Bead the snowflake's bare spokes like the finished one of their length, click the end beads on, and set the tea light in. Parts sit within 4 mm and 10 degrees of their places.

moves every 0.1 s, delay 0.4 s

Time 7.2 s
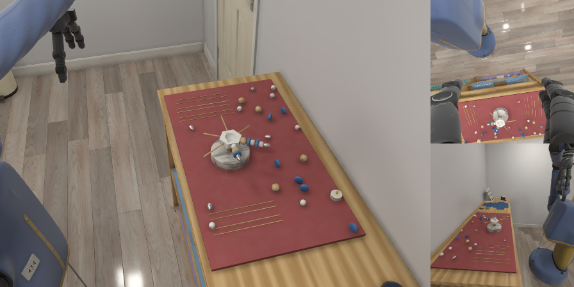C542 R396663522500600500498500600152t500408677i515590678m485590678e380612407

R499499500
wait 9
B500502500
B501508501
B503516501
B504524501
B505531502
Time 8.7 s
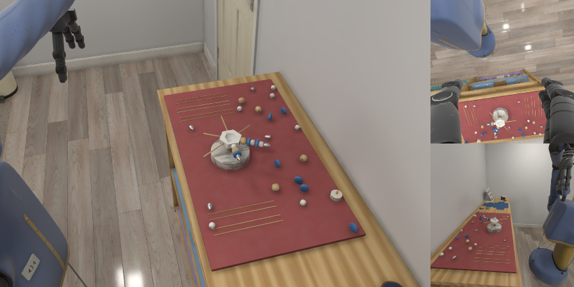C542 R396663522500600500498500600152t500408677i515590678m485590678e380612407

B506538503
B508545504
B509552504
B509556504
B510560504
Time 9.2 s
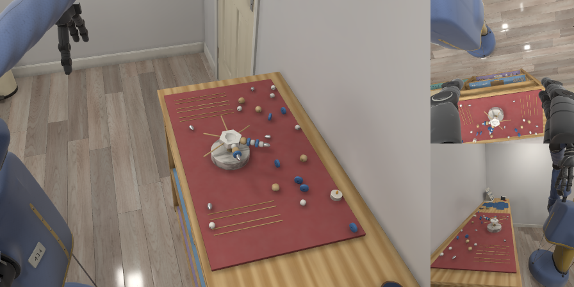C542 R398662539500600500497500600152t500408677i515590678m485590678e382612422

B510565505
B511568505
R498500501 B511569505
B511570505
B512571505
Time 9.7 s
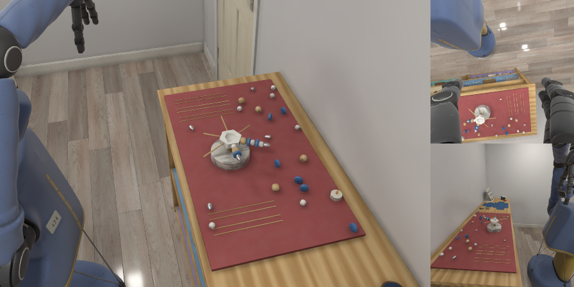C542 R400662568500600500496500600152t500408677i515590678m485590678e387612454

B512570505
B511568505
B510566505
B510562505
B509557504
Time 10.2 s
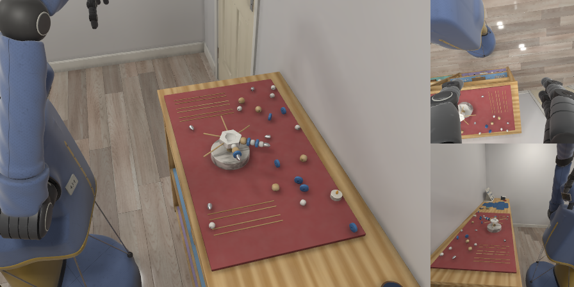C542 R403663612500600500494500600152t500408677i515590678m485590678e391612492

B508551503
B508545503
B507540503
B505533503
B504525502
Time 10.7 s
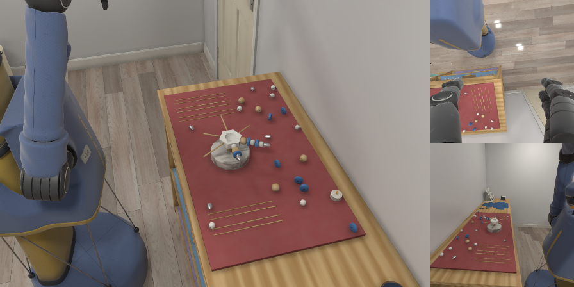C542 R404663644500600499492500600152t500408677i515590678m485590678e395612526

B503516501
B502509500
hold
hold
hold
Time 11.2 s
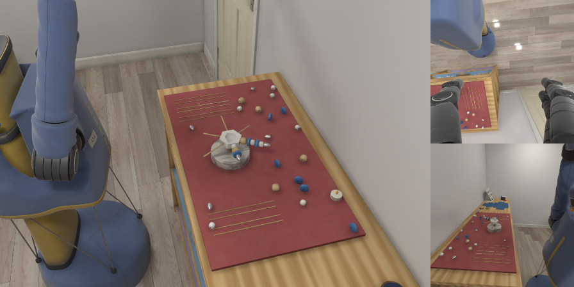C542 R405663659500600499491501600152t500408677i515590678m485590678e396612542

hold
R504499501500505501500t500504500i500496500m500496500
R511499502500512502500t500512500i500488500m500488500
R523500503501523503500i500489500m500489500
R533500505501533505500t500510499i500490499m500490499
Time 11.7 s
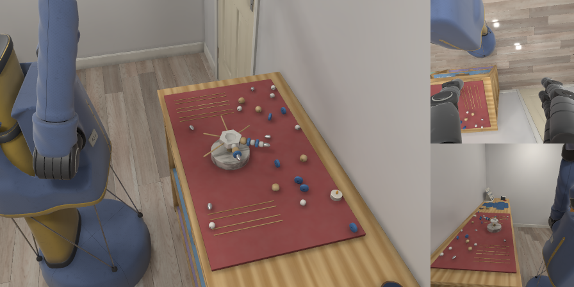C542 R405663659500600500491500600152t500408677i515590678m485590678e396612543

R541501505501539506500t500507499i500490499m500490499
R547503505501542507500t500506500i500489500m500489500
R550504504501543506500t500506500i500488500m500488500
R554504502500545506500t500507500i500488500m500488500
R556505500500545506500t500508500i500488500m500488500
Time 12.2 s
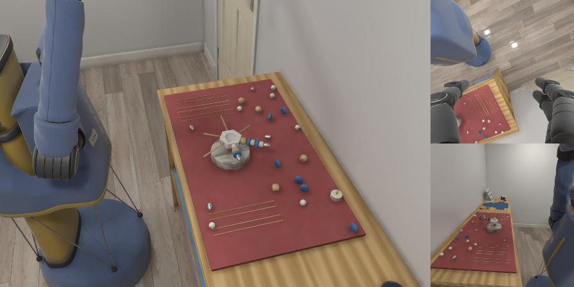C542 R419663661492600502538502592128t500424677i515574678m485574678e405613542

R558508497500544505500t500508500i500488500m500488500
R560510494499544505500t500508500i500488500m500488500
R562511492498545505500t500509500i500488495m500488495
R563513488498544505500t500509500i500488490m500488490
R564515485498544505500t500510500i500486483m500486483
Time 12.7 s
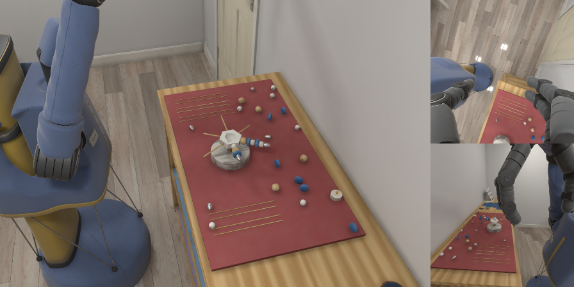C542 R452668662483598512596513526095t500436677i515553678m485553678e417616538

R564516480498544504500t500509500i500489487m500489487
R566518476497545504500t500512493i500490493m500490493
R564519472496544504500t500512487i500491498m500491498
R563522468496544504500t500512484i500494500m500494500
R562524463495544504500t500511489i500496500m500496500
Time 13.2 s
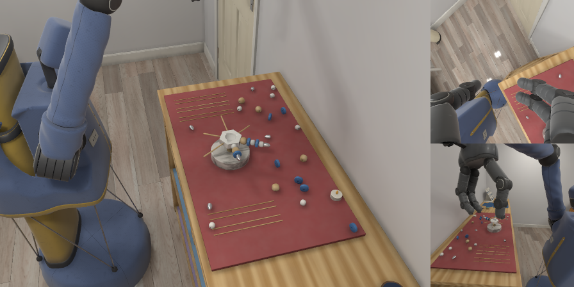C542 R484676655484597519586523454063t500448677i515534662m485534662e427618533

R560525458495544503500t500509494
R558526454494545503500t500507498
R555527449493545503500t500505500
R551528446493544502500t500496502i500498499m500498499
R547528443493544502500t500503500i500500499m500500499
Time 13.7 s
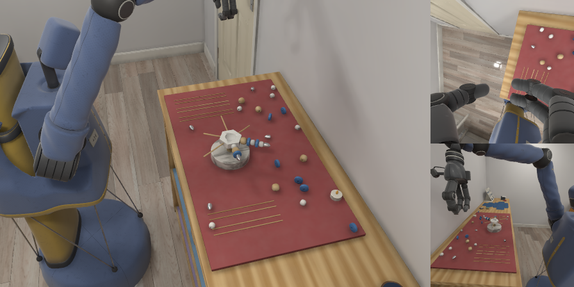C542 R521690634492597521513522403033t500469659i515525660m485525660e436621527

R543529438492544502500
R538528436491543501500i500501500m500501500e514508499
R532526437490541501500e517510499
R524524443491536501500e520512500
R515517458492526500500e516511502
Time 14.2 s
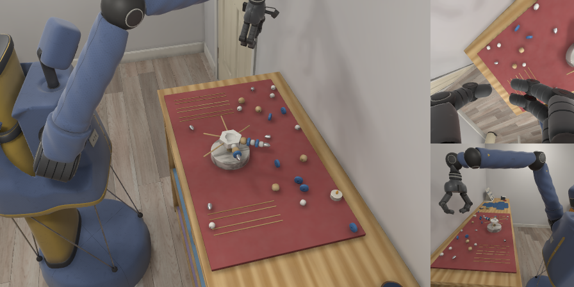C542 R548707603498599512436508424029t500473659i515524660m485524660e443624522

R508509474494516499500e511509505
R502502489496508499500
hold
hold
hold
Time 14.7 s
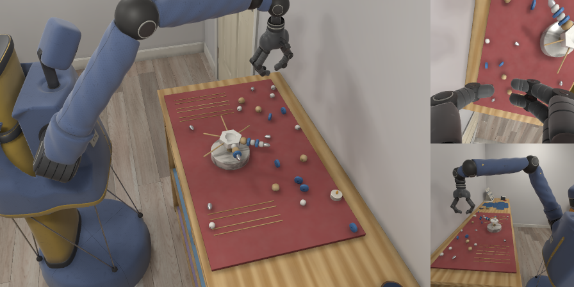C542 R558717580500600502407500462028t500474659i515525660m485525660e451628518

hold
hold
hold
R498497502
hold
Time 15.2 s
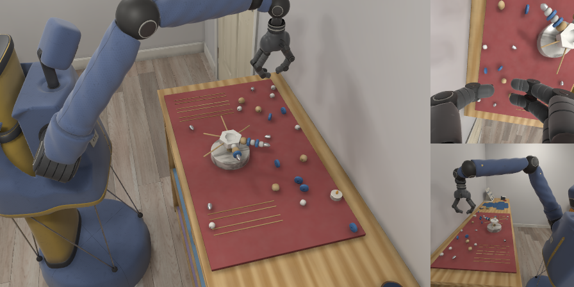C542 R558717579500600500407500465028t500474659i515525660m485525660e451628520

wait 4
Re505500501
R499499501
Re506497499
Re507496498
Re507495498
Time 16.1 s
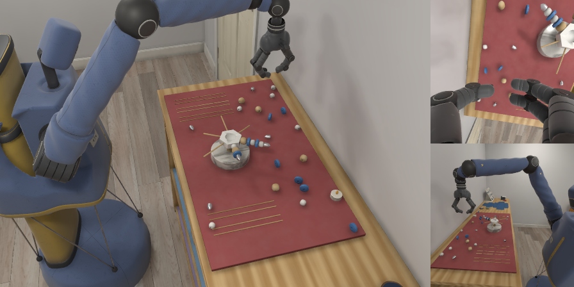C542 R558716580500600500407500464028t500474659i515525660m485525660e451628520

Re508495498
Re508493497
Re509492497
Re509492497
R499500501e509491497
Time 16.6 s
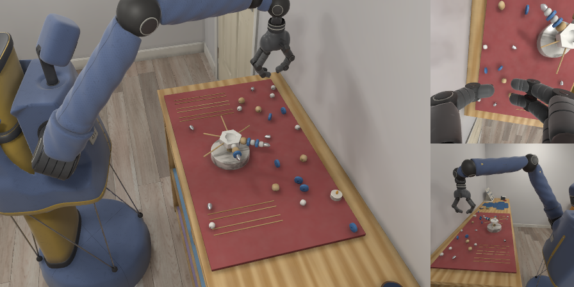C542 R558716580500600500407500465028t500474659i515525660m485525660e453625518

Re510490496
Re511490495
Re512489495
Re512489496
Re511488496
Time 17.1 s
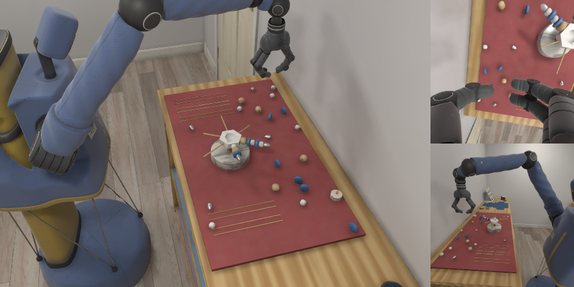C542 R558717580500600500407500464028t500474659i515525660m485525660e456618516

Re512488497
Re512488497
Re512489497
Re512489497
Re512489497
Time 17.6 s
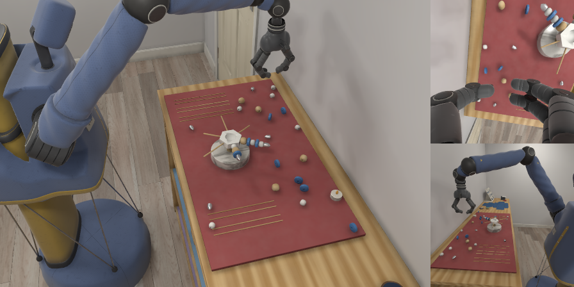C542 R558717580500600500407500464028t500474659i515525660m485525660e461611513

Re512490498
R499499501e512490498
Re512490499
R499499500e512490499
Re512491499
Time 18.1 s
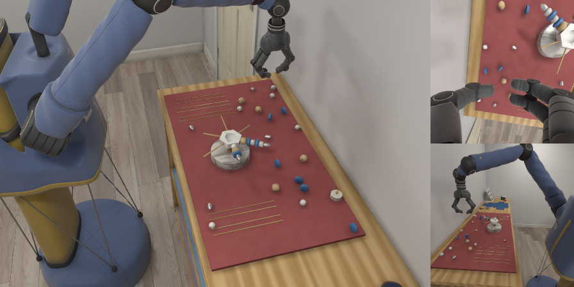C542 R558717580500600500407500464028t500474659i515525660m485525660e466603510

Re511490499
Re511491500
Re512491500
Re512491500
Re511491500
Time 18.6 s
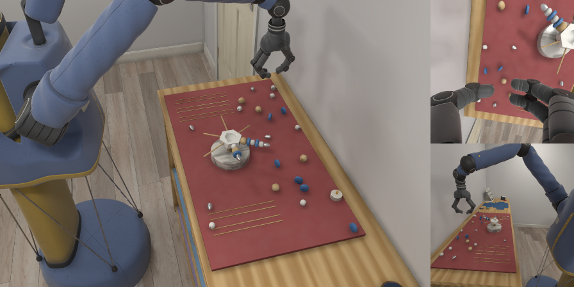C542 R558717580500600500407500465028t500474659i515525660m485525660e470596509

Re511492500
Re511492501
Re511492501
Re511492501
Re511493501
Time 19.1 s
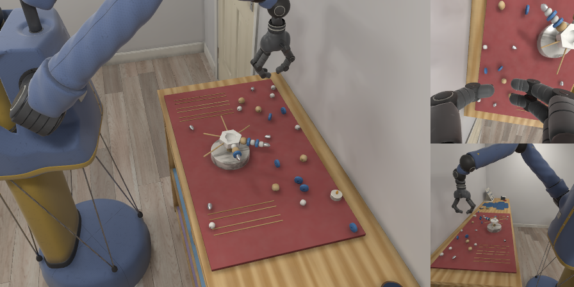C542 R558717580500600500407500465028t500474659i515525660m485525660e475590508

Re511493502
Re511493502
Re510494502
Re508496502
Re507497502
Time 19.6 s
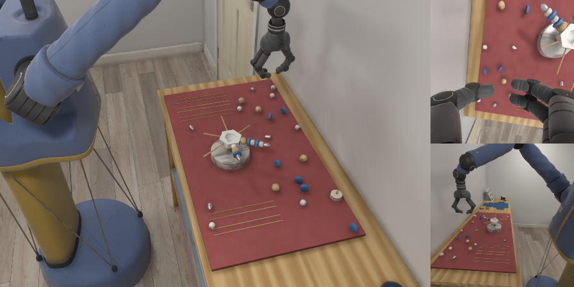C542 R558717580500600500407500465028t500474659i515525660m485525660e479584508

Re507498502
R499498501
Re505500502
hold
Re505500502
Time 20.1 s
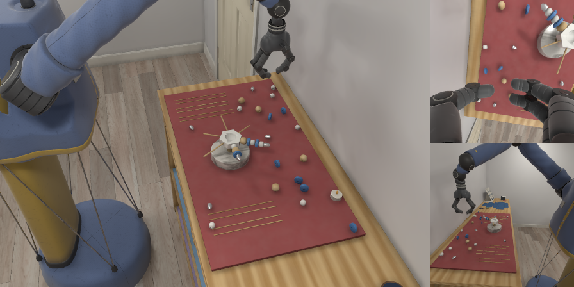C542 R558716580500600500406500465028t500474659i515525660m485525660e482580508

hold
hold
hold
hold
R502500499e507508500
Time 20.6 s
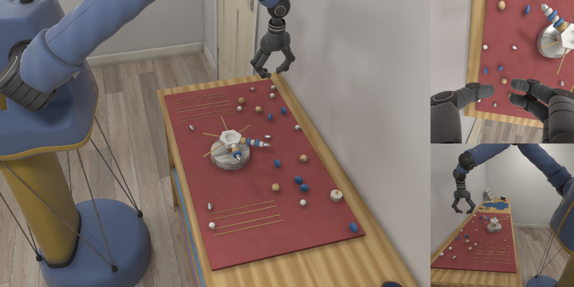C542 R558716580500600500406500465028t500474659i515525660m485525660e483579508

R507506498500501500500e513516497
R515518495500503500500e524532491
R522529493500504500500e533548486
R526540489500505500500e534554489
R527545489500505500500e527548499
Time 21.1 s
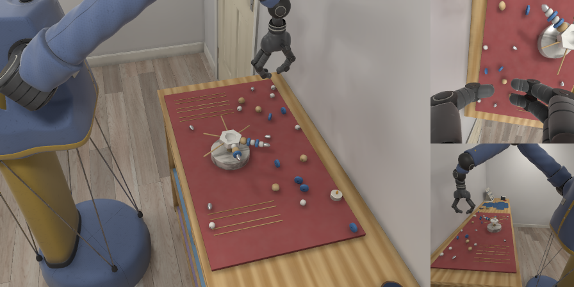C542 R559718579500600500406500465028t500474659i515525660m485525660e485581507

R528548490499505499500e526552501
R528547491499505499500e525555501
R527547490500505499500e524560498
R524542491500505499500e521561495
R517531492500504499500e515550494
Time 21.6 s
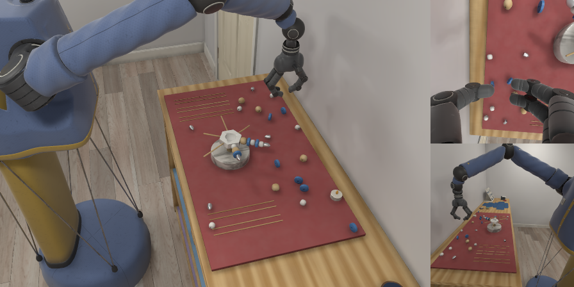C542 R574739574499600500404499473028t500474659i515525660m485525660e500606503

R510518496e510536498
R504506499e505520501
Re502509503
R499498501
hold
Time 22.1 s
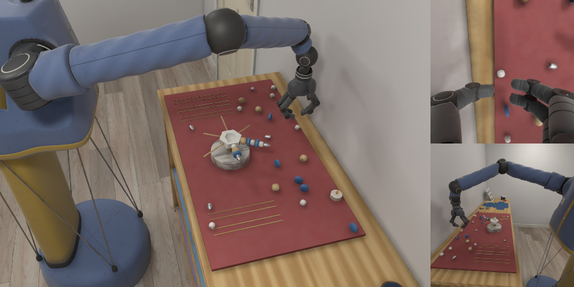C542 R586759569499600500402499480028t500474659i515525660m485525660e509631500

hold
hold
hold
R498499500500501500500
R498502499
R498510498
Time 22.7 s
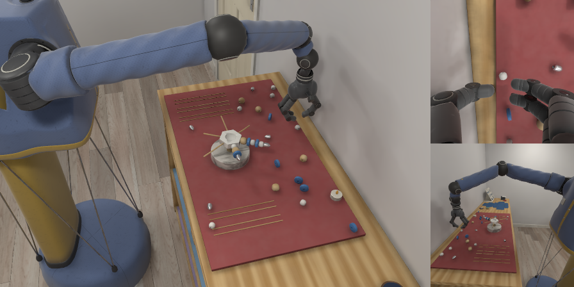C542 R586760569500600500402500480028t500474659i515525660m485525660e510633499

R498518499
R498524500
R498524500t500503500i500496500m500496500
R498516500t500511500i500489500m500489500
R498509501t500500499i500500501m500500501
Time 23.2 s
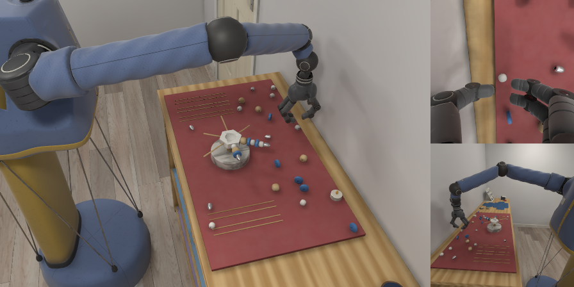C542 R586766568499600500402500481028t500474659i515525660m485525660e510636499

R499502501t500501499i500499500m500499500
Rt500502500i500495500m500495500
Rt500503501i500495500m500495500
Rt500504500i500495500m500495500
Rt500500499i500500499m500501500
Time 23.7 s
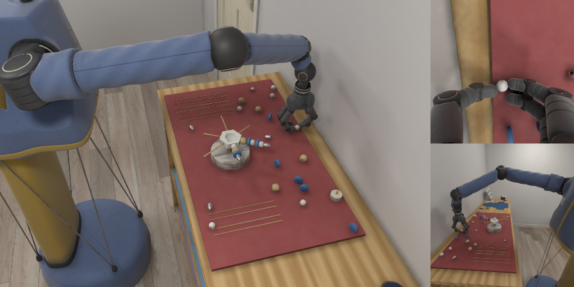C542 R586773568500600500402500481019t500478658i515520660m485520660e511641499

Rt500502498i500498498m500500499
Rt500503498i500497498m500499499
R499498501i500496498
R498494501t500504499i500495499m500497499
R496490500500502500500
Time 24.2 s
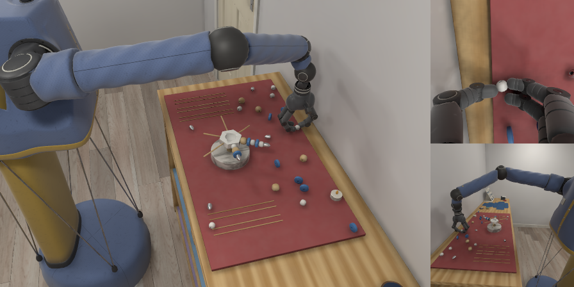C542 R586773568500600500402500481013t500481658i515517660m485516660e511641499

R488482496500511500500i500495498
R478476492500520500500i500494498m500498500
R467474487500530500500t500504499
R459475485499537500500
R457476484500540500500
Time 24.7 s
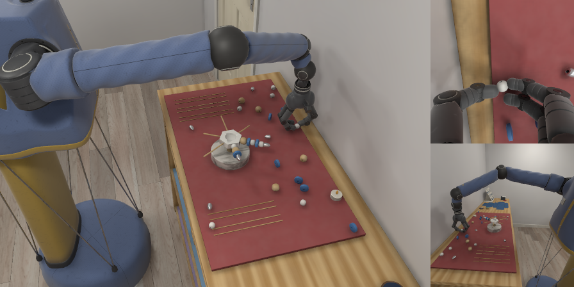C542 R584769567500600500401500488010t500483658i515517660m485513659e511639496

R456480485500540501500i500493497m500499500
R456483484500541501500
R457488485500540501500
R456493485500540502500
R463497488500534502500e495504478
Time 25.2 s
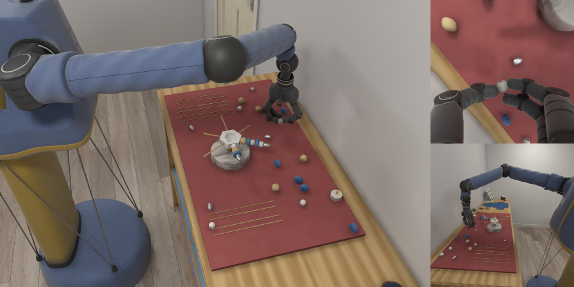C542 R561755559501600500418501558008t500483658i515517661m485511659e508635472

R474498491500525501500e495491489
R483499495499515501500e496488495
hold
R498500501500501501500
hold
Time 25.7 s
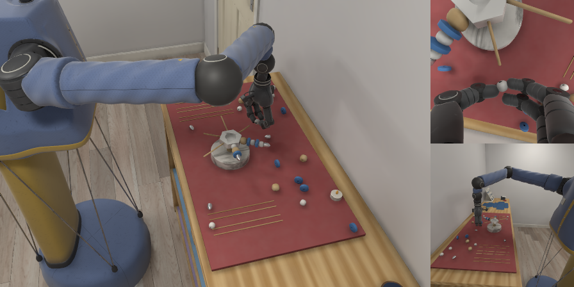C542 R543752551501600500466500594008t500483658i515517661m485511659e505635457

hold
hold
R498498501
hold
hold
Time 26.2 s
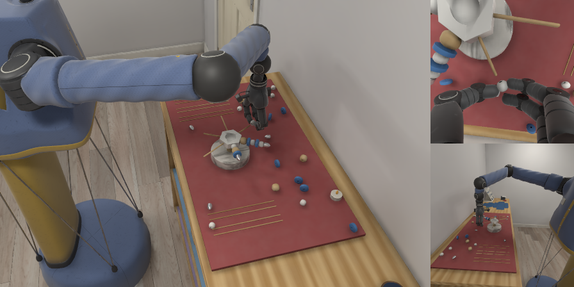C542 R542753551500600500468500595008t500483658i515517661m485511659e504634456

hold
R499499500
R498498498e499496499
R496497496e498492500
R495497496e497491498
R495499497e498495498
R496499496i500492496e498496498
R495498497e498497497
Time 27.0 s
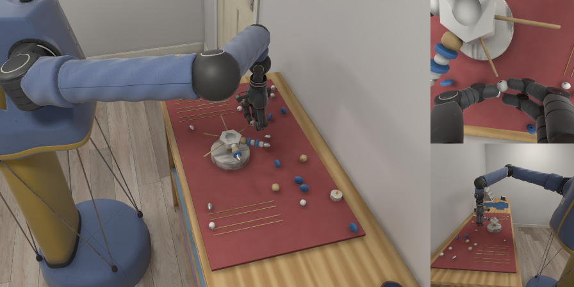C542 R541752550500600500468500595008t500483658i515517661m485511659e503631456

R495498497
R495499497
R495499497
R495499497
R495498497
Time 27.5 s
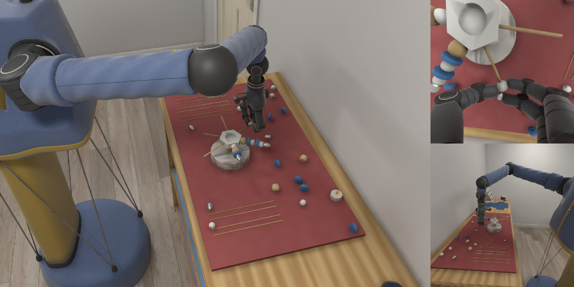C542 R539752548500600500468500595008t500483658i515517661m485511659e502628454

R494499497
R496499498
hold
hold
hold
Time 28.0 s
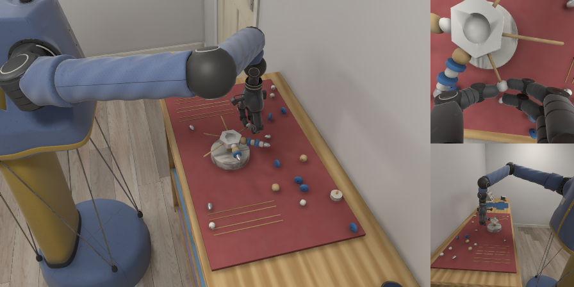C542 R537752546500600500468500595008t500483658i515517661m485511659e501628452

R498498501499500499500t500502500i500495498
Rt500501500i500499500
Rt500499500i500501500m500501500
Rt500498499i500503499m500503500
Rt500496499i500504499m500505500
R499498501t500500499i500499500m500501500
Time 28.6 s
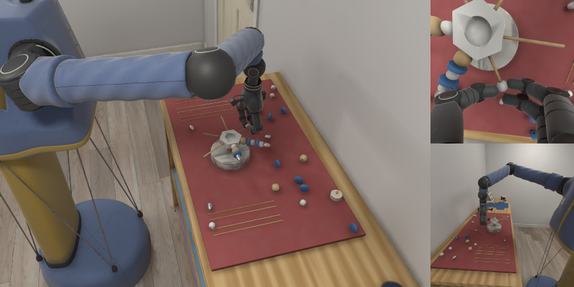C542 R537752545501600499468501595009t500482659i515517661m485511659e501628452

R500493501t500494500i500505500m500508500
R502487500t500491501i500509500m500513501
R511480495499497500500i500508499m500513501
R524477490499493500500t500495500m500508501
R540485483500488500500e498492500
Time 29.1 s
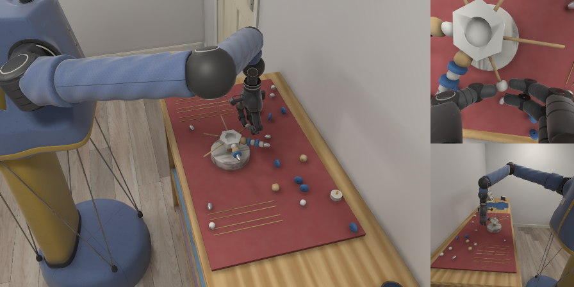C542 R537751545501600499468501595016t500479658i515520661m485515659e501627452

R553498477500484500500e501499504
R562514474500483500500e506509509
R564526473500482500500e510517515
R560534474500483500500e513524519
R554537476500484499500e514529521
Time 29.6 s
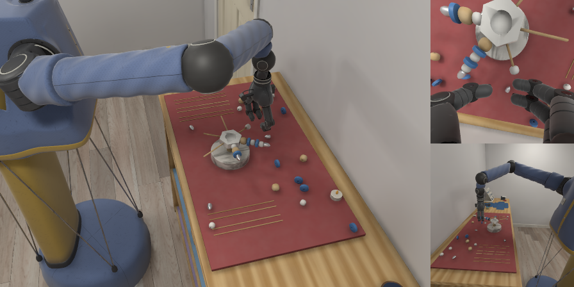C542 R550744539500600499456501590035t500470658i515528660m485527660e500623452

R539530483500488498500e511523518
R523518490500493498500
R509507496500497498500
hold
R499499501
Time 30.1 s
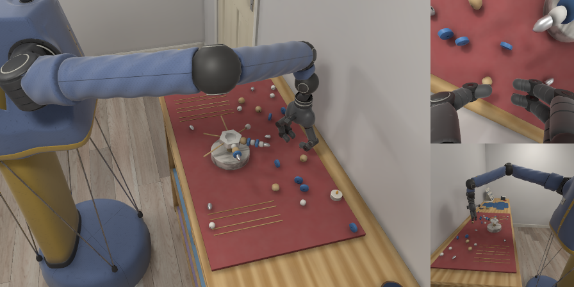C542 R582760526498600500431499572035t500470658i515528660m485527660e505633461

hold
hold
hold
R499503501
R500508501
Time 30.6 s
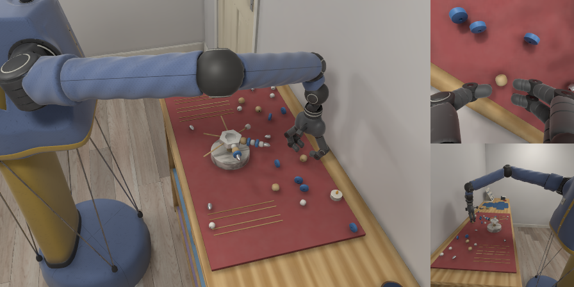C542 R586764524500600500427500569035t500470658i515528660m485527660e506635462

R500515501
R499519501t500506500i500496500m500496500
R499516501t500513500i500488500m500488500
R499508501
Rt500500499i500500499m500500499
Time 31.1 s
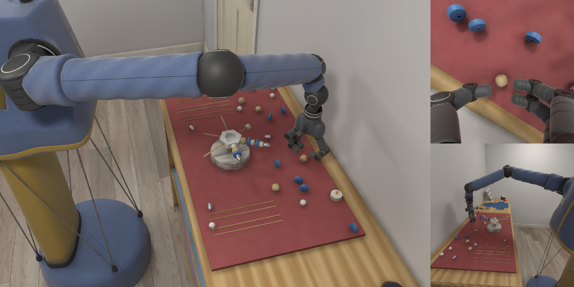C542 R587768524500600500428500569035t500470658i515528660m485527660e507637463

Rt500499498i500501498m500503499
Rt500501498i500499498m500502499
Rt500504498i500497499m500498499
R499499500
Ri500496500m500497500
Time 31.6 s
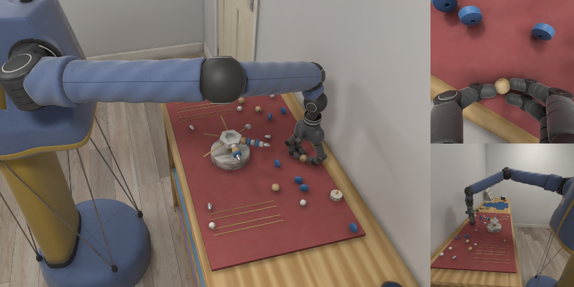C542 R587772524500600500428500569020t500478658i515522660m485519659e507640463

Rt500502500i500496499
R499498501
R499495501t500503500i500496499m500499500
R496490503i500495499
R487482508500503500500t500504499i500495498m500499500
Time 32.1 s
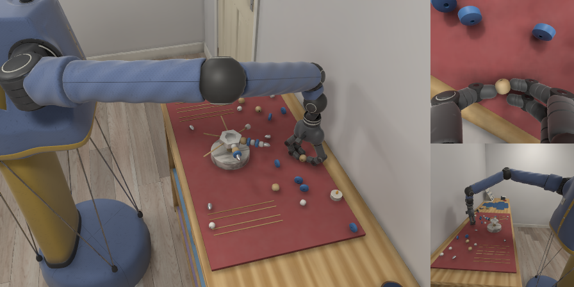C542 R587773524500600500428500569017t500480657i515521660m485518658e507641463

R476475514499506500500i500494498
R462470523499510500500m500499500e494483492
R449469530500513500500e494484491
R442472535500515500500m500499500e494487491
R441478535500516501500e497493496
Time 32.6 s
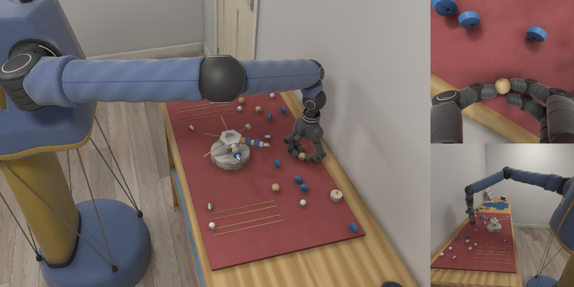C542 R583768526500600500430500571016t500481658i515521660m485517659e506636460

R443485534500515502500e499496500
R449492531500513501500e501500503
R463497523500510501500e502503504
R476499515500507501500
R489499507
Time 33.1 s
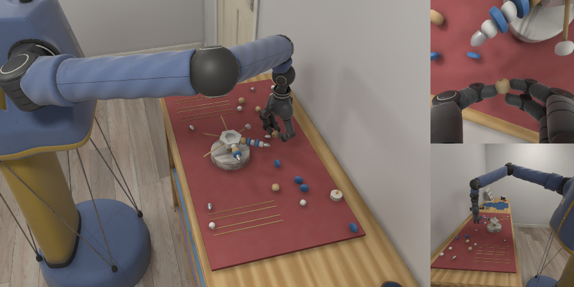C542 R553753544501600500452501588015t500481658i515521660m485516658e503629456

R495499503
R498498501501500501500
hold
hold
hold
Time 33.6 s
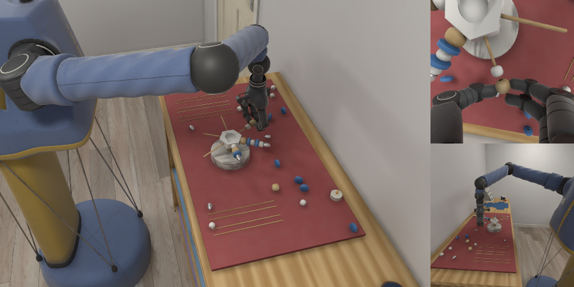C542 R542753551501600499462501592015t500481658i515521660m485516658e503629458

hold
R500499501
R501499500499499501500
R499499498
R497499497499499501500
R495499497
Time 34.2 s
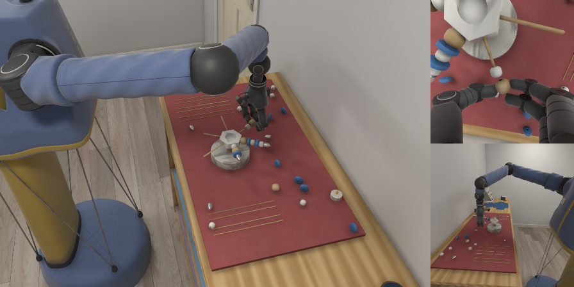C542 R542753551500600500462500592015t500481658i515521660m485516658e503629457

R494498497
R494498497
R495499496
R495499497
R495499497
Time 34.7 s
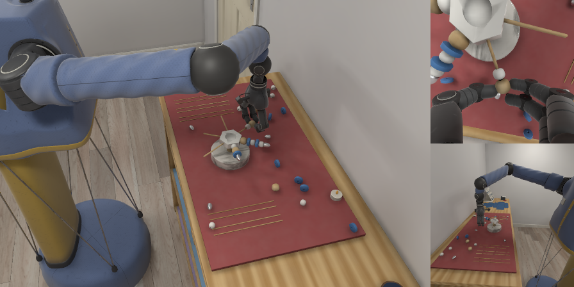C542 R540753549498600499460500592015t500481658i515521660m485516658e503629457

R495499497i500493497
R495499497
R495498497
R495498497
R496499497
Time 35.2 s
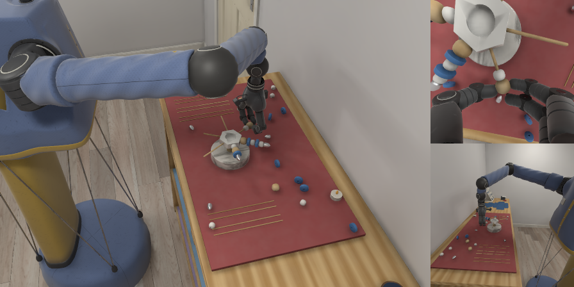C542 R538753547498600499461500592015t500481658i515521660m485516658e502629454

R497499499
hold
hold
hold
R499499501499500499500t500503499i500495498
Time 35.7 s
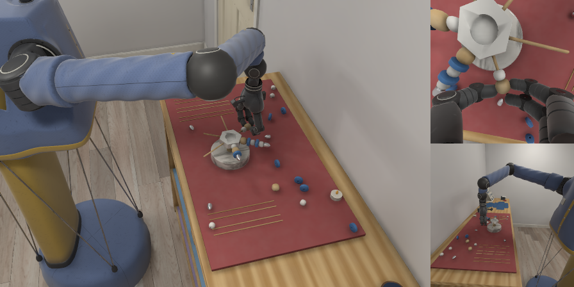C542 R537753545498600499461500592015t500481658i515521660m485516658e501629452

Rt500501500i500498499
R499498501499500499500t500499500i500501500m500501500
Rt500498500i500502500m500502500
Rt500496500i500503500m500504500
Rt500500499i500499500m500501500
R499494501t500496500i500504500m500505500
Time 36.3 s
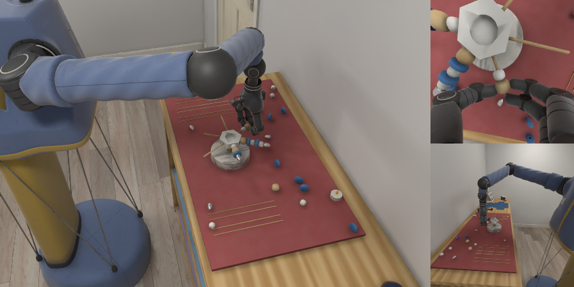C542 R537753545499600498461502592016t500480658i515522660m485516658e502629453

R499488500t500491501i500507500m500511501
R500477499t500491501e495487497
R503469496500499500500e491472499
R513468486500496500500m500503501e487465497
R523473473500492500500e487475489
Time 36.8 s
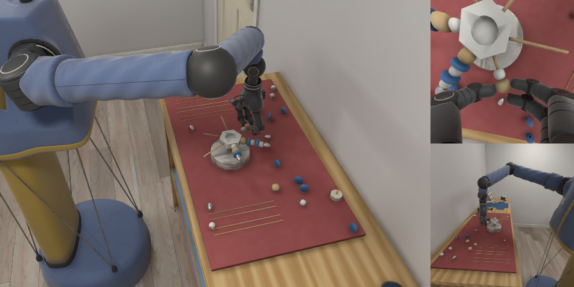C542 R537750545500600498461502592032t500472659i515528660m485525659e501627452

R535484460500488500500e489491480
R543496451501486500500m500501500e492501479
R547509445501485500500e496514478
R546519445500484500500e501522482
R545532446500484500500e505526489
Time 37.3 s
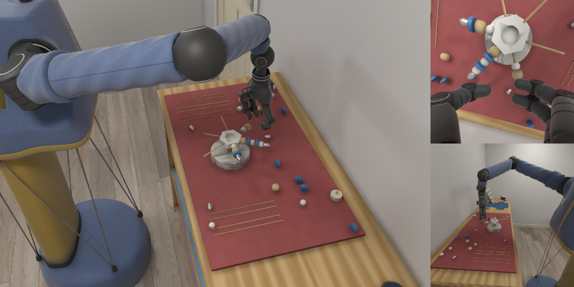C542 R546738534500600498450502587039t500468659i515530660m485529660e495614447

R543539451500486499500e507526495
R532540462499489498500e508532496
R522536473499492498500e508532497
R510526487500496499500e506525498
R503516496e505520499
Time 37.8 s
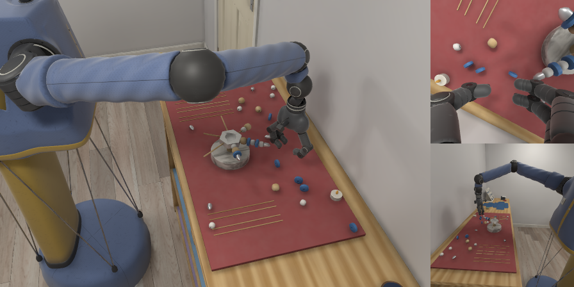C542 R572751505498600501428499569040t500468659i515530660m485530660e495624439

R499506501e503514499
hold
hold
hold
hold
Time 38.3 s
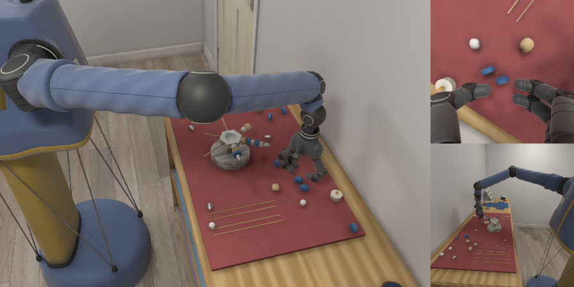C542 R578764497499600500423499564040t500468659i515530660m485530660e497635437

R499503501
R498508501
R498515501
R499519501t500505500i500495500m500496500
R499515501t500513500i500488500m500488500
R498508502i500488500m500488500
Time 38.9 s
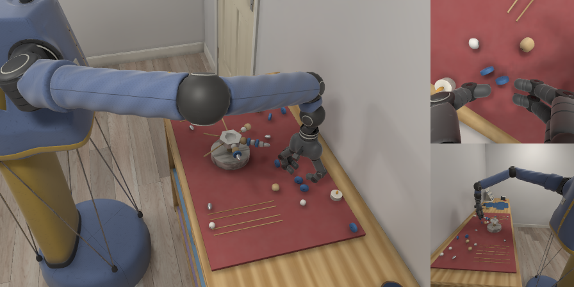C542 R578766497500600500423500564040t500468659i515530660m485530660e497636437

R498502502t500500499i500499499m500499499
Rt500499498i500499498m500502499
Rt500501497m500501498
Rm500499499
Rt500504499i500496499m500497499
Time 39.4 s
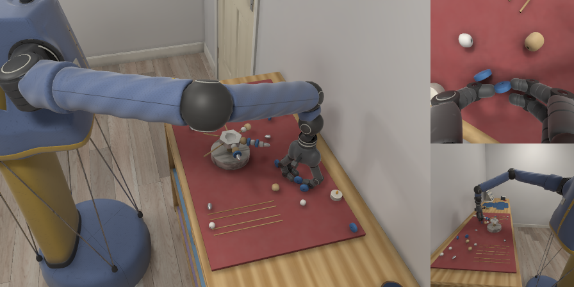C542 R578772497499600500423499564021t500478660i515522661m485520660e498640438

hold
Rm500498500
R499497501i500495498m500498500
R499492501
R497483503t500503499
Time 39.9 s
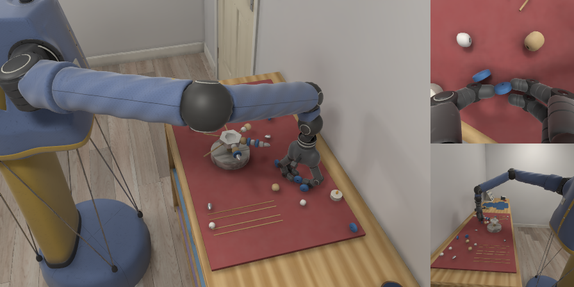C542 R578773497500600500423500564021t500478657i515523660m485520658e498640438

R492469512500502500500
R485457523499505500500t500504499i500494498m500499500e496478503
R476450536499509500500e498474509
R469448548499512500500e499475513
R465456555500513501500e502481518
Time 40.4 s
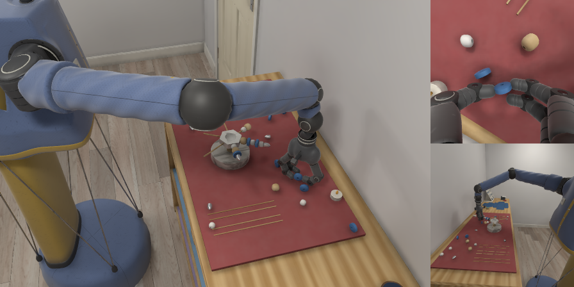C542 R576763500500600500425500566020t500478658i515523660m485518658e497637437

R463467558500514501500e506489522
R463485558500514501500e509491528
R463501557500514501500e510490534
R462518551500513501500e512502531
R463527543500512501500e513516524
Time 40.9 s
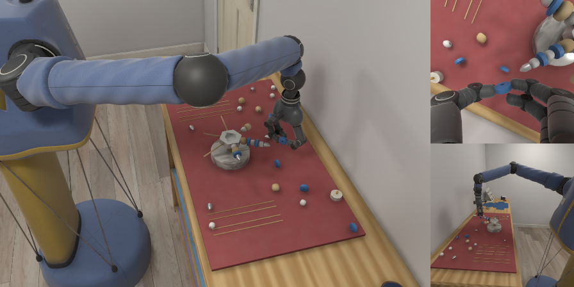C542 R559741527501600499441501581019t500478658i515523660m485518658e496624443

R471526529501508501500
R481518518501505501500
R491508507
R496502503
R498499501500500500500
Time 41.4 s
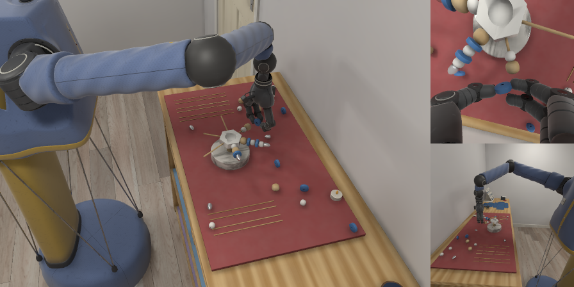C542 R542752548499600499459501591019t500478658i515523660m485518658e502625457

hold
hold
hold
hold
hold
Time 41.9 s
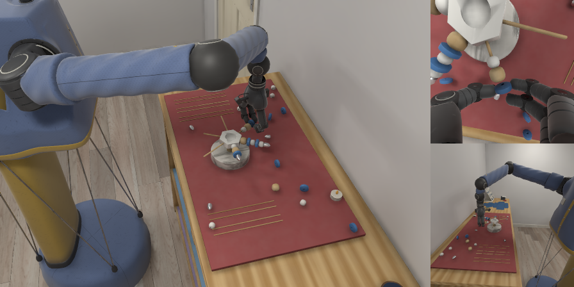C542 R541754550499600499460501592019t500478658i515523660m485518658e503627458

R500499500500498500500
R499499498
R497499497500499499500
R495498497
R494498497
R494499497
R495499497
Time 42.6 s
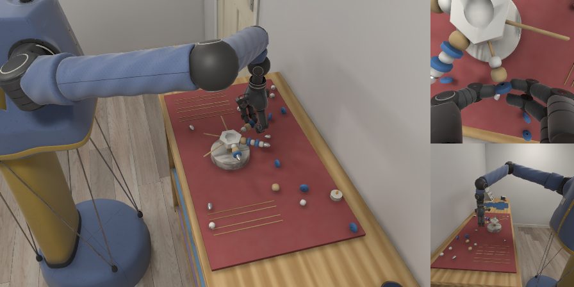C542 R540754549499600499458501591019t500478658i515523660m485518658e502627457

R495499497
R495498497
R495498497
R496499497
R497499499
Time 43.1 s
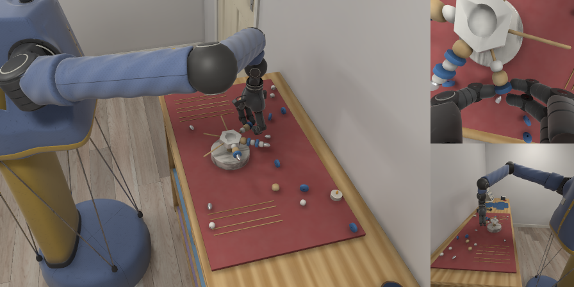C542 R538754546500600499458501591019t500478658i515523660m485518658e502627454

hold
hold
hold
Rt500503499
R499498500499500499500t500501500i500497499
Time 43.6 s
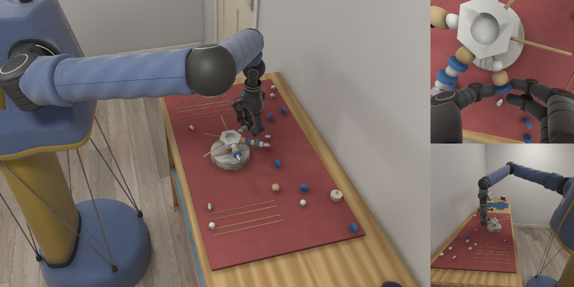C542 R537754545500600499458501591019t500478658i515523660m485518658e501627453

Rt500499500i500501500
R499499501t500498500i500502500m500502500
Rt500497500i500503500m500504500
R499498501t500496500i500504500m500505500
R499492501t500493500i500507500m500509501
R499484504t500497500i500501500m500505501e498491501
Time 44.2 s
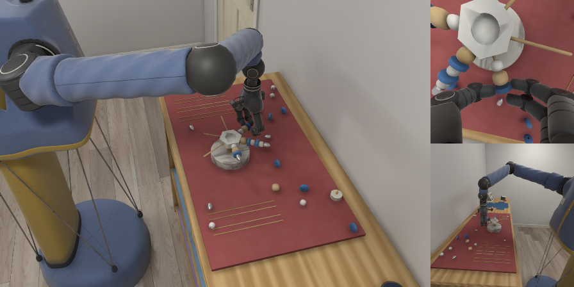C542 R537753545500600498458502591021t500477658i515524660m485518658e501627453

R498472514500501500500t500498500i500500499m500504501e498484509
R498464527i500499500m500502501e500482519
R497468545500502500500e505486534
R497477559500503500500e509492546
R497495565500504500500e513504555
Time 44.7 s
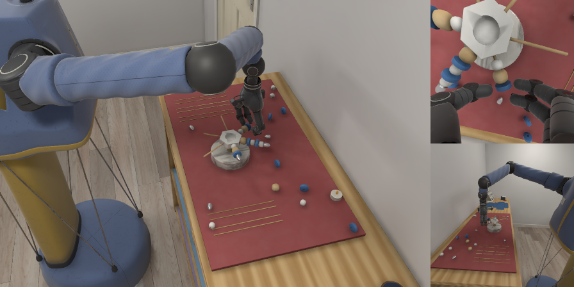C542 R537747547500600499459502591034t500471658i515528660m485526659e500622455

R497510566500504500500e514514559
R496527568501503500500e514524561
R496539568501503500500e513532562
R497544562501503499500e511538558
R497544557501503499500e507537554
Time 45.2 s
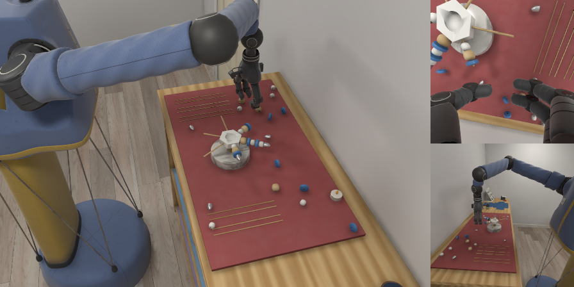C542 R536739573500600498463501593035t500471658i515529660m485527660e505620481

R497534541
R497521526501501499500
R499507510
R498502503
R500499500501500499500
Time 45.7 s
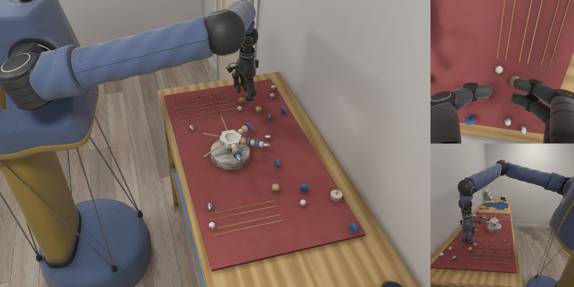C542 R535762608499600499468501595035t500471658i515529660m485528660e510636511

hold
hold
hold
R499503500
R499508499
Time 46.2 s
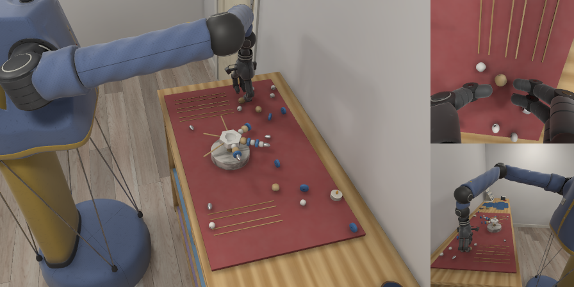C542 R535764611500600500469500595035t500471658i515529660m485527660e510638513

R499515499
R500518500t500504500i500495499m500496500
R499515500t500512500i500488499m500488500
R499509500i500488500
Rt500500499i500499500m500500499
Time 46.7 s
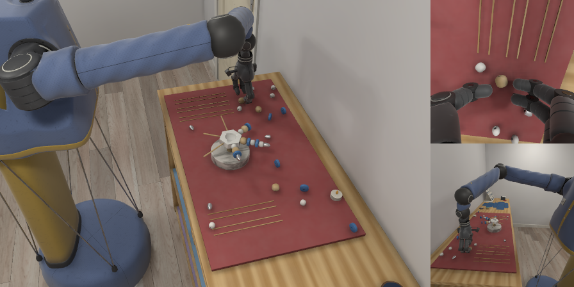C542 R535769610500600500469500595035t500471658i515528660m485527660e510641513

Rt500499499i500500499m500502499
Rt500501498i500499498m500501499
hold
R499499501t500504499i500496499m500497500
hold
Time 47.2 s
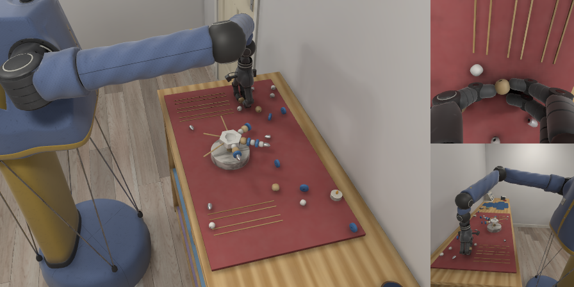C542 R535772610500600500469500595021t500477658i515521660m485520659e511644513

hold
Rt500503499i500496499m500498499
R499495500500499500500i500495499
R498491498500498500500t500504499
R492483490500492500500i500495498m500499500e499485490
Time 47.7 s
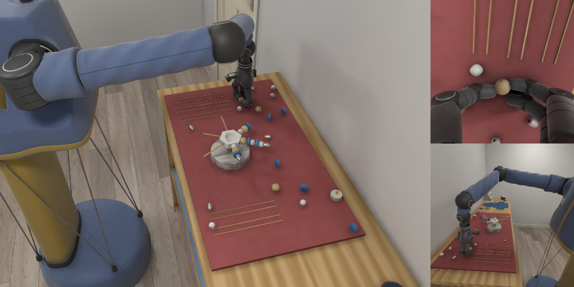C542 R535772610500600500469500595017t500480658i515521660m485518659e511644514

R486476480500484500500e498476480
R478471466500473500500e496468467
R471470455499465501500e494465456
R466472448499460501500e491464452
R465477447499458501500e489466451
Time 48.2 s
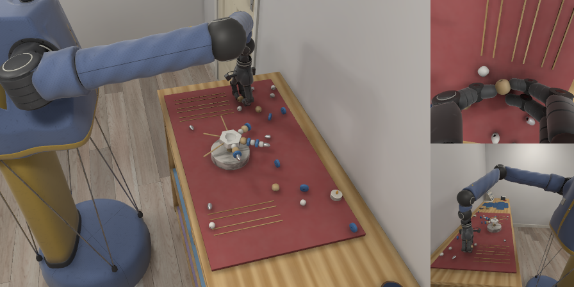C542 R531765604500600500453500588016t500480658i515521660m485516658e510637508

R467486450499460501500e489474456
R471492455499464501500e490482461
R479497468499474502500i500494497m500499500e493490472
R486499481499484502500
R493499492499492501500
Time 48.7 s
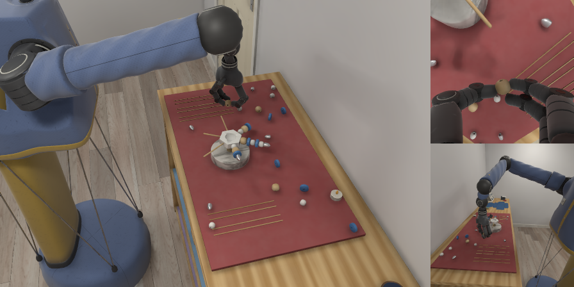C542 R514753576501600501406501534016t500480658i515521660m485516658e505618483

hold
hold
hold
hold
hold
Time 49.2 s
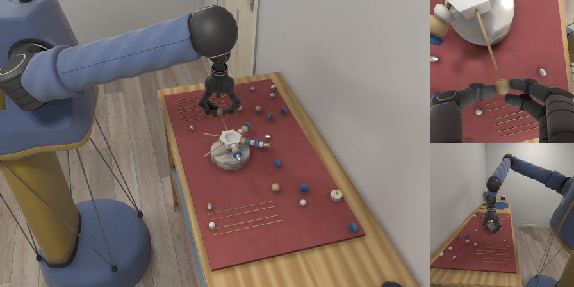C542 R509753569500600500401500513015t500480658i515520660m485515658e502615474

hold
R499499500
R500499497
R500499495
R500498495
R500498495
R500499495
R500499496
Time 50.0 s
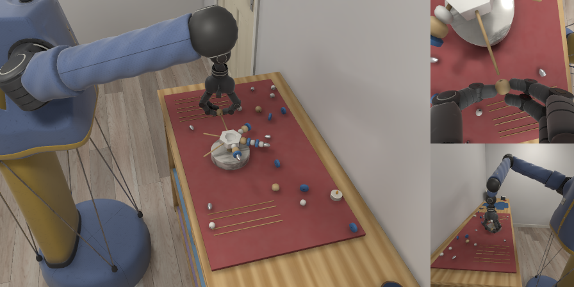C542 R509753568500600500401500513015t500480658i515520660m485515658e502615473

R501499496
R501499495
R500499495
R500499495
R500499495
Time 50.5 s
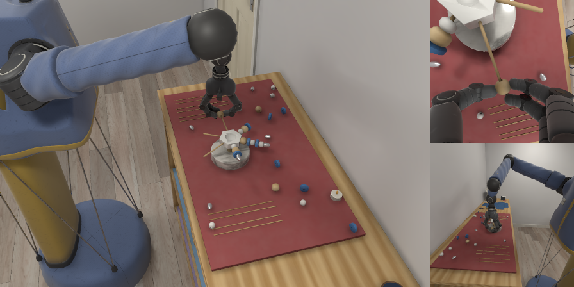C542 R510753564500600500401500513015t500480658i515520660m485515658e502615470

R501499495
R501499496
R500499496
R499499497
hold
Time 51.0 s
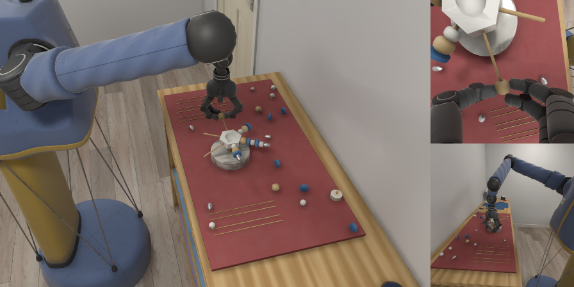C542 R511753561500600500401500513015t500480658i515520660m485515658e501615467

hold
R499499501500500499500i500494498
Rt500502499i500497499
R499498501500500499500t500499500i500501500
Rt500498500i500502500m500502500
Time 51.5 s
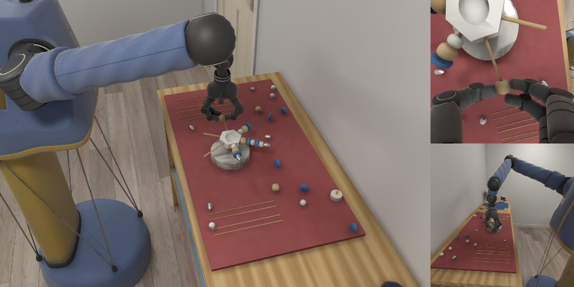C542 R511753560500600500401500513015t500480658i515520660m485515658e501615466

R499499501t500497500i500503500m500504500
Rt500500499i500499500m500501500
R499495501t500498500i500502500m500503500
R499489501t500491501i500508500m500511501
R500482501500499500500m500512502e495489498
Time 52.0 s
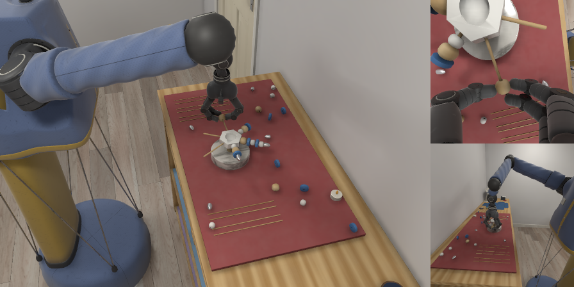C542 R511753560501600500401501513019t500478658i515523660m485517658e501615466

R504478503500496500500i500505499e494485500
R516480509500489500500i500501500
R529488515500482500500
R543499522499474500500m500501500
R552509527499467500500e508504539
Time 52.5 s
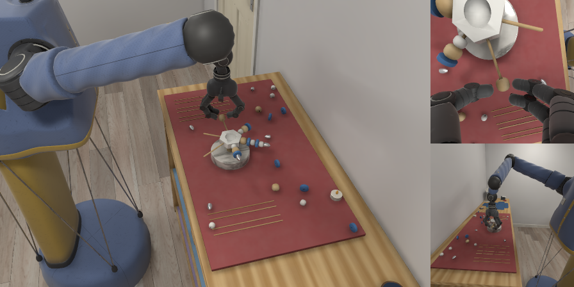C542 R512747560501600500401501510037t500469659i515530660m485528660e499610465

R557520529500464500500e510510546
R558528529500463500500e512518549
R554532527500465499500e514528546
R548532524500468499500e515537538
R535525517500477499500e511531528
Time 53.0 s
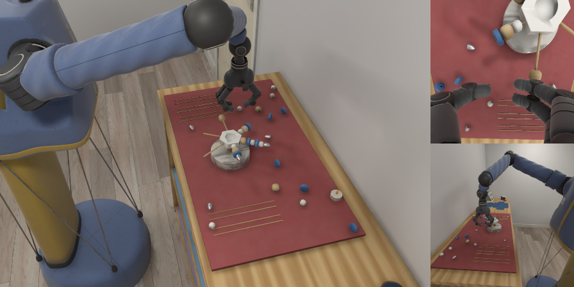C542 R533747570500600500406500467039t500469659i515530660m485530660e502610482

R521515510500486498500
R509506505500493498500
hold
hold
hold
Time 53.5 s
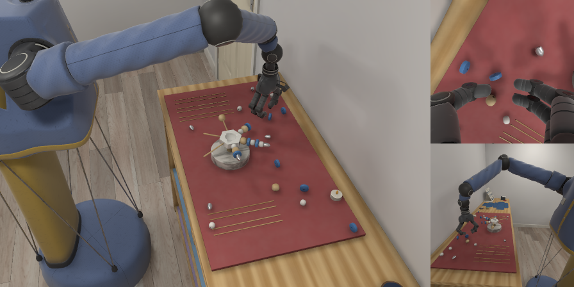C542 R558762582498600500436499423039t500469659i515530660m485530660e507623501

hold
hold
R498503501
R497509501
R497516501e506522497
R498519501t500505500i500496500m500496500e508530494
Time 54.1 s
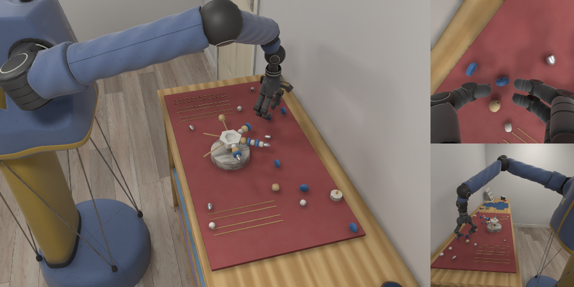C542 R559764582500600500439499420039t500469659i515530660m485530660e507623502

R498517500t500512500i500488500m500488500e506525496
R499509501t500502500i500499500m500499500
R498502501t500501499i500499499m500499499
Rt500501498i500498498m500499498
Rt500504498
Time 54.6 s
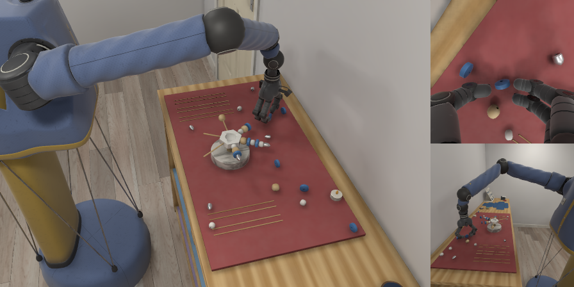C542 R559772582500600500439500421029t500474659i515525660m485526660e510632500

Rm500497499
Rt500503499i500497499m500497500
hold
Ri500496499
Rt500503500m500499500
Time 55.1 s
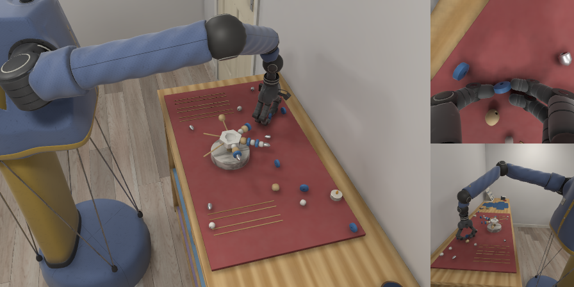C542 R558773582500600500439500421023t500477657i515523659m485522658e510633500

R499495500500501500500m500499500
R497490500500502500500i500495499
R486483497500507500500t500503499m500499500
R473476494500515500500m500499500
R457472490500525499500t500504498i500494498m500499500
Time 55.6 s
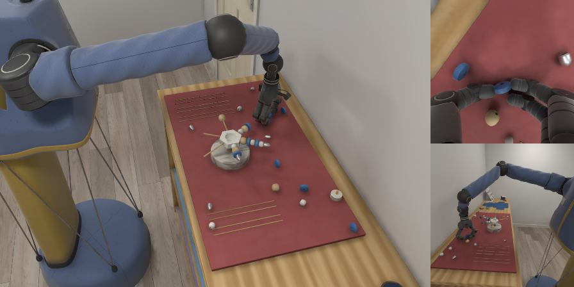C542 R558772582500600500439500421021t500478658i515523659m485520658e510633500

R443471486500532500500m500499500
R438474485500535500500
R438478484500536500500
R441486482499535501500
R445493479499534502500
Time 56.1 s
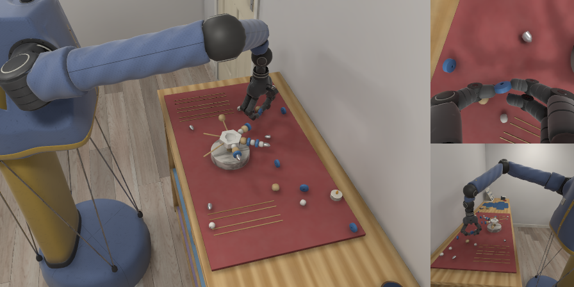C542 R538759577501600500412501452020t500478658i515523660m485519658e508627485

R457497482499526502500
R471499487499517501500
R486500494499508501500
R494500499500503501500
R498499501
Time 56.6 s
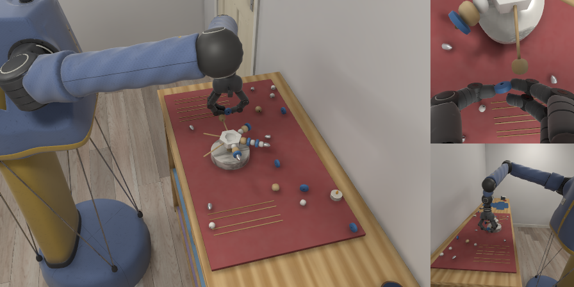C542 R511753567501600499400501507020t500478658i515523660m485518658e506628469

hold
hold
hold
hold
R500499501499500500500
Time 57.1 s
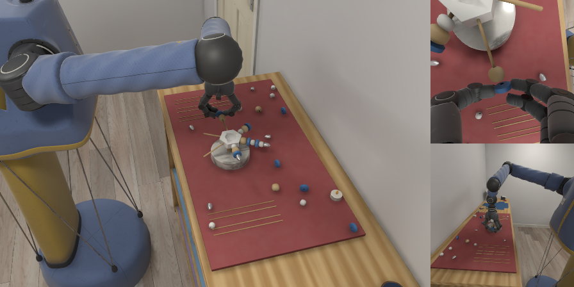C542 R509753566500600499401501512020t500478658i515523660m485518658e505628467

R501499502498500500500
R502499501
R501499498
R501498496499500499500
R500498495
R500499495
R500499495
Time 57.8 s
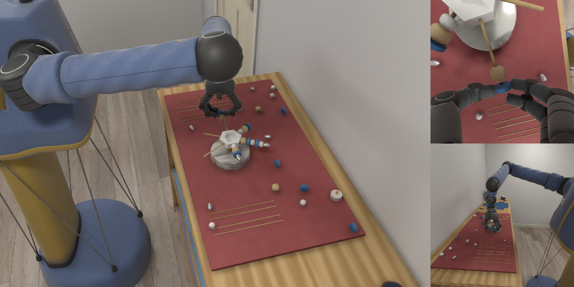C542 R510754565500600497401501512020t500478658i515523660m485518658e506628468

R500499495
R500499495e499500494
R500499495e499500494
R500499496e499500495
hold
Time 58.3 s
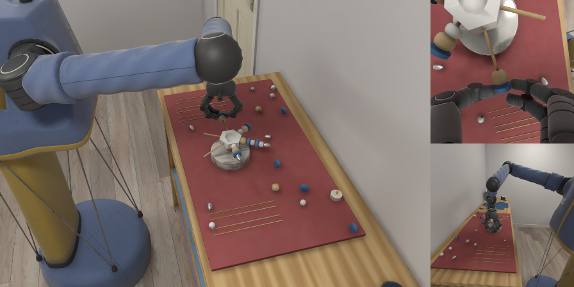C542 R511753562501600497401501512020t500478658i515523660m485518658e505628466

Rt500503500i500493497
hold
hold
Rt500502499i500496498
R499498501500500499500t500501499i500499500
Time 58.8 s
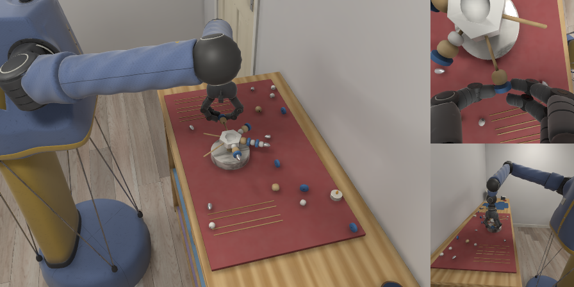C542 R511754560501600497401501512020t500478658i515523660m485518658e505627464

Rt500499499i500501500m500501500
Rt500498499i500503500m500503500
Rt500496500i500504500m500505500
Rt500493501i500506499m500508500
R499497501t500493500i500505500m500508501
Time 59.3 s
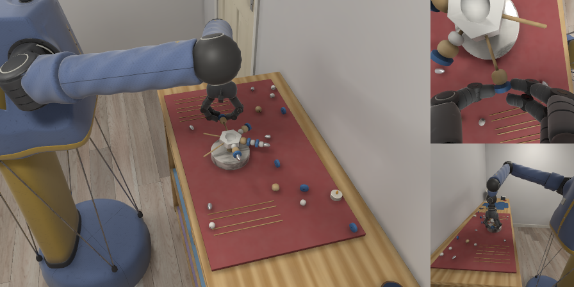C542 R511753560502600497401502512021t500477658i515523660m485518658e504627464

R499493501t500495500i500503500m500506501
R499487501t500498500m500504501e495484500
R500482501t500505500i500496500m500497501e492473503
R502478505i500495500e493475504
R506479511500501500500t500501500i500499500m500500501e496484506
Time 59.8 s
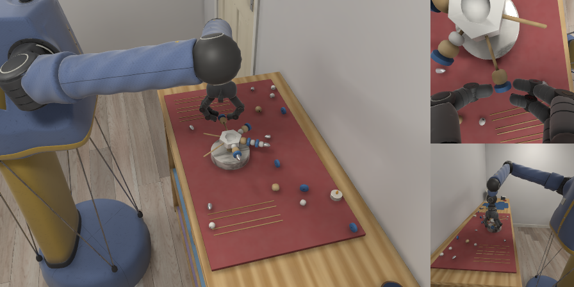C542 R511752560502600497401502512037t500469658i515530660m485528659e504626464

R517482524501503500500t500501500i500499500m500500499e501493518
R528486537501505500500i500498500m500498500e505498532
R537491549500506500500t500500499i500498500m500498500e509503546
R541498556500506500500t500502499i500497499m500496499e510510555
R543505560501507500500t500501500i500499500m500499500e510516559
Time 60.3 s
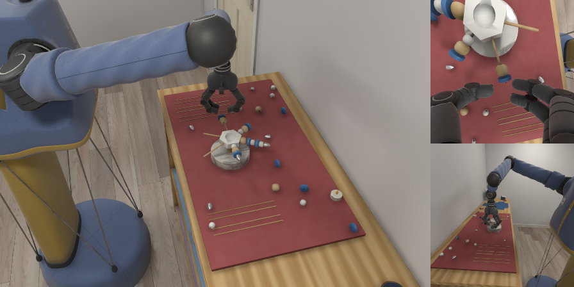C542 R515743565502600498401502514032t500472658i515527660m485527660e502615469

R543513559501507499500t500502500i500499500m500499500e509523561
R544520559501507499500t500500501i500500501m500501501e507528565
R543525558501507499500e504533567
R543527558501507498500e500536569
R541527556501507498500e494536569
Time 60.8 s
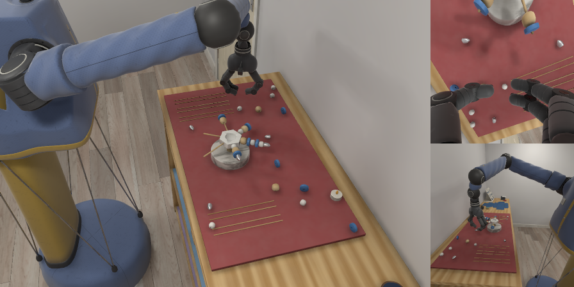C542 R538743594499600498403500526027t500474658i515524660m485524660e506620499

R537525551502506498500
R532521545501505498500
R526516535501504498500
R518512526501503498500
R511506514501502497500
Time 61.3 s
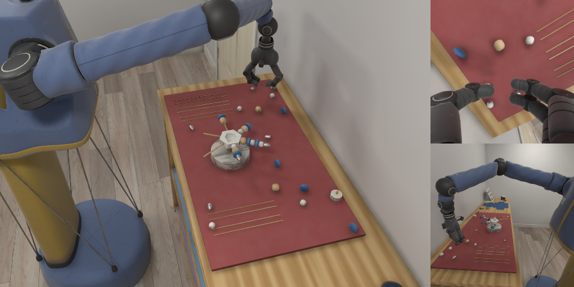C542 R561758624498600499407498538028t500474658i515524660m485524660e505638537

hold
hold
hold
R499499499500500500500
hold
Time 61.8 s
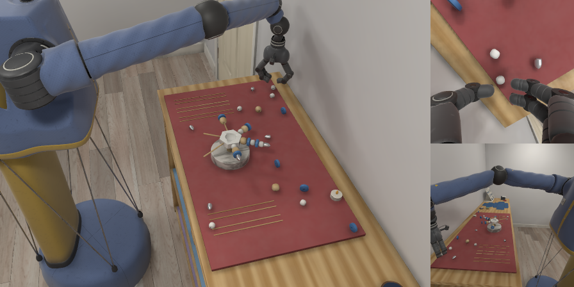C542 R570764636500600500409500542028t500474659i515524660m485524660e499649556

hold
R499499500
hold
hold
hold
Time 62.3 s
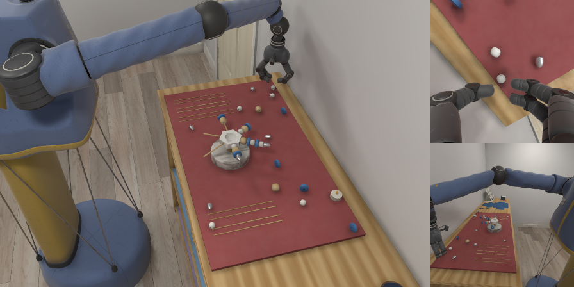C542 R570764636500600500409500542028t500474659i515524660m485524660e500649555

R498499499
R498499498
hold
hold
hold
R499504499
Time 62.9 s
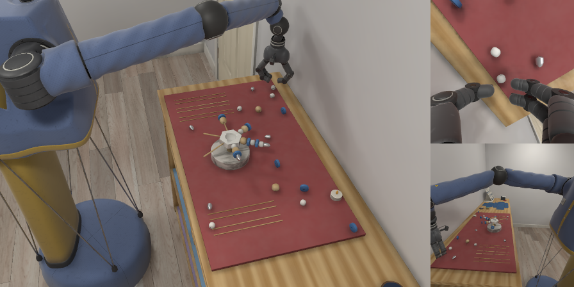C542 R570764636500600500409500542028t500474659i515524660m485524660e500649555

R499509498
R499516498
R499519499t500504500i500495500m500496500
R498515500t500511500i500489500m500489500
R498509499t500502499i500498499m500498499
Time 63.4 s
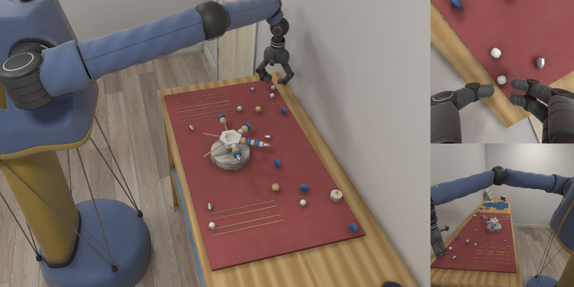C542 R570766635500600500409500542028t500474659i515524660m485524660e500650555

Rt500501500i500497500m500498500
Rt500497500i500499500m500499500
R499499500t500501500i500497500m500497500
Rt500503498i500496498m500496498
Rt500505498i500495498m500495498
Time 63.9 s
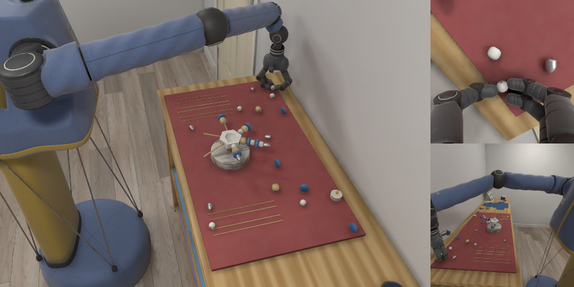C542 R570773635500600500409500542017t500479658i515518660m485519660e500655555

hold
hold
Ri500495499m500498500
R498496499t500503499
R496492497
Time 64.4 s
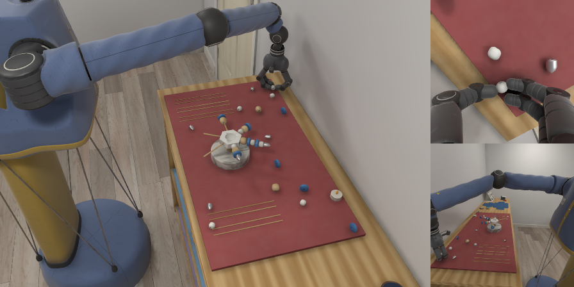C542 R570773635500600500409500542011t500481657i515516659m485513658e500655556

R489487488t500504499i500494498m500499500
R481482478500498500500
R471479466500497500500
R464479459500496501500i500493497m500499500e515472441
R459479454500495501500e512473438
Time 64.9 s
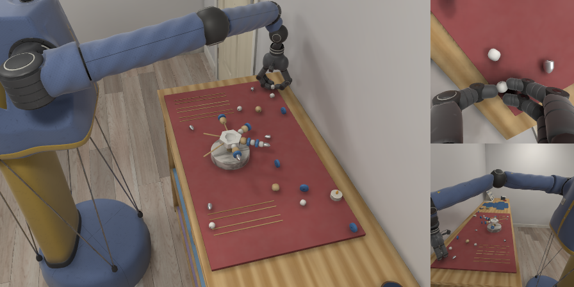C542 R568770633500600500409500542010t500481658i515516660m485512658e502652551

R454478449500495501500e508472434
R450478445500495502500
R448480442499494502500
R448484442499494502500
R448490442499494502500e496487438
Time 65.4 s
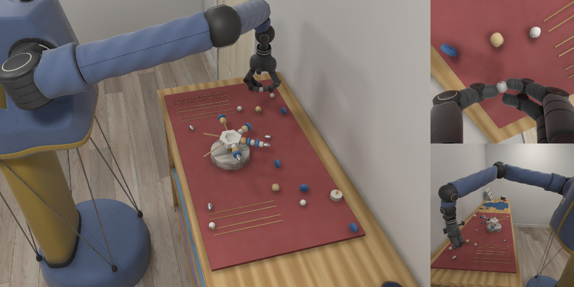C542 R549759611502600500406501535009t500482658i515516661m485510658e509635517

R449496444499495502500e494491443
R452498447499495502500e493494448
R460499456499496502500e493498458
R472499470499497502500e495500471
R483500484e497501485
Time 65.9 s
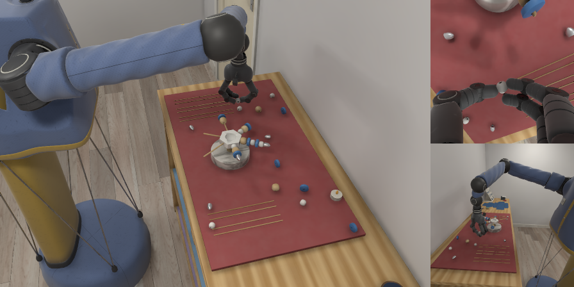C542 R522752581502600501403501525009t500482658i515516661m485510658e507625482

R493500494499499501500
hold
hold
hold
hold
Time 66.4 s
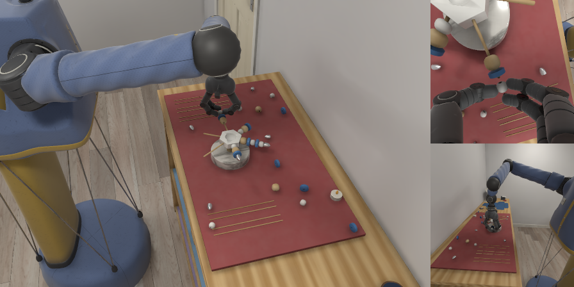C542 R509752566500600500402500520009t500482658i515516661m485510658e504623468

hold
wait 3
R499499503
hold
hold
hold
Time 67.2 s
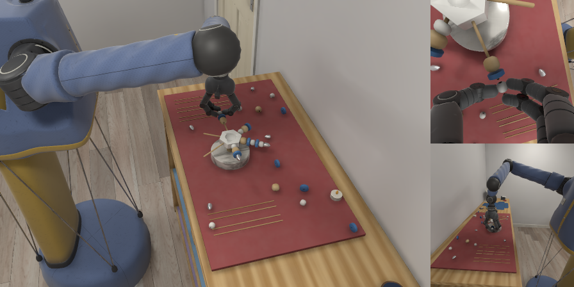C542 R509752566500600500402500520009t500482658i515516661m485510658e504623468

R499498501
R500498501
R500498500
R500499497
R500499496i500492496
R500499495
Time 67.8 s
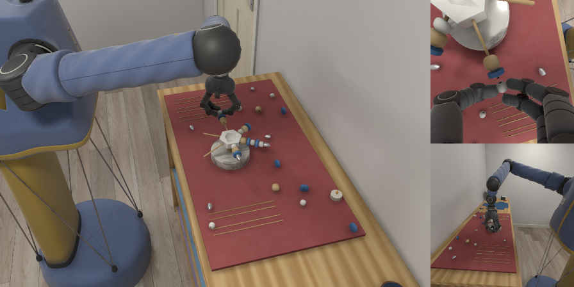C542 R509752567500600500402500520009t500482658i515516661m485510658e504623468

R500498495
R500498495
R501499495
R501499495
R501499496
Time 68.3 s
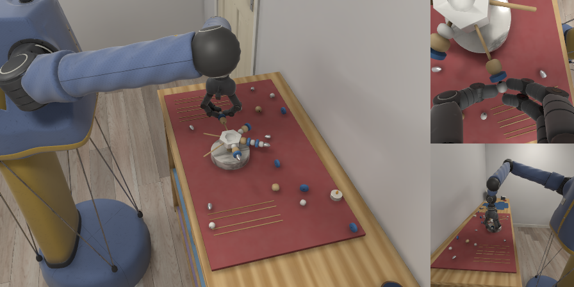C542 R510752564500600500402500520009t500482658i515515660m485510658e504623466

R501499496
R500499496
hold
hold
hold
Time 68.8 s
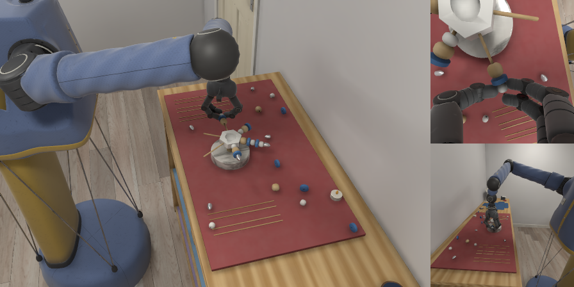C542 R511752561500600500402500520009t500482658i515515660m485510658e503624463

Rt500502499i500496498
R499499501500499499500t500501500i500499500
Rt500499500i500501500m500501500
R499499501500500499500t500497500i500502500m500503500
Rt500496500i500503500m500505500
R499498501t500500499i500499500m500501500
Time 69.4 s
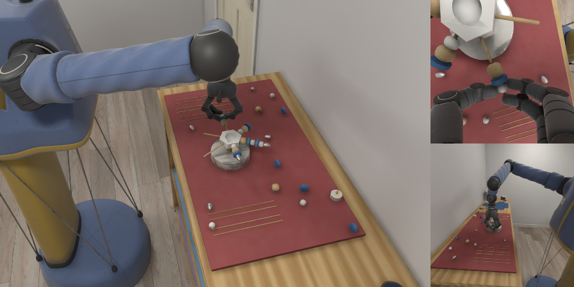C542 R511752561500600500402500520009t500482658i515516661m485510658e503623462

R500493501t500494500i500507500m500509501
R502487502500502500500t500489500i500512499m500515501
R511479507500507500500t500490500m500515501
R524474513500514500500t500495501m500509501e499489509
R542476522500523500500m500504501e503494521
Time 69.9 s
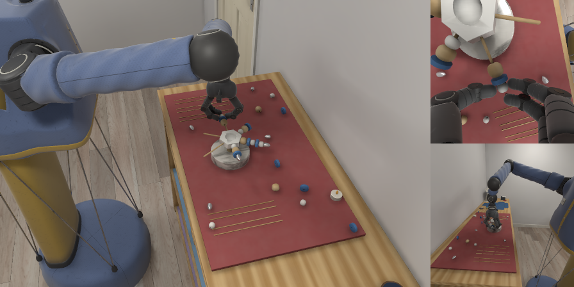C542 R511751561501600500402501520017t500478658i515519661m485515658e503623462

R556484529500530500500e508503531
R563499532500534500500e512515539
R567510533500536499500e510509550
R566524532500536499500e511518555
R566532533500536498500t500500499e513535555
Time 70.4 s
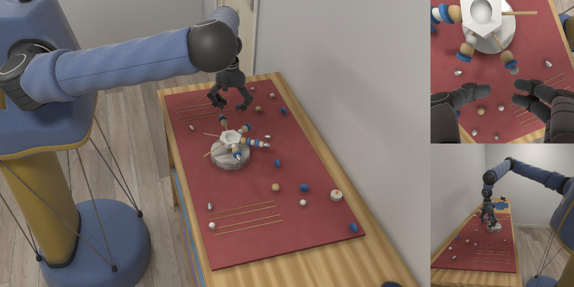C542 R525741567501600500410500545039t500468659i515530660m485529660e504620470

R562539530500534498500e513548553
R556539527500531498500e509548552
R540529520500522498500
R524517513500514498500
R510506506
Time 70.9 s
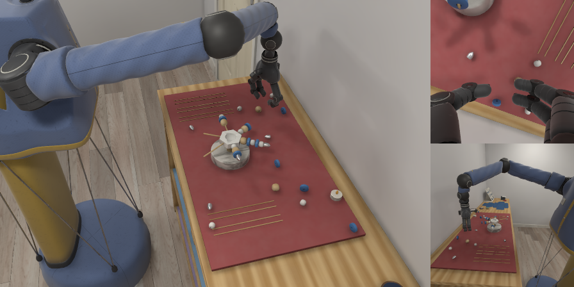C542 R564754586498600499462500593039t500469658i515530660m485530660e510633499

R501502501500502498500
hold
hold
hold
hold
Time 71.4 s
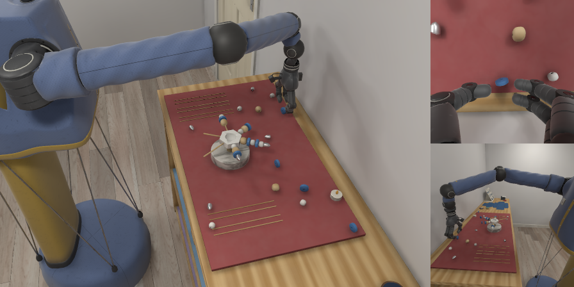C542 R577763592499600500485500599039t500469658i515530660m485530660e511644511

R500503502
R501508502500499499500
R500515501
R499520501t500504500i500496500m500496500
R499517501t500512500i500488500m500488500
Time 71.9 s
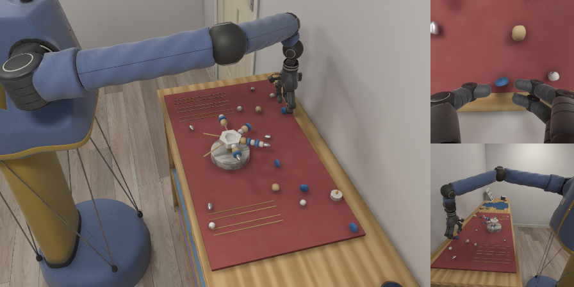C542 R577764592500600500486500599039t500469658i515530660m485530660e511645512

R499509501i500488500
R499502500t500499500i500499500m500500499
R499500500500500500500t500498499i500500499m500502499
R499500500t500503498i500497498m500498498
Rm500496499
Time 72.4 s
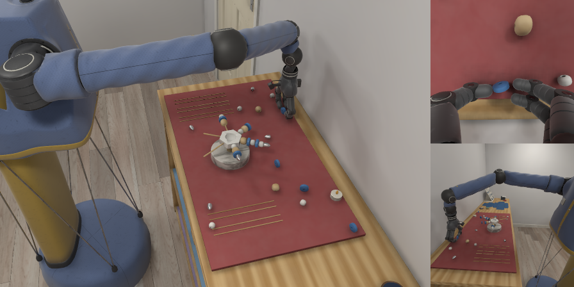C542 R578772592500600500485500599022t500478658i515523660m485521660e512650513

Rt500504499i500497499
Rt500502500i500498500m500497500
Rt500498502i500501502m500501502
Ri500501501m500501501
Rt500500501i500499500m500500501
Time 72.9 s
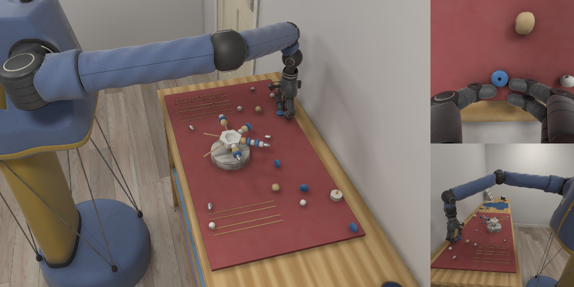C542 R578773592500600500485500599016t500480657i515519658m485518658e512650513

R498497500501503497500t500500499i500501500m500501500
R497493499503506493500t500495501i500506501m500506501
R494486497505512487500t500490501i500510501m500510501
R492479496507519480500t500490501i500510500m500510500
R490478497507524475500i500506500
R489481498505525472500e499492486
R490488500503522475500m500501500e499493505
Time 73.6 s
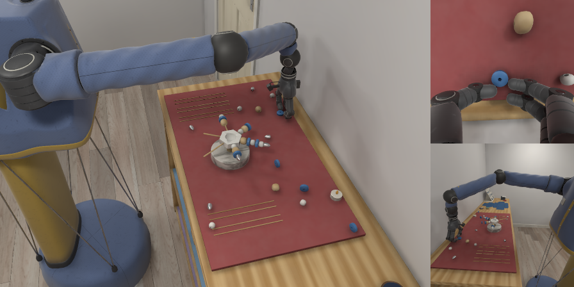C542 R577770591511599503495498600027t500475659i515524660m485524660e512648502

R494494501501515483500
R497498500500509490500
R498499500
hold
hold
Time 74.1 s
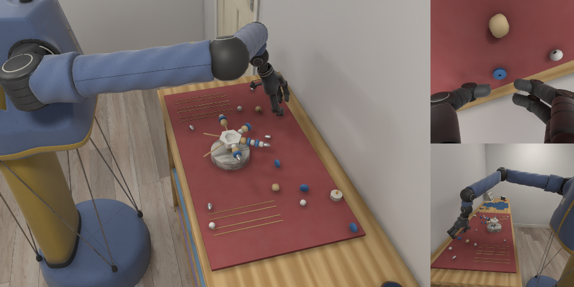C542 R574762590550587499529484595039t500468659i515530660m485530660e512643495

hold
hold
R499500501
R500503500
R500504500
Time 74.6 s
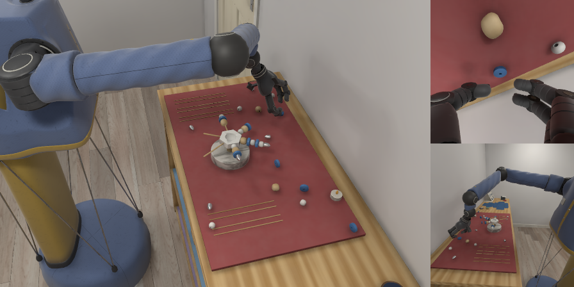C542 R574762589554584496533483593039t500468659i515530660m485530660e512643496

R500504500
R500504500
R499505500
R499505501
R499505501
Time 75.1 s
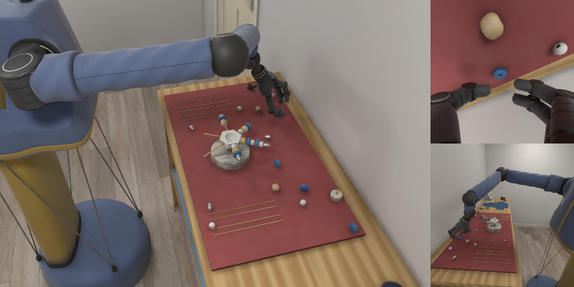C542 R574763589554584496533483593039t500468659i515530660m485530660e512645497

R499505501
R499504501
R499504501
R499504500
R499504500
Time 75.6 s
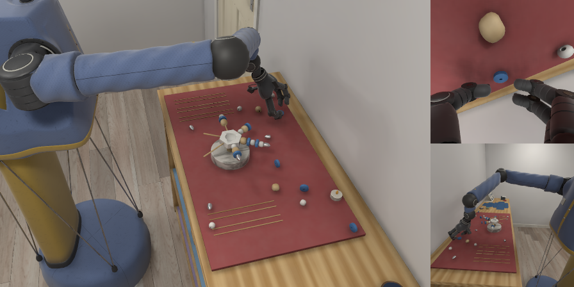C542 R574767589554584496533483593039t500468659i515530660m485530660e512647497

R499504501
R499505501
R499505501
R499498501
hold
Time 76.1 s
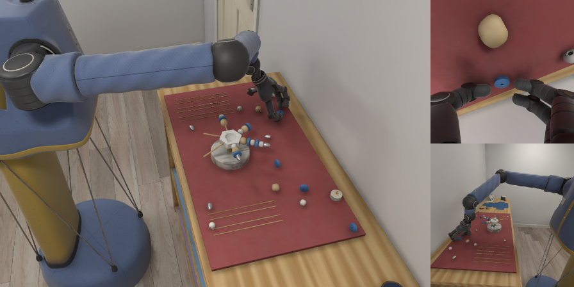C542 R574770589554584496533483593039t500468659i515530660m485530660e513649497

hold
hold
hold
hold
Rt500505500i500496500m500496500
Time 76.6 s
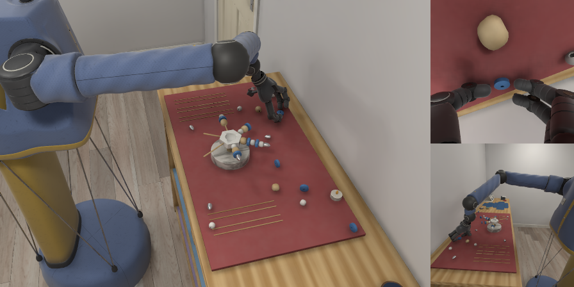C542 R574771589554584496533483593039t500468659i515530660m485530660e513650497

Rt500513500i500488500m500488500
Rm500488500
Rt500500499i500500499m500500499
Rt500499498i500500499m500502499
Rt500501497i500498498m500501499
Rt500504498i500497499m500497499
hold
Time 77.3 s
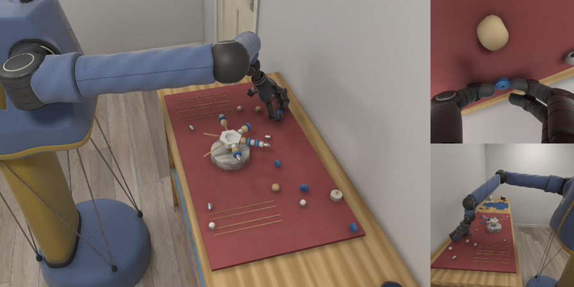C542 R574770589554584496533483593022t500477659i515523660m485520660e513650497

Rt500501500i500498500m500499500
hold
hold
Rt500501500
hold
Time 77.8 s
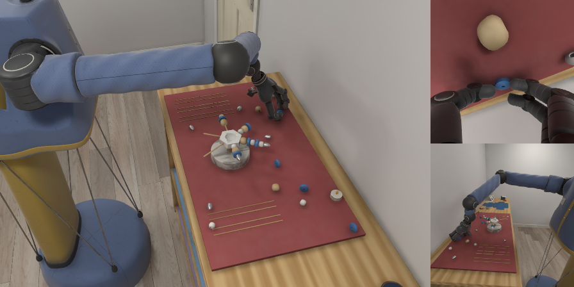C542 R574770589554584496533483593022t500477658i515522660m485521659e513650497

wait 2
R499494501
R499488501
R499479501
R498474500500500501500
R495477498502500505500
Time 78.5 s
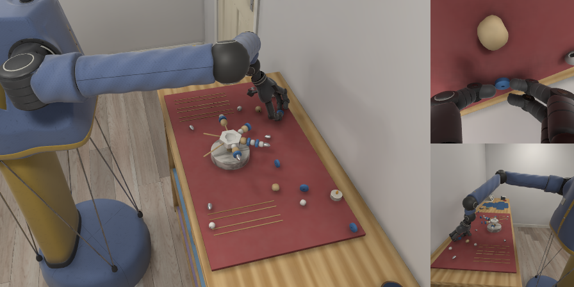C542 R574769589554584496532483593022t500477658i515522660m485521659e513649497

R490485495505499511500e499495477
R484492489509498522500t500502500e498504458
R477497483514497532500t500503499i500497499m500499500e498517448
R473501480517496538500e497527448
R471503480518495541500t500503498i500496499m500498500e497534457
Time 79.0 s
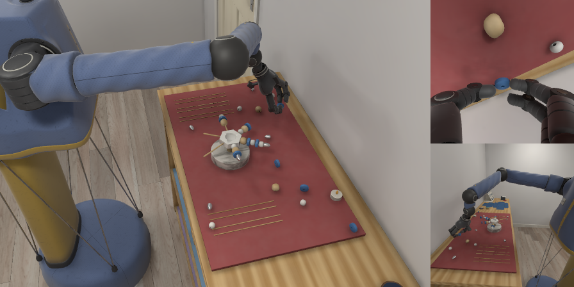C542 R572760588548588500533482593022t500477658i515522660m485521659e512644490

R472506482519495540500t500504498e498538471
R472510482519496540500
R472513482518496538500t500504498i500495499m500498500
R473514484516496536500
R476512487514497531500t500505498i500494498e504528526
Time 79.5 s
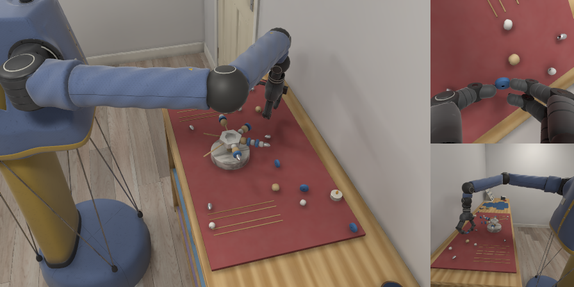C542 R555761578478592532540479589020t500478658i515522660m485519659e510656467

R483508492511498523500e504513529
R489505494507499515500e504503526
R493501498503499507500e503498519
Re501497512
hold
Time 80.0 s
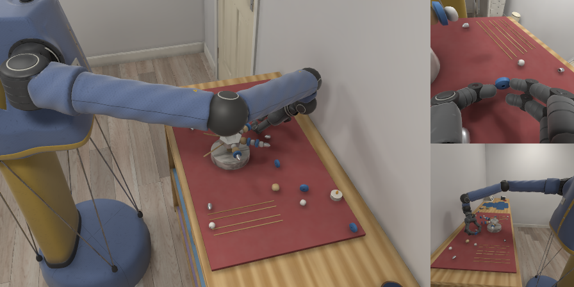C542 R543766571434557549546479586019t500478658i515522660m485517659e511672470

R498499501500500501500
hold
hold
hold
hold
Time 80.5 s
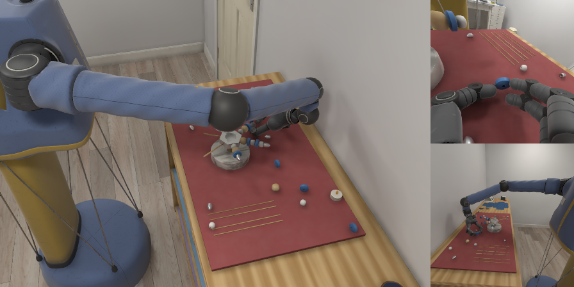C542 R542766570432554550547480586019t500478658i515522660m485517659e511671473

hold
R498499500
hold
R498499500
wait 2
R498499501
R498501501
R498503500501500502500
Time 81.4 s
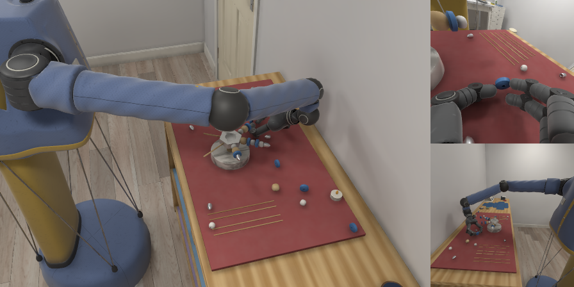C542 R542767570432553550547480586019t500478658i515522660m485517659e511671473

R498505499501500503500
R498505500e502499511
R498504501e502497508
R498498500e501501507
R498498500500500500500
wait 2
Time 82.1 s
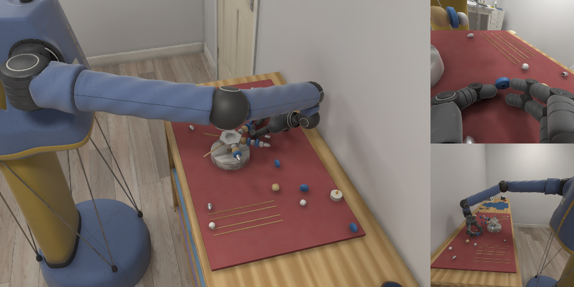C542 R542769570430551550547480586019t500478658i515522660m485517658e512671475

hold
hold
Rt500504498i500495498
Rt500502499i500498499
Rt500499500i500501500m500501500
Rt500498500i500502500m500502500
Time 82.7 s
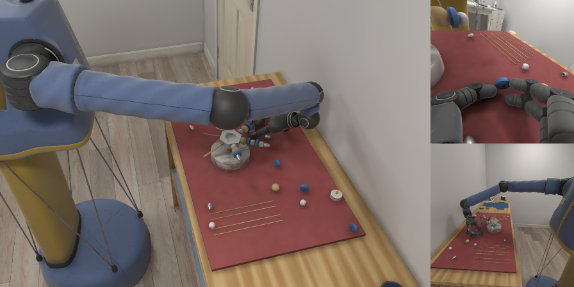C542 R542769570430551550547480586019t500478659i515522660m485517659e512672475

Rt500496500i500503500m500504500
Rt500494500i500505500m500507500
Rt500493500i500505500m500509501
Rm500508501
hold
hold
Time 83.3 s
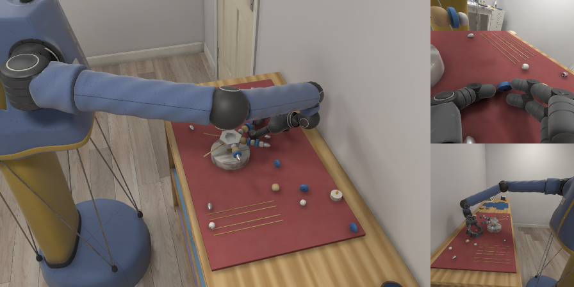C542 R542769570430551550547480586029t500473659i515526661m485522659e512672476

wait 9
R500497500
R502495498e503492509
R506493495e502486511
R509490493e502482513
R508486494
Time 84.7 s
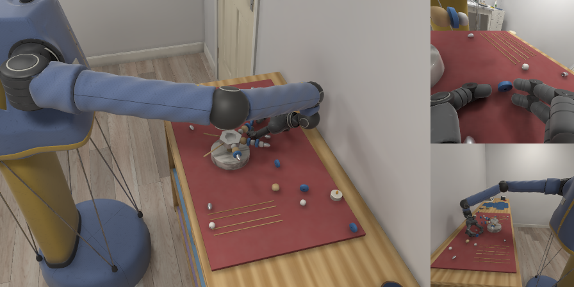C542 R542768569430551550547480586037t500469659i515529661m485529660e512672476

R505483496500500499500t500499500i500501499m500501500
R500483499497500496500
R497485501494500492500i500501500e497481485
R494490503489499484500e494474478
R492496505484499477500e494473477
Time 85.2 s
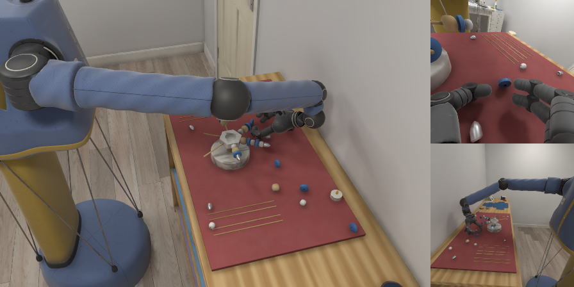C542 R547764566430551550547480586037t500469659i515529661m485529660e512664477

R491500507480500473500e495472482
R491501507479501470500e495468494
R492501508479500469500e497466508
R491502507479500469500e499467523
R492501506482500473500e500470529
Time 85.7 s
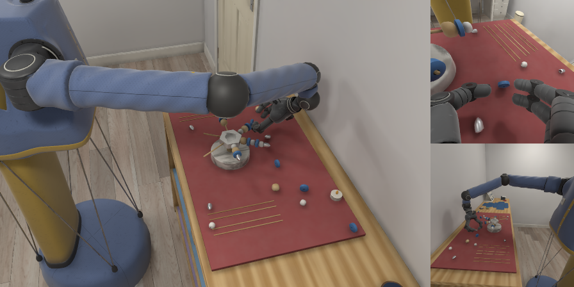C542 R545760567447576537541485590039t500469659i515530660m485529660e509651466

R494501505487499481500e501481528
R497500502492500489500
R498500501496500495500
hold
hold
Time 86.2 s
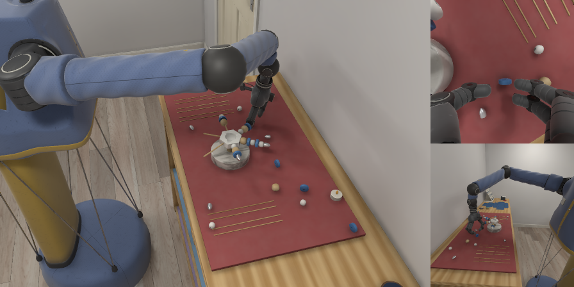C542 R542763570494600505537498593039t500468659i515530660m485530660e508634474

R499498501
hold
hold
hold
hold
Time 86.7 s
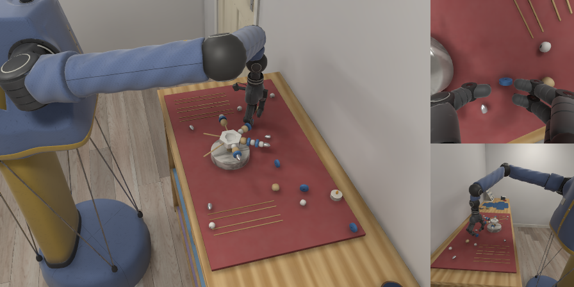C542 R542763570500600500537500593039t500468659i515530660m485530660e508633477

hold
R500499502500507500500
R501499503500513500500
R502501504500516500500
R501502504500515500500
R500501502500509500500
hold
R499498501
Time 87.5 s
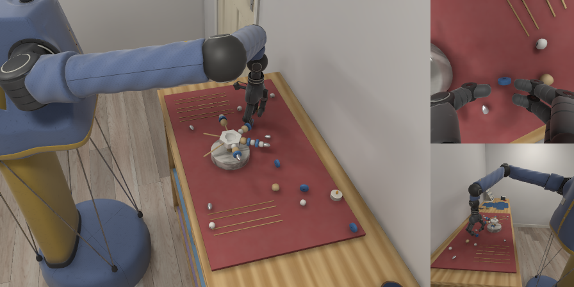C542 R543763571500600500551500586039t500468659i515530660m485530660e509636477

hold
hold
hold
hold
hold
R499498501
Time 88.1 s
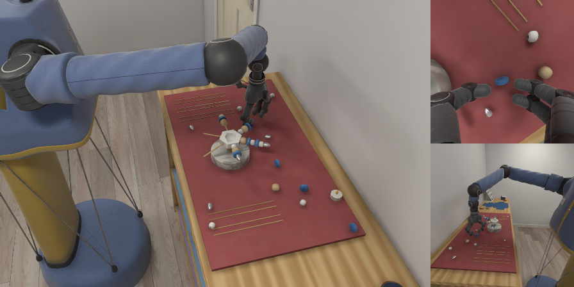C542 R543764571500600500558500581039t500468659i515530660m485530660e509637477

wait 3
R499503501
R499508501e501504502
R499515500
R499518500t500505500i500496500m500496501
R499515500t500513500i500488500m500489501
R499508501t500508500i500492500m500492500
R499502501t500500499i500499499m500499499
Rt500500498i500500498m500501498
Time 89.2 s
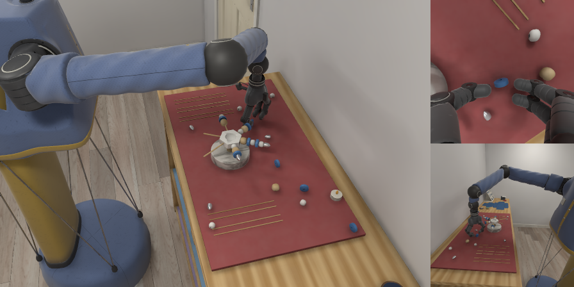C542 R543768571500600500558500581039t500469659i515530660m485529660e510640478

Rt500502498i500498498m500500499
Rt500504499i500497499m500498499
Ri500496499m500497499
hold
Rt500503499i500496499m500498500
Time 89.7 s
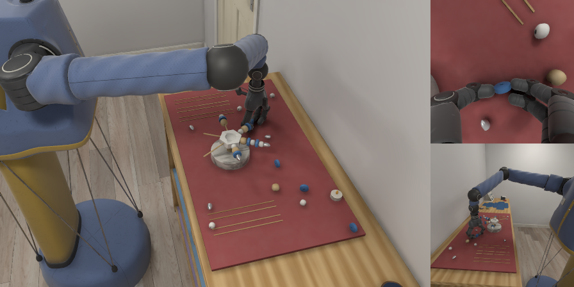C542 R543772571500600500558500581025t500476657i515524659m485523659e510642478

Ri500496499
R499496501
R498492501500498500500t500503499i500495499m500499500
R493487500500490500500
R488482500500481500500i500494498m500499500
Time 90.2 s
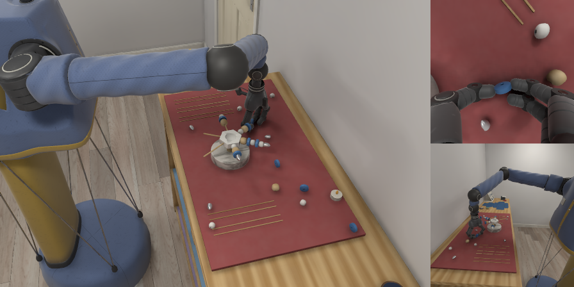C542 R543772571500600500558500581021t500478657i515523660m485520658e510642478

R481479500500469500500t500504499m500499500e495476499
R475478500499459500500e493470499
R471476500499452500500e492469500
R470477500499451501500e492471499
R471480500499450501500e492473499
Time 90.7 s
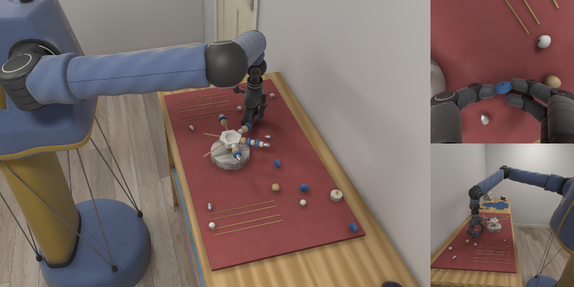C542 R540766571500600501540499591020t500478658i515523660m485519658e509634477

R471484499499450501500e492475500
R471490499500450501500e492479501
R471494498500451501500e493482501
R473497495499454501500e494485500
R477498493499458501500e495488498
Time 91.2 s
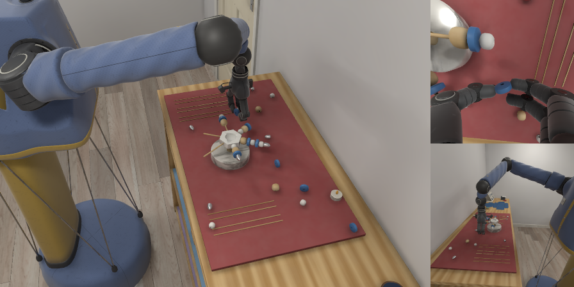C542 R525756570501600500453500588020t500478658i515523660m485518658e504618477

R484499493500470501500e496493496
R490499494500482500500
R495499497500491500500
hold
hold
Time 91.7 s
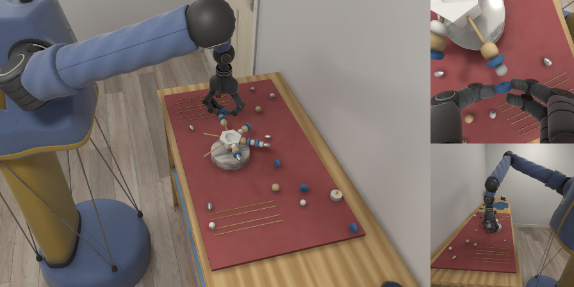C542 R510754567500600500402500520020t500478658i515523660m485518658e500609476

hold
hold
hold
hold
R499498501
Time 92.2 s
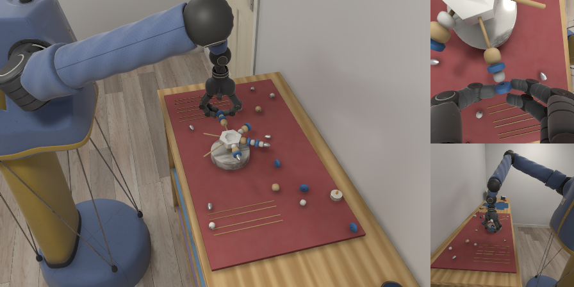C542 R509754566500600500401500512020t500478658i515523660m485518658e500608476

R499497501499499500500
R500497500
R500499498500499500500
R500499495
R500499494
R500499495
R500499496
R501499495
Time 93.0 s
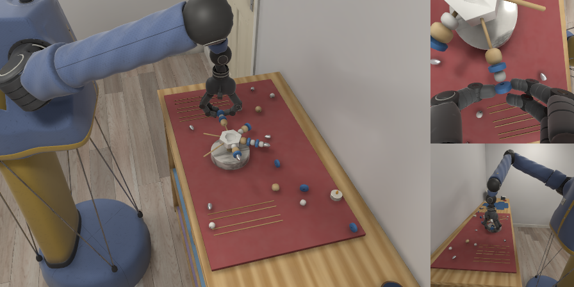C542 R510753565500600500401500510020t500478658i515523660m485518658e499608475

R501499495
R500499495
R500499496
hold
hold
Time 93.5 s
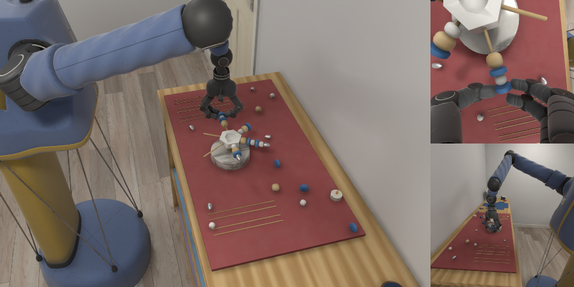C542 R511753562500600500401500510020t500478658i515523660m485518658e499608472

hold
hold
R499498501500500499500t500502499i500496498
R499498501500500498500t500501500i500499500
Rt500499500i500501500m500501500
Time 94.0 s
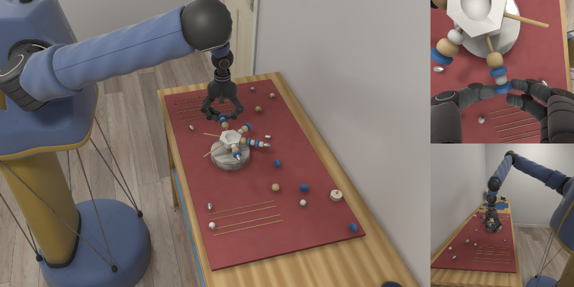C542 R511753561500600500401500510020t500478658i515523660m485518658e499608471

Rt500497500i500502500m500503500
Rt500496500i500503500m500505500
Rt500493501i500506499m500508500
R499497500t500493500m500508501
R499494500t500495500i500503500m500507501
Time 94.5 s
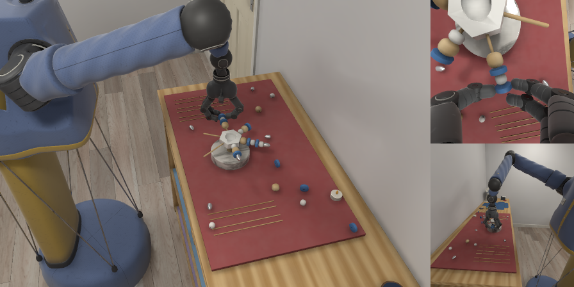C542 R511753561502600500401502510023t500477658i515525661m485519658e499608471

R498488501m500504501
R499483502t500504500i500496500m500497501
R503481505500502500500i500495500e496490501
R508482510500505500500t500501500i500499500m500500501e498493506
R519487523500512500500t500502500i500499500m500500499e503500518
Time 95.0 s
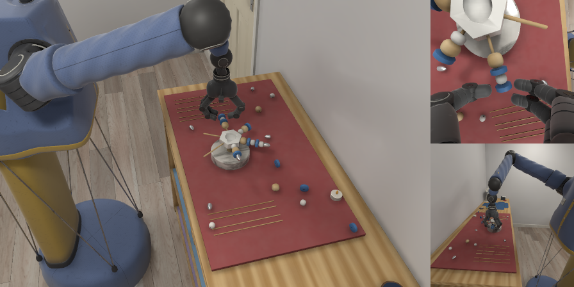C542 R511751561501600500401501510038t500469658i515530660m485529659e498606470

R532493536500520500500i500498500m500498500e509509531
R543500546500526500500t500500499i500498500m500498500e514518543
R549506552500530500500t500501499i500497499m500496499e517526550
R551514556500531499500t500500501i500499500m500499500e517534555
R552520556501532499500t500502500i500498500m500499500e516540558
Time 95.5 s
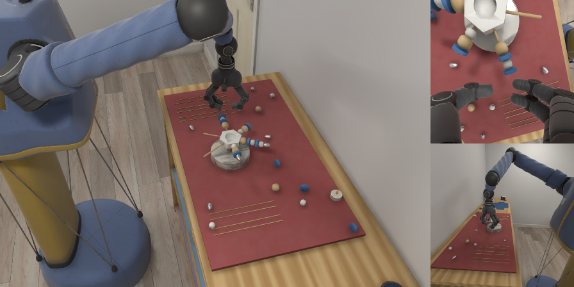C542 R520743570501600500404501528031t500473658i515526660m485526660e498604478

R551525555501531499500t500500501i500500501m500501501e512544560
R551525554501531498500
R547526552500529498500i500501500
R542522546500526498500
R531516534501520497500
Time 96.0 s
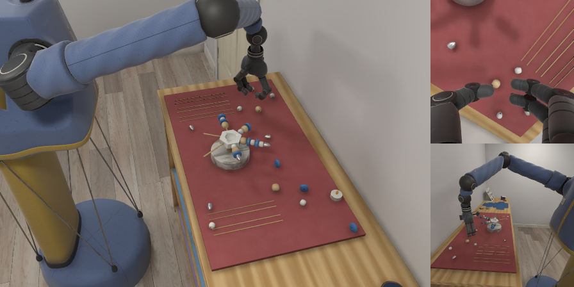C542 R551754601498600500439499580028t500474658i515524660m485524660e506622508

R519509521501512497500
R508503508501505498500
R502500502
hold
R499499499500500499500
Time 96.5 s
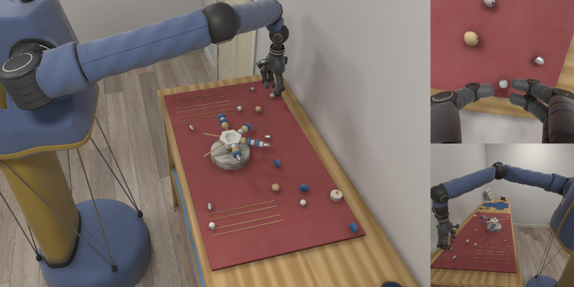C542 R568763619499600500471500596028t500474659i515525660m485524660e506642535

R499499500
hold
hold
hold
hold
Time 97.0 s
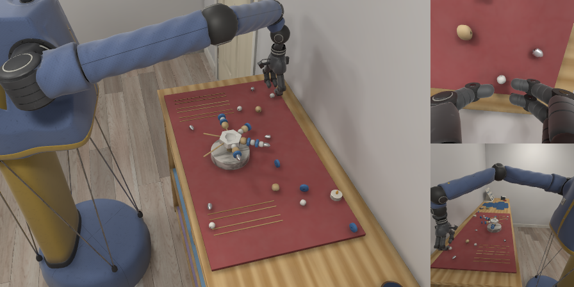C542 R569763620500600500473500596028t500474659i515525660m485524660e506642535

hold
R499499499
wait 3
R499504500
R499509500
R499516500
R499520500t500505500i500496500m500496500e500515509
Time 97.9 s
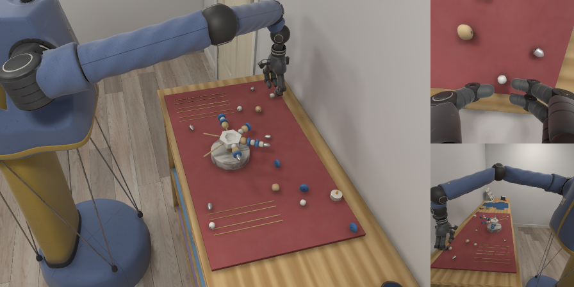C542 R569764619500600500473500596028t500474659i515525660m485524660e506642535

R499516501t500512500i500488500m500489500
R499508501t500502499i500499499m500498499
R499503500t500500499i500498500m500498500
R499500500t500497500i500499500m500499500
Rt500501500i500496500m500497500
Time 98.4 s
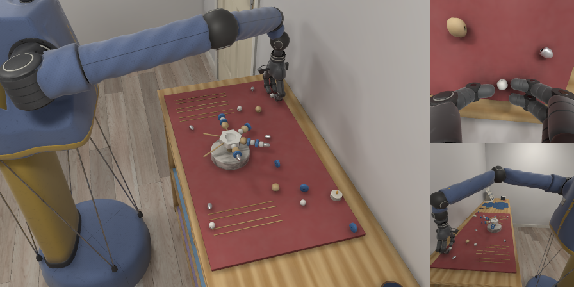C542 R569772619500600500473500596019t500479659i515521660m485520660e506647537

Rt500503499i500495499m500496499
Rt500505497i500495498m500495498
Rt500504498
Ri500496499
R499498500m500498500
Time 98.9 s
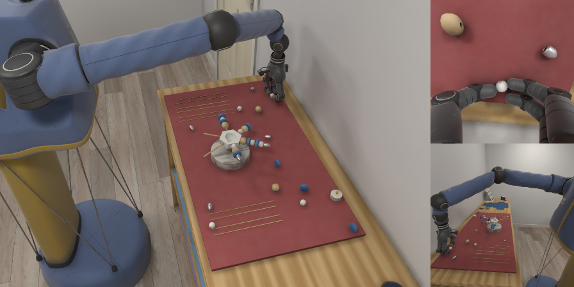C542 R569773619500600500473500596015t500480658i515517660m485516660e507648536

R498496500t500503499i500495498
R497493498500499500500
R490486492500495500500t500504499i500494498m500499500
R480481483499490500500m500499500
R468477472499484500500
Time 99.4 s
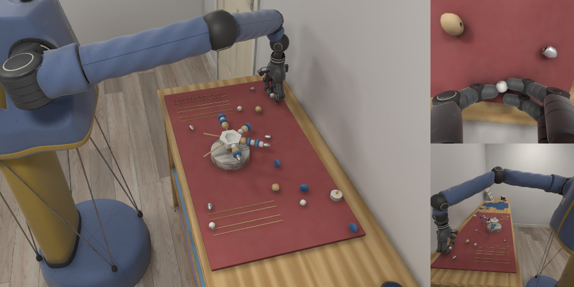C542 R569772619500600500472500596010t500481657i515516660m485512658e507647536

R457476463500478501500t500504499m500499500e503464450
R452475457500475501500e500462446
R449476456499474501500e496464448
R449479457499474502500e494468452
R449482457499473502500e492470454
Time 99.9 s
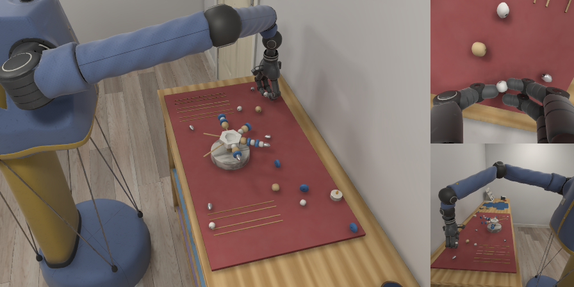C542 R556763608501600500451500587009t500482658i515516660m485511658e508633518

R449488457499473502500i500493497e491474456
R449494456499473501500e491480459
R452497459499475502500e492486463
R457499464499478502500e492489468
R469500474499484501500
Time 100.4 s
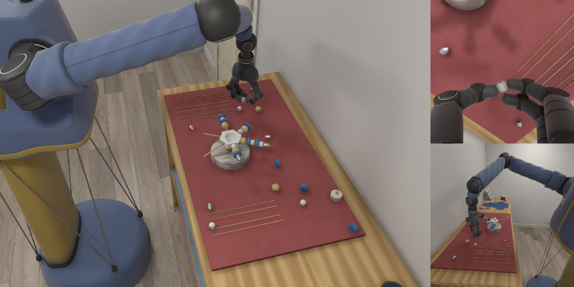C542 R526753582501600501413501549009t500482658i515516660m485511658e504614491

R480500484499490501500
R491499494499495501500
hold
hold
R499499500
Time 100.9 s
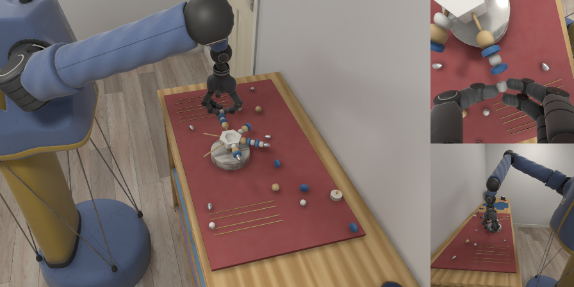C542 R509752567501600501402501521009t500482658i515516660m485511658e500608476

hold
hold
hold
hold
hold
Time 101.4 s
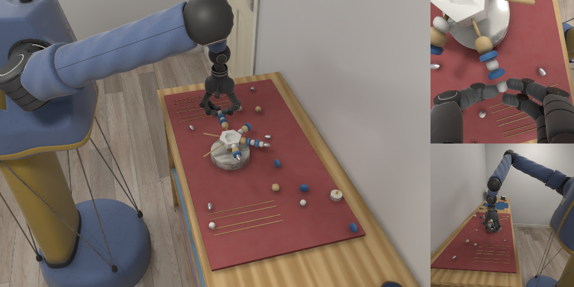C542 R509753567500600500402500520009t500482658i515516660m485511658e500608476

R499499502
hold
R499498502
hold
R499499501
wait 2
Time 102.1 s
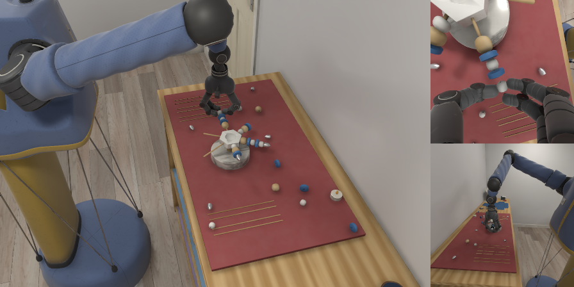C542 R509753567500600500402500520009t500482658i515516660m485511658e500608476

R500498500501501500500i500492496
R500498498501502500500
R500498496
R500499496
R500499496
R500499495
R501498495
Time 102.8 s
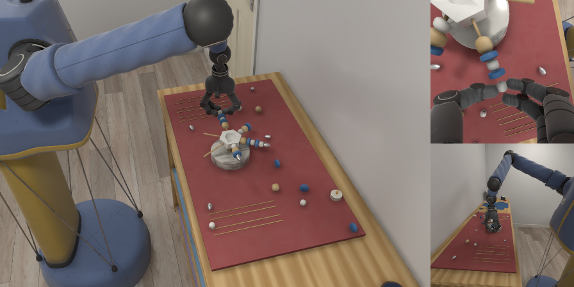C542 R509752566500600501402500522009t500482658i515516660m485511658e500608474

R501498495
R500499495
R500499496
R500499496
R500499497
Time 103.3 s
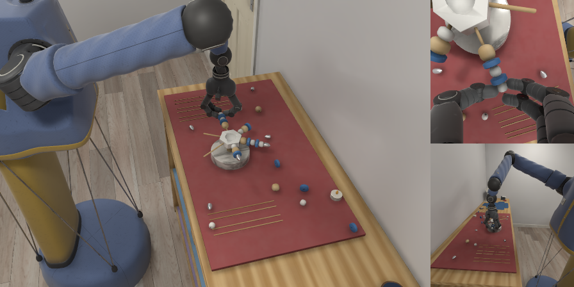C542 R510752563500600501402500522009t500482658i515516660m485511658e499608471

hold
R499499500
hold
hold
hold
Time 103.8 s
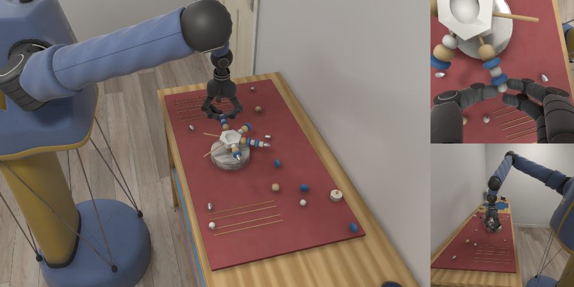C542 R511752561500600501402500522009t500482658i515516660m485511658e499608469

Rt500502500i500495498
R499498501500500499500t500501500i500499500
Rt500499500i500501500m500501500
R499499501t500497499i500503499m500503500
Rt500496499i500503499m500505500
R499498501t500493501i500507500m500510501
R499492501t500495500i500506500m500511501e498495500
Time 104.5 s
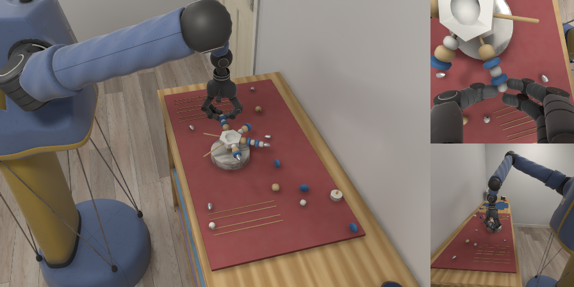C542 R511752561501600501402501522011t500481659i515518661m485511658e499608469

R500486504500501500500m500508501e496491501
R506485514500506500500
R514488527500513500500m500502501
R523501546500521500500
R531517559499527500500e519527557
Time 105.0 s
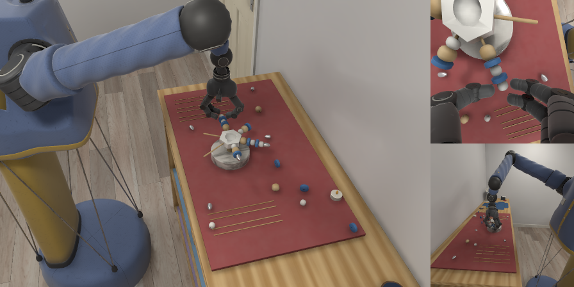C542 R511750561501600501402501522026t500474658i515524660m485522659e498606470

R532531563499528500500e520537563
R530536559500526500500e517543557
R521531543501520499500e512538541
R512519525501513498500
R505508511
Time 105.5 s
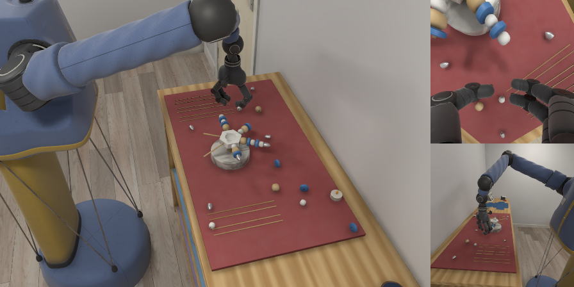C542 R526756589499600500421500562028t500474658i515525660m485524660e504615493

hold
hold
R499499501500500500500
hold
hold
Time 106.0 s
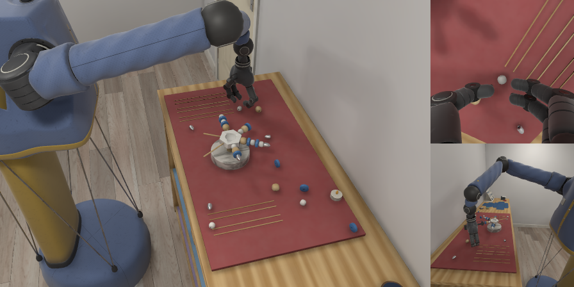C542 R531764598500600500432500574028t500474658i515525660m485524660e508626505

hold
hold
hold
hold
R500499500
hold
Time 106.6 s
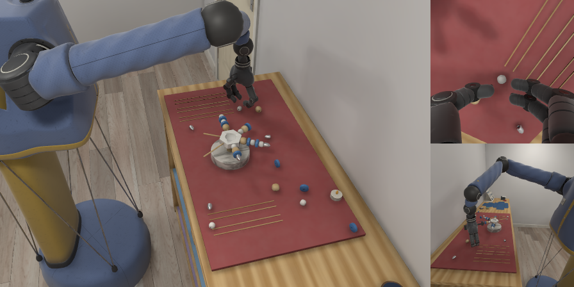C542 R531764598500600500432500574028t500474658i515525660m485524660e508626505

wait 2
R498503501
R498508501
R499514500
R500517500t500505501i500496500m500496500
R499514501t500512501i500488500m500489500
R498508501t500502499i500499499m500498499
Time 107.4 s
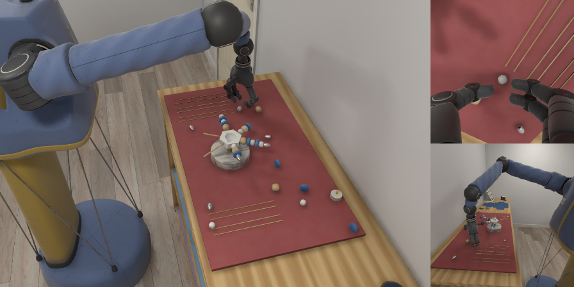C542 R531766598500600500432500574028t500474658i515525660m485524660e508628505

Rt500500499i500498500m500498500
R499500500i500499500m500499500
Rt500501499i500496499m500497499
R499499501t500503499i500495499m500496499
Rt500505501i500495500m500496500
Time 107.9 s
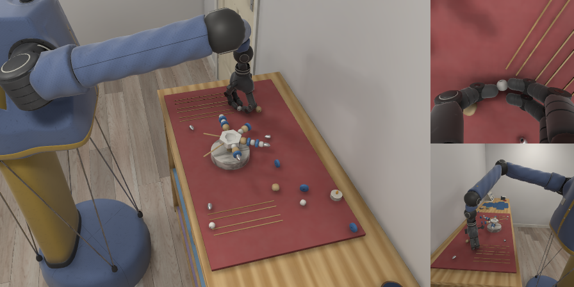C542 R531772598500600500432500574016t500480658i515519660m485518660e509632506

Rt500500501i500501500m500501500
Rt500501499i500499499m500501500
R499498501t500502498i500497498m500499499
R499494500t500503498i500496498
R497487498500498500500t500504498i500495498m500496499e498491498
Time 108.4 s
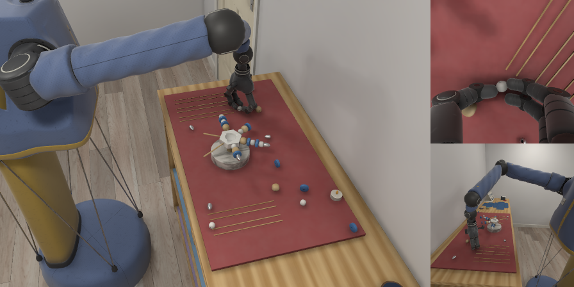C542 R532772598500600500432500574012t500481659i515517661m485515660e509632506

R490476489500491500500e495478489
R481466477500481500500t500504499
R470459462500469500500i500495498
R461458450499459500500
R456463442499453501500i500494498m500499500e478453449
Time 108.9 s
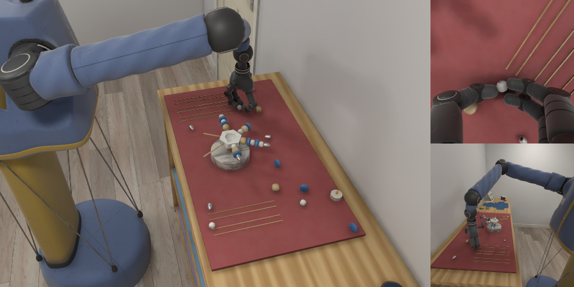C542 R530767596500600500428500570010t500482657i515516660m485512658e508627504

R454471439499451502500e475458448
R454483440498451501500e477470450
R454494441498451501500e480480452
R456506443498453502500e485490455
R461513449499458502500
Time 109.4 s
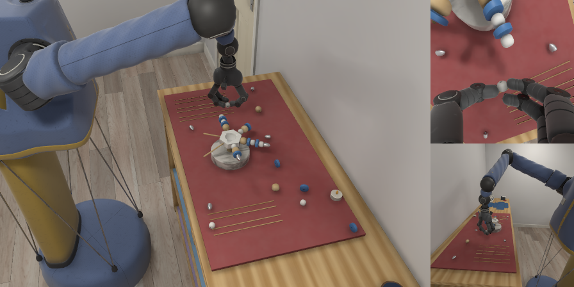C542 R512749572501600501401501511009t500482658i515516660m485511658e497602478

R471513463499469501500e497514465
R481510478499481501500e503524471
R491505491499491501500e503517484
R496501498e501507494
Re500502498
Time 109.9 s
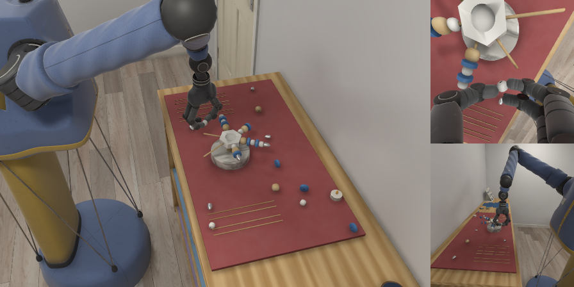C542 R489750541501600501428501431009t500482658i515516660m485511658e490598455

hold
hold
hold
hold
hold
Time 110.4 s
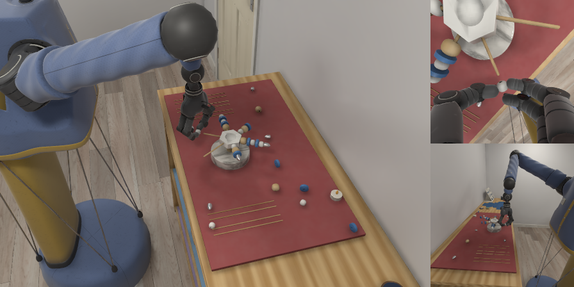C542 R486752539500600500434500425009t500482658i515516660m485511658e490602451

hold
R499499501
R500499501
R502500499e502509493
R504500498499500499500e503513490
R504500499e503512490
R504499500e502511491
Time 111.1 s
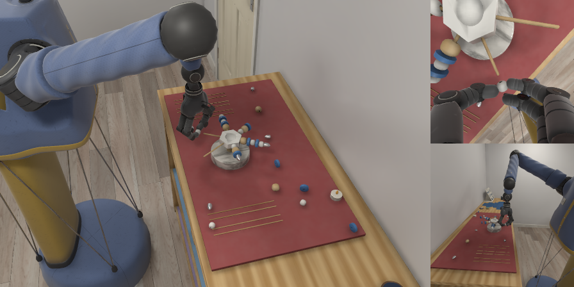C542 R487752539500600500434500425009t500482658i515516660m485511658e490602451

R505499500e502510491
R505499499
R504499499
R504499499
R504499500
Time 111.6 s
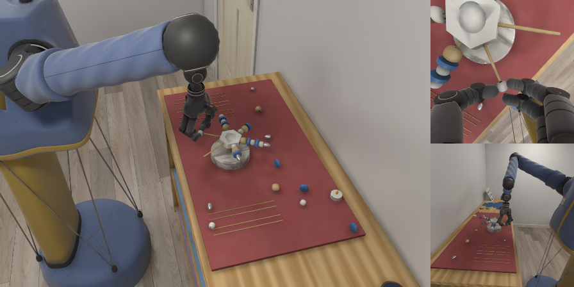C542 R490752537501600500434500425009t500482658i515516660m485511658e492608448

R504499500
R505499499
R505499499
hold
hold
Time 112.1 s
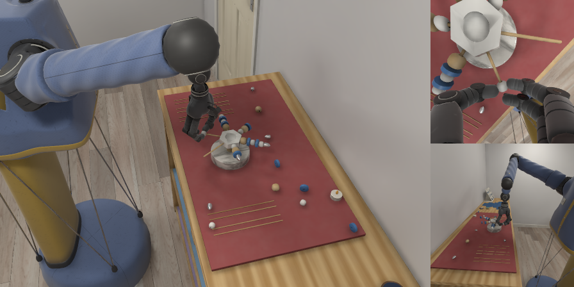C542 R493752537501600500434500425009t500482658i515516660m485511658e491608446

R499499501
hold
Ri500495498
R499499501501500500500t500501499i500498499
R499499501502500500500t500499500i500501500m500501500
Rt500498500i500502500m500502500
Rt500497500i500503500m500504500
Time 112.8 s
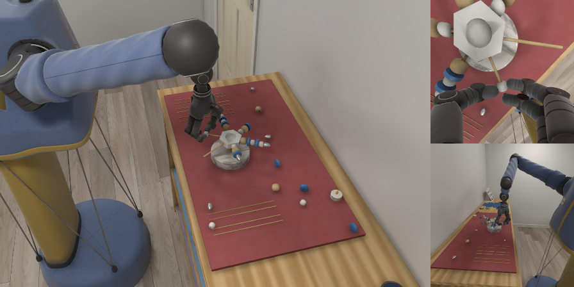C542 R494752536501600500434500425009t500482658i515516660m485511658e491608446

Rt500496500i500504500m500505500
R499498501i500502500m500506501
R499494501t500491501i500509500m500513501
R500489502500501499500i500507500
R507480510500504499500t500495500m500508501
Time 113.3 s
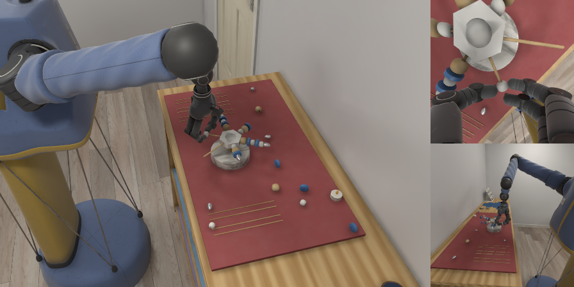C542 R494752536501600501434502425016t500479658i515520660m485514658e491609444

R516472519500508500500e497485512
R527471532499513501500e503485525
R537475543499517500500m500501500e509491536
R543486549500520500500e515501543
R544496551500521500500e518508546
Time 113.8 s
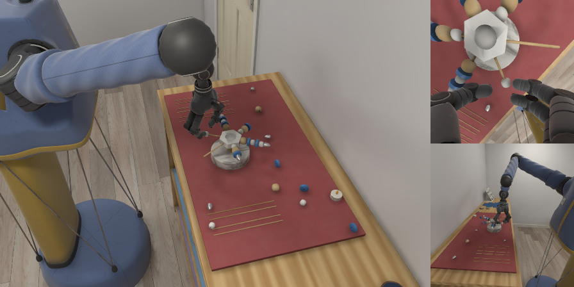C542 R499743541501600501427502431034t500471658i515528661m485527660e489604446

R545509551500522500500e522519550
R545520551500522499500e523528551
R545531551500521498500e523536553
R544538550501521498500e522543554
R541540548501520499500e518544552
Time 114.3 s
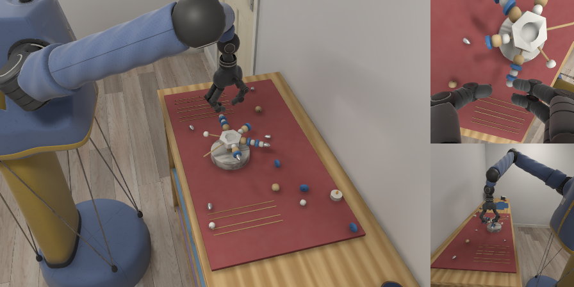C542 R523741568499600500407499464035t500471658i515528661m485528660e498605471

R537537543501518499500
R528528533500514498500
R517516520500508498500
R507507509501504498500
hold
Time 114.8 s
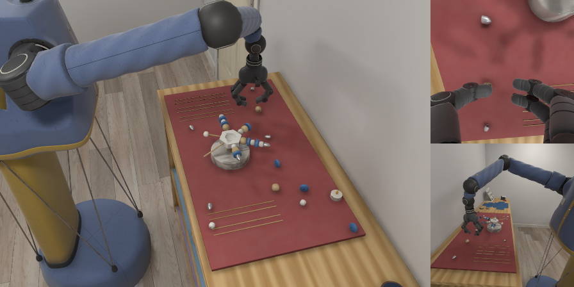C542 R545759591498600500400498497035t500471658i515528661m485528660e508626500

hold
hold
hold
hold
R499503501
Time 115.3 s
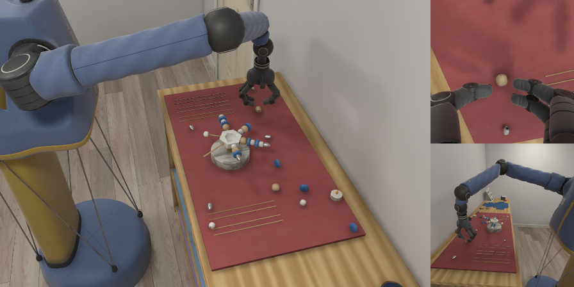C542 R550764596500600500400500505035t500471658i515528661m485528660e509631506

R499508501
R499516501
R499519501t500504500i500495499m500496500
R499516501t500512500i500488499m500488500
R499509501
Rt500500499i500500499m500500499
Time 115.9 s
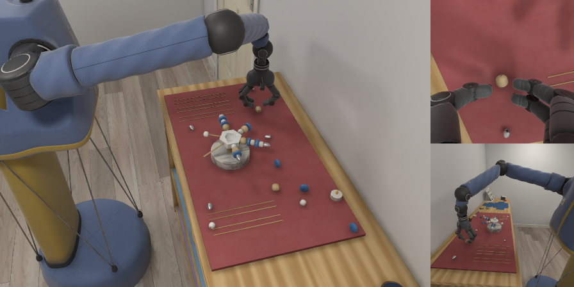C542 R550767596500600500400500505035t500471658i515528661m485528660e510634506

Rt500499499i500500499m500502499
R498500500t500501498i500498498m500502499
hold
Rt500504499i500496499m500497499
hold
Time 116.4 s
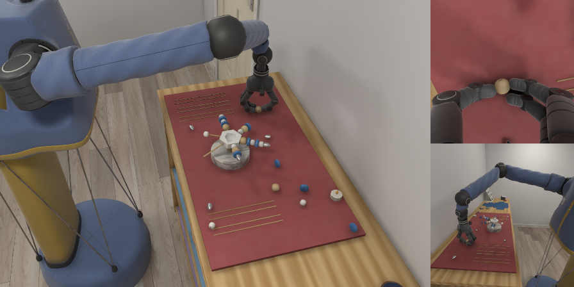C542 R550772596500600500400500505021t500477658i515521660m485521659e510637507

Ri500496499
R499498501i500495499m500498500
R499494501t500503499
R497489499500499500500
R489480492500495500500i500495498m500499500
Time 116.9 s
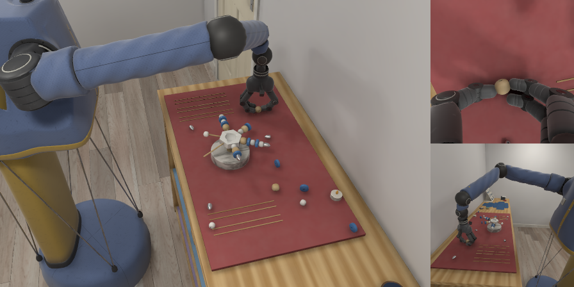C542 R550773596500600500400500505017t500480657i515520659m485518658e510637507

R479471483500491500500t500504499i500494498e495474480
R466465470499486500500e492465466
R455463462499482500500e489462457
R449463456500479501500e486462450
R446464454500478501500
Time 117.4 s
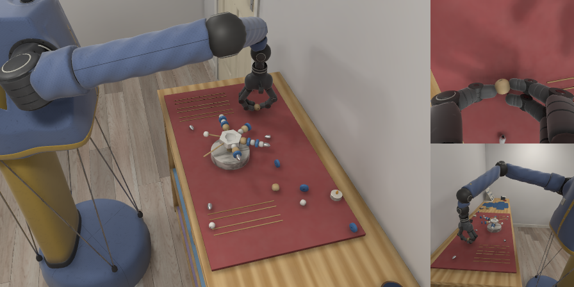C542 R543763591500600500400500496016t500480658i515520660m485517658e509630501

R446470454499477501500
R446479455499477502500
R446489455499478502500e483483457
R446497454499478501500e483487459
R448506456499478501500
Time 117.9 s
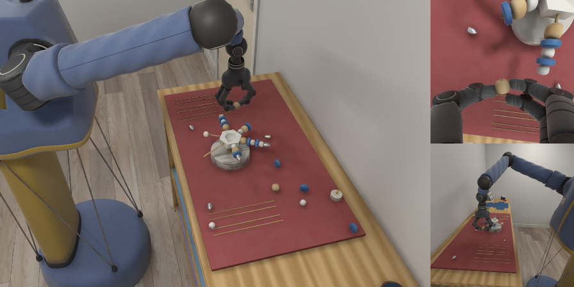C542 R519747569502600501408502461016t500480658i515520660m485517658e500609475

R453512459499479502500
R466516466499483502500
R480518475499489501500
R492514487499494501500e501509491
R499509495
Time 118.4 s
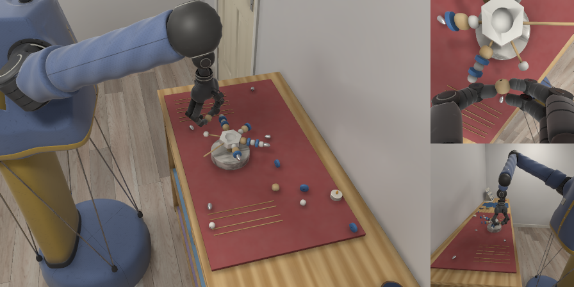C542 R491747545501600501431502428016t500480658i515520660m485517658e492605453

hold
hold
hold
hold
hold
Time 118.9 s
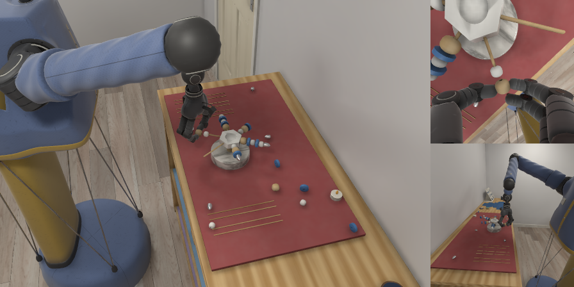C542 R487753538500600500439500421016t500480658i515520660m485517658e492608448

hold
R499499501i500493497m500499500
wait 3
R500498502499499499500
R501498503499498499500
R503498502
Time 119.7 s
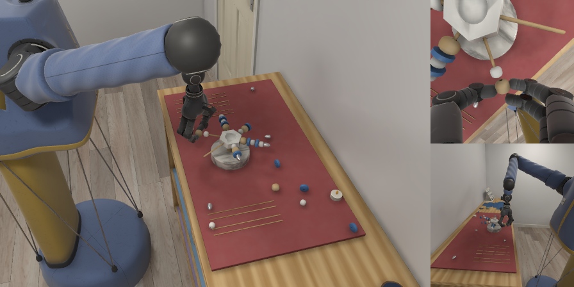C542 R487753538500600500439500421016t500480658i515520660m485516658e492608448

R504499500
R504499499
R504499499
R505499499
R505499499
R504499499
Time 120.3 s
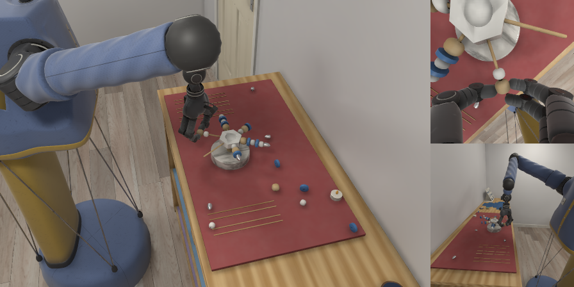C542 R489753538501600500441500420015t500480658i515520660m485516658e492608448

R504499499
R505499500
R505499500
R504499499
R504499499
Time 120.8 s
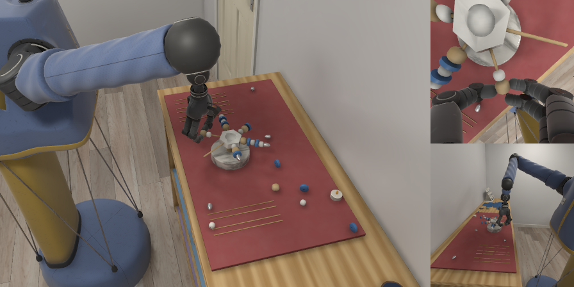C542 R492753537501600500441500420015t500480658i515520660m485516658e492608447

hold
hold
hold
hold
hold
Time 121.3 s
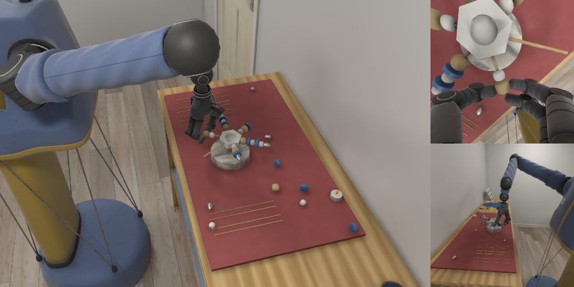C542 R495753536501600500440500420015t500480658i515520660m485516658e492609446

R498499502
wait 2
R499499501501500499500t500503499
Rt500501500i500497499
R499499501501500500500t500499500i500501500
Rt500498500i500502500m500502500
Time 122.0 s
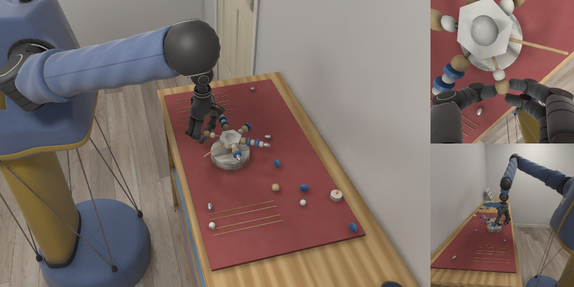C542 R494753536501600500441500420015t500480658i515520660m485516658e492609446

Rt500497500i500503500m500504500
Rt500500499i500499500m500501500
R499495501t500497500i500502500m500503500
R501490499500502500500t500491501i500508500m500510501
R510482494500506500500t500491501m500511502e490490489
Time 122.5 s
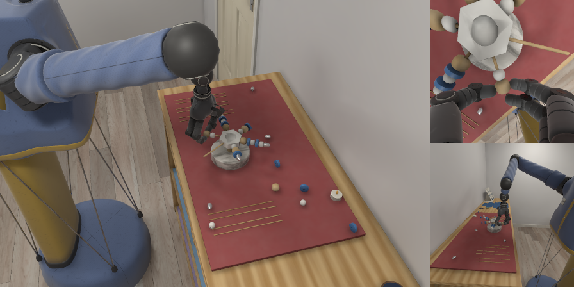C542 R494753536501600501441502420021t500477658i515523661m485518658e491609445

R522476488500511500500
R538472480500519500500m500504501
R551472472500525500500i500500499m500502500e483495474
R558479468499528500500e489506474
R560487468499529500500e498523475
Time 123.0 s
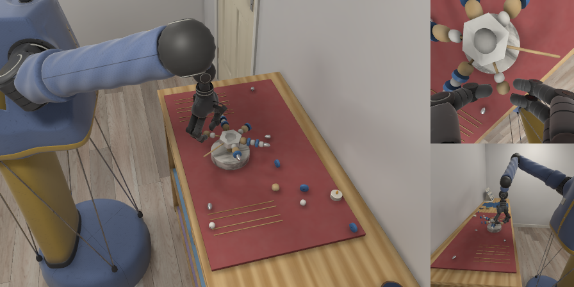C542 R501745532501600501431502428038t500469659i515530661m485528660e487605441

R561498467499530500500
R561507466499530499500
R560517467499530499500
R560526467499530499500e513527502
R560534467499530499500e516530507
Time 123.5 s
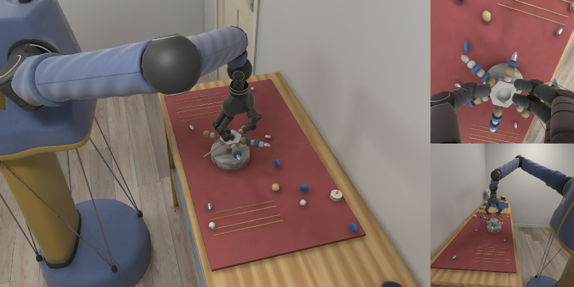C542 R530738516500600501405500468039t500468659i515530660m485530660e483611428

R560536467499530498500e518534510
R557536468499528498500e518534512
R550531473499525498500
R536522481499518498500
R521514489499511498500
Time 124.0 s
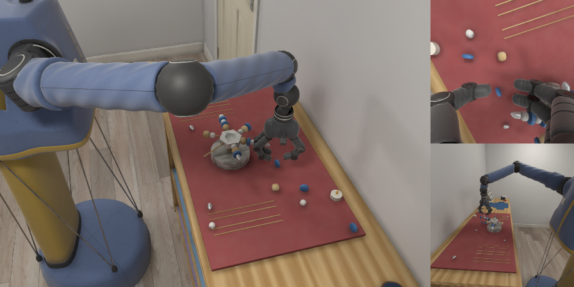C542 R564753498499600501403499523039t500468659i515530660m485530660e490625430

R509505496499505498500
hold
R499499502500500499500
hold
hold
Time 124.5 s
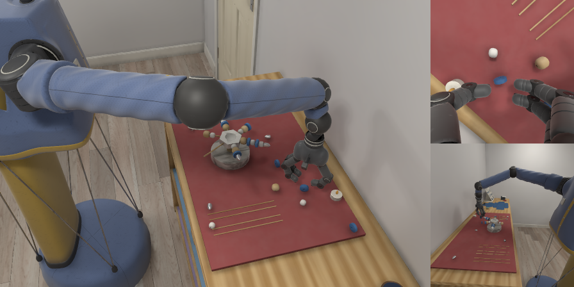C542 R581764488499600500414499551039t500468659i515530660m485530660e495635434

hold
hold
hold
hold
hold
R499498500
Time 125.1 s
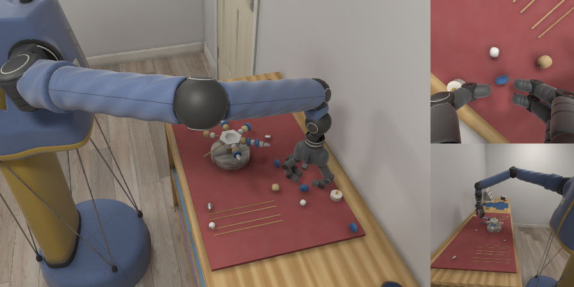C542 R581764488500600500414500551039t500468659i515530660m485530660e495635434

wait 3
R498502501
R498508500
R499515500
R499519500t500505500i500496500m500496500e504520500
R499515501t500513500i500488500m500488500e504518501
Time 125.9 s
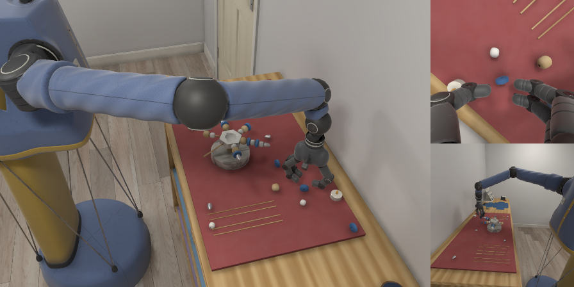C542 R581765488500600500414500551039t500468659i515530660m485530660e495636434

R498508501
R499501501t500500499i500500499m500500499
Rt500499498i500501499m500502499
Rt500501497i500499498m500501499
Rt500504498i500496499m500498499
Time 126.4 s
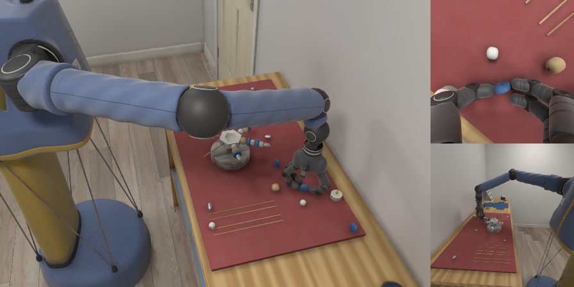C542 R581772488500600500414500551021t500478659i515523661m485520660e497642434

Rm500497499
Ri500496499
Rt500503500m500498500
Ri500496499
R498494502
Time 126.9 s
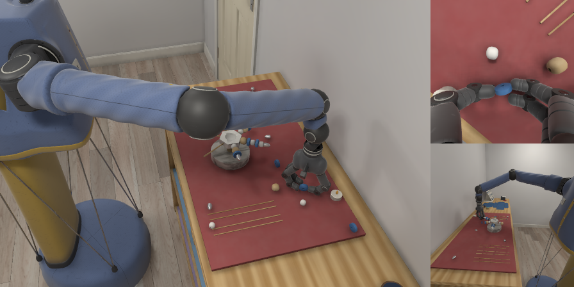C542 R581773488500600500414500551022t500478657i515523659m485521659e497642434

R496489503500499500500t500503499i500495499m500499500
R487481507500495500500i500494498
R474475513500489500500m500499500
R458469521499482500500t500504499m500499500
R446467528499477500500
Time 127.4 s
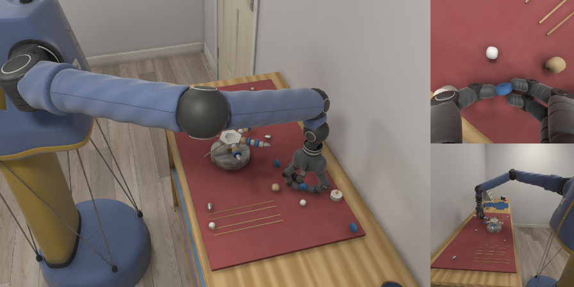C542 R580770488500600500413500550020t500478658i515523660m485519658e496641433

R439466533500474501500e487472491
R436467534500472502500e487470494
R435467535499472502500
R435469535499472501500
R436475534500472501500
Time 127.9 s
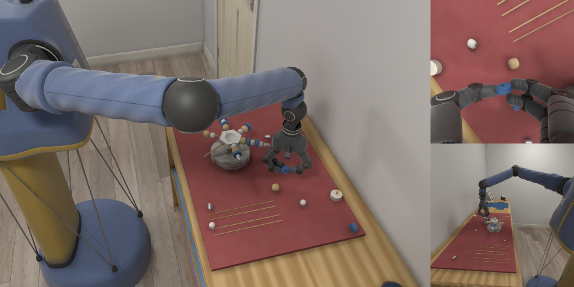C542 R555753502501600500401501513019t500479658i515523660m485518658e489628426

R434482535500472502500e496482506
R435491535499472502500e502486513
R436498536499472502500e507492517
R435506535500472502500e510497520
R437512534500473502500e514500525
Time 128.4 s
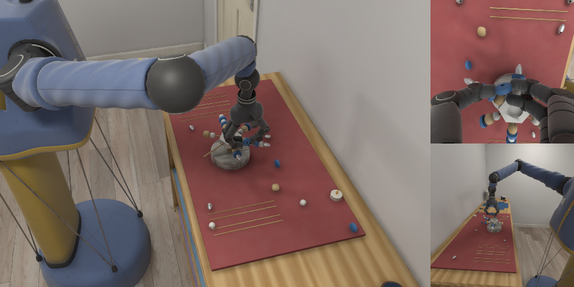C542 R523741518502600499406502467019t500479658i515523660m485518658e484614426

R447517529500477501500e516505525
R460519522500482501500e515510522
R479519512500489501500e512514511
R495517504501495501500e507515501
R503512500
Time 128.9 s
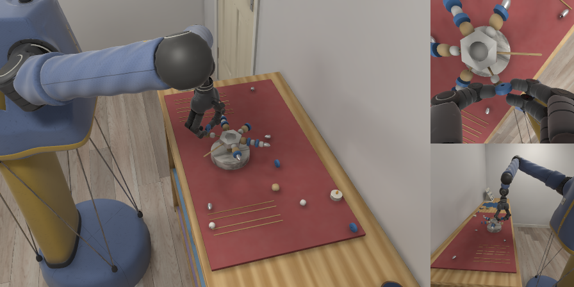C542 R492745535503600499432501426019t500479658i515523660m485518658e490611440

R504507500
hold
R500499501
hold
hold
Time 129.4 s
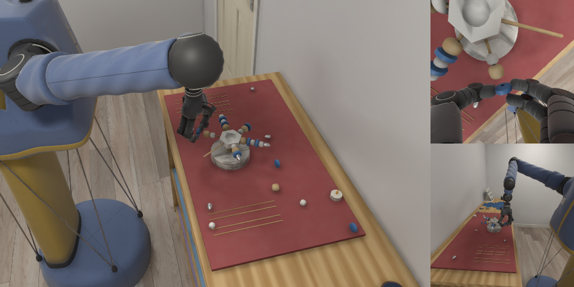C542 R488753537502600500441501420019t500479658i515523660m485518658e494616444

hold
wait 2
R499499501500499500500
R501499502500498501500
R503499502500497501500
R504499500
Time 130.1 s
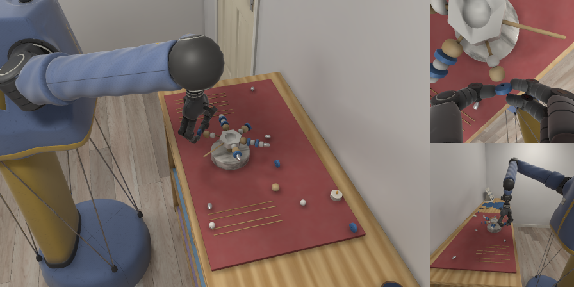C542 R488753537502600500441501420019t500479658i515523660m485518658e494616444

R504499499
R504499499
R504499499
R505499500
R505499499
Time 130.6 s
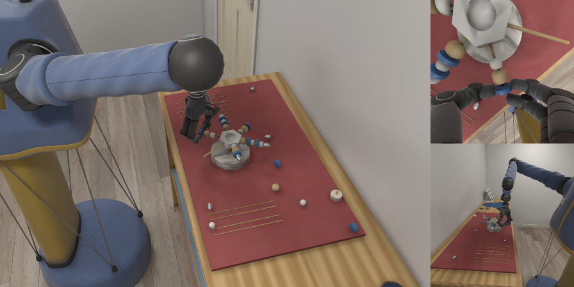C542 R490753537501600500443501418019t500479658i515523660m485518658e494617443

R496499501
hold
hold
hold
R499499501
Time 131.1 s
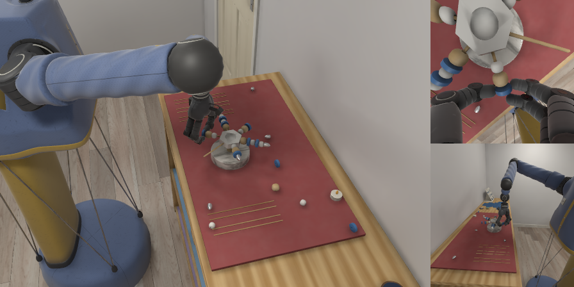C542 R492754537501600500443501418019t500478658i515523660m485518658e494617442

hold
hold
R497499501
R496499502
R494498503
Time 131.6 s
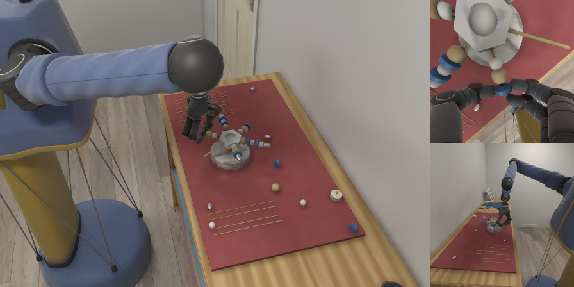C542 R491754537501600500443500418019t500478658i515523660m485518658e494617442

R494498503
R495499502
hold
hold
hold
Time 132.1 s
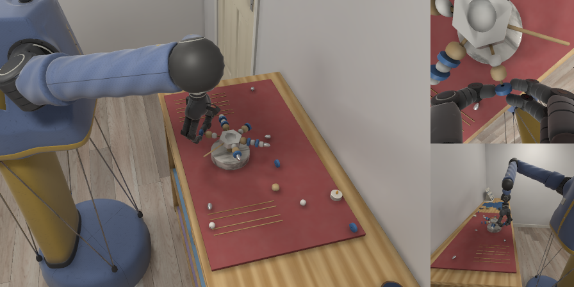C542 R489753537501600500443501418019t500478658i515523660m485518658e494617443

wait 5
R500498501500500501500
R502498500500500503500
R505499500501500504500
R505499500501500504500
R505499499
R504499499
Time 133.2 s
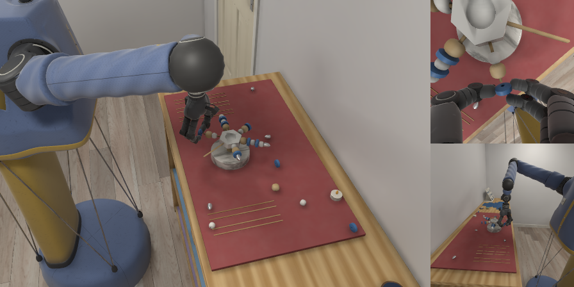C542 R490753537499600500443499418019t500478658i515523660m485518658e494618442

R504498499
R504498499
R505499499
R505499499
R505499500
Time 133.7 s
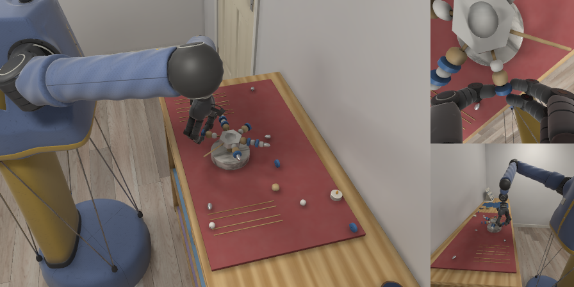C542 R492753537495600501443498418019t500478658i515523660m485518658e493619440

R504499500
R503499500
hold
hold
hold
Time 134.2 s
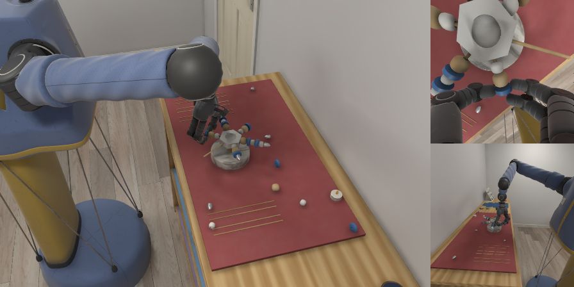C542 R496753536495600501443498418019t500478658i515523660m485518658e493619439

hold
Rt500502499i500496499
R499499501501500499500t500501500i500499500
Rt500499500i500501500m500501500
Rt500497500i500502500m500503500
Rt500496500i500503499m500505500
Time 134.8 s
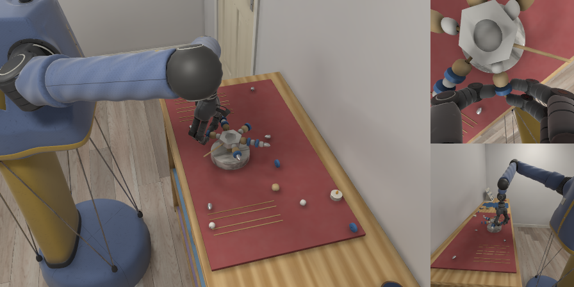C542 R496753536495600501443498418020t500478658i515523660m485518658e493619439

R499498501t500493501i500506499m500508500
R500492500t500493500i500506500m500509501e496494495
R502484499500499500500t500497499i500501500m500505501
R510472492500498500500t500499499m500502501
R520464482500496500500
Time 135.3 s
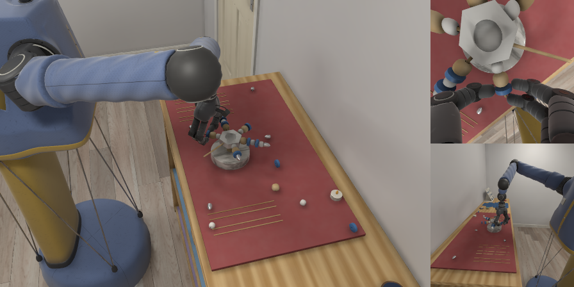C542 R496753536496600502443499418029t500474659i515527660m485523658e493619438

R536467469500493499500m500500501e478485474
R548478460499491499500e481490475
R555494455499490499500e487501478
R558509452499489499500e493510482
R559527451498489498500e500519487
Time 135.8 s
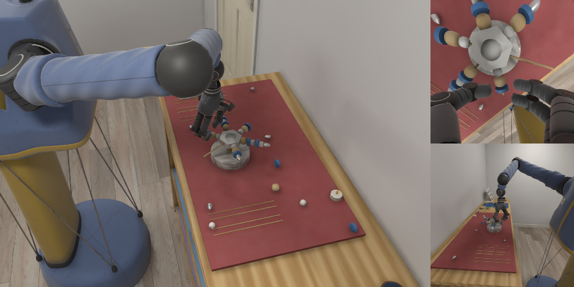C542 R506740528497600502449500414036t500470658i515528660m485528660e484611430

R557538452498489497500e506525492
R553544454499489497500e509528496
R547543459499491497500
R535535470499493498500e509530497
R521521483499496498500e506529494
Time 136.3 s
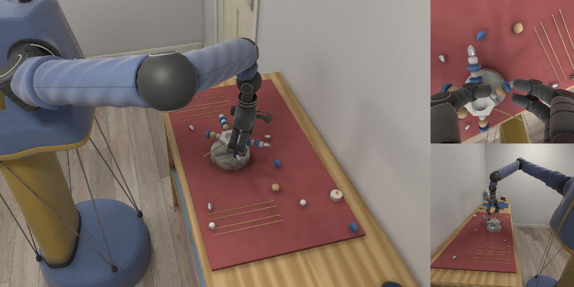C542 R537748502497600501467500406036t500470658i515528660m485528660e482617421

R509509493499498498500e503519495
hold
hold
hold
hold
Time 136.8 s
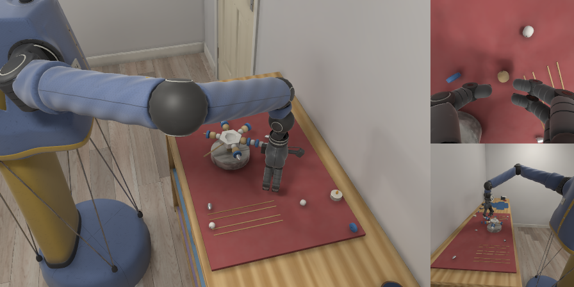C542 R554763487499600500478500403036t500470658i515528660m485528660e485629419

hold
hold
R498503501e502509499
R498509501e503517497
R498516501500499500500e504525496
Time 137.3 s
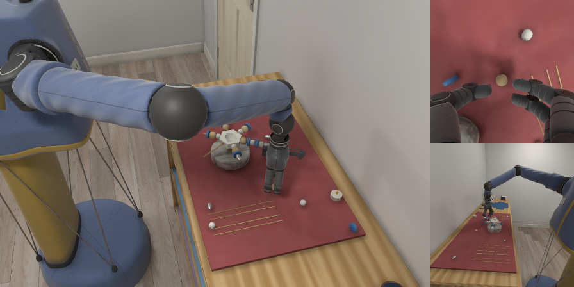C542 R554763488500600500478500403036t500470658i515528660m485528660e485629419

R499519501t500504501i500496501m500496500e504523497
R499515501t500512501i500488500m500488500
R499508501i500488500
Rt500499499i500499499m500499499
Rt500498499i500500499m500501499
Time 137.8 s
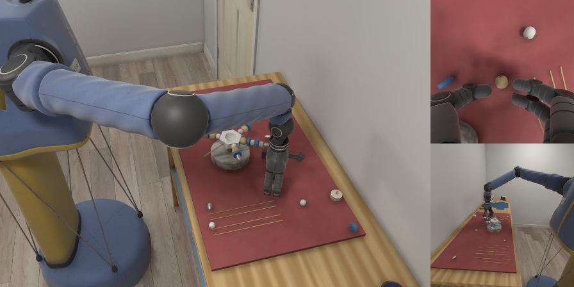C542 R554770488499600500479500402034t500471658i515527660m485527660e486637418

Rt500501498i500498498m500500499
R499499501t500504498i500496498m500497499
Rt500505499i500496499m500496499
Rt500504499i500496499
hold
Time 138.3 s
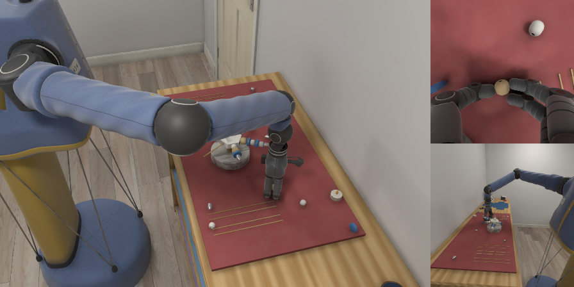C542 R554773488500600500478500402022t500476658i515521660m485520660e486638418

R499497501t500503499i500495499m500498500
R498492501
R496484501i500494498
R486470503500497500500t500504499m500499500
R473457505500493500500
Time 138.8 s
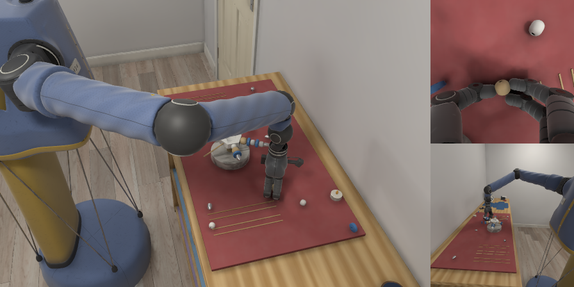C542 R554773488500600500478500402017t500479658i515520660m485516659e486638418

R455448507500489500500e477472481
R441447509500485501500e473470479
R434454511500483501500e473476479
R432467511499482501500e477484481
R432484511499482502500e482492484
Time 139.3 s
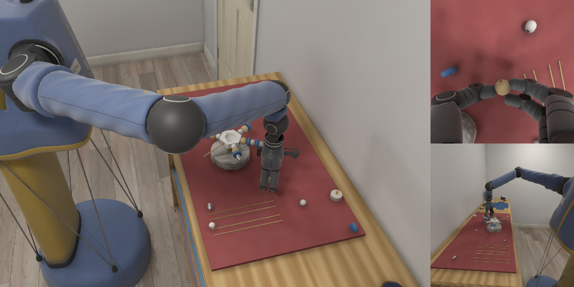C542 R543756489501600500488500401015t500480658i515520660m485515659e479629411

R432500512500482502500e488500489
R438517514500483502500e498508495
R447527515500484502500e506513500
R463526512500489502500
R477518509500493501500
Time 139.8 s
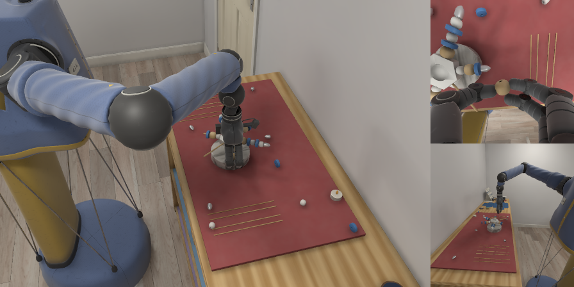C542 R510741494501600500517499401015t500480658i515520660m485514659e467620402

R489508505
R494502502
R498499501
Ri500493498m500499500
hold
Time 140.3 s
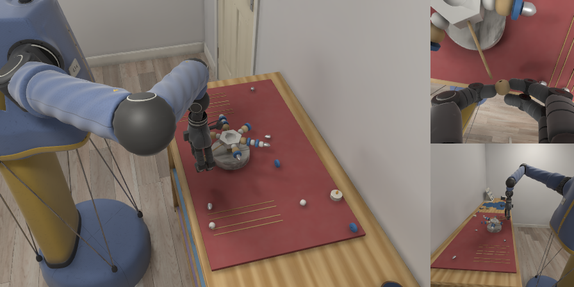C542 R490753500500600499538499407015t500480658i515520660m485514659e471625404

hold
hold
R498499502
R498499505
R498499507
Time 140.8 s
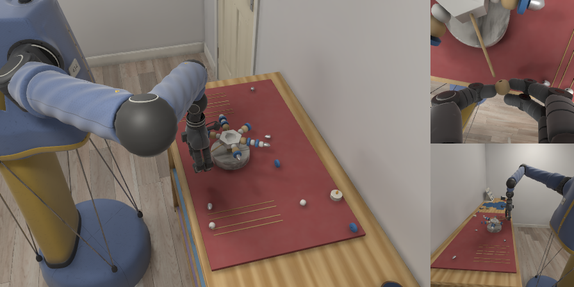C542 R489753500500600500538500407015t500480658i515520661m485514659e471625404

R499499507
R500499505
R502498505
R503498505
R503499505
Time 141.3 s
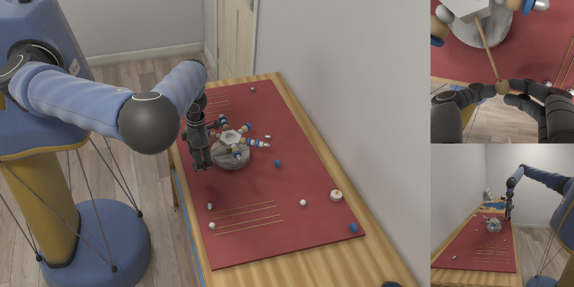C542 R489753502500600500538500407015t500480658i515520661m485514658e473625406

R503499505
R503499505
R503499505
R503499505
R503499505i500493496
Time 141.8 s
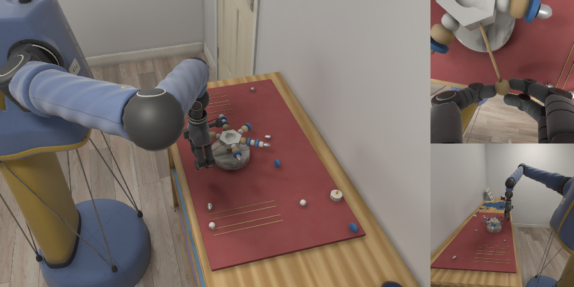C542 R491753504500600500538500407015t500480658i515520661m485514658e475625408

R503499505
R503499505
R503499505
hold
hold
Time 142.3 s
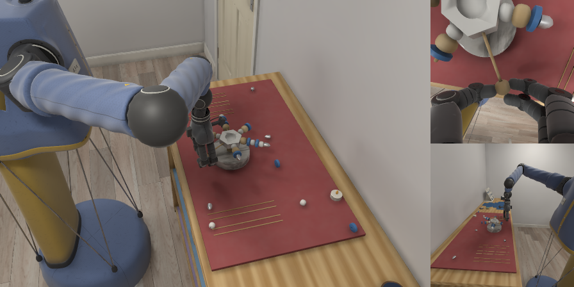C542 R493753506500600500538500407015t500480658i515520660m485514658e476624410

hold
R499499501500499501500t500502499i500496498
R499499501501499501500t500501500i500499500
Rt500499500i500501500m500501500
Rt500497500i500502500m500503500
Rt500496500i500504500m500505500
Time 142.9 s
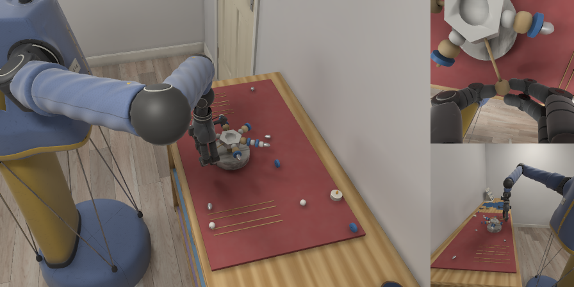C542 R494753507500600500538500407015t500480658i515520660m485514658e477624411

R499498501t500500499i500499500m500501500e499499500
R500495501t500494500i500506500m500509501e498496499
R502490502500501500500t500492501i500507500m500512501
R512482503500503500500t500493501
R525475504500504500500m500507500
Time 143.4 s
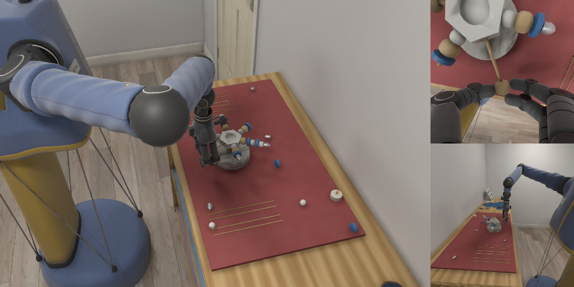C542 R494753507499600501538501408021t500476658i515523661m485517659e477624411

R542472507500506500500
R557472509499509500500m500502501e508487517
R566479509499510499500e513489524
R568486510499510499500e517495527
R569496509499511499500e521503529
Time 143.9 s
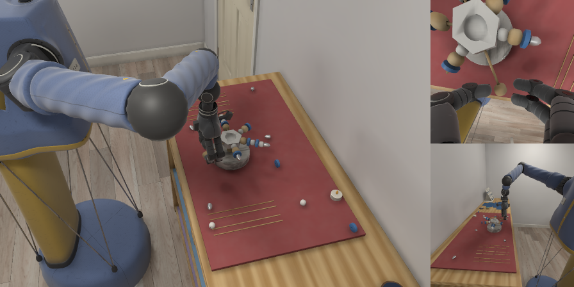C542 R502745508499600501534501406038t500469659i515530661m485529659e476619413

R566506508499511498500e523509531
R560518508499509498500e524516530
R549527507500507498500e523521527
R532533505500505498500
R517536502500503498500
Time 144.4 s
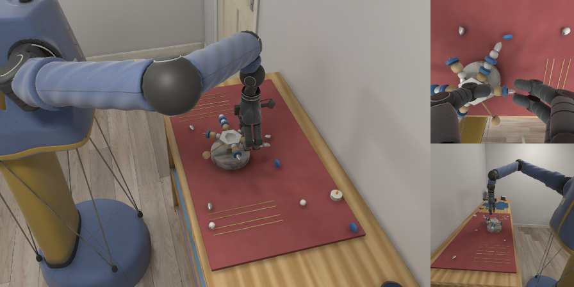C542 R542739513498600500514500401039t500469659i515530661m485531660e487617429

R505535500
R499532501
R498523501
R499513501
R499505501
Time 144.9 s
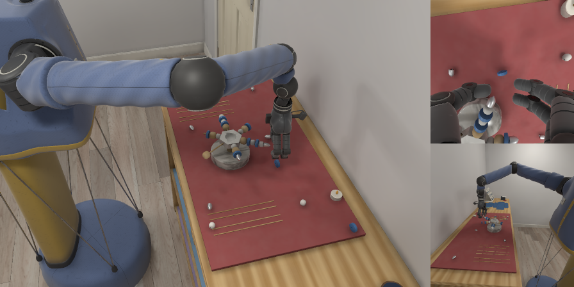C542 R559754515498600500505500400039t500469659i515530661m485531660e495628438

R498501501
hold
hold
hold
R498502500
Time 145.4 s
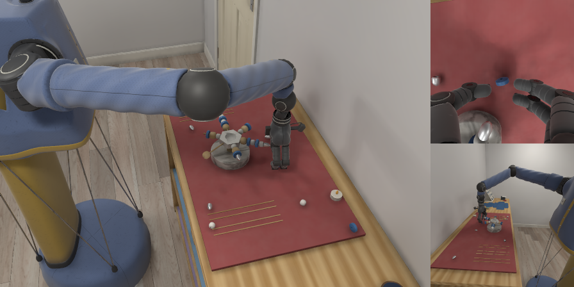C542 R559764515500600500506500400039t500469659i515530661m485531660e497633438

R498508500
R498515500499499500500
R498519500t500505500i500495500m500495500
R498515500t500512500i500488500m500488500
R499508501t500505500i500496500m500495500
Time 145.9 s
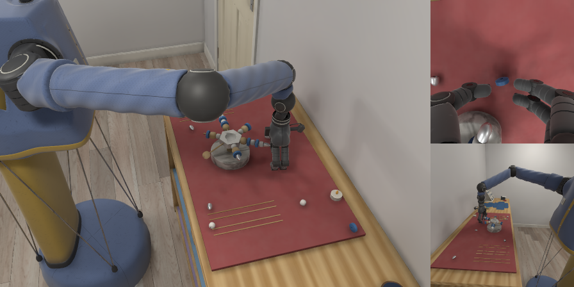C542 R558766515500600500506500400039t500469659i515530661m485531660e497634438

R499501501t500501499i500499499m500499499
Rt500501498i500499498m500500498
Rt500503498i500496498m500498498
Rm500497499
Rt500503499i500496499
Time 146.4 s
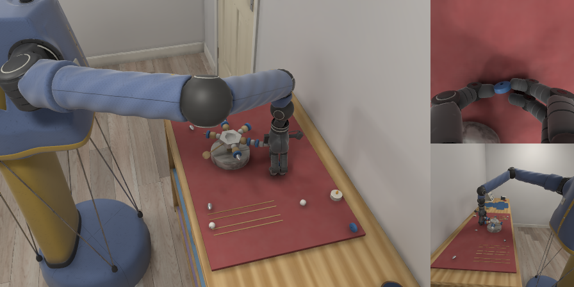C542 R558772514500600499506499400026t500475658i515524660m485524660e498638439

Rt500503499m500498500
Ri500496499
R499498501t500503499m500498500
R499494501i500495498
R499488501t500504499
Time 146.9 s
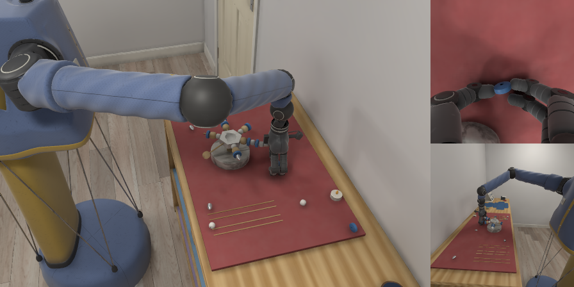C542 R558772515500600499506499400022t500477657i515523660m485521659e498638439

R499478501e497488499
R499470501i500494498m500499500e495484498
R499464501e494481498
R499462501500500500500
R499461502
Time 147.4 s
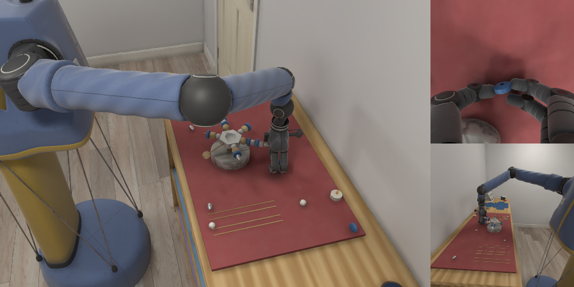C542 R558768515500600500506500400020t500478658i515523660m485519658e497635438

R499461501
R497461500
R493461500500499500500
R478464497500497500500
R462470494500495501500e482482480
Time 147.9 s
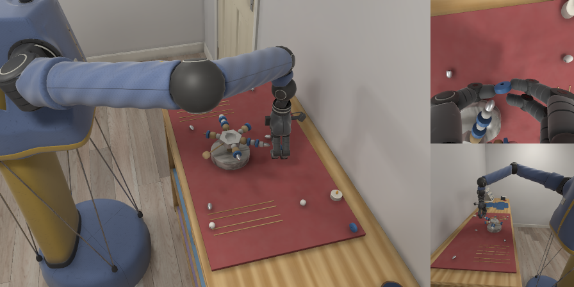C542 R558746515500600500507500400020t500478658i515523660m485518658e493624436

R445480491500492501500e478486473
R433490489499490501500e476494466
R427501487499490501500e476501464
R425509488500490501500e477505465
R425518488500489501500e480511468
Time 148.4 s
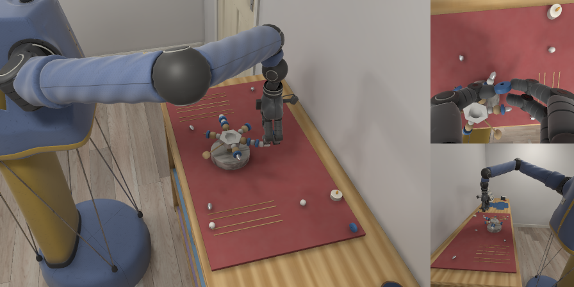C542 R543732512501600500514500401020t500478658i515523660m485518658e484613427

R427525488500489502500e484516471
R439528490500491502500e490519478
R452529493500493502500e496520486
R471528496e501519492
R487525499500498501500
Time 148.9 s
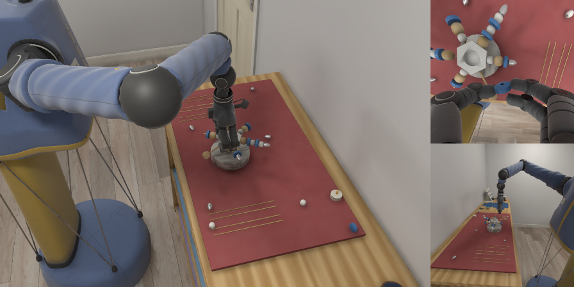C542 R500740504501600500535499406020t500478658i515523660m485518658e472616409

R495518500
R498510501
R498504501
hold
hold
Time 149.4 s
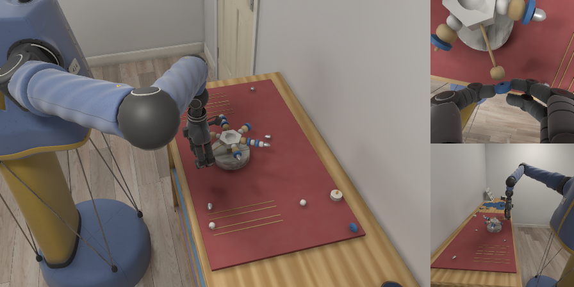C542 R490752502500600500540500408020t500478658i515523660m485518658e473624406

hold
hold
hold
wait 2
R498498502500498500500
R499498503
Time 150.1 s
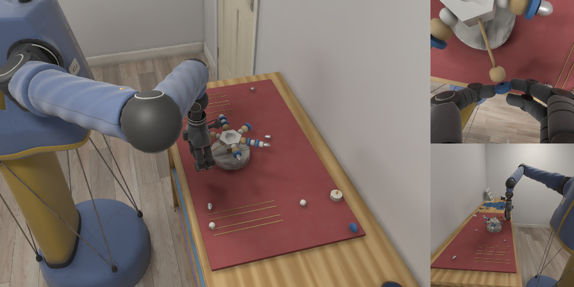C542 R490753503500600500540500408020t500478658i515523660m485518658e473625406

R501499504
R503499505500499500500
R503499505
R503499505
R503499505
R503498505
R503498505
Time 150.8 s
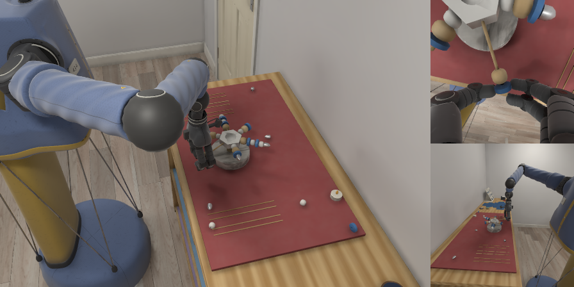C542 R491753504500600500542500409020t500478658i515523660m485518658e475625408

R503499505
R502499504
hold
hold
R499498501t500503499
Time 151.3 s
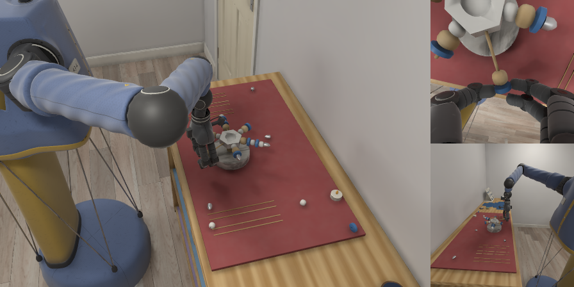C542 R493753506500600500542500409020t500478658i515523660m485518658e477625410

R499498501501500500500t500501500i500497499
Rt500499500i500501500
Rt500498500i500502500m500502500
Rt500497500i500503500m500504500
Rt500496500i500504500m500505500
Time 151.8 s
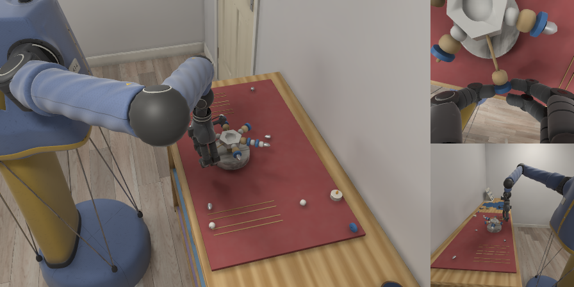C542 R494753507500600501542501409020t500478658i515523660m485518658e476625410

R499495501t500493500i500506500m500509501
R500490501t500499500i500499500m500502501
R501482500500501500500t500502500m500500501e493491498
R505474499500504500500m500499501e489486494
R517470494500510500500e487487492
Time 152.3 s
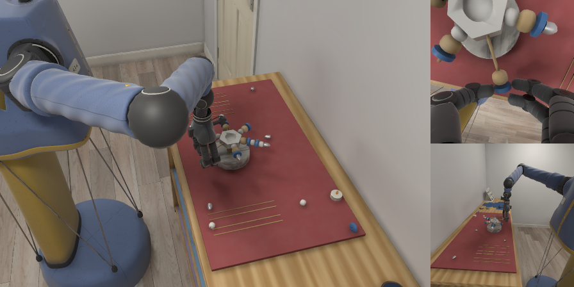C542 R494753507500600501542501409031t500473658i515528660m485524659e476625409

R532472487499517500500e489493491
R548479481499525500500e492498491
R559487476500530500500e496502495
R564496474500533500500e502506499
R563506474499533499500e509512504
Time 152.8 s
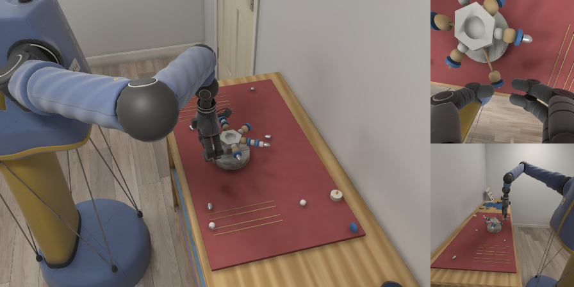C542 R502740504500600501528501404028t500474658i515525660m485525660e471618407

R564517474498534498500e515518508
R564527473498535498500e519522512
R564533473499534498500e522526515
R564536474499533498500e523530516
R561535475499532498500e525529521
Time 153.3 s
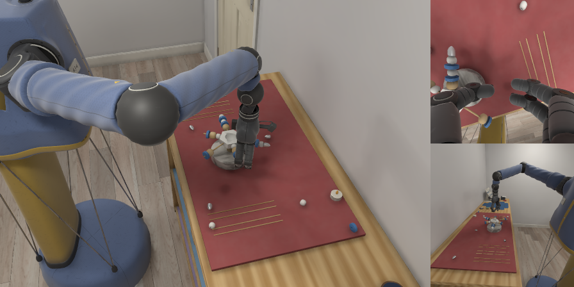C542 R539743488499600501462500407028t500474658i515525660m485525660e474622408

R553532478499529498500
R539523484499521498500
R524514491499513498500
R510505497
R501501500499501498500
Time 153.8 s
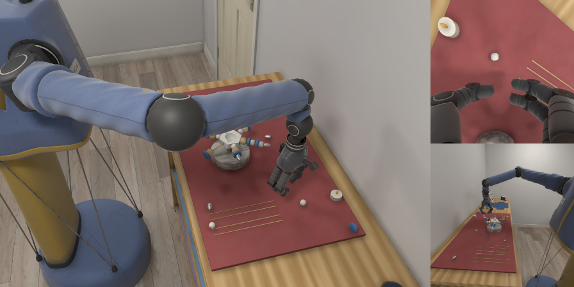C542 R569759475498600501420499440028t500474658i515525660m485525660e486635418

hold
hold
hold
hold
R499503502
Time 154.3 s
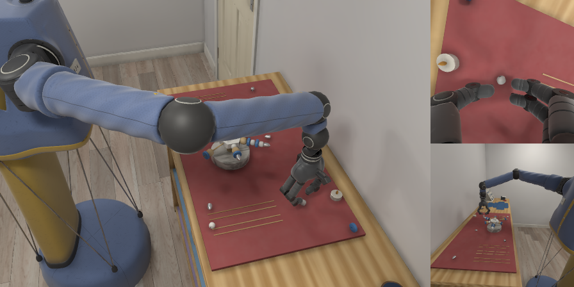C542 R576763472500600500414500449028t500474658i515525660m485525660e488639420

R499508502
R499515502
R499519501t500502500i500495500m500496500
R499515501t500510500i500488500m500488500
R499508501t500510500m500489500
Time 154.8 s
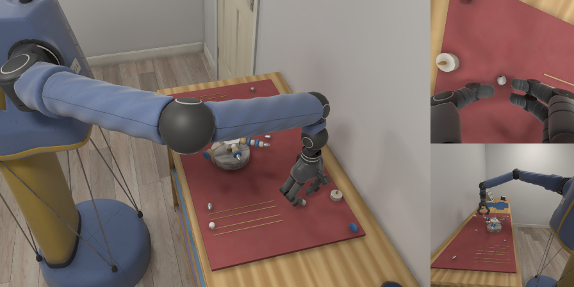C542 R576766473500600500414500449028t500474658i515525660m485525660e489640420

Rt500508500i500494500m500495500
R498499501t500496500i500499499m500501500
Rt500497498i500497498m500500499
Rt500500497i500496497m500498498
Rt500503498
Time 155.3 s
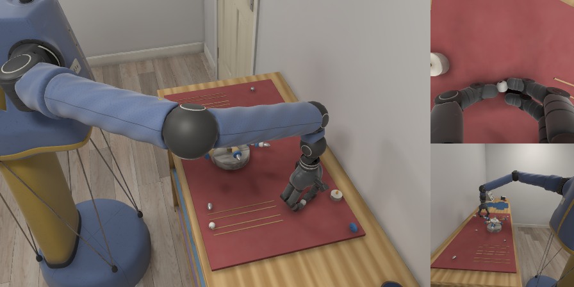C542 R576772473500600500414500449011t500482659i515517661m485514660e490644421

Rt500505499i500496499m500496499
hold
hold
R498493501t500504499i500494498m500498500
R496486502500499500500
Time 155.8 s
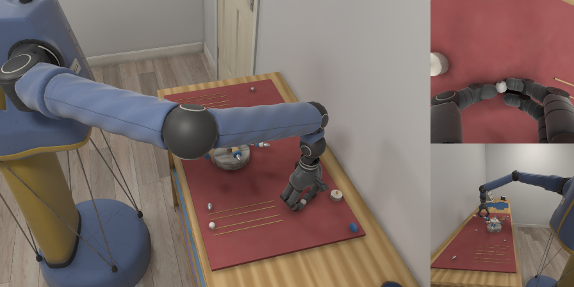C542 R576773473500600500414500449010t500481657i515516660m485512658e490644421

R486474505500494500500
R472464509500488500500
R454458514500481500500e480472481
R439455519500474501500e475469478
R431454522500470501500e473472477
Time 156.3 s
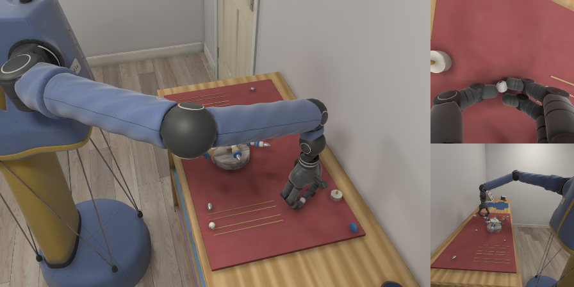C542 R572765474500600500417500444009t500482658i515516661m485510658e488641419

R429456522500469502500e474475480
R428464523500468502500e476479482
R427474524500468502500e480485486
R427487523499468502500e485491488
R428499522500469502500e490497492
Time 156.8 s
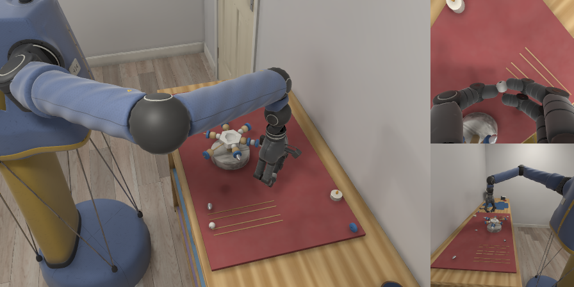C542 R542744483502600500450501414009t500482658i515516661m485510658e473625406

R431511523500470503500e497503495
R434520523500471503500e504508500
R449527521500476502500e511512505
R469528517500484501500e514514507
R485522512500491501500
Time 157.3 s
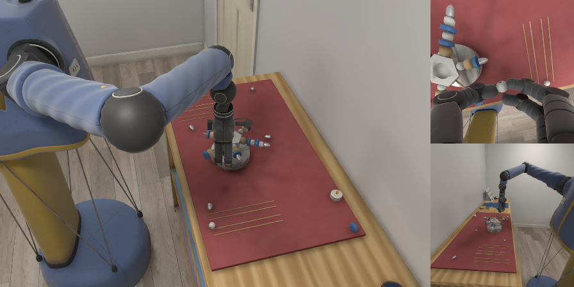C542 R501741496501600499511499401009t500482658i515516661m485510658e466620401

R495514508
R499505504
hold
hold
R499499501
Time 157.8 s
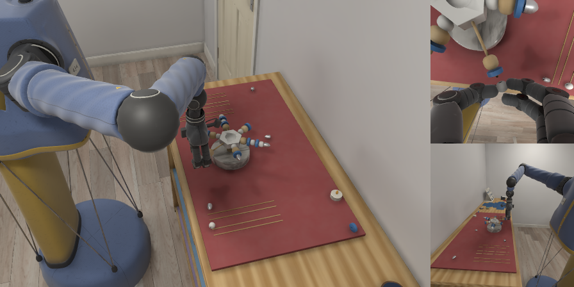C542 R489752502500600499531499405009t500482658i515516661m485510658e473624406

hold
Ri500493497m500499500
hold
hold
R499498501500499500500
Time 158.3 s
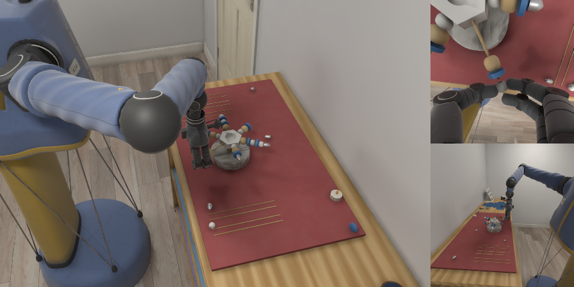C542 R489752502500600499531499405009t500482658i515516661m485510658e473625406

R500498501500498500500
R501498502501498500500
R502498504
R503499505
R503499505
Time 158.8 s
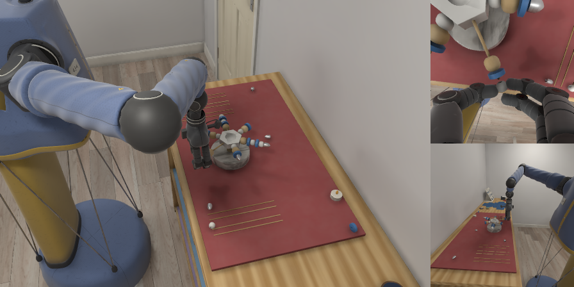C542 R490752502500600500532500405008t500482658i515516661m485509658e473625406

R503499505
R503498505
R503498505
R503499505
R503499505
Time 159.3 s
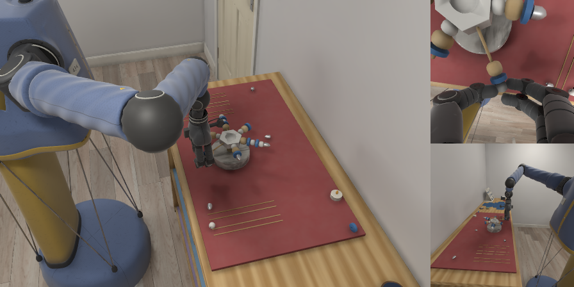C542 R492752504500600500533500406008t500482658i515516661m485509658e474625407

R503499505
R502499504
hold
hold
hold
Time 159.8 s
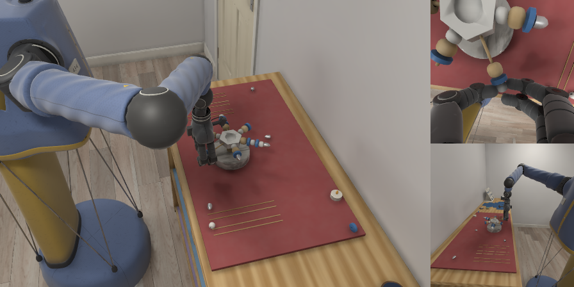C542 R494752506500600500533500406008t500482658i515516661m485509658e476625409

Rt500502499i500496499
R499498501500500501500t500501500i500499500
Rt500498500i500501500m500502500
Rt500497500i500503499m500503500
Rt500496500i500504499m500505500
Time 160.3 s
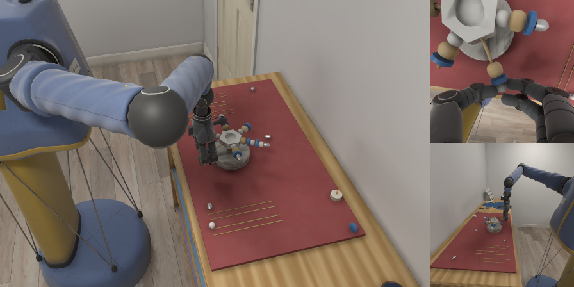C542 R494752507500600500533501406008t500482658i515516661m485509658e476625410

Rt500501500i500499500m500501500
R499497501t500493500i500506500m500511501
R499495501t500489501i500511499m500516501
R499491501t500490501i500511499m500515501
R500488501m500509501e495494496
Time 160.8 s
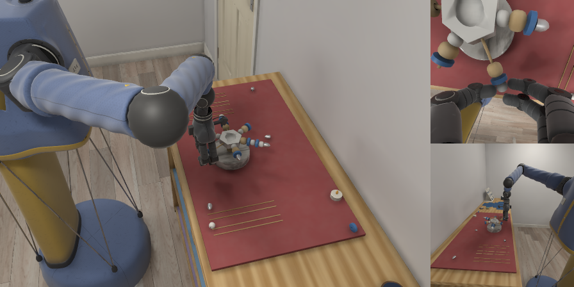C542 R494752507499600501533501406015t500479659i515519661m485513658e476625410

R503485499t500499500e493493494
R510484495500501500500t500500499e491494492
R525484487500502500500m500501500e488496487
R541485479500503500500e488499487
R555487471500504500500e490501489
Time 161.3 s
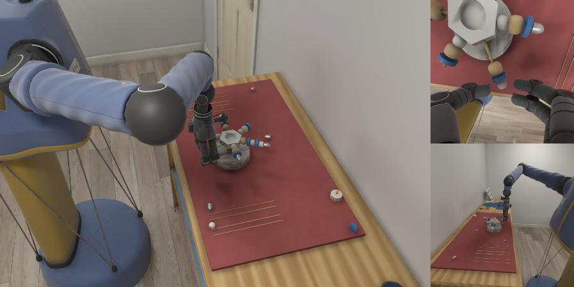C542 R496747506499600501533501406039t500468659i515530660m485529660e474622409

R563490466499504499500e495502493
R566494465499504499500e500504498
R565499466499504499500e506505504
R566504466499505499500e510507508
R566509465499505498500e515510512
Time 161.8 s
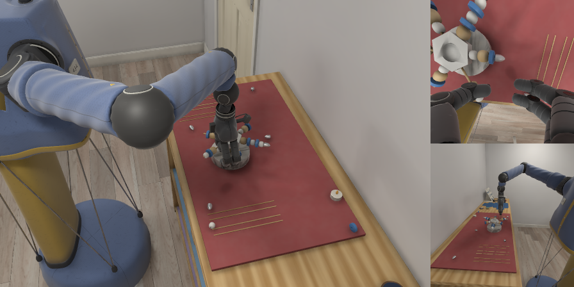C542 R522741492499600501527502404039t500468658i515530660m485530660e470621404

R565515465499504498500e519513516
R565518466499504498500
R565521466498505498500
R565521466498505498500
R566520466499504498500
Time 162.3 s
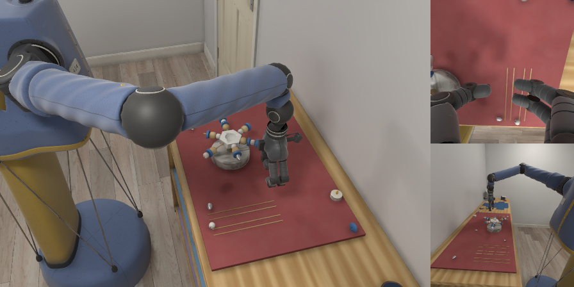C542 R555745474498600502520502402039t500468658i515530660m485530660e476624409

R562519468499504498500
R558518470498504498500
R552516475498503498500e531528550
R541512481498502498500e526525547
R528507487499502498500e520523538
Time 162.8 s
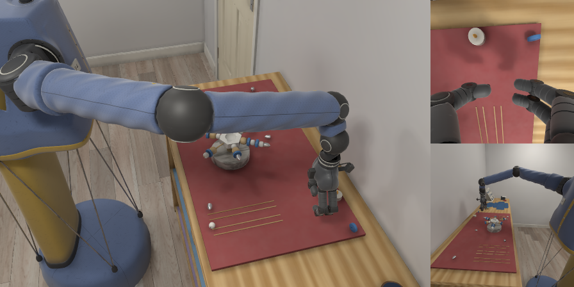C542 R591757455498600501511502401039t500468658i515530660m485530660e491635426

R514503494499501498500e511518521
hold
hold
hold
R499498502
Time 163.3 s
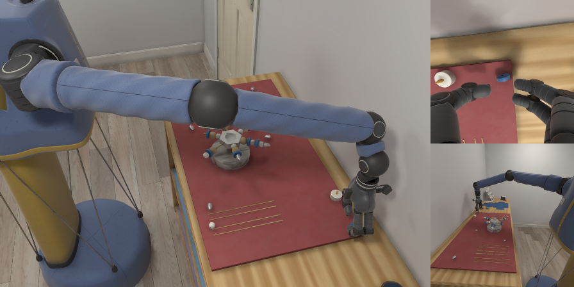C542 R610763444499600501507501400039t500468658i515530660m485530660e502645445

hold
hold
hold
hold
hold
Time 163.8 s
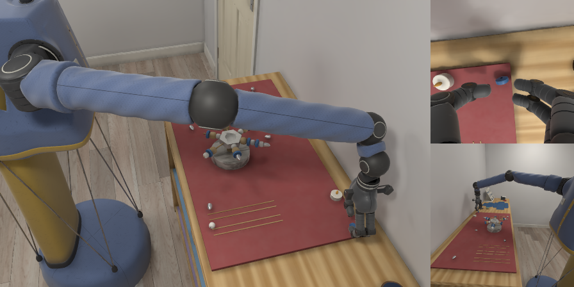C542 R611763444500600500507500400039t500468658i515530660m485530660e502645445

hold
R497498501
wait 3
R498504500
R497509500
R497516500
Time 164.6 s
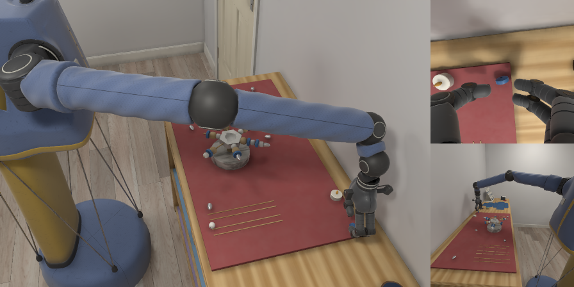C542 R610763444500600500507500400039t500468658i515530660m485530660e502645445

R498520500t500505500i500496500m500496500
R498517501t500512500i500488500m500488500
R499509501t500512500i500488500
Rt500500499i500500499m500500499
Rt500499498i500500498m500502499
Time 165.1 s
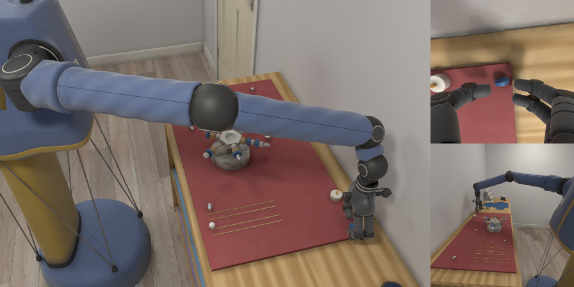C542 R610770444500600500507500400037t500469658i515529660m485529660e503649445

Rt500501498i500498498m500501499
R498499501t500504499m500498499
Ri500496499m500497499
Rt500503499
Rm500498500
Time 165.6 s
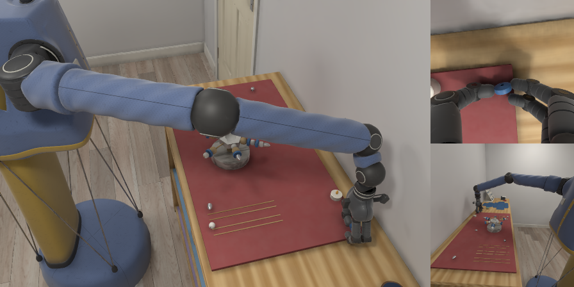C542 R610773444500600500507500400024t500476657i515523659m485523659e503651445

Rt500503499i500496499m500498500
R497494501i500495499
R495489502
R486481506500499500500t500503499m500499500
R474475511500498500500i500494498
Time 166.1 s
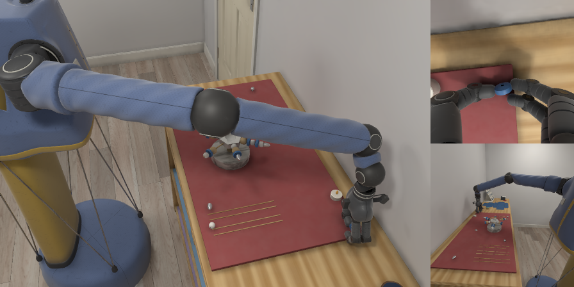C542 R610773444500600500507500400021t500478657i515523659m485520658e503651445

R460471516500497500500t500504499m500499500
R451470522500497500500
R444469525500496501500
R438468529500495501500
R435467531501495502500
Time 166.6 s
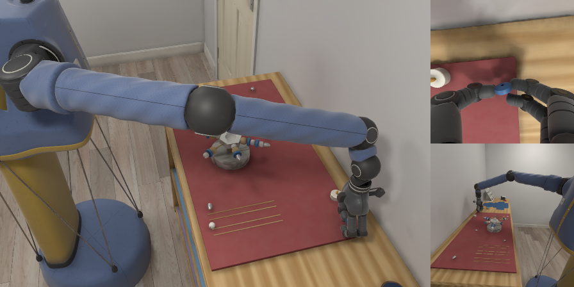C542 R600763449501600499510499401020t500478658i515523660m485518658e495639432

R434467531501495502500
R434469530501495502500e474482476
R434473530501495502500e476484479
R435480531501495502500e480489483
R434488532500495502500
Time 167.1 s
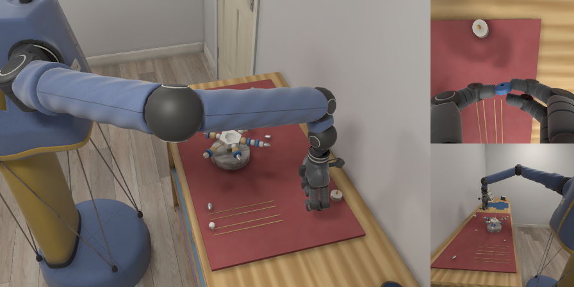C542 R571748462502600499518499402019t500478658i515523660m485518658e478624412

R434497531500495502500
R435504531501495502500
R434511531501495502500e495504493
R434516531500495502500e501504499
R435519532500495502500e506507502
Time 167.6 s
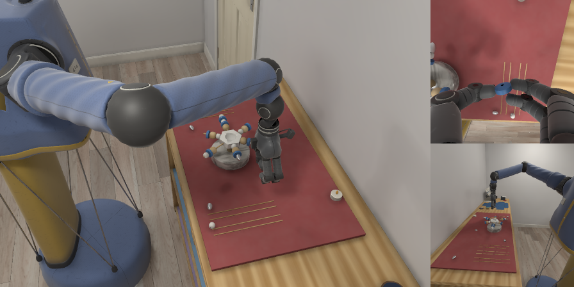C542 R533738480502600499528498404019t500478658i515523660m485518658e466618402

R438521531501495502500e509508505
R451521527501495501500e513509509
R467520523
R483515517
R494509510501499501500
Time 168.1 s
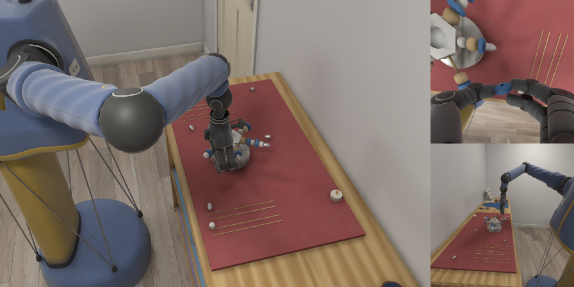C542 R499747496501600499536499407019t500478658i515523660m485518658e467620402

R499504505
hold
hold
hold
hold
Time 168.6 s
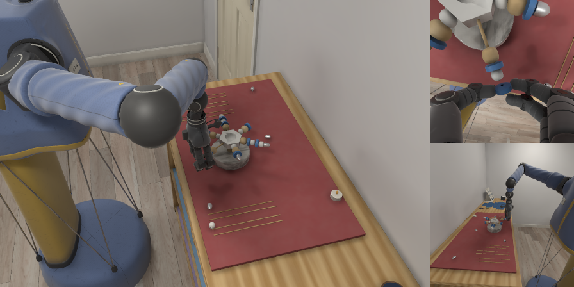C542 R490754503501600500539500408019t500478658i515523660m485518658e473623407

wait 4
R500499501
hold
hold
hold
R499498501499499501500
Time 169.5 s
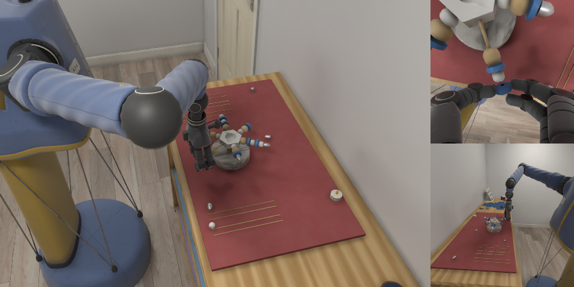C542 R490754503500600500539500408019t500478658i515523660m485518658e473623407

R498497502499497501500
R500497503499497500500
R502498504
R503499505
R503499505
R503499505
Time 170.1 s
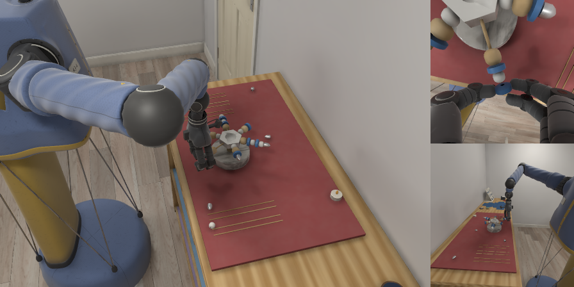C542 R490753503500600499542499409019t500478658i515523660m485518658e474622409

R503498505
R503498505
R503499505
R503499505
R502498504
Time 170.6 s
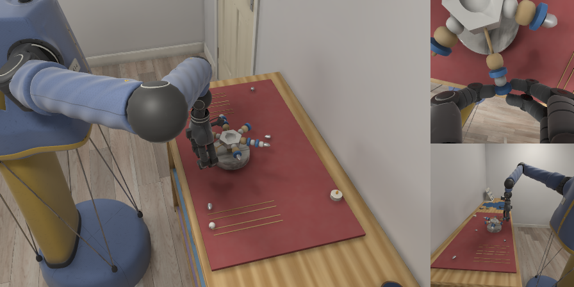C542 R493753505500600499542499409019t500478658i515523660m485518658e476622411

hold
hold
R499499501
hold
Rt500502500i500496499
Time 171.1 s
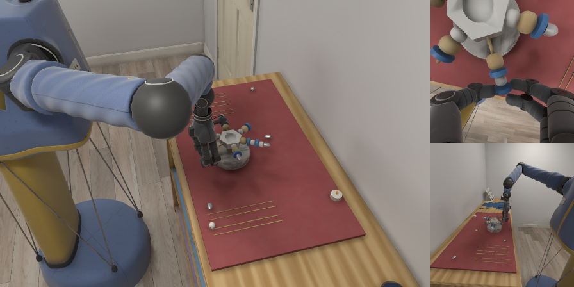C542 R494753507500600499542499409019t500478658i515523660m485518658e478622413

R499498501501500501500t500499500i500499500
Rt500498500i500501500m500502500
Rt500497499i500503499m500503500
R499499501t500497500i500504500m500505500
Rt500493500i500508500m500509501
R499498501i500505500m500509501
R499495501
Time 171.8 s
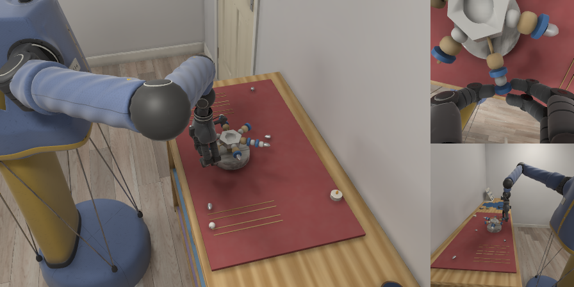C542 R494753507499600500543501409023t500476658i515524660m485519658e477622412

R499491501m500504501
R499487501e494493496
R499484500500502500500t500505501i500495500m500496501e492491495
R499482497500505500500
R500481491500514500500t500504500i500495500
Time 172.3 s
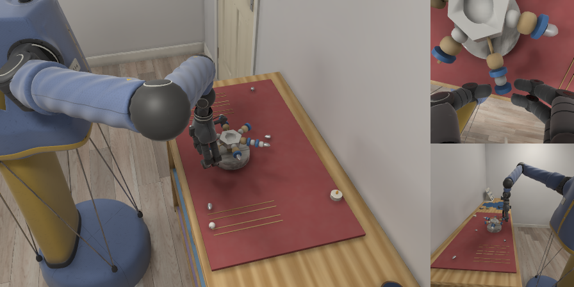C542 R494752507499600500542501409038t500469658i515530660m485529659e477622412

R501482482500526500500t500501499i500499499m500499499
R503485473500537500500t500501500i500499500m500499500e475502472
R503490467500545500500t500499500i500499500m500498500e472506469
R504495465499550499500t500500501m500499500e473512469
R504501463499552499500e473516470
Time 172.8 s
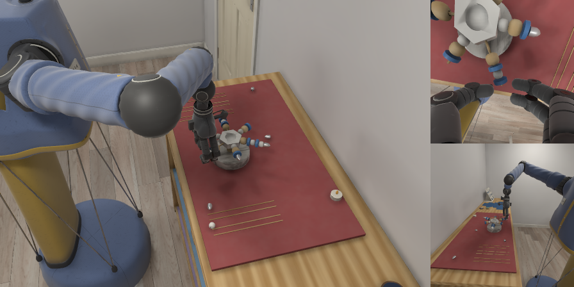C542 R495743503499600501522501402029t500474658i515525660m485525660e470618406

R504508464499552499500t500501500e476519473
R504514464499551500500e478522475
R504519463499551500500e479524477
R504522464499551499500e479524478
R503524463499552499500e479524480
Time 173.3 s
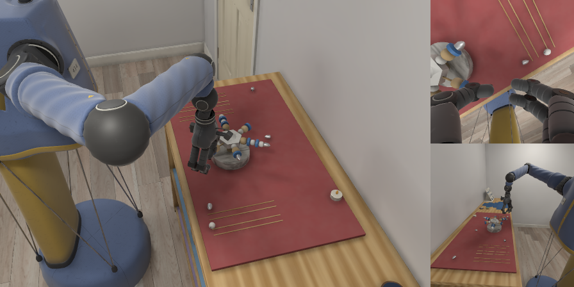C542 R498742483500600501436501423028t500474659i515524660m485524660e455624390

R504524463499552499500
R504523465499549499500
R503521468499545500500e483520486
R502517474499537500500e486515489
R502510483499525499500e490510493
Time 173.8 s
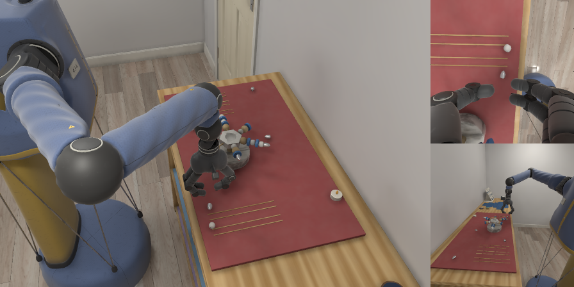C542 R500754465500600501400500500028t500474659i515524660m485524660e444636378

R500504492499513499500
R500500498499505499500
hold
R499499501500500500500
hold
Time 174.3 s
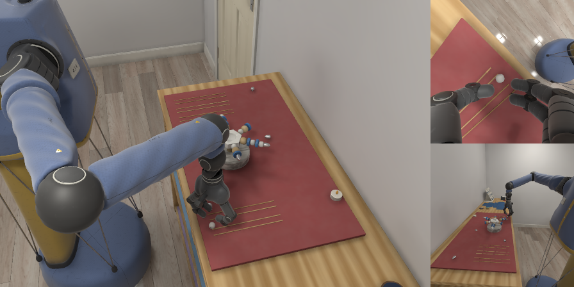C542 R502763451500600500422500563028t500474659i515524660m485524660e437643373

hold
R499498501
hold
hold
R500502502
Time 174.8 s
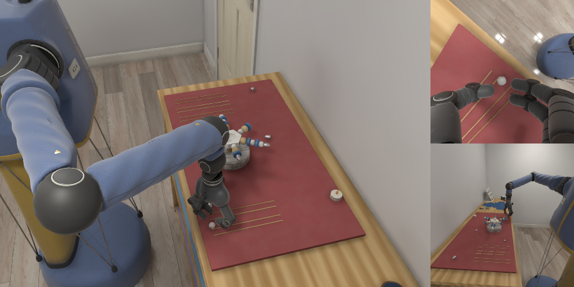C542 R502764450500600500423500564028t500474659i515524660m485524660e437643373

R500507503500499500500
R500514502
R499517501500499500500t500504500i500496500m500496500
R499514501t500511500i500489500m500489500
R499508501t500501499i500499500m500499500
Rt500501500i500498500m500498500
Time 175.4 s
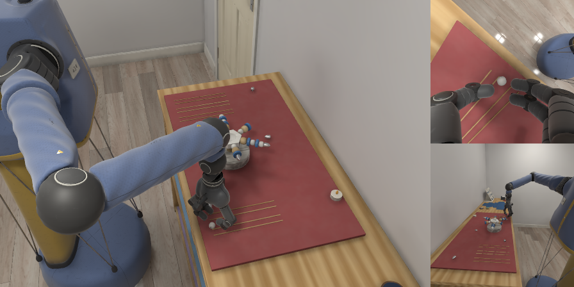C542 R502768451500600500423500563027t500474659i515524660m485524660e439644374

Rt500497500
Rt500501499i500497499m500497499
Rt500503498i500496499m500496499
Rt500504498i500495499m500495499
Ri500496499
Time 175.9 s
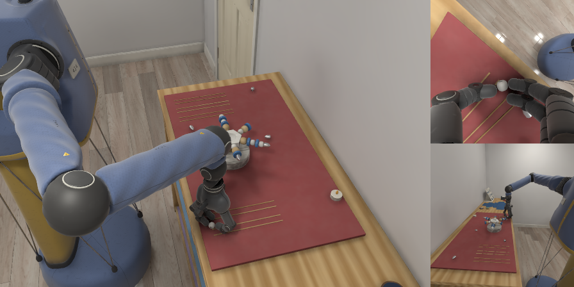C542 R502772451500600500422500563017t500479659i515519660m485519660e440646374

Rt500503499i500496499m500497499
hold
R499495501t500504499i500496499m500498500
R498490503499498500500
R497482508500490500500i500496499e500491502
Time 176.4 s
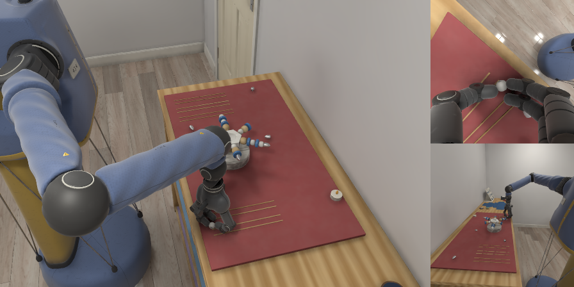C542 R503772451500600500422500563011t500481657i515516659m485513659e440646374

R495474515500480500500t500504499i500495499m500498500
R492469523500467500500
R490467531500456501500t500505498i500494498e510484508
R490467534500451501500m500499500e514479513
R489468535500449501500e514478514
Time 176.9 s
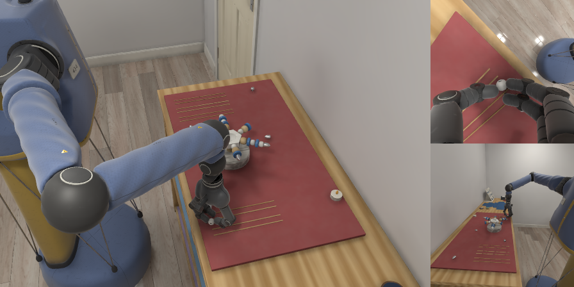C542 R502765454500600500414500551009t500482658i515515660m485511659e440642375

R488473535500448501500e514480514
R488479535500447501500e517482517
R488487536500447501500e520485519
R488495535500449501500e521489519
R489502535500449501500e523492520
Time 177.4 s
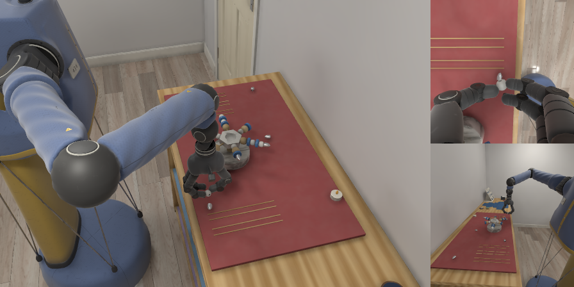C542 R496749471500600500407500463007t500483659i515515660m485510658e448631382

R490507537501448501500e526496524
R493510536501451501500e527499525
R495511535501456501500e527500526
R497508527501468500500
R499505518501480500500
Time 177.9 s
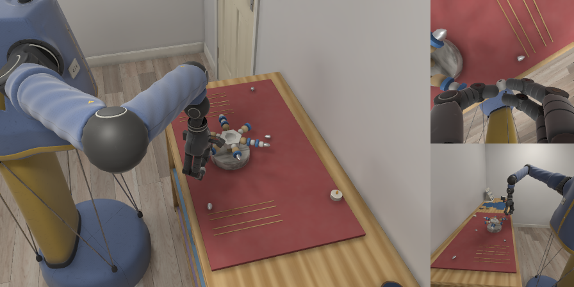C542 R490747490500600499479499402007t500483659i515515660m485510658e462623396

R499502508500491500500
hold
hold
hold
hold
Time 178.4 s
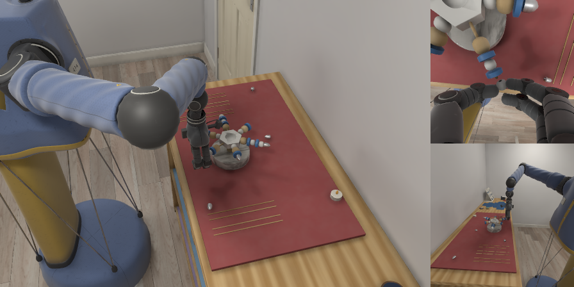C542 R490752502500600499531499405007t500483659i515515660m485510658e473622407

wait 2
R499497502498499502500
R499496503495497506500
R500496504494497506500
R502497505
R503498504499500501500
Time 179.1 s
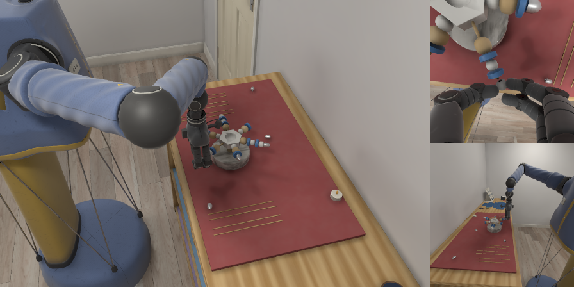C542 R489752502499600499531499405007t500483659i515515660m485510658e473622408

R503499503
R503499504
R503499506
R503498506
R503498505
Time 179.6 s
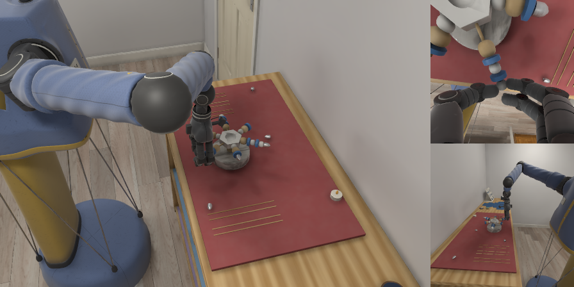C542 R491751504493600493534496406007t500483659i515515660m485510658e478620414

R503499505
R503499505
R502498504
hold
hold
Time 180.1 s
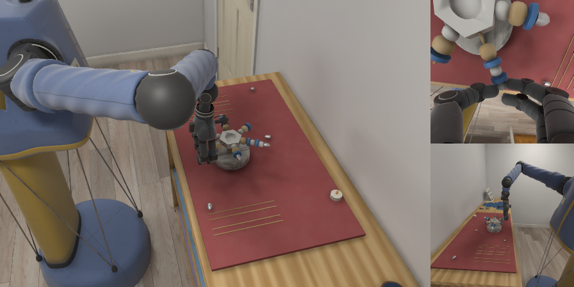C542 R493751506493599493534496406007t500483659i515515660m485510658e480620417

hold
Rt500503499i500497499
R499499501501499501500t500500499i500499500
Rt500498500i500501500m500502500
Rt500497500i500503500m500503500
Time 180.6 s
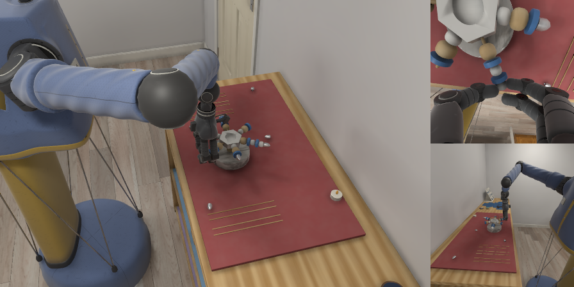C542 R494751507493600493534496406007t500483659i515515660m485510658e480620418

Rt500496500i500504500m500505500
R499498501t500493500i500508500m500511501
R499495501m500511501
R499491501500501500500t500499500i500501499m500506501e496494499
R499485500500502500500t500501500i500500499m500503501
R499481497500505500500t500501500
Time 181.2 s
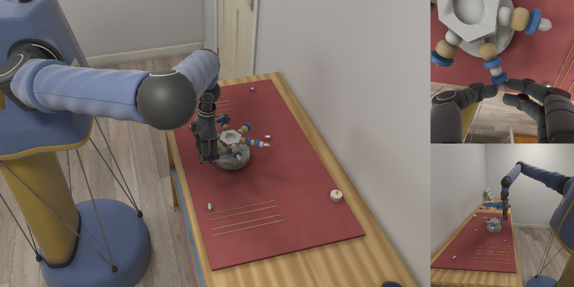C542 R494751507492599494535497406015t500479659i515519661m485513658e480620417

R501484487500515499500
R503492475500526498500m500501500
R505502463501537497500e469517457
R505511455501546496500e463524452
R505521452500550496500e464531454
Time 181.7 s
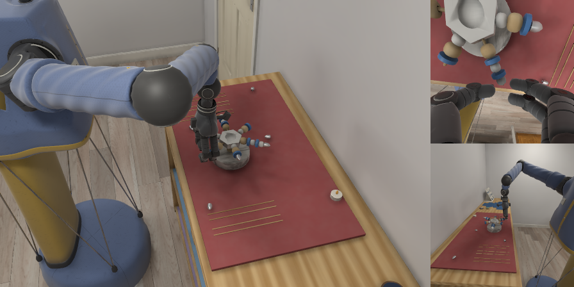C542 R494745505492600495528497404024t500476659i515523660m485522660e475617413

R505529452499551496500e467534460
R506532456498549496500e471532466
R505531461498543497500e476528474
R503522472498531497500
R501513482498519498500
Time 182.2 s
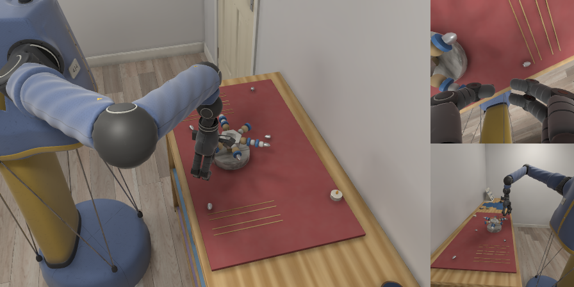C542 R497751483495600501452499413025t500476659i515523660m485523660e457629389

R500505492498509499500
R500500499499503499500
hold
hold
hold
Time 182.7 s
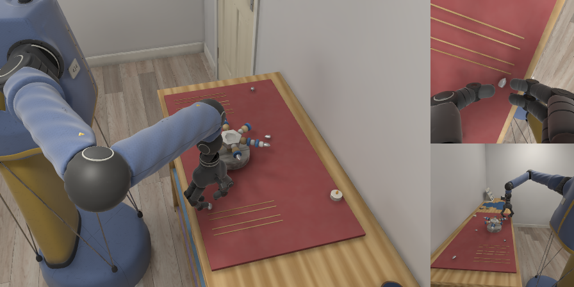C542 R500764467499600500410500456025t500476659i515523660m485523660e449638381

R499503501
R498507501
R498513501
R499517501t500504500i500496500m500496500
R499514501t500505500m500495500
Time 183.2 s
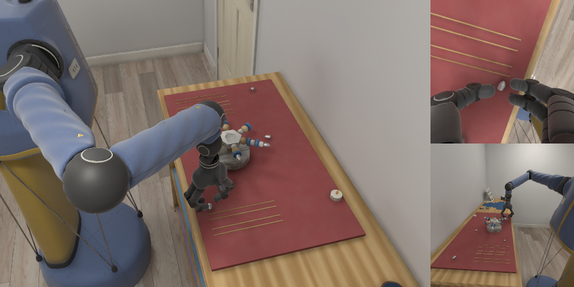C542 R500764467500600500410500457025t500476659i515523660m485523660e449639381

R499508501t500505500i500496500m500495500
Rt500503500i500495500m500495500
Rt500503500m500495500
Rt500503500i500496500m500495500
Rt500504500i500495500m500495500
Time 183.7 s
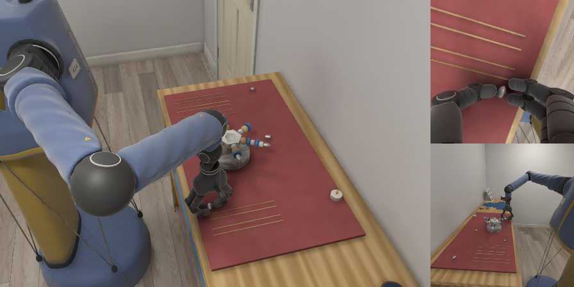C542 R500772467500600500410500457015t500481659i515519660m485518660e452642382

Rt500499500m500499500
Ri500495501m500501500
Ri500495500
R499498501i500495500
R498494502t500503499i500500499m500497499e498496499
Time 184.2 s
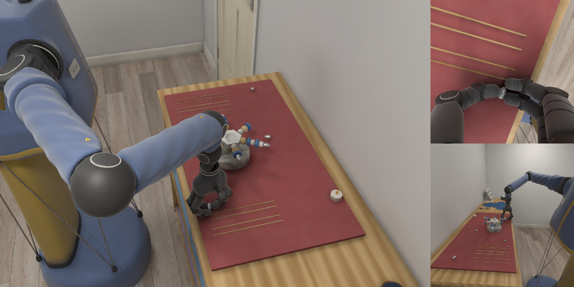C542 R500772467500600500410500457008t500483659i515512660m485514661e451642382

R498488504500502500500t500505498i500500499m500495498
R495479513500508500500t500506497i500499498m500494498
R491471524500515500500
R488467538500522500500i500498499e517482518
R485468547499528500500t500505498m500493497e525479524
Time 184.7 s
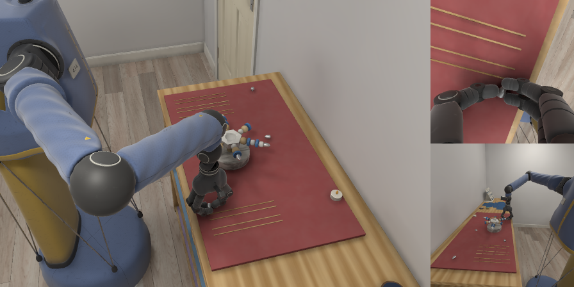C542 R499769468500600500409500459005t500483659i515508659m485514660e451640382

R484473551500531500500m500493496e528481529
R484480552500531500500e530482531
R486488542500525500500e526488528
R490494529501518500500e516495518
R494498515501510501500
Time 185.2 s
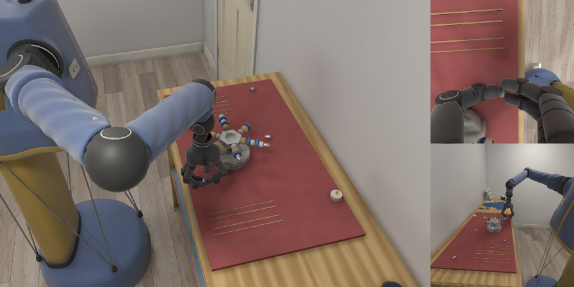C542 R493754487501600499400501500004t500484658i515506658m485515661e462630393

R497499506
hold
hold
hold
hold
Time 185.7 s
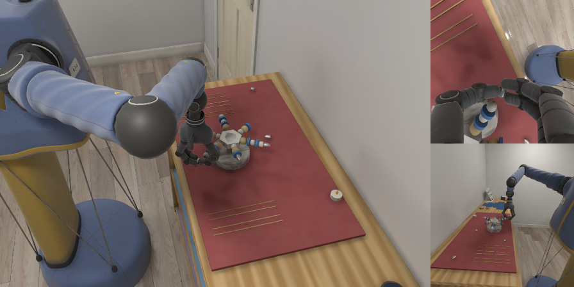C542 R489751500500600499404500528004t500484659i515506658m485515661e471626403

hold
R499498501502505499500
R500497502505511497500
R500497503508519494500
R500498504510525493500
R500499503508522494500e480513477
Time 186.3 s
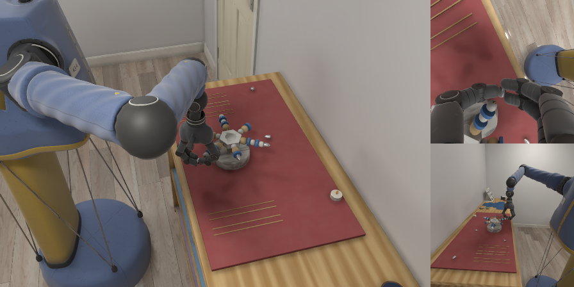C542 R489751500501600502406500533004t500484659i515506658m485515661e470626402

R500499503506515495500
R500498503503507497500
Rt500504498m500492495
hold
hold
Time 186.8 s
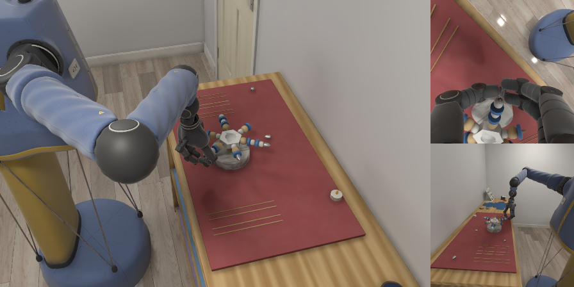C542 R490751502513598513422502563004t500484659i515506658m485515661e462632392

hold
hold
hold
hold
R500498501499500500500
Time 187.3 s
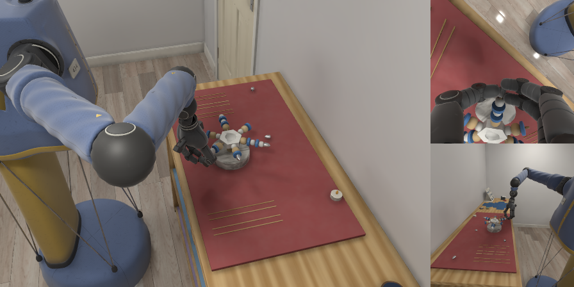C542 R490751502513598513423502563004t500484659i515506658m485514661e461633391

R501498502
R502498504
R502499505
R503499506
R504499506
R503498505
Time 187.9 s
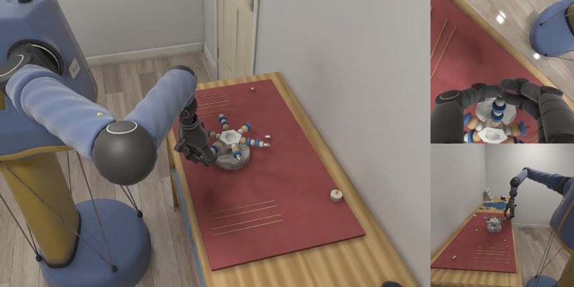C542 R491750503513598512423503563004t500484659i515506658m485514661e462632393

R503498504
R502498504
R499499501
hold
hold
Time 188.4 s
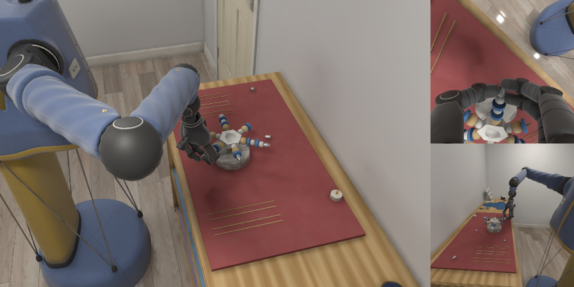C542 R493750505513598512423503563004t500484659i515506658m485514661e465632395

hold
hold
hold
hold
R500499502t500506497i500498500m500491496
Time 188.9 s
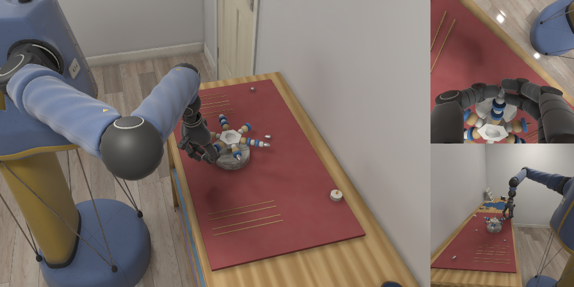C542 R493750505513598512423503563004t500484659i515506658m485514661e465632395

R502499504t500507496i500498499m500491495
R503499505i500498499m500490495
R504499506500500500500
R504499506
hold
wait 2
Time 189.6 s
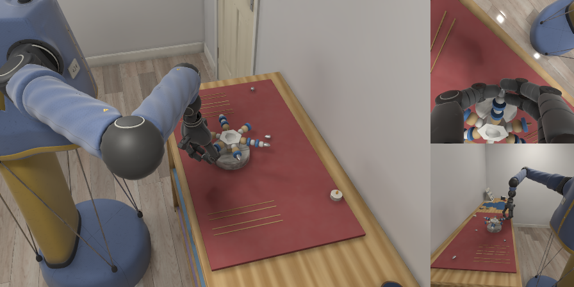C542 R494751505513598512423503563003t500484659i515505657m485514661e466631396

hold
hold
hold
hold
R497499499
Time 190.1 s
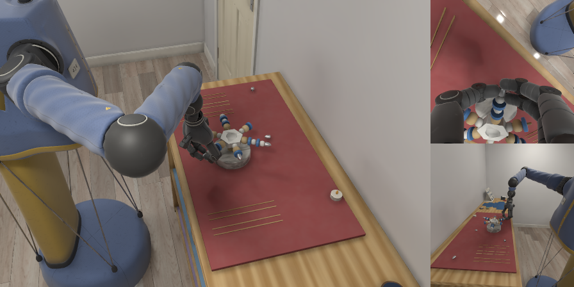C542 R495751506513598512422503563003t500484659i515504657m485514661e466631397

R495499497
hold
hold
hold
hold
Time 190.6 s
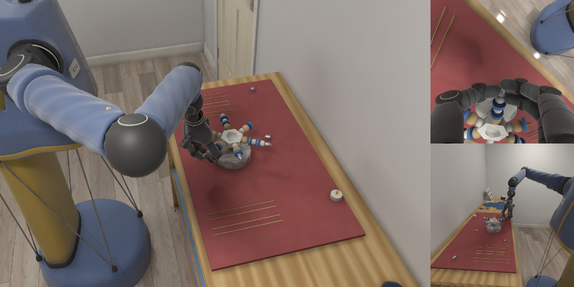C542 R495751506513598512423503563003t500484659i515504657m485514661e466632396

R497499499
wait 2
R498499500t500505497m500492496
Rt500502499m500497499
Rt500499500i500501500m500501500
Rt500498500i500502500m500502500
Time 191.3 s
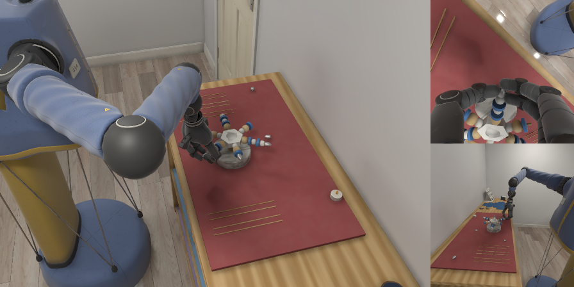C542 R494750505513598512423503563003t500484659i515504657m485514661e465632396

R499499501t500496500i500504500m500504500
R500498502t500495500i500505500m500505500
R500494502t500492500i500515502m500508500
R501489503500498500500t500495500i500514503m500506500
R508481509499491501500i500511502m500503499
R519474517498483502500
R533469529497472502500e518477526
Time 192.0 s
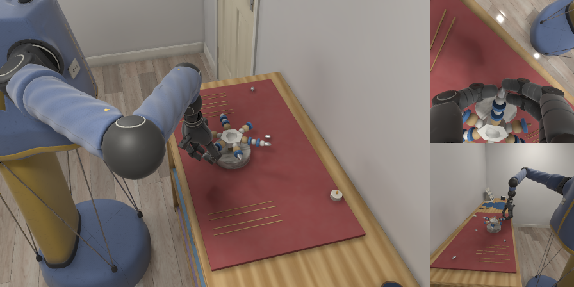C542 R494749505513598512422503563019t500477659i515515658m485521661e465631396

R544468537497463502500e526473540
R549471542496458502500i500501501e532474550
R550478544496456501500e534478558
R550488544496456500500e534481563
R549497542496457499500
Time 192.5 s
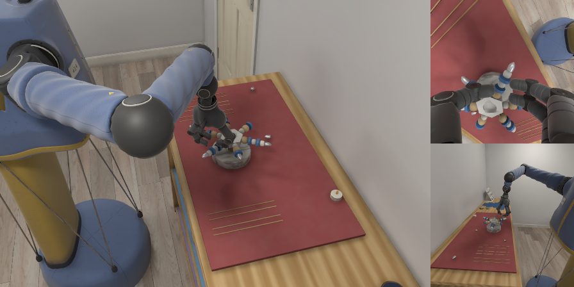C542 R510735518504599512402501520025t500475659i515522660m485523660e473621408

R548508541496457498500
R550519542496456497500e531499572
R545530539497460496500e527506567
R537536533498466496500
R524539521499476496500
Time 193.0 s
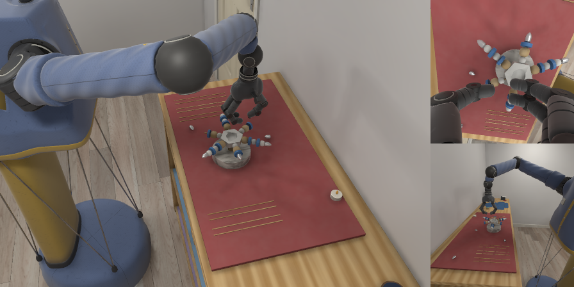C542 R538734541496600504419499441025t500475659i515523660m485523660e491611443

R512539510499487497500
R504538503
R500535500
R498526500
R498515501
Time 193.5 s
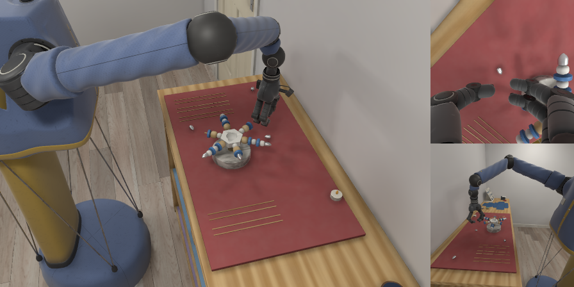C542 R553754554498600499454499411025t500475659i515523660m485523660e503618470

R498507501
hold
hold
hold
hold
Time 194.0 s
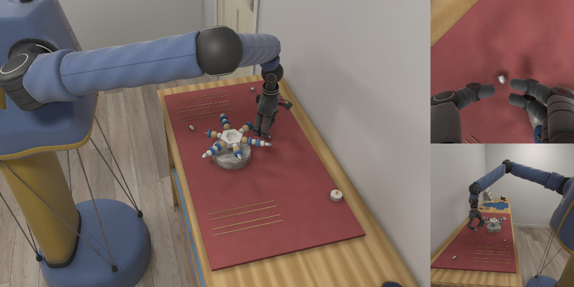C542 R553764554499600500453499412025t500475659i515523660m485523660e506626471

R499503500
R498508500
R498514500e503509503
R499518501t500505500i500495500m500496500
R499515501m500495500
R499509500t500505500i500494500m500495500
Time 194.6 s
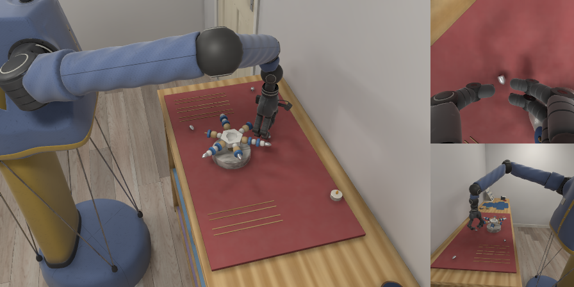C542 R553765553499600500453500412025t500475659i515523660m485523660e506627471

R499502500t500503500i500494500m500495500
Rt500503500i500495500m500495500
Rt500503500i500494500m500495500
Rt500504500i500494500m500495500
Rt500499499i500500499m500495500
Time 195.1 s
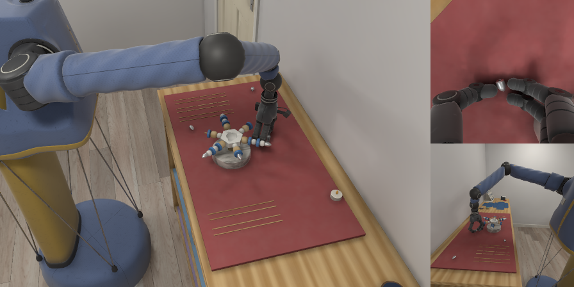C542 R553772553499600500453500412015t500481659i515517660m485518660e507630472

Rt500498499m500495500
Rt500501499i500498499m500498500
R499498501t500503499i500497499m500500499
R499493501t500505499i500495499m500500499
R499484501t500506498i500495498m500498498
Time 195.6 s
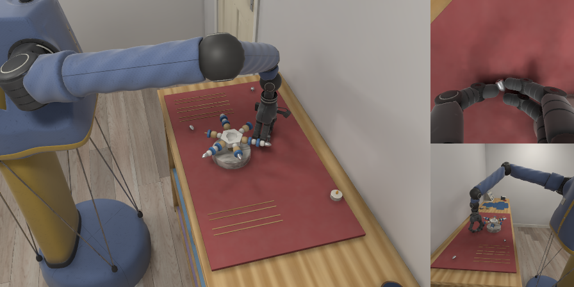C542 R553773553500600500453500412008t500481658i515514660m485510660e507631472

R499470501t500505498
R499458501i500494497
R499450501m500499500
R498446501e489469497
R494446500500501500500e487468495
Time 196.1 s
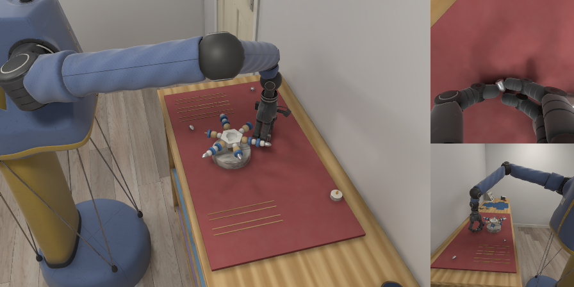C542 R553766553500600500453500412004t500484658i515513661m485508658e506627471

R486449499500502500500
R468458495500504501500
R449470491499506501500
R433485488499509501500e486490469
R424499486500510500500e487496467
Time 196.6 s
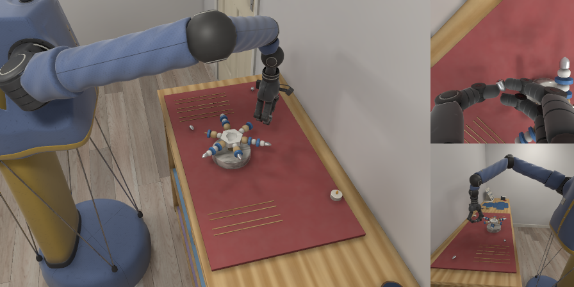C542 R550739553500600500452501412004t500484658i515513661m485507658e499610466

R419516485500510501500e493507469
R420529485500510501500e499516476
R427538485500510501500e504523483
R438540486500509502500e507527488
R457531490500506502500
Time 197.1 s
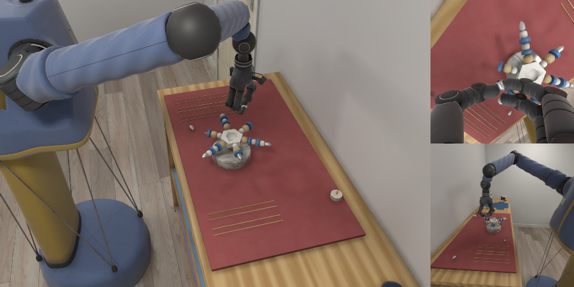C542 R520732547501600500441501420004t500484658i515513661m485507658e491604450

R474519493500504501500
R488508497
hold
hold
R499499501
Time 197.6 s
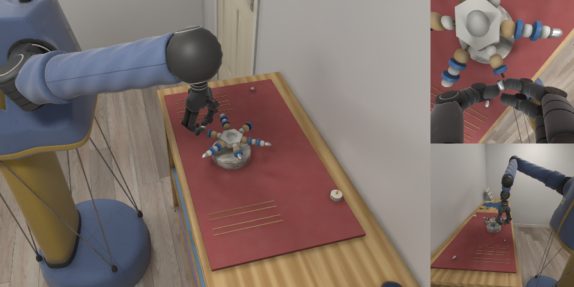C542 R488751539501600500429501430004t500484658i515513661m485507658e494614445

hold
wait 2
R500499501
R502500501
R504500501499500499500
R505500501
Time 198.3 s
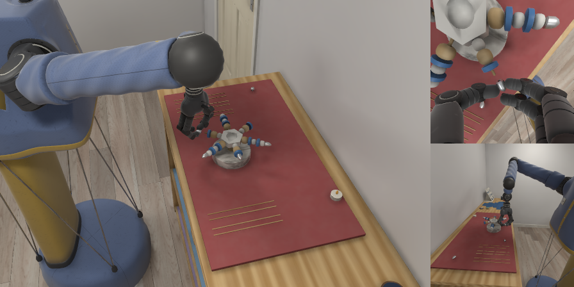C542 R487751539500600500428500430004t500484658i515513661m485507658e494615444

R505499500
R504499499
R504498499
R504499499
R504499500
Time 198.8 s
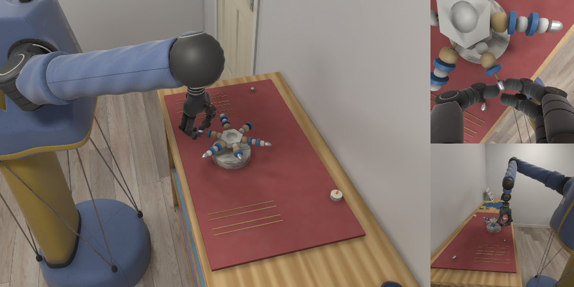C542 R490752538501600499428500430004t500484658i515513661m485507658e494616445

R504499500
hold
hold
hold
R501499500t500505498i500492497m500499500
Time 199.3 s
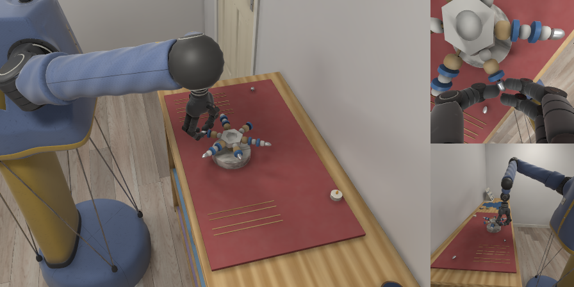C542 R492752538501600499428500430004t500484658i515513660m485507658e494616444

R503499500t500506497i500491496m500498499
R504499499
R504499499i500490495m500498499
hold
hold
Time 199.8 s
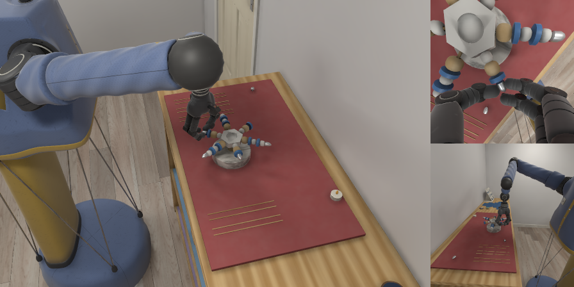C542 R493752538501600499428500430003t500485658i515513661m485506658e494616443

hold
hold
hold
R498499501
R495499502
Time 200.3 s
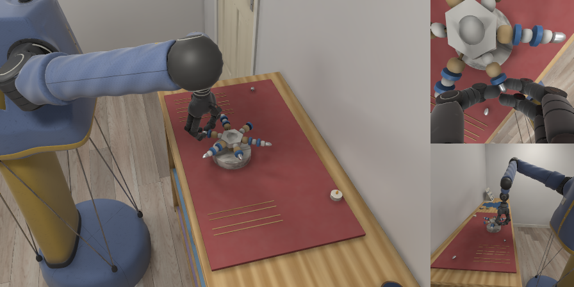C542 R494752537501600499428500430001t500485658i515514661m485505657e494616443

R495499502
hold
hold
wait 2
R498499502t500503499i500495498
Rt500501500i500499500e499499499
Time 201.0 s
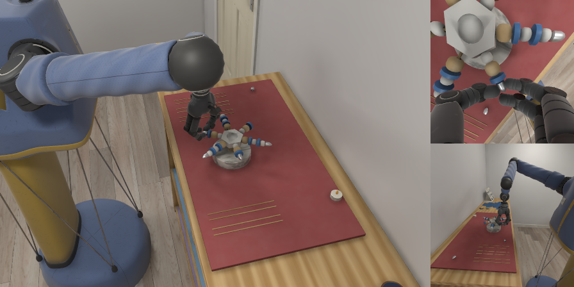C542 R493752537501600499428500430002t500485658i515513660m485505657e494616443

R498499501t500498500i500501500m500502500
Rt500497500i500503500m500503500
Rt500496499i500504499m500505500
R499499501t500492500i500508499m500513501
R499495501i500508499m500514502
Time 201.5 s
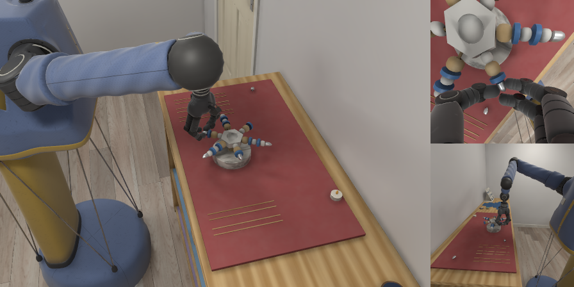C542 R493752537501600500428500430004t500483658i515514661m485505657e493615443

R499490502t500496501i500505500
R498485503m500506502
R497484507500499500500m500503501
R492491519500496500500m500502501
R487501534500493501500e513499533
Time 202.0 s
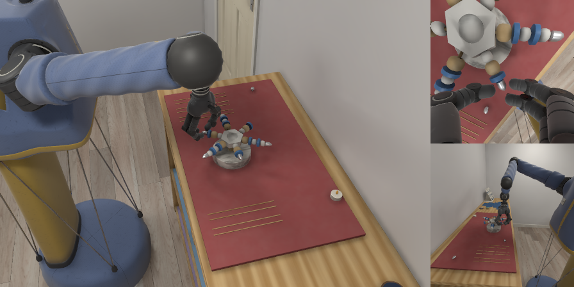C542 R493749538501600499428500430024t500475659i515523660m485520659e493614443

R482514548500491501500e521506550
R479523554500490500500e524516559
R480531546500491500500e522524554
R486532532501493500500e517527536
R492525516501496500500e511522518
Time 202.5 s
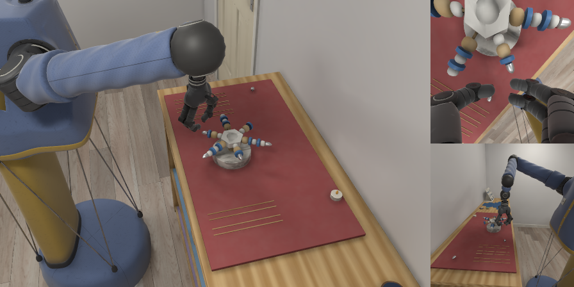C542 R488749551500600500435500424025t500475659i515523660m485523660e497612457

R496516505
R499506501
R499501501
hold
hold
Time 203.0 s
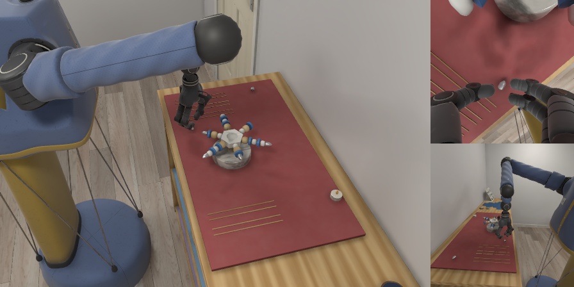C542 R482763565500600499443499418025t500475659i515523660m485523660e505622477

hold
hold
R498503500
R497508500
R497515500
R498519500t500505500i500496500m500496500
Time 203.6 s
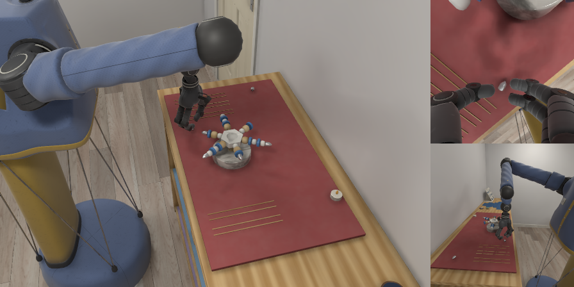C542 R482764566500600500443500418025t500475659i515523660m485523660e506623477

R499515500t500506500i500495500m500495500
R499508501i500495500m500495500
R499503501t500503500i500495500m500495500
Rt500503500i500495500m500495500
Rt500503500i500495500m500495500
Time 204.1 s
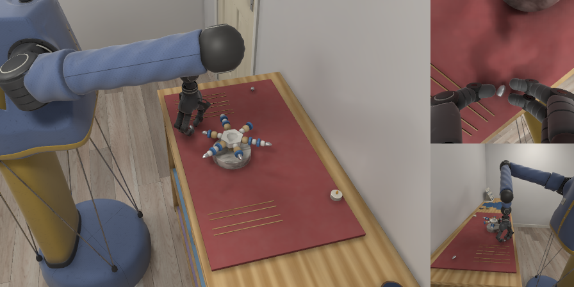C542 R482772565500600500443500418017t500480659i515519660m485519660e508629478

Rt500504500i500495500m500495500
Rt500499500i500495500m500501500
Ri500495500m500501500
Rt500500499i500500499m500499500
R499499501t500503499i500500499m500497499
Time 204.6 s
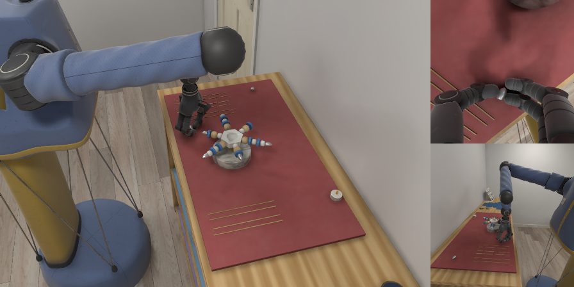C542 R481772565500600500443500418008t500483659i515512660m485514660e508630478

R499497501t500505499i500499499m500496499
R499493501500502500500t500505498i500497499m500495498
R501487501500510500500e497492495
R505483502500520500500t500504498i500498499m500494498e496489494
R508479502500533500500
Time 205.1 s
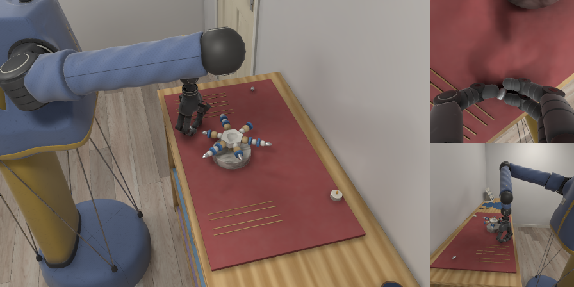C542 R481772565500600500443500418005t500484658i515509659m485514660e508630478

R511478502500543500500
R513478503500548499500t500504498i500499500m500494497e497495489
R513478503500550499500e497495490
R513478503500551500500e497496489
R512479503500550500500e497496491
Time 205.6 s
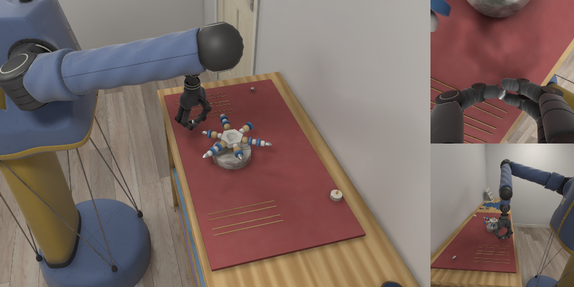C542 R486762566499600500408500460004t500484658i515507658m485514661e506626474

R513480503499550500500e498497493
R513483503499551500500e499501493
R513489503500552499500e500505493
R513494503500552499500e501507495
R513497503500552499500e503512495
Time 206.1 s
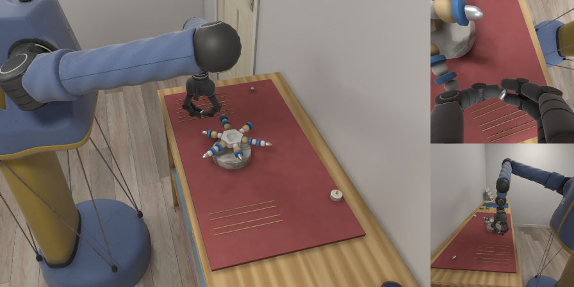C542 R493751567499600500414499551003t500484658i515506658m485514660e504622470

R513500502500552499500e503513496
R513503502500553499500e504516497
R513504503500552499500e504515499
R512504503500548499500e500497504
R511504503500544499500e499493504
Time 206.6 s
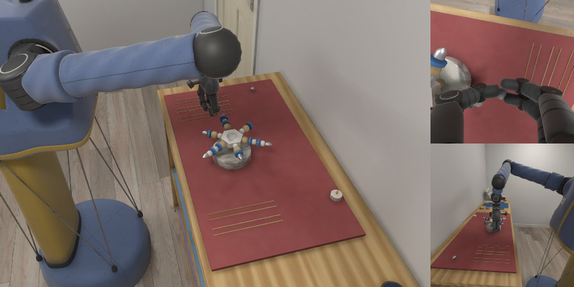C542 R501750568500600500496500600003t500484658i515506658m485514660e505626468

R508501503500535499500e500500501
R505501501500523500500e501506497
R503500500500511500500
hold
hold
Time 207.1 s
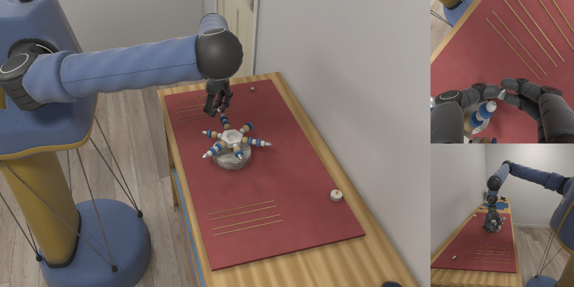C542 R507752569500600500564500577003t500484658i515506658m485514660e506627469

R498499502500500500500
hold
hold
hold
R499498499
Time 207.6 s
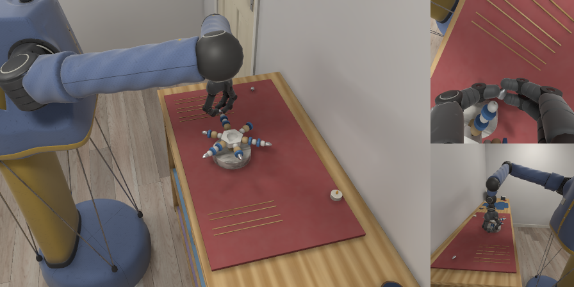C542 R508752569499600500572501570003t500484658i515506658m485514660e506628469

R500498497501501500500t500504499m500493497
R501498496
R501498495501501500500
R501498496
R500498496
R500499496
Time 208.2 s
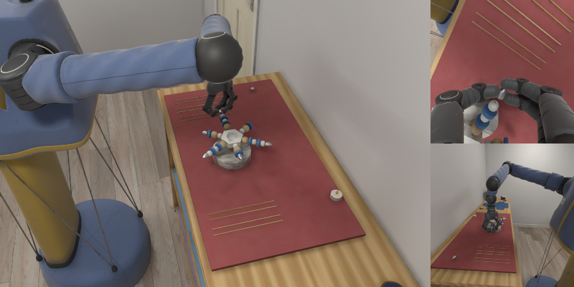C542 R509752567499600501572500569003t500484659i515506658m485513660e505628467

R500499495
R500499495
R501498495
R501499495
R500499497
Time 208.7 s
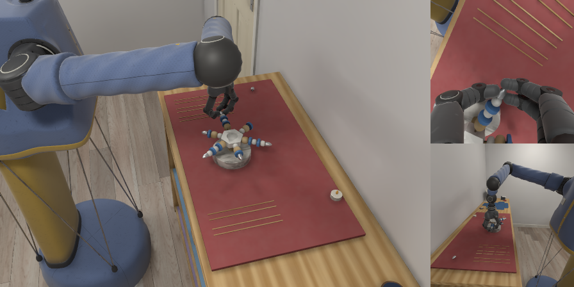C542 R509752565499600501573500569003t500484659i515506658m485513660e505629463

hold
hold
R499499499
R500499497t500506496i500498499m500492496
R500499496t500507496
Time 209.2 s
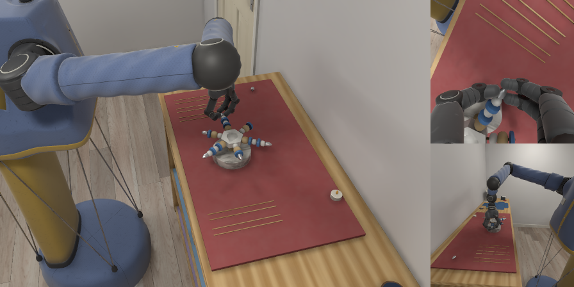C542 R510751562499600501573500569003t500484659i515506658m485513660e504629461

R500499495t500507496i500497499m500491496
hold
hold
Rm500489495
R500500499
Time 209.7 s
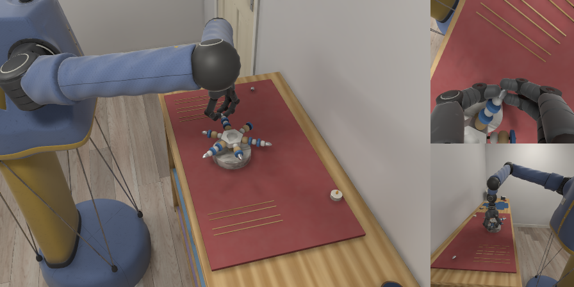C542 R510751561499600501573500569001t500486658i515505657m485514661e504629460

hold
hold
R499500502i500501501
R498500505
Ri500499500
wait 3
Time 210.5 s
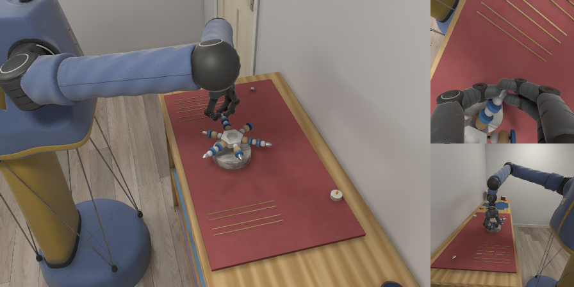C542 R510751562499600501573500569000t500486658i515504658m485513660e504629460

hold
Rt500503499m500495498
R499500502t500501500m500499500
Rt500499500i500502500m500501500
Rt500497500i500503500m500503500
Rt500496499i500505500m500504499
R499499501t500492501i500513501m500508500
R499495501t500490500i500516502m500509500
R500490503500499500500t500495500i500514502m500505500
R505483512500492500500i500508502e499488510
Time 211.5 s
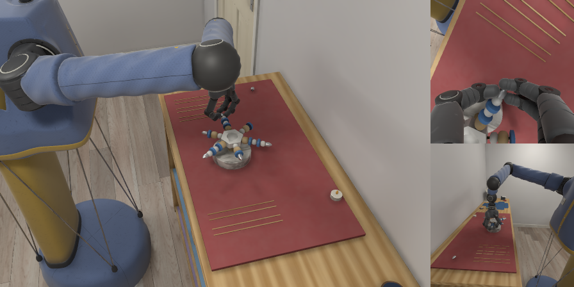C542 R510751562499600501573500569005t500483659i515505657m485515661e504629461

R511478524500484500500t500501500e500482522
R519477540500473500500e503483539
R525482552499465500500i500501500e505485552
R528491559499460500500e505490561
R529499562500458500500e503494566
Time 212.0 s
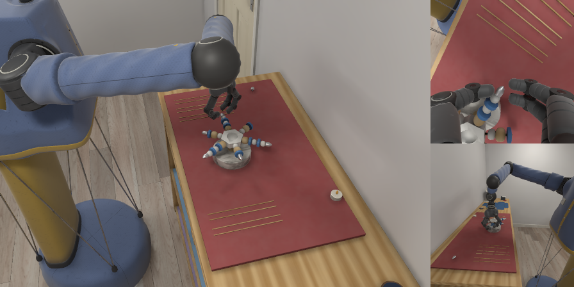C542 R513745567499600501564499577025t500475659i515522660m485523660e504624465

R529509560500458499500e501500566
R530518560501457498500e500506570
R530528560501457499500e498514572
R530534561501457499500e495520575
R528535557501460498500e492523571
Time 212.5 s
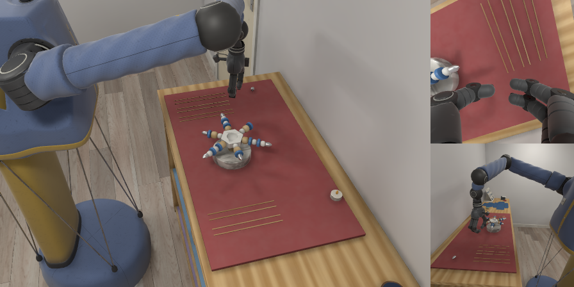C542 R527742594498600500504500600025t500475659i515523660m485523660e505618499

R525532551501464498500
R518523537501474498500e493526545
R510514523501484498500e499527524
R505506509501492498500
hold
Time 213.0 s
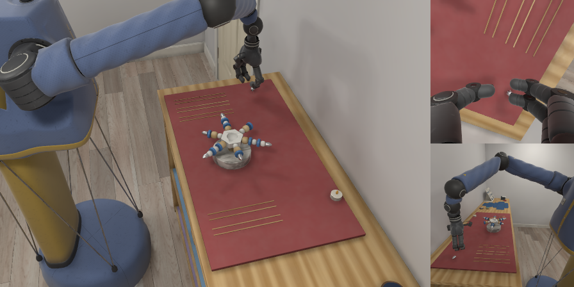C542 R545760628498600499429499570025t500475659i515523660m485523660e502627538

hold
hold
R499499501
hold
R499499500
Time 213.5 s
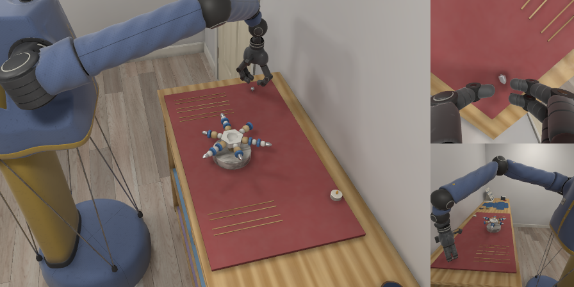C542 R548764634500600500419500558025t500475659i515523660m485523660e501633544

hold
hold
hold
hold
R499499499
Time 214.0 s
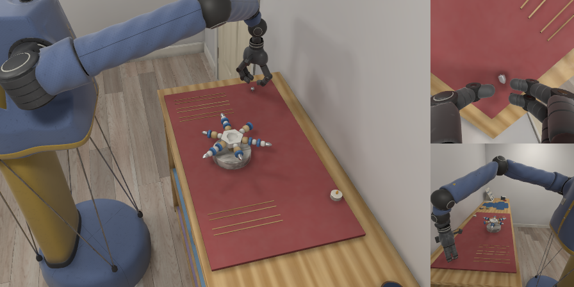C542 R548764634500600500419500558025t500475659i515523660m485523660e501633544

hold
hold
hold
R499503500
R498508500
R498515500
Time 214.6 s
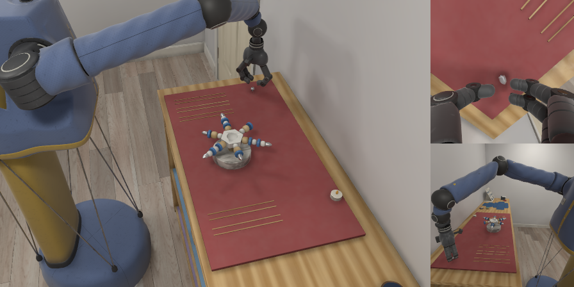C542 R548764634500600500419500558025t500475659i515523660m485523660e502633544

R498519500t500505500i500496500m500496500e504522502
R498516500i500495500m500495500
R498509500500501500500t500505500m500495500
R498503500t500503500i500495500m500495500
Rt500503500i500495500m500495500
Rt500503500i500495500m500495500
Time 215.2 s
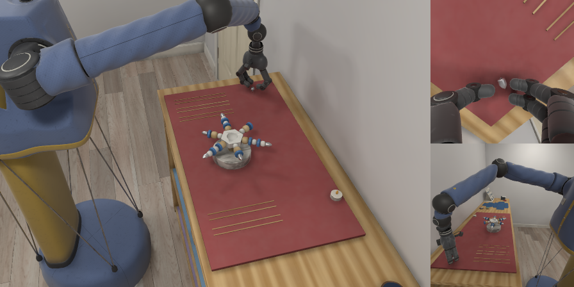C542 R547771634500600500419500559021t500478659i515521660m485521660e503640544

R500500500t500504500i500495500m500495500
Rt500499500i500501500m500495500
Ri500501500m500495500
Rm500495500
Rt500502499i500498500m500501500
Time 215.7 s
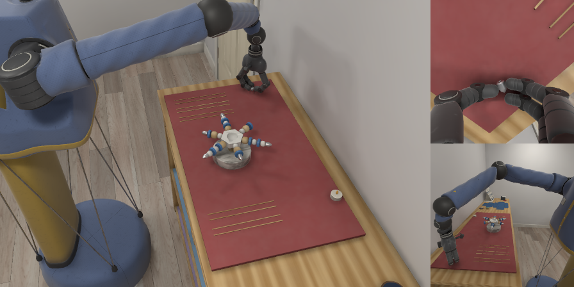C542 R547773634500600500419500559009t500482659i515514660m485514660e503640544

R499497499t500504498i500497499m500501499
R499493497t500506497i500495498m500500499
R499486487500503500500t500505498i500496498m500498498
R498480474500507500500i500495498
R497476455500511500500m500498499
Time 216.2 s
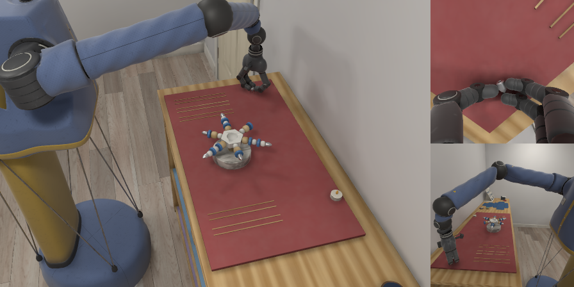C542 R547772633500600500419500559007t500483658i515514660m485510660e503640544

R497475441500514500500t500503499e511482440
R497475434500516501500e508481434
R496475431500517501500e506485432
R496477431499517501500e502487432
R496482432499517501500e499490435
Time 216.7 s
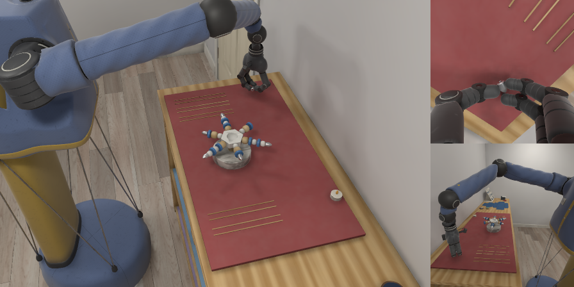C542 R547764619500600500427501569004t500485658i515514660m485508658e507632523

R496487432499517501500e497495437
R496493431499517501500e494497436
R497497436499516501500i500494497
R497498442499514501500
R497499459499510500500
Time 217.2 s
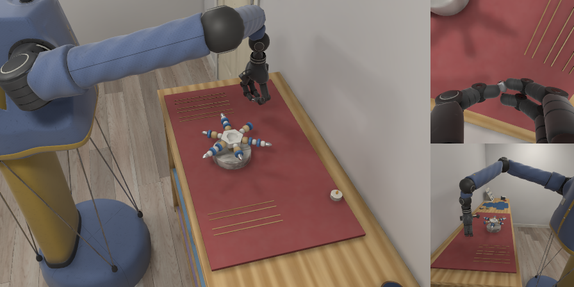C542 R545752578500600500455500589004t500485658i515514660m485507658e507624485

R498499474499506500500
R499499490499503501500
hold
R499499502
hold
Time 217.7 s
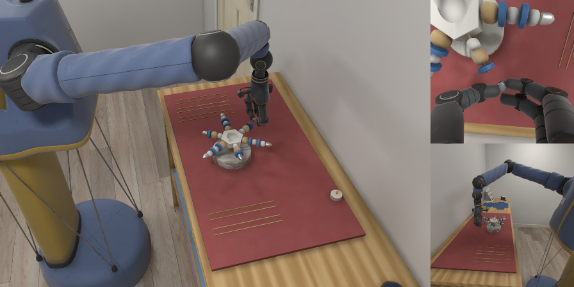C542 R543752553500600500475500597004t500485658i515514660m485507658e503625461

hold
hold
hold
hold
hold
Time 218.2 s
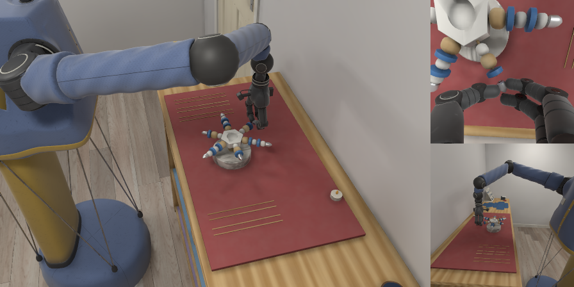C542 R544752551499600500477500597004t500485658i515514660m485507658e503625460

hold
R499498502
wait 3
R498499501e500499501
R497499500
R497499499500499500500
R496499497
R495499496
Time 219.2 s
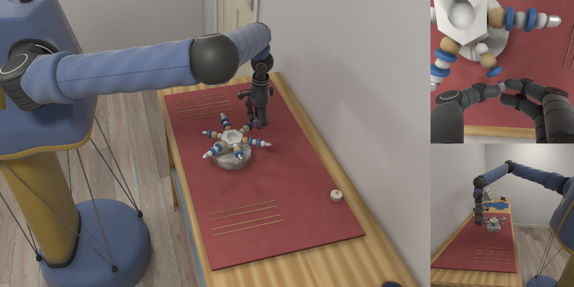C542 R543752551499600500477500597004t500485658i515514660m485507658e503624461

R494499497
R494499498
R495499497
R495498497t500503500i500493497m500499501
R496498498
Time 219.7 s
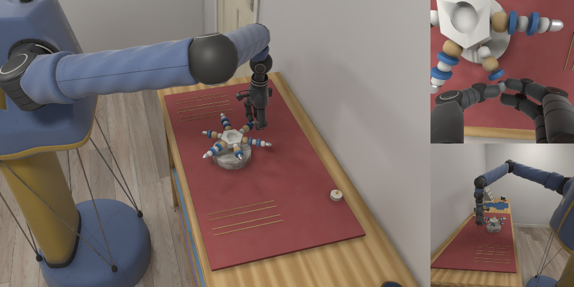C542 R542752550499600500476500597004t500485658i515514660m485507658e502624459

hold
Rt500505498m500499500
hold
hold
hold
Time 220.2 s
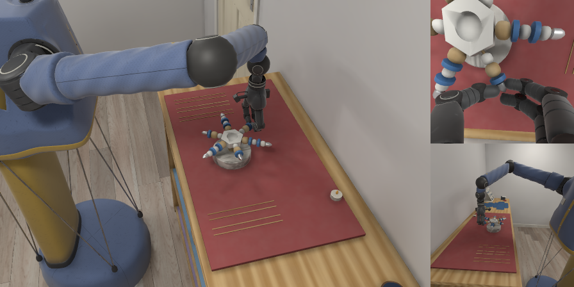C542 R540752548499600500476500597003t500484659i515513660m485507659e502624457

R497499499
R496499498t500507496i500492496m500498499
R496499498
R496499498t500508496m500497499
Ri500491496
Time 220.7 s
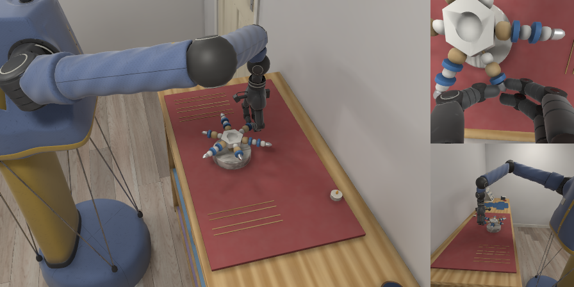C542 R540752548499600500476500597003t500484660i515513660m485506658e501624457

hold
hold
R499500503
R501500505
R501500504
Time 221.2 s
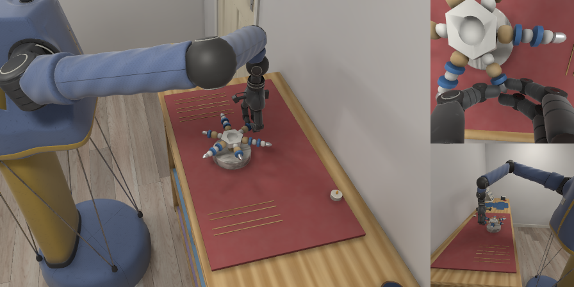C542 R539752547499600500476500597000t500486659i515513660m485503657e501624455

hold
hold
hold
hold
R499499502
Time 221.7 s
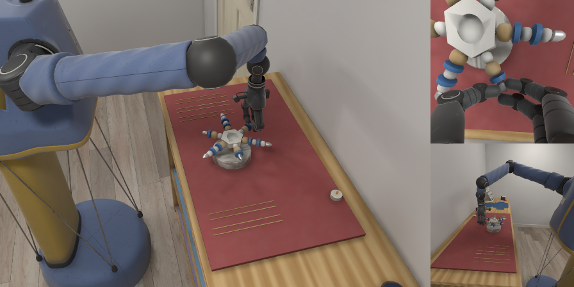C542 R540752548499600500476500597000t500486659i515513660m485503657e501624456

hold
hold
R499499502
hold
hold
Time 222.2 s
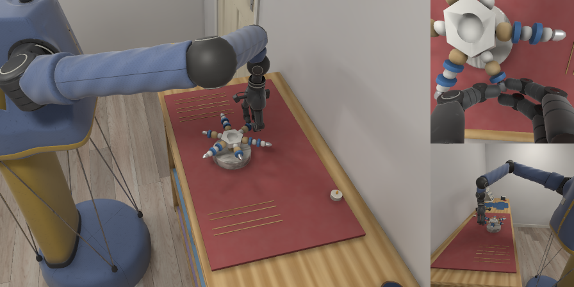C542 R540752548499600500476500597000t500486659i515513660m485503657e501624457

hold
R497499500
R495499498
R494499497
R494500497
R495500498
hold
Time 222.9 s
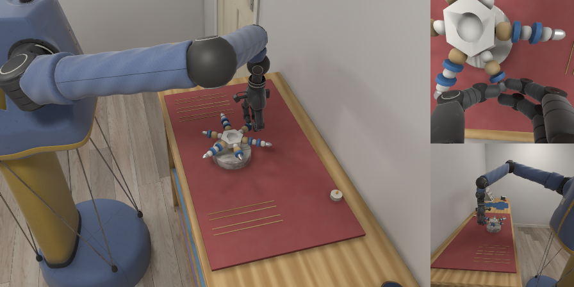C542 R540752547499600500476500597000t500486659i515513660m485503657e501624456

hold
R499500503
R501500505
hold
R500500503
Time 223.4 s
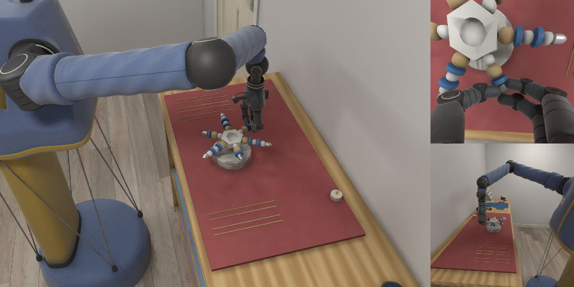C542 R539751547499600500476500597000t500486659i515514660m485503657e501624455

hold
hold
hold
Rt500503498i500495498
R499500502t500501500i500499500
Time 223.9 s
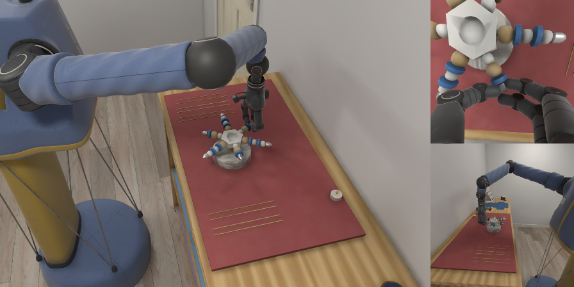C542 R539752547499600500476500597001t500485659i515513660m485503657e501624456

Rt500499500i500502500m500502500
Rt500498500i500503500m500503500
Rt500497499i500504500m500505500
R499499501t500501500i500501500m500501500
R499496501t500492501i500508500m500513501
R501491499t500482500i500515500m500520502
R508483491t500479499i500517500m500520502e495490495
R517476482t500489499i500511500m500517502
R529472470t500498500
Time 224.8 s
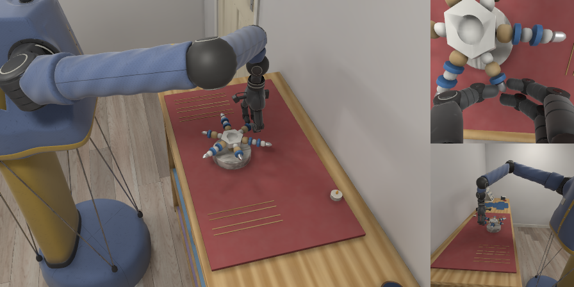C542 R539751547499600500476500597009t500481659i515518660m485508657e501624456

R539474460500499500500i500501500
R545480454m500503500e492493485
R546488453e495497490
R547497452e499504493
R546506453499499499500e503511497
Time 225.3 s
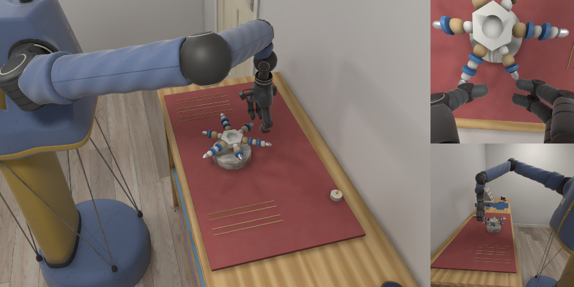C542 R549741537499600500475500597046t500464658i515534660m485532660e497618449

R547517452e507518501
R546525453e510524504
R546532452e512529507
R547534453499499498500e514534511
R543533457e515542511
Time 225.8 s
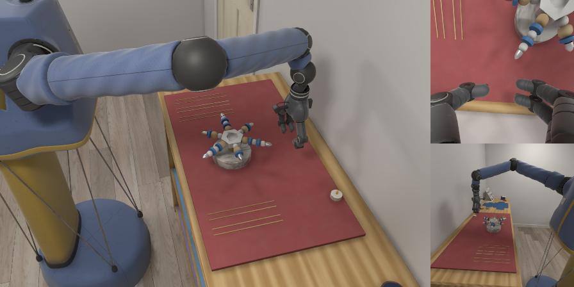C542 R575740511498600501474499597046t500465659i515534660m485534660e496620445

R538530460e515542514
R527522471e512532515
R517512484
R507504494
hold
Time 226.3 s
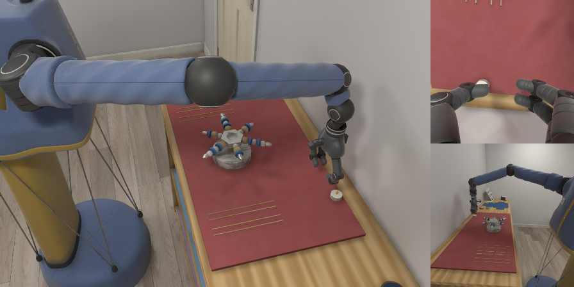C542 R602759483498600500473499596046t500465659i515534660m485534660e503637450

hold
hold
R499499501500499500500
hold
R498499501
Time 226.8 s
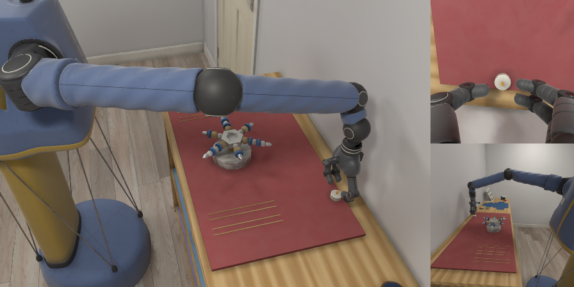C542 R607762479500600500473500596046t500465659i515534660m485534660e504641452

hold
hold
hold
R499498500
hold
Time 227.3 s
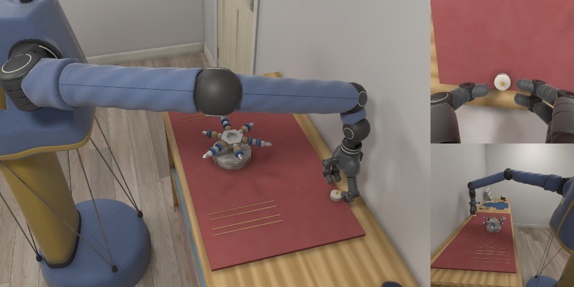C542 R607763479499600500472500596046t500465659i515534660m485534660e504642452

R498498500
hold
hold
hold
R499503501
R499508501e504517504
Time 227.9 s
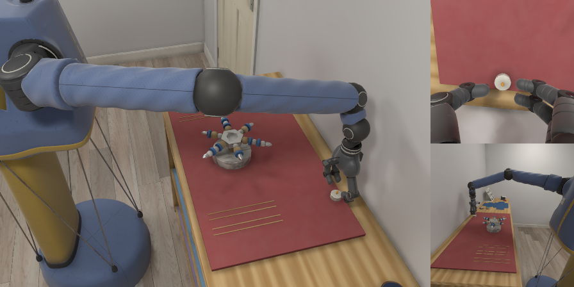C542 R607763478500600500472500596046t500465659i515534660m485534660e504641452

R498516501e504526501
R498520501t500503500i500496500m500496500
R499516501t500511500i500488500m500488500
R499507501t500511500i500488500m500488500
R498502501t500502499i500500499m500500499
Rt500501498i500500498m500501499
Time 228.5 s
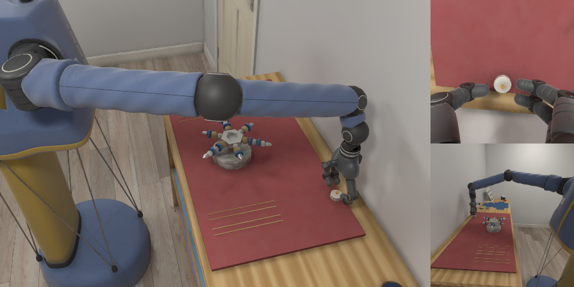C542 R606768478499600500472500596046t500465659i515533660m485534660e505648452

Rt500503498i500499498m500500499
Rm500498499
Ri500497500
Rm500498500
hold
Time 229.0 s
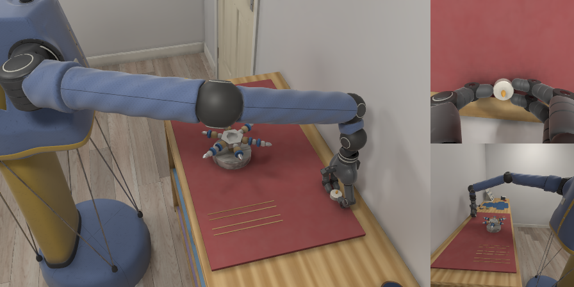C542 R607772478500600500472500596031t500473658i515526659m485526659e505650452

R499497501
R498492501
R496485502
R487473507
R475462515500501500500
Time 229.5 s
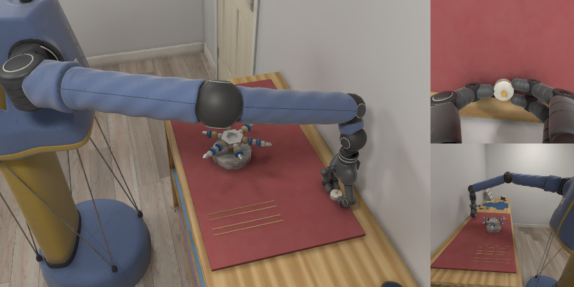C542 R607772478500600500472500596029t500474658i515525660m485525660e505650452

R459454524e485468476
R447451530t500503500i500497499m500497499
R440449535500501501500t500504499i500496498
R437451537
R437458538e484476483
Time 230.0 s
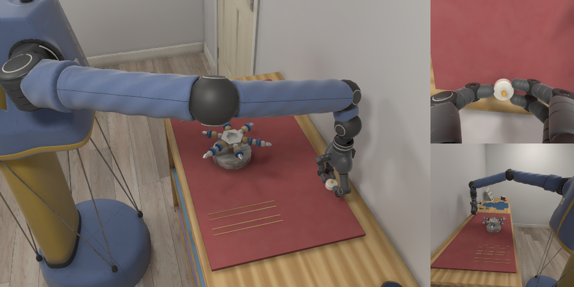C542 R597757484500600500473500596028t500474658i515525660m485525660e500638442

R437465537500501502500m500496499e486476489
R438478537e488474496
R437490538501501502500e490472503
R437504537e494478506
R436514537e500493506
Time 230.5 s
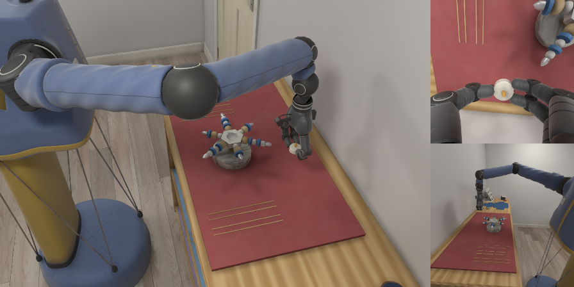C542 R564734503501600499474501597028t500475658i515525660m485525660e489622429

R440524535500501501500e507508506
R447529531e511515507
R461523523e510514507
R475514515e507511504
R487506508501500501500e503507500
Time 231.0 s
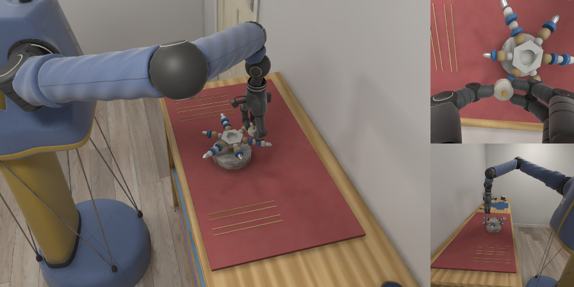C542 R531737522501600499476501597028t500475658i515525660m485525660e487613432

hold
hold
hold
hold
hold
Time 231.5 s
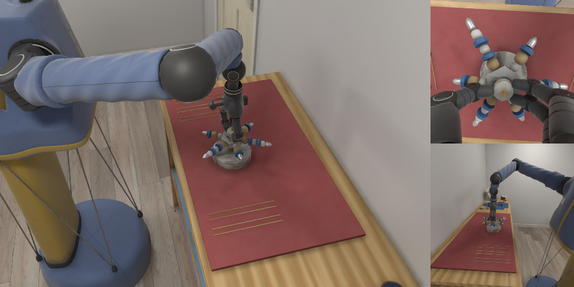C542 R519745529500600500476500597028t500475658i515525660m485525660e490617434

hold
R499499501
R499500501501500501500
R499502501
R499503500
R499504500
R499503501
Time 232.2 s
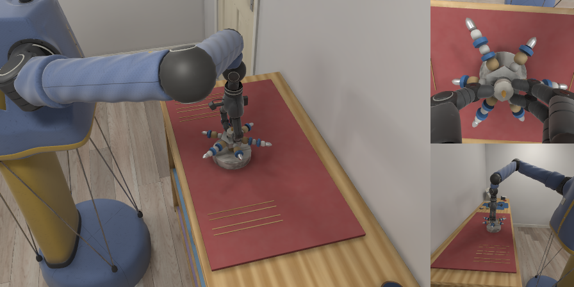C542 R520745529499600501476499597028t500475658i515525660m485525660e490617434

R499503501
R499504501
R499503501
R498501501
R499499501
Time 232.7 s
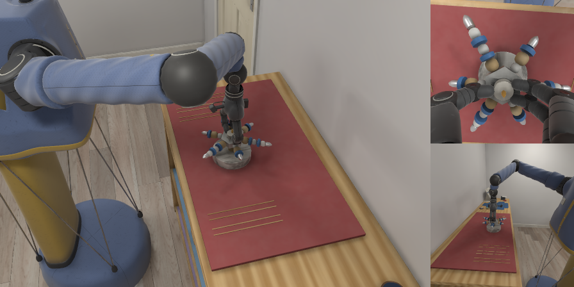C542 R520747529499600501476499597028t500475658i515525660m485525660e490619434

hold
hold
hold
hold
hold
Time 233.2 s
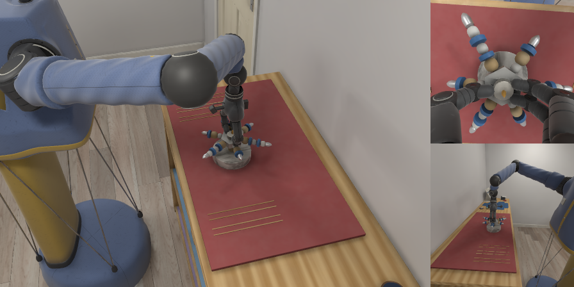C542 R520748529499600501476499597028t500475658i515525659m485524659e491620434

hold
hold
R498499501500499500500t500503499m500497499
Rt500501500i500499500m500499500
R499499501500499500500t500499500i500501500m500501500
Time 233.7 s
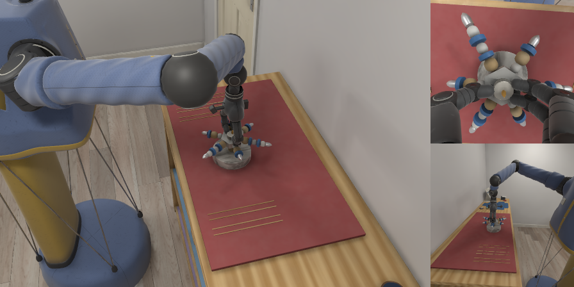C542 R520748529499600501476499597028t500475658i515525659m485524659e491620434

Rt500498500i500502500m500502500
Rt500497500i500504500m500504500
R499498501t500496500i500504500m500505500
R498492501
R498484501t500497500
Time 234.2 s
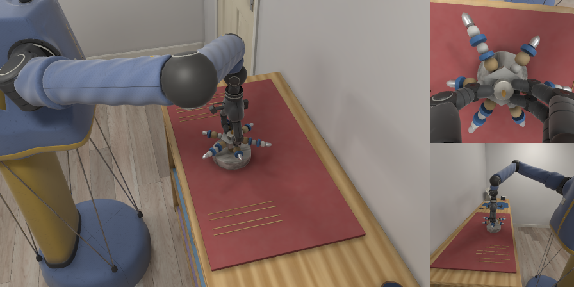C542 R520748529499600501475499597030t500473658i515526660m485525660e490620433

R499471500
R499459501t500497500i500503500m500503500e489479495
R498450502t500492506i500508506m500508506e486473496
R496445502t500493505e484472496
R488445503e483473496
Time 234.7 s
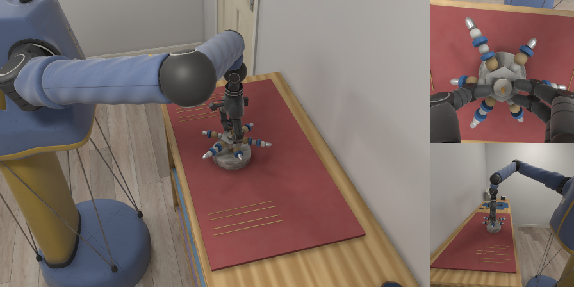C542 R519739529499600501475499597039t500469658i515530660m485530660e488617432

R480446504499501500500e482473496
R473451506e483474497
R470457507499501500500e483475498
R475470506e484475501
R484482504e485476503
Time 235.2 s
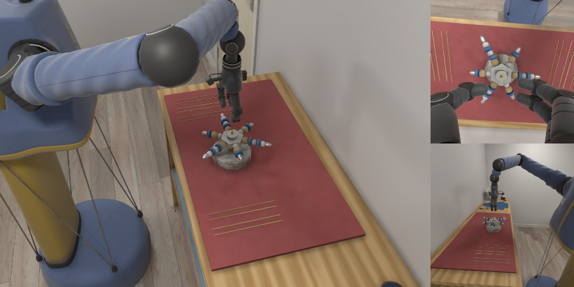C542 R514711529500600501476499597054t500461663i515538666m485538665e479601430

R493492503t500499501e491486502
hold
hold
hold
hold
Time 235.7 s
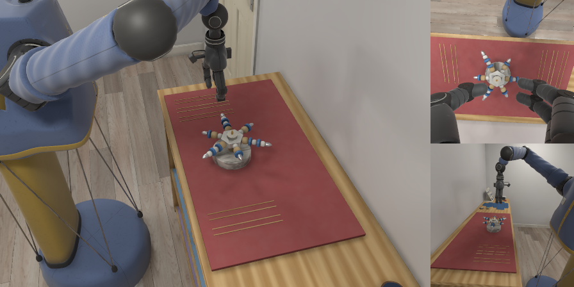C542 R505700531500600500476500597054t500461663i515538666m485538666e471588431

hold
R498499502
R498499502
hold
hold
hold
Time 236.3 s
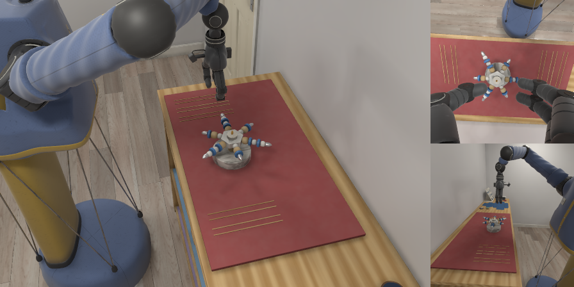C542 R505700531500600500476500597055t500460664i515538666m485538666e471588431

hold
hold
hold
hold
hold
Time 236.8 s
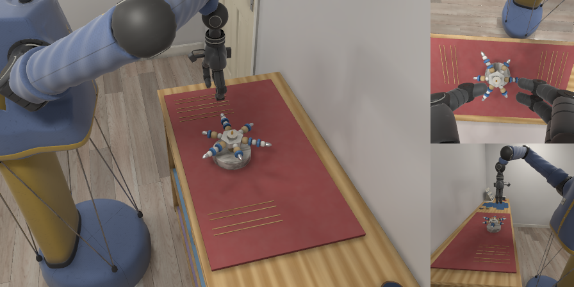C542 R505700531500600500476500597055t500460664i515538666m485538666e471588432

hold
hold
hold
hold
hold
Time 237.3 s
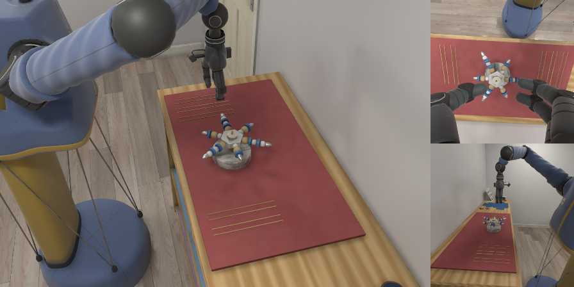C542 R505700531500600500476500597055t500460664i515538666m485538666e471588432

done
